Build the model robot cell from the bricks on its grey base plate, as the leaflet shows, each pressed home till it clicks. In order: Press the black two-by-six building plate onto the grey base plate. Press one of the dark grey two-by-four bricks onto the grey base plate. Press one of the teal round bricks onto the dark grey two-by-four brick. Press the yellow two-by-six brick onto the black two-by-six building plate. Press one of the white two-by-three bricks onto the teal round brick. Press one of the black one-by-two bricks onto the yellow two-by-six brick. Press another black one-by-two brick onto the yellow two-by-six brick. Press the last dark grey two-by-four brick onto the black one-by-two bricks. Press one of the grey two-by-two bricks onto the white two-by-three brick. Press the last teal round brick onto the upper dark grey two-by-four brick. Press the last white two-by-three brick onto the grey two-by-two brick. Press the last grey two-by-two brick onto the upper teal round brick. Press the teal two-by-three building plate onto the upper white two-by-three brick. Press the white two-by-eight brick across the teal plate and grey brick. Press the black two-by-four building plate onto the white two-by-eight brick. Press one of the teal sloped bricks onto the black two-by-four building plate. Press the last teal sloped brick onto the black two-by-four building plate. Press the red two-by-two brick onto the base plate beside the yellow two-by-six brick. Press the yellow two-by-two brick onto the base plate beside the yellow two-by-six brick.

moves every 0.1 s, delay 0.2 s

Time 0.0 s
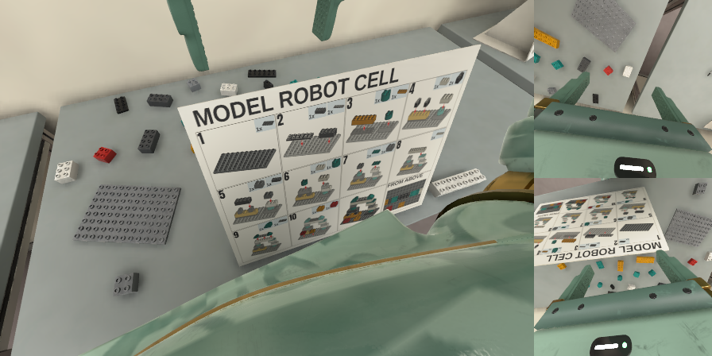C562 R500525298500600500408500461110e566492321 L394537298500600501408500460110e377505231

hold
R500498499 L501497499
R501493499e501492497 L501492499e503489497
R501486498e503485494 L501486498e505480495
R501480497e503479492 L501480498e506474494
R501477498501500500500e503476491 L501476498501500500500e507472495
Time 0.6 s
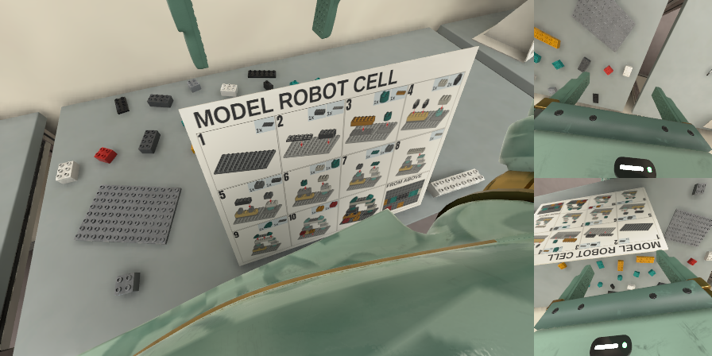C562 R499525298500600500408500461110e566491320 L394536298500600501408500460110e378503231

R500474499e503475491 L500473499e508471496
R500477500e503478493 L500477500e506475497
R501478500e503478493 L500478500e506476498
R501480500e503479494 L500480500e505478498
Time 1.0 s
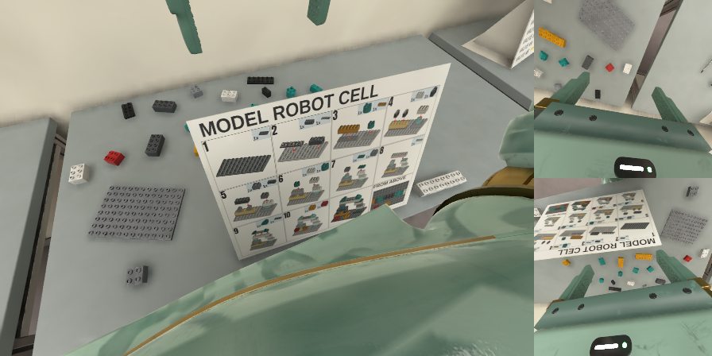C562 R498523301500600500408500461110e565490320 L392535302500600501408500460110e379500233

R500480499e502479494 L501479499e505478498
R500481499e502479495 L501480499e504478499
R500479500e502478494 L500479500e505477499
R500479500e502479495 L500480500e504478499
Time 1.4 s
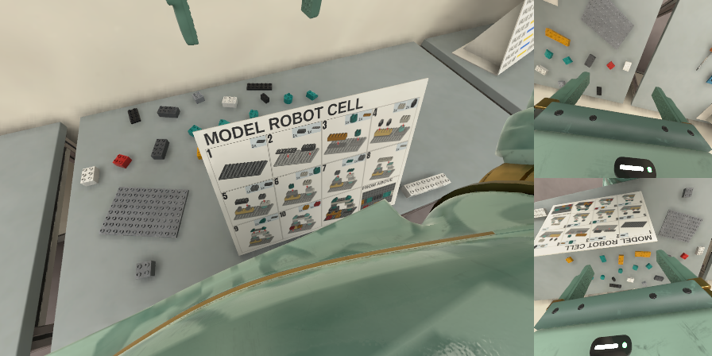C562 R497523305500600500408500461110e565489320 L391535305500600501408501461110e380500235

R500480500e502479495 L500480500e504479499
R500480500e502478495 L500480500e504478499
R501478500e502477495 L500479500e505477499
R501478500e502477495 L500478500e505476499
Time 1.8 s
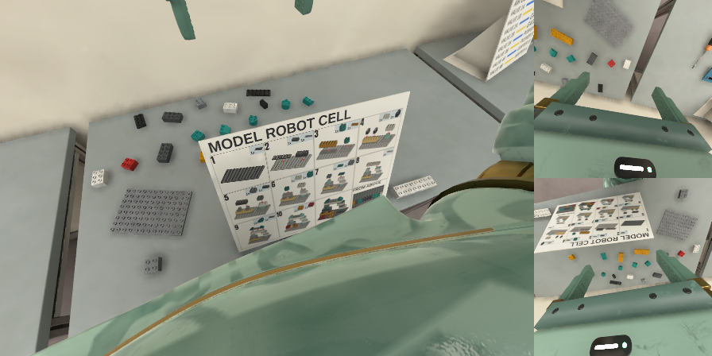C562 R495524308500600500408500461110e564489321 L390535308500600501408500460110e381499238

R500479500e502478495 L500479499e504478500
R500480500e501479496 L500480500e504479500
R500480500e501479496 L500481500e504479500
R500482500e501480497 L500483500e503480500
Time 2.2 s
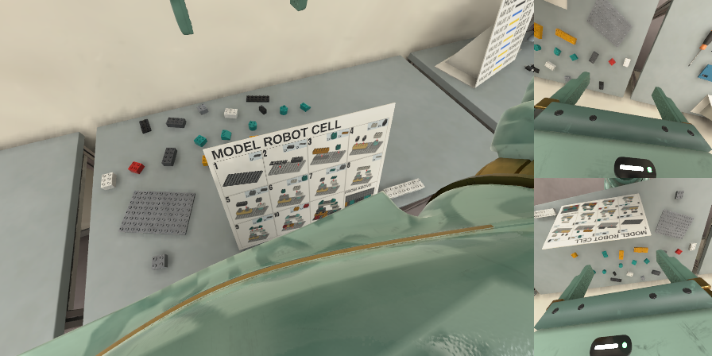C562 R494524310500600500408500461110e564489321 L389536310500600501408500460110e381499240

R500487500499500500500e501483499 L500487500e501483500
L500494500500500500500
hold
hold
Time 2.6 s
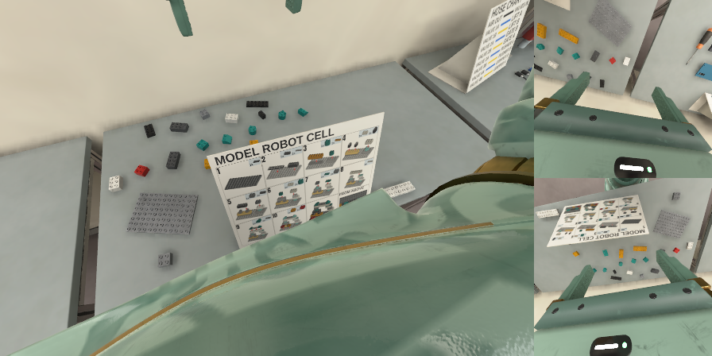C562 R493526312500600499408500461110e563490323 L388538312500600501408500461110e381499242

hold
hold
hold
hold
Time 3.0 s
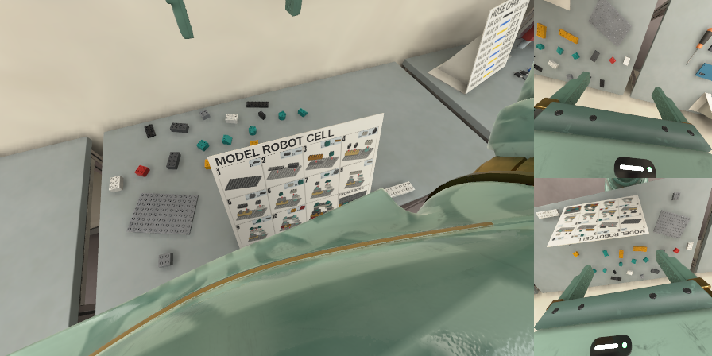C562 R494526312500600499408500461110e563489322 L388538312500600501408500460110e381499242

R499501499498500501500
R498504497496501502500
R496507496493503503500e502506504
R495509493490504503500e503507505
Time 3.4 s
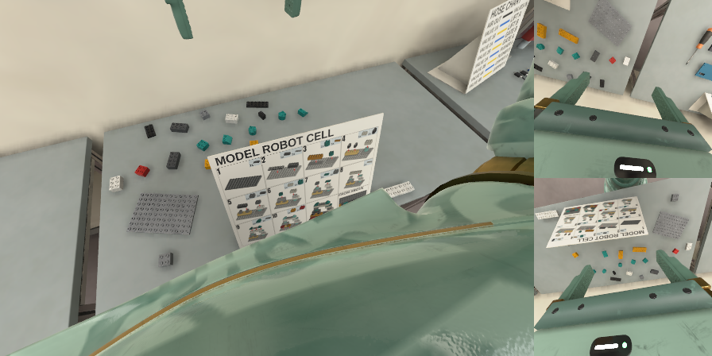C562 R493527312498600497408497461110e564491323 L388538312500600501408500460110e382499242

R493510491486505504500e504511507
R491511489483507506500e506516509
R489511487480510507500e506521511
R488510485476512507500e508523511
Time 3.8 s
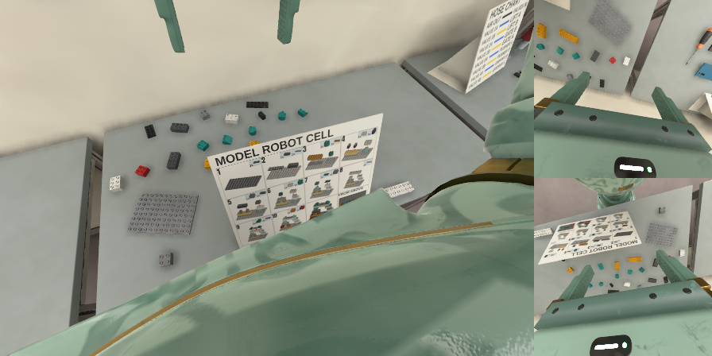C562 R490531309492597478406485470110e565495326 L388538312500600501408500461110e381499242

R486507483472514507500e509525511
R483504484469518506500e511529511
R480499486465522505500e512531510
R478494491461525504500e514534509
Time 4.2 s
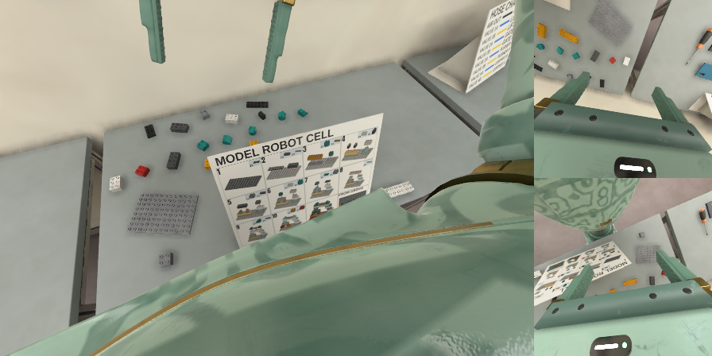C562 R484535302475581447405470499110e568506331 L388538312500600501408500460110e381499242

R477490499458528502500e517536507
R476488509454530499500e517537505
R475488522450533496500e517538503
R476492537446535493500e519539500
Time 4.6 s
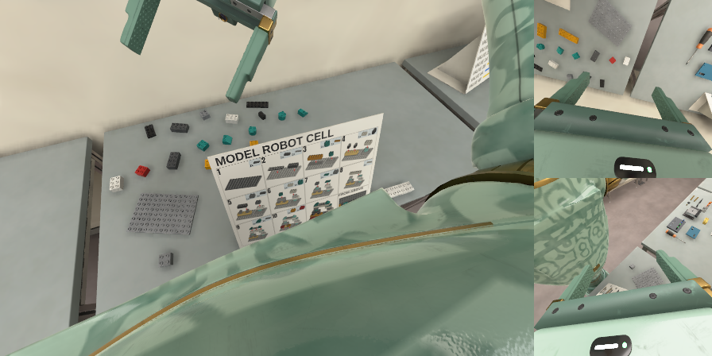C562 R474531302448540425415484551110e574520334 L388538312500600501408500461110e381499242

R479501552442537490500e521539497
R485515565440537487500e522536494
R493533574437537484500
R503553578435537481500
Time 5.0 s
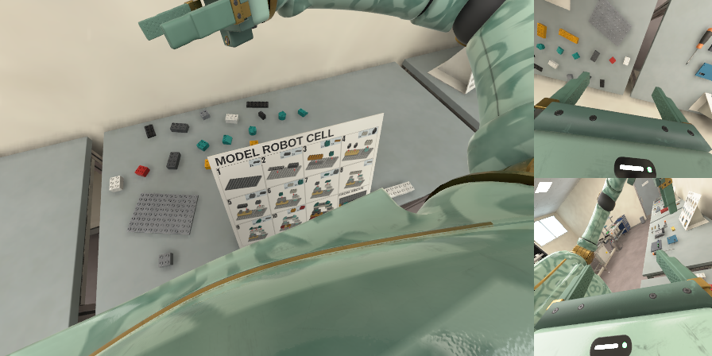C562 R465532323415495448453549573110e582535332 L388538312500600501408500461110e381499241

R515575578433537479500
R528594569433537479500
R542605558435538478500
R552599550444538478500
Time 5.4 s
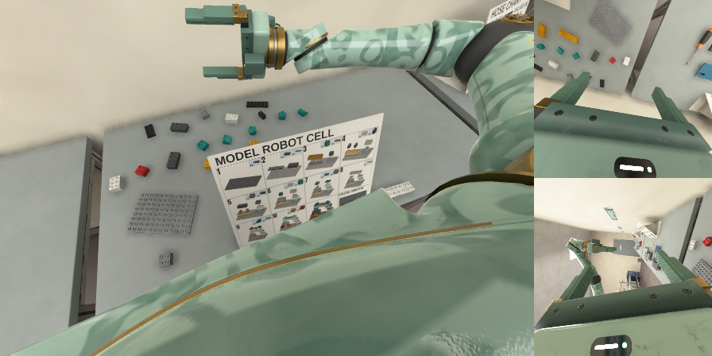C562 R470561354400499504500600507110e592548327 L388538312500600501408501460110e381499241

R558581546456537478500
R562564540466535478500e515504488
R565554531471532479500e514505488
R568550519472530480500e512503490
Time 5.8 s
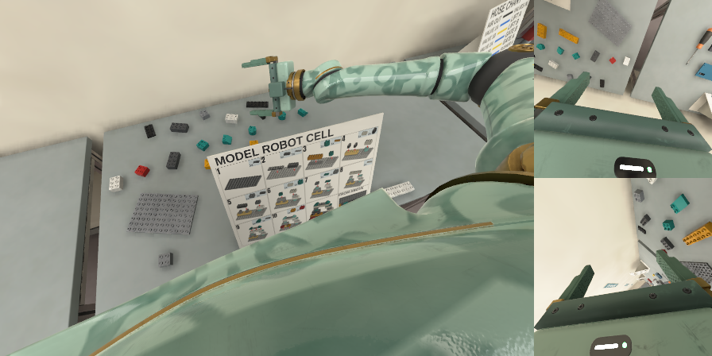C562 R493596374419543540511578438110e600551321 L388538312500600501408500460110e381499241

R567544508473528481500e511499492
R567538499474526482500e510498492
R563531491476524483500e510498492
R559525486478522484500e509498493
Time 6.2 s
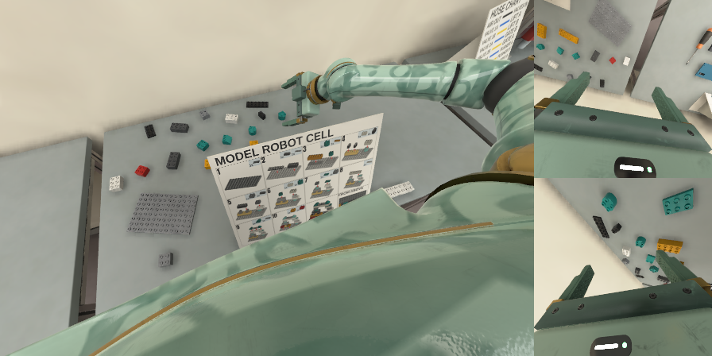C562 R521616378452577541496545411110e605552317 L388538312500600501408500460110e381499241

R555520482479519485500e507499494
R549514481481516487500e507498494
R543510480483514488500e506497495
R537506480485512489500e505497496
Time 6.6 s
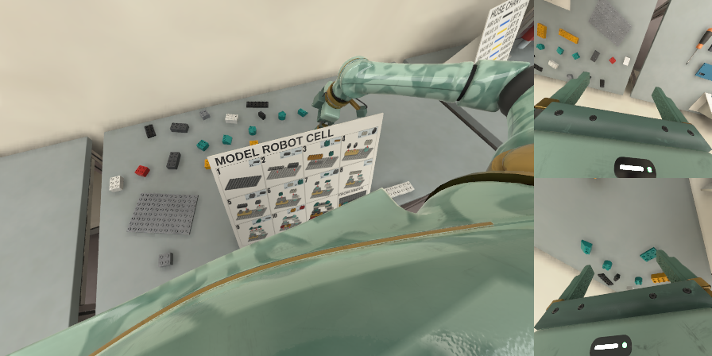C562 R544625371479595524476519405110e609551314 L388538312500600501408500460110e381499241

R532503482488510490500e504499496
R527501484490508492500e504500496
R521500486491506493500
R516499490493505495500
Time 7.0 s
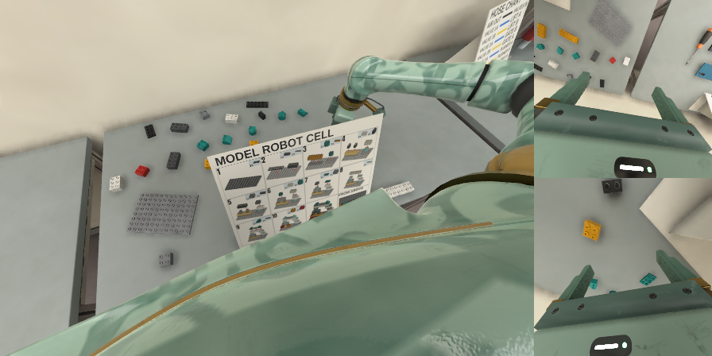C562 R557627363494600508463505407110e611550312 L388538312500600501408500461110e381499242

R511499493495503496500
R506499496
R502500498499501499500
R501500499
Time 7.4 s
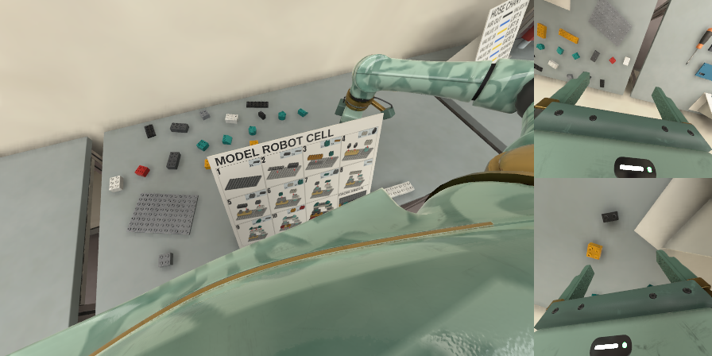C562 R562627360500600500459500409110e612550311 L388538312500600501408500460110e381499241

hold
hold
L492509493500503500491
L484521486500506500482
L476531480499508500500
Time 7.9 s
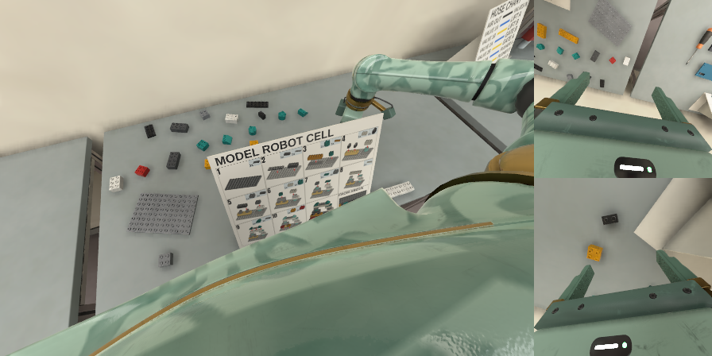C562 R562627360500600500458500409110e612550311 L388538312500600501408500461110e380500240

L471537476499510500491
L469539474500511500500
L469540474500511500491
L469540474500511500500
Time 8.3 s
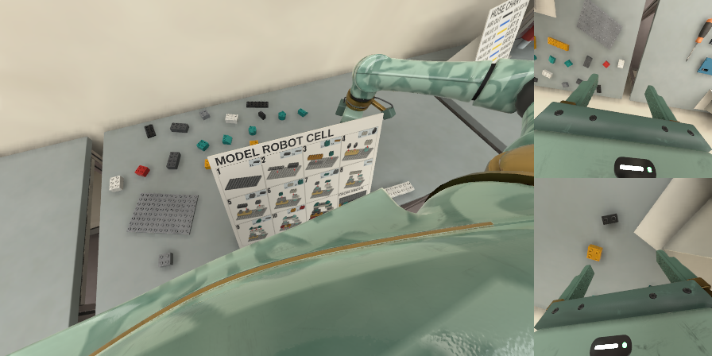C562 R563627360500600500458500409110e612550311 L377552304500600500404500473083e372511231

L469540474500511500491
L469540474500511500500
L469540474500511500491
L470540474500511501500
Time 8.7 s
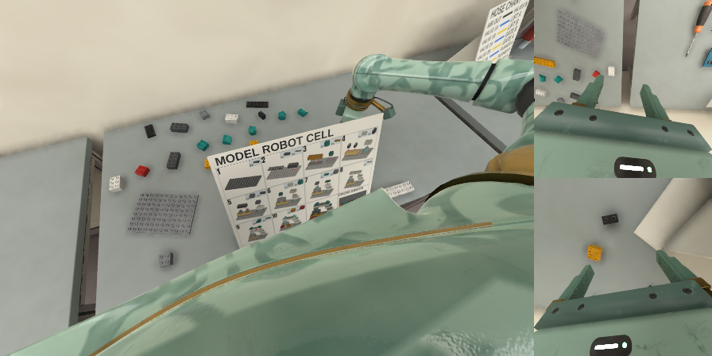C562 R563627360500600500458500409110e612550311 L364569293500600500401500489065e367523219

L470539474500511501491
L469540474500511500500
L469539475500510500500
L469540474500510501500
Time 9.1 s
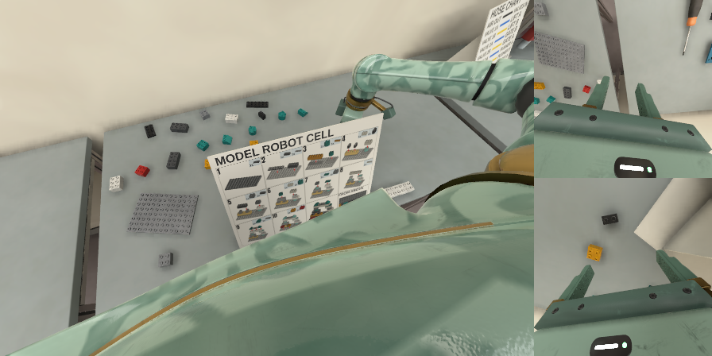C562 R563627360500600500458500409110e612550311 L351586282500600500400500506047e366532210

L471538475500510501500
L477530480500509500500
L483521487500506500500
L491510494500503501500
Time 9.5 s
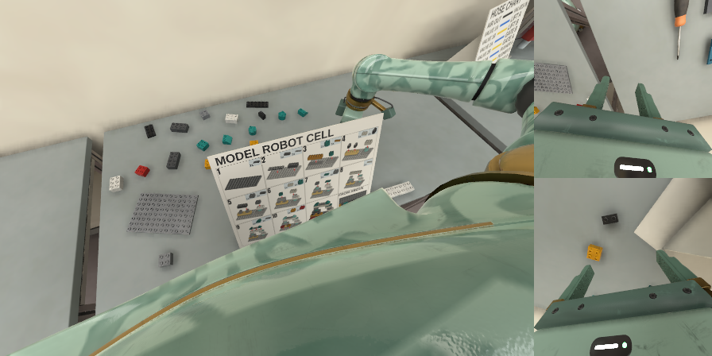C562 R563627360500600500458500409110e612550311 L338603272500600499402500520047e366537206

hold
hold
hold
hold
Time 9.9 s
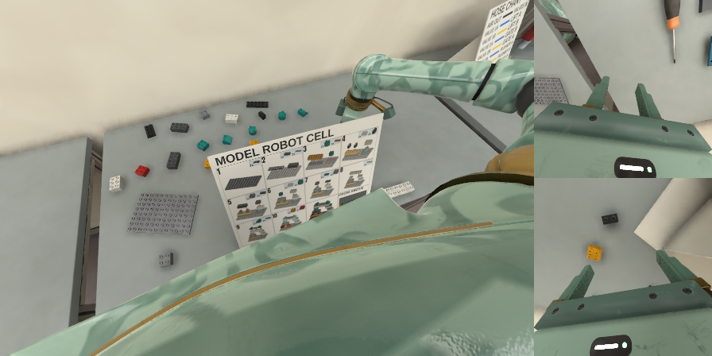C562 R563627360500600500458500409110e612550311 L335607269499600499403500524047e366537206

hold
B500499498
L501500499 B501498492
B503496483
B504493473
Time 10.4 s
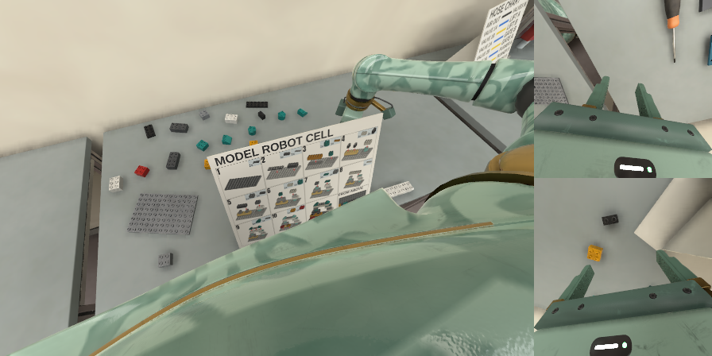C562 R563627360500600500459500409110e612550312 L335607269499600500403499524047e366537206

B505491465
B506489456
B506487448
L500499500 B507484441
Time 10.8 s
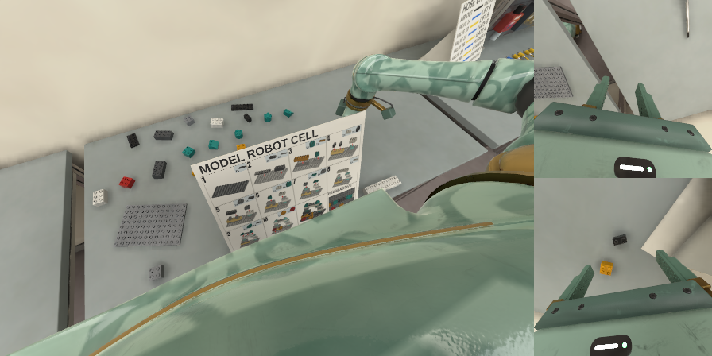C562 R563627360500600500459500409110e612550311 L335607269499600499403500524047e366537206

B509483435
B509481429
B509480424
B510479420
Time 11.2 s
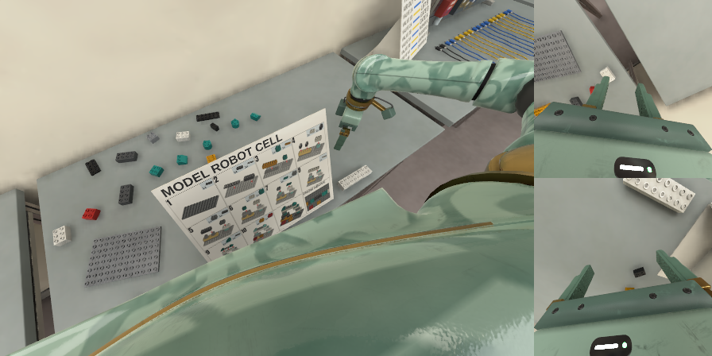C562 R563627360500600500458500409110e612550311 L335607269499600499403500524047e366537206

B511479417
B510478416
B510477415
B511478417
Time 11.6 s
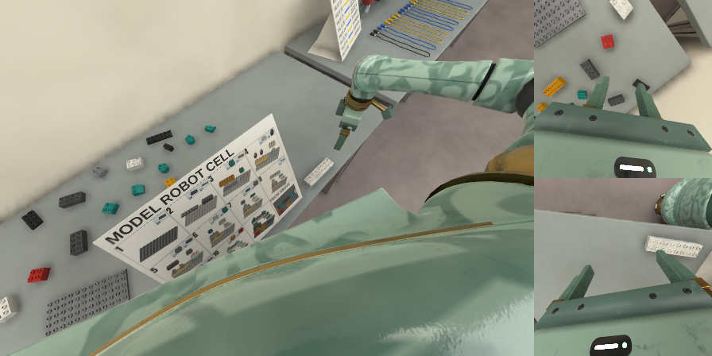C562 R563627360500600500458500409110e612550311 L335607269500600499403500524047e367537206

B511479418
B510479420
B509480425
B509481428
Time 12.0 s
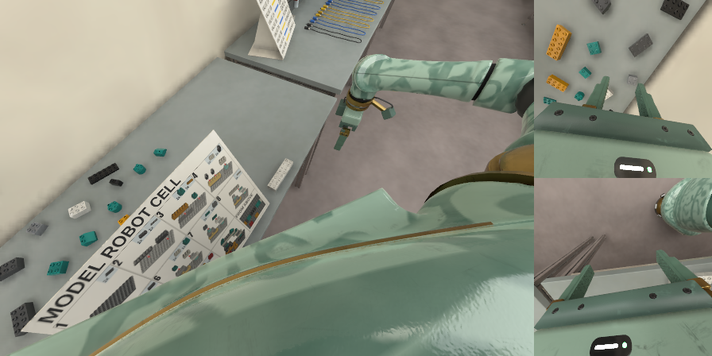C562 R563627360500600500458500409110e612550311 L335607269499600499403500524047e366537206

B508483435
B508484440
B507486448
B506489456
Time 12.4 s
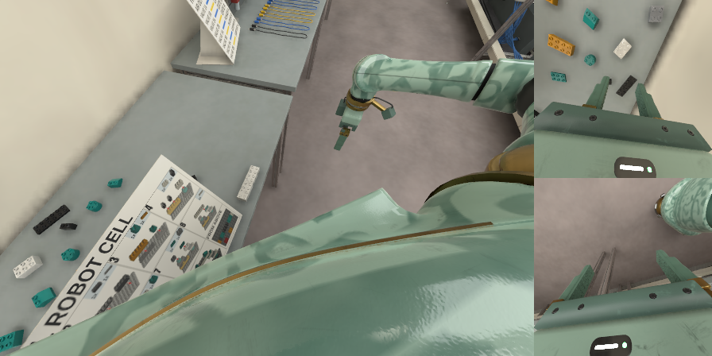C562 R562627360500600500459500409110e612550311 L335607269499600499403500524047e366537206

B505491465
B504493473
B502496482
hold
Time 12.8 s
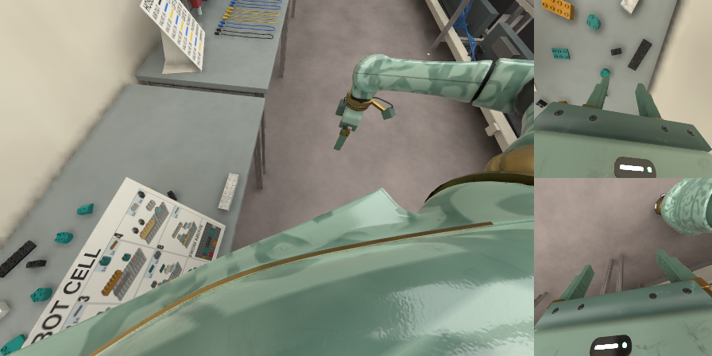C562 R562627360500600500458500409110e612550311 L335607269499600499403499524047e366537206

hold
hold
hold
hold
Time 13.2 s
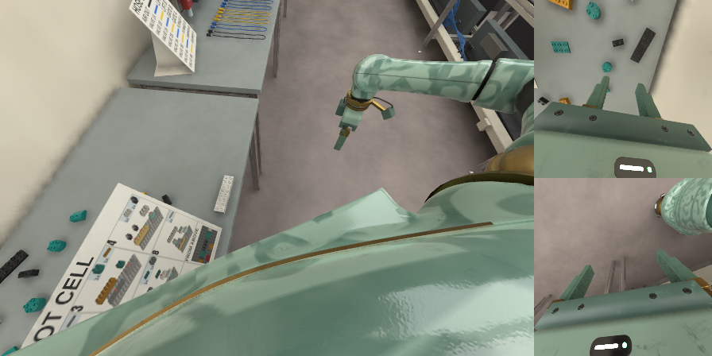C562 R563627360500600500458500409110e612550312 L335607269499600499403499524047e366537206

hold
hold
L493511495500503500500
L487523491500506500500
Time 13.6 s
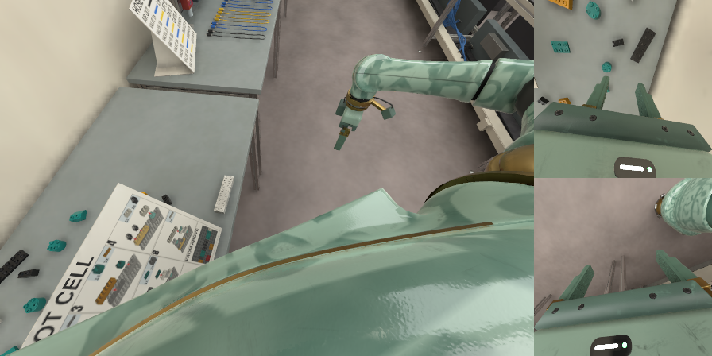C562 R562627360500600500458500409110e612550311 L335607269499600499403499524047e366537206

L480535487500509500500
L476541485500511500500
L475544484500511500500
L477543485501510500500
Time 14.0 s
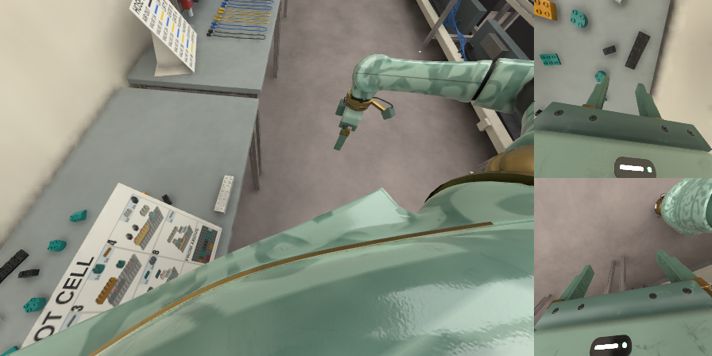C562 R563627360500600500458500409110e612550311 L327620264500600499407500536047e366542209

L483535488501508500500
L489526492500505501500
L494516496500502501500
L498508499
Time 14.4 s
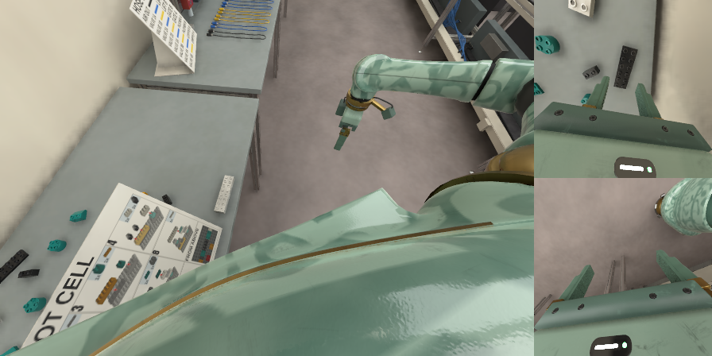C562 R563627360500600500458500409110e612550311 L320635260501600499411501546047e368549215

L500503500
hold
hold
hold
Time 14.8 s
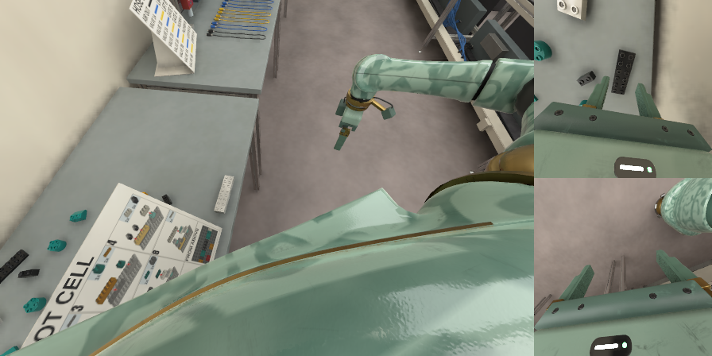C562 R563627360500600500458500409110e612550311 L319638259500600499411500547047e368551217

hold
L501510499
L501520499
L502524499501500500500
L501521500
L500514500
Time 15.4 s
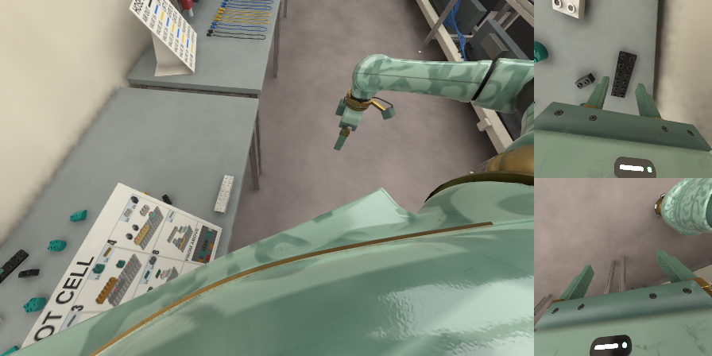C562 R562627360500600500458500409110e612550311 L319643259500600500411500546047e369555219

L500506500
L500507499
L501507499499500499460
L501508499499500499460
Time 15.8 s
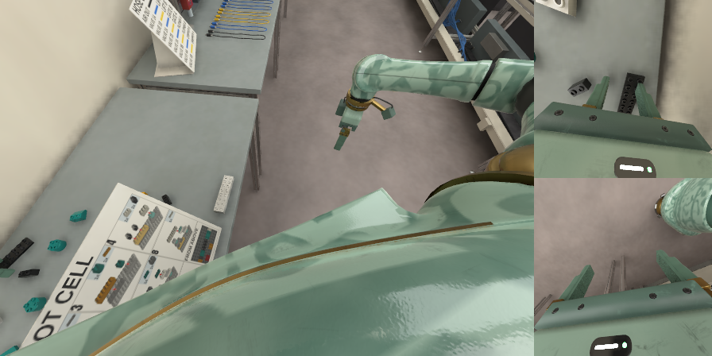C562 R562627360500600500458500409110e611550312 L319647259499600501411499546047e369557221

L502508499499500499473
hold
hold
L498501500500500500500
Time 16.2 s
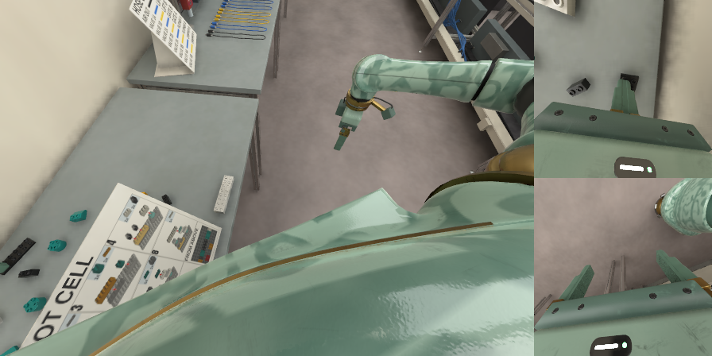C562 R562627360500600500459500409110e611550312 L318647259498600501411498546000e369557221

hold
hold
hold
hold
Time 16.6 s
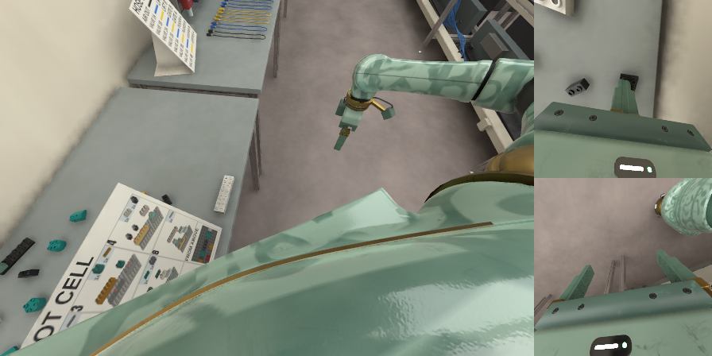C562 R563627360500600500458500409110e612550311 L318647259499600501411498546000e370557220

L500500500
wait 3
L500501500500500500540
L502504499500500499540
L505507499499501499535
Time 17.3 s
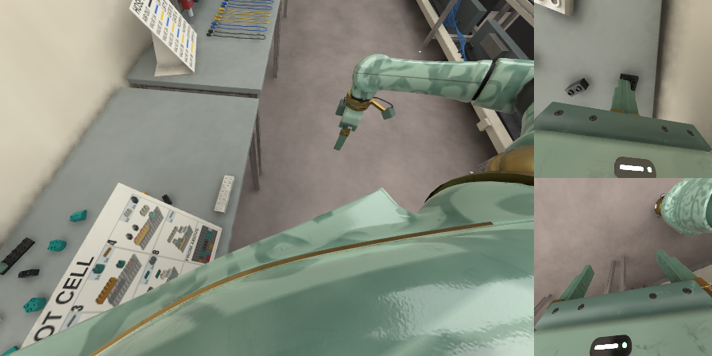C562 R562627360500600500458500409110e612550311 L318647259498600501411498546000e370557221

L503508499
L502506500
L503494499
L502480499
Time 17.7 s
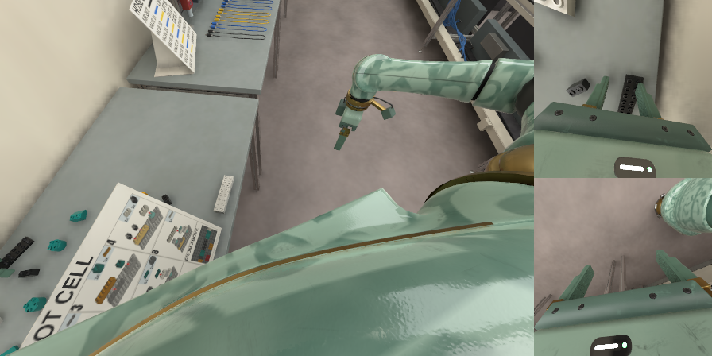C562 R562627360500600500458500409110e611550312 L318647259498600501411498546047e369557220

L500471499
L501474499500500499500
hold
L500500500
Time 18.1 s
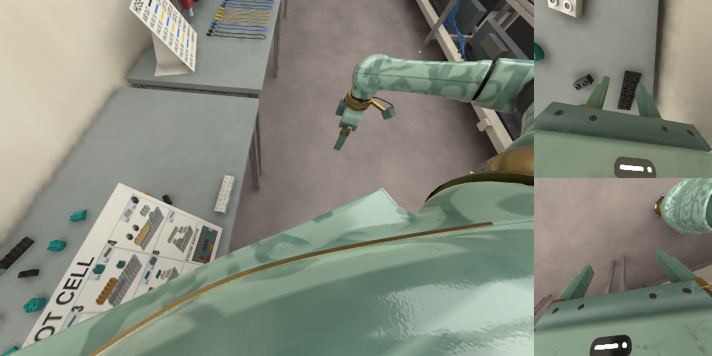C562 R563627360500600500458500409110e612550311 L319639259499600500411499546047e368551215

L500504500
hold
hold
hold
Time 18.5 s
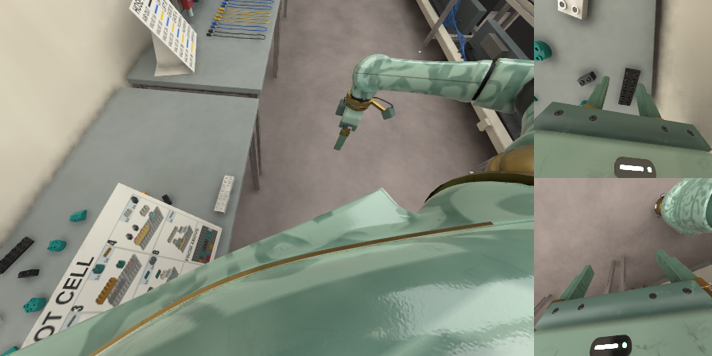C562 R563627360500600500458500409110e612550311 L320638259500600500411500546047e368551215

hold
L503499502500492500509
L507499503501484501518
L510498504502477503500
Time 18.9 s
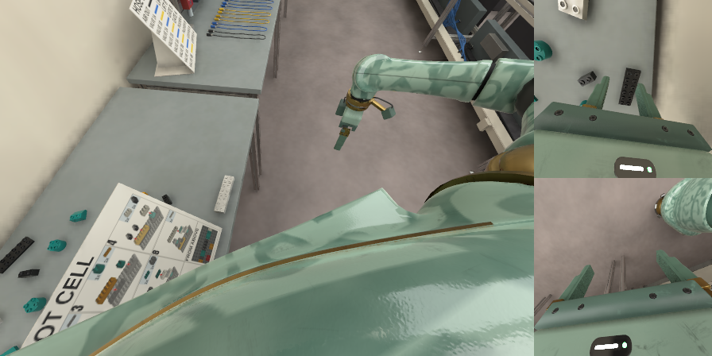C562 R563627360500600500458500409110e612550311 L320638259500600500411500545047e368551215

L511497504502472503509
L511497506502469502500
L509497506503469502509
L507497506503469502500
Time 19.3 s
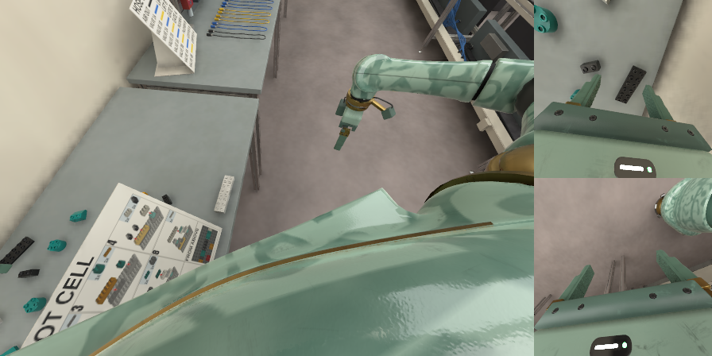C562 R562627360500600500458500409110e612550311 L324637261496600502401496511074e367548211

L504497505504469502509e499494497
L502497506504469502500e499494500
L499497506504469501509
L494498506504469501500
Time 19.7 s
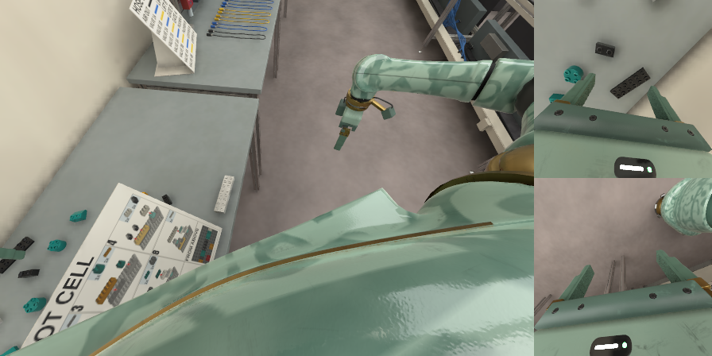C562 R562627360500600500458500409110e612550311 L326636264491600504406493466092e367546209

L489498506505469502509
L486498506505470502500
L486500506505471501500
L489503505505477501500
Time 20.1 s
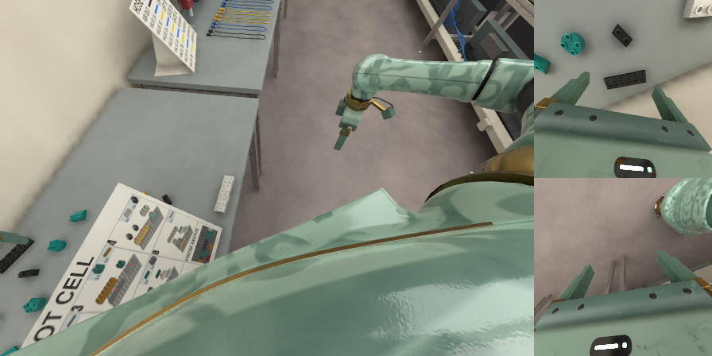C562 R563627360500600500458500409110e612550311 L323635266487599506431495428110e367547212

L492505503504484501500
L495506501502492500500
L498505500501497500500
L499503500
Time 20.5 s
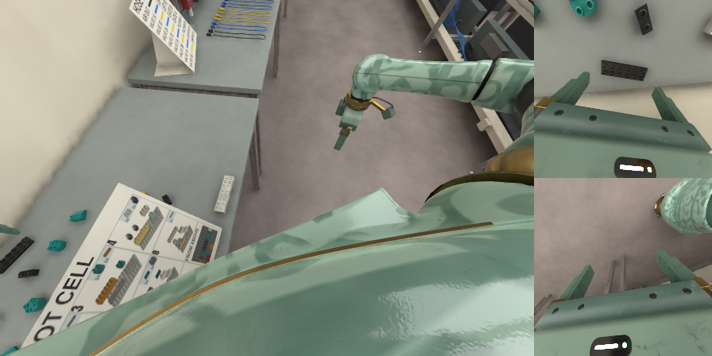C562 R563627360500600500458500409110e612550311 L319637268484598508456500410110e367549215

hold
hold
hold
hold
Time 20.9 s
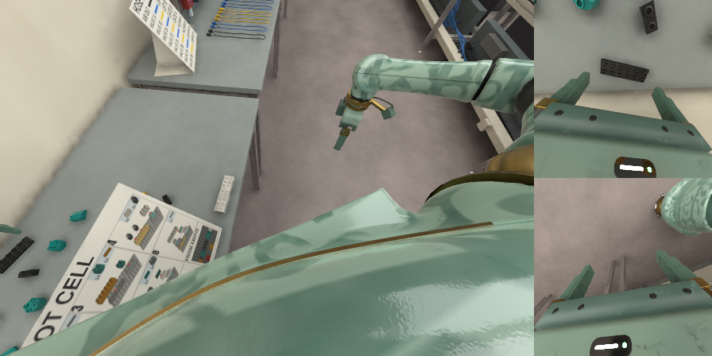C562 R563627360500600500458500409110e612550311 L318638269484598508457500410110e367549215

L500509500
L500519500
L501524500
L500521499
L500513499
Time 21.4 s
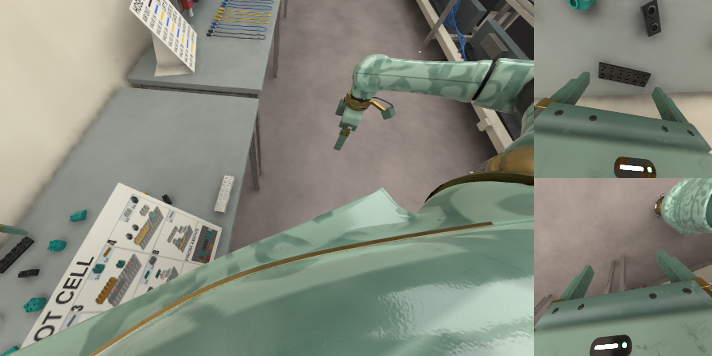C562 R563627360500600500458500409110e612550311 L318644269484598508457500410110e368553218

L500506500
L500502500
L500501499500500500460
L500501499500500500460
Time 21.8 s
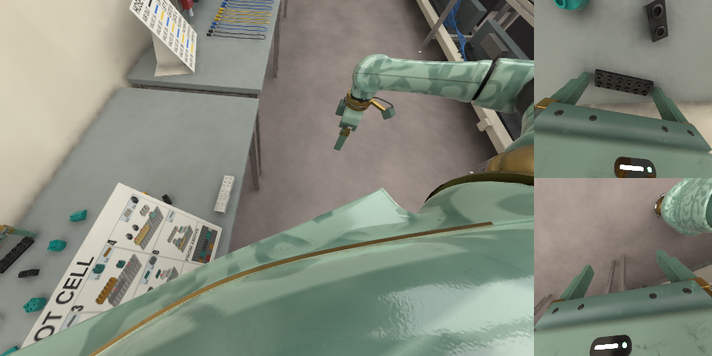C562 R562627360500600500458500409110e612550311 L318648269484598508457500410110e369555220

L500501500500500500460
L500501500500500500490
L500501500500500500490
L500501500500500500490
hold
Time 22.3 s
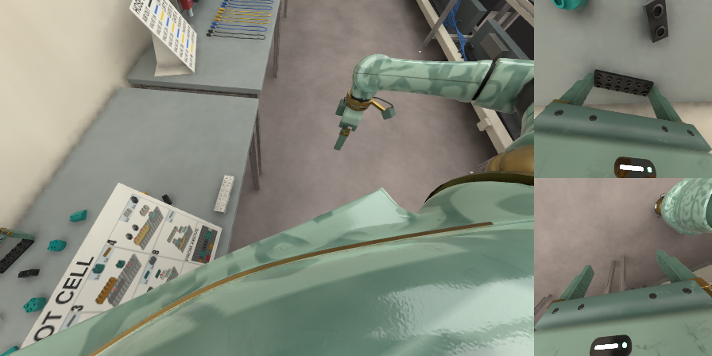C562 R562627360500600500458500409110e612550311 L318649269484598508457500410095e369556220

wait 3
Le501504498
L501501500e502509495
Le502511494
Le503512494
Le504513494
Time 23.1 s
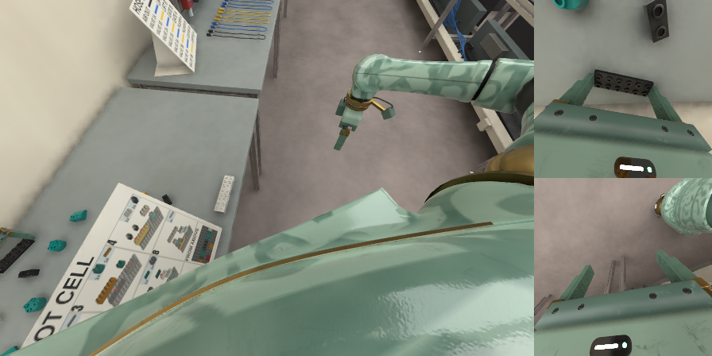C562 R562627360500600500458500409110e612550311 L318649269484598508457500410095e370558219

Le504513496
Le505513496
Le505514497
Le505514498
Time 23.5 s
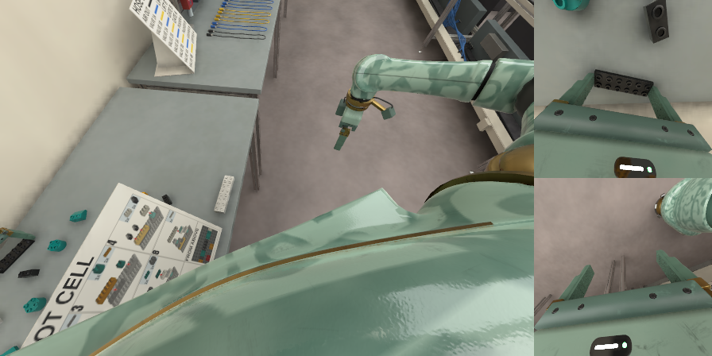C562 R562627360500600500458500409110e612550311 L318649269484598508457500410095e371563216

Le506515498
Le507515499
Le507515500
Le508516501
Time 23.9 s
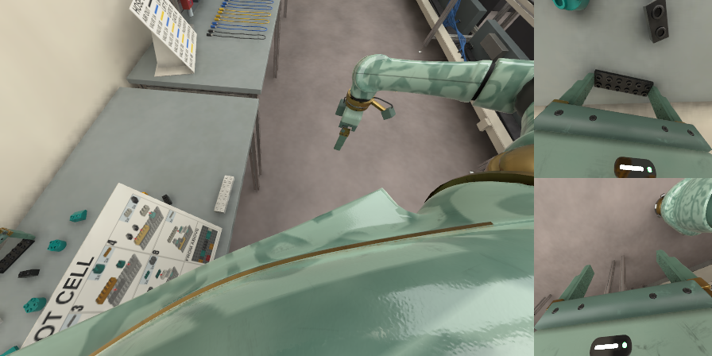C562 R562627360500600500458500409110e612550311 L318649269484598508457500410095e374569215

Le509517502
Le509516504
hold
hold
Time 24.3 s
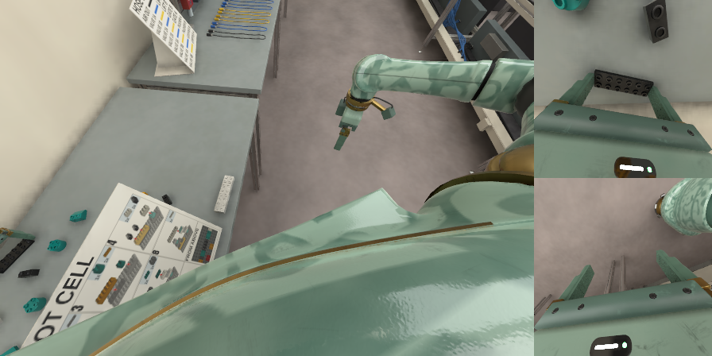C562 R562627360500600500458500409110e612550311 L318649268484598508457500410095e377575216

hold
L506489499500500499500e499500490
L515477497
L530472494499500498500
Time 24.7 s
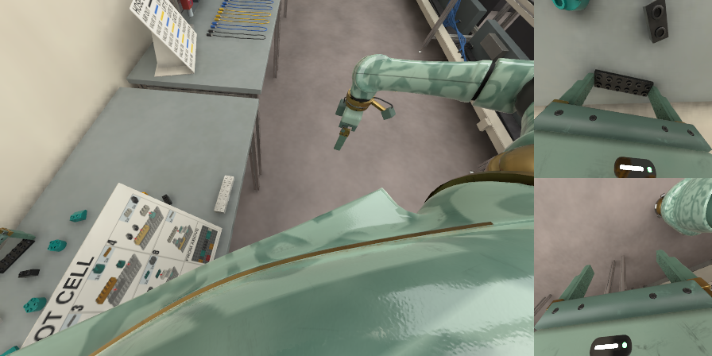C562 R563627360500600500459500409110e612550311 L319647268485599508457500410095e378576214

L545475491498500496500
L553480489497500494500
L556484488497500493500
L557486488497500493500
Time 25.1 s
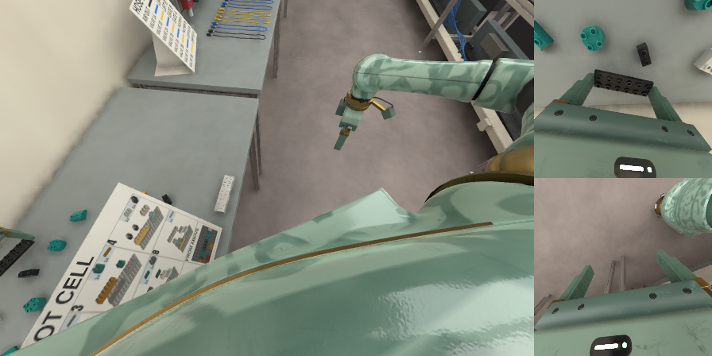C562 R562627360500600500458500409110e612550311 L335637265488599506458500409095e376571199

L558486488497500494500
L558485488497500494500
L555486489497500494500
L545489491498500494500
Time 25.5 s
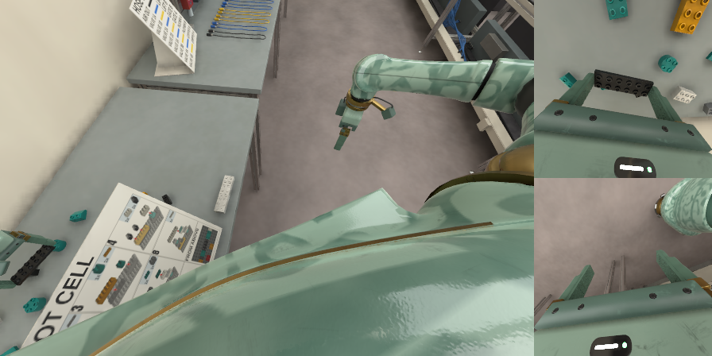C562 R563627360500600500458500409110e612550311 L359631260494600502458500409095e373560189

L532492493
L518496496499500497500
L507498498
hold
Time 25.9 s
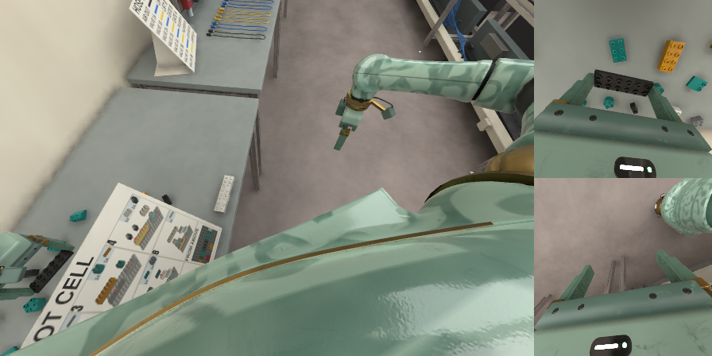C562 R562627360500600500458500409110e612550311 L373627258499600500457500410095e372554187

hold
B500500501
B498504508
B494510521
B489516535
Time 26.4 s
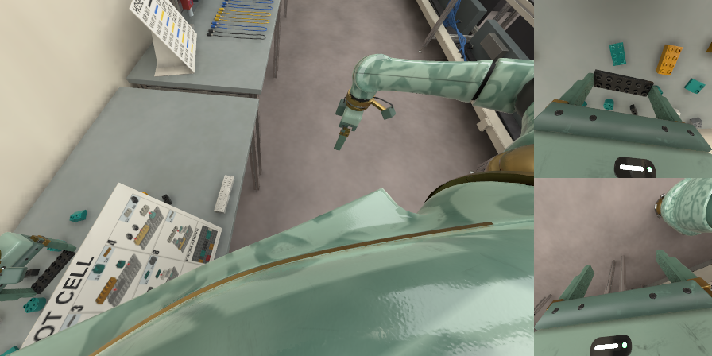C562 R562627360500600500458500409110e611549311 L373627257500600500457500410095e372554186

B484522549
B480527560
B477530568
B476532573
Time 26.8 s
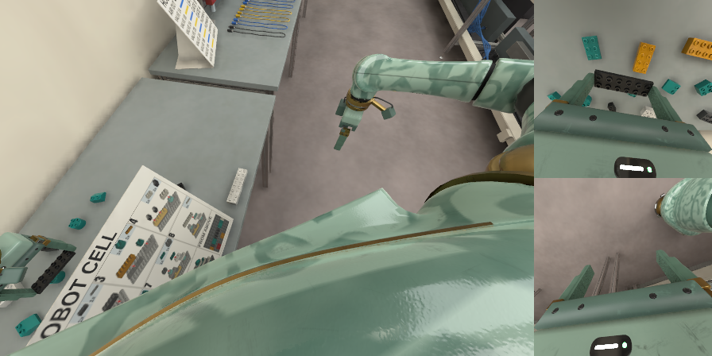C562 R562627360500600500459500409110e609550312 L373627257500600500457500410095e372554182

B476533575
B476532572
B478530568
B481526558
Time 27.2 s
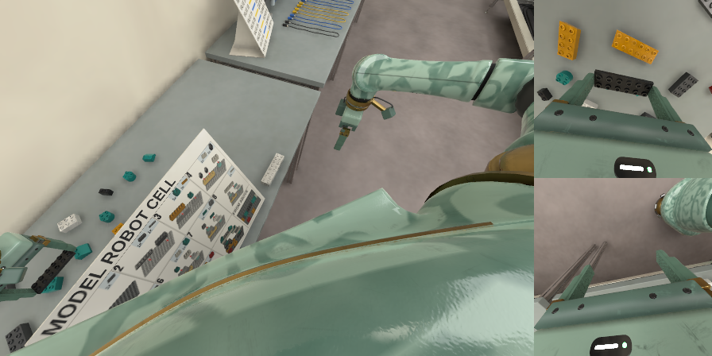C562 R563627360500600500458500409110e609550312 L373627258500600500457500410095e372554182

B485521547
B490515533
B495508518
hold
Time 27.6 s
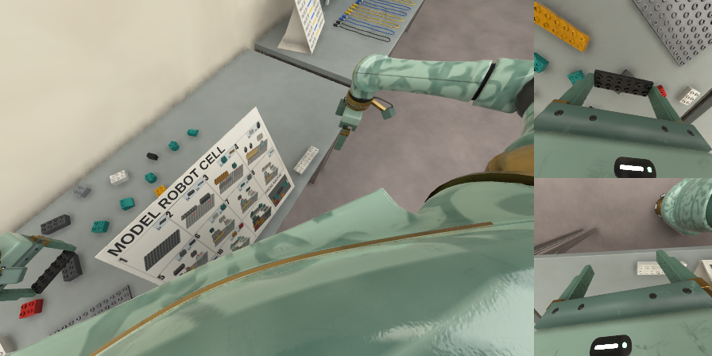C562 R563627360500600500458500409110e611550312 L373627258501600500457500410095e373554186

hold
hold
hold
L501500498
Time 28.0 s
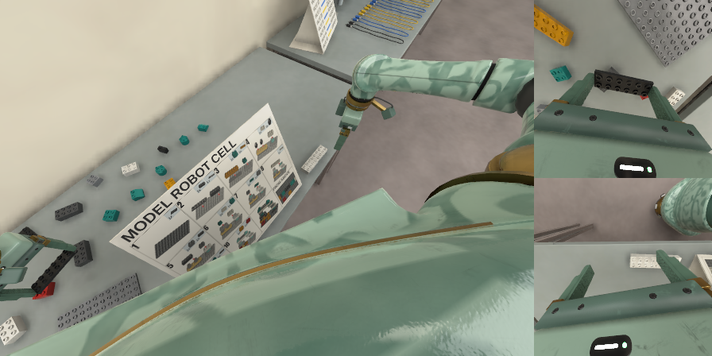C562 R562627360500600500458500409110e612550311 L373627257500600500457500409095e372554187

L508502495501504501500
L516505491502508502500
L524507484503512502500
L530509480504515502500
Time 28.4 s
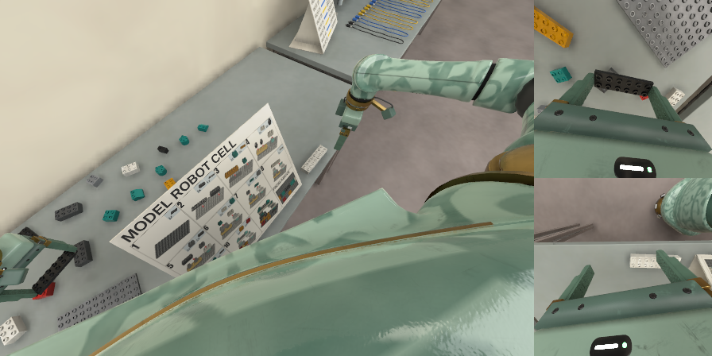C562 R563627360500600500458500409110e612550311 L375628256499600501454500411095e372551186

L533510479504516503500
L534510480504516503500
L534510480504516503500
L534511479503516503500
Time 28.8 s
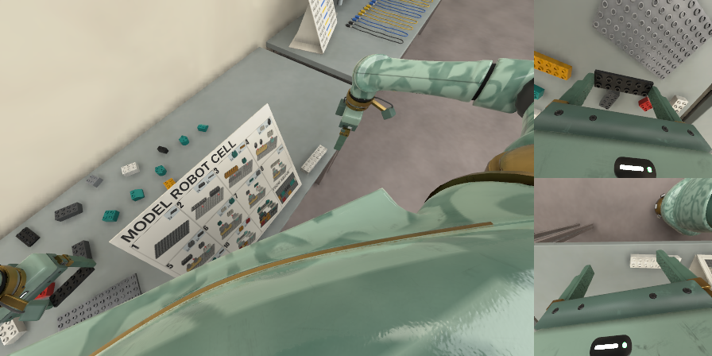C562 R563627360500600500458500409110e612550311 L388632249495600507436502423095e370540186

L533512480503516504500
L530514482503515504500
L523514487502510503500
L514513491501506502500
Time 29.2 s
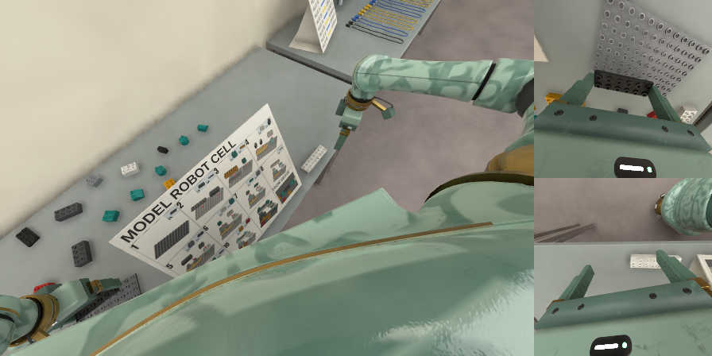C562 R563627360500600500458500409110e612550311 L402637240493599513420502441095e372544183

L506509496501503501500
L502506498
L501503499
hold
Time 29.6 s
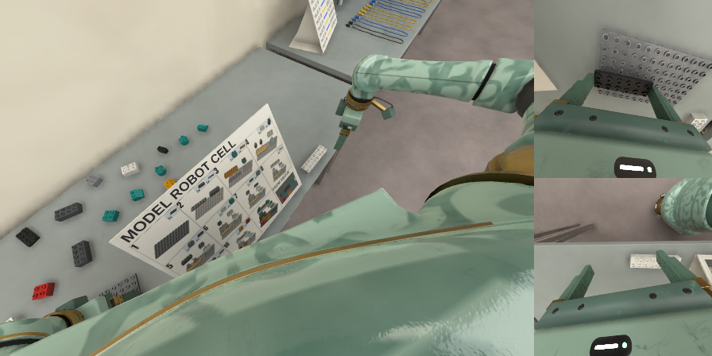C562 R562627360500600500458500409110e612550311 L407642237491598515415500447095e374550180

hold
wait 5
L500503500500501500500
L500508500
L500510500499501501500
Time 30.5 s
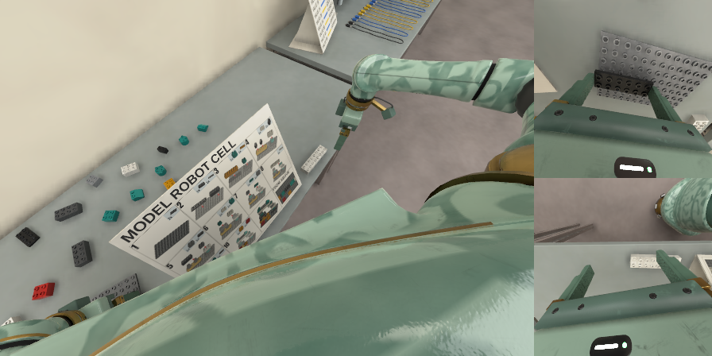C562 R563627360500600500458500409110e612550311 L407643237491598515415501448095e374551180

L500508499
L500505499
L500504499
L500505500
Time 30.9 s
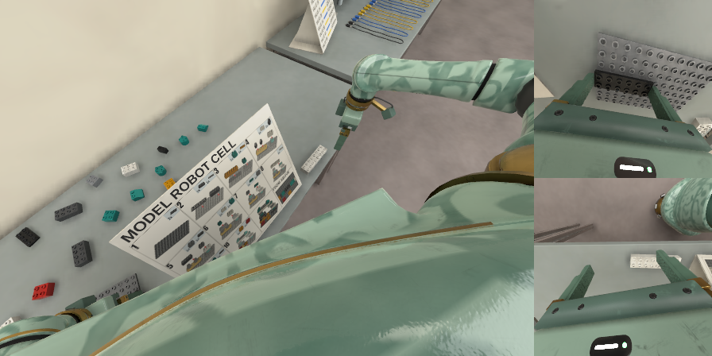C562 R563627360500600500458500409110e612550311 L407646237490598515414499449095e376555178

hold
hold
L500504499
hold
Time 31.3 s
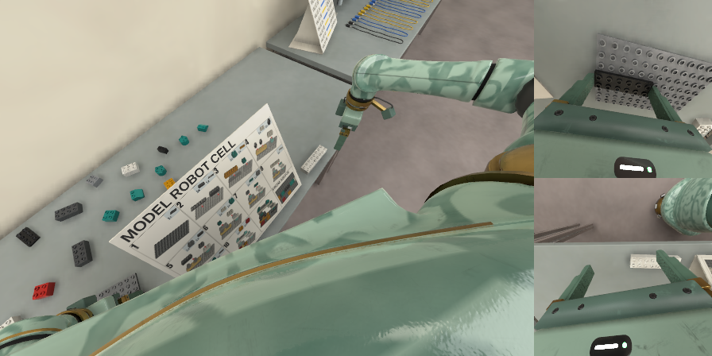C562 R562627360500600500458500409110e612550311 L407646237490598515414499449095e376555178

hold
L500502499
L500500500500500500510
L500500500500500500507
hold
L500499499
L500498499
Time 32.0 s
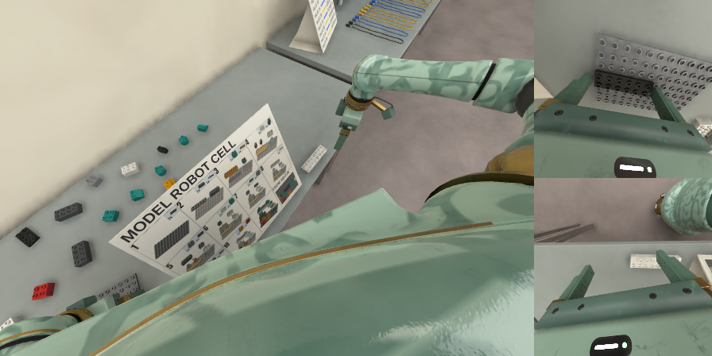C562 R563627360500600500458500409110e612549311 L407646237490598515414499449102e376555178

L500493499498500499500
L500488499496500497492
L500490500494500496500
L501496500492500495478
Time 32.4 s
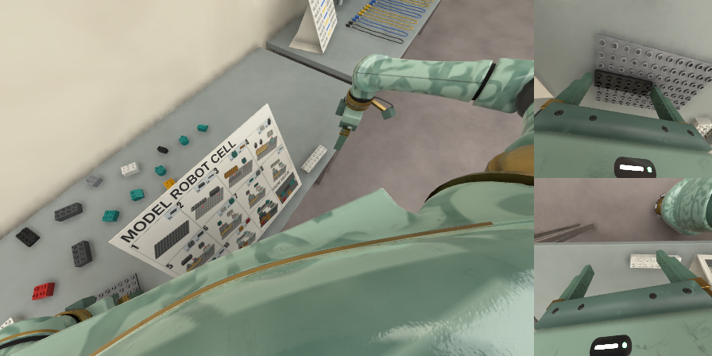C562 R563627360500600500458500409110e612550311 L407645237491599513414499448094e375552180

L501501499492500495500
L501502499493500496500
L500501500
L500500500499500499500
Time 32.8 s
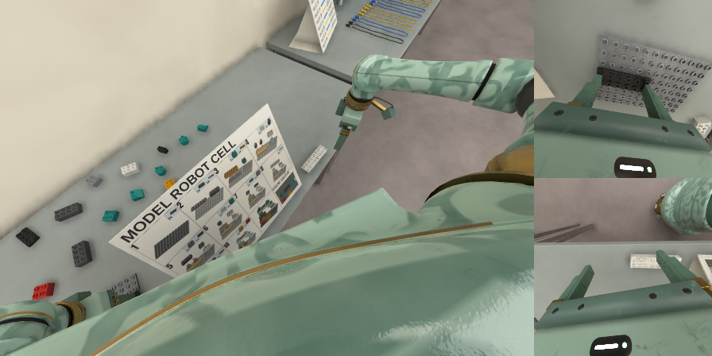C562 R563627360500600500458500409110e612550311 L407643236498600503414500448072e375555181

hold
hold
hold
hold
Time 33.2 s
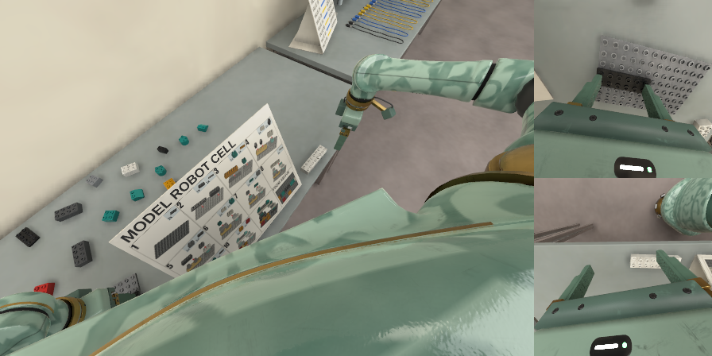C562 R562627360500600500458500409110e612550311 L407643236499600501414500449072e375555181

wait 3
L500501499
L500504499
L500506499
L500507500
L500508500
L500510500
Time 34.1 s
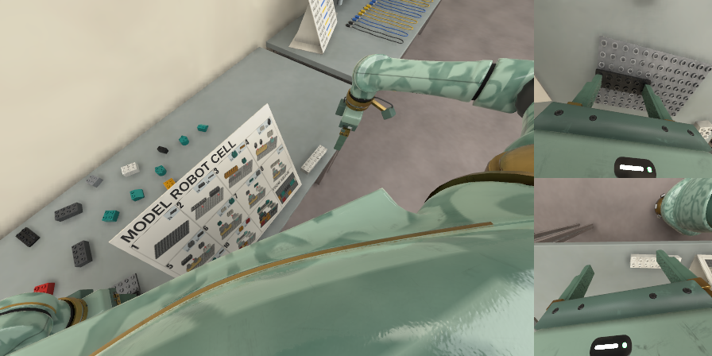C562 R562627360500600500458500409110e612550311 L407645236499600501414500449072e375556181

L500511500
L500512500
hold
L500510500
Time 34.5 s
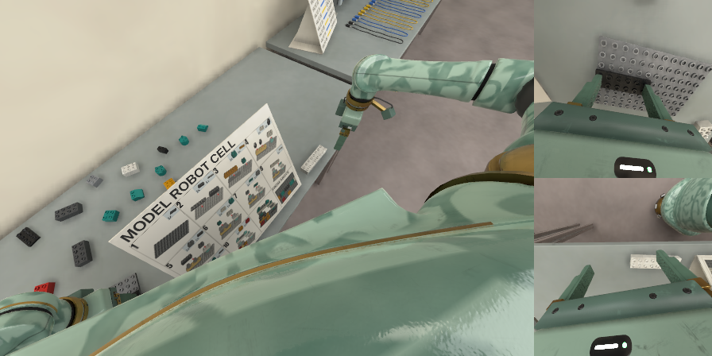C562 R562627360500600500458500409110e611550312 L407645236499600500414499449072e375557181

L500511500
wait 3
L500504500
L499496501
L496486505
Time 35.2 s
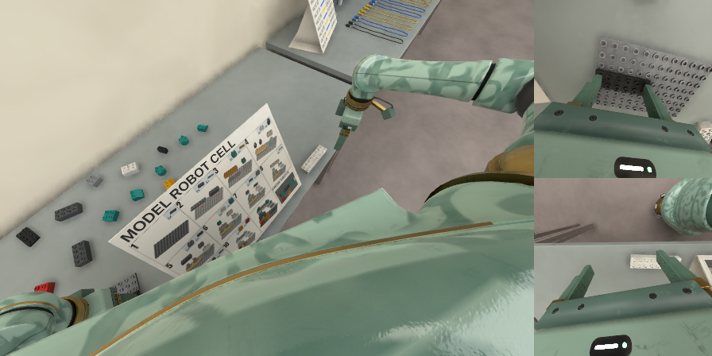C562 R562627360500600500458500409110e611550312 L407645236499600500414499449072e375556181

L490477511
L478479521
L467485532500501500500
L461493538
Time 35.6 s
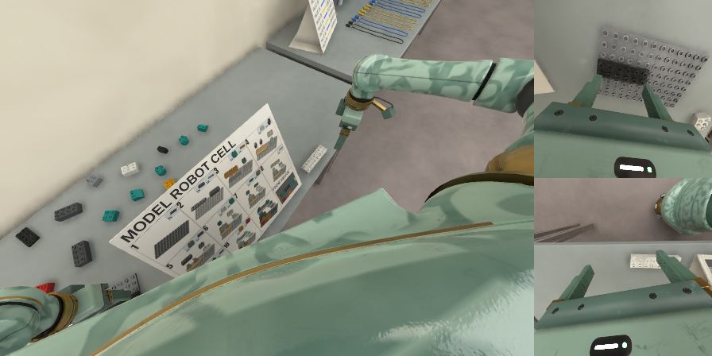C562 R562627360500600500458500409110e612549311 L402638241499600501414500449072e373551183

L461497539500501499503
L461498539500501500500
L461498539
L461498539500501501500
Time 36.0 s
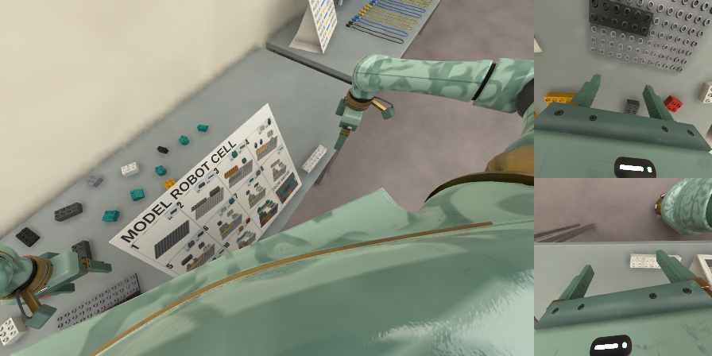C562 R563627360500600500458500409110e612550311 L386636257500600500414500450075e374561188

L460499539
L460499540
L460498540501501501503
L460498539
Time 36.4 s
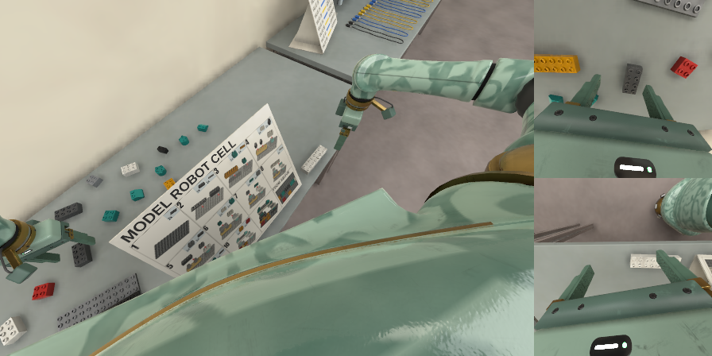C562 R563627360500600500458500409110e612550311 L370635274501600500413501451075e376572202

L460499538500501501503
L460500538
L462501537
L471504528
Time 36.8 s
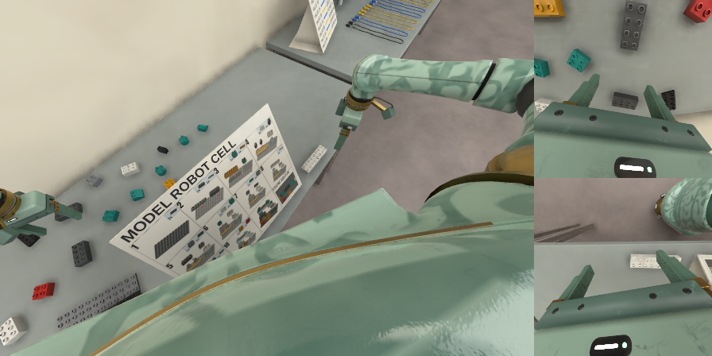C562 R563627360500600500459500409110e612550311 L353634290502600500412502452080e378576223

L480506519
L488507509
L494506503501500502500
L498504500
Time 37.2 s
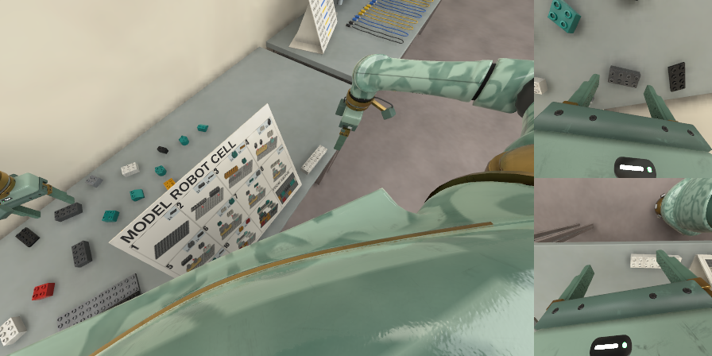C562 R563627360500600500458500409110e612550311 L344637299502600500412501452080e382574239

L499502499
L499501499500500501500
hold
hold
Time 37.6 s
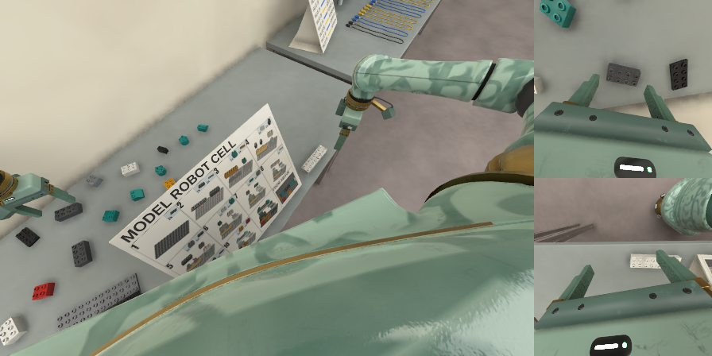C562 R562627360500600500458500409110e612550311 L343638300500600500412500452080e382574239

L501508498
L502517498
L502521498
L500517499
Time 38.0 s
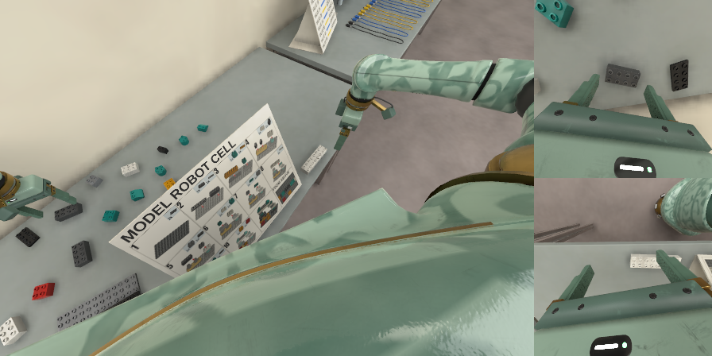C562 R563627360500600500458500409110e612550311 L344641299500600500412500452080e383575239

L500512499
L500506499500500501460
L500503499500500500460
L500501500500500500460
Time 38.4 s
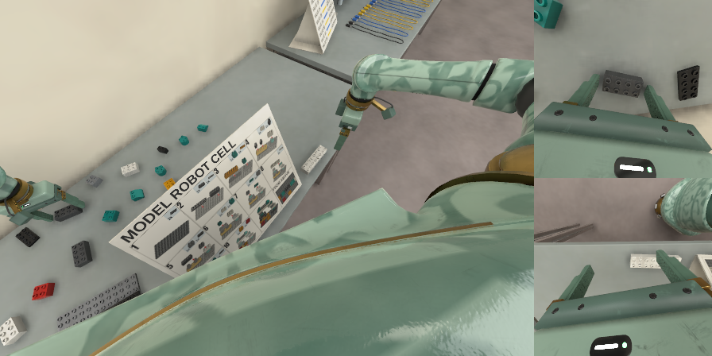C562 R563627360500600500458500409110e612550311 L344647299500600500412500452078e384576241

L500501500500500500490
L500501500500500500490
L500501500500500500490
hold
hold
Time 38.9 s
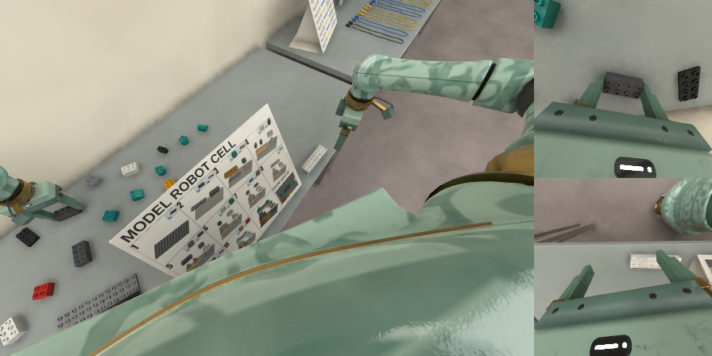C562 R562627360500600500458500409110e612550311 L344647299500600500412500452063e384576241

hold
R504500489 L507489496500501500500
R509500478 L515478492
R514499466 L529475484500503500500
R516499461 L542480478500505499500
R514500467 L550486474500506499500
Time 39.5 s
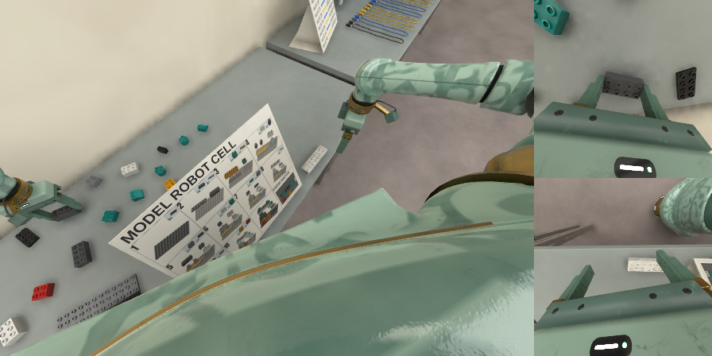C562 R565627354500600500458500409110e617547306 L348642297499600500412499453063e382578230

R510500477 L551490473499506498500
R504500488 L551492473499506498500
L550492474499506498500
L541494479499505499500e499497479
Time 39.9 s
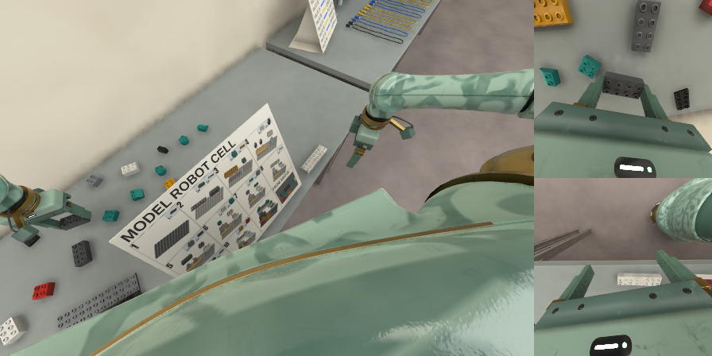C562 R570627342500600500458500409110e622542300 L368636287499600501408499461063e378578213

L529495485499503499500e500499488
L515497492
L505499497500501499500
hold
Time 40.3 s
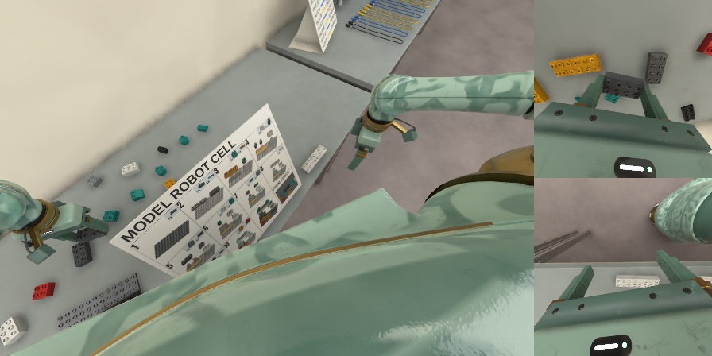C562 R570627342500600500458500409110e622542300 L383634279499600501406499466063e378576206

L500500500
B499501502
B495504511
B488511527
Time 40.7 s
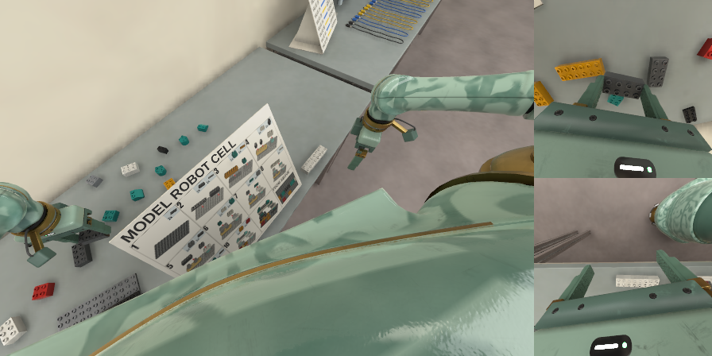C562 R570627342500600500458500409110e622542300 L383634279500600501406500467063e378576206

B481517544
B475522556
B472524561
B473523559
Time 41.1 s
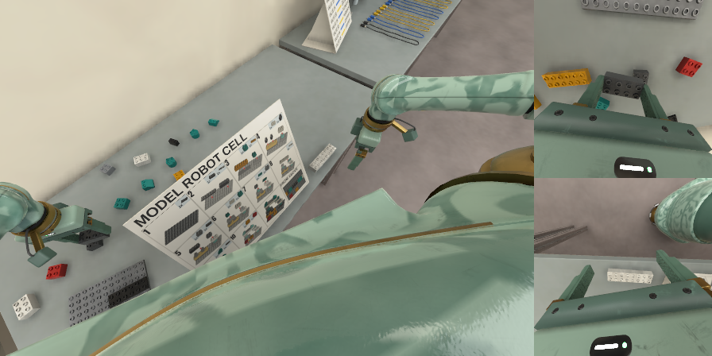C562 R570627342500600500459500409110e619542300 L383634279500600500406500467063e378576201

B478519550
B485514535
B493507516
hold
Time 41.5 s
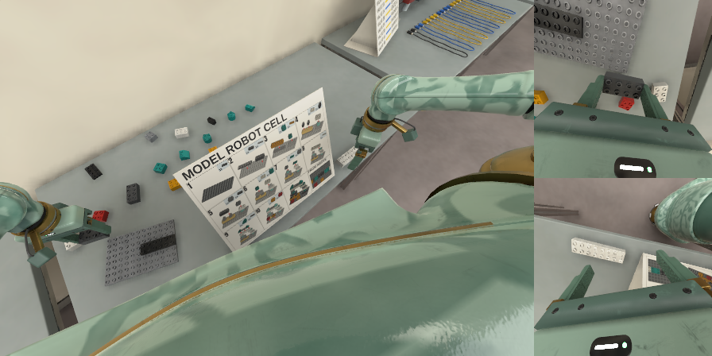C562 R570627342500600500458500409110e621542301 L384634279500600501406500467063e378576205

R502501502
hold
hold
hold
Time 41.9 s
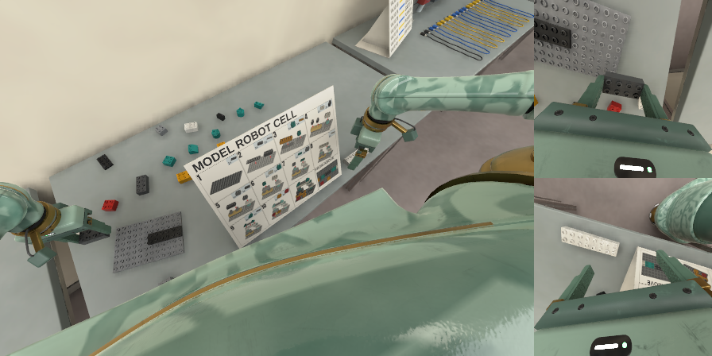C562 R570627342500600500459500409110e621542300 L383634279500600501406500467063e378576206

hold
hold
L510502496500501500500
L520505493500502500500
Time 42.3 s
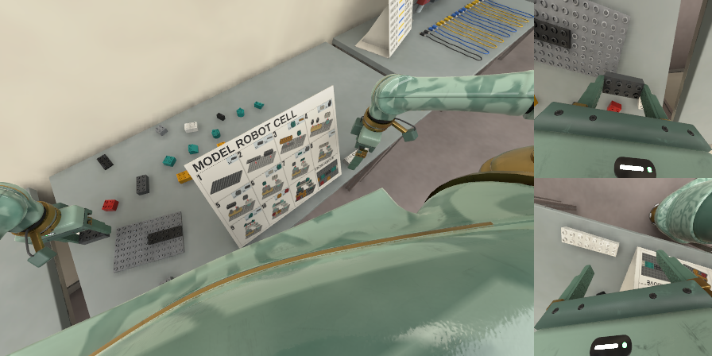C562 R570627342500600500458500409110e622542300 L383634279500600501406500467063e378576206

L527509490500504500500
L530512490500504500500
L524513492500503500500
L514511495
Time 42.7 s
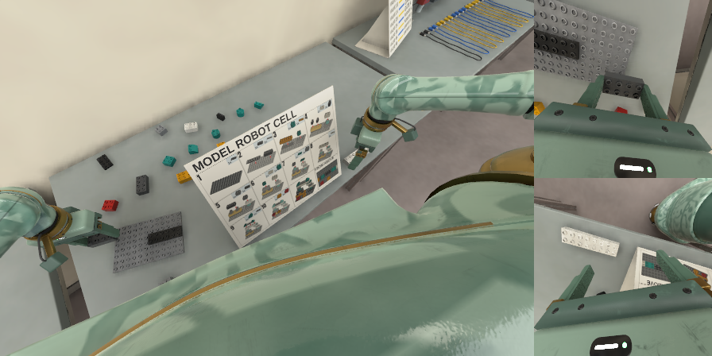C562 R570627342500600500458500409110e622542300 L392637276500600501404500471063e380579204

L507508497
L502505499
hold
hold
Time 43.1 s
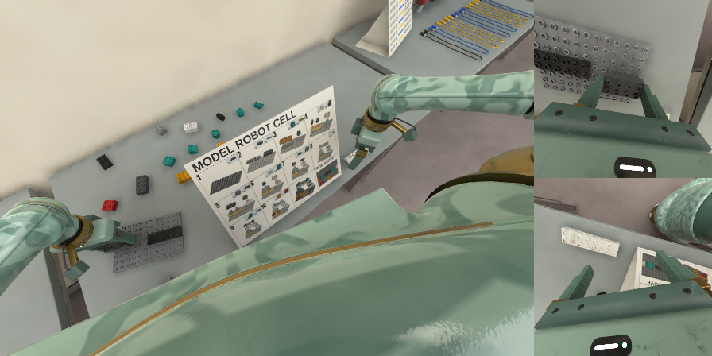C562 R570627342500600500458500409110e622542300 L398641274500600501404500472063e381581203

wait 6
L500501499
L500504498
L499506498
L499507499
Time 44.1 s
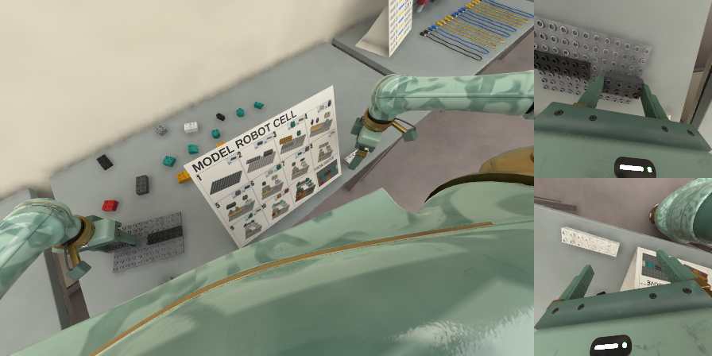C562 R570627342500600500458500409110e622542300 L397642274500600501404500472063e381581203

L500507500
L501507500
L501507500
L500508500
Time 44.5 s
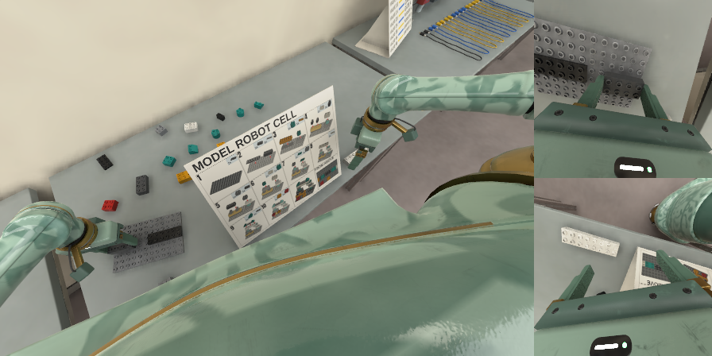C562 R570627342500600500458500409110e622542300 L397645274500600501404500472063e382582203

L500510499499500500500
L500511499
L500510499
L500511499
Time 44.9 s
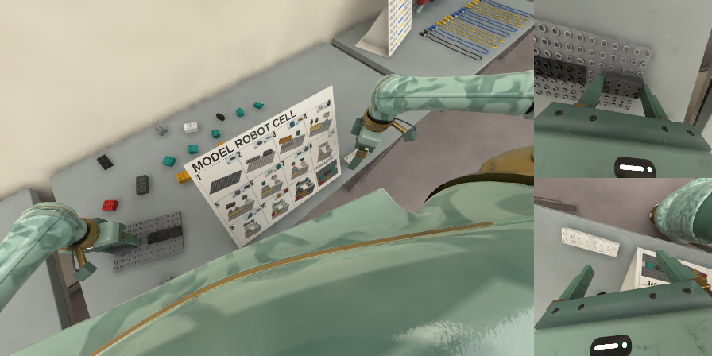C562 R570627342500600500458500409110e621542300 L397646274499600500404499472063e382583203

hold
hold
L500507499
L500504499500500500517
L500503499
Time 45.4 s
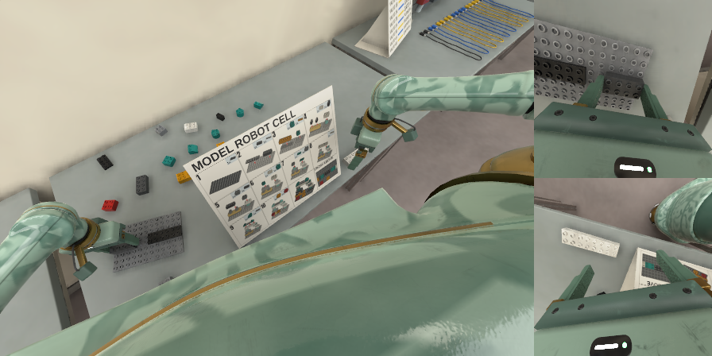C562 R570627342500600500459500409110e621542300 L397646274499600500404499472063e382582204

hold
hold
L501497501
L501489505
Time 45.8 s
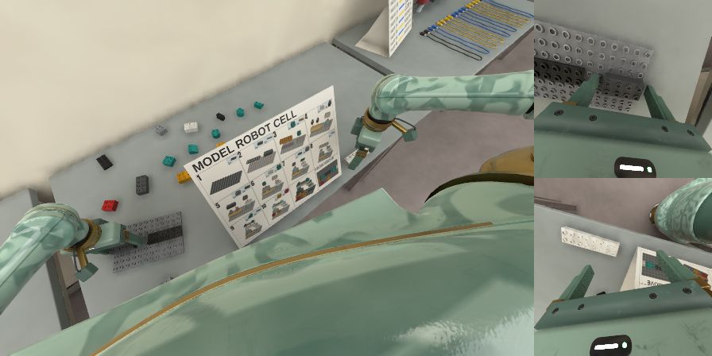C562 R570627342500600500458500409110e622542300 L397647273499600500404499472080e383583203

L502480512
L504479525500498500500
L507482539500497500484
L508488548500496500500
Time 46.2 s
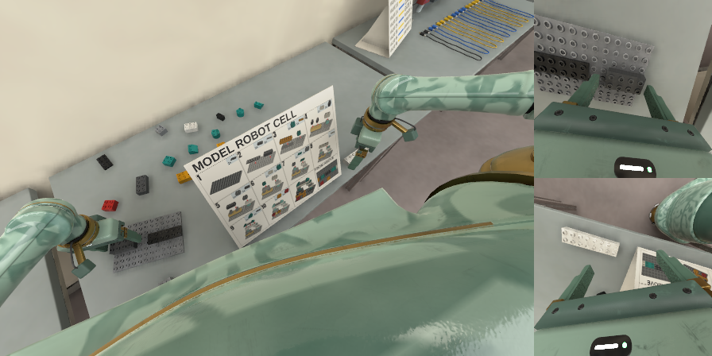C562 R570627342500600500458500409110e622542300 L398641277499600500404499472080e382582208

L509492550500496500484
L509494549500497500500
L508494549500497500500e519505548
L508495549500496500500
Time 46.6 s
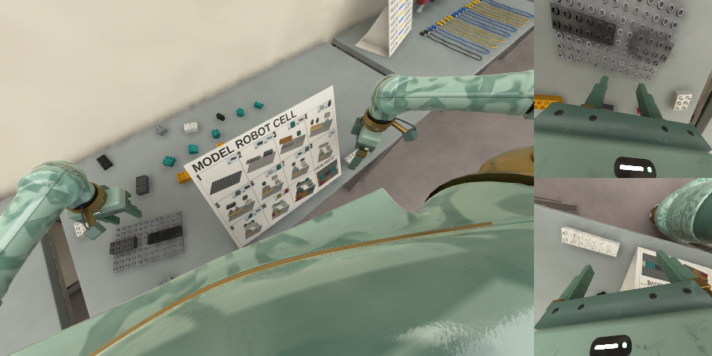C562 R570627342500600500458500409110e622542300 L401636297500600500406500467048e387585228

L508495546501496500500
L506496537
L504497524501498501500
L502498512
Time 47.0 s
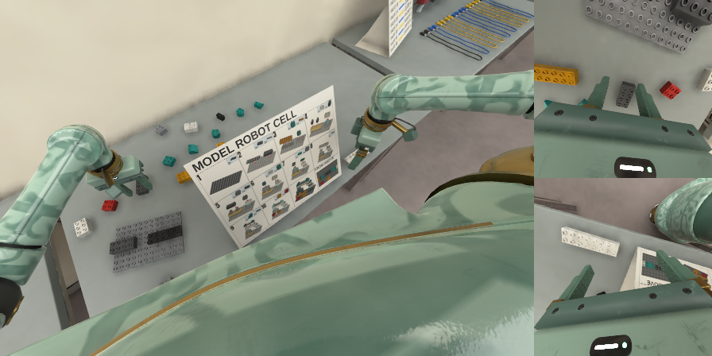C562 R570627342500600500458500409110e622542300 L405634316500600499407500462048e395585246

hold
hold
hold
B501499497
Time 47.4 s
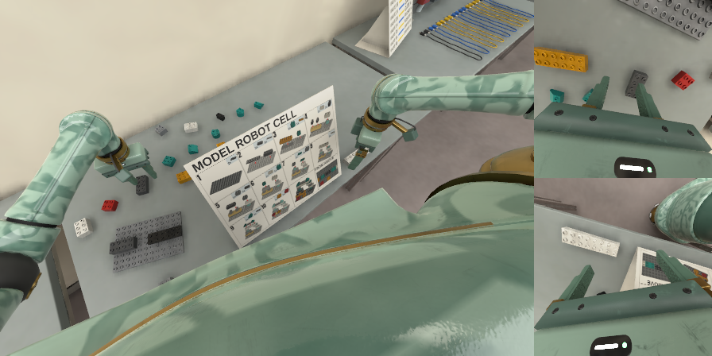C562 R570627342500600500459500409110e622542300 L405634321499600500408499461048e397584249

B506495486
B513489472
B518483459
B522479449
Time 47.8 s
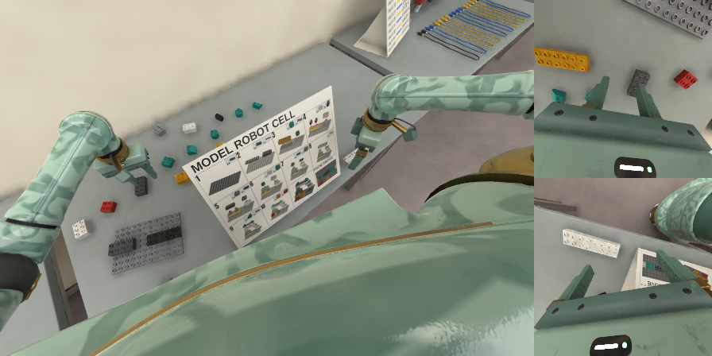C562 R570627342500600500458500409110e624542301 L406634321499600501408500461048e398584253

B523478446
B523478447
B520481453
B516485463
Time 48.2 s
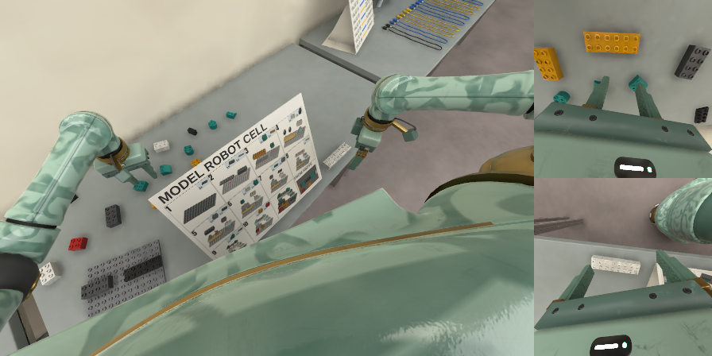C562 R570627342500600500459500409110e624542299 L405634321499600500408499461048e397584253

B510491477
B504496491
hold
hold
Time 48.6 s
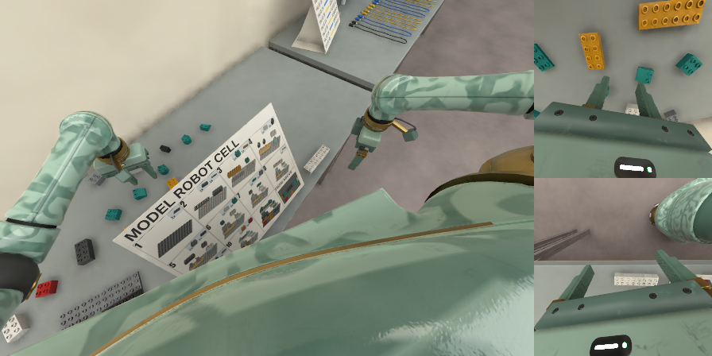C562 R570627341500600500459500409110e621542299 L405634321499600500408499461048e396584249

hold
hold
L500500500
hold
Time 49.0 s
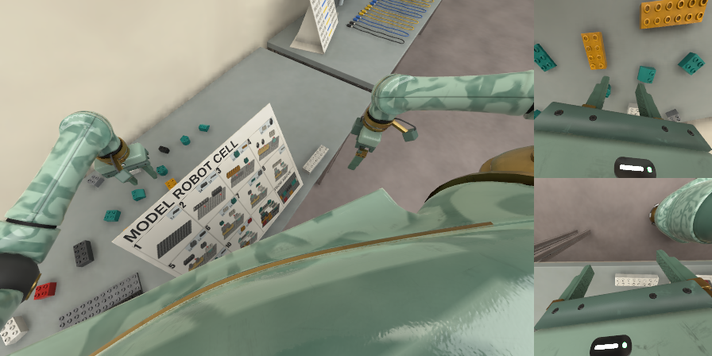C562 R570627342500600500458500409110e622542300 L405634321499600500408499461048e396584249

hold
hold
L502500510500499500500
L503500521
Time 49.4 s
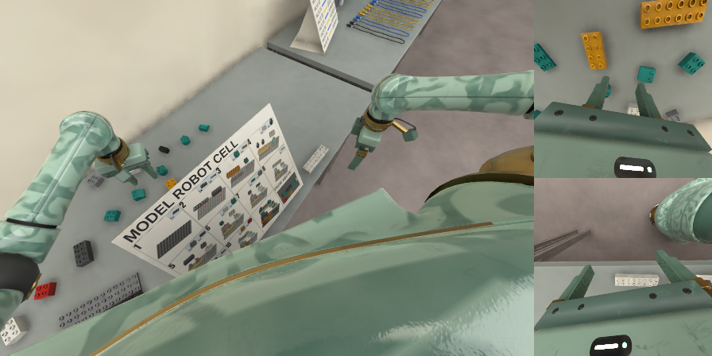C562 R570627342500600500458500409110e622542300 L405634321499600500408499461048e397584249

L505502530500498500500
L505504533500497500500
L504506526
L503506517501499500500
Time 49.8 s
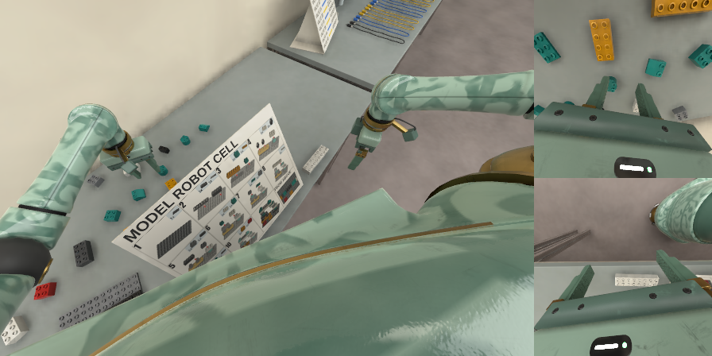C562 R570627342500600500458500409110e622542300 L407635330500600499409499459048e404581260

L501505508
L500504503
hold
hold
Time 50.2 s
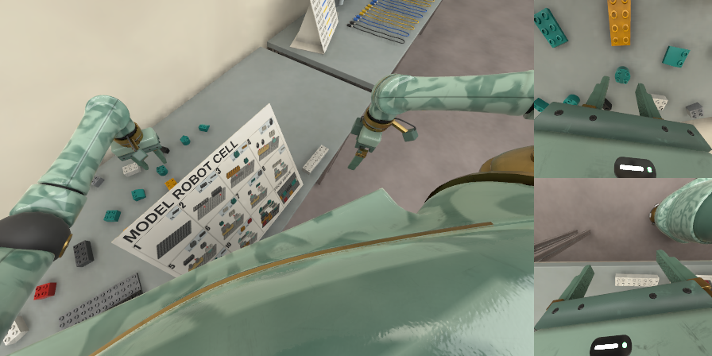C562 R570627342500600500459500409110e622542300 L408637337500600500410500457048e407579265

hold
L500500499
hold
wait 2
L501509499
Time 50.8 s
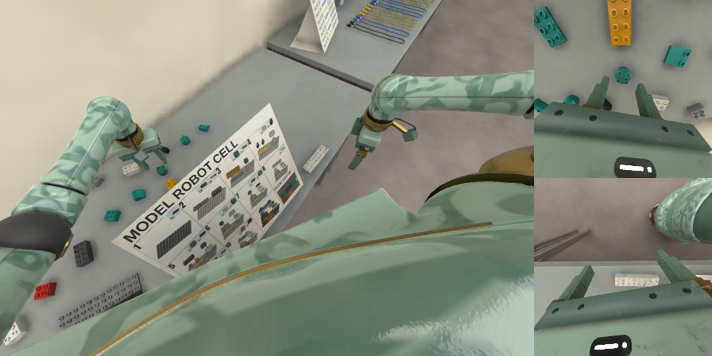C562 R570627342500600500458500409110e622542300 L408638337500600500410500457048e407579264

L501517498
L501520498
L501517499
L501512499
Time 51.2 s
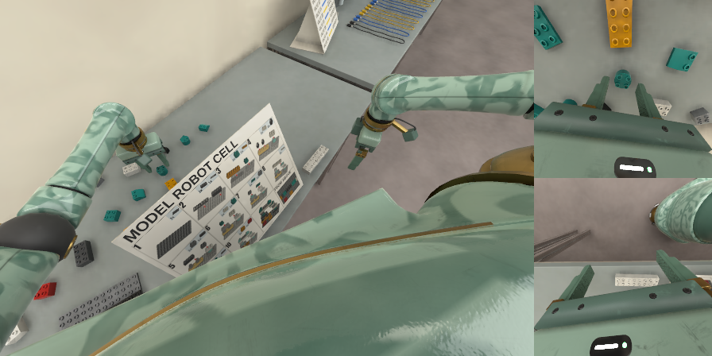C562 R570627342500600500458500409110e622542300 L408643336500600500410500457048e409581264

L500507500501500500460
L500503500501500500460
L500501499500500500461
hold
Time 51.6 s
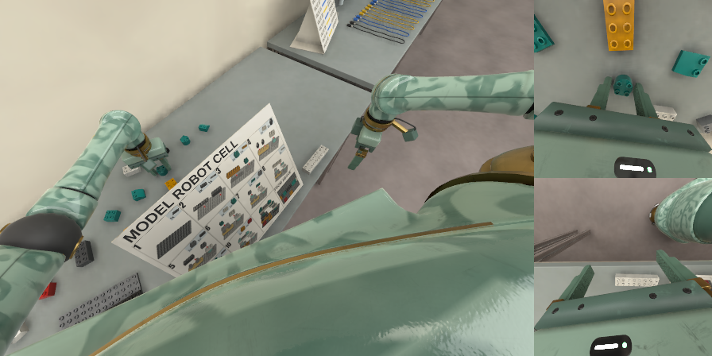C562 R570627342500600500458500409110e622542300 L408647336500600500410500457031e410581264

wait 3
R496500510 L499487499
R491500523 L497474494500501500500
R487500534 L490475478500505500500
R486500538 L482485459499510500500
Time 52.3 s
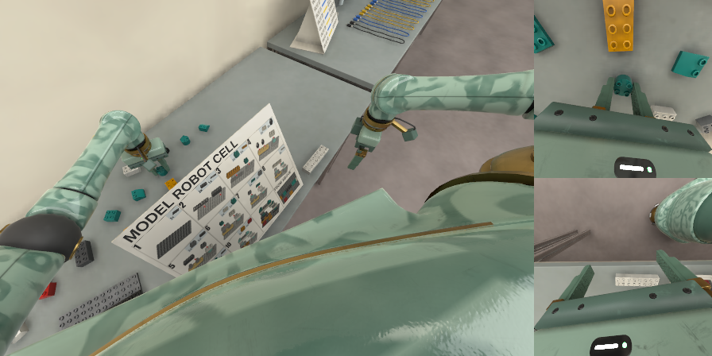C562 R569627345500600500459500409110e620544303 L408644336500600501410500457030e407581263

R487500533 L478490449499512500500
R491500523 L477491446499512499500
R495499512 L478491446499511499500
R499499504 L479491450499511500500
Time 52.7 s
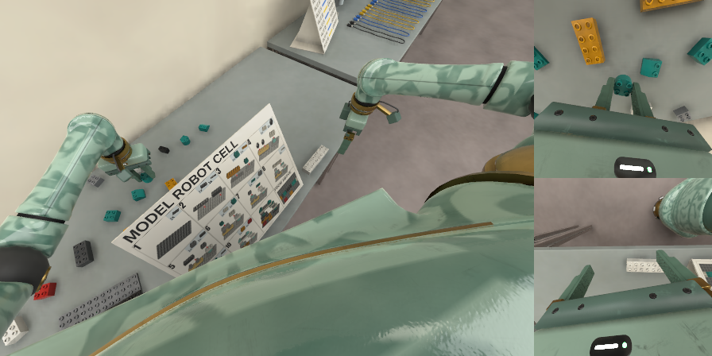C562 R564628359500600499459499409110e612550311 L401637319499600501405499470030e394585244

L483493459499509500500
L487495471499507499500
L493497484
hold
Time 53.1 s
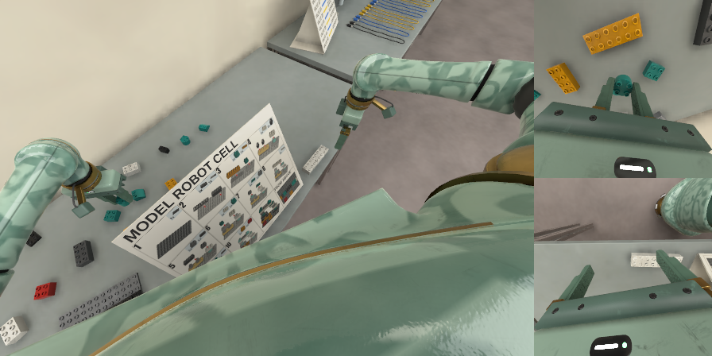C562 R563627361500600500459500409110e612550311 L393634301499600501401499484030e384583227

hold
hold
L500500500
B500500501
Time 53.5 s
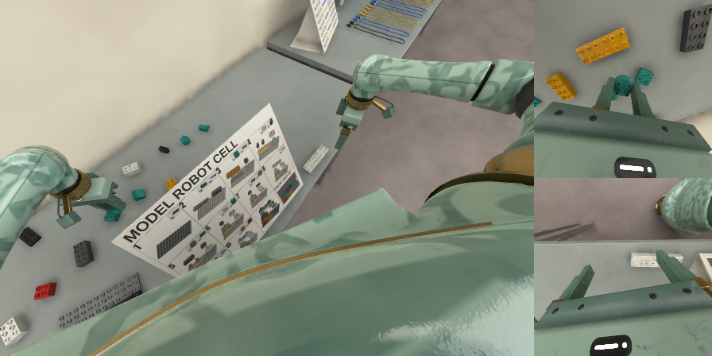C562 R563627361500600500458500409110e612550311 L391633298500600500401500486030e384582226

B499499508
B498497520
B497494535
B496492549
B495491560
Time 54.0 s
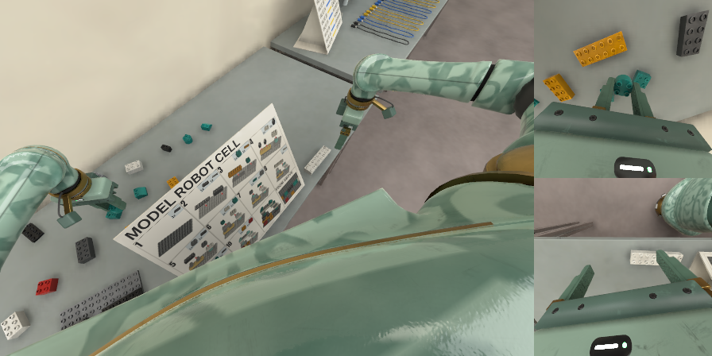C562 R563627361500600500458500409110e611550313 L391634298500600500401500486030e384582224

B495490568
B495489573
B494488574
B494489573
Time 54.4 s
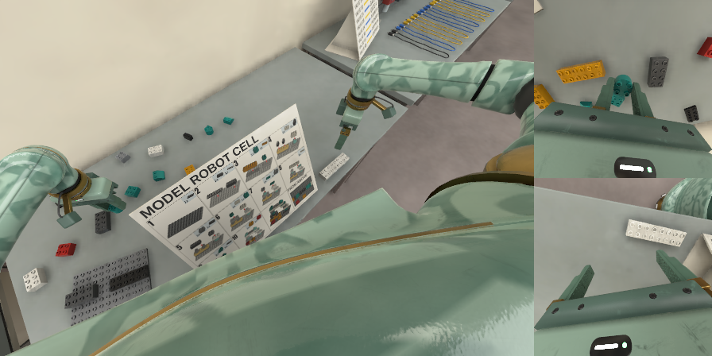C562 R563627361500600500459500409110e610550314 L391634298500600500401500486030e384582223

B495490567
B495491557
B496493547
B497495533
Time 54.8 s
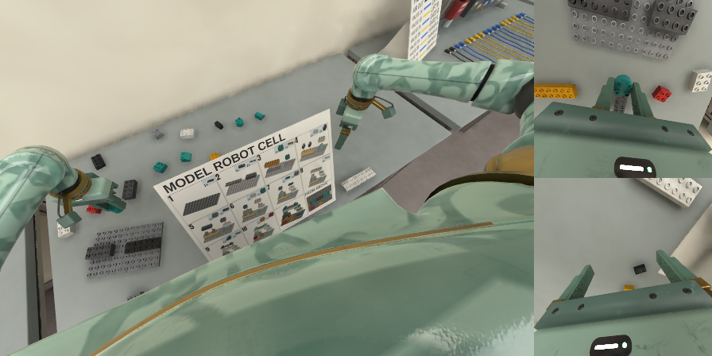C562 R563627361500600500458500409110e611550313 L391634298500600501401500486030e384583224

B498497518
hold
hold
L499500498 B500500500
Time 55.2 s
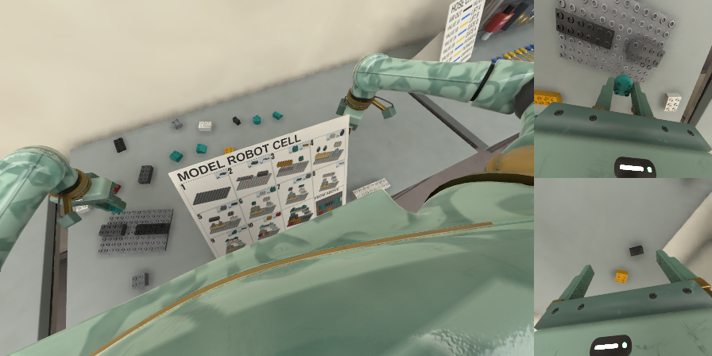C562 R563627361500600500458500409110e612550311 L391634298500600501401500486030e384583226

L496499491500502500500
L493498482500504500500
L489499474500505500500
L488502471500506500500
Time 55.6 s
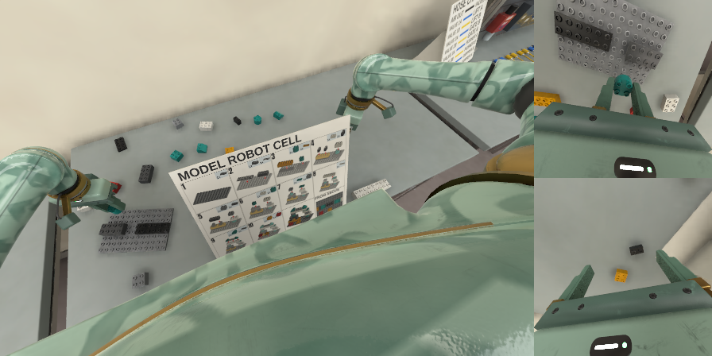C562 R563627361500600500458500409110e612550311 L390633296500600501401500488030e382581222

L491505478500505500500
L494507486499503500500
L497506494
L499504498
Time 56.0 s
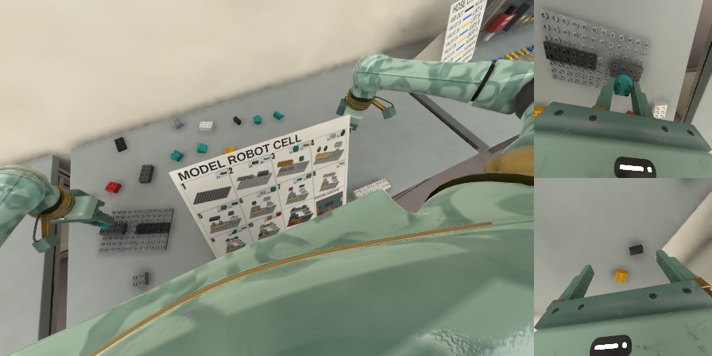C562 R563627361500600500458500409110e612550311 L386635286499600501400500495030e380579213

hold
L500501499
hold
hold
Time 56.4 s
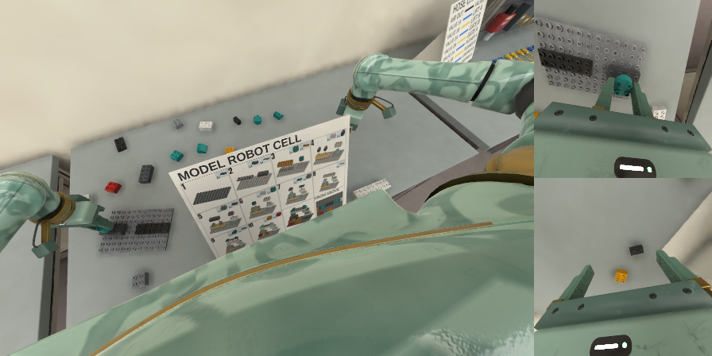C562 R563627361500600500458500409110e612550311 L386636285499600500400499496030e380580213

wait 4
L501502500
L501506500501499500500
L500509500
L500508500
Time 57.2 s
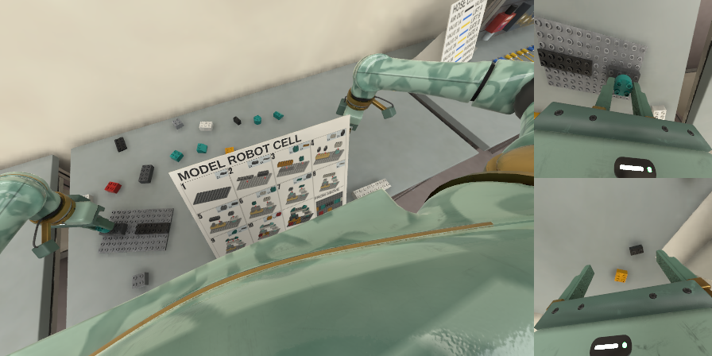C562 R563627361500600500458500409110e612550311 L386637285499600500400499496030e380580213

L500507500
L500507500
L500508500
L500508500
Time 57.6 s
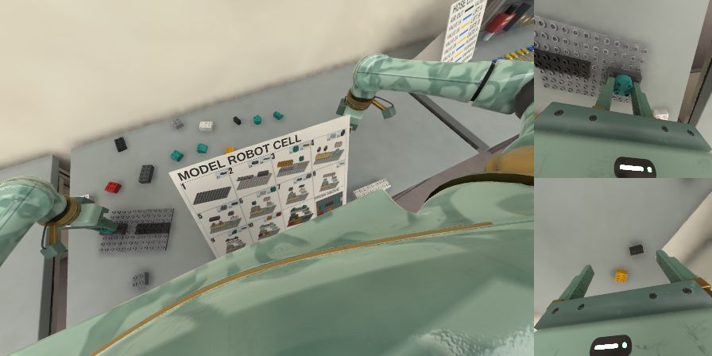C562 R563627361500600500458500409110e612550311 L386640285499600501400499495030e381581213

L500507499
L500508499
hold
L500509499
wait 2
L500506500499499500500
L500503499499499500517
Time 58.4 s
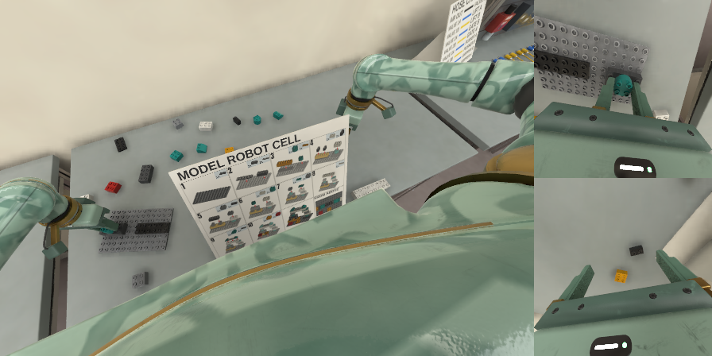C562 R563627361500600500458500409110e611550312 L385641286499600501400499495030e381582213

hold
L500501500
hold
L501497501500501500500
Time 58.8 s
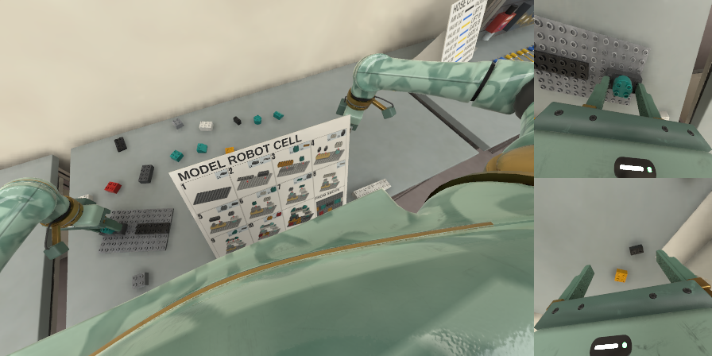C562 R563627361500600500458500409110e612550311 L386642285500600500400500494047e382582213

L505488505500505500500
L512479512500510500500
L524480524500519500500
L535488534500527500500
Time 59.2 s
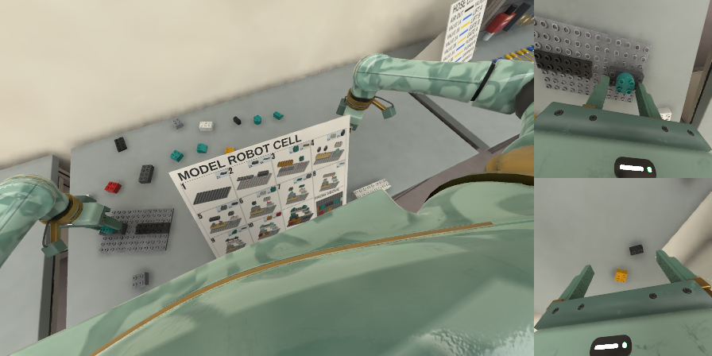C562 R563627361500600500458500409110e612550311 L388637287499600500400499501047e381581215

L541495539500532500500
L541498540500533500500
L542500541501533500500e527511544
L541500540501533500500e530509542
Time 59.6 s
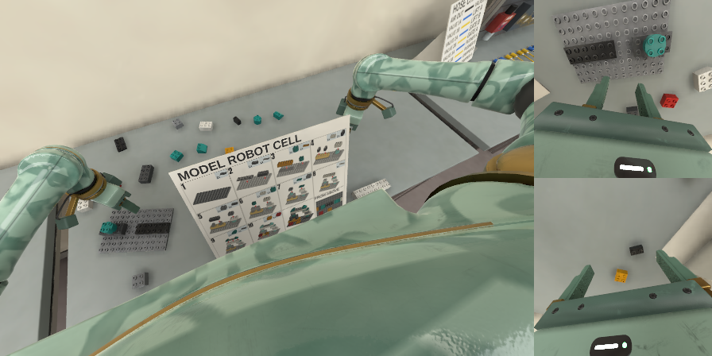C562 R563627361500600500458500409110e612550311 L404634303500600500410500544047e387585233

L541500539500533500500e531505542
L542500540501533500500
L542501540501532500500
L539502537501531500500
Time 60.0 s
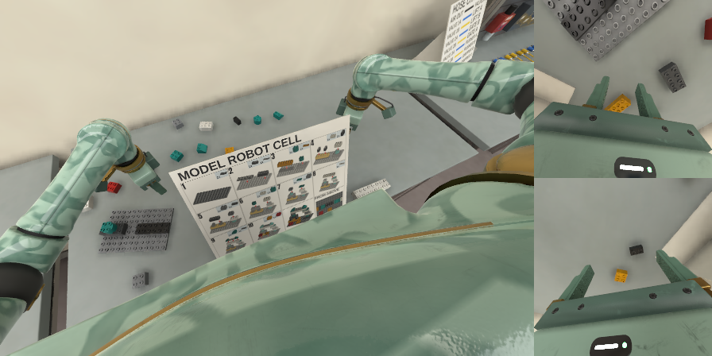C562 R563627361500600500458500409110e612550311 L421634320500600500441500581047e401587251

L531504530501525500500
L522507521501517500500
L512508512501509500500
L504507504501504500500
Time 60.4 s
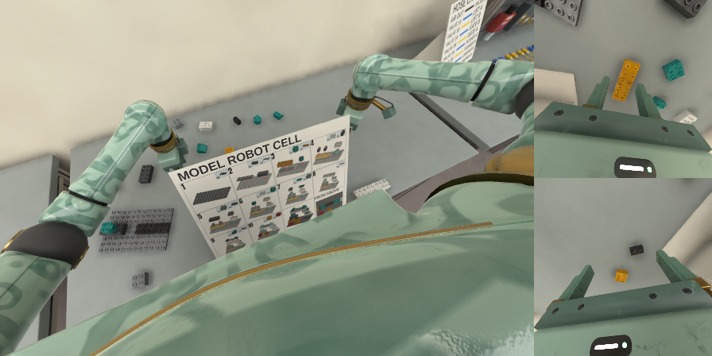C562 R563627361500600500458500409110e612550311 L435636333500600500474500597047e413584264

L500504500
hold
hold
hold
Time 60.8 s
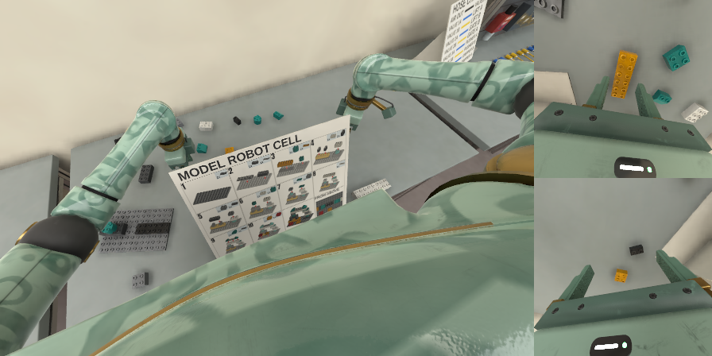C562 R563627361500600500458500409110e612550311 L436638334500600501478499598047e415584265

hold
L500509500
L500519499
L501522499
L500518500
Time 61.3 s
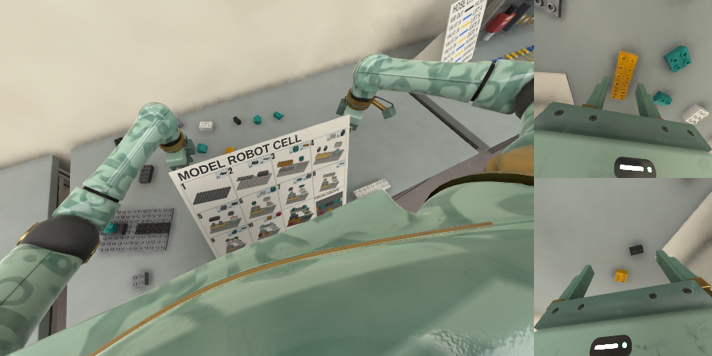C562 R563627361500600500458500409110e612550311 L436642334500600500477500597047e416585264

L500512500
L500507499500500499460
L500503499500501500460
L500501500500500500460
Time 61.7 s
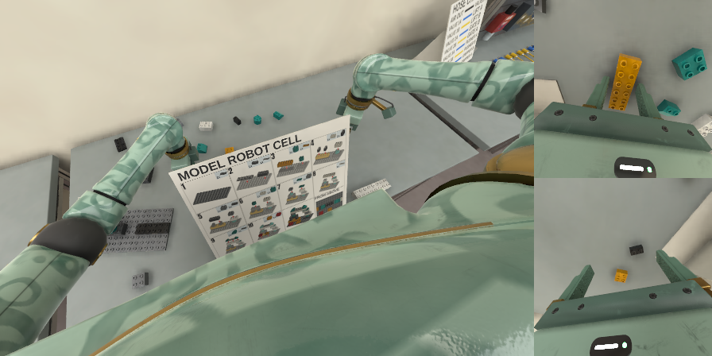C562 R563627361500600500458500409110e612550311 L436648334500600500478500597043e418586264

L500501500500500500490
L500501500500500500490
L500501499500500500490
hold
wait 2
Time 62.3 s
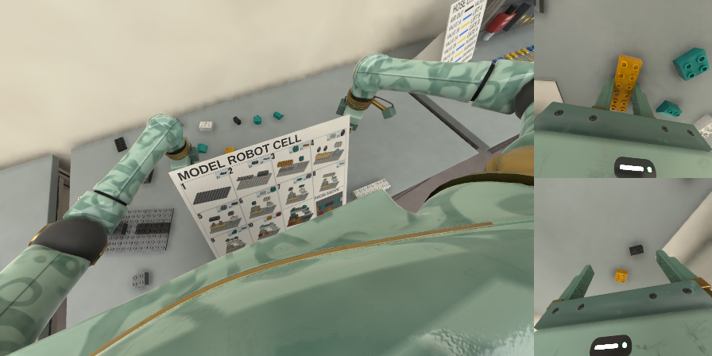C562 R563627361500600500458500409110e612550311 L436648334500600500478500598031e418586264

L497490494500501500500
L494480486
L487478472500503500500
L481482459500504500500
L477488452499505500500
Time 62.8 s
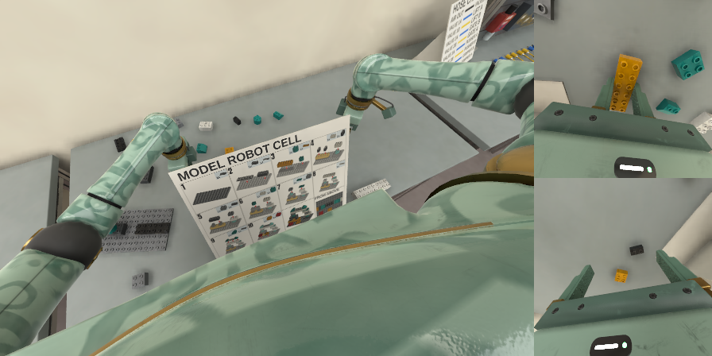C562 R563627361500600500458500409110e612550311 L434643330500600501479499598031e411588259

L476493450499505500500
L476495449499506500500
L477495449499506500500e471498454
L477496450498505500500
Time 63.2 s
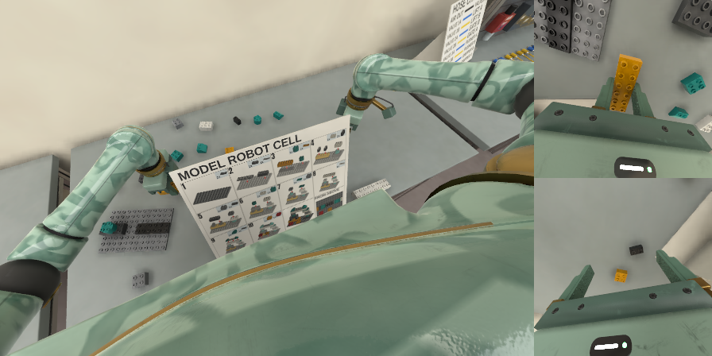C562 R563627361500600500458500409110e612550311 L425639311500600502486498599031e396589241

L478499453499505500500
L483504463499504500500
L489507475
L494507487499501500500
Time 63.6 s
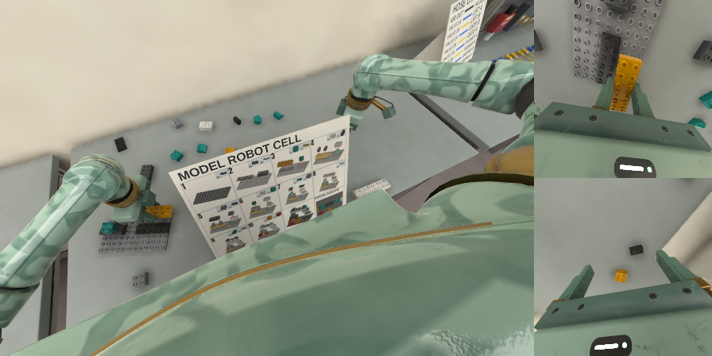C562 R563627361500600500458500409110e612550311 L416638291499600502494498600031e387587223

L497506495
hold
L500501499
hold
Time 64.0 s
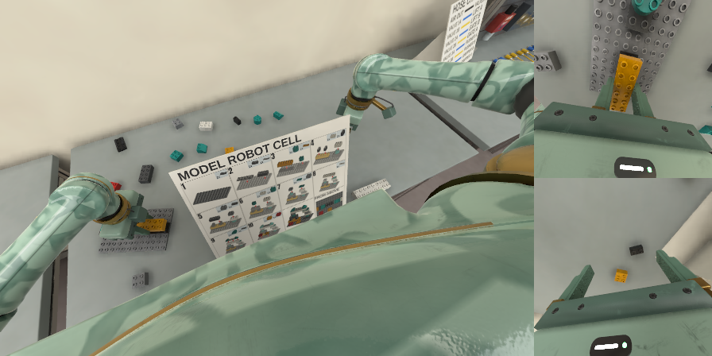C562 R563627361500600500458500409110e612550311 L414641286500600500495500600031e386587219

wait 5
L500501500
L500504500
L500506500
L500507500
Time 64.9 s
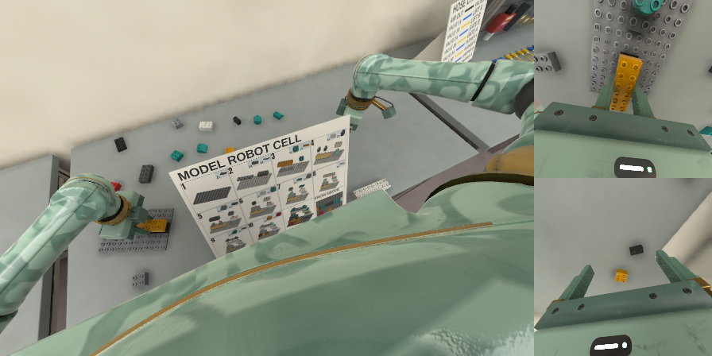C562 R563627361500600500458500409110e612550311 L414641286500600500495500600031e386587219

L500507500
L500506500
L500506500
L500509500
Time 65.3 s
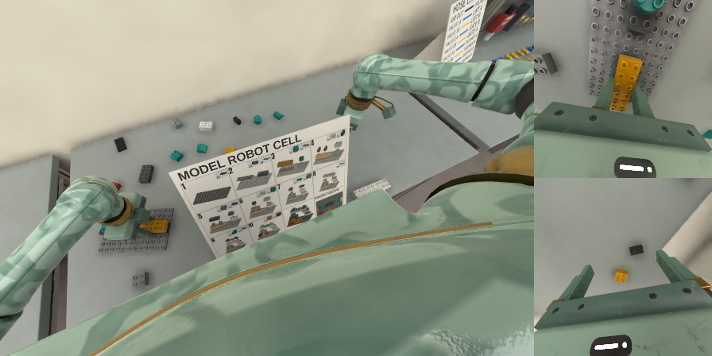C562 R563627361500600500458500409110e612550311 L413644286500600500496500600031e387588219

L500511500
L500512500
L500513500
L500512500500500499500
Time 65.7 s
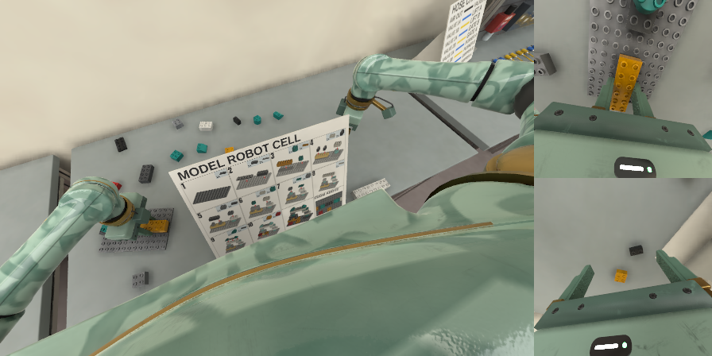C562 R563627361500600500458500409110e611550312 L413644287499600501496499600031e387588220

L500512500
L500513500
hold
hold
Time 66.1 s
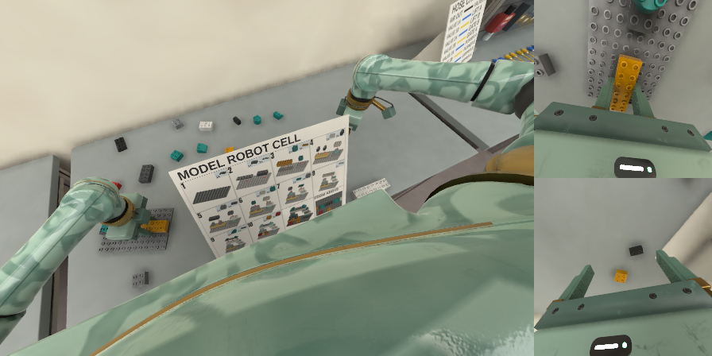C562 R563627361500600500458500409110e611550312 L413645287500600501496499600031e387588220

L500508500
L500504500500500500516
L500503500
hold
hold
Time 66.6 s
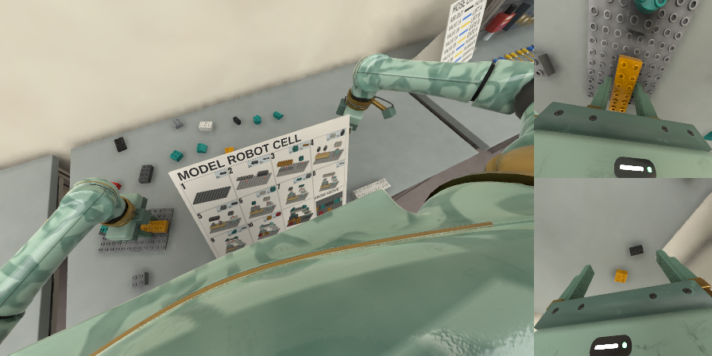C562 R563627361500600500458500409110e612550311 L413646286500600500496499600047e388588218

L501497499
L500487500500499500500
L497477502500497500500
L487480510500487500500
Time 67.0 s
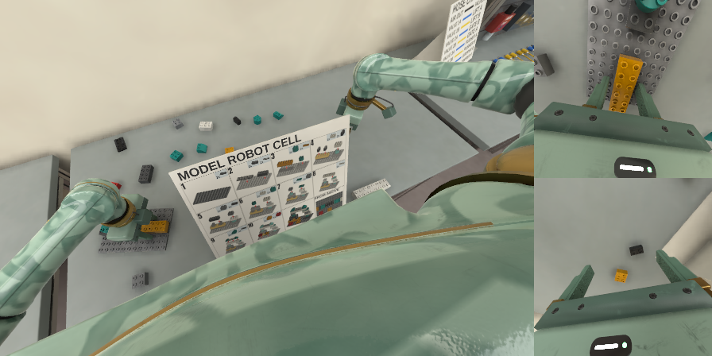C562 R563627361500600500458500409110e612550311 L414644286500600501495499600047e387588219

L476488518500476500500
L471495522500470499500
L471497522500469499500
L471497521500469500500
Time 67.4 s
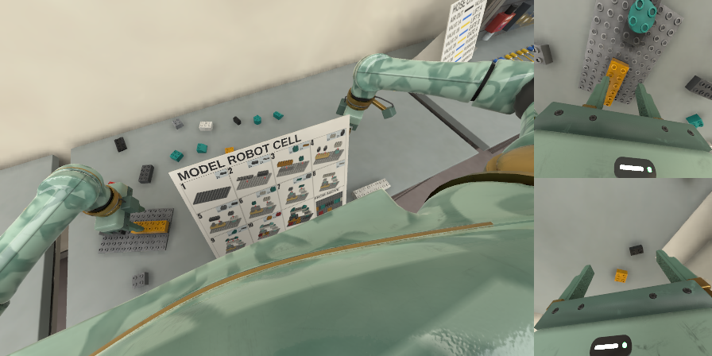C562 R563627361500600500458500409110e612550311 L405638293500600501466499594047e384584223

L470497520500469501500e502498514
L469497517500469501500e502498512
L469497514500469500500
L468497512501470500500
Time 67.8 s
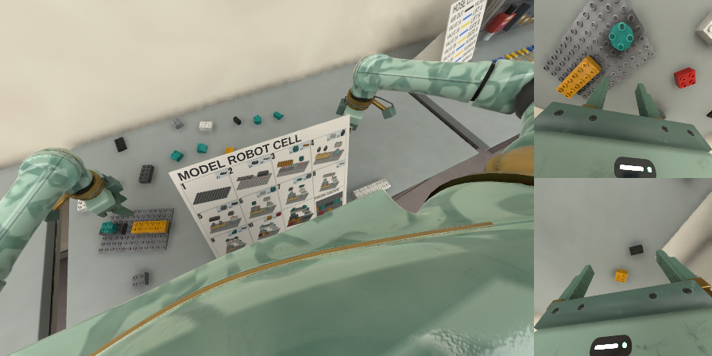C562 R563627361500600500458500409110e612550311 L393637301500600500428500569047e385583229

L467498509501470501500
L466497505500470501500
L465497503500469501500
L464497501500469500500
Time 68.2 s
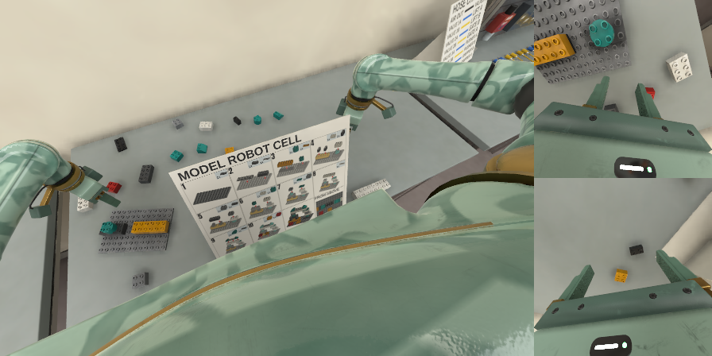C562 R563627361500600500458500409110e612550311 L379636305500600501405500531047e384580233

L464498499500470500500
L464499498500470501500
L467501498500472501500
L473503498500478501500
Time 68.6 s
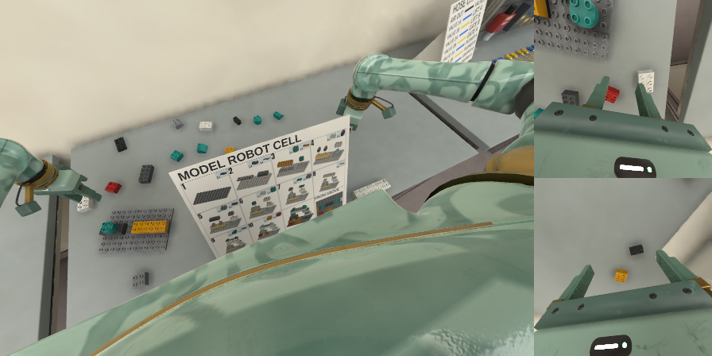C562 R563627361500600500458500409110e612550311 L364635305500600500401500486047e383577235

L482505499501485501500
L490506499501492501500
L496505500
L499503500500499500500
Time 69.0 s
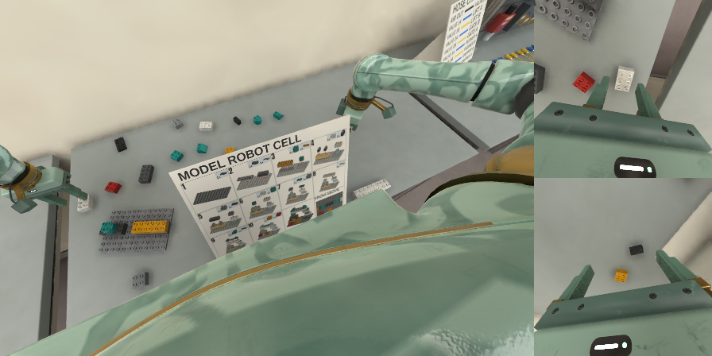C562 R563627361500600500458500409110e612550311 L355637305500600501407500462047e383576237

hold
hold
hold
hold
L500509499
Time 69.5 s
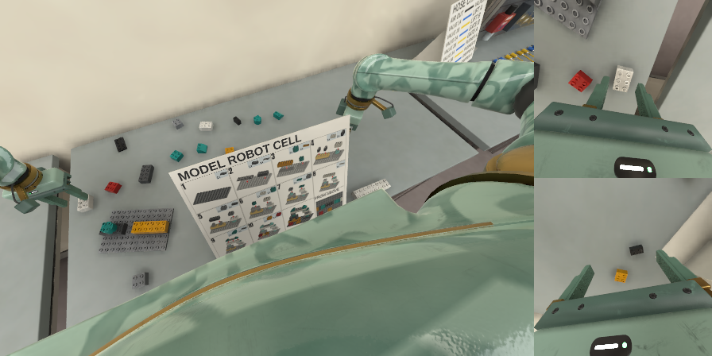C562 R563627361500600500458500409110e612550311 L355638305500600501408500462047e383576238

L501519498
L501522498500501500500
L500519499
L500512500
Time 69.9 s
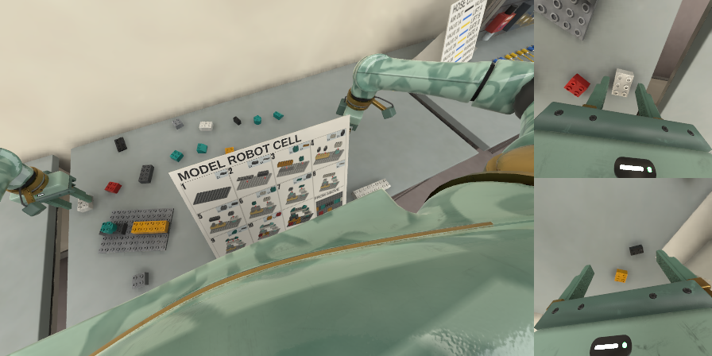C562 R563627361500600500458500409110e612550311 L355644304500600501407500462047e385578239

L500506500500500501460
L501503500500500501460
L501501500500500500470
hold
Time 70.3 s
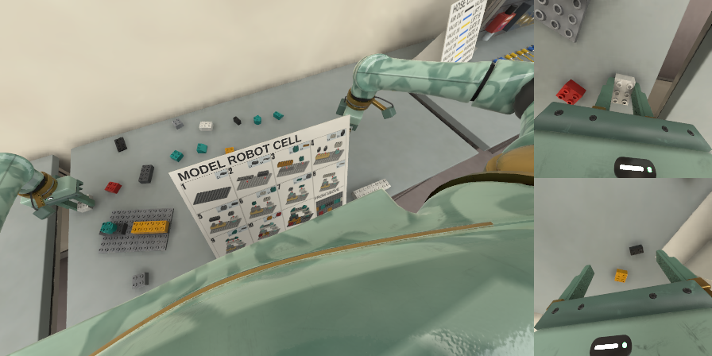C562 R563627361500600500458500409110e612550311 L355648305499600501407499462031e386579240

L500502500
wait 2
R493510494500500500460 L504491497500496500500
R488519488500499500460 L508480494500491500500
R487522486501499500460 L515475490500482500500
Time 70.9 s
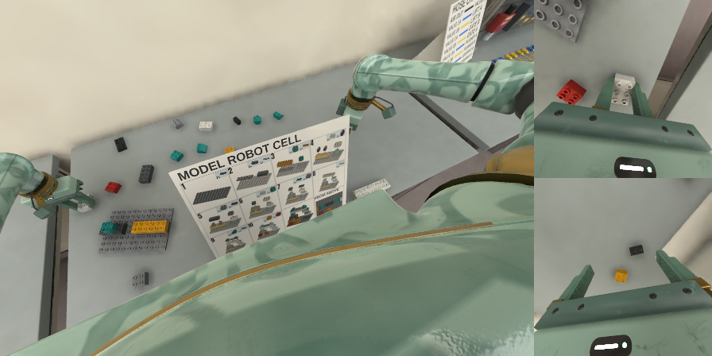C562 R563628361500600500458500409110e611551311 L355648304499600500408500462031e385579239

R489519488501499500476 L522477485500475499500
R492513492 L526481483500471499500
R495507495500500501500 L527485483499470499500
R498502498 L527488483499470499500
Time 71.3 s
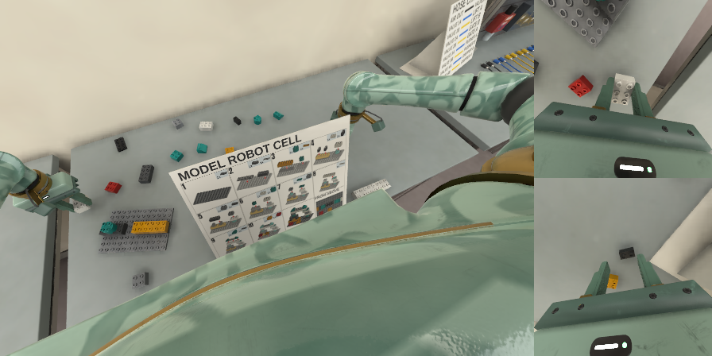C562 R558637356500600500460500408047e609555312 L362638300498600501422500438031e381579228

L526488483500470499500
L527489483500470499500
L527490483499470499500
L526492483499471499500
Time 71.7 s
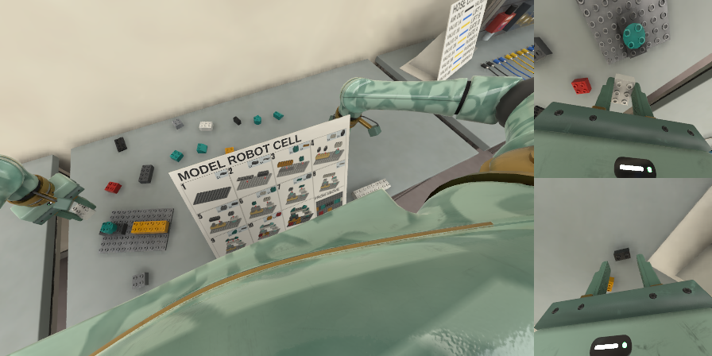C562 R557638355499600500459500409047e609555312 L373633293498600501456500410031e379577219

L523495484500473499500e497498486
L519499488500479499500
L513503492500486499500
L507504496500492500500
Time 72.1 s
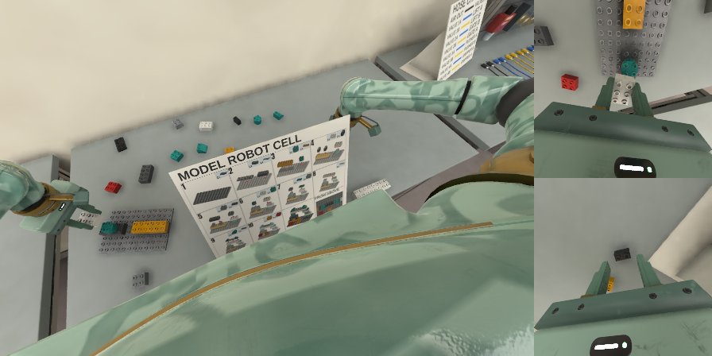C562 R557638355499600500459500409047e610555312 L383630287499600501494501400031e377576214

R500500500 L503505498
hold
L500501499
hold
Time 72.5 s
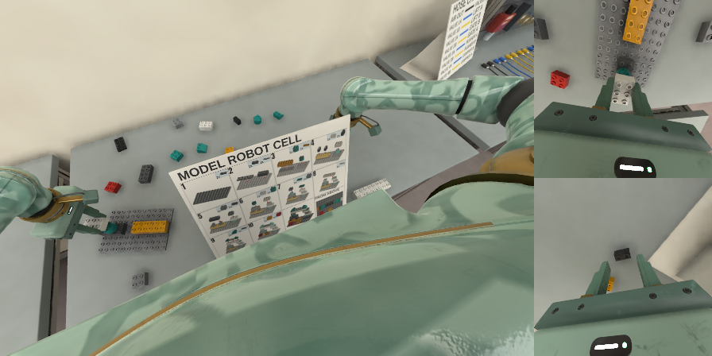C562 R557637355499600500459500409047e610555312 L386632285499600500504500400031e378576213

hold
hold
hold
hold
L500499500
hold
hold
L500500500
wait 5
L500502500
L500506500
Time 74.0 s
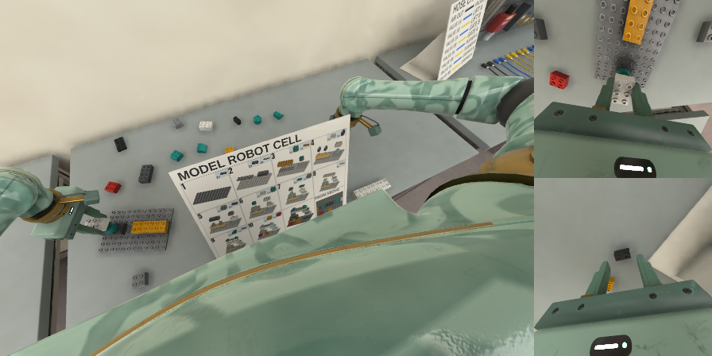C562 R557637355499600500459500409047e610555312 L386632285499600501504501400031e378576213

L500508499500499499500
L501508499
L500507500500500500500
L500507500
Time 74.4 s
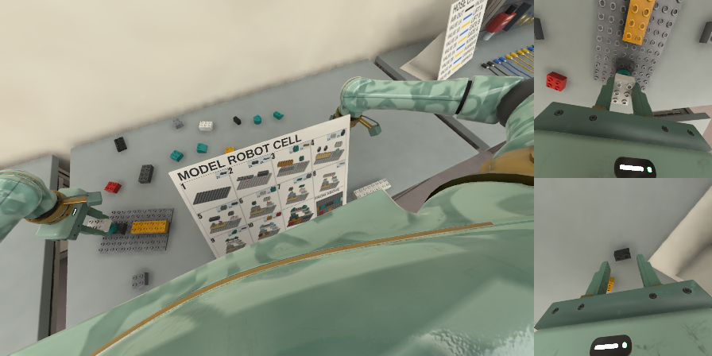C562 R557637355499600500459500409047e610555312 L386635285500600500505500400031e378577213

L500508500
L500509500
hold
hold
hold
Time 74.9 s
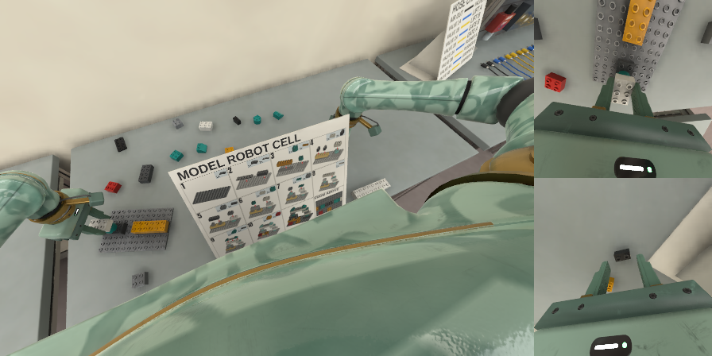C562 R557638355499600500459500409047e609555312 L385635286499600500504500400031e378578214

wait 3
L500504500
L500500500
L500499500
L499499500
hold
hold
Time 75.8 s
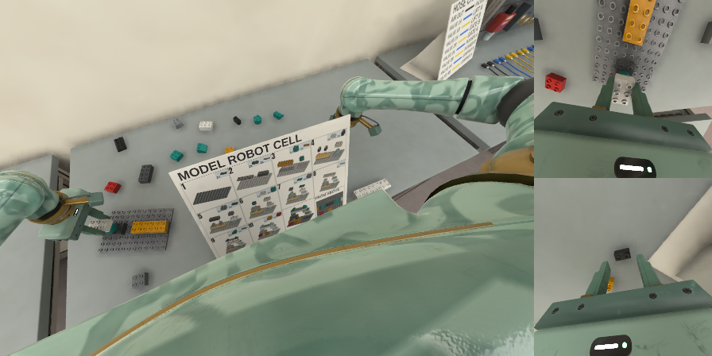C562 R557637355499600500459500409047e610555312 L386635285500600500504500400031e379577213

L500499500
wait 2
L500502499
L500505499
L500507500
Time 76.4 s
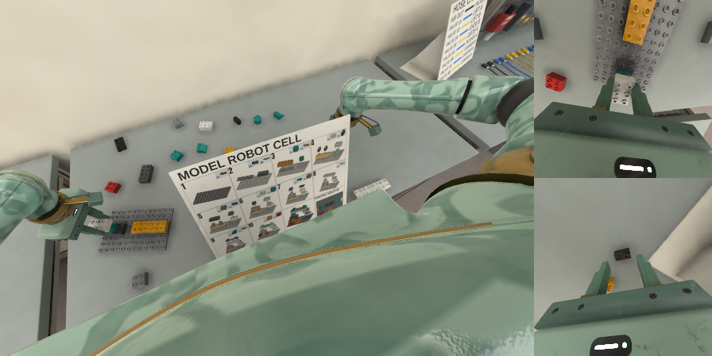C562 R557637355499600500459500409047e610555312 L386635285500600500504500400031e378577213

L500508500
L500508500
L500507500
L500508500
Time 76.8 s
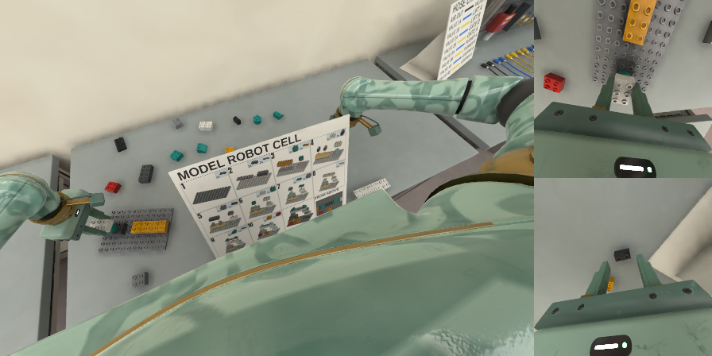C562 R557638355499600500459500409047e609555312 L385636286499600500504500400031e378578213

L500509500
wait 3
R499509501500499499500 L500506500
R499519502500498499500 L500504500500500500517
R499522501 L500503500
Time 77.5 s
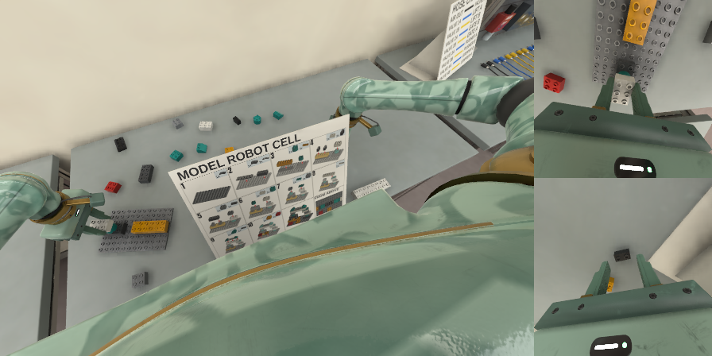C562 R557639355500600500460500408047e609555313 L385636286499600500504500400031e378578214

R500518500500499500500
R501512500
R500507499500500500460 L501498499500500500500
R500503500500500500460
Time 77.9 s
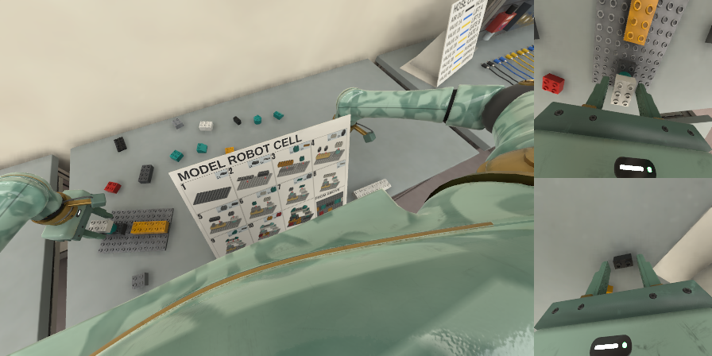C562 R557647355500600500461500408047e607559313 L386637285499600500504500400048e379578213

R500502500500500500469
hold
hold
L500500500
hold
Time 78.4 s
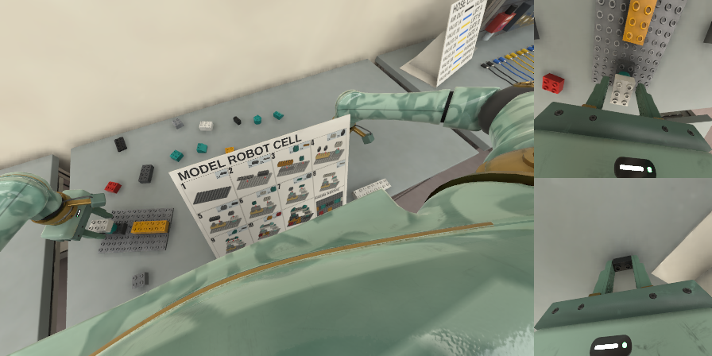C562 R557647355500600500461500408030e607560313 L386637285500600500504500400048e379578213

R500500500 L500498500500501500500
R500493500 L502488500500506500500
R500484500 L503478500500512500500
R500474500 L505478500500521500500
R500471499 L507484500500527499500
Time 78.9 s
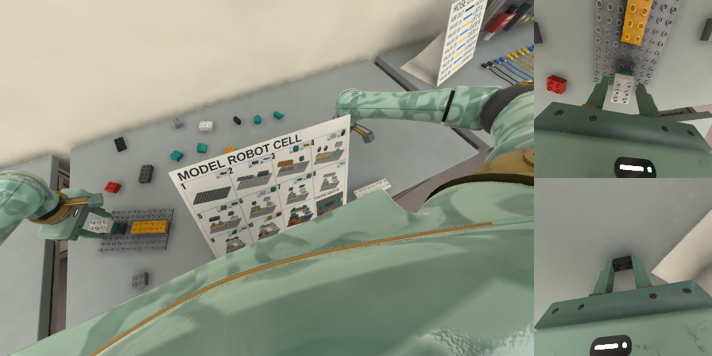C562 R557644355500600500461500408030e608558313 L386632285499600500496500400048e377576213

R501475500 L506491501500525500500
R501483500 L504495501499518500500
R500491500 L503498500499509500500
hold
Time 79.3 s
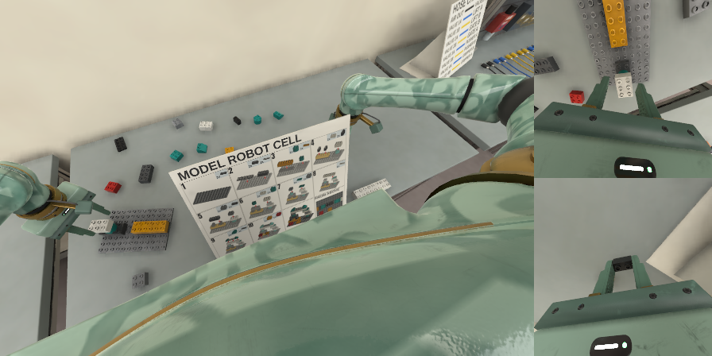C562 R557634355500600500461500408030e610554312 L389628286500600500463500407048e377574214

hold
hold
B501501503
B503504513
B505508528
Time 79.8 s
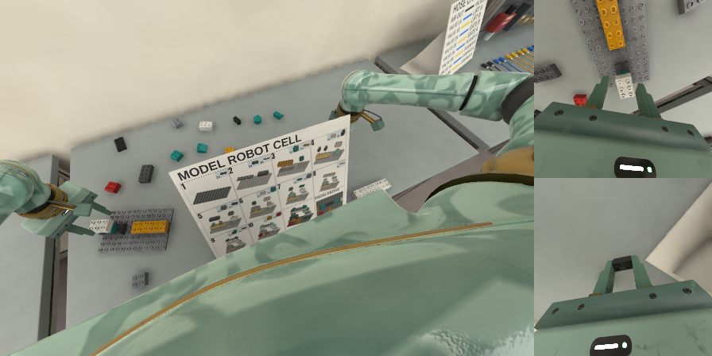C562 R557633355500600500461500408030e610553312 L389627285500600500461499408048e376574214

B507512542
B510516554
R499499499 B512519564
B513520571
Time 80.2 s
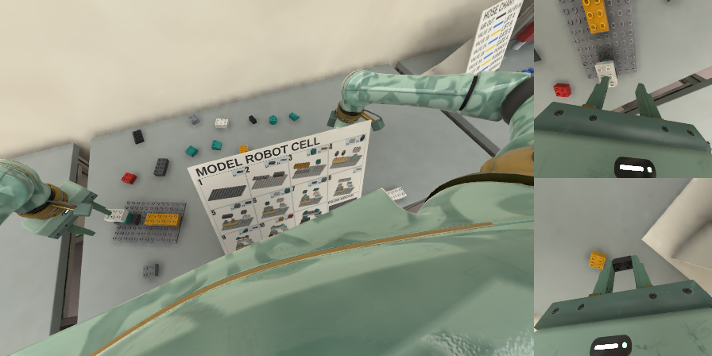C562 R557634355500600500461500408030e610553312 L389627285499600500461499408048e376574214

B513522575
B513522575
B513521572
B512519566
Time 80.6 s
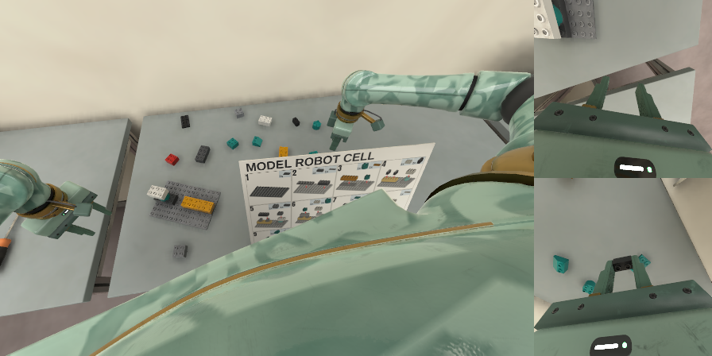C562 R557633355500600500461500408030e610553312 L389628285500600500461499408048e377574214

B510516555
B508513544
B506509531
B503505516
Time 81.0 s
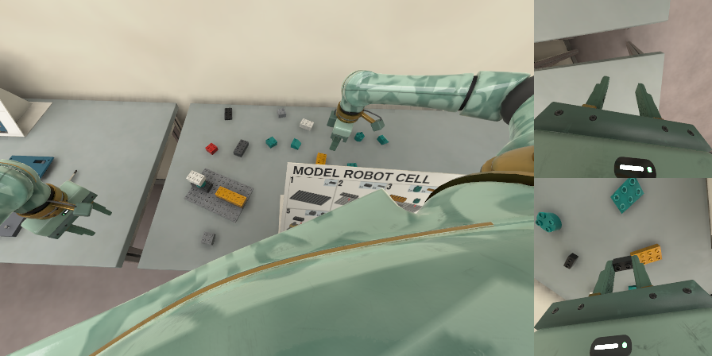C562 R557633355500600500461500408030e610553312 L389628285500600500461500408048e377574214

hold
hold
hold
hold
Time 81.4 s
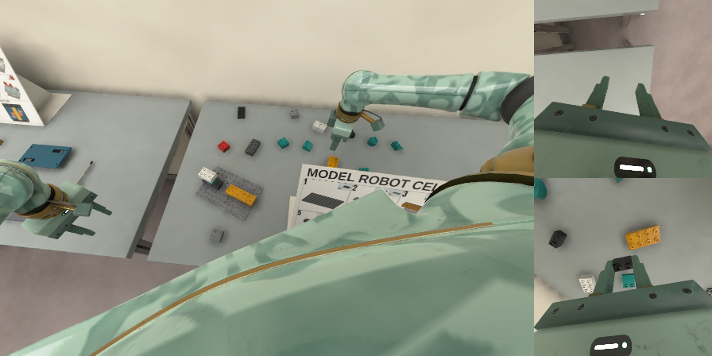C562 R557633355500600500461500408030e610553312 L389627285500600500461499408048e376574214

R488499496
R475499491500501500500
R463499487
R455498484500501500500
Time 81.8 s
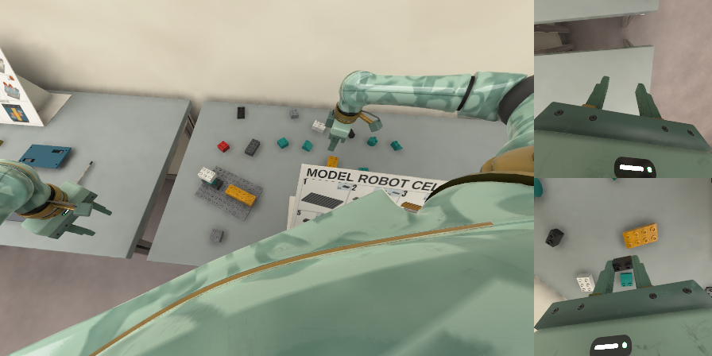C562 R552633353500600500461500408030e608555313 L389628285500600500461499408048e376574214

R451498482500502500500
R450498480
R452498478500501501500
R453498477501502501500
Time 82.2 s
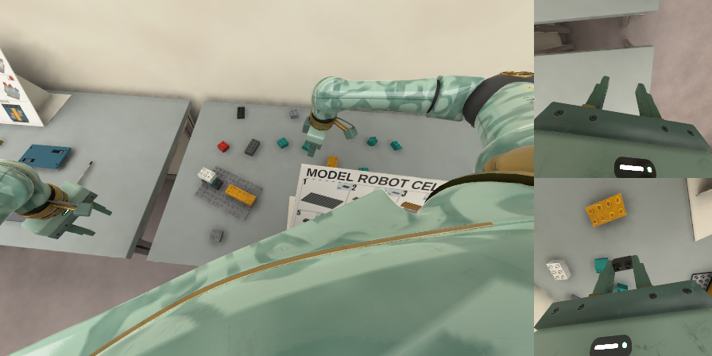C562 R532633346501600500459500409030e598560320 L389628285500600500461499408048e377574214

R454498475
R455498473500501500500
R456498471500501500500
R458498468500502501500
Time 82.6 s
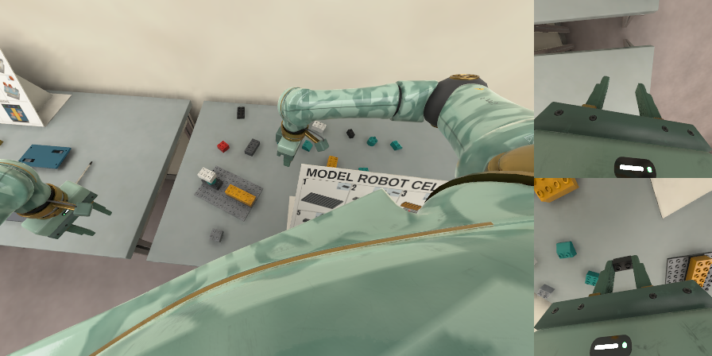C562 R513632336500600500457500410030e584565325 L389628285500600500461499408048e377574214

R461497465
R463498462500501501500
R465500463500502500500
R468502465
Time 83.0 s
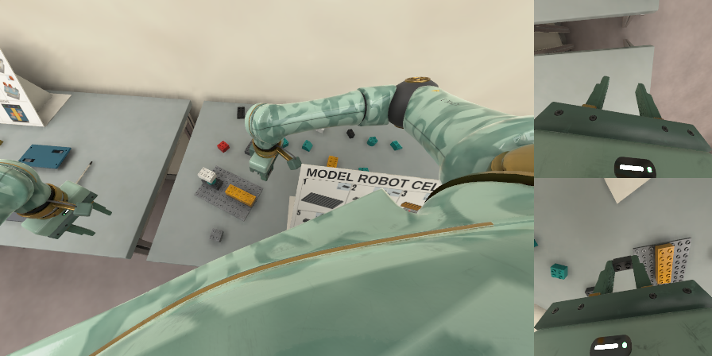C562 R496631321500600500455500411030e568569329 L389628285500600500461499408048e377574214

R475505473
R484508482500501501500
R493508491
R498506496
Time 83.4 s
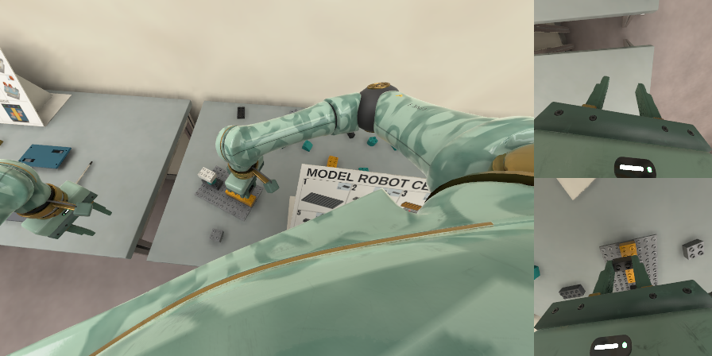C562 R485634310500600500453501412030e555572328 L389628286500600500461499408048e377574215

hold
R500501500
hold
hold
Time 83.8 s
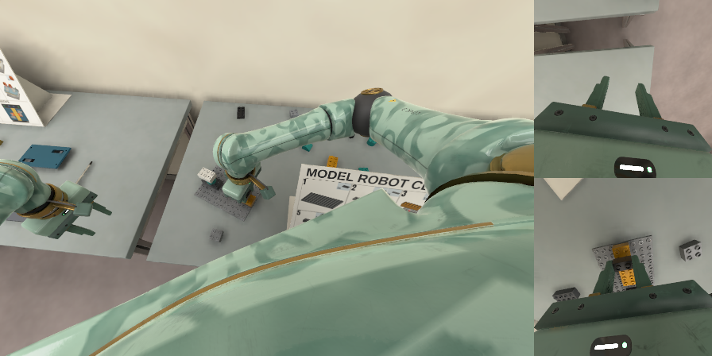C562 R484635309500600500453500412030e555573327 L389628285500600500461499408048e377574214

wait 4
R499501500
R498504501
R498507501499500499500
R499507500
R500507499
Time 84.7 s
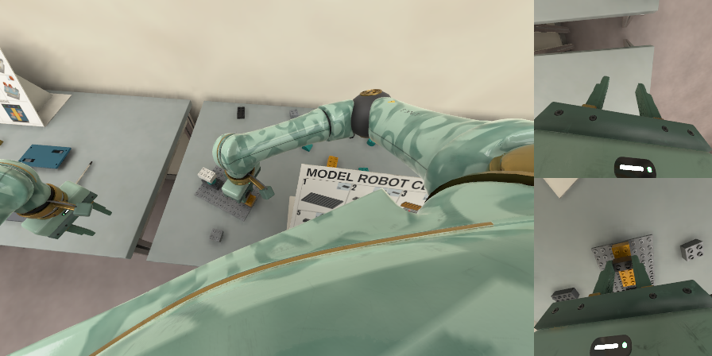C562 R484637309500600500453500412030e554574327 L389628285500600500461499408048e377574214

R500507499
R500507500
R500507500
R500507500
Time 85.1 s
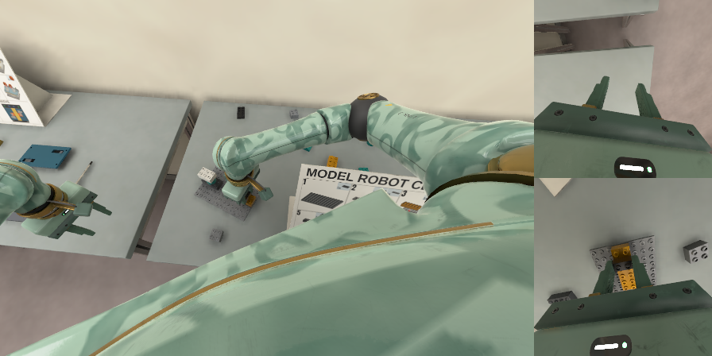C562 R483639309501600499453500412030e553576326 L389628286500600500461499408048e376574215

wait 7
R501504500
R501502500500500500517
hold
R500500499
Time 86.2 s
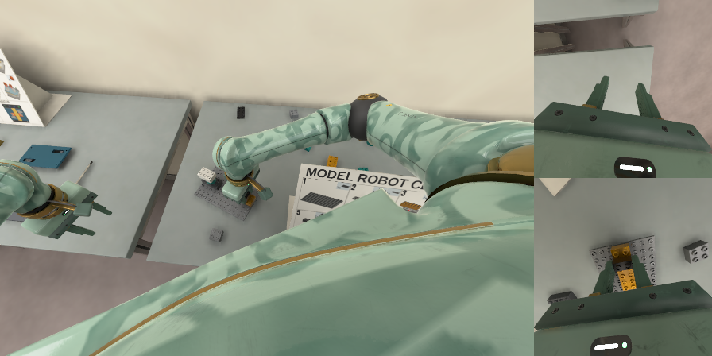C562 R483639309501600499453500412032e554576326 L389628286500600500461499408048e377574215

R500499499
R500497500
R501487501
R504476503
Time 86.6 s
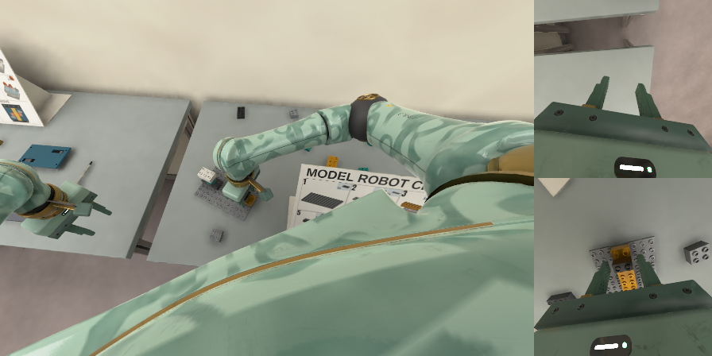C562 R484640309501600499453500412047e554576326 L389627286500600500461499408048e377574214

R519480513500496500500
R535491525500493500500
R544499530500491500500
R546500531500491500500
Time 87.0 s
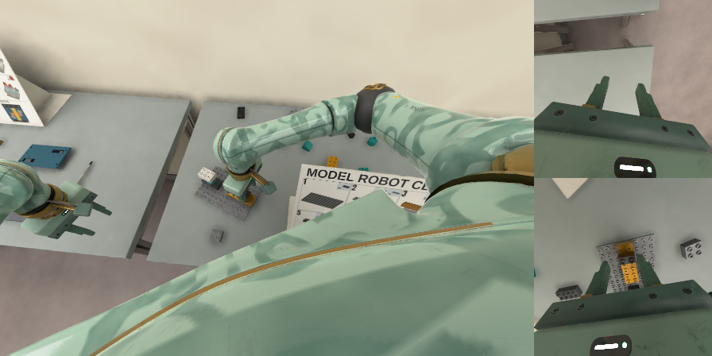C562 R489633313500600500456500410047e562570329 L389628286500600500461500408048e377574215

R545501531500491500500
R545501531500491500500
R545500531500491499500
R545500531500491499500
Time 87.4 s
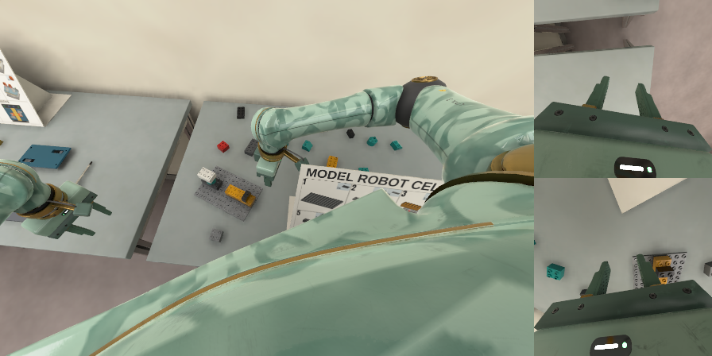C562 R508633326499600500468500405047e582566326 L389628285500600500461500408048e377574214

R545501531500491500500
R545501531500491500500
R545500531500491500500
R544500531500491500500
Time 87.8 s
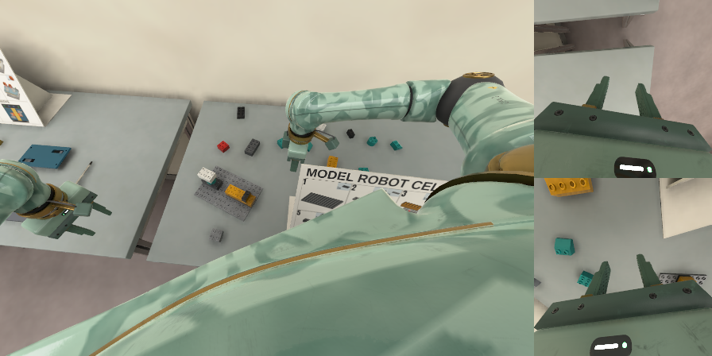C562 R527633340499600500481500402047e597560320 L389628285500600500461500408048e377574214

R545501531500491500500
R545501531500491499500
R545500531501491499500
R545500532501491500500
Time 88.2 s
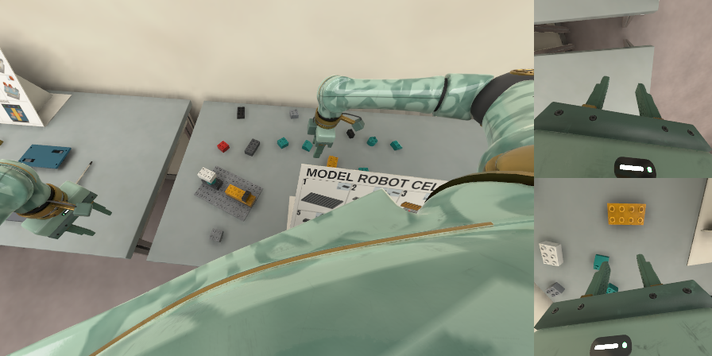C562 R546633353499600499494499400047e605556316 L389628285500600500461499408048e377574214

R545500531500491500500
R544500531500491500500
R543502530500491500500
R541503529501491500500
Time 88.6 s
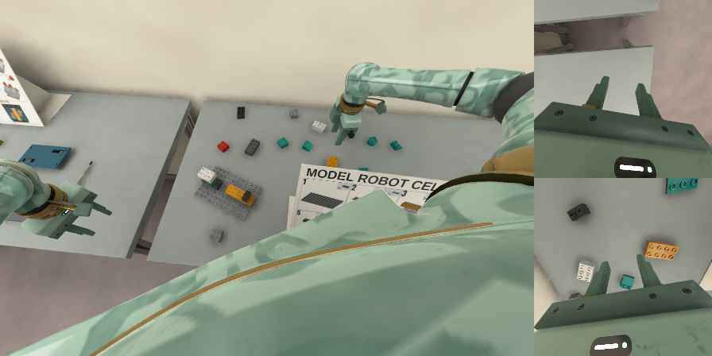C562 R565633366499600500507500400047e609554313 L389628285500600500461499408048e377574214

R533506523501493500500
R522508515501496499500
R511508508501498499500
R503505503
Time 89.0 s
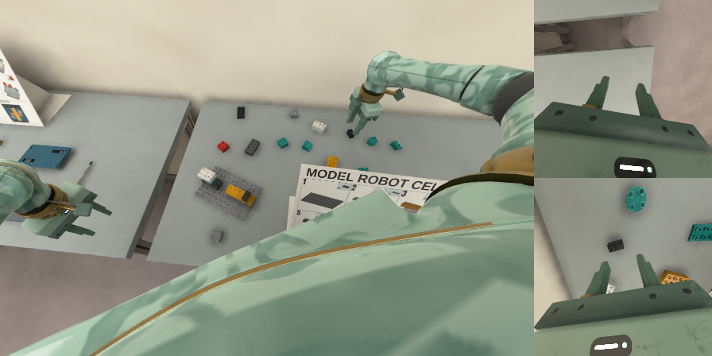C562 R580635377499600500518500402047e607555314 L389628285500600500461499408048e376574214

R500503500500499500500
hold
hold
hold
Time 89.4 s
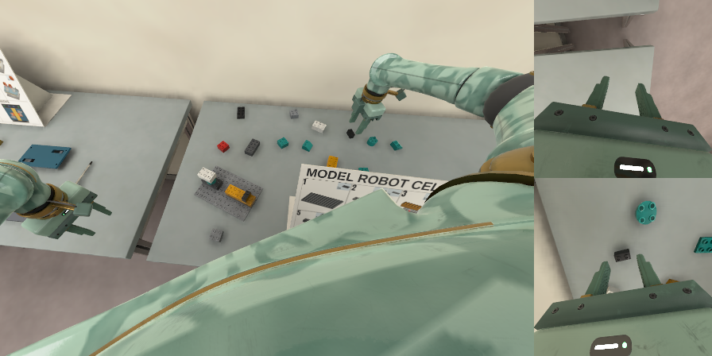C562 R582638378499600500520500402047e606556315 L389628285500600500461499408048e377574214

hold
R500499500
hold
R499499500
R499499500
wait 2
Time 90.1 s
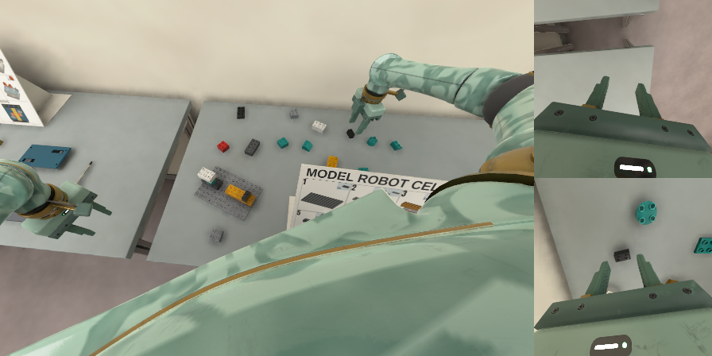C562 R582637379499600500520500402047e606556315 L389628285500600500461499408048e377574214

R499509500
R498519501500499500500
R498522501
R499519500
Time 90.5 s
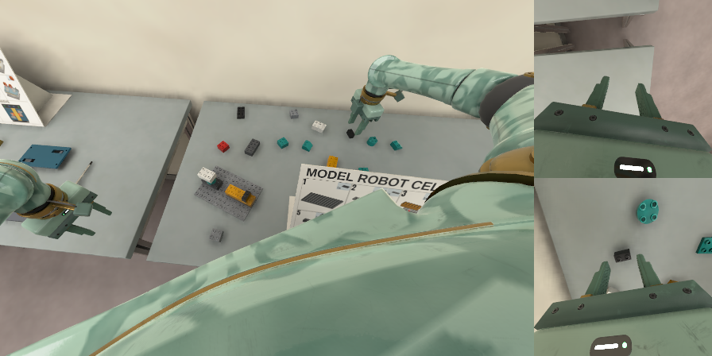C562 R582641379499600500521500402047e604558315 L389628286500600500461499408048e377574214

R500513499501500500500
R500507499501500500460
R500503500500500500460
R500501500500500500460
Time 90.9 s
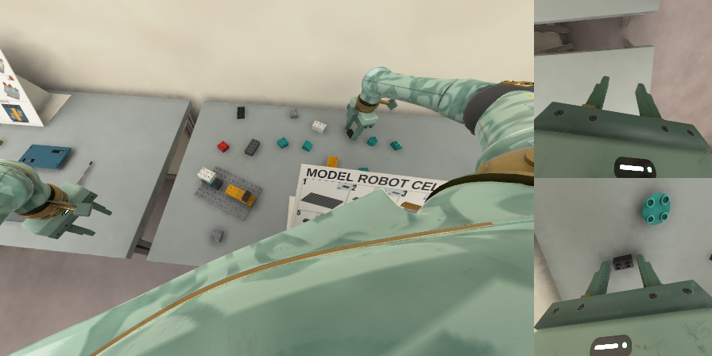C562 R581647379499600501521501402042e602562316 L389628285500600500461499408048e377574214

R500501500500500500490
R500501500500500500490
R500501500500500500490
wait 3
R495489496500501500500
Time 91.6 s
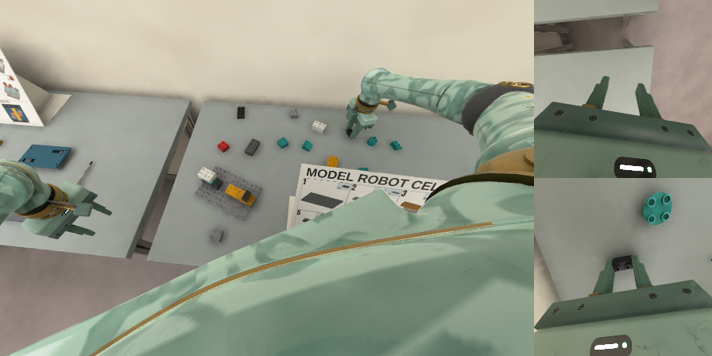C562 R581647379499600501521501402030e602562316 L389628286500600500461499408048e377574214

R487479491500502500500
R473478483500505500500
R461484476500508500500
R454489472499509500500
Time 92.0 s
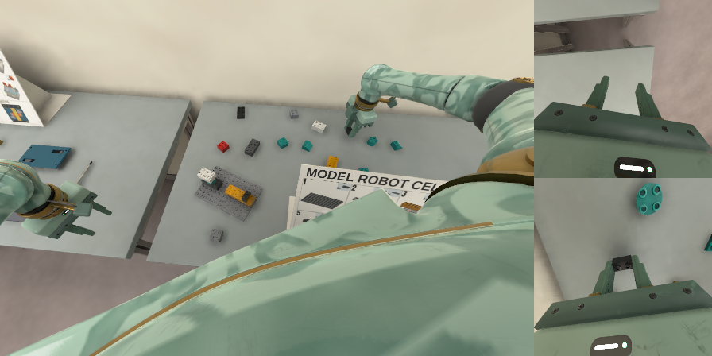C562 R575641375499600501517501402030e605558314 L389628285500600500461499408048e376574214

R452493471499509500500
R451496471499509500500
R451496471500509500500
R451495471500509501500e486503510
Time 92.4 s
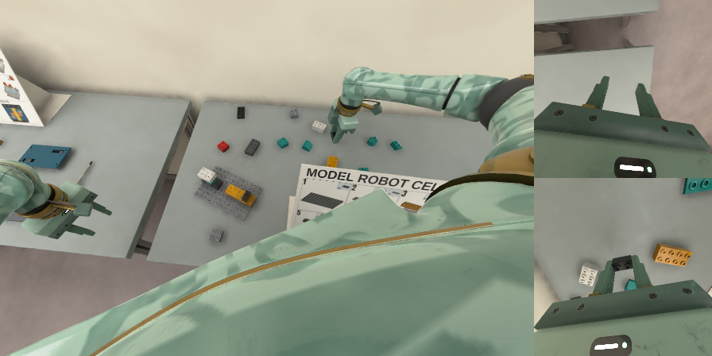C562 R556638364500600501504501400030e605558315 L389628285500600499461499408048e377574214

R452495471500509501500
R452495471499509500500
R452496471499509500500
R452496472500509500500
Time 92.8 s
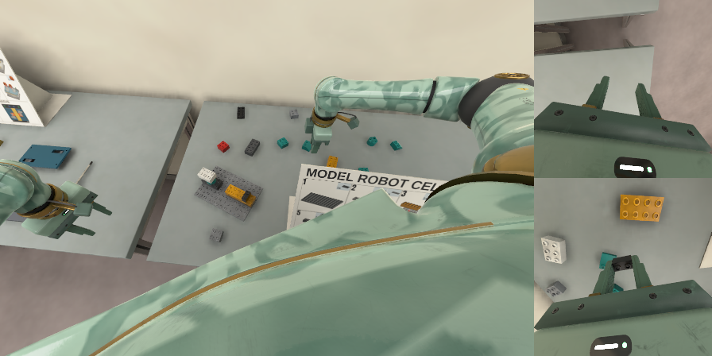C562 R535636352500600501491501400030e598561320 L389628286500600500461499408048e377574214

R452495472500509501500
R452495471500509501500
R452495471500509500500
R452495471500509500500
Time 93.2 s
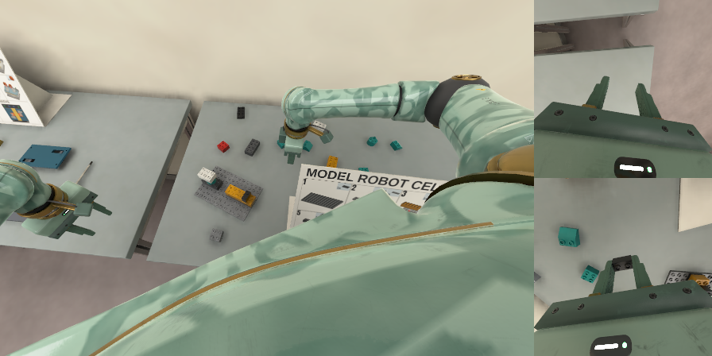C562 R515635340499600500478500402030e585565325 L389628286500600499461499408048e377574214

R452496471500509500500
R453496472500509501500
R452496472500509501500
R453497472500509501500
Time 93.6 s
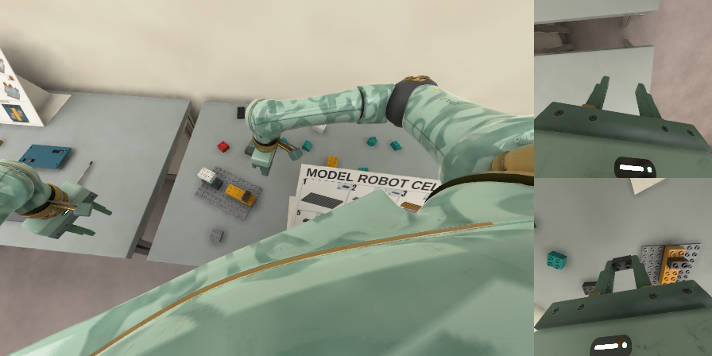C562 R494633327500600500465500406030e567568329 L389628285500600499461499408048e377574214

R455498473500508500500
R465503479500506500500
R476506486500505501500
R488507492
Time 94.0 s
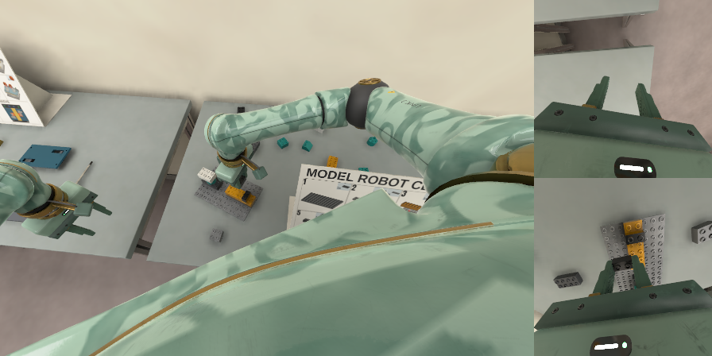C562 R476633317501600500455500411030e548570329 L389628286500600500461499408048e377574215

R496506497
R500504499
hold
hold
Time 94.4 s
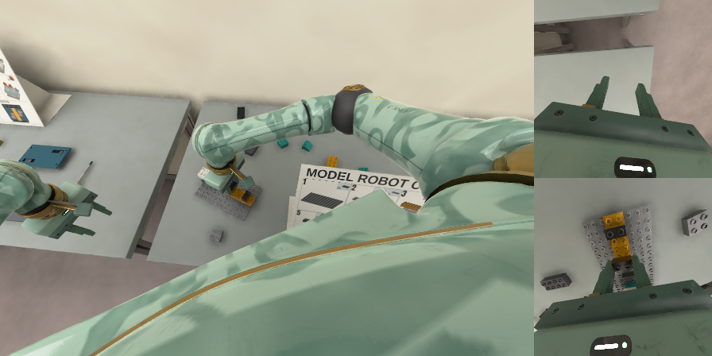C562 R473635315499600500452500412030e544572327 L389628286500600500461499408048e377574214

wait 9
R500502499
R500507499
R499510500499500499500
R500509500
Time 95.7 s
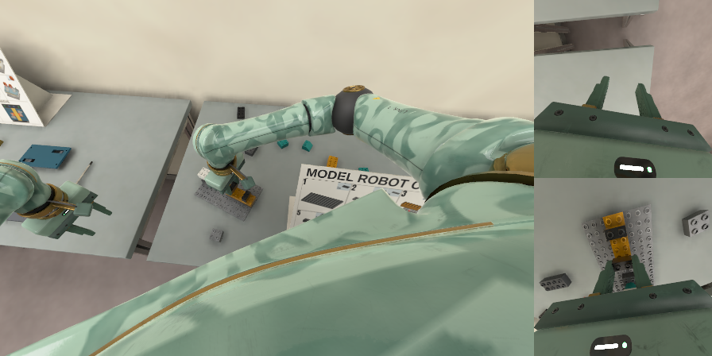C562 R473636315499600500453500412030e544573327 L389628286500600500461499408048e377574214

R500507500
R501507500
R501507500
R501507500
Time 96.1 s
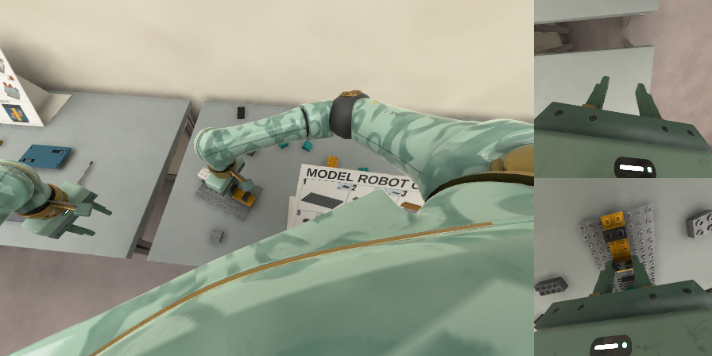C562 R472640315500600499453499412030e544574326 L389628286500600500461499408048e377574214

hold
R501508500
hold
R501507500
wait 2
R501505500
R501503500500500500516
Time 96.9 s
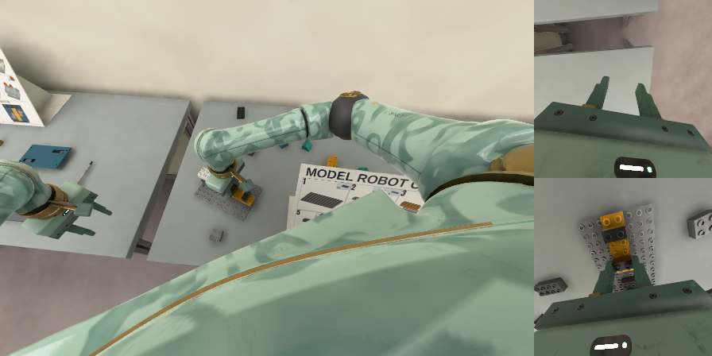C562 R472640315500600500453500412030e543574326 L389628286500600500461500408048e376574215

R501502500
hold
hold
R501500499
R501489500
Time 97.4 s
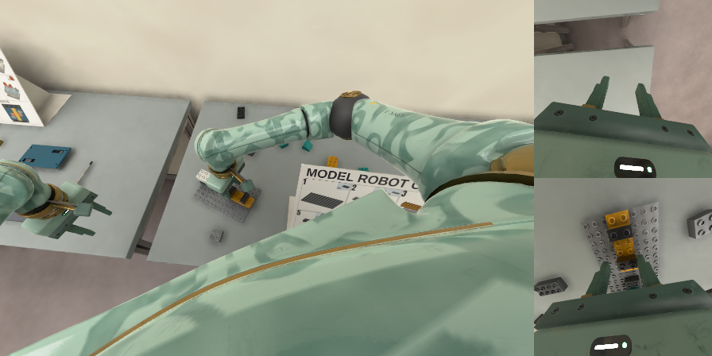C562 R472640315500600500453500412046e544574326 L389628286500600500461499408048e377574215

R502479504
R506481522
R512491539500500500511
R515498549500499500500
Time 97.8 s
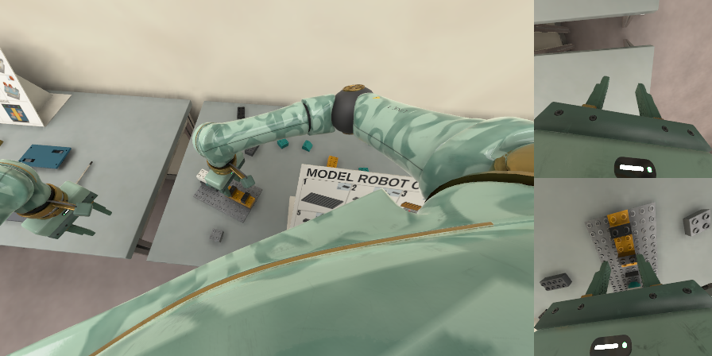C562 R474634318500600500453500412046e545570328 L389628286500600500461500408048e377574215

R515500552500499500514
R515500551500499500500
R515501551500499500510
R515502549
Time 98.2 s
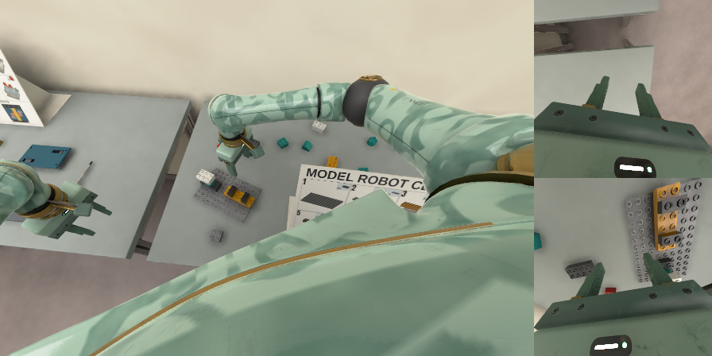C562 R480633340500600499454499411068e551568330 L389628285500600500461499408048e377574214

R514504547501499500500
R511507536
R507508523
R504507512
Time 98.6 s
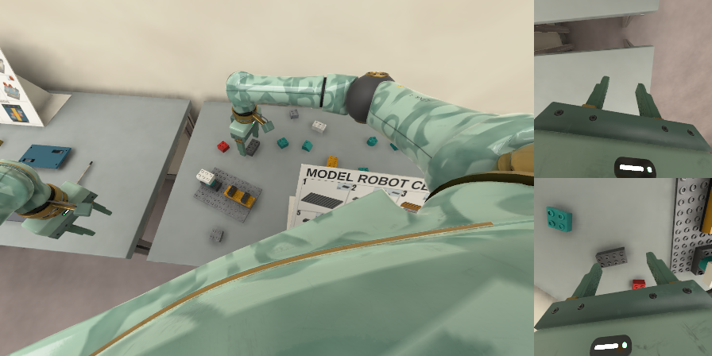C562 R485635358500600499455499411078e551567330 L389628285500600500461499408048e377574214

R501505504
R500503501
R500501500
hold
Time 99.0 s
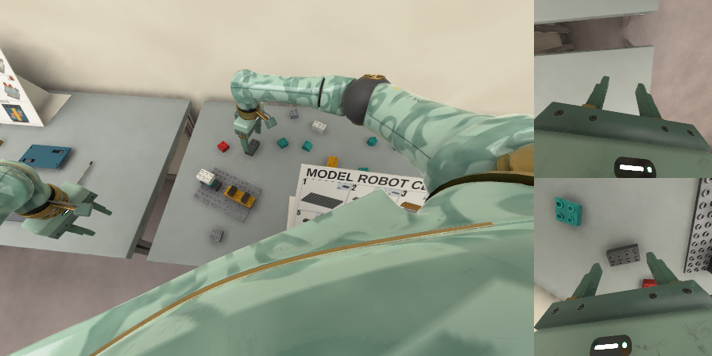C562 R486637362500600500455499411078e551568330 L389628285500600500461499408048e377574214

hold
hold
R499509500
R498518500
R498521499
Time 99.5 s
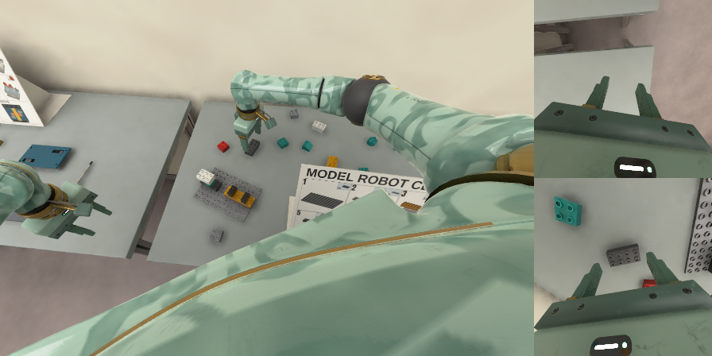C562 R486639362500600500455500411078e550569330 L389628286500600500461499408048e377574214

R499519499
R500513499
R500507499500500501460
R500503500500500501460
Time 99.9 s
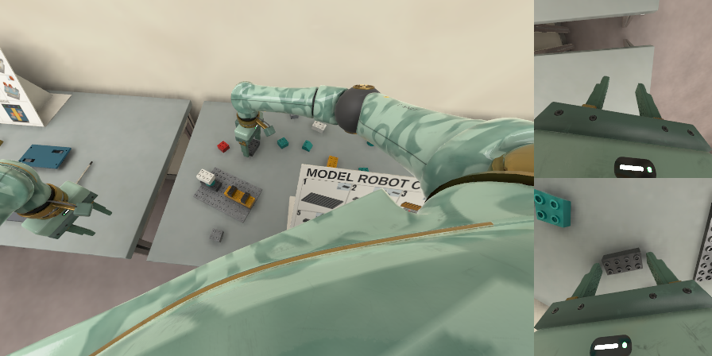C562 R486647362500600500455500411078e547572327 L389628285500600500461499408048e377574214

R501501500500500500460
R501501500500500500490
R500501500500500500490
R500501500500500500490
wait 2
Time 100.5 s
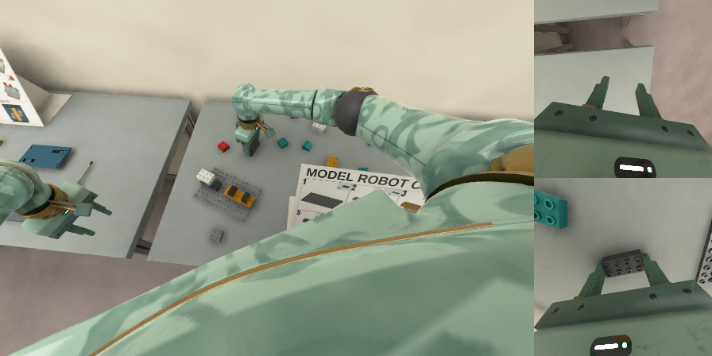C562 R486647362499600500455499411062e547573327 L389628286500600500461499408048e377574215

hold
R500489494500495500500
R499478488500490500500
R497474479500481500500
R496478469500474500500
R496483465500470500500
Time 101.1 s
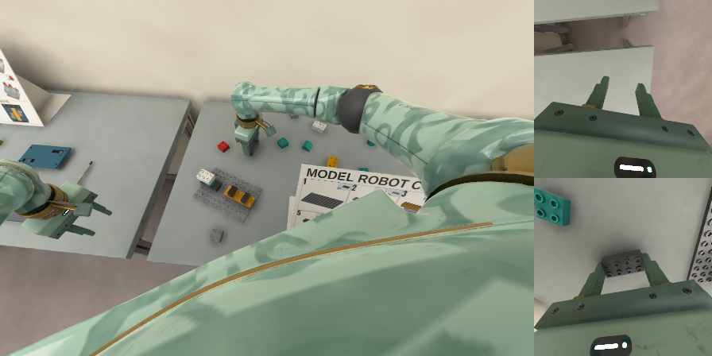C562 R485642359499600500464500407062e551570329 L389628285500600500461499408048e377574214

R495487464499469499500
R495489464499468499500
R495489464499468500500
R495490464500468500500
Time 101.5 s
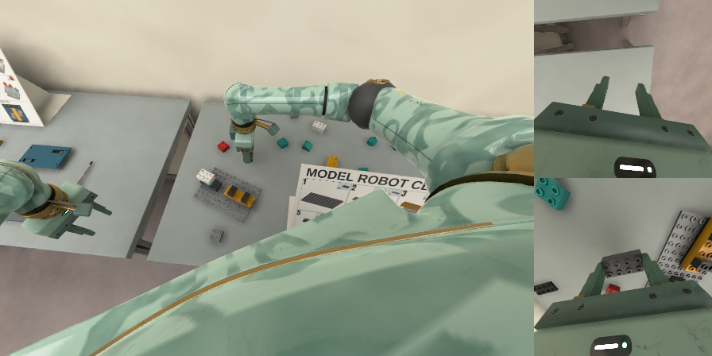C562 R483635344499600500506500400062e554570329 L389628285500600500461499408048e377574214

R495490464500468500500
R495490464500469500500
R495490465499470499500
R495492465499470499500
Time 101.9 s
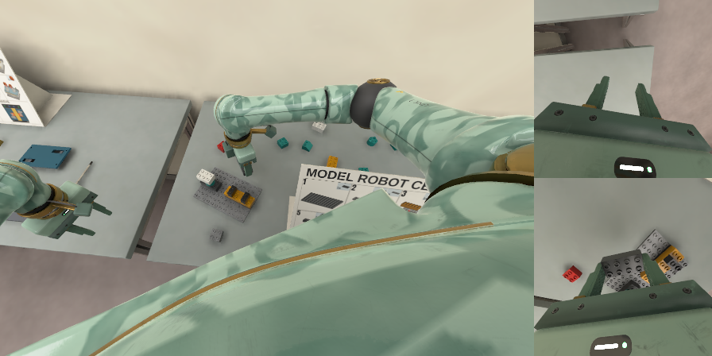C562 R481631330499600501551501414062e554569329 L389628286500600500461499408048e377574214

R495495467499471500500
R496500474500477500500
R498503481500484500500
R499505490500492500500
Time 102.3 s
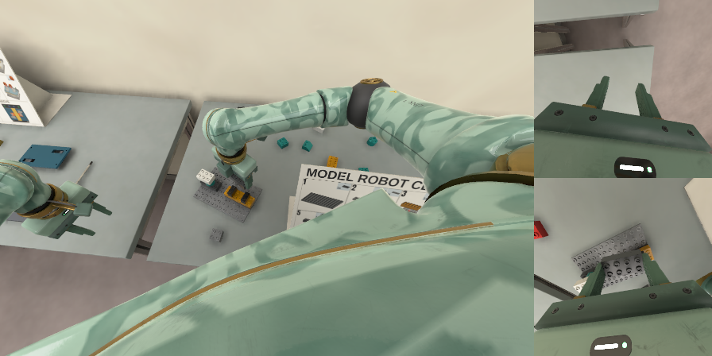C562 R479628315499600500582500443062e550570329 L389628286500600500461499408048e377574214

R500505496500497500500
R500503499
hold
hold
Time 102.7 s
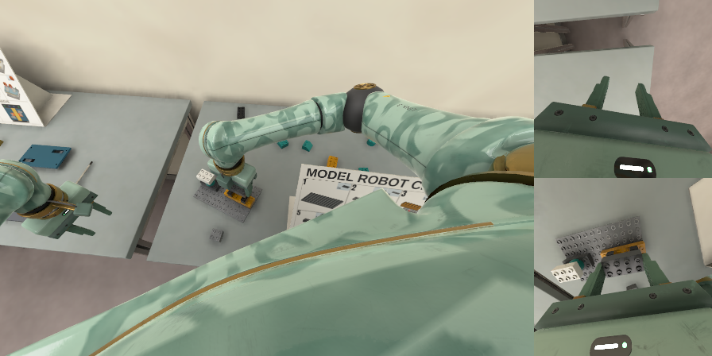C562 R478631312500600500588500452062e549572328 L389628286500600500461499408048e377574214

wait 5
R500501498
R498504496500499500500
R498506495
R499507497
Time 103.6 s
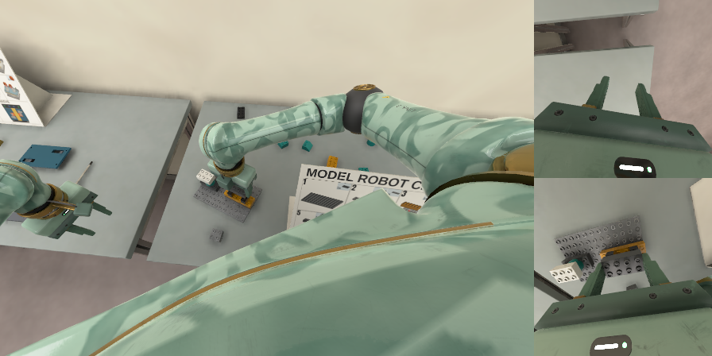C562 R478631311500600500588500453062e549572328 L389628286500600500461499408048e377574214

R500507499
R500507500
R501506500
R501507500
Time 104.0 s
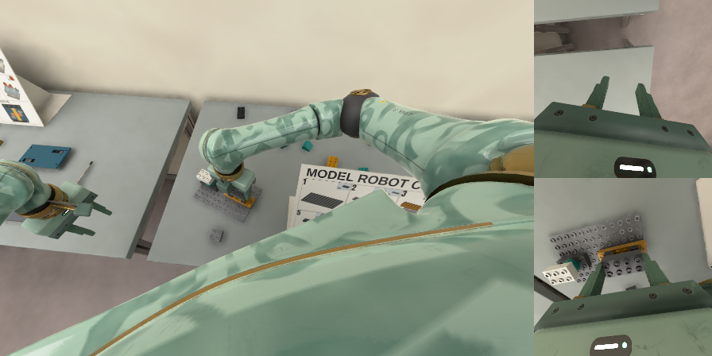C562 R477634310500600500588500453062e548574327 L389628286500600500461499408048e377574214

R501508500499500500500
hold
R501507500
R501508500
hold
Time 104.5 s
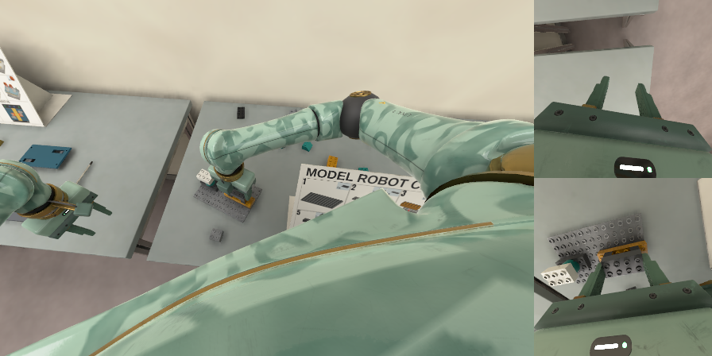C562 R477635311500600500588500453062e548574327 L389628286500600500461500408048e376574215

hold
R501509500
hold
hold
R501505500
R501502500500500500517
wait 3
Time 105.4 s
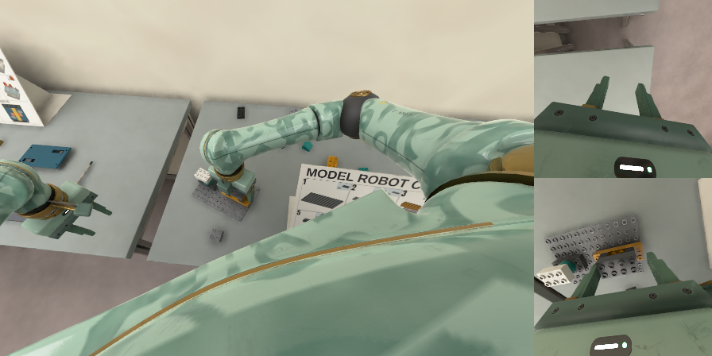C562 R478635310499600500588501453079e549574326 L389628285500600500461499408048e377574214

R501499500 L503500500500501500500
R502487500 L515501499500508500500
R506476502500501500500 L529502498500516500500
R522480511500505500500 L543503497500524500500
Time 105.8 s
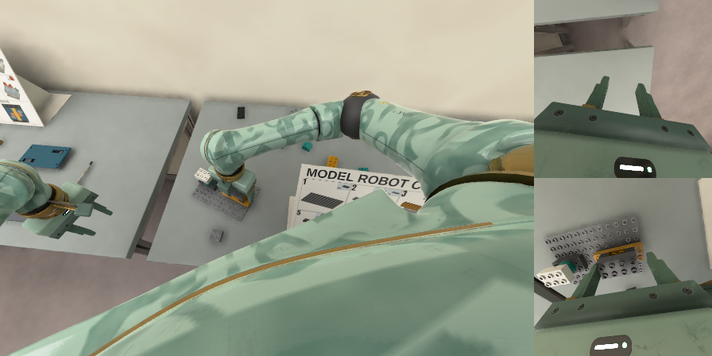C562 R478633310500600500588500453079e549573327 L392628285500600500457499410048e377575215

R540492519499509500496 L554504497500529500500
R551499523499511500500 L558504496500531500500
R553501524500511500500 L559504496500532499500e517521517
R551501524500511500497 L558505496500532499500
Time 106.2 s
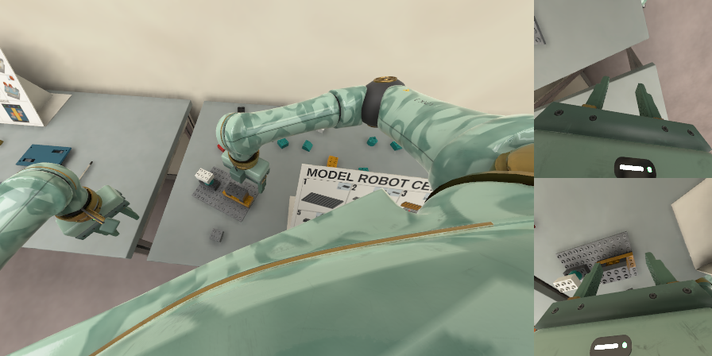C562 R492628317499600500583501444075e564568329 L412630284499600500425499433048e381580219

R550502524500511499494 L557505496500532499500
R551502524500511499500 L558504497500532500500
R551501524500511499497 L558504497500531500500e528519526
R551501524500511500500 L557505496500531500500e531519524
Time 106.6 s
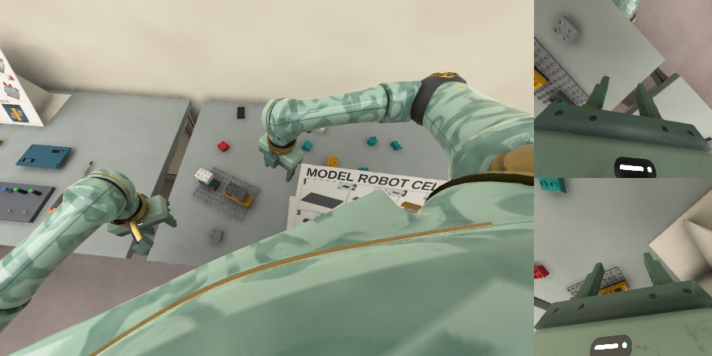C562 R514629328499600500572501431069e586563325 L437632283499600500403499475048e390588229

R551501524500511500497 L554507496500530499500e532518522
R551502523500511499500 L543509497500524499500e528515516
R550501523500511499496 L530510498500516500500e522512508
R551501524500512500500 L516509498500509500500
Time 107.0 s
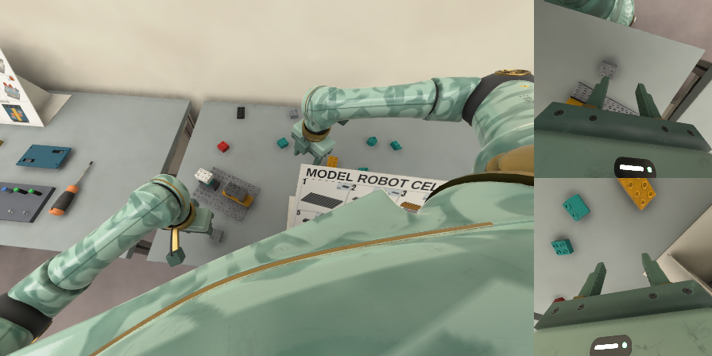C562 R535629338499600500560501420063e603557317 L458635281500600500401500517048e402596238

R550501524500512500497 L506506498
R551502524500511500500 L501504499
R550501524500511500497
R551501524500511500500
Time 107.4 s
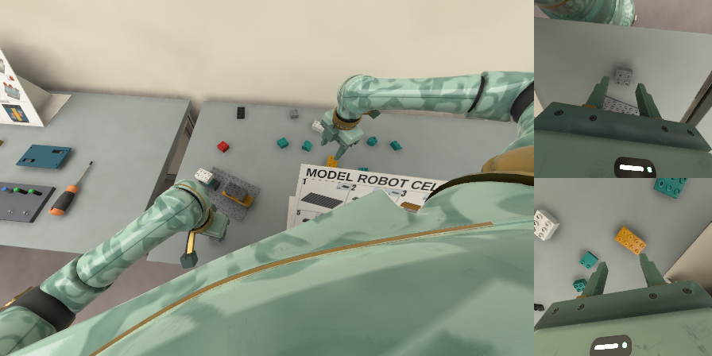C562 R557630348499600500546501411056e614550309 L463638281500600500403500525048e406598238

R551501523500511499497
R550501524500511499500
R550501524500511500497
R550504524500511500500
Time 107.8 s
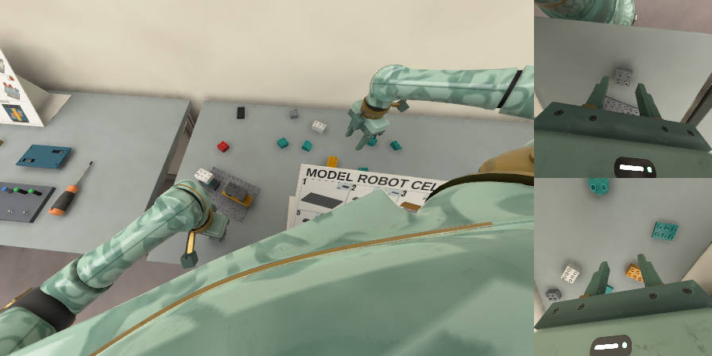C562 R578631359499600500531500405050e618547305 L462638281500600500403500524048e406598238

R547507522501511500500
R535511517501508500500
R522514510500505499500
R510513505
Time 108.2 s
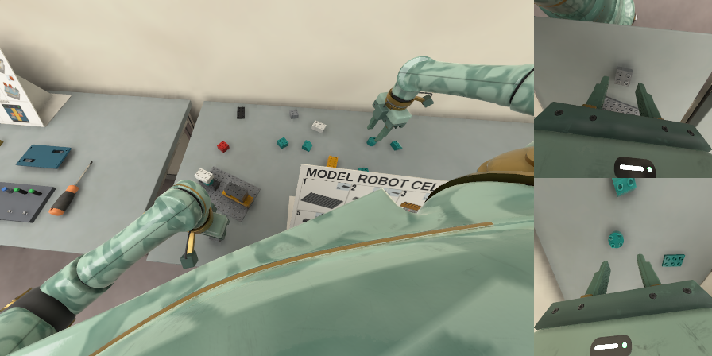C562 R597634368498600500517501401047e618547304 L462638281500600500403500524048e406598238

R502508502
R500503500
R499501499501500500500
hold
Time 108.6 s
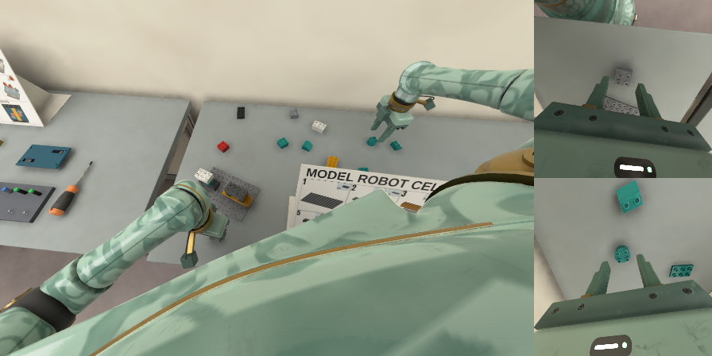C562 R600638369499600500515500401047e616550306 L462638281500600500403500524048e406598238

hold
hold
hold
L500508500501499500500
L500517500501498500500
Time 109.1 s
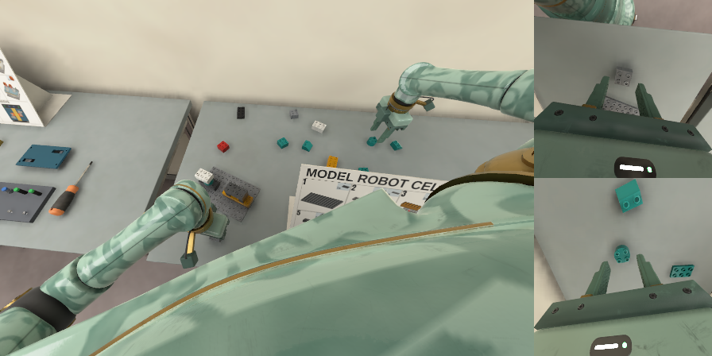C562 R600638369499600501514501401047e617549306 L462638281500600500403500524048e406598238

L500520499
L500517500
L500512500
L500506500500500500460
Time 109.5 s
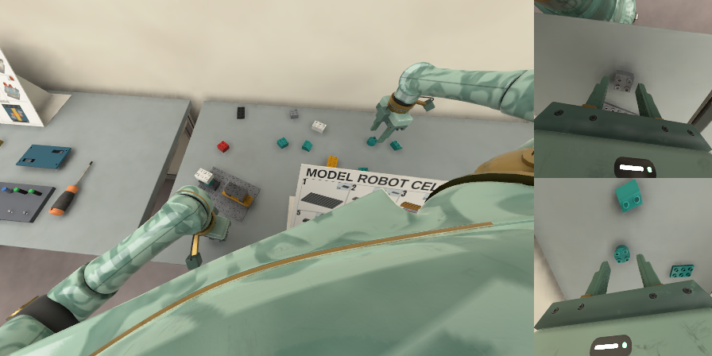C562 R600638369499600501515501401047e617549306 L462645281499600501403499523048e408601234

L499503500500500500460
L500501500500500500469
hold
hold
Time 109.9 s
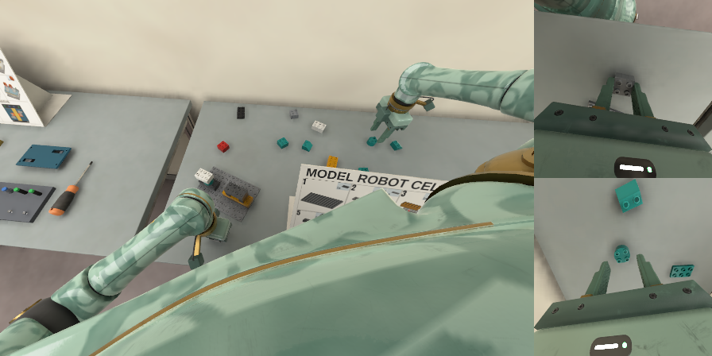C562 R600638369499600501514501401047e617549306 L462647281499600501403499523031e409601234

L499490503
L497479509500501500500
L494473522500504500500
L492472534500506500500e499486530
L491475542500507500500e502485532
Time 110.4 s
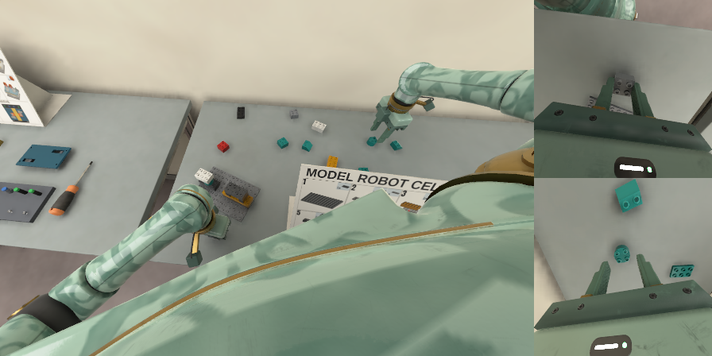C562 R600638369499600501515501401047e617550306 L462641284499600501403499524031e407598239

L490479544500508500500e504485531
L490480545500508500500e506484530
L490480545501507500500e509485528
L490482545501507500500e511486526
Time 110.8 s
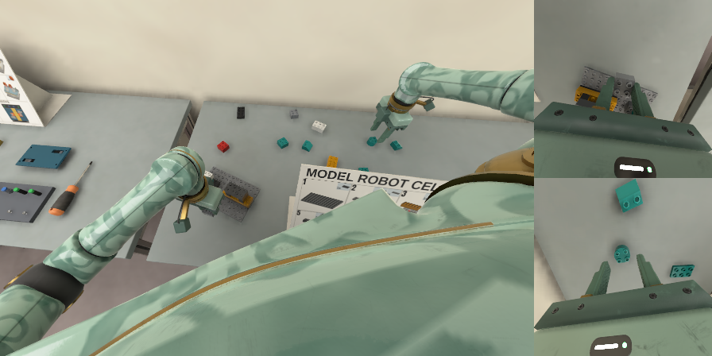C562 R600638369499600501515501401047e617549306 L458631301500600500406500534031e409592253

L490486541501507500500e512487523
L492493531501506500500e511492516
L495500521501504500500
L498504510
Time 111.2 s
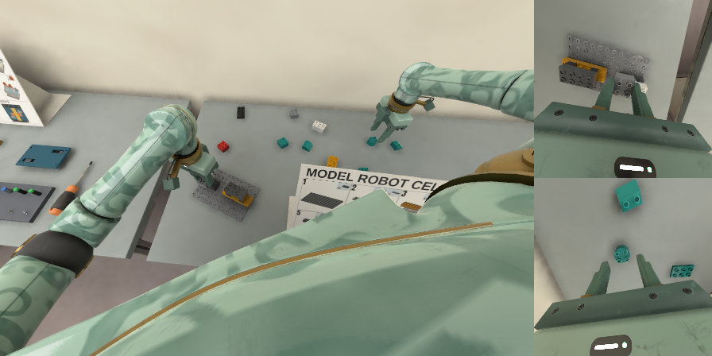C562 R600638369499600501515501401047e617549305 L454625319500600500410500544031e414586262

L499505504
hold
hold
hold
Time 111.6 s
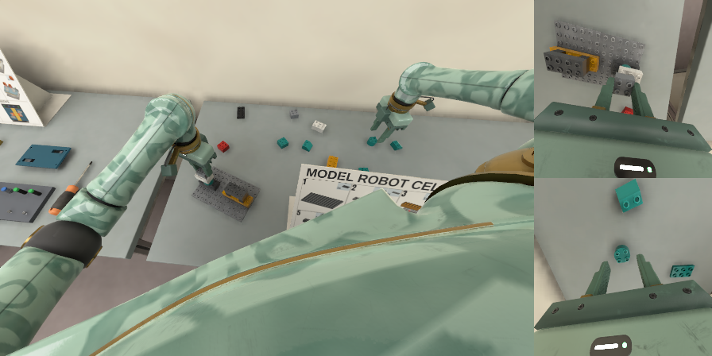C562 R600638369499600501515501401047e617549306 L453626324500600500411500546031e416587263

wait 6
L499501500
L497504501
L496506501
L498507500
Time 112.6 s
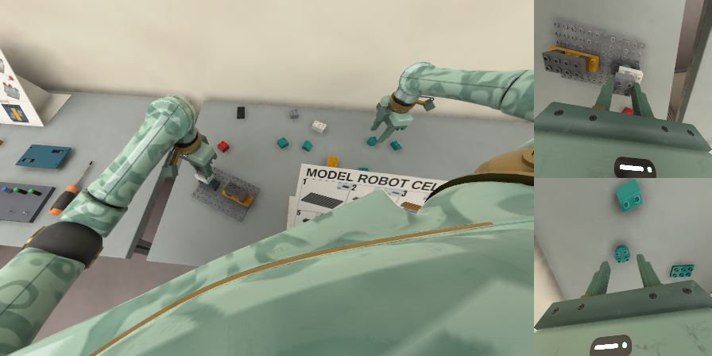C562 R600638369499600501515501401047e617549306 L453627324500600501411500546031e416587263

L500506500
L500506500
L500506500
L500508499
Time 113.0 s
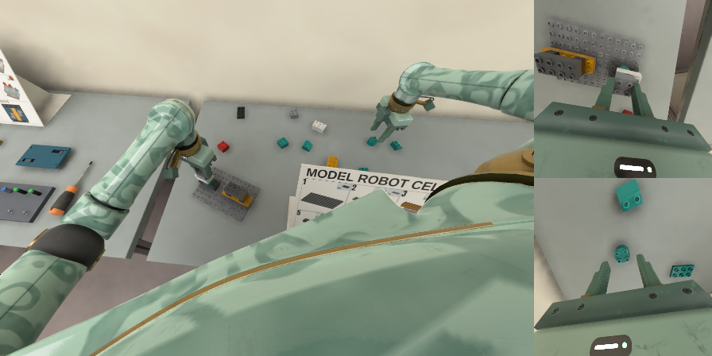C562 R600638369499600501515501401047e617549306 L452630324500600501411500546031e416588262

R500500500 L500508499
L500507499
L500508499
hold
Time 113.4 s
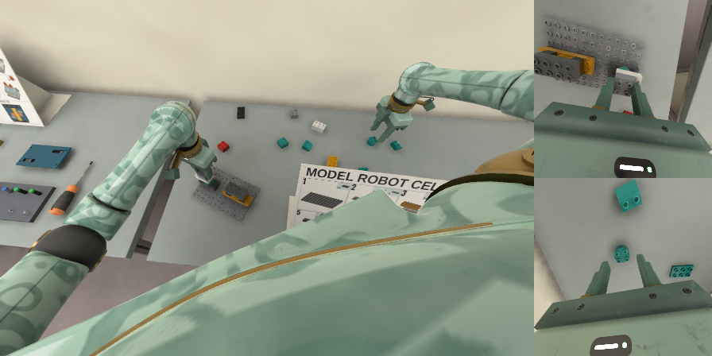C562 R600638369499600501515501401047e617549306 L452631324500600501411499546031e417588262

L500509499
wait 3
R500509502 L500506499
R501518503 L500504499500500500517
R501521502 L500503499
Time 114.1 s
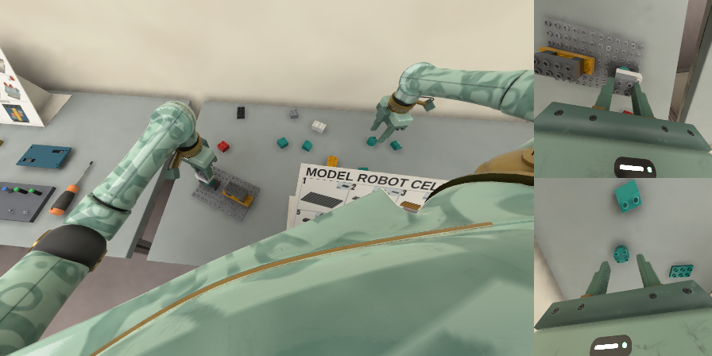C562 R600639369499600501514501401047e616550306 L452631325500600501411499546031e417588262

R500518501
R500512499 L500498499500500500500
R500507499500500499460
R500503500500500499460
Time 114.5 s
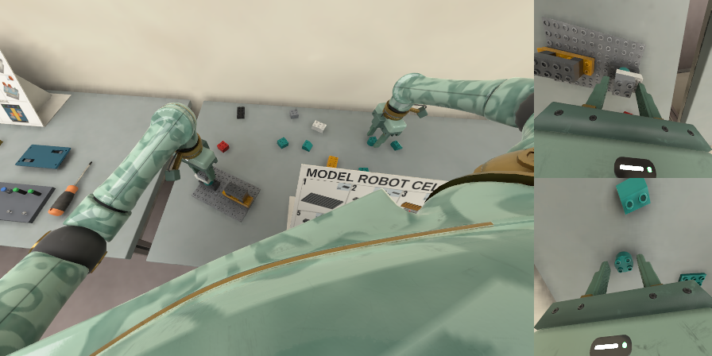C562 R600647369499600501515501401047e614554308 L452631324500600501411499546048e417588262

R500501500500500500461
hold
hold
hold
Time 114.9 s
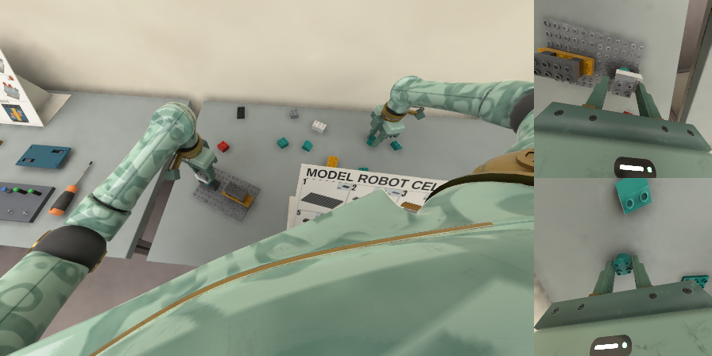C562 R600647370499600501515501401030e613555308 L452631324500600501411500546048e417588262

hold
R494489498500501500500 L496488497
R485478495500502500500 L490477493
R470476491500504500500 L478472485
R456481486500506500500 L467473476
R448486485500507500500 L461477472
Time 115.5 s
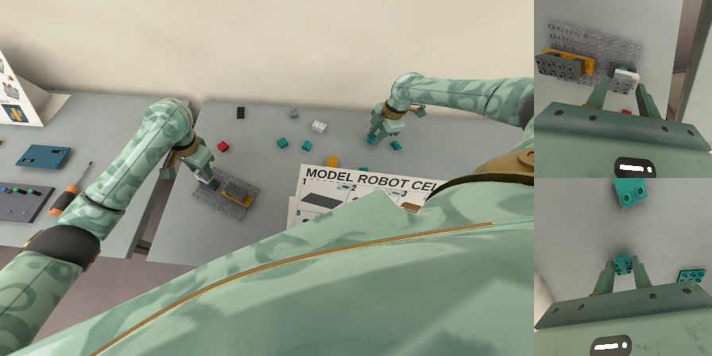C562 R596642368499600501512501401030e615551306 L449625322500600501411499546048e410585260

R446490484500507500500 L458481470e461488474
R446492484499507500500 L457483469e463488470
R446492484499507500500 L458483469e465486468
R448492483500508500500 L459483470e468484468
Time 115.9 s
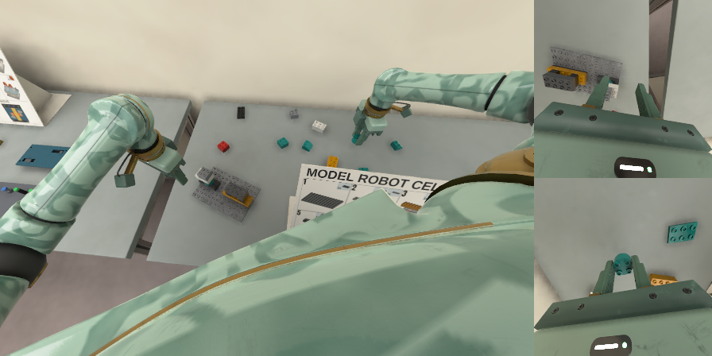C562 R574636362499600501502501400030e614552309 L433616311500600501411499546048e393580250

R447493482500508500500e483506515 L460484471e471484467
R448493480500508500500 L468487476e478486473
R448492480500507501500 L477491483e486490481
R449492478500507501500 L488495491
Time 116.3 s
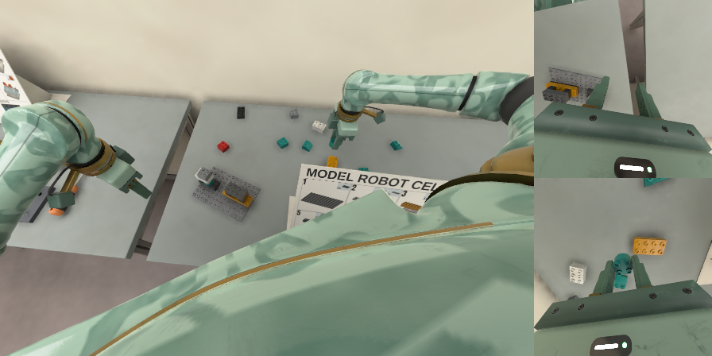C562 R552633355500600501491501400030e607555315 L416609299500600501411499546048e381574236

R450492477500508500500 L496498497499500500500
R451492475500508500500
R451492474499507500500
R451492472499507500500
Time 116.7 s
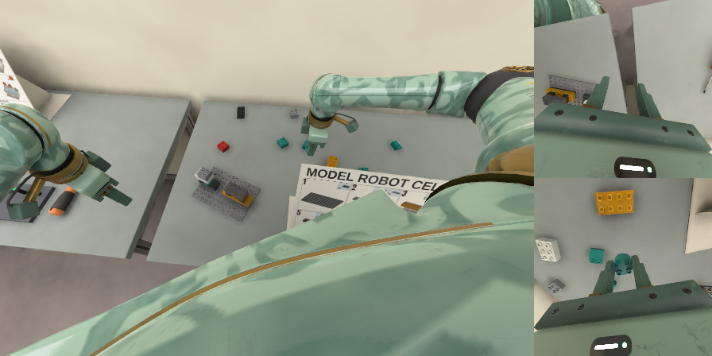C562 R530630345500600501480501402030e596559322 L412607295500600501411500546048e379573234

R452492470500508500500
R454492470500508501500
R455492469500507501500
R454492468500507501500
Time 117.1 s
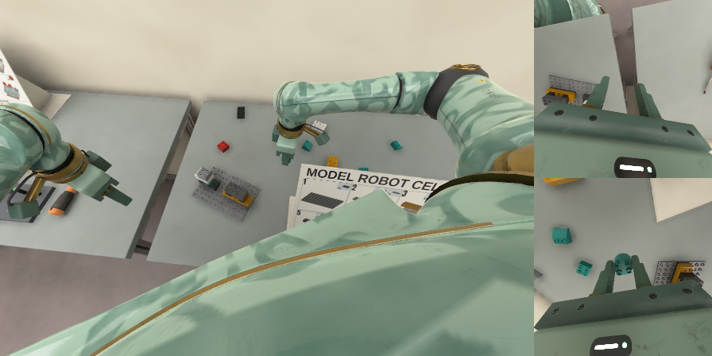C562 R510626333500600500470500405030e580562328 L412607295500600500411500546048e380573234

R454492468500508500500
R455493469499508500500
R458496470499507500500
R466501475500505501500
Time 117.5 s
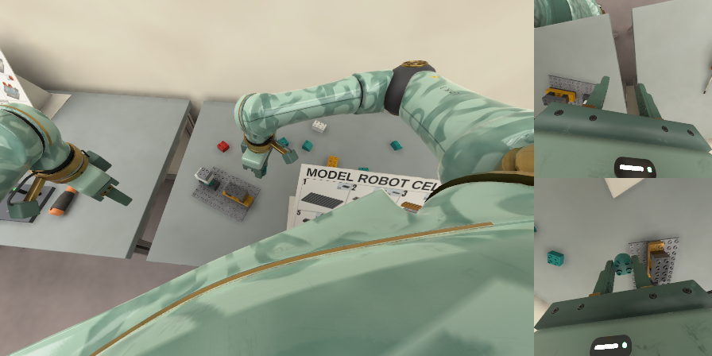C562 R491623320500600500459500409030e559562332 L412607295500600500411500546048e380573234

R476505483500504501500
R488507491
R496506497
R500503499
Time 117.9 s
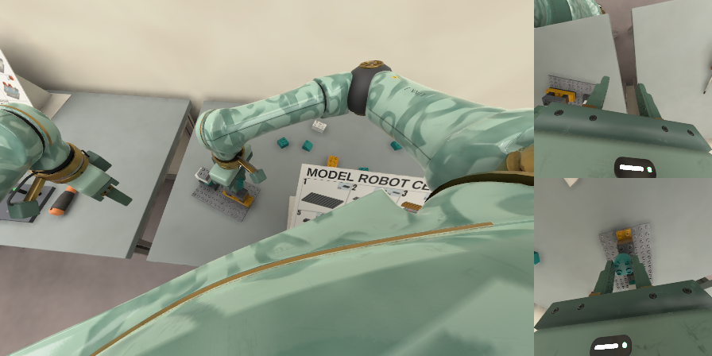C562 R478624311500600499453499412030e547564331 L412607295500600500411500546048e380573234

hold
R501500500
hold
hold
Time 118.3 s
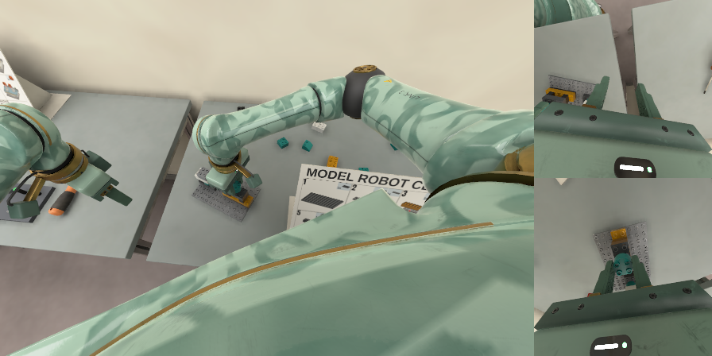C562 R477625310500600499453499412030e547564331 L412607295500600500411500546048e380573234

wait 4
R499501500
R497504501501501500500
R497506501
R498507501
R500507500
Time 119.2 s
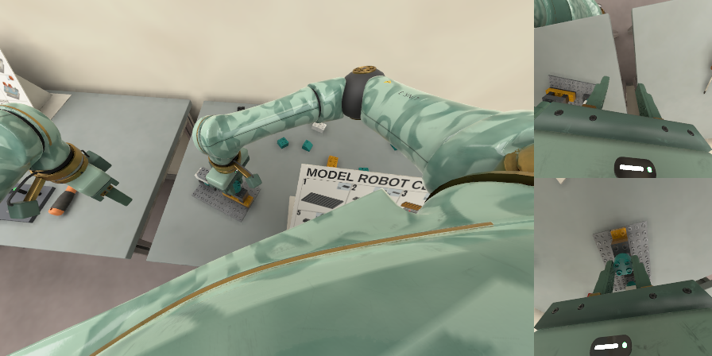C562 R476627311500600500452500412030e546565331 L412607295500600500411500546048e380573234

R500506499
R500506499
R500508499
hold
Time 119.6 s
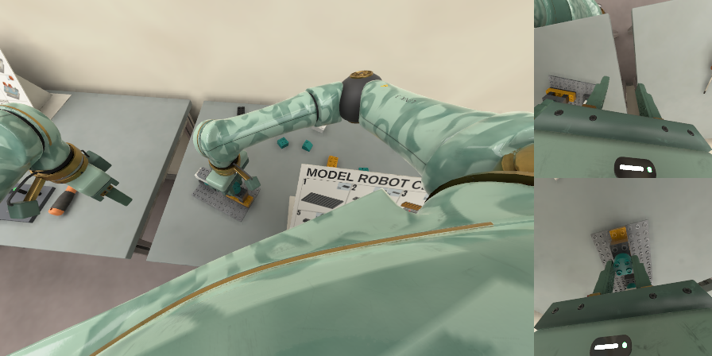C562 R476629311500600500452500412030e546567330 L412607296500600500411500546048e379573234

R500506499
R500507499
R500508499
hold
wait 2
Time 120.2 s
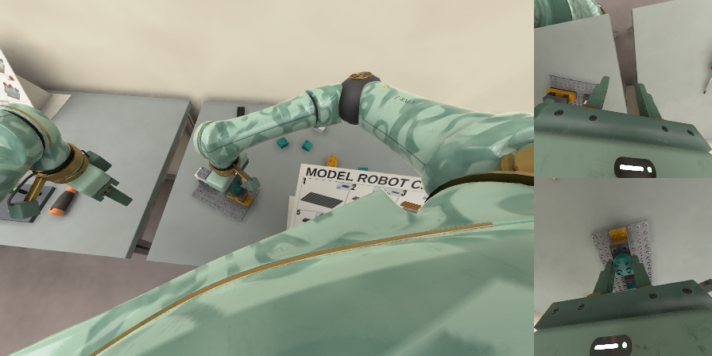C562 R476630311500600500452500412030e546567330 L412607296500600500411500546048e379573234

hold
R500505499
R500503499499500500517
hold
R500501500500500500500
hold
R501496500
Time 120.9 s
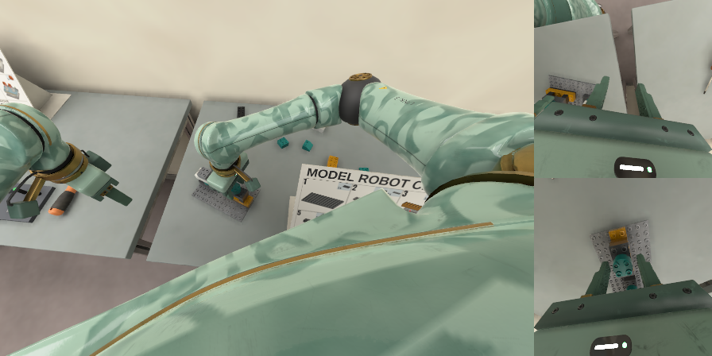C562 R476630311500600500452500412047e546567330 L412607295500600500411500546048e380573234

R500486500
R502477503
R515482515
R529495529500501500500
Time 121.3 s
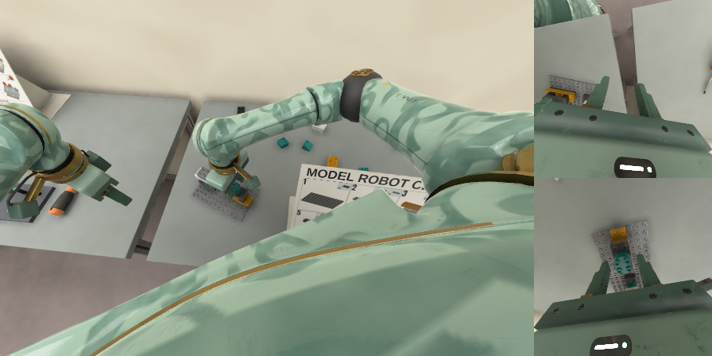C562 R476625311500600500452500412047e547564331 L412607295500600500411500546048e380573234

R537503537
R538505539
R538505540
R537506539500501500500
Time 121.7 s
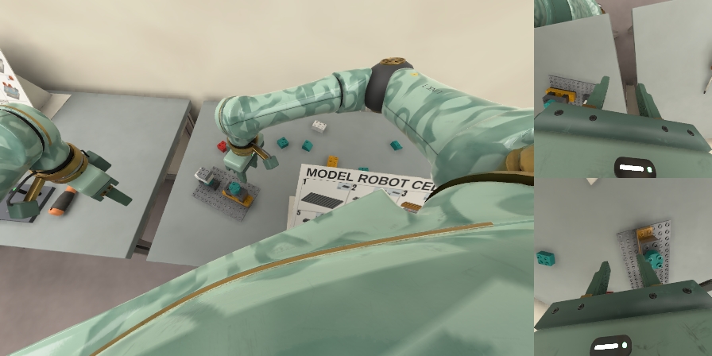C562 R490625326499600500452499413047e562561332 L412607295500600500411500546048e379573234

R537506539
R538506539501501499500
R538505539501501499500
R538505539
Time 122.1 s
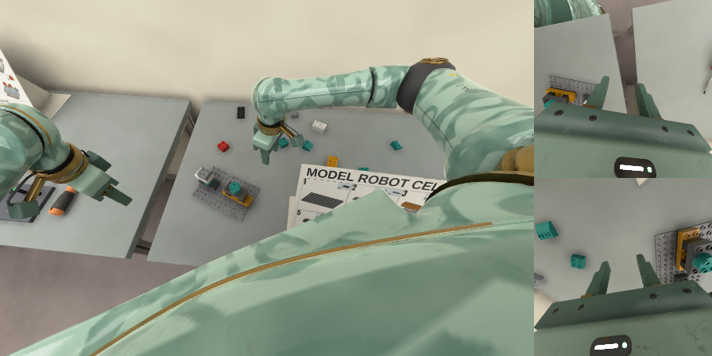C562 R506627343499600500451500413047e577560330 L412607295500600500411500546048e379573234

R538505539500501500500
R538505539500501500500
R537505539
R537505539501501500500
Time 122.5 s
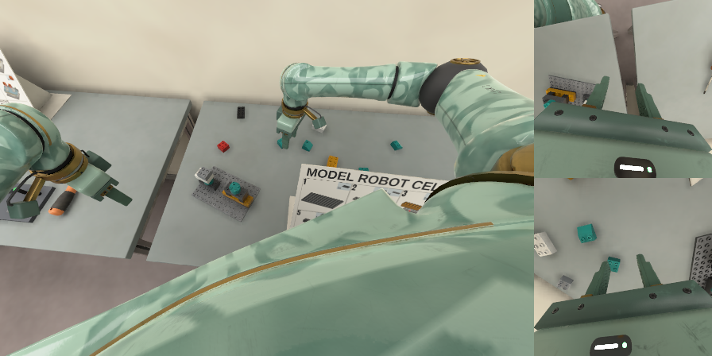C562 R522629359499600500450499414047e586559327 L412607295500600500411500546048e379573234

R537505539
R537505539500501500500
R537505539
R534506537501501500500
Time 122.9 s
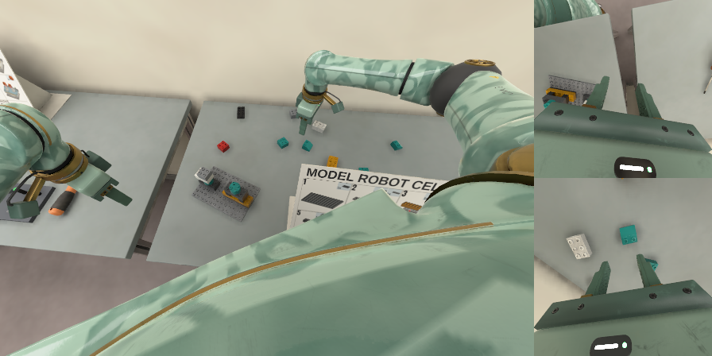C562 R538632376499600500449499414047e588559326 L412607295500600500411500546048e379573234

R525508527501501499500
R515510516
R506509507
R501507502
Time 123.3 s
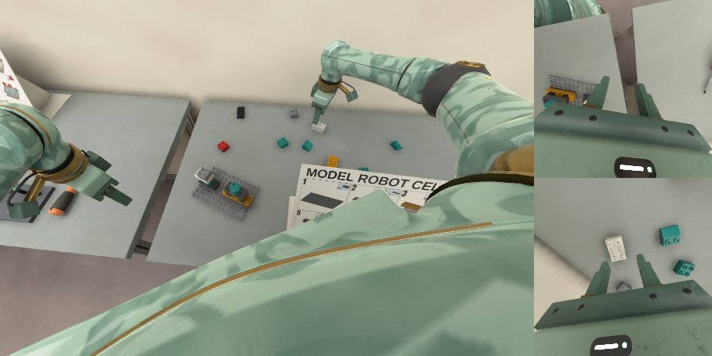C562 R549635388499600500448499415047e585560327 L412607295500600500411500546048e379573234

hold
R500501500
hold
hold
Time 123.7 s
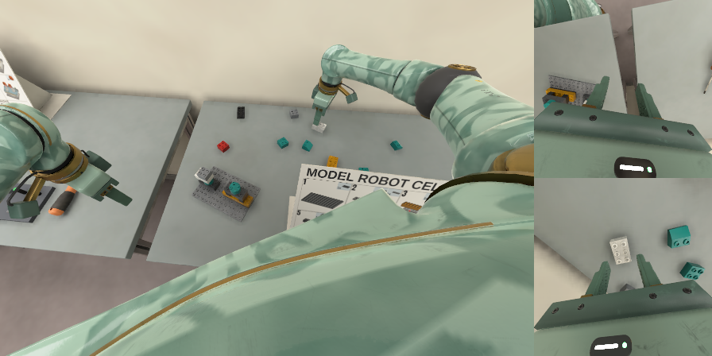C562 R550637388499600500448500415047e584561327 L412607295500600500411500546048e379573234

hold
R501509500
R501518500
R501521500
R501518500
R500513500
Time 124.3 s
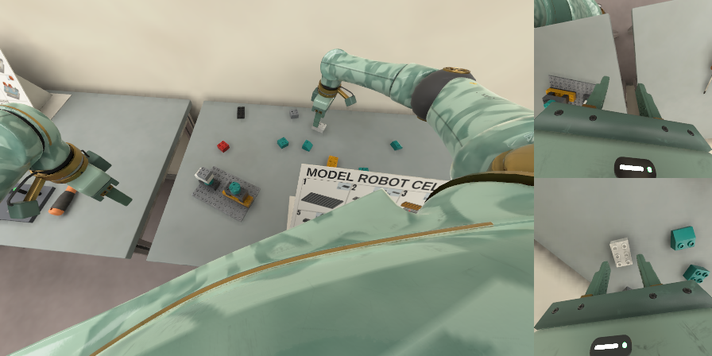C562 R550642389499600500448500415047e581564327 L412607295500600500411500546048e379573234

R500507500501501500460
R500503500501501500460
R500501500500500500460
R500500499500500500490
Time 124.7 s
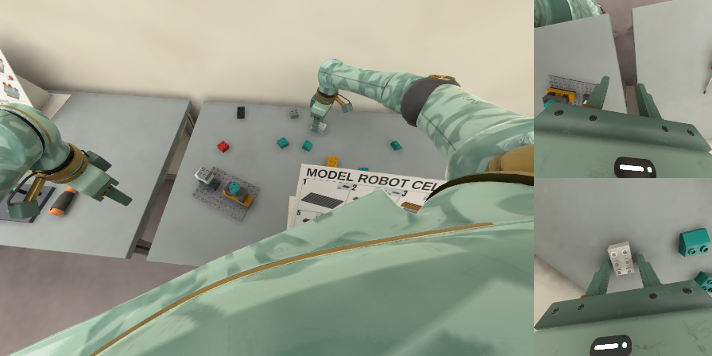C562 R550647389499600501447500415031e579566327 L412607295500600500411500546048e380573234

R500500499500500501490
R500500500500500500490
R500500500500500500500
hold
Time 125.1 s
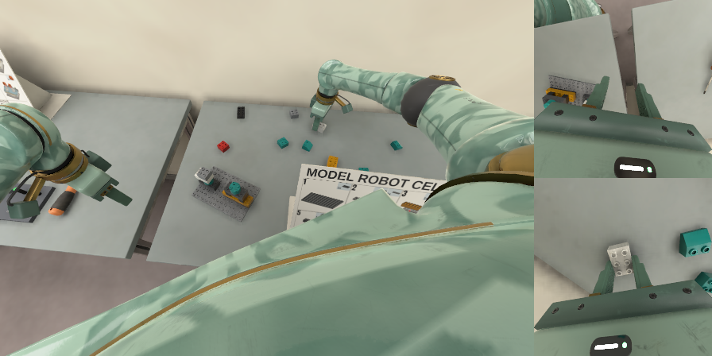C562 R550647389499600501447500415030e579566327 L412607295500600500411500546048e380573234

hold
R496489497
R489479492
R477475484
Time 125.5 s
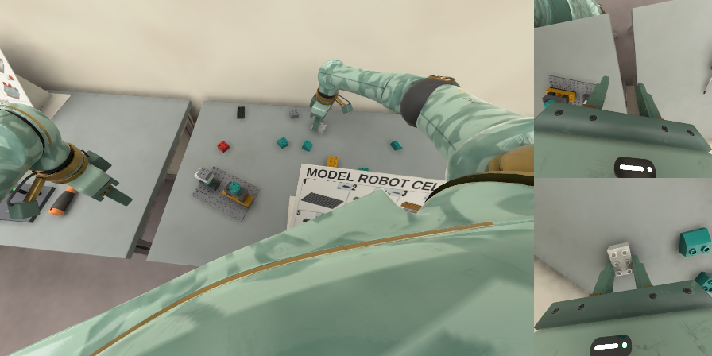C562 R550647389499600500447500415030e580566327 L412607295500600500411500546048e380573234

R465479476500499500500
R458483472
R457487471499499500500
R456490471
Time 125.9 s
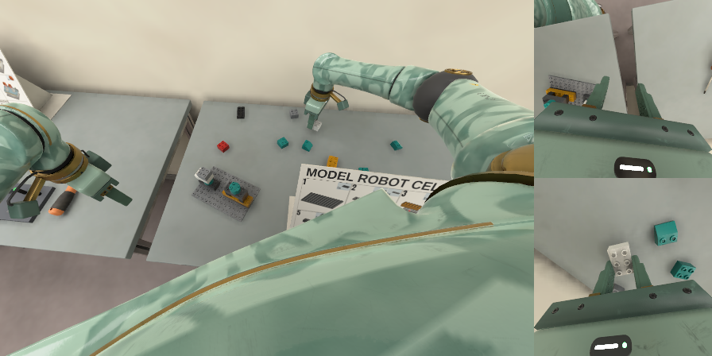C562 R538637381499600502448501415030e584562327 L412607295500600500411500546048e379573234

R455490470499499500500
R455490470
R455489471
R456490471500499500500
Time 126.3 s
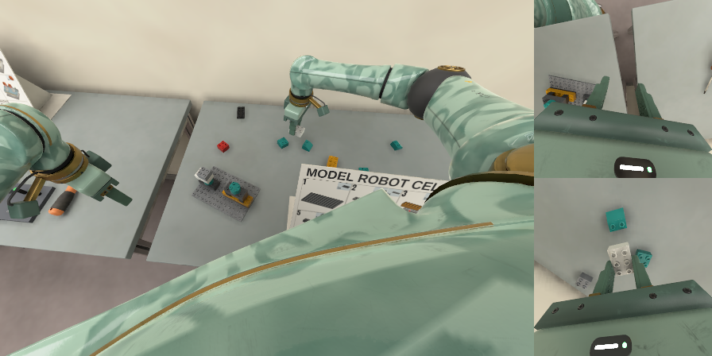C562 R520633369499600501449500414030e578562329 L412607295500600500411500546048e379573234

R456490471
R456490471e473496506
R456489471499499501500
R456489471
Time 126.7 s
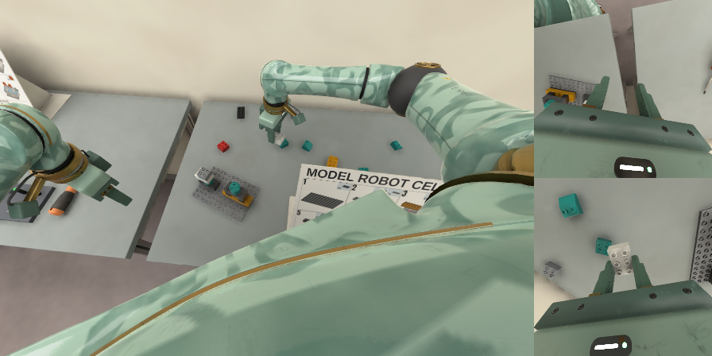C562 R501629357500600501449500414030e567562332 L412607295500600500411500546048e379573234

R456490471500499500500
R456490471
R456489471500499500500
R456489471
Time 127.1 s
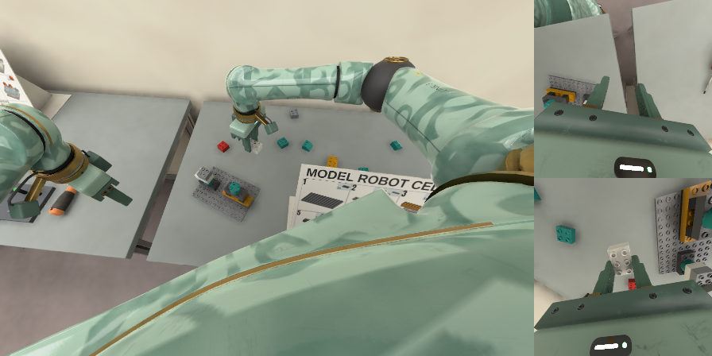C562 R482625345500600500451500413030e552561333 L412608295500600500411500546048e380573234

R457490472500499501500
R457491472
R459494473500499501500
R468499478
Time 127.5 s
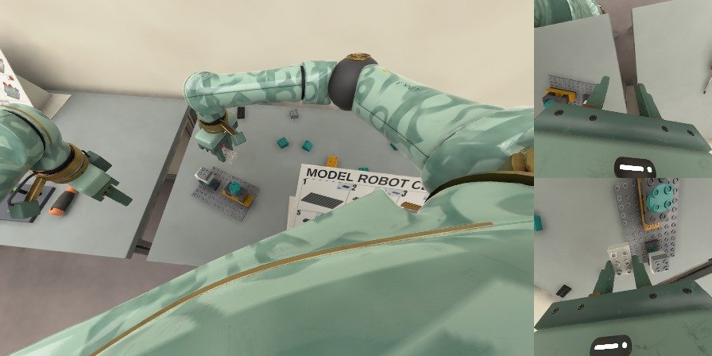C562 R464621333500600500452500413030e534559331 L412608295500600500411500546048e380573234

R479504485500499500500
R490506493
R496505497
R499503499
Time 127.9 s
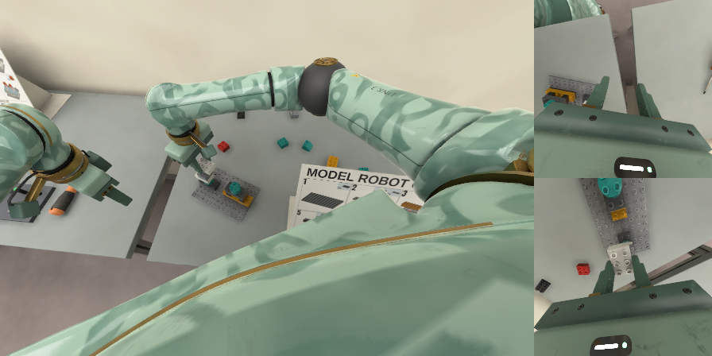C562 R452621325500600500453500412030e524559327 L412608296500600500411500546048e380573234

hold
hold
hold
hold
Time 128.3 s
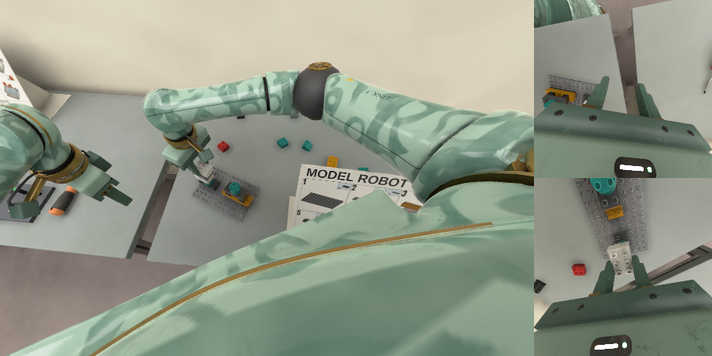C562 R451622324500600500453500412030e524560326 L412608295500600500411500546048e380573234

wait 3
R501502500
R501506499
R500509499
R500508499
R500507499
R500506499
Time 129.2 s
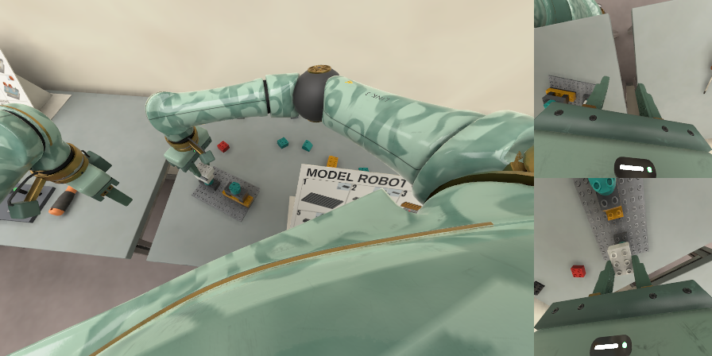C562 R451625324500600500453500412030e524562325 L412608295500600500411500546048e380573234

R500507499
R500508499
R501507499
R501508499
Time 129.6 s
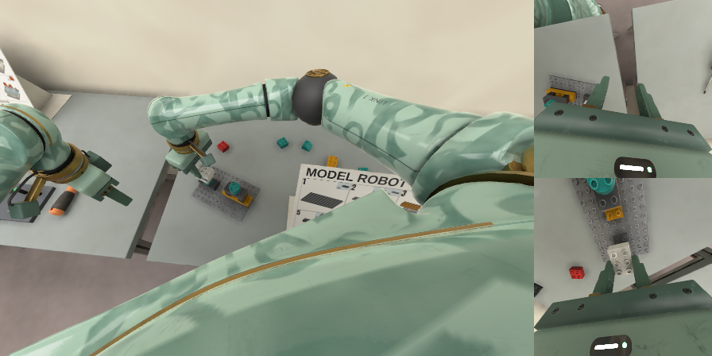C562 R451626324500600500453500412030e523563325 L412608296500600500411500546048e379573234

hold
R500509499
hold
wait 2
R501506499
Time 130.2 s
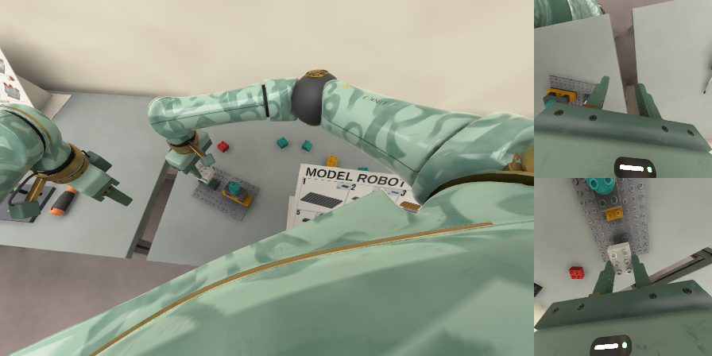C562 R451626324500600500453500412030e523563325 L412608296500600500411500546048e379573234

R501504499500500500517
hold
R500501500
hold
R500496500
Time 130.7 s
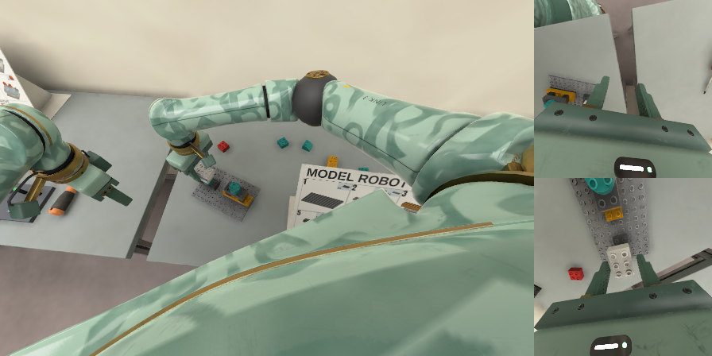C562 R451627324500600500453500412047e524563325 L412608295500600500411500546048e380573234

R500486500
R503475503500498500500
R515478516502488500500
R529490529504478500500
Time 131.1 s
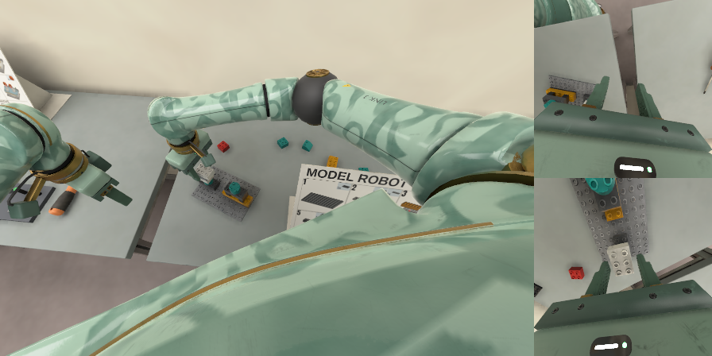C562 R451623324500600500453500412047e525560326 L412608295500600500411500546048e380573234

R537501538505471500500
R540506541505469499500
R539508541506469498500
R539509540506469497500
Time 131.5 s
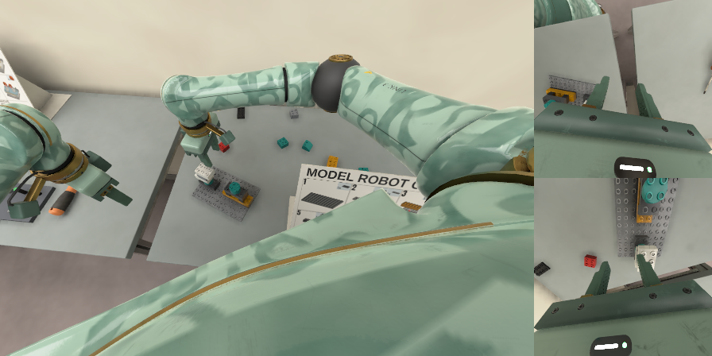C562 R463620337498600506484505401047e539560331 L412608295500600500411500546048e380573234

R539508541506469496500
R539508541506469496500
R540508541506469496500
R540508541506469495500
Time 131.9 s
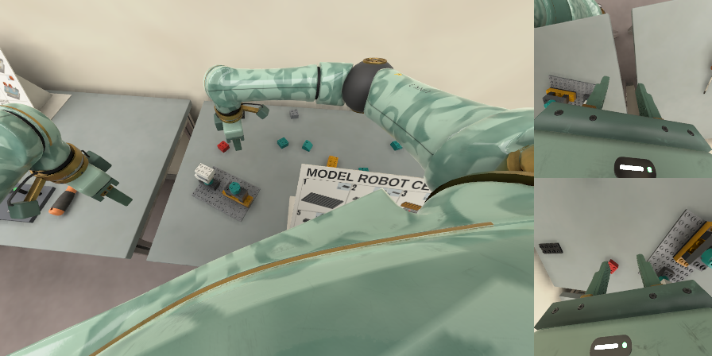C562 R480624354498599514529514405047e554562332 L412608295500600500411500546048e380573234

R539508541506469494500
R538508541507469494500
R539508541507469493500
R540507541507469493500
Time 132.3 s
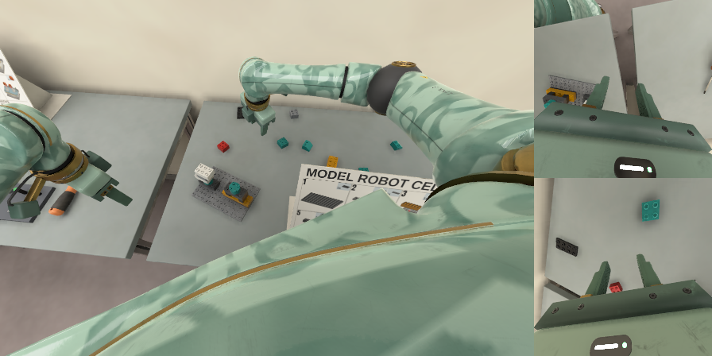C562 R496627372497598521569517429047e565563331 L412608295500600500411500546048e380573234

R540507541507469492500
R539508540507470491500
R538509540506470491500
R536509538506472491500
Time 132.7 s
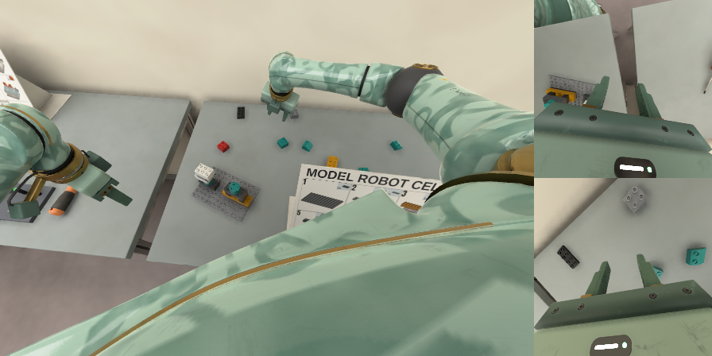C562 R513631390496595530594513468047e572563330 L412608295500600500411500546048e380573234

R528510530505478493500
R519511521504485495500
R509509511503492498500
R503506504502497499500
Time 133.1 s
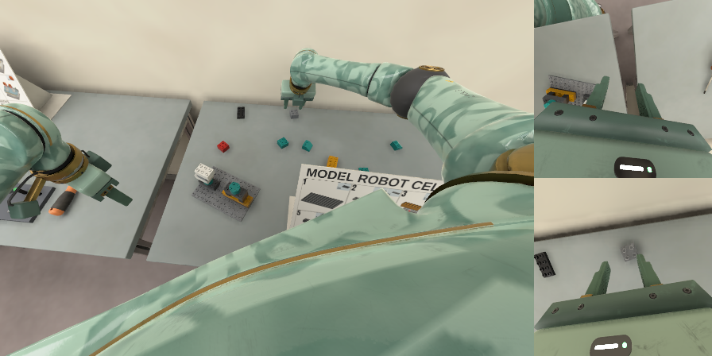C562 R527635404496594535600503504047e573564330 L412608295500600500411500546048e379573234

R500503500
R499501499
hold
hold
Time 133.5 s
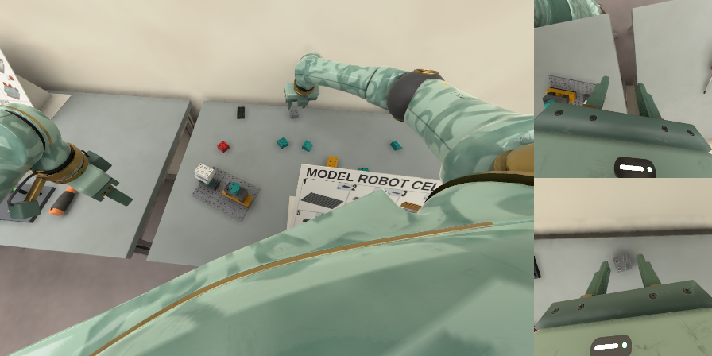C562 R529637406496593537600501509047e572565329 L412608295500600500411500546048e380573234

hold
R498507499500497500500
R497514499500494500500
R497518499500494500500
R498517499
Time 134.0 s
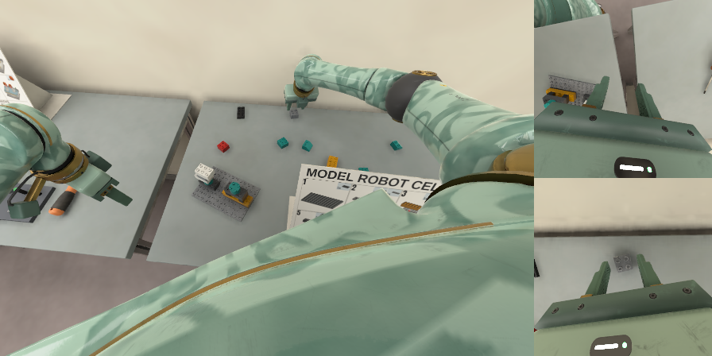C562 R528641406494593537599501513047e571566329 L412608296500600500411500546048e380573234

R500513499
R500507499500500501460
R500503499500500500460
R500501500500500500460
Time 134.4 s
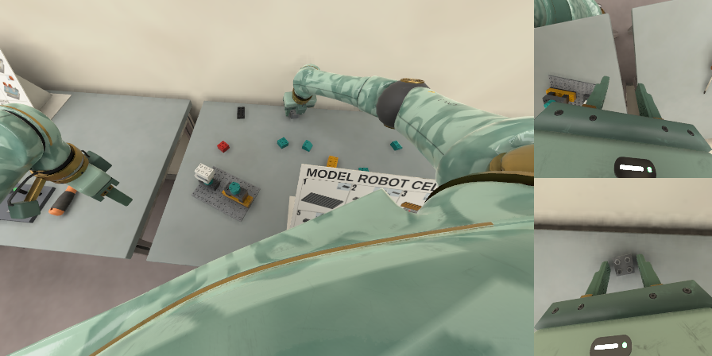C562 R528646406493593537599501516047e568569328 L412608295500600500411500546048e380573234

R500500500500500500490
R500500500500500500490
R500500499500500500490
hold
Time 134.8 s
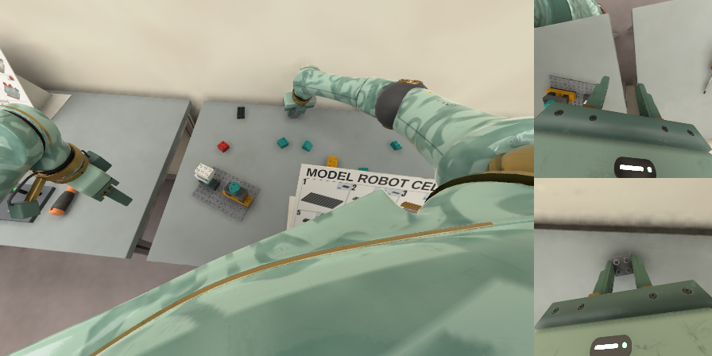C562 R528646406493593537599501516030e568569328 L412608296500600500411500546048e380573234

hold
hold
R498489495500501500500
R495478488500502500500
R487474476500505500500
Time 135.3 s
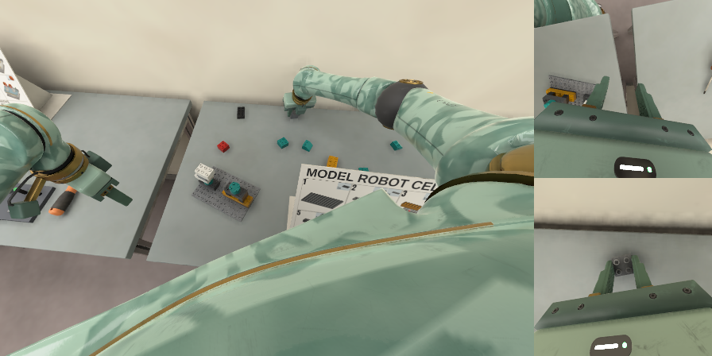C562 R527645405493593537599501515030e570569328 L412608295500600500411500546048e380573234

R480476464499507500500
R476481456499509500500e512491500
R475486454498509500500
R475488453498509500500
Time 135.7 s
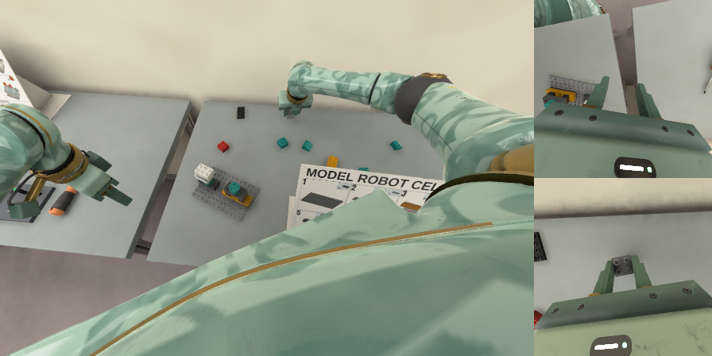C562 R520636392496593537600501506030e577565328 L412608296500600500411500546048e380573234

R474488453499509500500
R474487453499510500500
R474487453499510499500
R474488453499509499500
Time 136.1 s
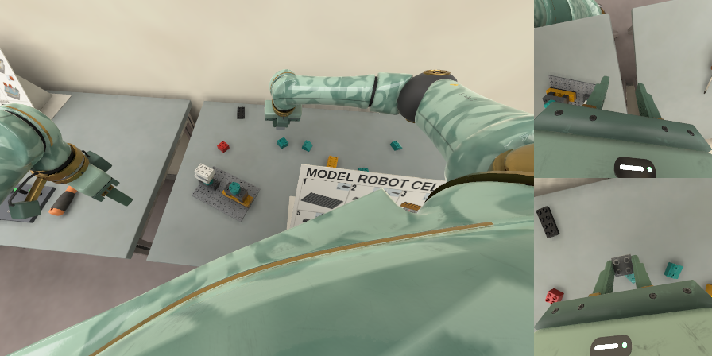C562 R509631372501593536600502493030e576565328 L412608296500600500411500546048e380573234

R474488453500509500500
R474488453500510500500
R474488452500510499500
R474487453500509499500
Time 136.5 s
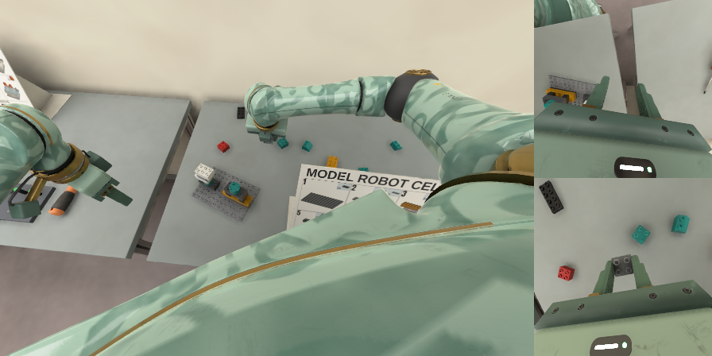C562 R499626352506594535598501479030e568565330 L412608296500600500411500546048e380573234

R474488453500509500500
R474488453500510500500
R474488452500510499500
R475489453500509499500
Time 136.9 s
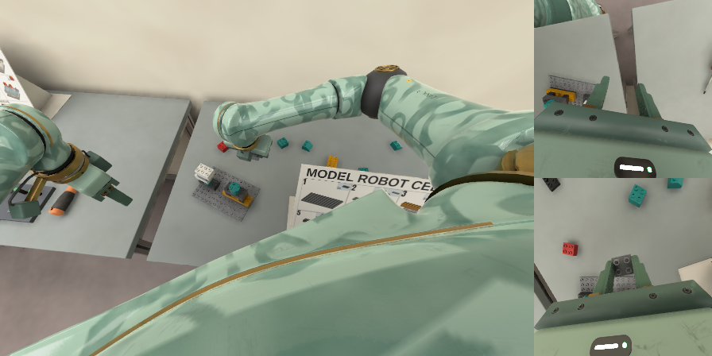C562 R488621333511593534594501466030e552564332 L412608296500600500411500546048e380573234

R476492456500509499500
R481497466500507500500
R487502476500505500500
R494505487
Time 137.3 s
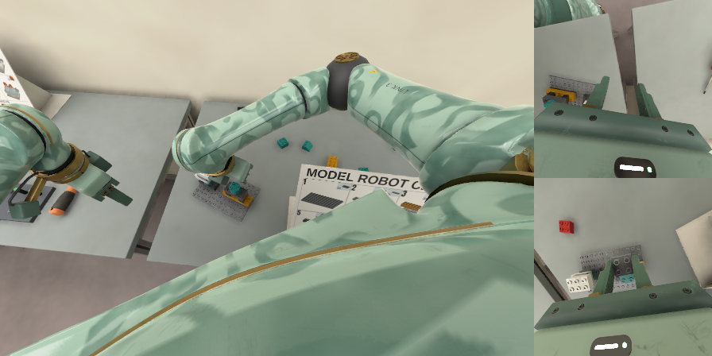C562 R479618315517593533589500455030e534558331 L412608296500600500411500546048e380573234

R498505495
R500503499
hold
hold
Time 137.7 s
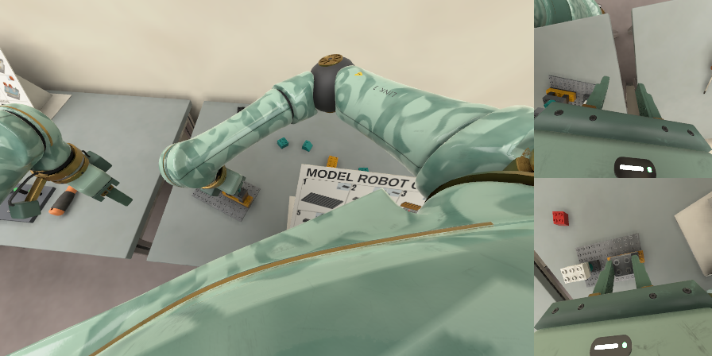C562 R477620312517593532588500453030e530559329 L412608296500600500411500546048e380573234

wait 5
R500503499
R500507499501500500500
R500509499
R500509499
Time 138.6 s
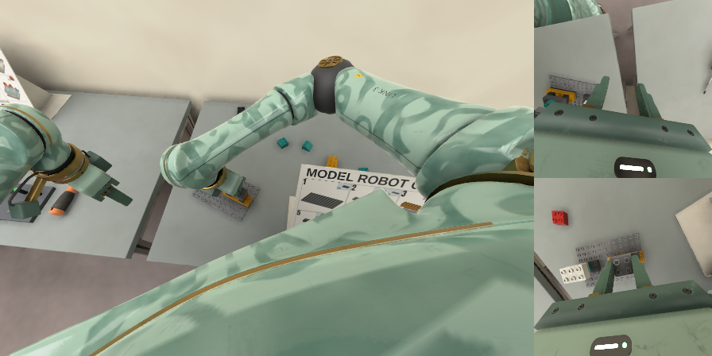C562 R477622312517593533588500453030e530560329 L412608296500600500411500546048e380573234

R500508499
R500507499
R500508499
hold
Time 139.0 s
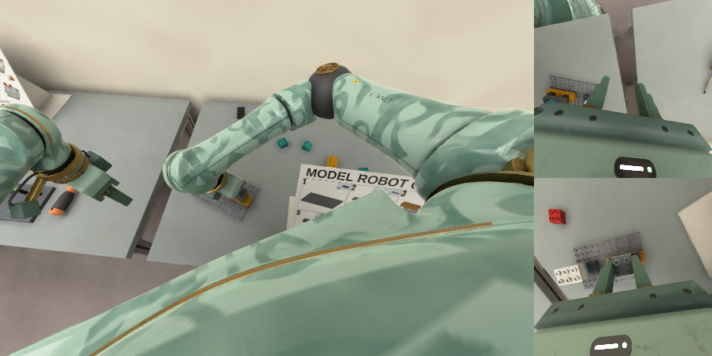C562 R476625312517593534588501453030e530562328 L412608296500600500411500546048e379573234

R501506500
R501507500
hold
R500508500
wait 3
R501505500
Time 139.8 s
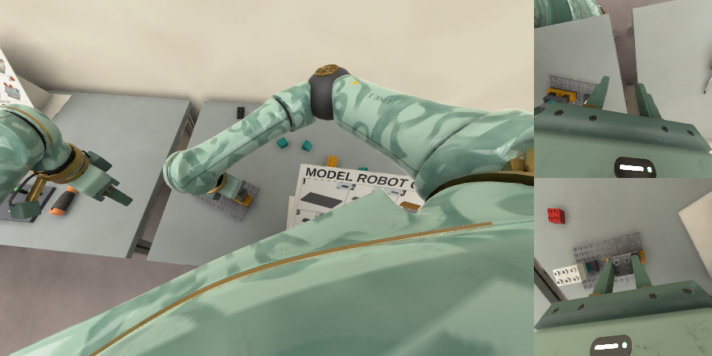C562 R476625312517593534588500453030e529562328 L412608296500600500411500546048e379573234

R501502500499500501516
hold
hold
hold
R500497499 L500500501500501500500
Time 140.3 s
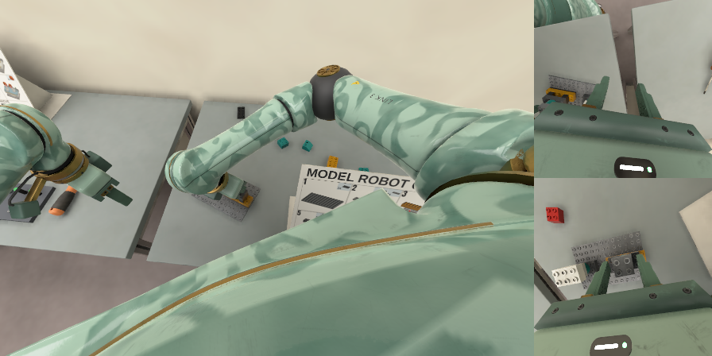C562 R477625312517593533588501453046e531563328 L412608295500600500411500546048e380573234

R503487500 L502504507500508500500
R507476502499500500500 L504508514500515500500
R516467504497501501500 L506511522500523500500e513510518
R525462506495501503500 L507513528500528500500e517512522
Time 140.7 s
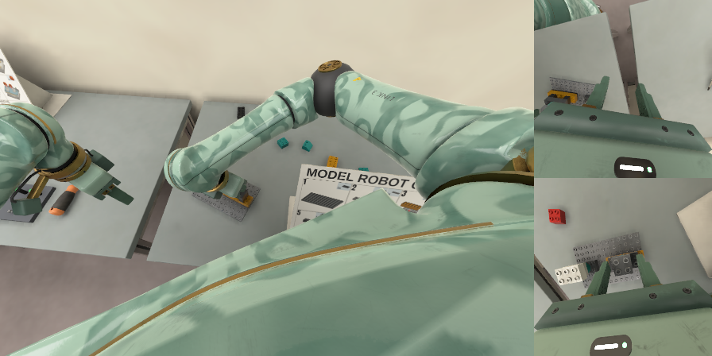C562 R478620312516593532588501453046e532558330 L413609299500600500417500556048e382575236

R532461507493500503500 L508514530501530500500e522514523
R536463508493500503500 L509513528501529500500e520510521
R537464508493500503500 L507511523501524500500e516506516
R537465507493500503500 L504507516501517501500e512506511
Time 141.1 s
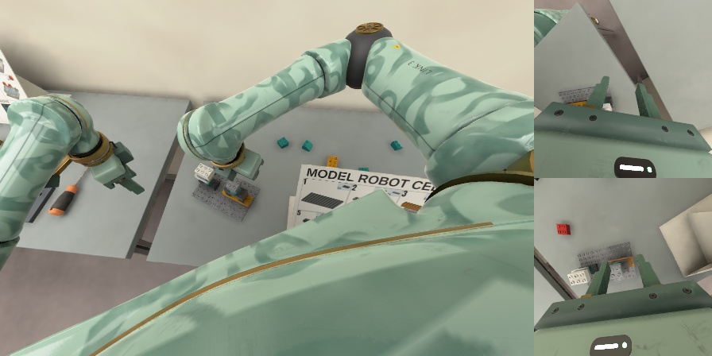C562 R490604315512596524588501453046e547547336 L415615310500600499447501584048e390579245

R537464507492501503500 L502503508501509501500e507505505
R537464508492501503500 L501501503e503502501
R537464508493500502500 L500500500501500500500
R537465507493500502500
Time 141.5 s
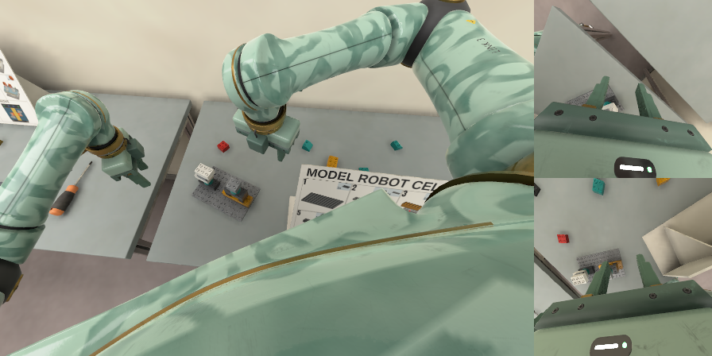C562 R505589318506599514588501452046e570539336 L417617315500600500461500592048e393581249

R536466507492500503500
R534467507493500503500 L500499500
R528473506494500502500
R519480504496500501500
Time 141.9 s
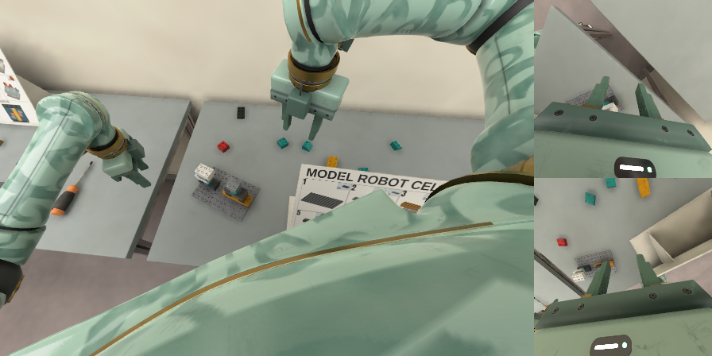C562 R520575321501600504588501453046e591532329 L416617315500600500461500592048e393581248

R509490502
R503496501
hold
hold
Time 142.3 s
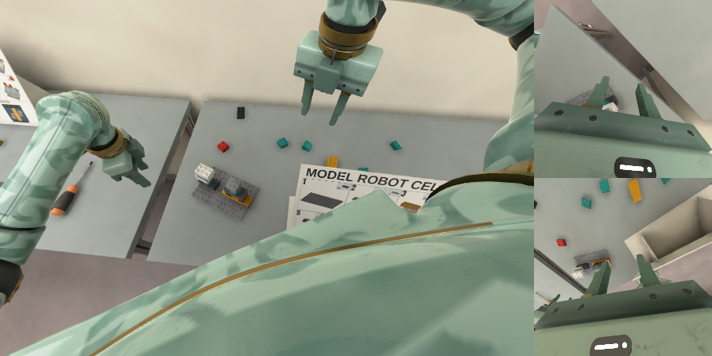C562 R525570322500600501588501453046e597530325 L416617315500600500460500592048e393581249

hold
B500500497
B500500490
B500500481
B500500473
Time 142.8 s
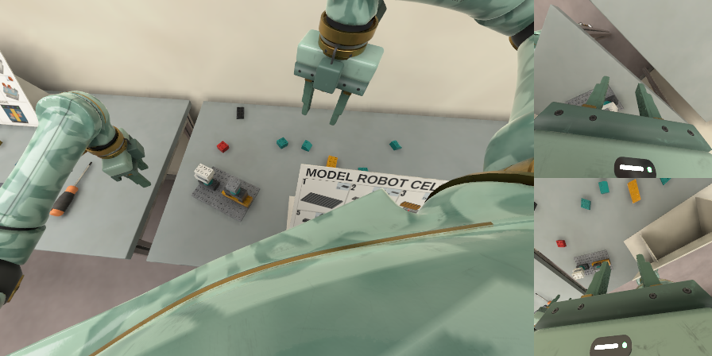C562 R525570322500600501588500453046e597530325 L417617315500600500460500592048e393581249

B500500465
B500500458
B500500450
B500500444
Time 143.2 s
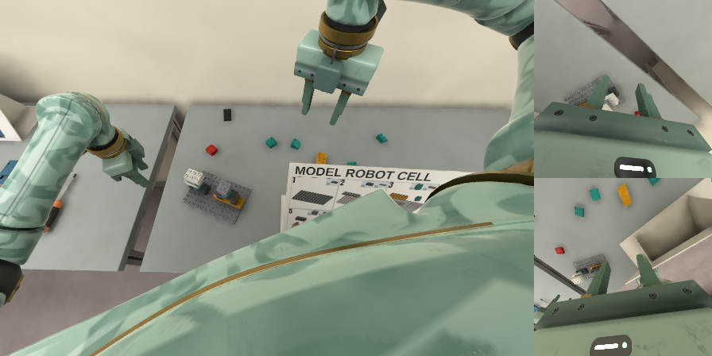C562 R525570322500600501588500453046e597530325 L417617315500600500460500592048e393581249

B500500438
B500500433
B500500428
B500499424
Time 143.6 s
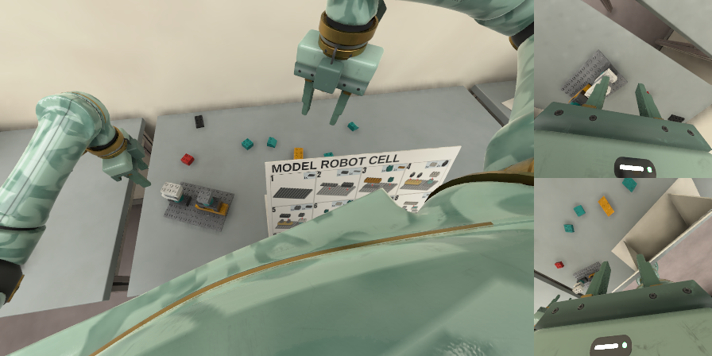C562 R525570322500600501588500453046e597530325 L417617315500600500460500592048e393581249

B500499420
B500500417
B500500415
B500500414
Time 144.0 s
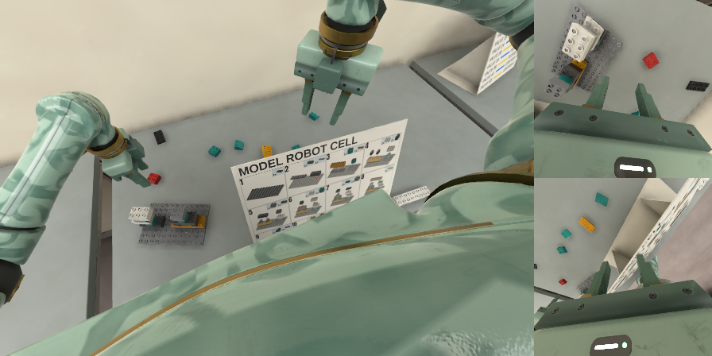C562 R525570322500600501588500453046e596530325 L416617315500600500460500592048e393581248

B500500414
B500500415
B500499416
B500499417
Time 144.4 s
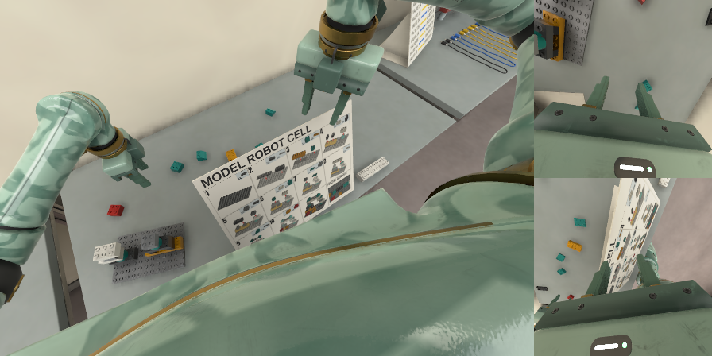C562 R525570322500600501588500453046e597530325 L416617315500600500460500592048e393581249

B500500420
B500500424
B500500428
B500500434
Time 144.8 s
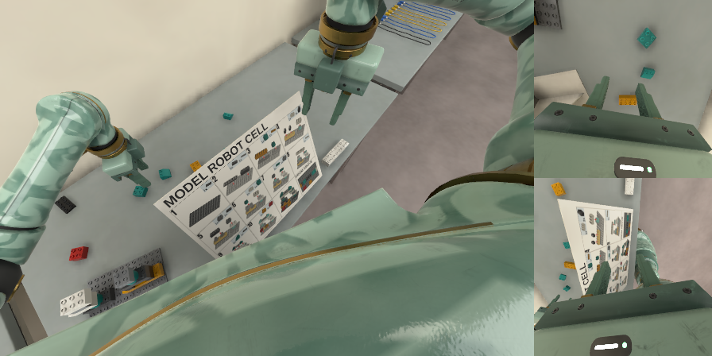C562 R525570322500600501588500453046e597530325 L416617315500600500460500592048e393581249

B500500439
B500499445
B500499452
B500500459
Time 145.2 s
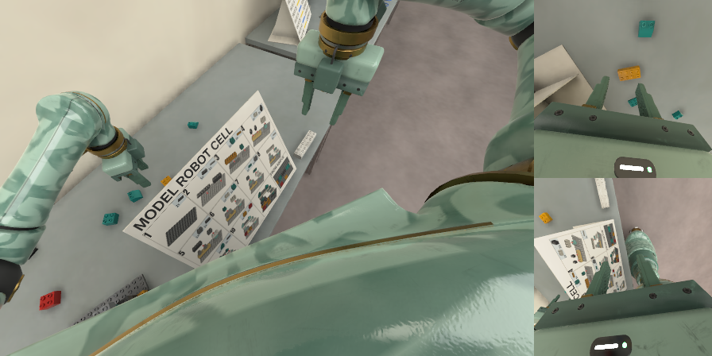C562 R525570322500600501588500453046e597530325 L416617315500600500460500592048e393581249

B500500465
B500500473
B500500481
B500500490
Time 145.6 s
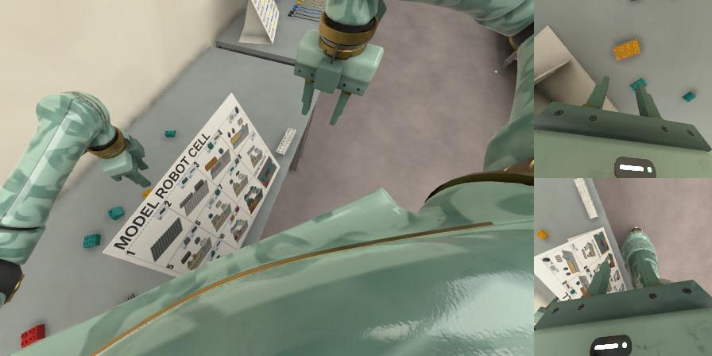C562 R525570322500600501588500453046e597530325 L416617315500600500460500592048e393581249

hold
hold
hold
hold
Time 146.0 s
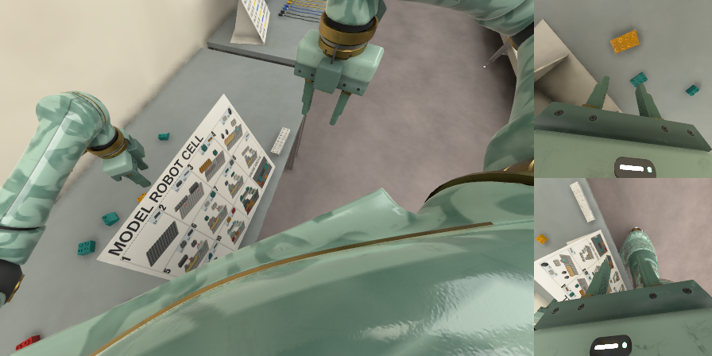C562 R525570322500600501588500453046e597530325 L416617315500600500460500592048e393581249

hold
L501501501500501500500
L503505504499505499500e502499504
L506510508498510498500e503496508
L509514513498515498500e504494512
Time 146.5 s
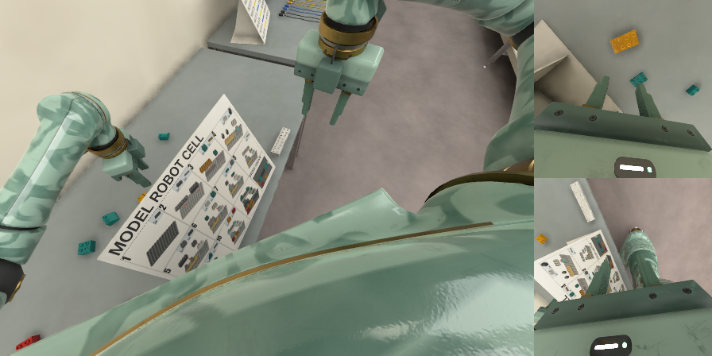C562 R525570322500600501588500453046e597530326 L417618316500600500463500593048e394581249

L510518517499519498500e506493515
L508521520500522498500e507493516
L504521522501524499500e508492517
L501519522503523500500e508491516
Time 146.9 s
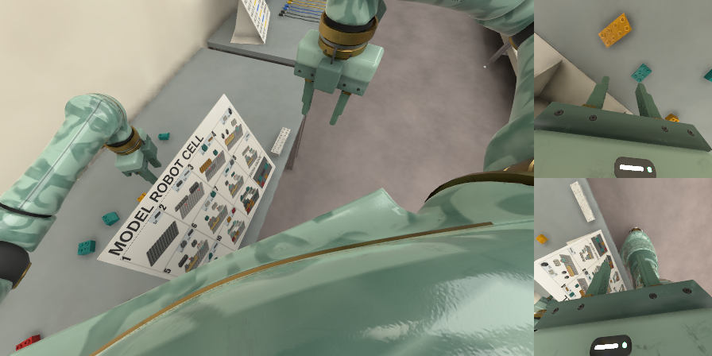C562 R525570322500600501588500453046e596530325 L421626322503600497489504599048e396578256

L498516521504521501500e507491514
L496513518504518502500e506492511
L496509513503513502500e504495508
L497504508502507502500e501497504
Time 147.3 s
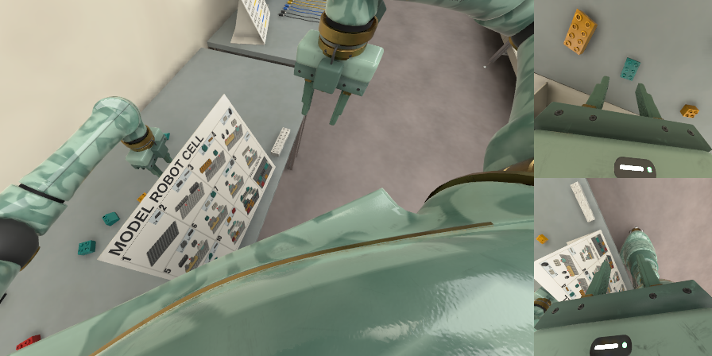C562 R525570322500600501588500453046e596530325 L420634331501600499519501598048e400575262

L499501503501503501500
hold
hold
hold
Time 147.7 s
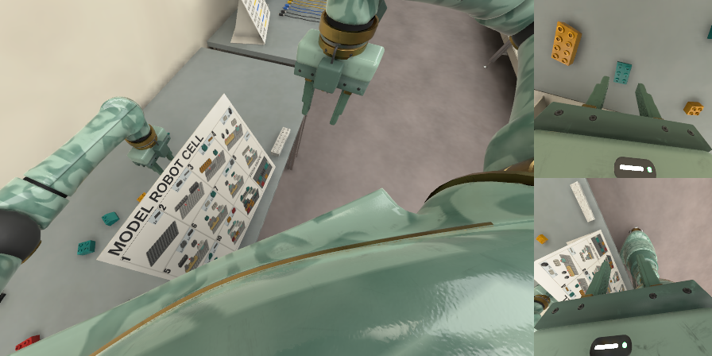C562 R525569322500600501588500453046e597530325 L419634333499600500526500597048e400574263

L500504499
L500508499
L501508499
L501505499501500499500
hold
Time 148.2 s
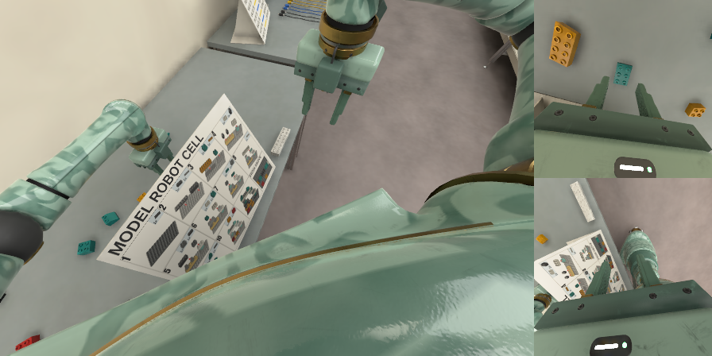C562 R525570322500600501588500453046e597530325 L419637333499600500526500597048e401575263

hold
hold
hold
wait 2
L500510500500500501500
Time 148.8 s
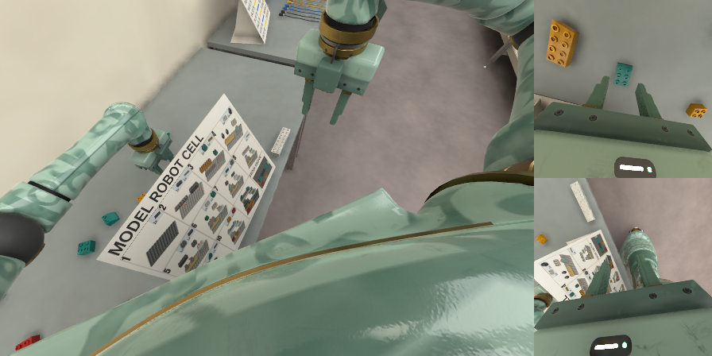C562 R525570322500600501588500453046e597530325 L419637333500600501526499597048e400575262

L501521500
L501524499
L500521499
L500513500500500500500
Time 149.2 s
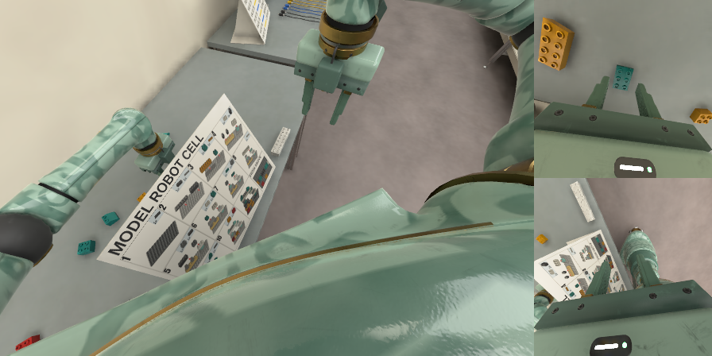C562 R525570322500600501588500453046e597530325 L420644333499600501526499597048e403578263

L500507500
hold
L500501499500500500460
L500501499500500500460
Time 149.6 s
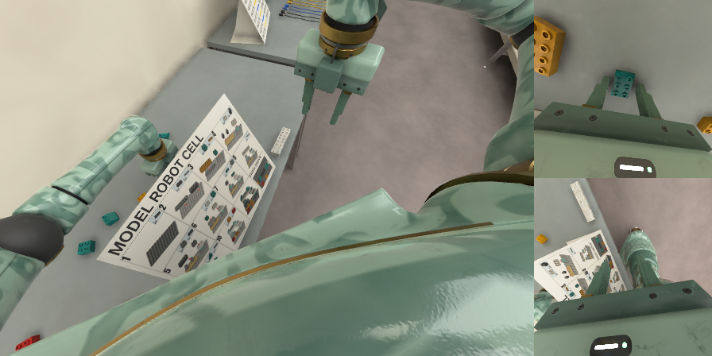C562 R525570322500600501588500453046e597530325 L420648333499600500526500597048e405579263

L500501500500500500460
L500500500500500500490
L500500500500500500490
L500500499500500500490
hold
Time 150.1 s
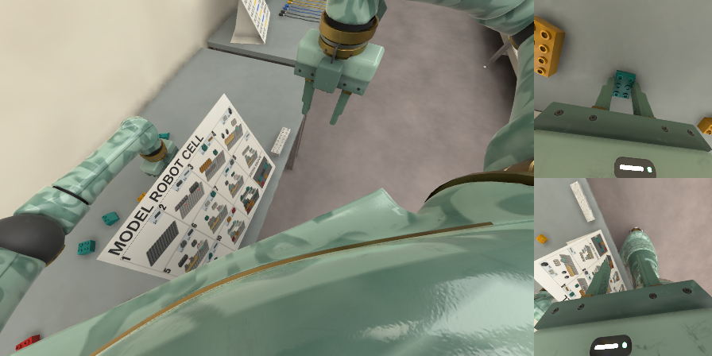C562 R525570322500600501588500453046e597530325 L420649333500600500526500597031e405579263

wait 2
L500489499500499500500
L501476499500498500500
L501462498500496500500
L501454496500494500500
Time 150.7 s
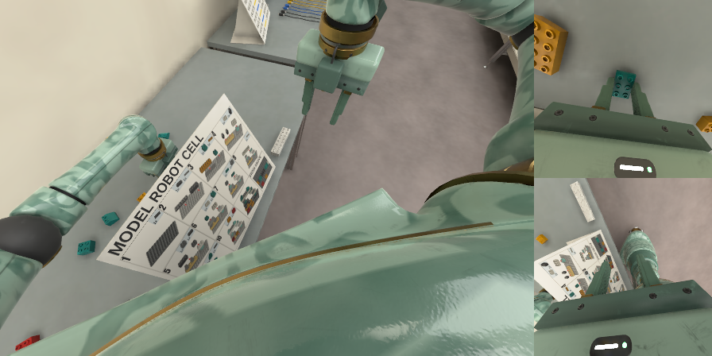C562 R525570322500600501588500453046e597530325 L420644332499600501525499597031e403578262

L501450494499493500500
L502449494499492500500
L502451494499491500500
L501453494499491500500
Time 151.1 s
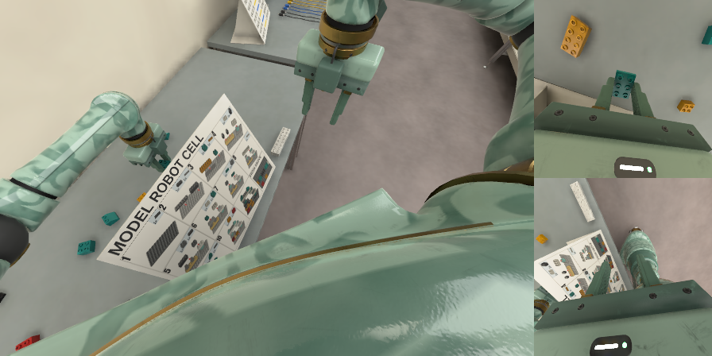C562 R525570322500600501588500453046e597530325 L420624331499600501515499599031e396570262

L501462494499493499500
L501474496499495499500
L501486498
hold
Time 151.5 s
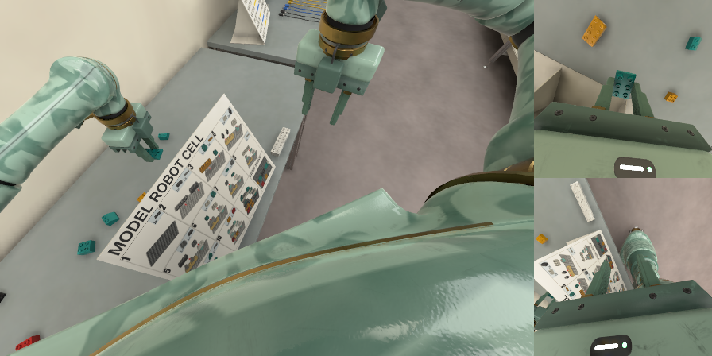C562 R525570322500600501588500453046e597530325 L421608328500600501504499600031e391561263

hold
hold
B499500502
B496501510
B492502522
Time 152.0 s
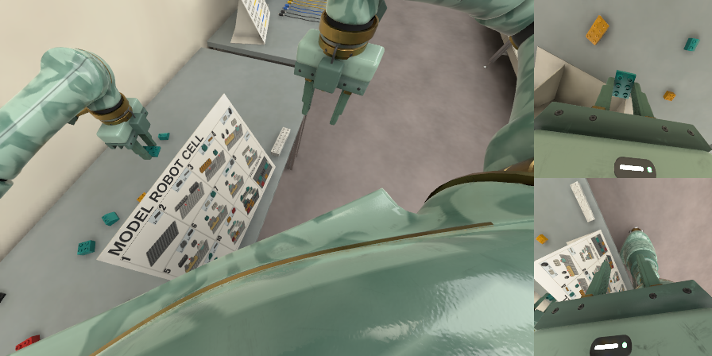C562 R525570322500600501588500453046e596530325 L421607328500600500504500600031e391561263

B488503533
B484504544
B480505554
L500499499 B476505563
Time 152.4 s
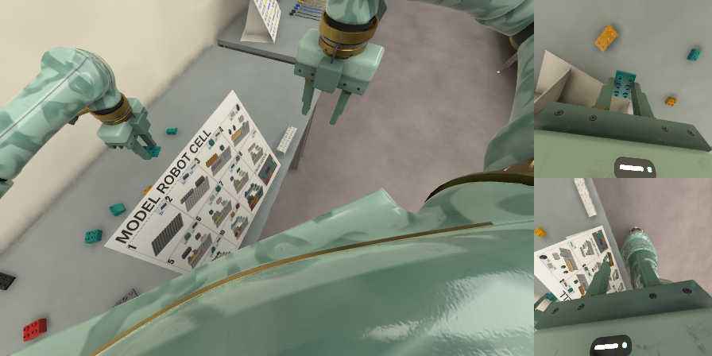C562 R525570322500600501588500453046e595530326 L421607328500600500504500600031e391561260

B474505569
B472506575
B470506579
B469506581
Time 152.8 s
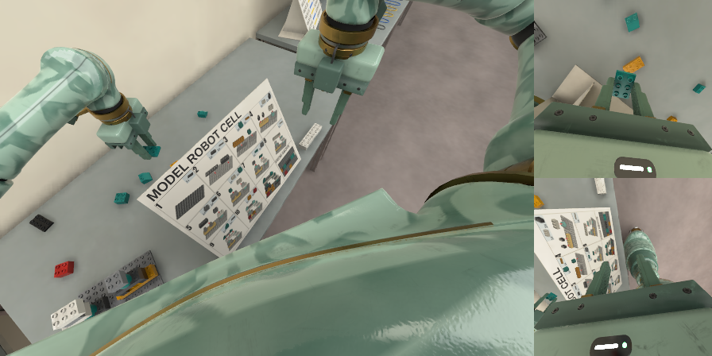C562 R525570322500600501588500453046e594530326 L421607328500600500504500600031e390561258

B470506581
B471506579
B472506576
B474506570
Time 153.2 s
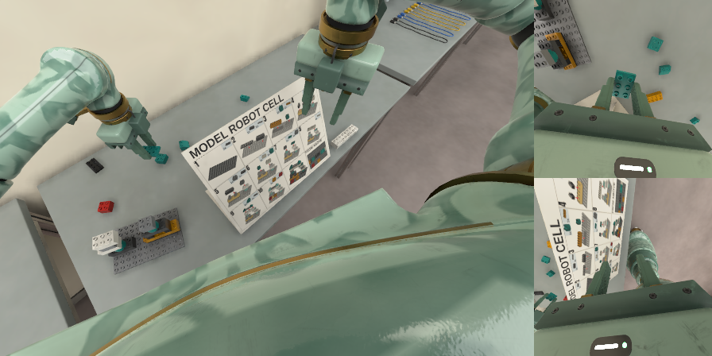C562 R525569322500600501588500453046e594530327 L421607328500600500504500600031e390561258

B476505563
B479505554
B483504545
B487503534
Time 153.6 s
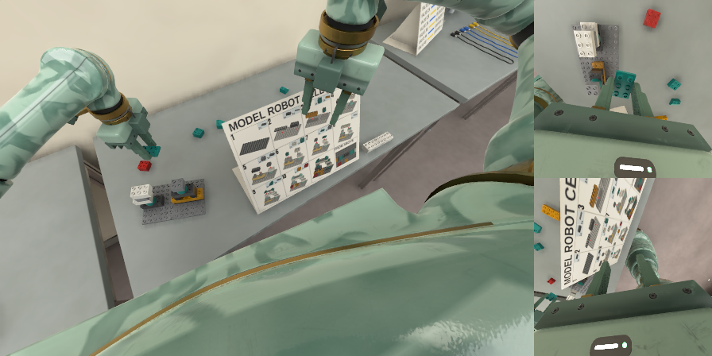C562 R525569322500600501588500453046e595530326 L421607328500600500504500600031e391561260

B492502522
B496501511
hold
hold
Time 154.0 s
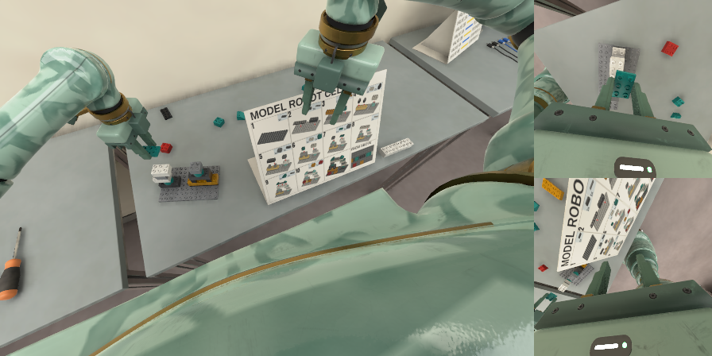C562 R525569322500600501588500453046e596530326 L421607328500600501504499600031e391561263

hold
hold
R511506501500502500500 L500511497500498500500
R524513503500505500500 L500522495500495500500
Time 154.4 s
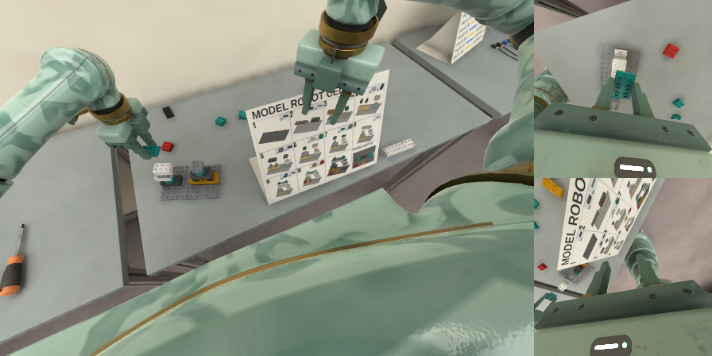C562 R525570322500600501588500453046e597530325 L421607328500600500504500600031e391561263

R536520505500507500500 L500525494500495500500
R542523506500508500500 L500520494501496500500
R545526507500508500500 L500514496501497500500
R546526508500509500500 L500508498
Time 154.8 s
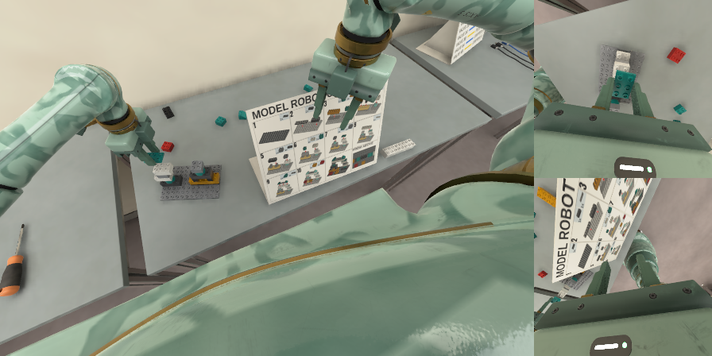C562 R536576324500600500584501446046e610534315 L421615327500600500498500600031e391566260

R546526509500509500500 L500503499500499500500
R546526510500509500500
R545526511500509499500
R544526511500509499500
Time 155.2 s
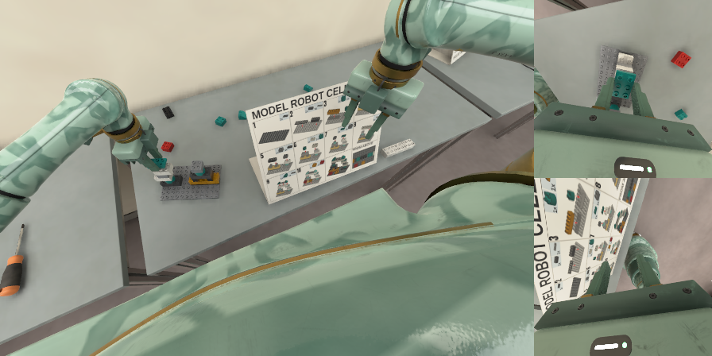C562 R556588328499600500577501436046e624535297 L421619326500600501495499600031e391567259

R544526512501509500500
R544526514501509500500
R543526515500509500500
R542526517500509500500
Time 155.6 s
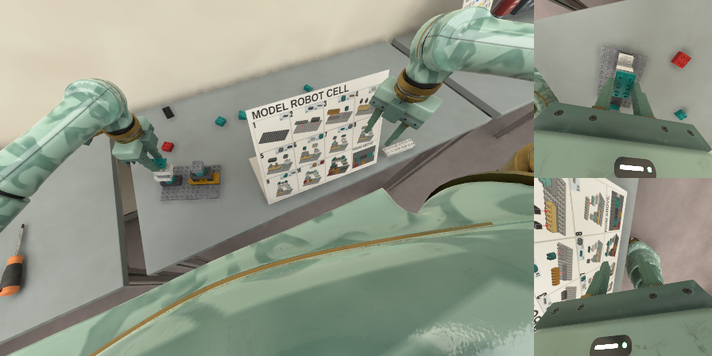C562 R575599334499600500567501426046e629532285 L421619326500600501495499600031e391567259

R541526519500509500500e502503496 L500500500
R541526520501509500500e500506501
R540526523501509500500
R538526525500509500500
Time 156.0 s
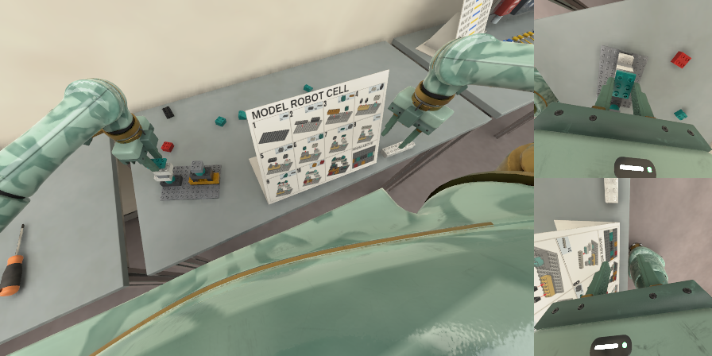C562 R593611341499600500557500418046e630533283 L421619326500600501495499600031e391567259

R537527526500509500500
R537527526501509500500
R535529524501508500500
R531529522501508500500
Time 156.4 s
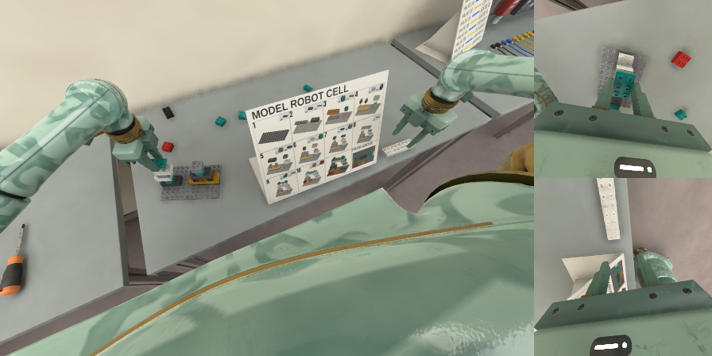C562 R610622352499600500546500411046e627536290 L421619326500600501495499600031e391567259

R521526516501506500500
R511522510
R503514505500501499500
R500508502500501499500
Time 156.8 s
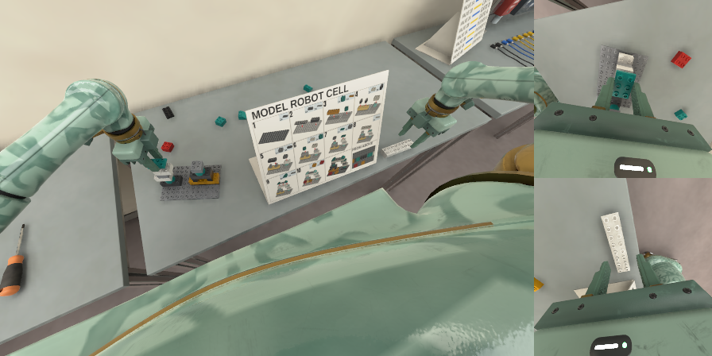C562 R622634359499600500537501407046e623541298 L421619326500600501495499600031e391567259

hold
R499501500
hold
hold
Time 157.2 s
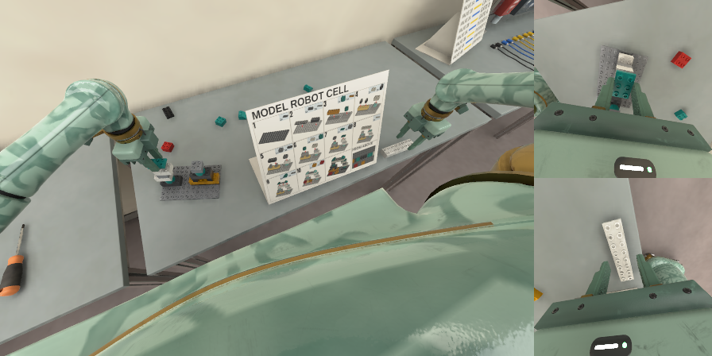C562 R622637361499600501536501407046e622542300 L421619326500600501495499600031e391567259

hold
hold
L500500499
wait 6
L501501499
L502504499
L503506499
L501506500
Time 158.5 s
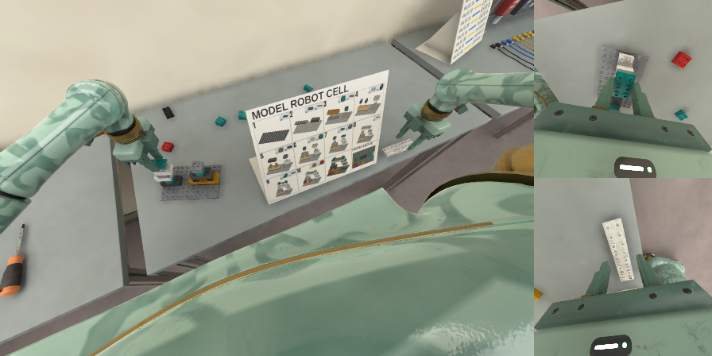C562 R622637361499600501536501407046e622542300 L421620326500600501495499600031e392568259

L500506500
L500507500
L500507499
L500508499
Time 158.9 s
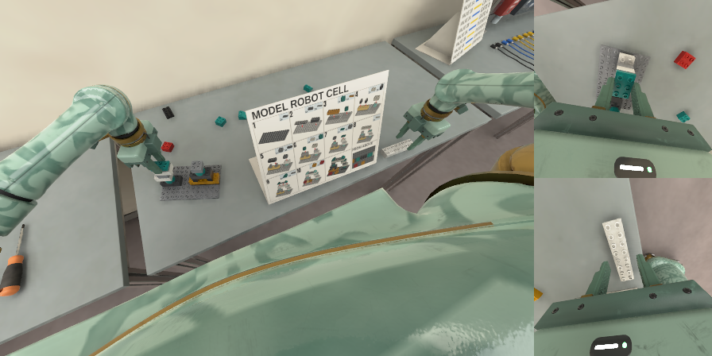C562 R622637361499600501536501407046e622542300 L421622326500600501495499600031e392569259

L500510499
L500510499
L500510499
L500511499
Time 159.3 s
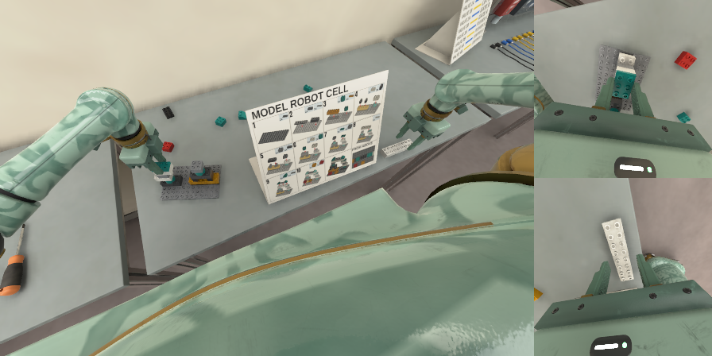C562 R622637361499600501536501407046e622542300 L421623326499600501495499600031e392570260

hold
hold
R499509503 L500508499
R499519504 L500505499499500500516
R499523504 L500504499
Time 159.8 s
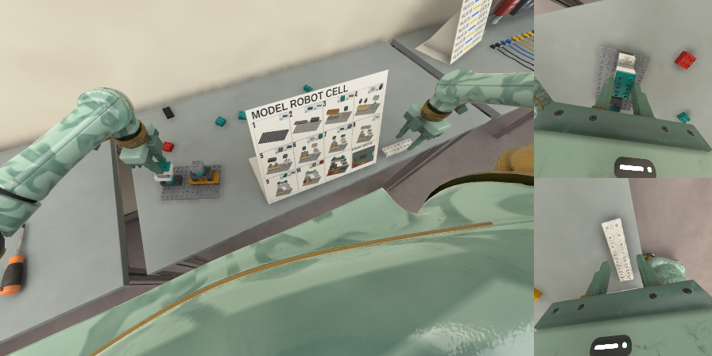C562 R622638361499600501536501407046e621543301 L421623326499600501495499600031e392570260

R499520502
R500512500 L500498499
R500506499501500500460
R500503499501499500460
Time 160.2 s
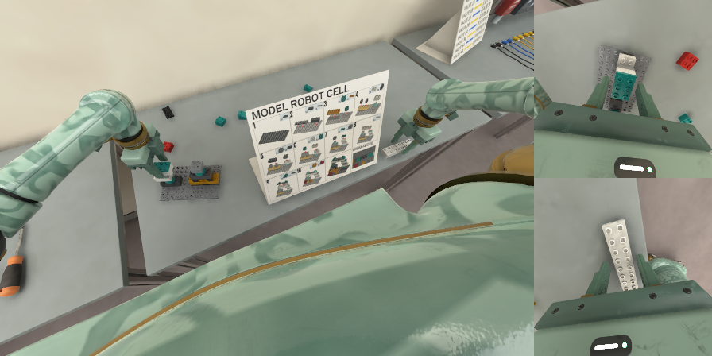C562 R622647362499600500536500407046e618547304 L422624326499600500495500600047e393570259

R500502500500499500461
hold
hold
hold
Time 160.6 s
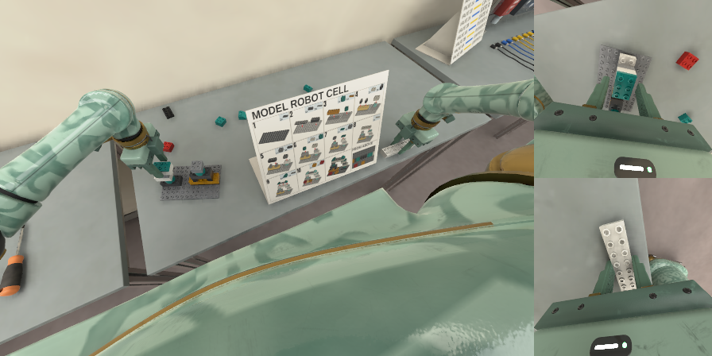C562 R622647362499600501537501407030e618547305 L422624326499600500495500600047e393570259

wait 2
R500487500 L496490495
R500472500 L490482487
R500455499 L480487474
R499447498 L471498463500500499500
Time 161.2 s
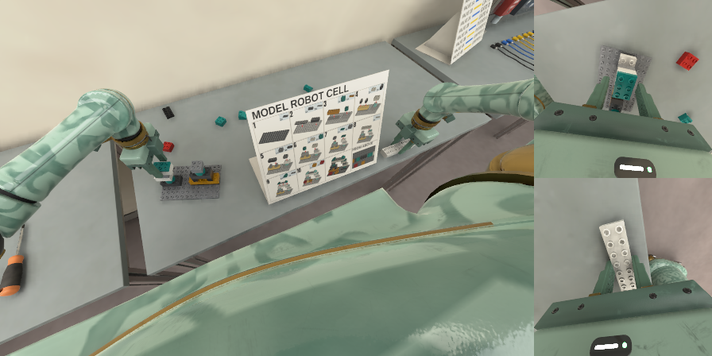C562 R622644362500600501537501407030e620544302 L420621324499600501495499600047e390568257

R494444497500501500500 L467506458
R487447494 L467510458
R474458487499502500500 L467512458
R461472481499502500500 L468511458
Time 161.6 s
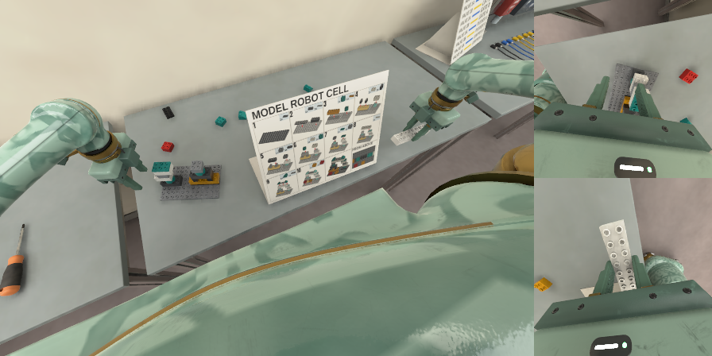C562 R620622361500600502536502407030e626537293 L409621310500600501495499600047e379567240

R453486476500502500500e506497487 L468511458499500500500
R449495474500503501500e504500492 L469511460
R448499473499503501500e502502499 L475509468
R448499474499503501500 L483505478
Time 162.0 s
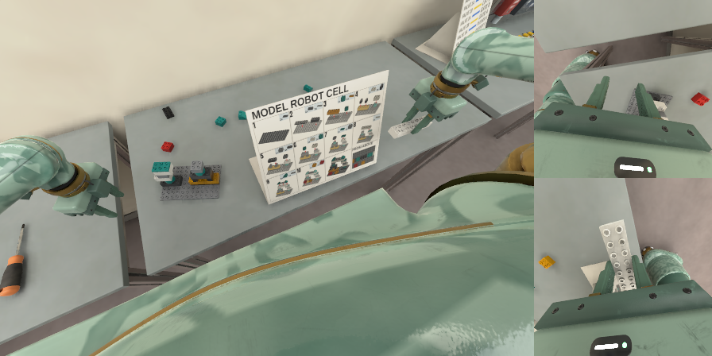C562 R604612353500600502534502406030e629534287 L395625292500600501496499600047e372564221

R448500474499503501500 L492503489
R449500474499503501500
R448500474499503501500
R448500473500503501500
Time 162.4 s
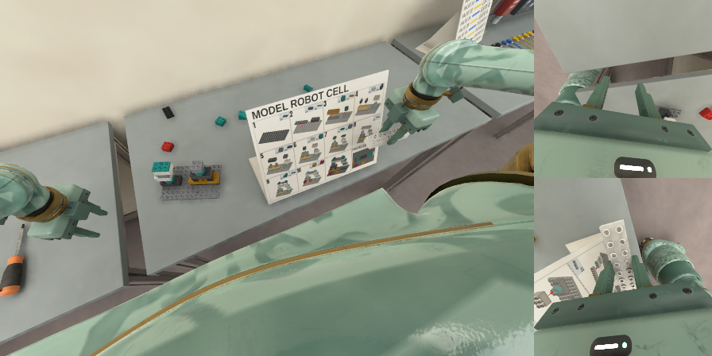C562 R582612342500600501529501404030e628535289 L389628284500600500496500600047e371563215

R448500473500502500500
R448500473499503500500
R449499475499503501500
R448499476500503501500e472514537
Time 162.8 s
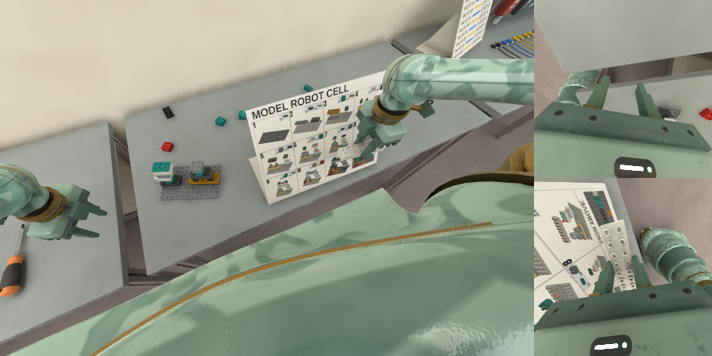C562 R561612331500600501526501403030e622539300 L389628284500600500496500600047e371563215

R447499477500503501500e464513541
R448499479500503500500e458512542
R447500480500503500500
R446500481500503501500
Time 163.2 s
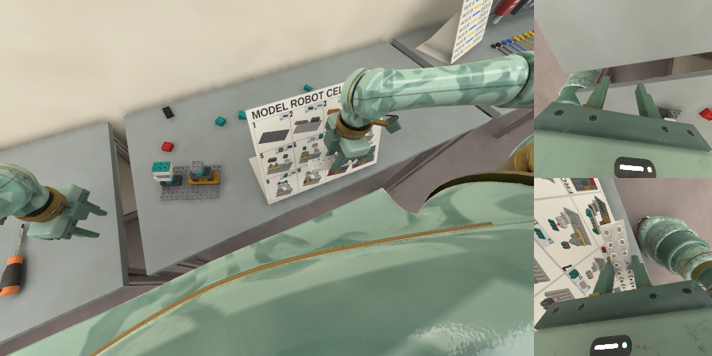C562 R539612321499600501521501402030e608545316 L389628284500600500496500600047e371562215

R446499482499503501500
R446499484499503501500
R445499487500503501500
R444500490500503501500
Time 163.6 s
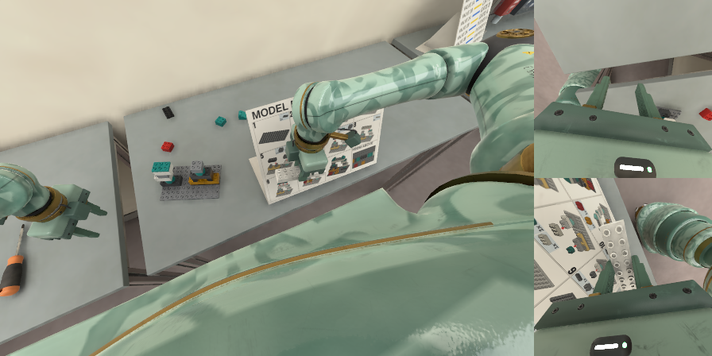C562 R516612313500600500517500401030e583549331 L389628284500600500496500600047e371563215

R443500494500503501500
R443500497500503501500
R443499502500503501500
R443499507500503501500
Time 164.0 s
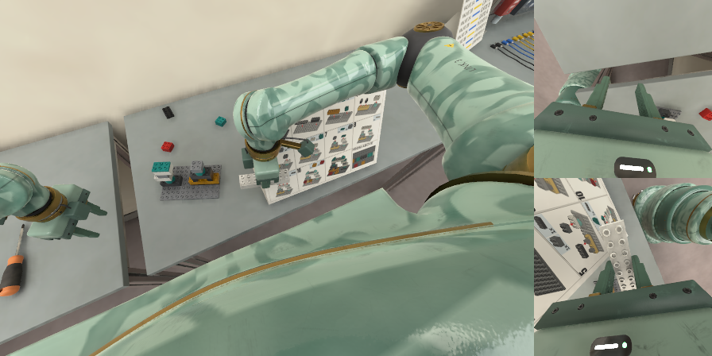C562 R492612309500600500513500401030e556550336 L389628284500600500496500600047e371563215

R445499513500503501500
R446499518500503501500
R447500522501503501500
R447500523501502501500
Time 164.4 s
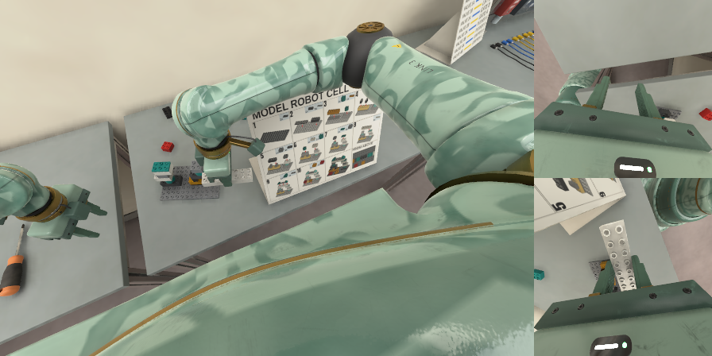C562 R468611312500600499509499400030e535549333 L389628284500600500496500600047e371563215

R448501523501502501500
R450503522500503501500
R460506519
R473509514501501502500
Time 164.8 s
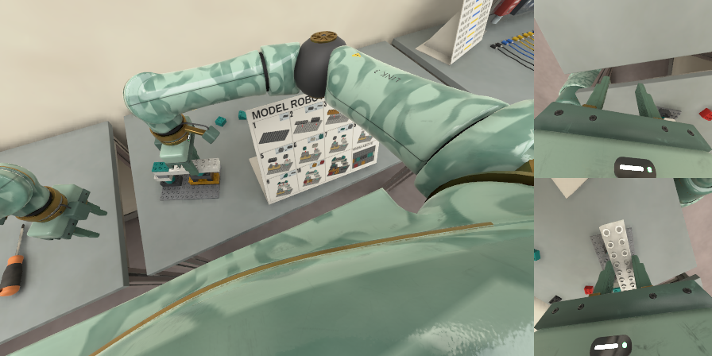C562 R446612321501600499505499400030e515550325 L389628284500600500496500600047e371563215

R487509508
R496507504501501501500
hold
hold
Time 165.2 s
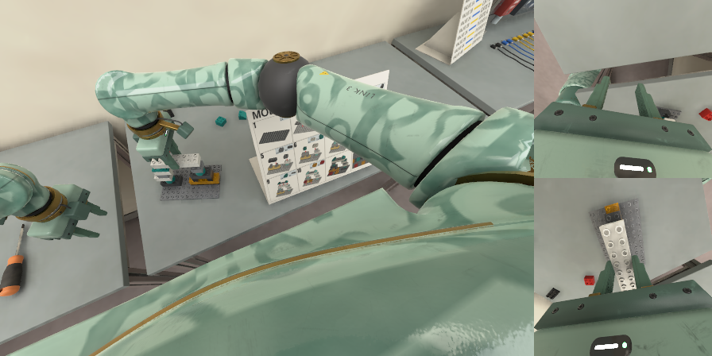C562 R436615325499600500504500400030e508553319 L389628284500600500496500600047e371563215

hold
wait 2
R501500500
hold
R501500500
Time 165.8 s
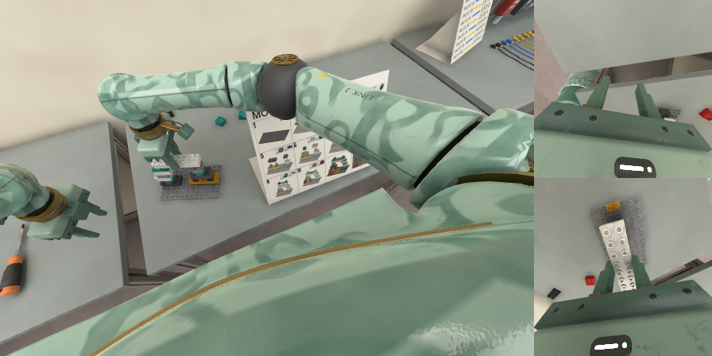C562 R436616326499600500503500400030e508553319 L389628284500600500496500600047e371563215

R501500500
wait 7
R500499499
hold
hold
hold
R500501500
R498504500500500501500
R498506500
R499507500
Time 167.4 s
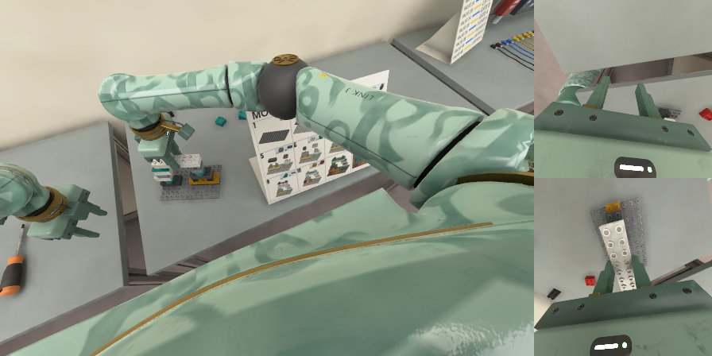C562 R436616326499600500503500400030e508553319 L389628284500600500496500600047e371563215

R500507500
R501506500
R501507500
R501510500
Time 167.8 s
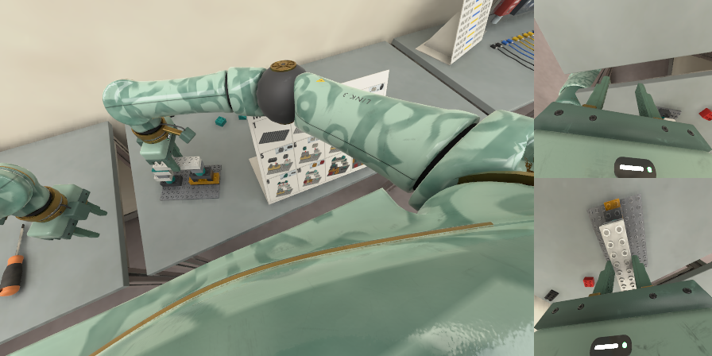C562 R435619326499600500503500400030e508555318 L389628284500600500496500600047e371563215

R501512500
R501513500
hold
R501514500 L499500501
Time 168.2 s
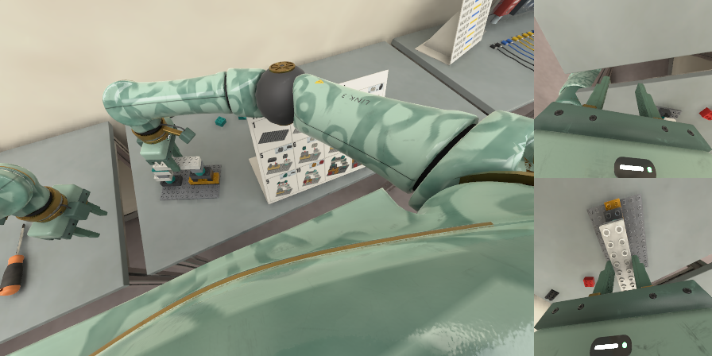C562 R435619326498600500503500400030e507555318 L389628285500600500496500600047e371563215

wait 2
R501508500
R501502500
R501501501
R501500501500500500500
hold
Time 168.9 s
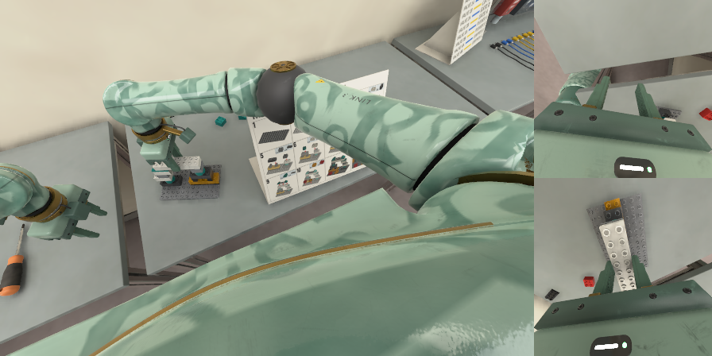C562 R435619326498600500503500400030e508555318 L389628284500600500496500600047e371563215

hold
hold
R501501500
R500504499
R500507499
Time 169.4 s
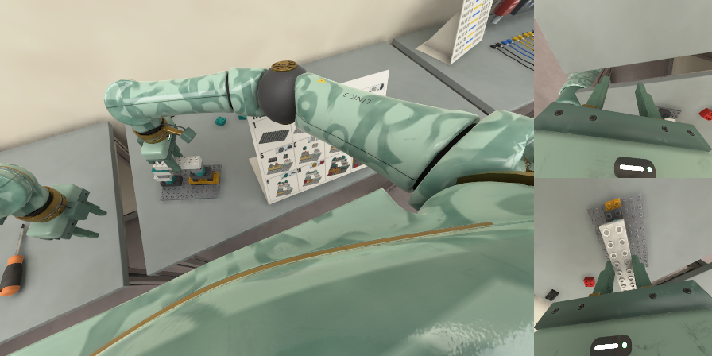C562 R435619326498600500503500400030e508555318 L389628284500600500496500600047e371562215

R501509499
R501511500
R501513500
R501511499
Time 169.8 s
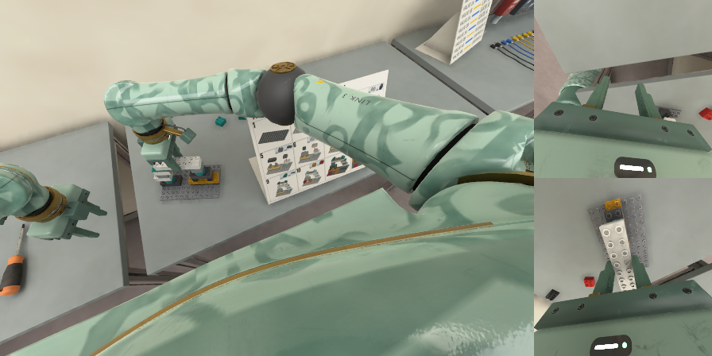C562 R435619326498600501503501400030e508555318 L389628284500600500496500600047e371563215

R501512499
R501513500
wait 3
R501509499
R501505499500500500517
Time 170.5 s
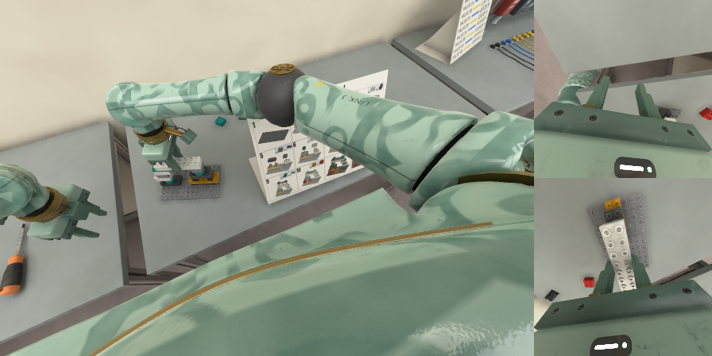C562 R435620327498600501503501400030e507556318 L389628285500600500496500600047e371563215

hold
R500502500
hold
R501496499 L499499498500499500500
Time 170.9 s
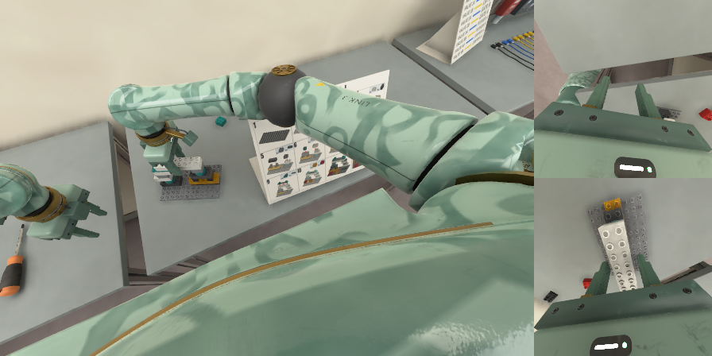C562 R436621326498600500503501400047e508556318 L389628284500600500496500600047e371562215

R505488499 L494499496500492500500
R511479498 L487499493500484500500
R525474494 L481498488500476500500
R539475491 L476497485500471500500
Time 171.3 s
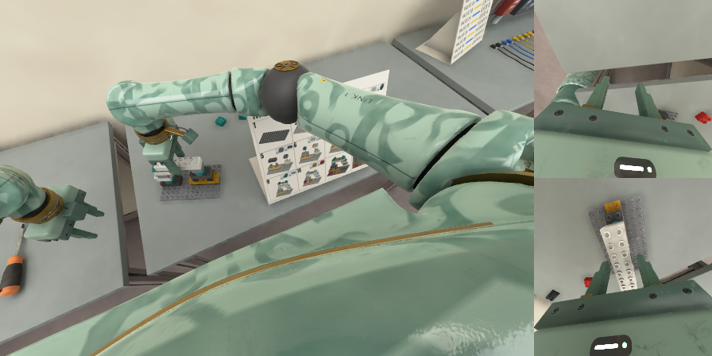C562 R438617326498600501503501400047e511554321 L386628283500600500484500599047e371561213

R547479489499500499500 L475496485500468500500
R549483488 L476497486500470500500
R550484488 L480498488500476500500
R551485488 L485498491500483500500
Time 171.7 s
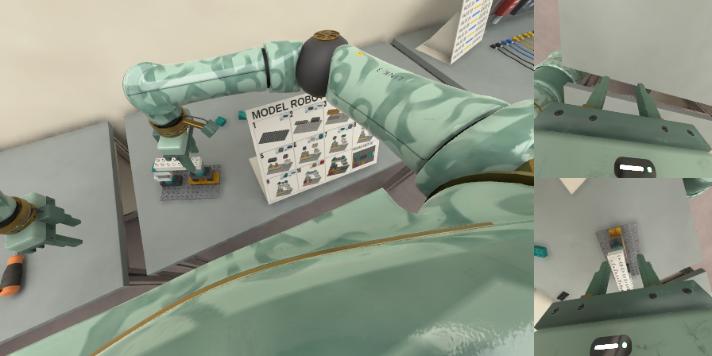C562 R455607321498600501503501400047e528548331 L376626277500600500444500583047e369556206

R552486489 L493498495500491500500
R552488490 L498499499
R553490492
R553493494499500498500
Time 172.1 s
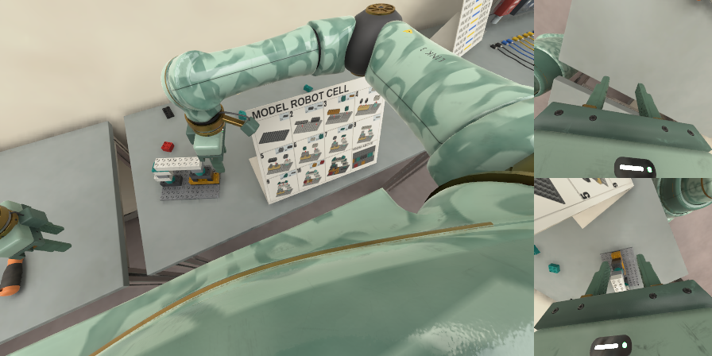C562 R476602317498600501503501400047e547543337 L372626275500600501431500572047e369554204

R553497497
R554501499
R553505502
R552509505e555508485
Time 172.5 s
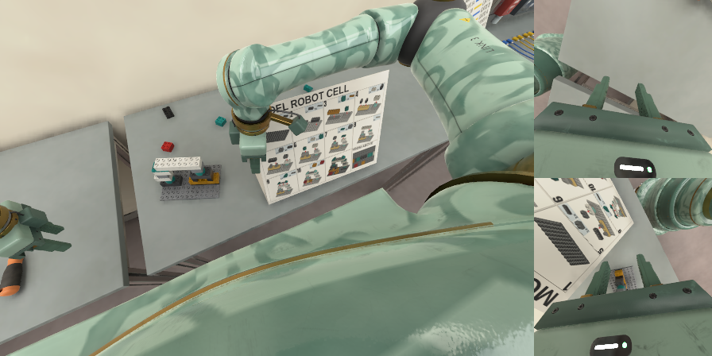C562 R498600316498600501503501400047e569540336 L372626275500600501431500573047e369554204

R550512508e553510480
R547514509
R537513509
R525510507500500499500
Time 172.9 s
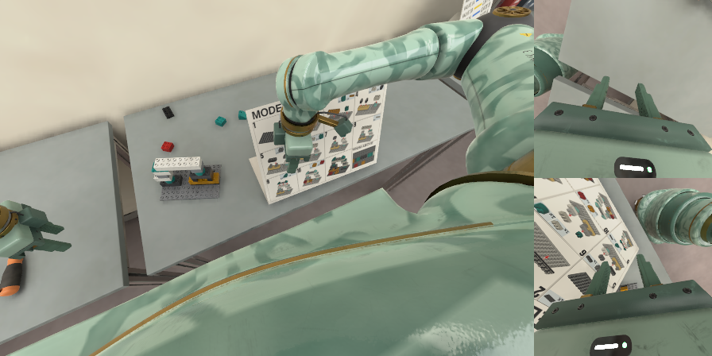C562 R519605319499600500503500400047e591544328 L372626275500600501431500573047e369554204

R512505504
R504502501500500499500
hold
hold
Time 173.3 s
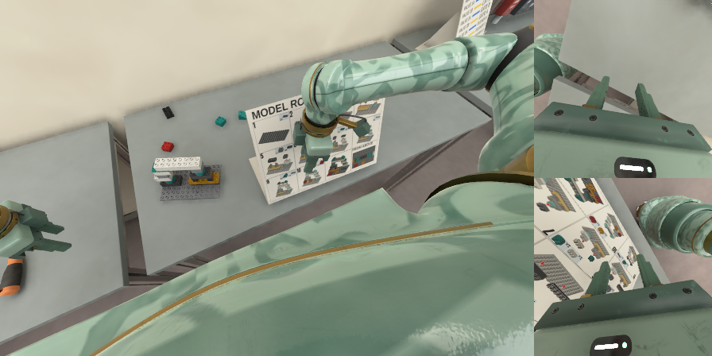C562 R526608321499600500503500400047e598545324 L372626275500600501431500573047e369555204

hold
B502499495
B506499484
B511498472
B515496460
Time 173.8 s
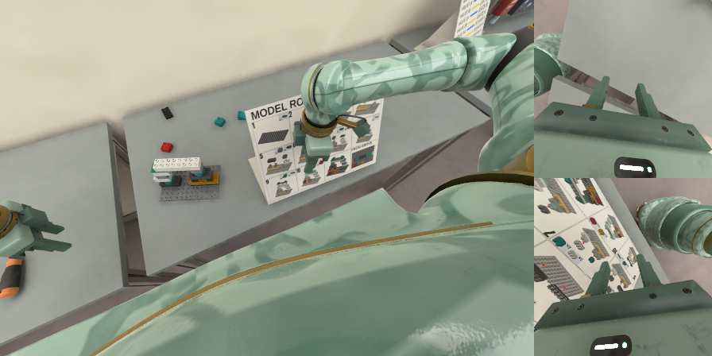C562 R526608321500600500503500400047e598545325 L372626275500600501431499573047e369555205

B519494450
B522494441
B525493433
B527492427
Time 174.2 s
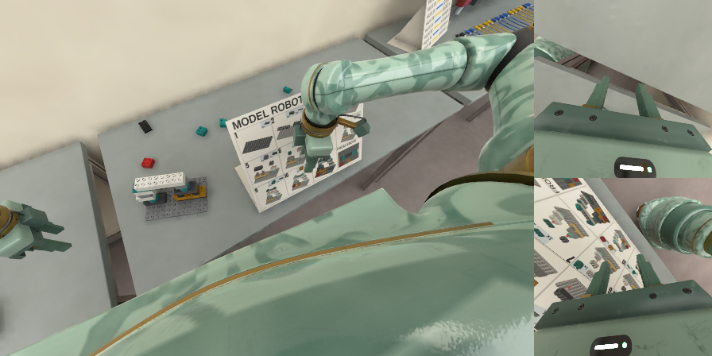C562 R526608321500600500503500400047e598545324 L372626275500600501431500573047e369555204

B529491423
B530491420
B530491419
B530491420
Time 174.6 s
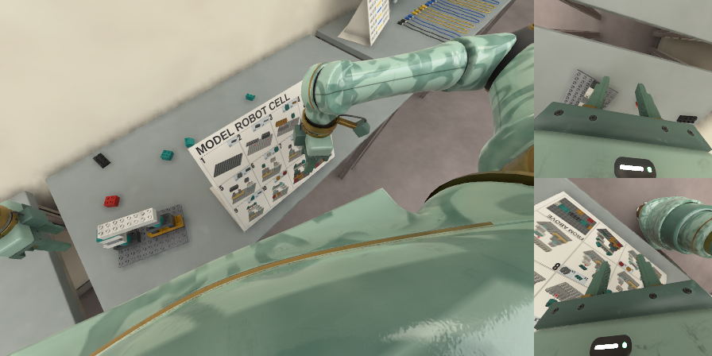C562 R526608321500600500503500400047e598545324 L372626275500600501431500573047e369555204

B528492424
B526492430
L501499499500499500500 B524493436
L501499499 B521494445
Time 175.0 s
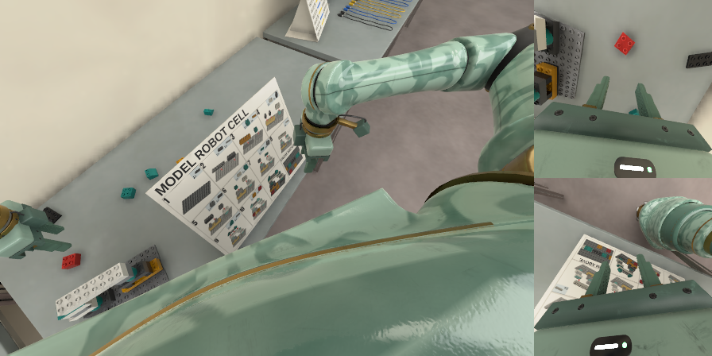C562 R526608321500600500503500400047e598545324 L372626275500600500431500573047e369555204

L500500499 B517496455
B513497465
B509498477
B505499489
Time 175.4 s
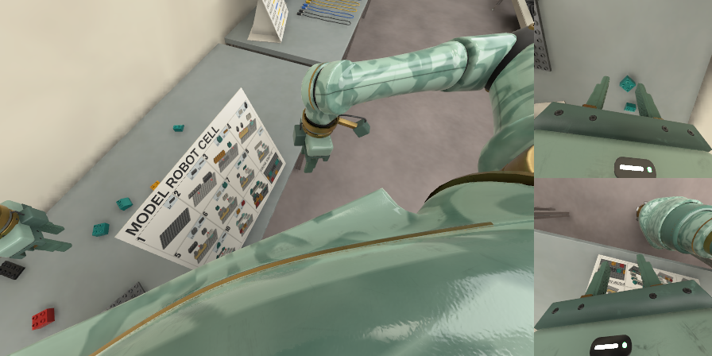C562 R526608321500600500503500400047e598545324 L372626274500600500431500572047e369555204

hold
R500499499
hold
hold
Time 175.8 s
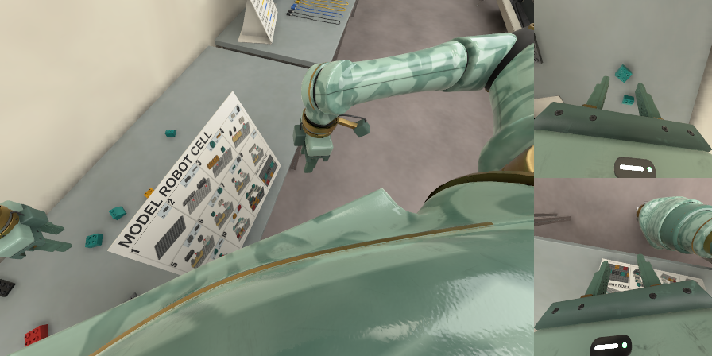C562 R526608321500600500503500400047e598545324 L372626275500600500431500572047e369555204

hold
L494501496500492500500
L486502492500483500500
L480502489500476500500
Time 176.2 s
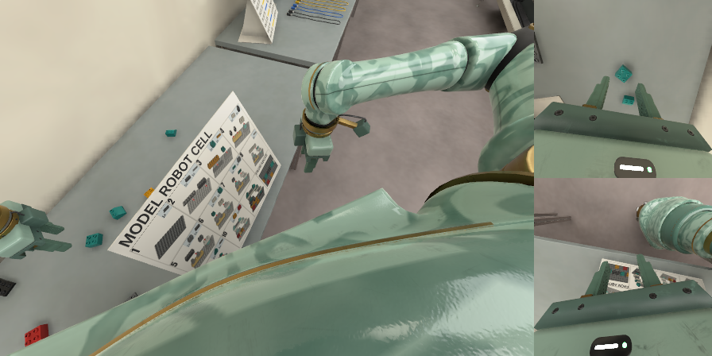C562 R526608321500600500503500400047e598545324 L371626274500600500428500569047e369554203

L476503487500471500500
L475504486500468500500
L474504486500468500500
L474503486500468500500
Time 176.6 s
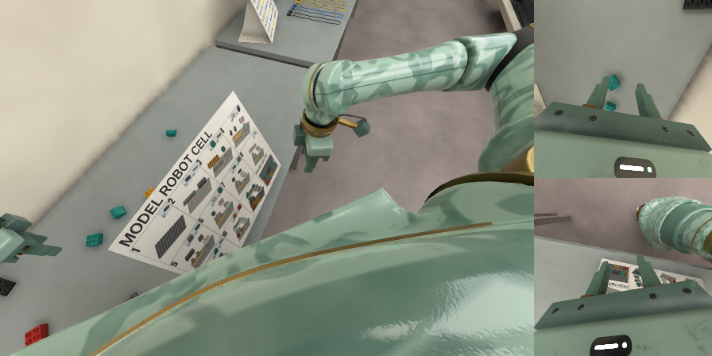C562 R526608321500600500503500400047e598545324 L361628269500600500406500535047e369552200

L474503486499468501500
L474503486499468501500
L474504486500469500500
L474504486501468500500
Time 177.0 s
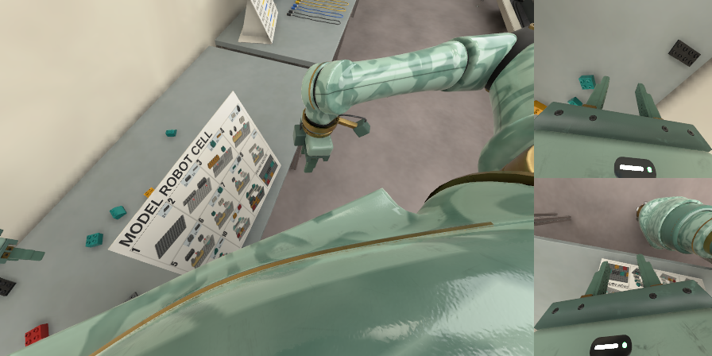C562 R526608321500600500503500400047e598545324 L350629263500600500401500489047e369550198

L474503486500468500500
L474503486500468501500
L474504486500468501500
L474504485500468500500
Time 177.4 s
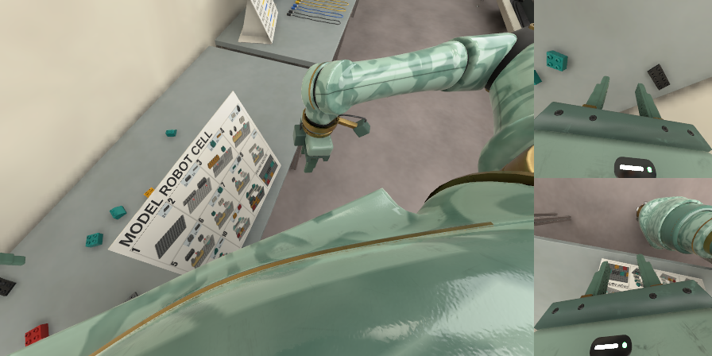C562 R526608321500600500503500400047e598545324 L339631258500600501417501445047e369550197

L474504486500469500500
L475506486500469500500
L476507487499470501500
L481508490499476501500
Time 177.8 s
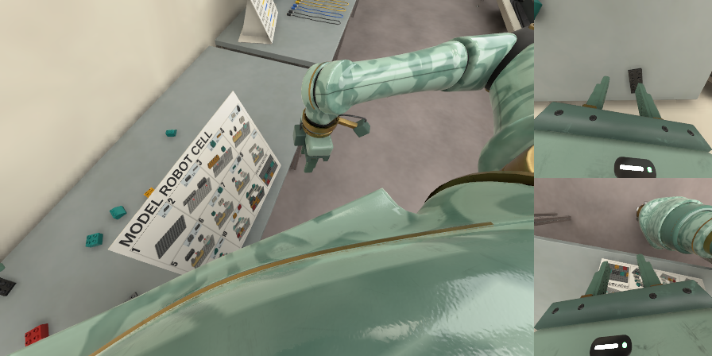C562 R526608321500600500503500400047e598545324 L328633252500600501451501413047e369551198

L486508493500483501500
L493507496500491500500
L497505497500496500500
L499503499
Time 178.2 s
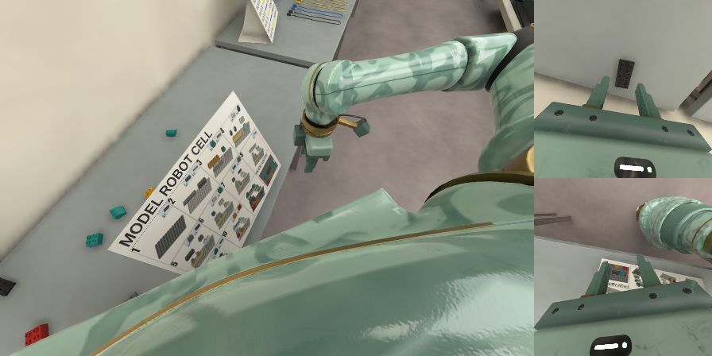C562 R526608321500600500503500400047e598545324 L322637248500600500476500403047e369554201

hold
hold
hold
hold
hold
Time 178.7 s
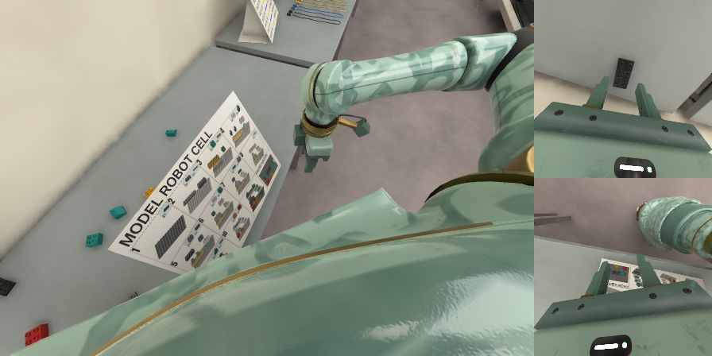C562 R526608321500600500503500400047e598545324 L322637248500600500477500403047e369554201

hold
L501500501
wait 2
L500499500
hold
L500501500
L501510500
L501520499500501501500
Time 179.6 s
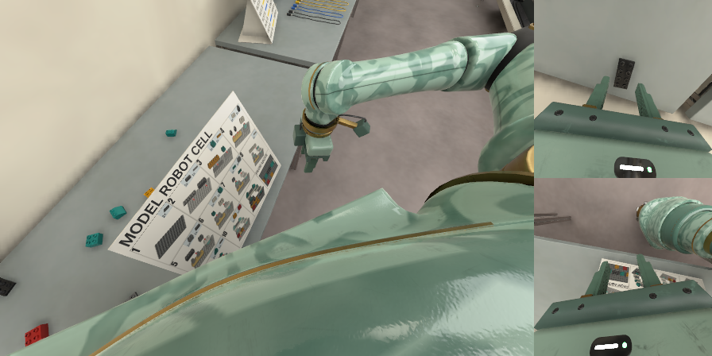C562 R526608321500600500503500400047e598545324 L322638249500600500477500403047e369555201

L500523499
L500521500
L500513500
L501507500
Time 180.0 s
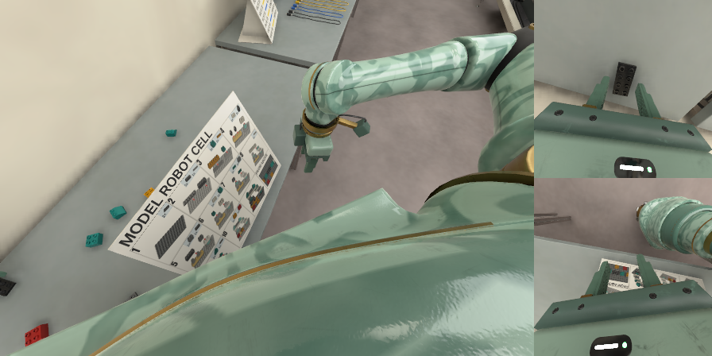C562 R526608321500600500503500400047e598545324 L322646249499600500476500403047e370560204

hold
L500501500500500500460
L500500500500500500460
L500500500500500500468
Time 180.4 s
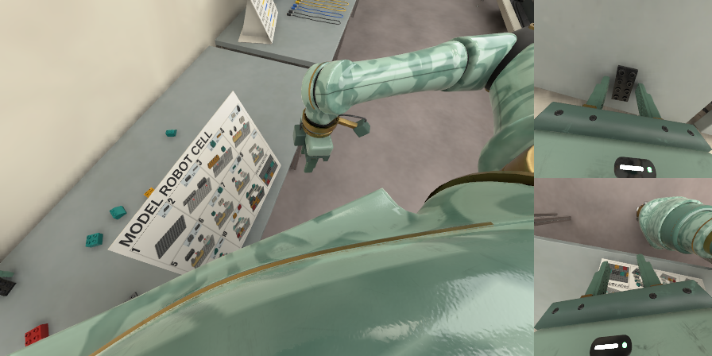C562 R526608321500600500503500400047e598545324 L322648248499600500476500403033e371561205

L500500499
hold
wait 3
R500489500 L506488502500504500500
R500478500 L513476506500509500500
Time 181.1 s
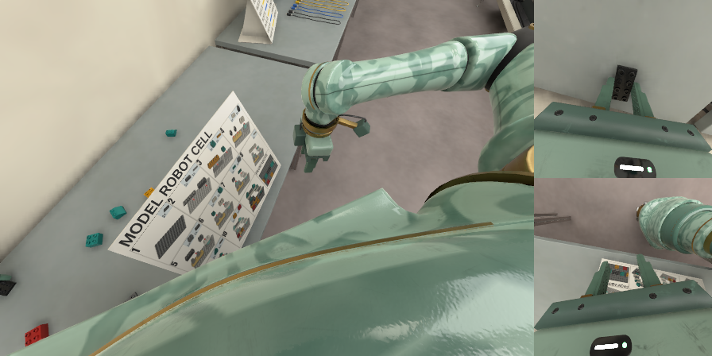C562 R526608321500600500503500400047e598545324 L322648248499600500476500403031e371561205

R500466501 L526470511500518500500
R501459501 L538472517500527499500
R501455502 L544477520500532499500
R500454502 L546481521500533499500
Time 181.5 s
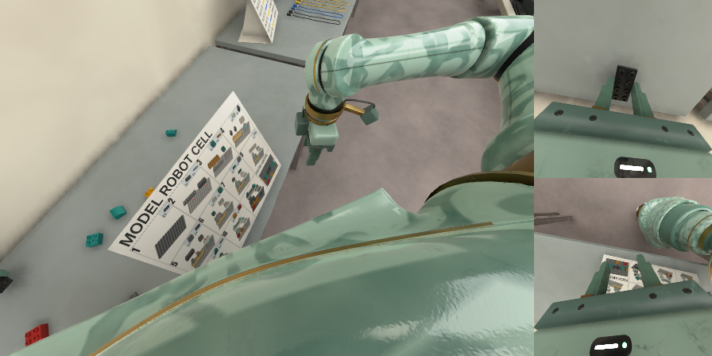C562 R526595321499600500504500400047e599538324 L332638253499600501453500412031e369553198

R500455502 L546483521500533499500
R500458501 L546483521500533499500
R500467501 L546482521500533499500
R500477501 L546482521500534500500
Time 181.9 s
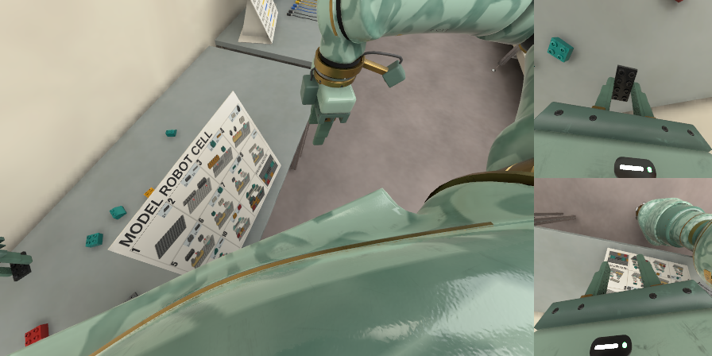C562 R526576322499600500504500400047e599527324 L351631262499600501418500443031e369550196

R500488500 L546483522500534500500e498501512
L546483522500533499500e499506515
L546483522500533499500e499508518
L546483521500533500500e500511521
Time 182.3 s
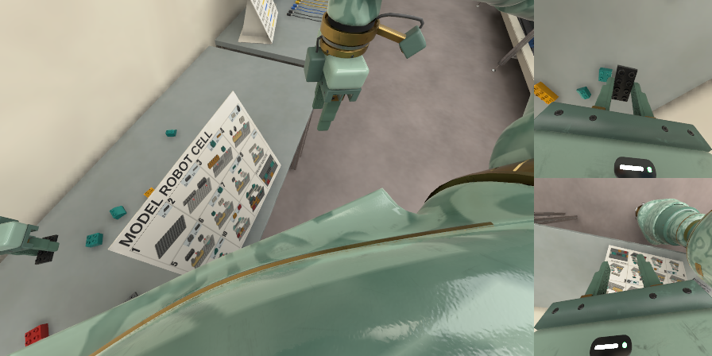C562 R526570322499600500504500400047e598524324 L370623271499600501401500488031e368551200

L545483521500533500500
L546483521499533500500
L545484520500533500500
L545483521500533500500
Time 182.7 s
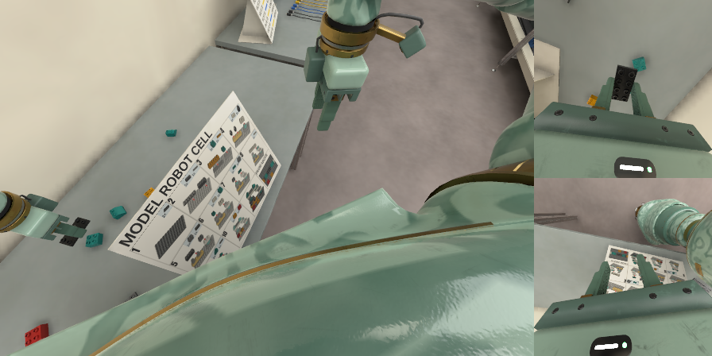C562 R526570322500600500504500400047e598524324 L389616280499600501407499536031e369556210

L544484520500532500500
L543484520500531500500
L535487516500525500500
L525491511500518500500
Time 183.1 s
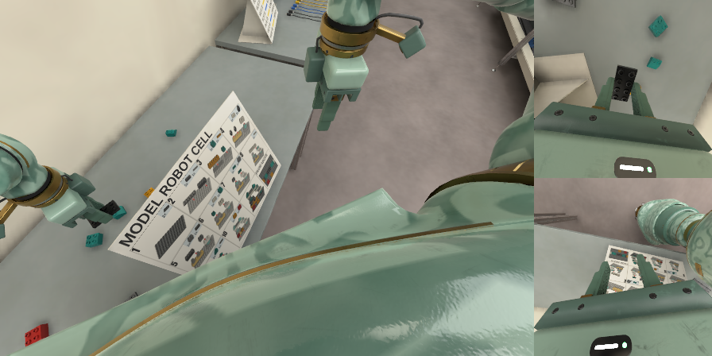C562 R526570322500600500504500400047e598524324 L408610288499600501434499575031e371560226

L513495506500509499500
L504498501
hold
L500500499500500500500
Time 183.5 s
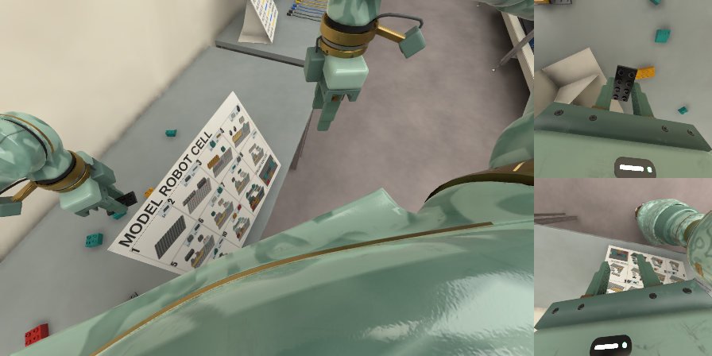C562 R526570322500600500504500400047e598524324 L415607291500600501447499585031e373560233

hold
B500500504
B500500513
B500500523
B500500533
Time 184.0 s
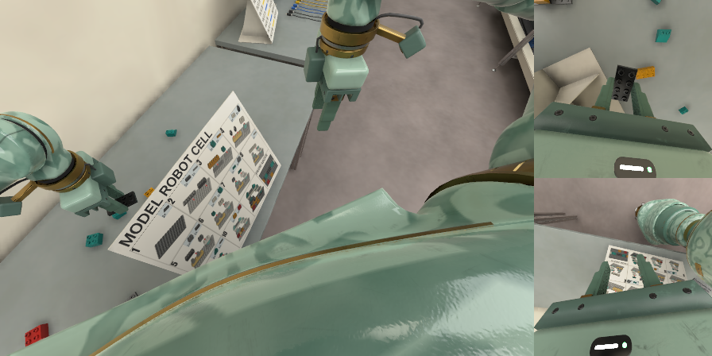C562 R526570322499600500504500400047e597524324 L415607291500600501447499585031e373560231

B500500542
B500500550
B500499558
B499499565
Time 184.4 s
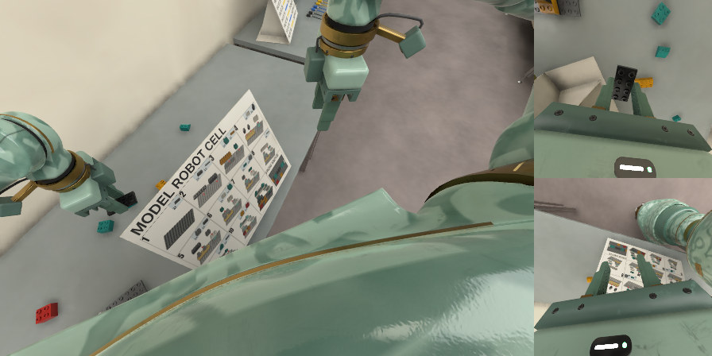C562 R526570322499600500504500400047e596524326 L415607291500600501447499585031e373560230

B499500571
B500500575
B500500579
B499500583
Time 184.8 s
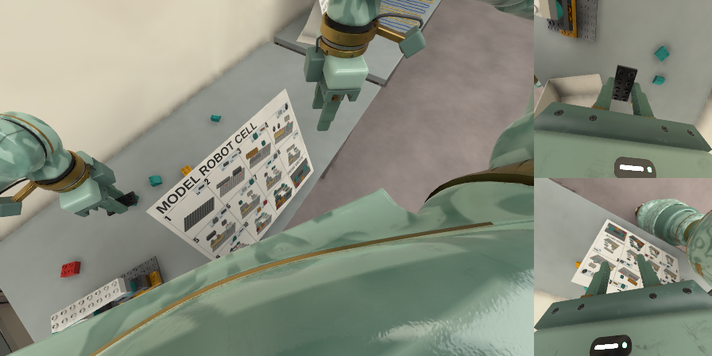C562 R526570322499600500504500400047e595524327 L415607291500600501447499585031e373560229

B499499583
L500499499 B500499583
B500500583
B499500580
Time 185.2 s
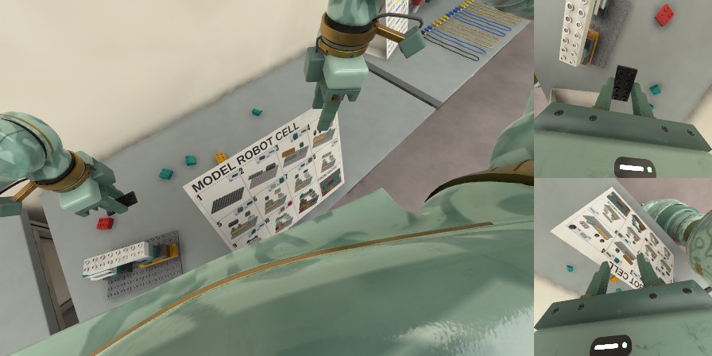C562 R526570322500600500504500400047e595524327 L415607291500600501447499585031e373560228

B499500578
B500500572
B500499567
B499499560
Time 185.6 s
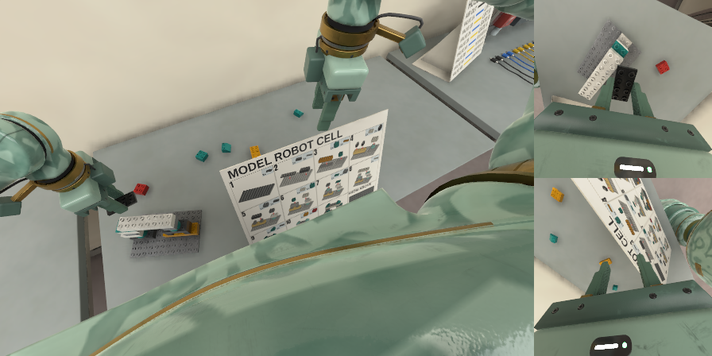C562 R526570322500600500504500400047e596524326 L415607291500600501447499585031e373560229

B499500553
B500500545
B500500536
B500500527
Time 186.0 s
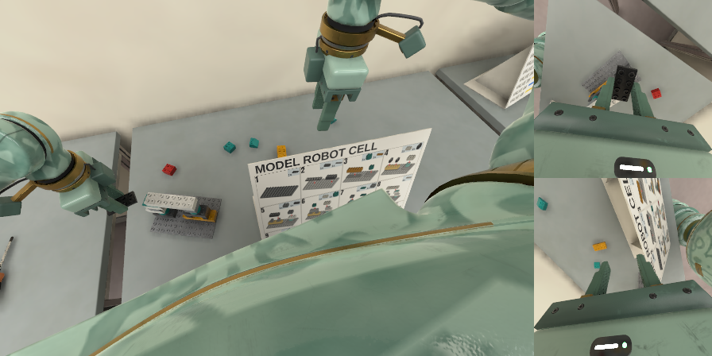C562 R526570322500600500504500400047e597524325 L415607291500600501447499585031e373560231

B500500516
B500500507
hold
hold
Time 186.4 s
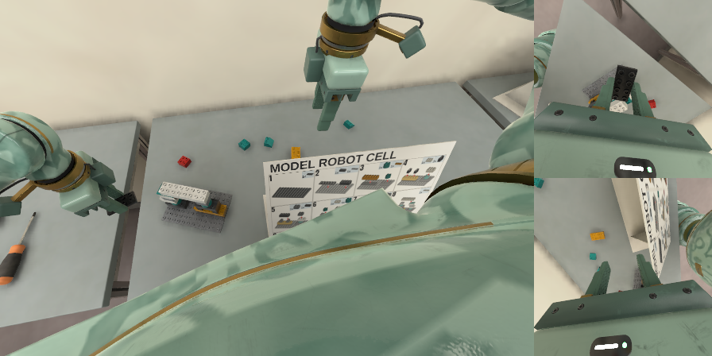C562 R526570322500600500504500400047e598524324 L415607291500600501447499585031e373560232

hold
R506506507500508500500 L509500504500506500500
R513513515500517500500 L518500508500514500500
R521520523500524500500 L528500512500521500500
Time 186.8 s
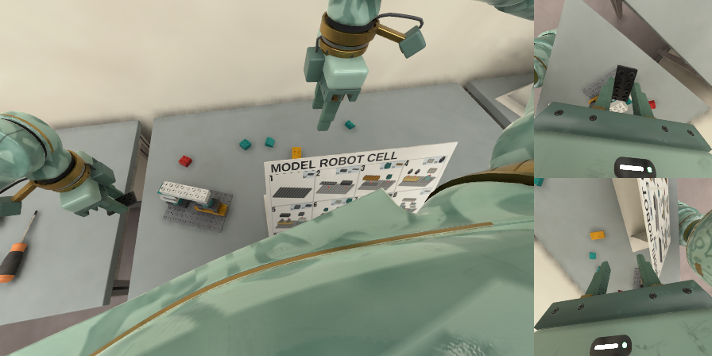C562 R526571323500600500499500400047e599525323 L416607292500600501450500587031e374560234

R525524527500529500500 L534500515500525500500
R525526528501532500500 L537501516500527501500
R525526529501532500500 L537501517501527500500
R526526529501532500500 L535503516501526500500e524513528
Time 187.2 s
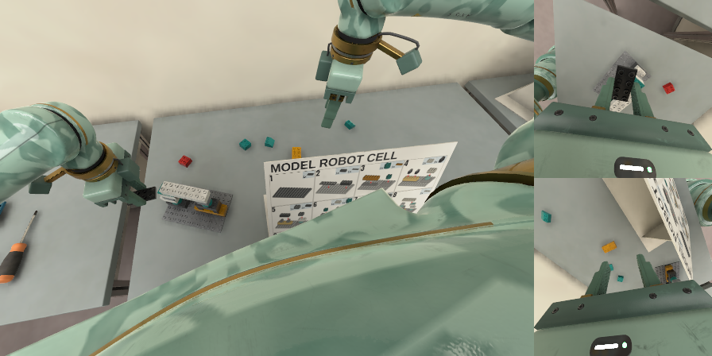C562 R536580334499600500460499408047e607530318 L429608298500600500483500598031e380563246

R526526529500532500500 L533506514501524500500e525515524
R526526529500532500500 L524508510500518500500e520513516
R525526530501533500500 L515509507500511500500
R525526529501533499500 L507508503501505500500
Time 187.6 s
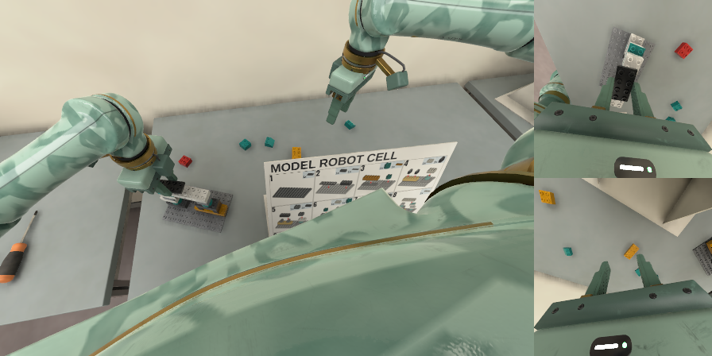C562 R546592347499600499423499436047e611534313 L442610304499600500516500599031e390569256

R525526529501532499500 L503505500501502500500
R525526530501532500500 L501502499
R525526530501532500500
R525526530501532500500
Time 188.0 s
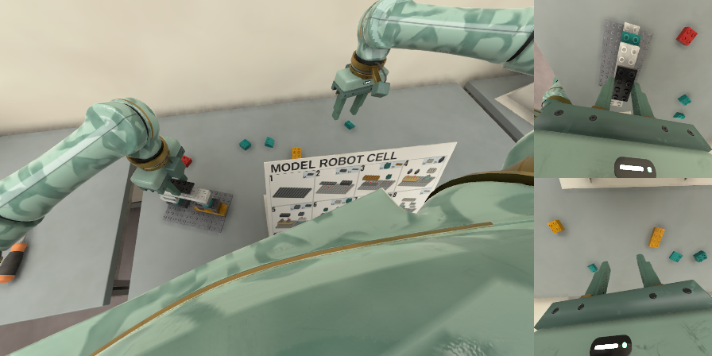C562 R557603359499600499402499479047e612537313 L444613305499600501521499598031e392571257

R525526529501532500500 L499500500
R525526530501533500500
R524525530501532500500
R524526531501532500500
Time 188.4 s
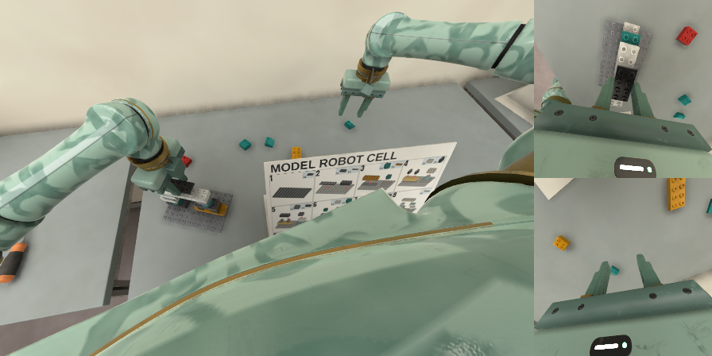C562 R568615372499600499403499526047e610540315 L444613305499600501521499598031e392571257

R524526530501532499500
R525529530501532499500
R523531528501530500500
R516528520502522500500
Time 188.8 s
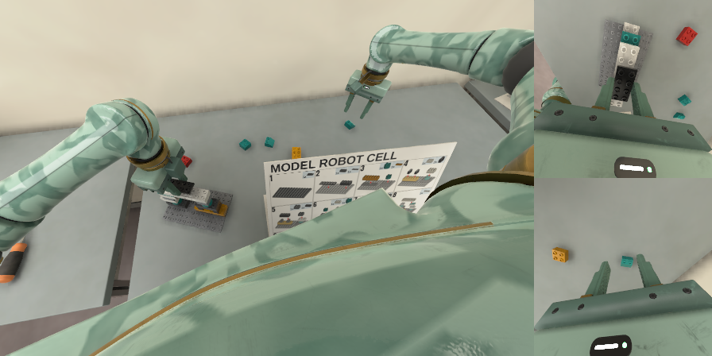C562 R579626385499600499426500567047e602546321 L444613305499600501521499598031e392571257

R509523513502514499500
R503515506501507500500
R500509503501502500500
R499504501
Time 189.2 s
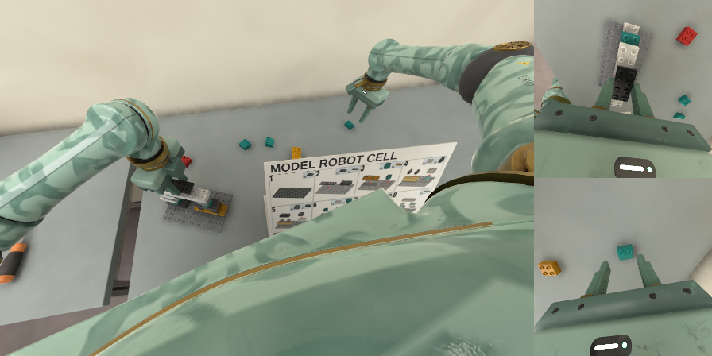C562 R584636391499600500444500583047e594552325 L444613305499600501521499598031e392571257

hold
hold
hold
hold
R499499500 L500500499
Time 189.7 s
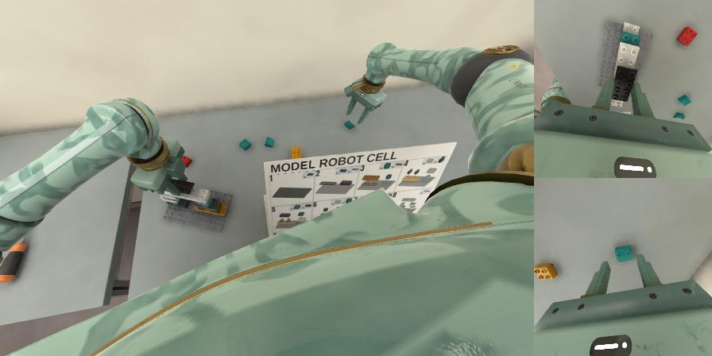C562 R584638391499600501444499583047e594553325 L444613305499600501521499598031e392571257

R499499501
hold
L499499499
hold
hold
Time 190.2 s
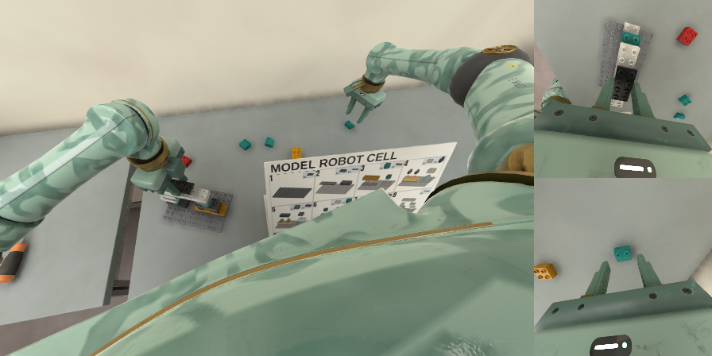C562 R584637391499600501444499583047e593553325 L444613305499600501521499598031e392571257

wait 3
L502501499
L503504498
L503506497
L502507498
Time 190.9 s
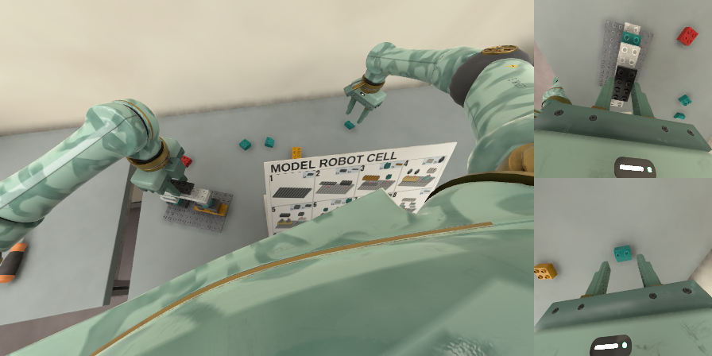C562 R584637391499600501444499583047e593553325 L445614304499600501521499598031e392572257

L501507499
L500507500
L500506500
L500508500500500500500
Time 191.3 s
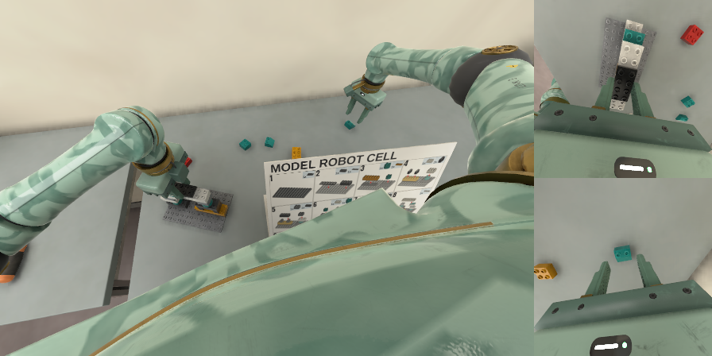C562 R584637391499600501444499583047e593553325 L445616304499600501521499598031e392573256

L500509500
L500510499
L500511499
hold
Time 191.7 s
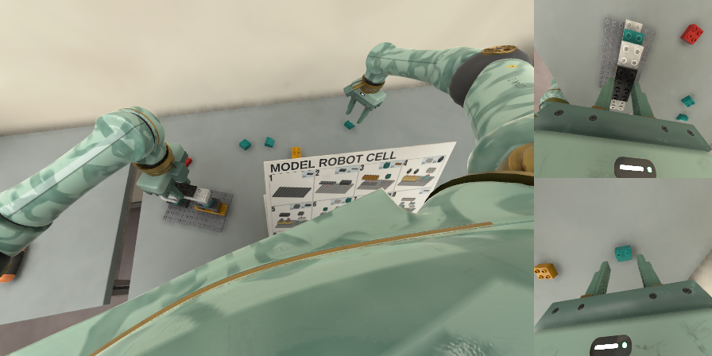C562 R584637392499600501444499583047e593553326 L445617304499600501522499598031e392574256

hold
hold
R499509501500502500500 L500506500
R498519501500504500500 L500503500499500500516
R498523500500504500500
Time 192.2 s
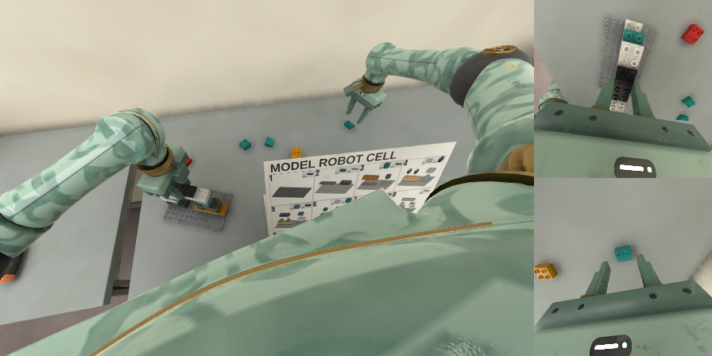C562 R584638392499600501444499583047e592554326 L445617304499600501522499598031e392574256

R499519500 L500500500
R500512499
R500506499500500500460
R500503500500500500460
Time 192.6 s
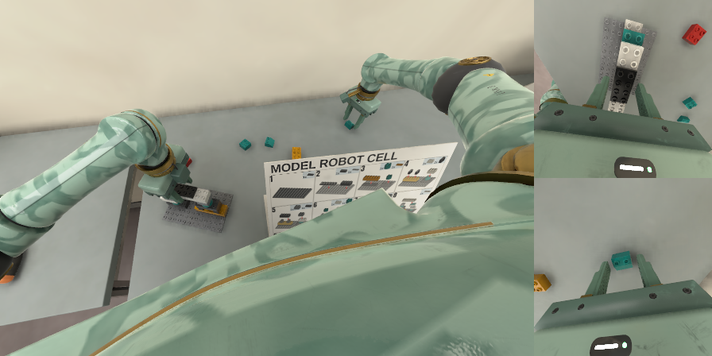C562 R583646391499600500448499585047e588559326 L445617304499600500522500598047e393574255

R500502500500500500460 L500500500
R500501500500500500490
R500501500500500500490
R500501500500500500490
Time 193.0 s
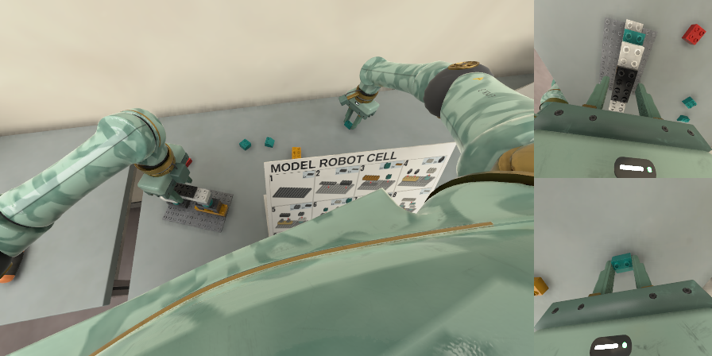C562 R584647392499600500448499585030e587560326 L445617304499600500522500598047e393574256

hold
hold
R500501499
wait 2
R495490496500497500500e511486500 L500486500
R487478492500494500500 L496475500
R474474484500488500500 L478485500
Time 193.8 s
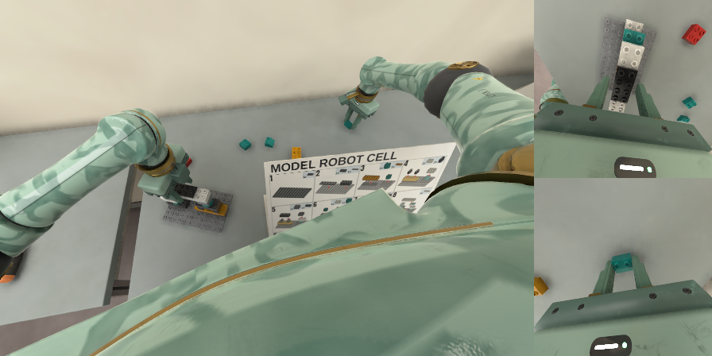C562 R583647391499600500448499585030e588558326 L445617304499600500522500598047e392573256

R462477476499483500500 L458504500
R453481472499479500500 L447514499500500499500e483510467
R451485472499478501500 L445515497e485510466
R452488472499478501500 L447515492e485507465
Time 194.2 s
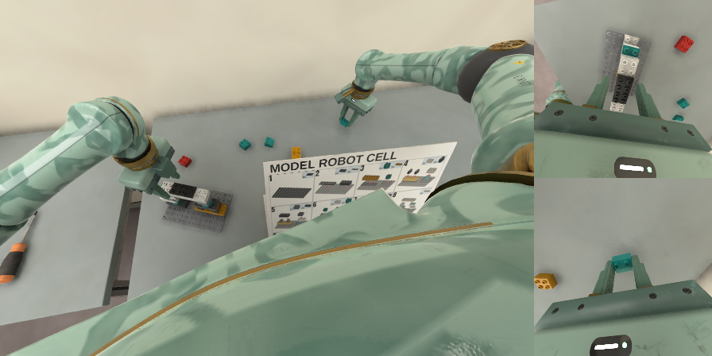C562 R571637384500600501432499573030e597549324 L433613304500600500522500598047e385571249

R453489472500478501500 L449516486e485504463
R452488471500478500500 L451516479e486502461
R451488471499478500500 L453516475e487499460
R451488472499478500500 L455515472500500500500e489496460
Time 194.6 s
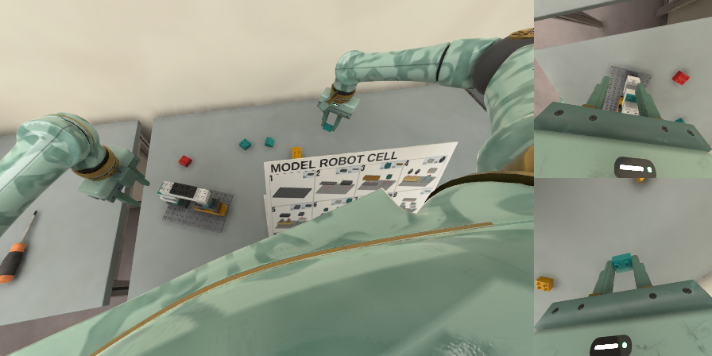C562 R551632373499600501412499548030e596546325 L411620300500600500522500598047e379573233

R452488473500478500500 L458514471e490494461
R452488473500478500500 L467511475
R452489472499478501500 L477508482
R452489473499478501500 L488504491
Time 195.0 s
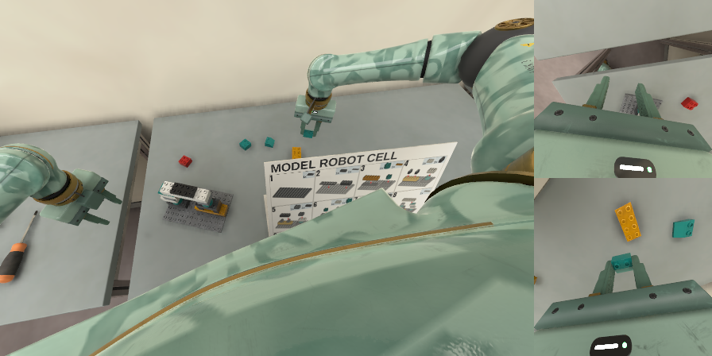C562 R530627361500600501402500517030e588545329 L393626289500600500522500598047e375571217

R452489472500478500500
R453488473500479500500
R452488472500478500500
R452488473499478501500 L500499499
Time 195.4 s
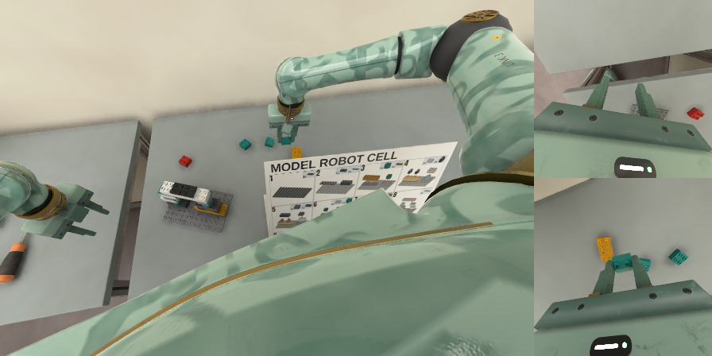C562 R510623349500600500401500485030e575545334 L388628285500600500522500598047e374570214

R453489473499478501500
R453489473500478500500
R452488472500478500500 L501500500
R452488473500479501500
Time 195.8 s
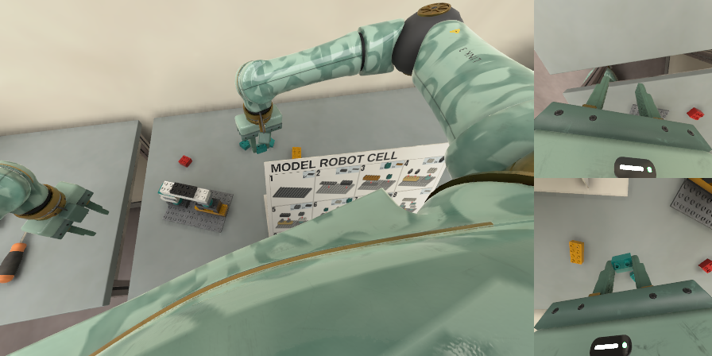C562 R489618338500600500411499454030e557544337 L388627285500600500522500598047e374570214

R452488473500479501500
R452488473500478501500
R452488472500478500500
R452489472500478500500
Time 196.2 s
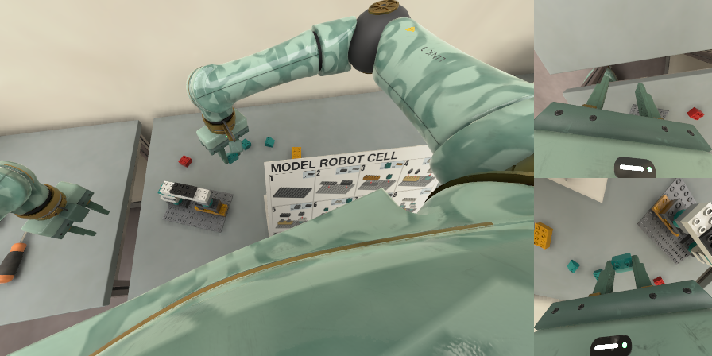C562 R469613326500600500430500429030e537543335 L388628285500600500522500598047e374570214

R452489473500479501500
R453490473500479501500
R455492474500479501500
R464498479501483501500
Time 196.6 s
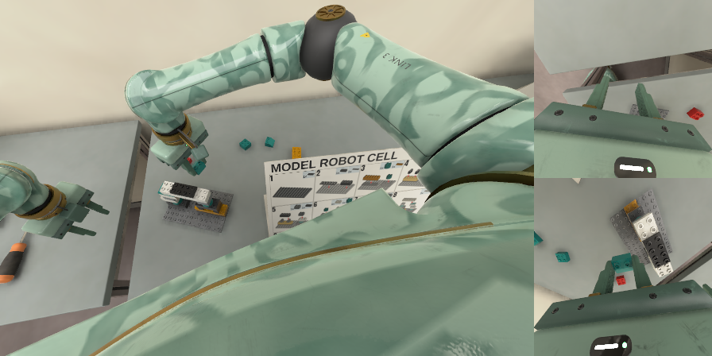C562 R449608314500600499456499410030e517543327 L389628285500600500522500598047e374570214

R475504485501489501500
R487506493500494501500
R496505498
R500503500
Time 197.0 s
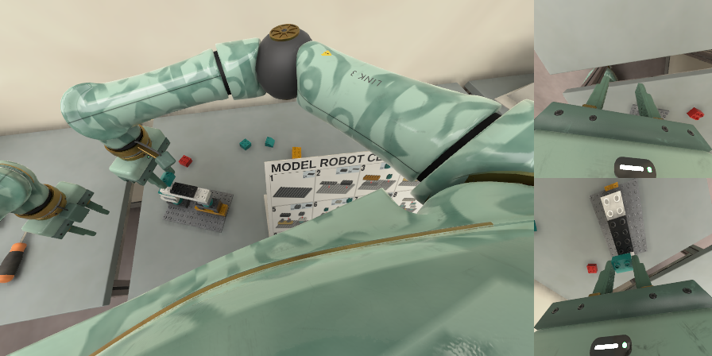C562 R435608306500600500477500403030e506545319 L389628285500600500522500598047e374570214

hold
R500500500
hold
hold
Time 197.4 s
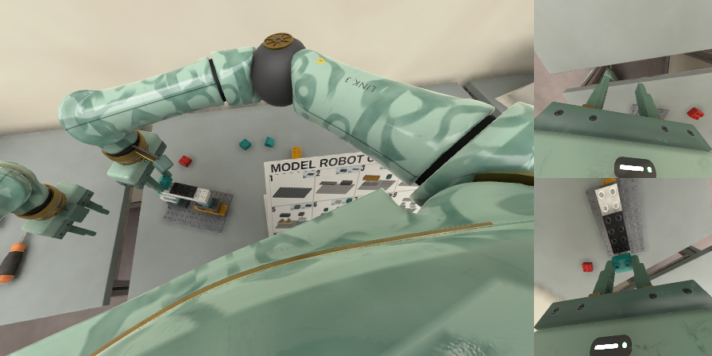C562 R434609306500600499477499403030e506546319 L389628285500600500522500598047e374570214

hold
hold
hold
R501500499
R502500499
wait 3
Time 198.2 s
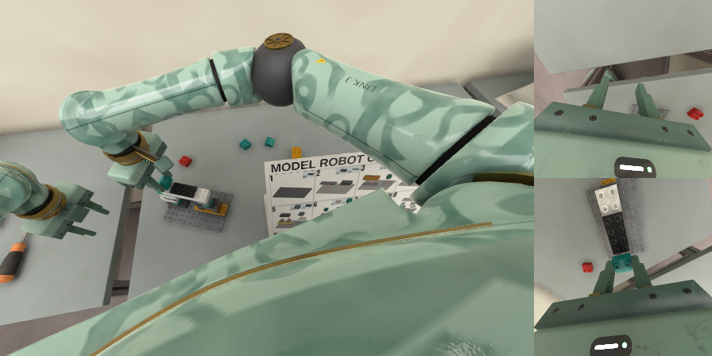C562 R435610306500600499477499403030e506546319 L388628285500600500522500598047e374570214

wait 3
R497504500501500500500
R495508501
R496509500
R499507500
R500505500
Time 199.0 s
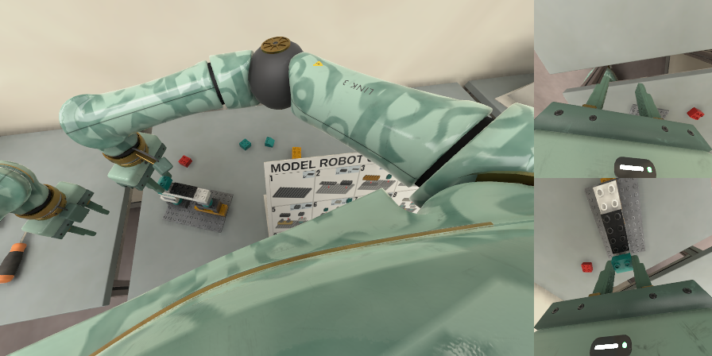C562 R433612306500600500477500403030e505547317 L388628285500600500522500598047e374570214

R500503500
R501501499
R502500499
hold
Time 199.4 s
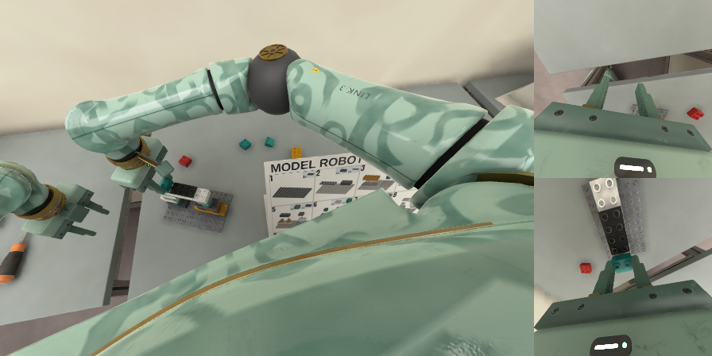C562 R433614306500600500477500403030e504548317 L388628285500600500522500598047e374570214

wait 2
R500500500
R501503500
R501506499
R501508499
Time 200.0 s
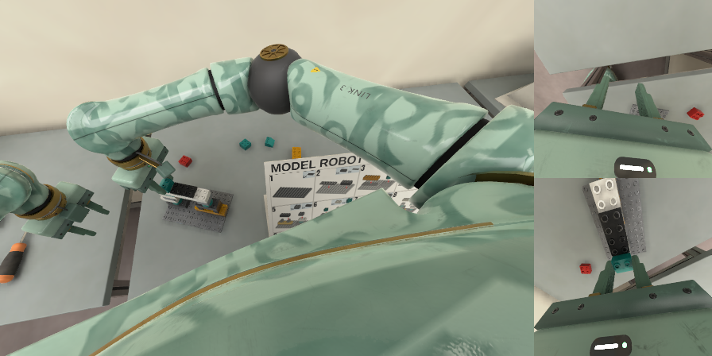C562 R433614306500600500477500403030e505549317 L388628285500600500522500598047e374570214

R501509499
hold
hold
hold
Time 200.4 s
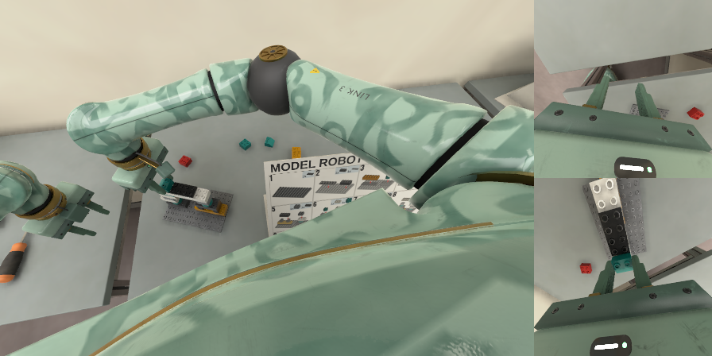C562 R433614306500600501477501403030e504549317 L388628285500600500522500598047e374570214

hold
hold
R501505499
R501501499
R501500499
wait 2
R501500500
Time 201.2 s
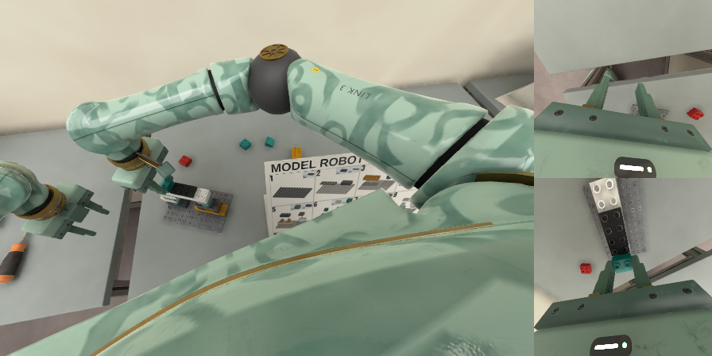C562 R433614306500600500477500403030e505549317 L388627285500600500522500598047e374570214

hold
R500499500
hold
R499500500
hold
R501501499
hold
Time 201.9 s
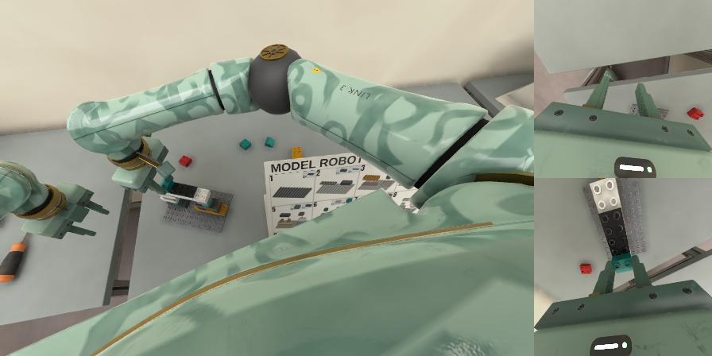C562 R433614306500600500477500403030e505549317 L388628285500600500522500598047e374570214

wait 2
R501503500
R501505499
R501507499
R501508499
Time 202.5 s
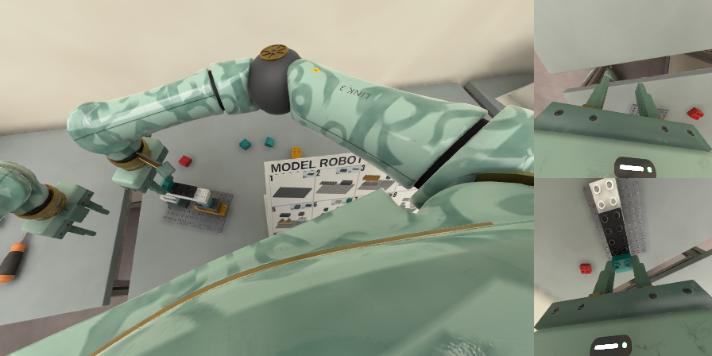C562 R433614306500600500477500403030e505549317 L388628285500600500522500598047e374570214

R501509499
hold
R501508500
R501506500
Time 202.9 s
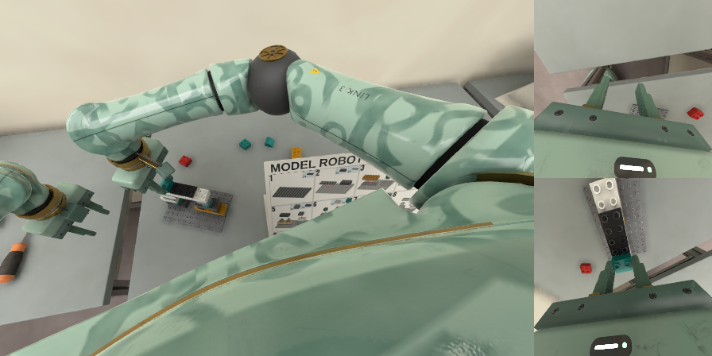C562 R433615306500600501477501403030e505549317 L388628285500600500522500598047e374570214

R501507500
hold
hold
R501505500
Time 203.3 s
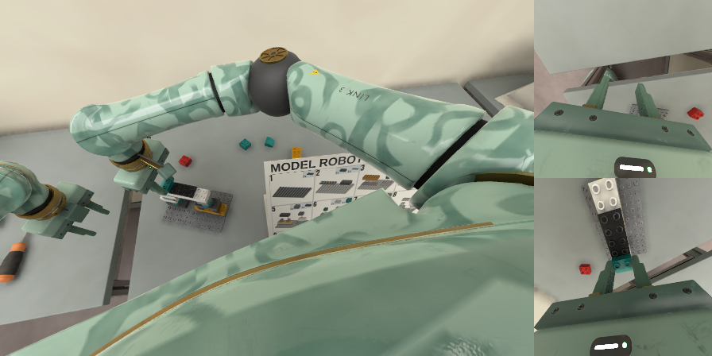C562 R433615306499600501477500403030e504549317 L388628285500600500522500598047e374570214

R501503500500500500517
R501502500
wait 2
R501497499
R500486500
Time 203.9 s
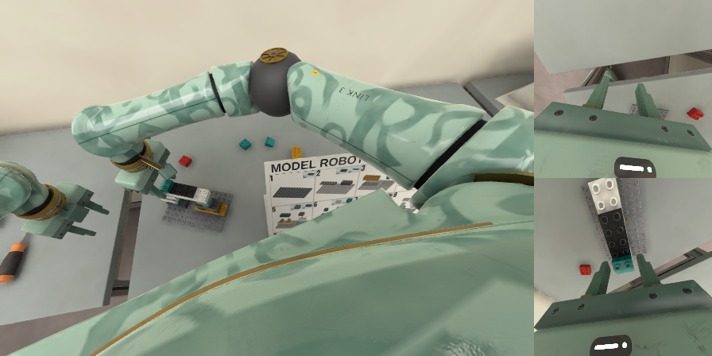C562 R434616306500600501477501403047e505550317 L389628285500600500522500598047e374570214

R502476502
R515482513
R529495525
R538507533499501500500
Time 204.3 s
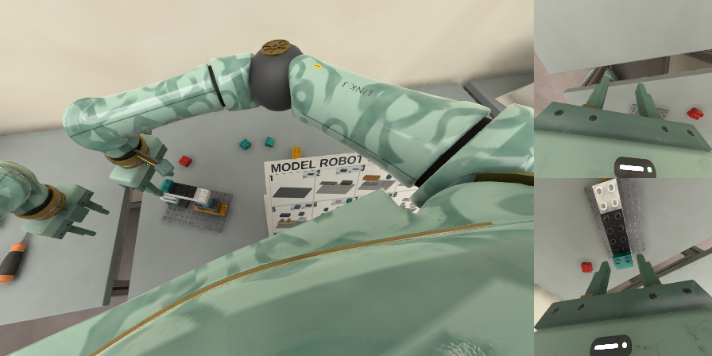C562 R435609307499600501477500403047e508545320 L389628285500600500522500598047e374570214

R540513536
R540516535
R540516534500501499500
R540516534
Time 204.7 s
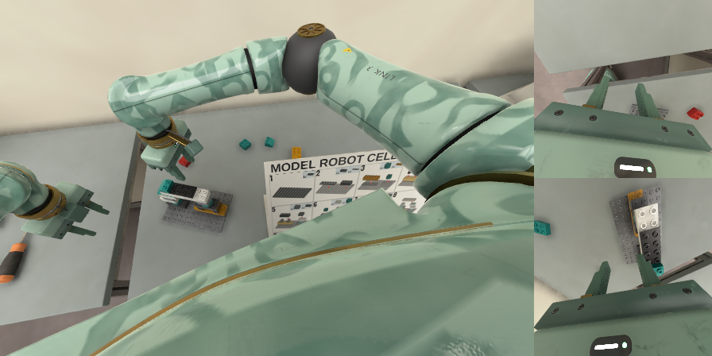C562 R450612321499600500476500403047e524548330 L388628285500600500522500598047e374570214

R539515535500501500500
R539516535500501500500
R540516536
R540516535500501499500
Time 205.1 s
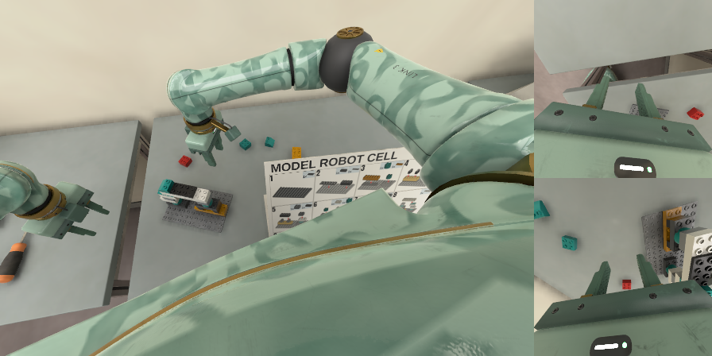C562 R466619336499600500475500403047e541552334 L388628285500600500522500598047e374570214

R539515535
R539515534500501500500
R539515535500501500500
R539516534
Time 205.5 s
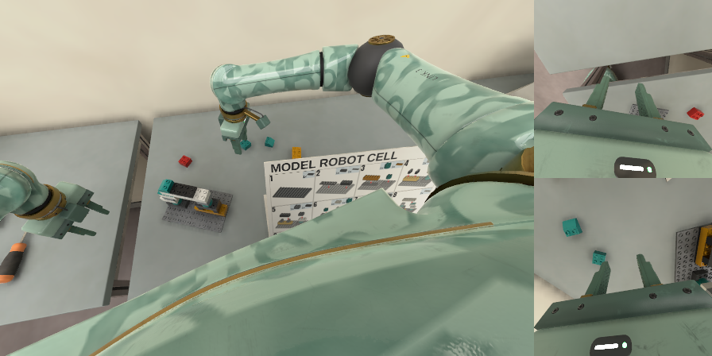C562 R483626351499600500474500403047e554555335 L388628285500600500522500598047e374570214

R537517532500501500500
R528517525
R518514516501501500500
R509511507
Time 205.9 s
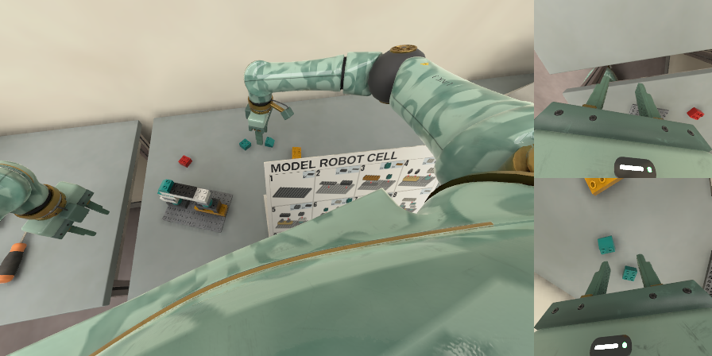C562 R499633365499600500473499404047e562559333 L388628285500600500522500598047e374570214

R503506503
hold
R500501500
R500500499
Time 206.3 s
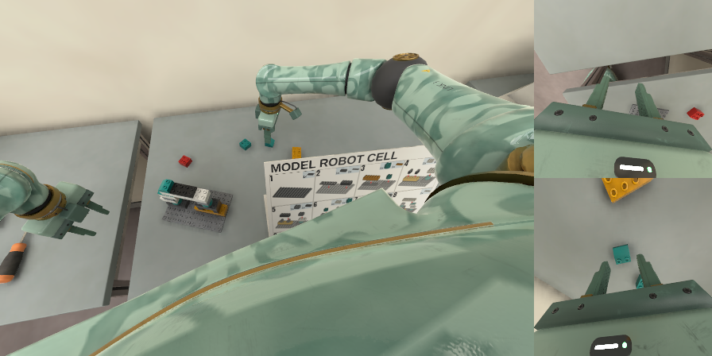C562 R502637368499600500472500404047e563560333 L388628285500600500522500598047e374570214

hold
hold
hold
R499509501
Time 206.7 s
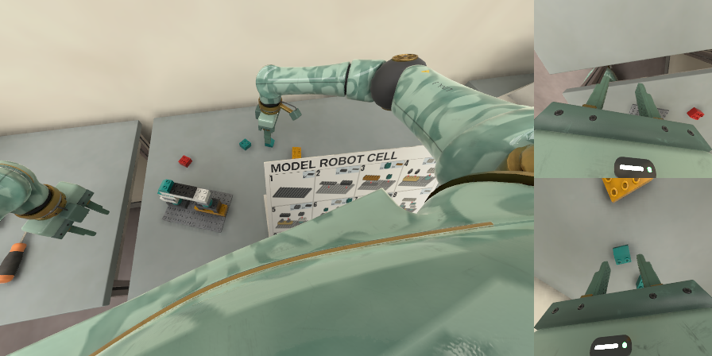C562 R502637368499600500472500404047e563560333 L388628285500600500522500598047e374570214

R498518501500499500500
R498521500
R500518500
R500513500
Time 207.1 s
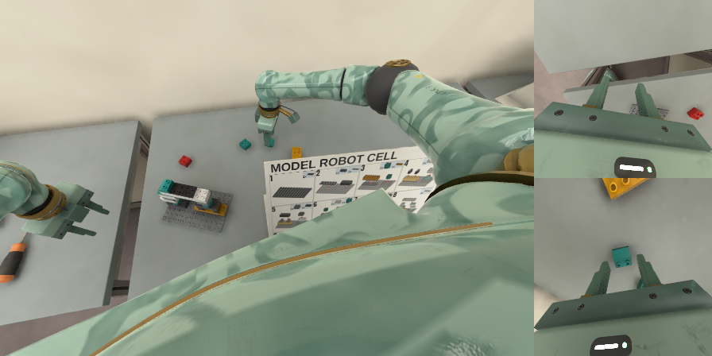C562 R502643368499600500473500404047e560564332 L389628285500600500522500598047e374570214

R501507500500500500460
R500503500500500500460
R500501500500500500460
R500500499500500500490
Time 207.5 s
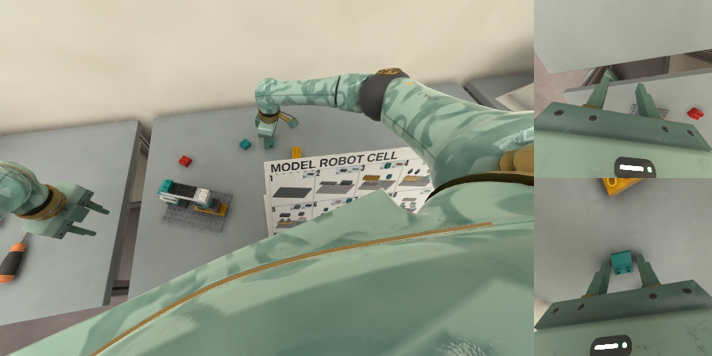C562 R502647369499600500473500404031e559566331 L388628285500600500522500598047e374570214

R500500499500500500490
R500500500500500500490
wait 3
R498488496
R494476490
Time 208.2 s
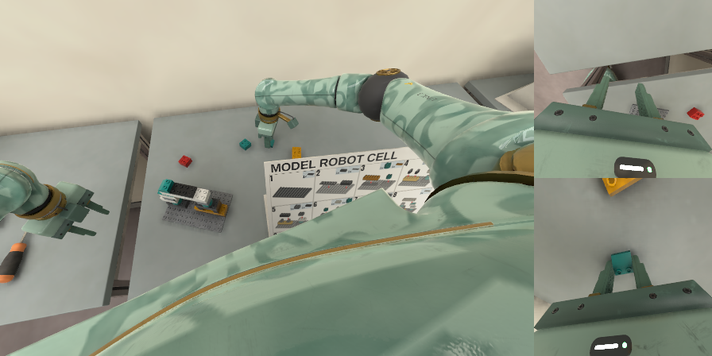C562 R501647369499600500473500404030e558566331 L388628285500600500522500598047e374570214

R486469479
R479470468500499500500
R474473461e494484506
R472476458
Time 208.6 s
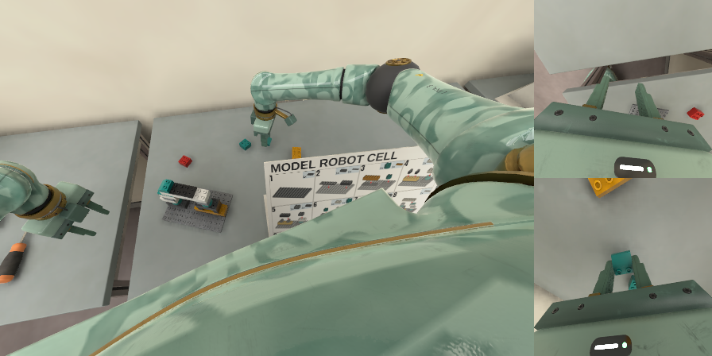C562 R496636360499600501474500404030e561561333 L388628285500600500522500598047e374570214

R471477458499499500500
R471478457
R471478457
R471478458500499500500
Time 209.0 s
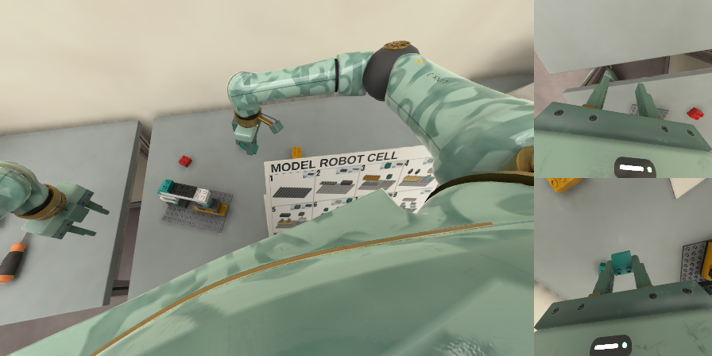C562 R484626343499600501475500403030e555555335 L388627285500600500522500598047e374570214

R471478459500498500500
R472479458
R472479458
R472478459499499500500
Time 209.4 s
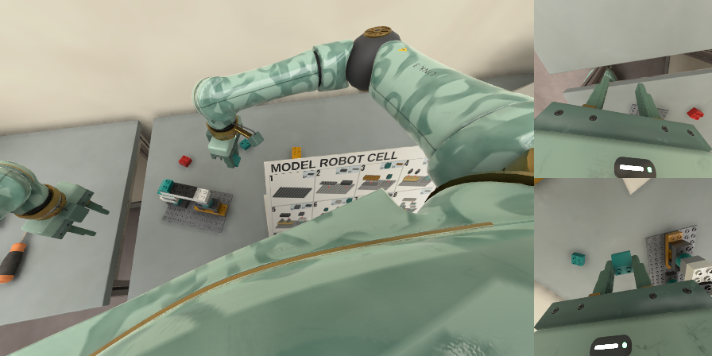C562 R472617325499600501476500403030e543550335 L388627285500600500522500598047e374570214

R472479458
R473482460500499500500
R478490468500499500500
R484497477
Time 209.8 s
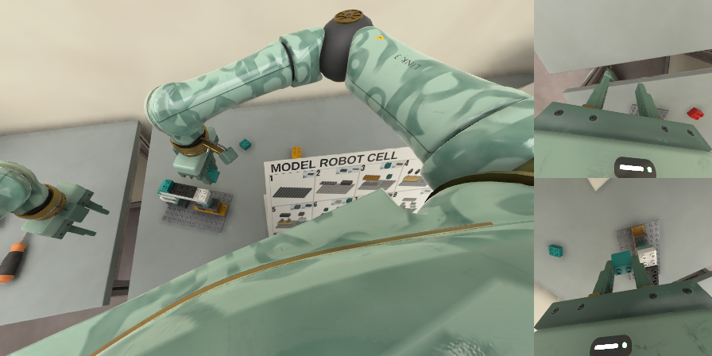C562 R460609308500600500478500403030e528543332 L388627285500600500522500598047e374570214

R492503488
R498504496
R500503499
hold
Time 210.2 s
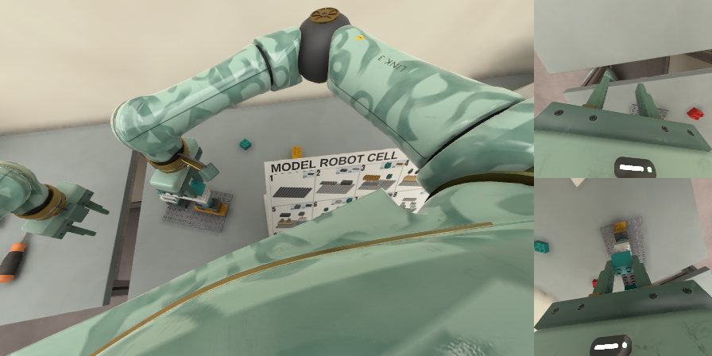C562 R456609301500600500478500402030e522543329 L389627285500600500522500598047e374570214

hold
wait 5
R502504499
R503508499
R502509499
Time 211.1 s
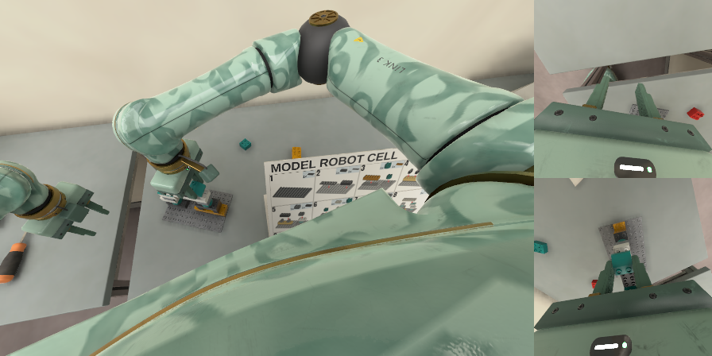C562 R455610301500600500478500402030e522544329 L388627285500600500522500598047e374570214

R500507499
R500505499
R500503500
hold
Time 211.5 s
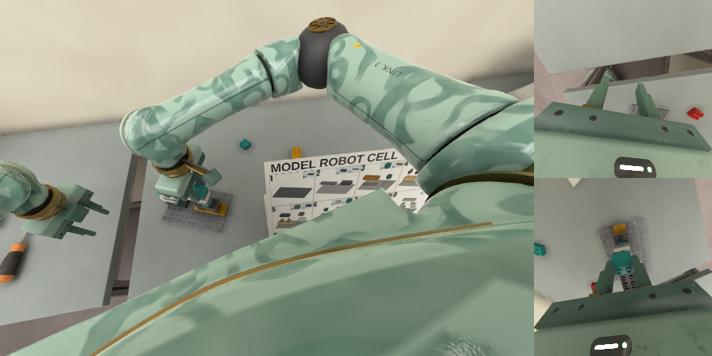C562 R456613301500600500478500402030e522546329 L388627285500600500522500598047e374570214

R499500500
R499500500
hold
hold
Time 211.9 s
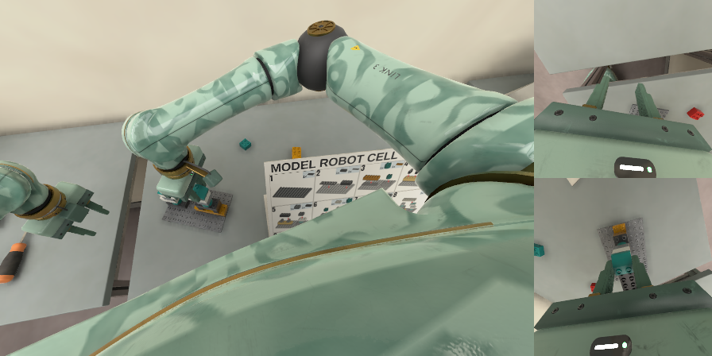C562 R456614301500600500478500402030e522547329 L388627285500600500522500598047e374570214

hold
R500503500
R500505500
R501507499
R501508499
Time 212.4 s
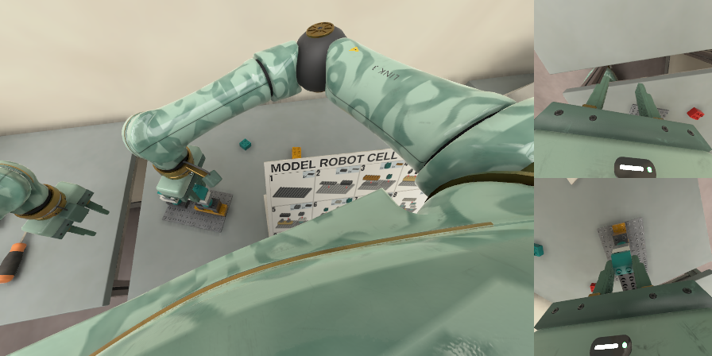C562 R455615301500600500478500402030e522547329 L388627285500600500522500598047e374570214

R501508499
hold
R501508500
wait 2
R501506499
R501503500500500500516
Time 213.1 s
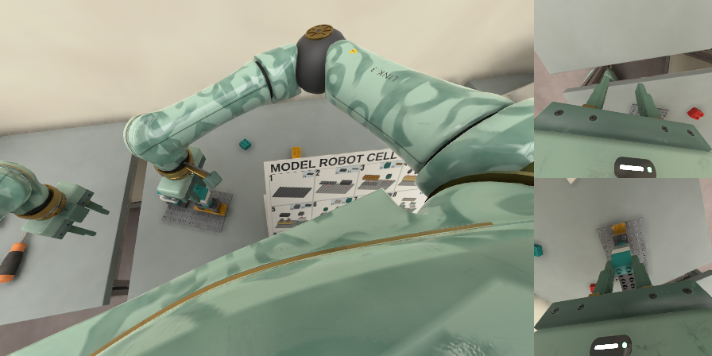C562 R455615302500600500478500402030e522548329 L388627285500600500522500598047e374570214

hold
hold
hold
hold
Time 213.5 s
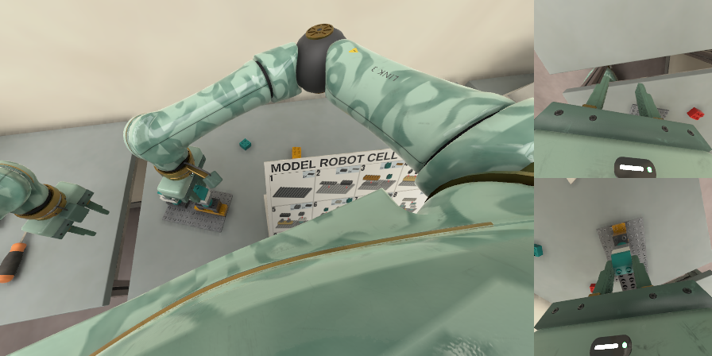C562 R456615301500600500478500402030e522548329 L388627285500600500522500598047e374570214

R500500499
R500497499 L501500501
R501486500 L503501511500501502500
R505476503500501500500 L506502524501502503500
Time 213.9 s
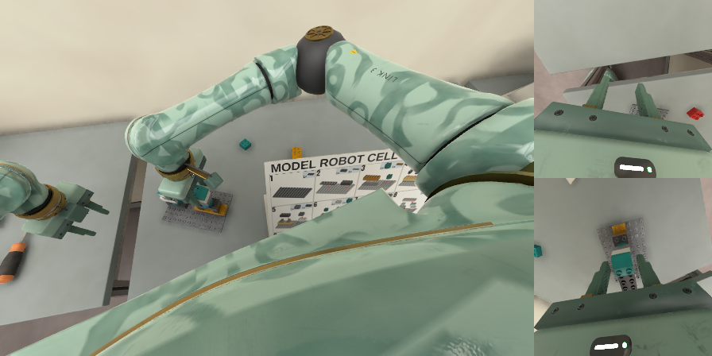C562 R456616301500600500478500402046e522548329 L389627286500600500522500598047e374570214

R522479511498504499500 L510503537502503505500
R540488519497507499500 L514504545503504507500
R550495524496509499500 L518504549504505508500
R551497524496509498500 L519503549504505508500
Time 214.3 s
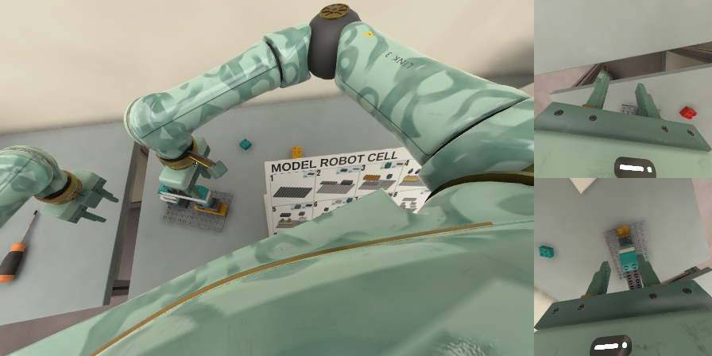C562 R464608306500600498473498404046e531542333 L392629300494600503526499597047e380575228

R551498524497509497500 L520503547504505508500
R551498524497510497500e553499504 L522504546504505508500
R551498523496510497500 L525504544503505508500
R552499523496509497500 L529503543503505508500
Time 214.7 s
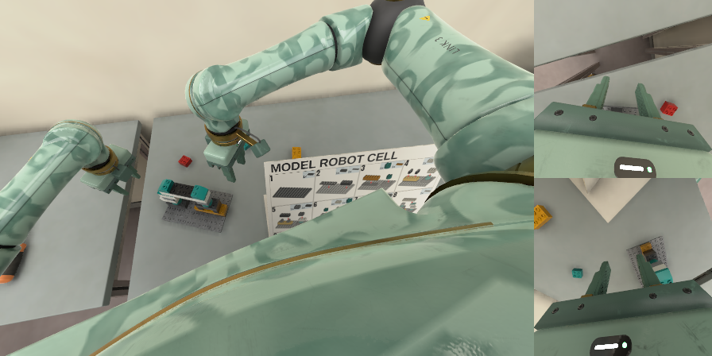C562 R485607316502600494460495408046e554540337 L401631320484598508533498594047e390579246

R552500523497509497500 L533503540504505508500
R552500522497509496500 L536503537504505508500
R552502521497509496500 L536505533503505508500
R553503520497510496500 L535507530503505507500
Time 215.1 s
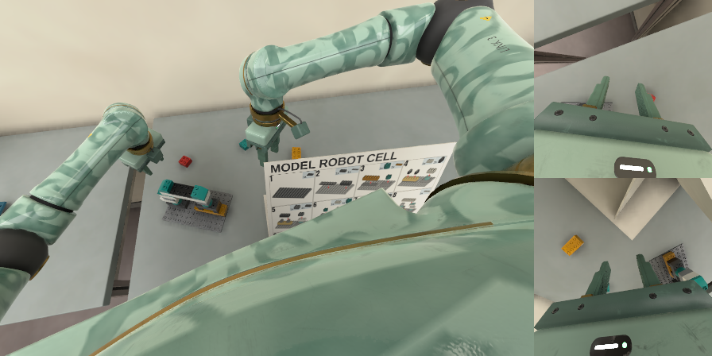C562 R507607326504599488448492415046e576539334 L414633337473596513540499592047e404580261

R553505519497510496500 L526507522502504505500
R553506518497509496500 L517508514502502503500
R552507517497509496500 L508507507502501502500
R552508516498509496500 L503506503
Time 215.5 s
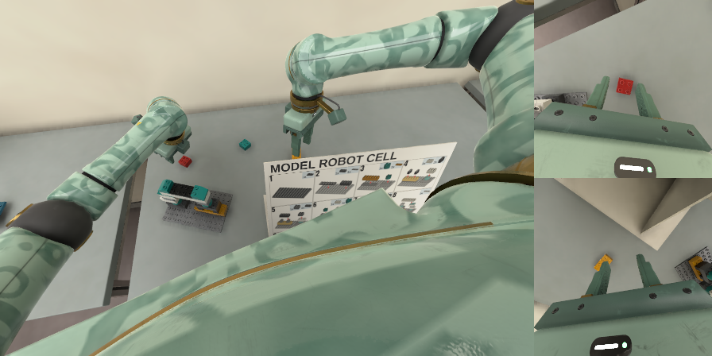C562 R529609334506598483436491423046e594539327 L425636346467593516544500590047e416579270

R552510514498509496500 L501503500
R553512513498509496500
R553513512497509496500
R552513511497509496500
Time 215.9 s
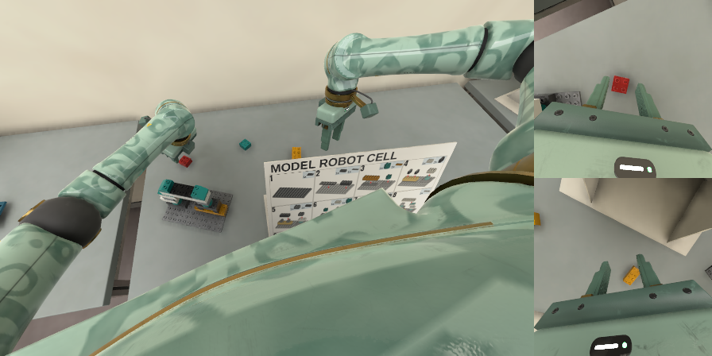C562 R551613341508597478426492433046e607540318 L426638347466592517545500589047e418579271

R552514511498508496500
R553516510499508496500
R552516510498508496500
R552516509498509496500
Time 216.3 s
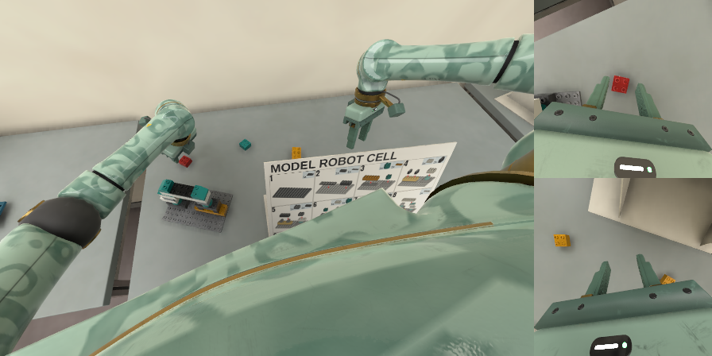C562 R573620346510596474418493443046e614541311 L426638347466592518545499589047e418579271

R551516509498508495500
R552516509498508495500
R550519509499508495500
R546521509499507496500
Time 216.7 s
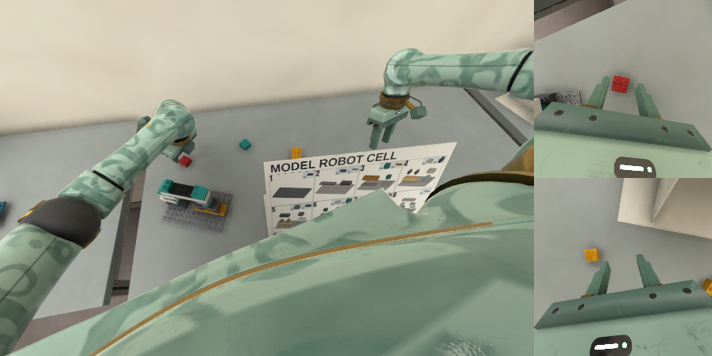C562 R596627350512594468411496454046e616542308 L426638347466592518545499589047e418579271

R534521506499505497500
R520519504500503498500
R508514502
R502508501
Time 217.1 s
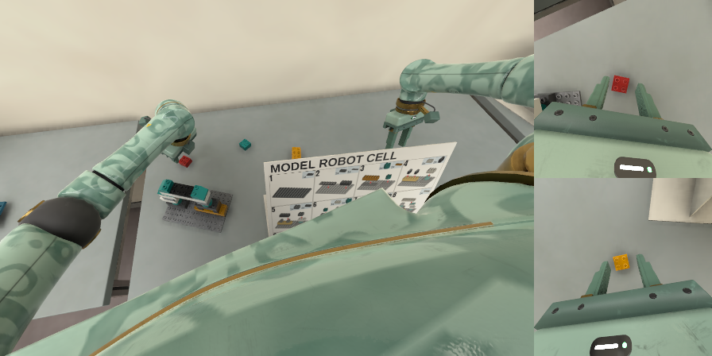C562 R611636352513593466408499462046e613546310 L426638347466592518545499589047e418579270

R500503500
hold
hold
hold
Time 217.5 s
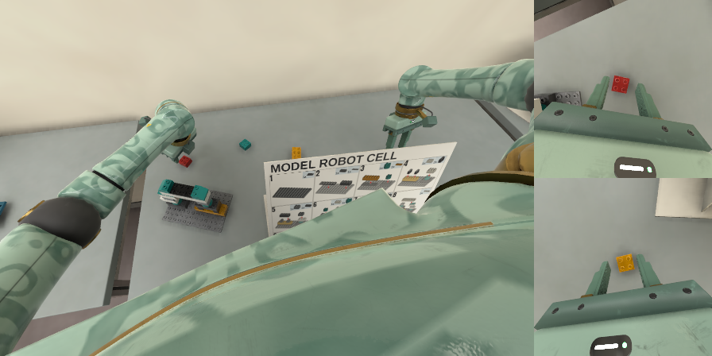C562 R611638353514593466408500461046e613547311 L426638347466592518545499589047e418579271

hold
R499500500
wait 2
R499499500
hold
L500501500
L500508499
L500515498
L499518498
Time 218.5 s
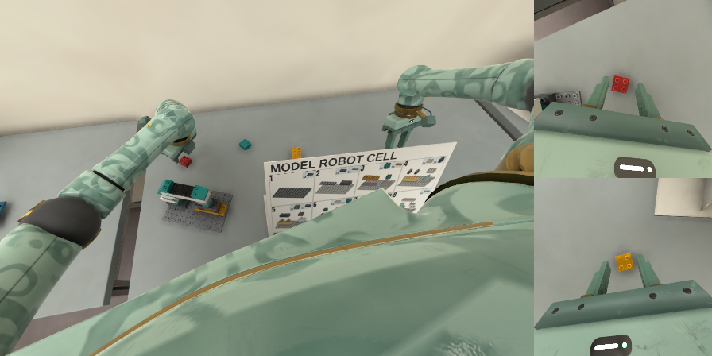C562 R611638353514593466408500461046e612547311 L426638347466592518545499589047e418579271

L499516499
L500511499
L500506499500501500460
L500502500500501500460
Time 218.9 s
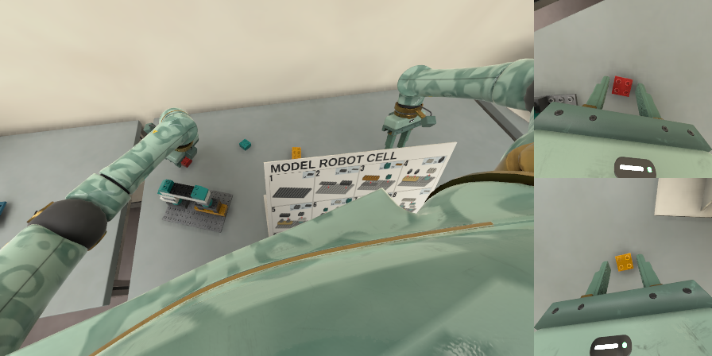C562 R611638353514593466408500461046e612547311 L426645347466592517545500589047e420581270

L500501500500500500460
L500500500500500500490
L500500500500500500490
L500500500500500500490
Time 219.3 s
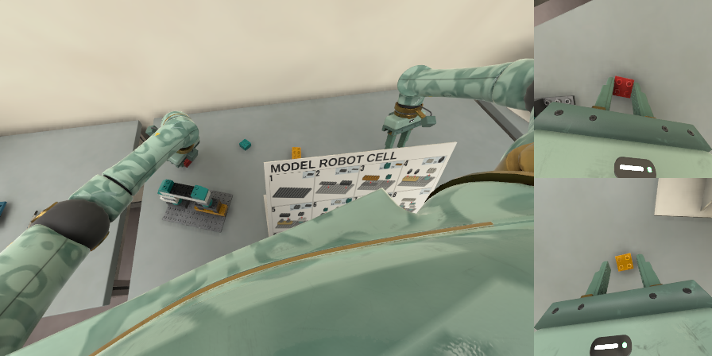C562 R611638353514593466408500461046e612547311 L426646347466592517546500589031e420581270

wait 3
L504490495500494498500
L509481491500487496500
L514481486500479494500
L518487481500473493500
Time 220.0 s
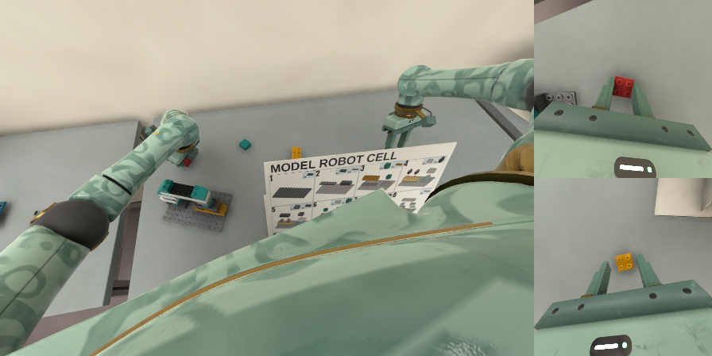C562 R611638353514593466408500461046e612547311 L428643345468593515538498593031e420581270

L521492479500469493500
L522495479499468494500
L522497478498468495500
L522497478497468496500
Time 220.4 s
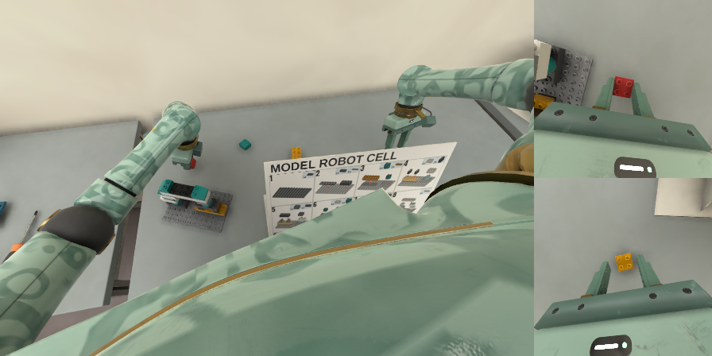C562 R611638353514593466408500461046e612547311 L436639337474596503496496600031e423584268

L522498478497468498500
L522498478497468499500
L522498479497468500500
L522498479496468500500e508503501
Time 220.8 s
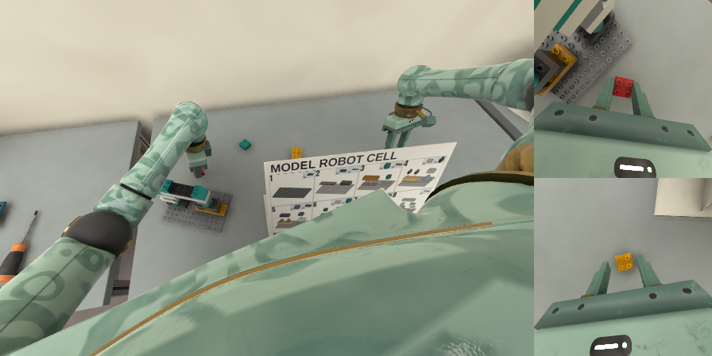C562 R611638353514593466408500461046e612547311 L445638328479597489452500588031e429588267

L522498479495468501500e495494506
L521498478494468502500e487486510
L520499478494468503500e485482511
L520501479494470504500e489484510
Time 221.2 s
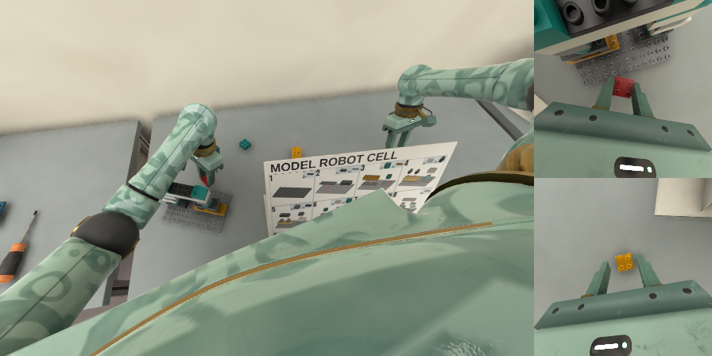C562 R611638353514593466408500461046e613547311 L454637319486596476418502557031e429586268

L516504483495476504500
L512506488496482503500
L507507493497490501500
L503506496499496500500
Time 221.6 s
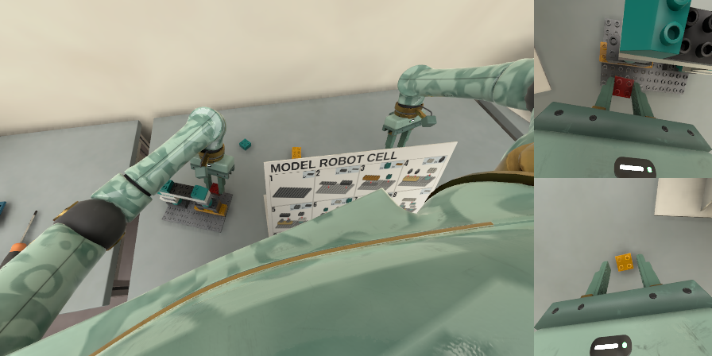C562 R611638353514593466408500461046e613547311 L461639313491593465403500524031e427583271

hold
hold
L499500500
hold
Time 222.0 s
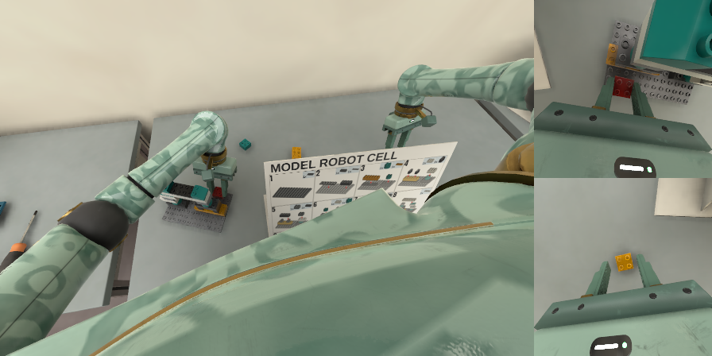C562 R611638353514593466408500461046e613547311 L462640312492593464402500520031e427583271

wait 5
L501501499
L503504499
L504507498
L502507499
L501506499
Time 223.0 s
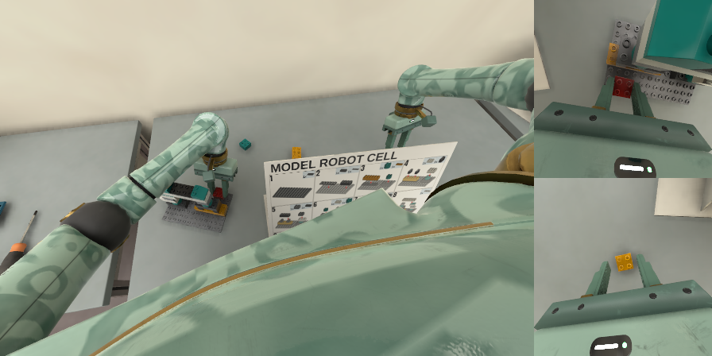C562 R611638353514593466408500461046e613547311 L463642312492593464402500521031e428584270

L500505500
L500506500
L500507500
L500507500
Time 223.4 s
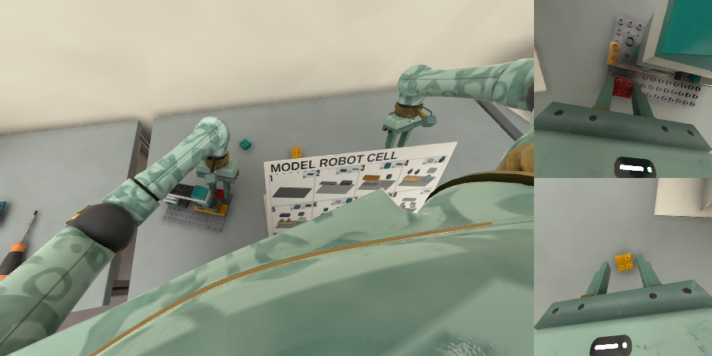C562 R611638353514593466408500461046e613547311 L463644312492593464402500521031e430585270

hold
L500506499
L500507499
hold
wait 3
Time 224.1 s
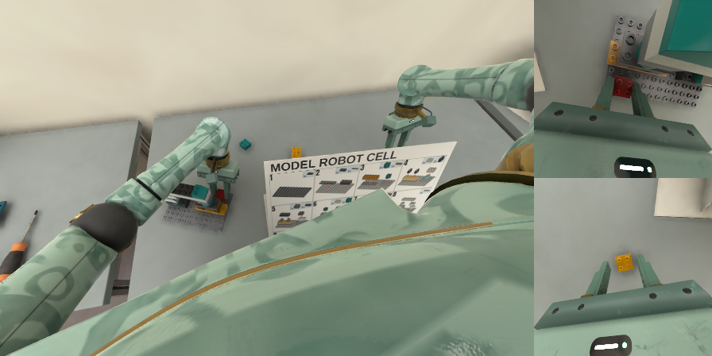C562 R611638353514593466408500461046e613547312 L463645312492593464402500521031e430585271

R500508501 L500504499
R500515501500499499500 L500501499500500500517
R500517501500498499500e492507507 L500500499
R500514500e493506506
R500509499e495503504
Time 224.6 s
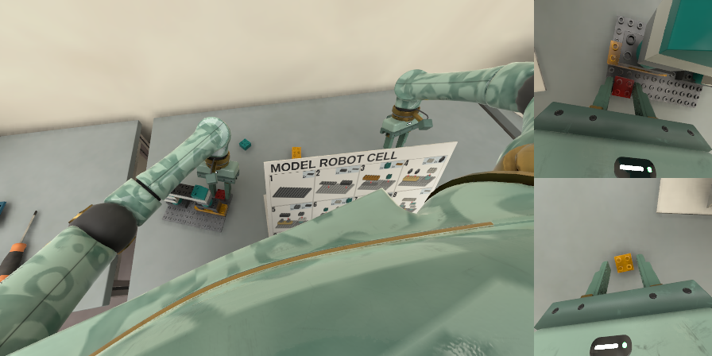C562 R611643353515593466408500460046e610549313 L463645311492593463402500521048e430585270

R500506499500500500460
R500503500500500500460
R500502500500500500460
R500501499500500500490
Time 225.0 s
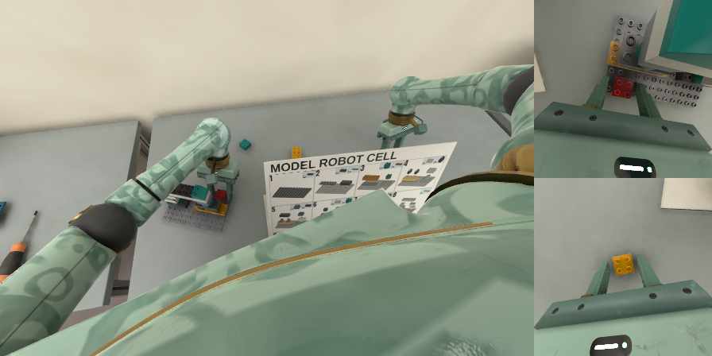C562 R611646353515593466408500460030e609551314 L463645311492593464402500521048e430585270

R500501499500500500490
R500501500500500500490
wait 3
R500487499 L500486500
R495476498 L500470500
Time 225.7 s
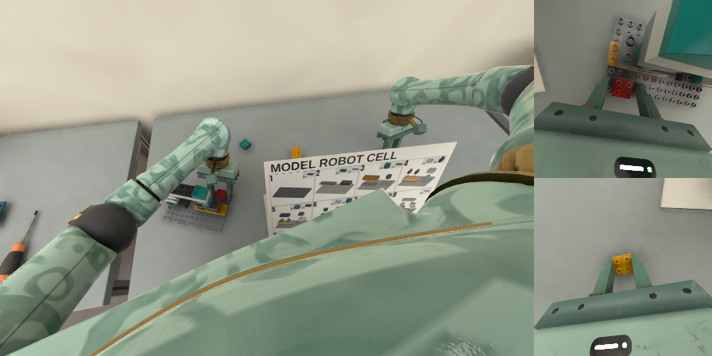C562 R611646353515593466408500460030e608551314 L463645312492593464402500521048e430585270

R477478494501503500500 L499455500
R457489489501505500500 L499448500e475462518
R447495488500506500500 L498444500
R445498488500506501500 L495444499500499500500e475449517
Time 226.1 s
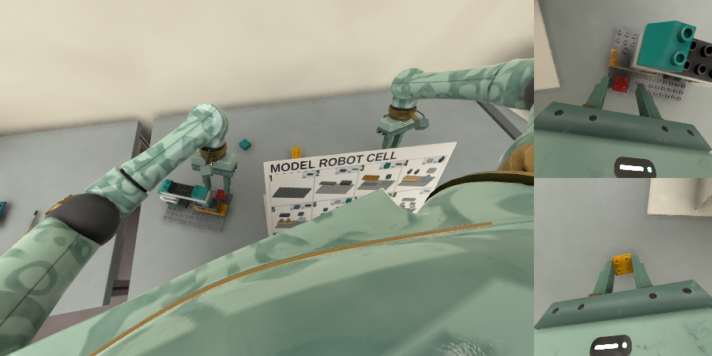C562 R602639351514593467407501463030e612546312 L463629312492593465402499521048e422575275

R445498487500506501500 L484450498501499499500
R445498486500506501500 L472458495503500499500
R445498486500506501500 L460476489506500498500
R445498487500506501500e483501515 L453491482508500498500e451502467
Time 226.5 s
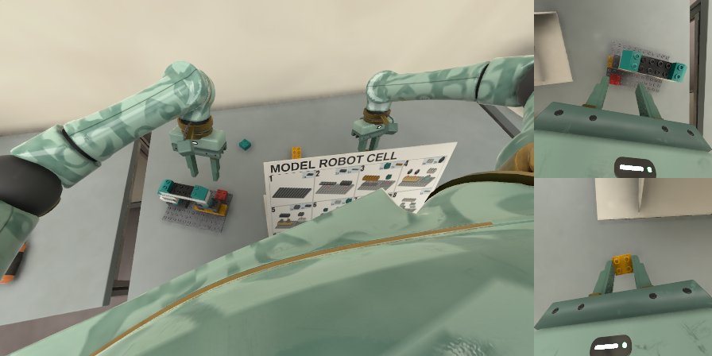C562 R579638346511593466404501471030e608547315 L456608311493594468402499521048e409558278

R445498487500506500500 L453500472509500498500e450512456
R445498487500506500500 L458501465510500498500e454513450
R446498487500506501500 L462501460510500498500e458511445
R446498487501506501500 L465501458509500498500e463510440
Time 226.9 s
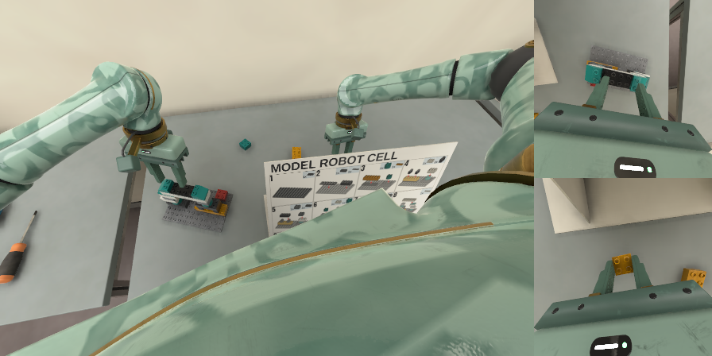C562 R556637340508593465402501480030e601547322 L438606301496598481402500521048e389561261

R446498487501506501500 L466502457509500498500
R446498487500507501500 L469501458509500498500
R446499487500507500500 L475501465507500498500
R447498488500506500500 L483500475504500499500
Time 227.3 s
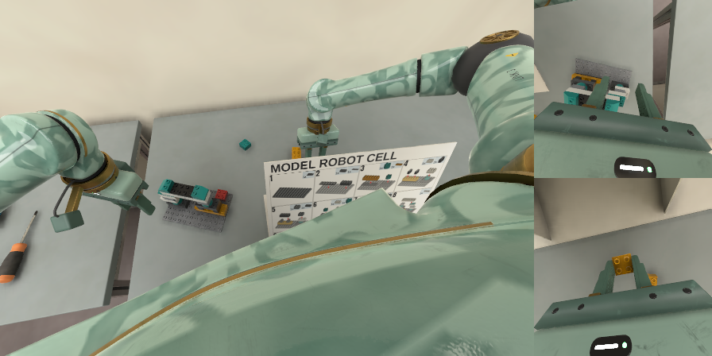C562 R532637335504594465401500489030e588550329 L424607283499600496402500521048e375564234

R447498488500506501500 L491500487502500500500
R446499488500506501500
R446499488500506501500
R446498488500506501500
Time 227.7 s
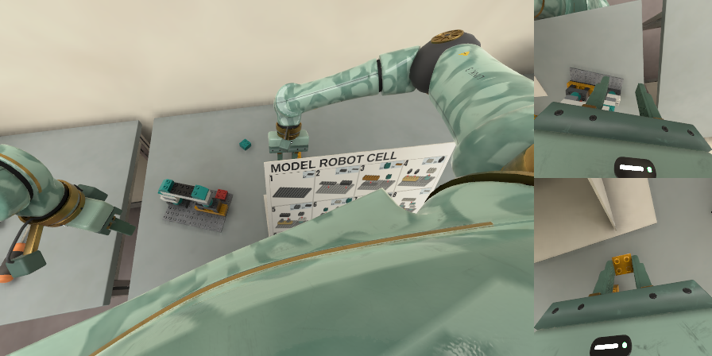C562 R509636330501593464400500498030e572552334 L419607277500600500402500521048e372563223

R446498487500506501500
R446498487500506500500
R447498488500506500500
R446498488500506501500
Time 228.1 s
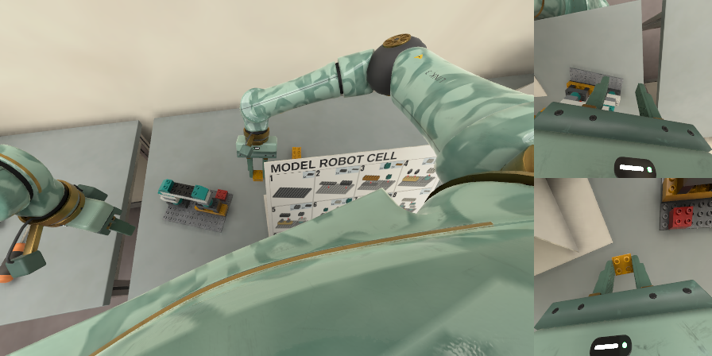C562 R486635325498593464400500507030e553554335 L419607277500600500402500521048e372563223

R446498488500506501500
R447499488500506501500
R447500488501506501500
R450501489501506501500
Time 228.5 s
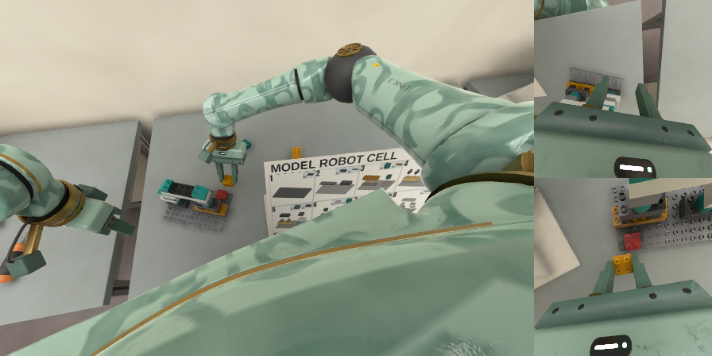C562 R463635319494593463401500515030e534557331 L419607277500600500402500521048e372563223

R464507492500504500500
R480514496500502500500
R493514499
R499509500501501501500
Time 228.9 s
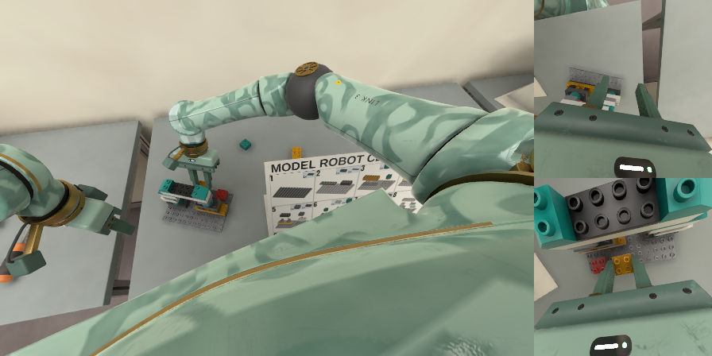C562 R448637316493593463402501521030e519561323 L419607277500600500402500521048e372563223

hold
R501501500
hold
hold
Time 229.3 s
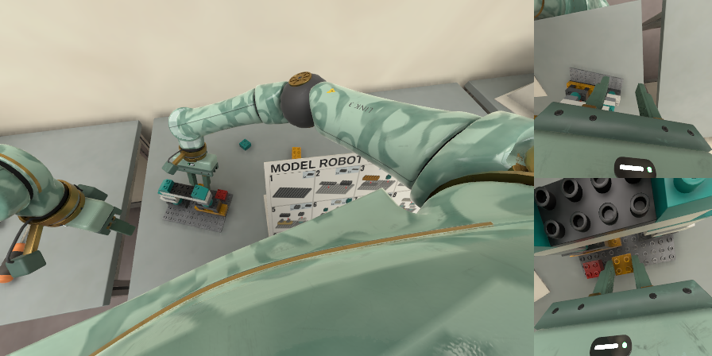C562 R447640316491593464402500522030e518562322 L419607277500600500402500521048e372563223

hold
hold
hold
R501500499
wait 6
R499501500
R498504501
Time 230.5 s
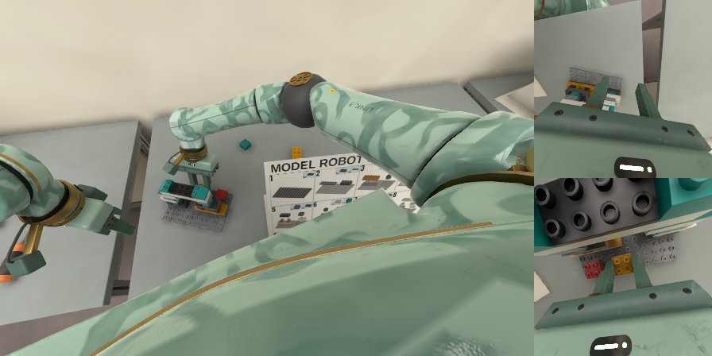C562 R447640315491593464402500522030e518562323 L419607277500600500402500521048e372563223

R497506501500500501500
R498506500
R500506500
R501507500500500500500
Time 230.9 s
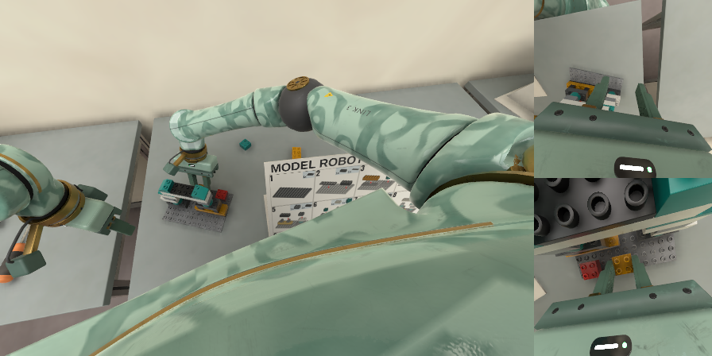C562 R447642316491593463402499522030e517564321 L419607277500600500402500521048e372563223

R501507500
R500507500
R500507500
R500507500
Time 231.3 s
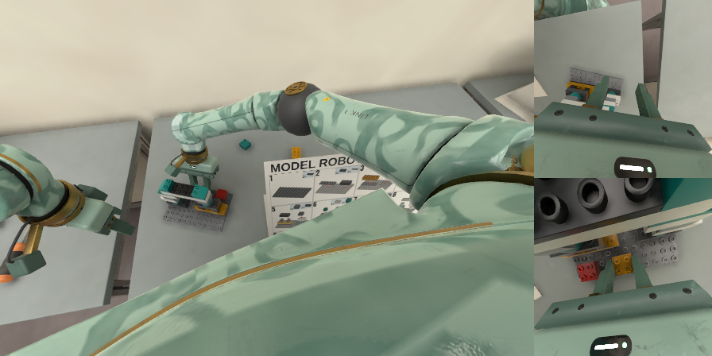C562 R446644316491592463402499522030e516565320 L419607277500600500402500521048e372563223

hold
R500508500
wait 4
R500506500
R500503500501500500517
hold
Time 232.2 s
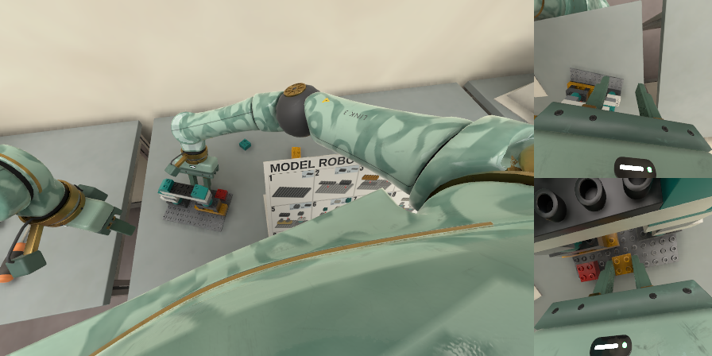C562 R446644316491592463402499522030e516565320 L419607277500600500402500521048e372563224

hold
hold
R501497500
R502489502
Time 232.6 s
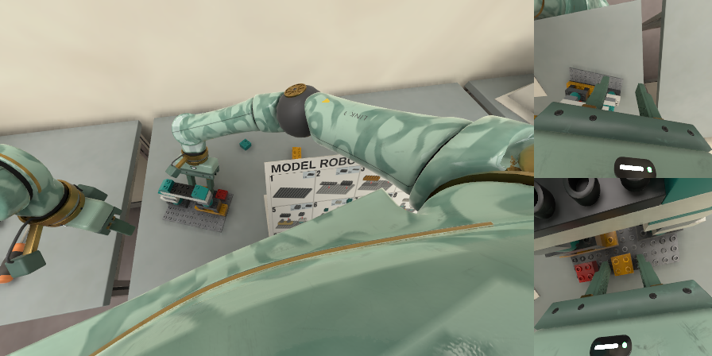C562 R447645316491593463402499522047e517565320 L419607277500600500402500521048e372563223

R504480507
R509474516
R514471524500500500540
R518473530500500500540
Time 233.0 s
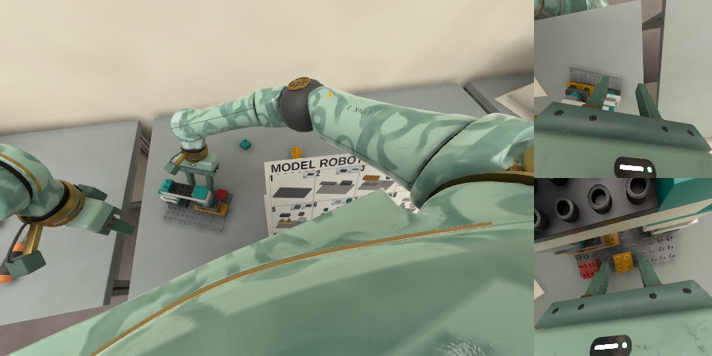C562 R448639318491593464402499522047e520561324 L419607277500600500402500521048e372563223

R519476533499500499540
R519478534499500499517
R518480532
R514484525
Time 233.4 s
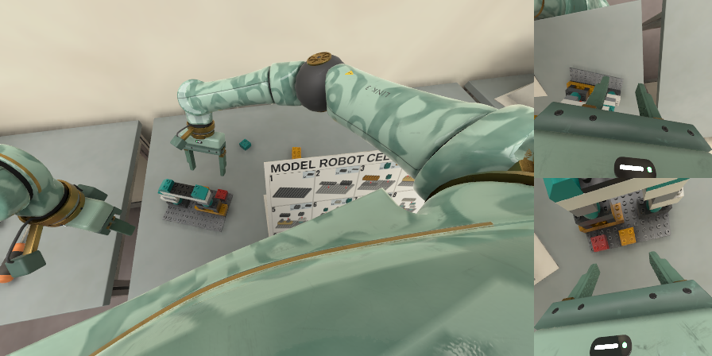C562 R455628331491593463403499522100e526555329 L419607277500600500402500521048e372563223

R510489517
R505495509
hold
R500500499
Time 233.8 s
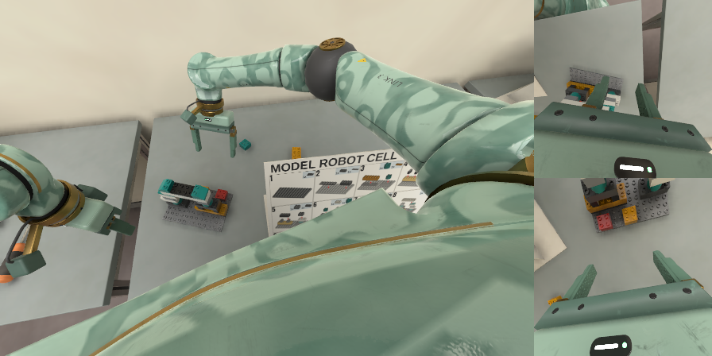C562 R460622340491593463402499522100e529553331 L419607277500600500402500521048e372563223

hold
hold
hold
hold
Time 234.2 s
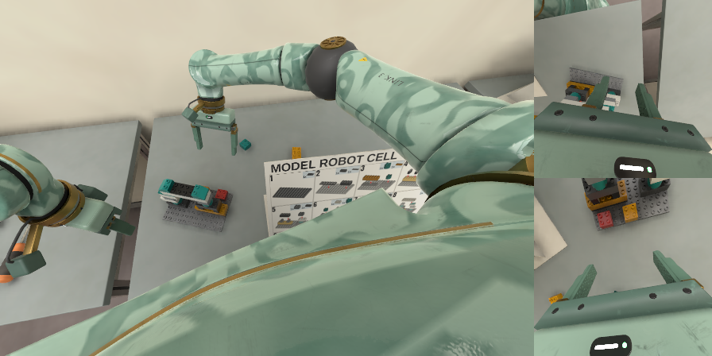C562 R460622341491593463402499522100e529553331 L419607277500600500402500521048e372563223

hold
hold
hold
hold
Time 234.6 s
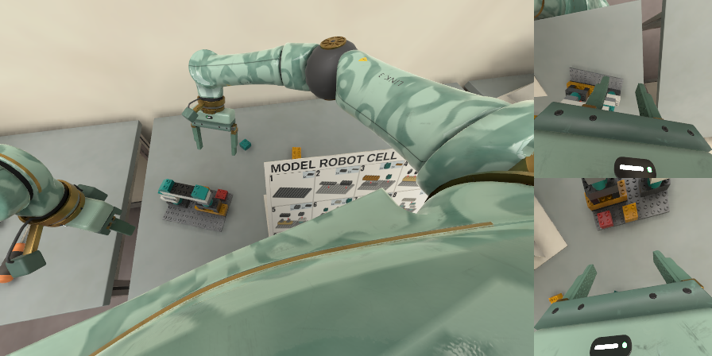C562 R460622341491593463402499522100e529553331 L419607277500600500402500521048e372563223

hold
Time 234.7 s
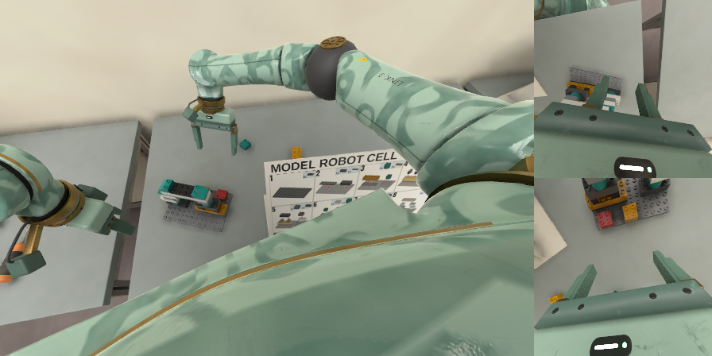C562 R460622341491593463402499522100e529553331 L419607277500600500402500521048e372563223

hold
hold
hold
hold
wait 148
done
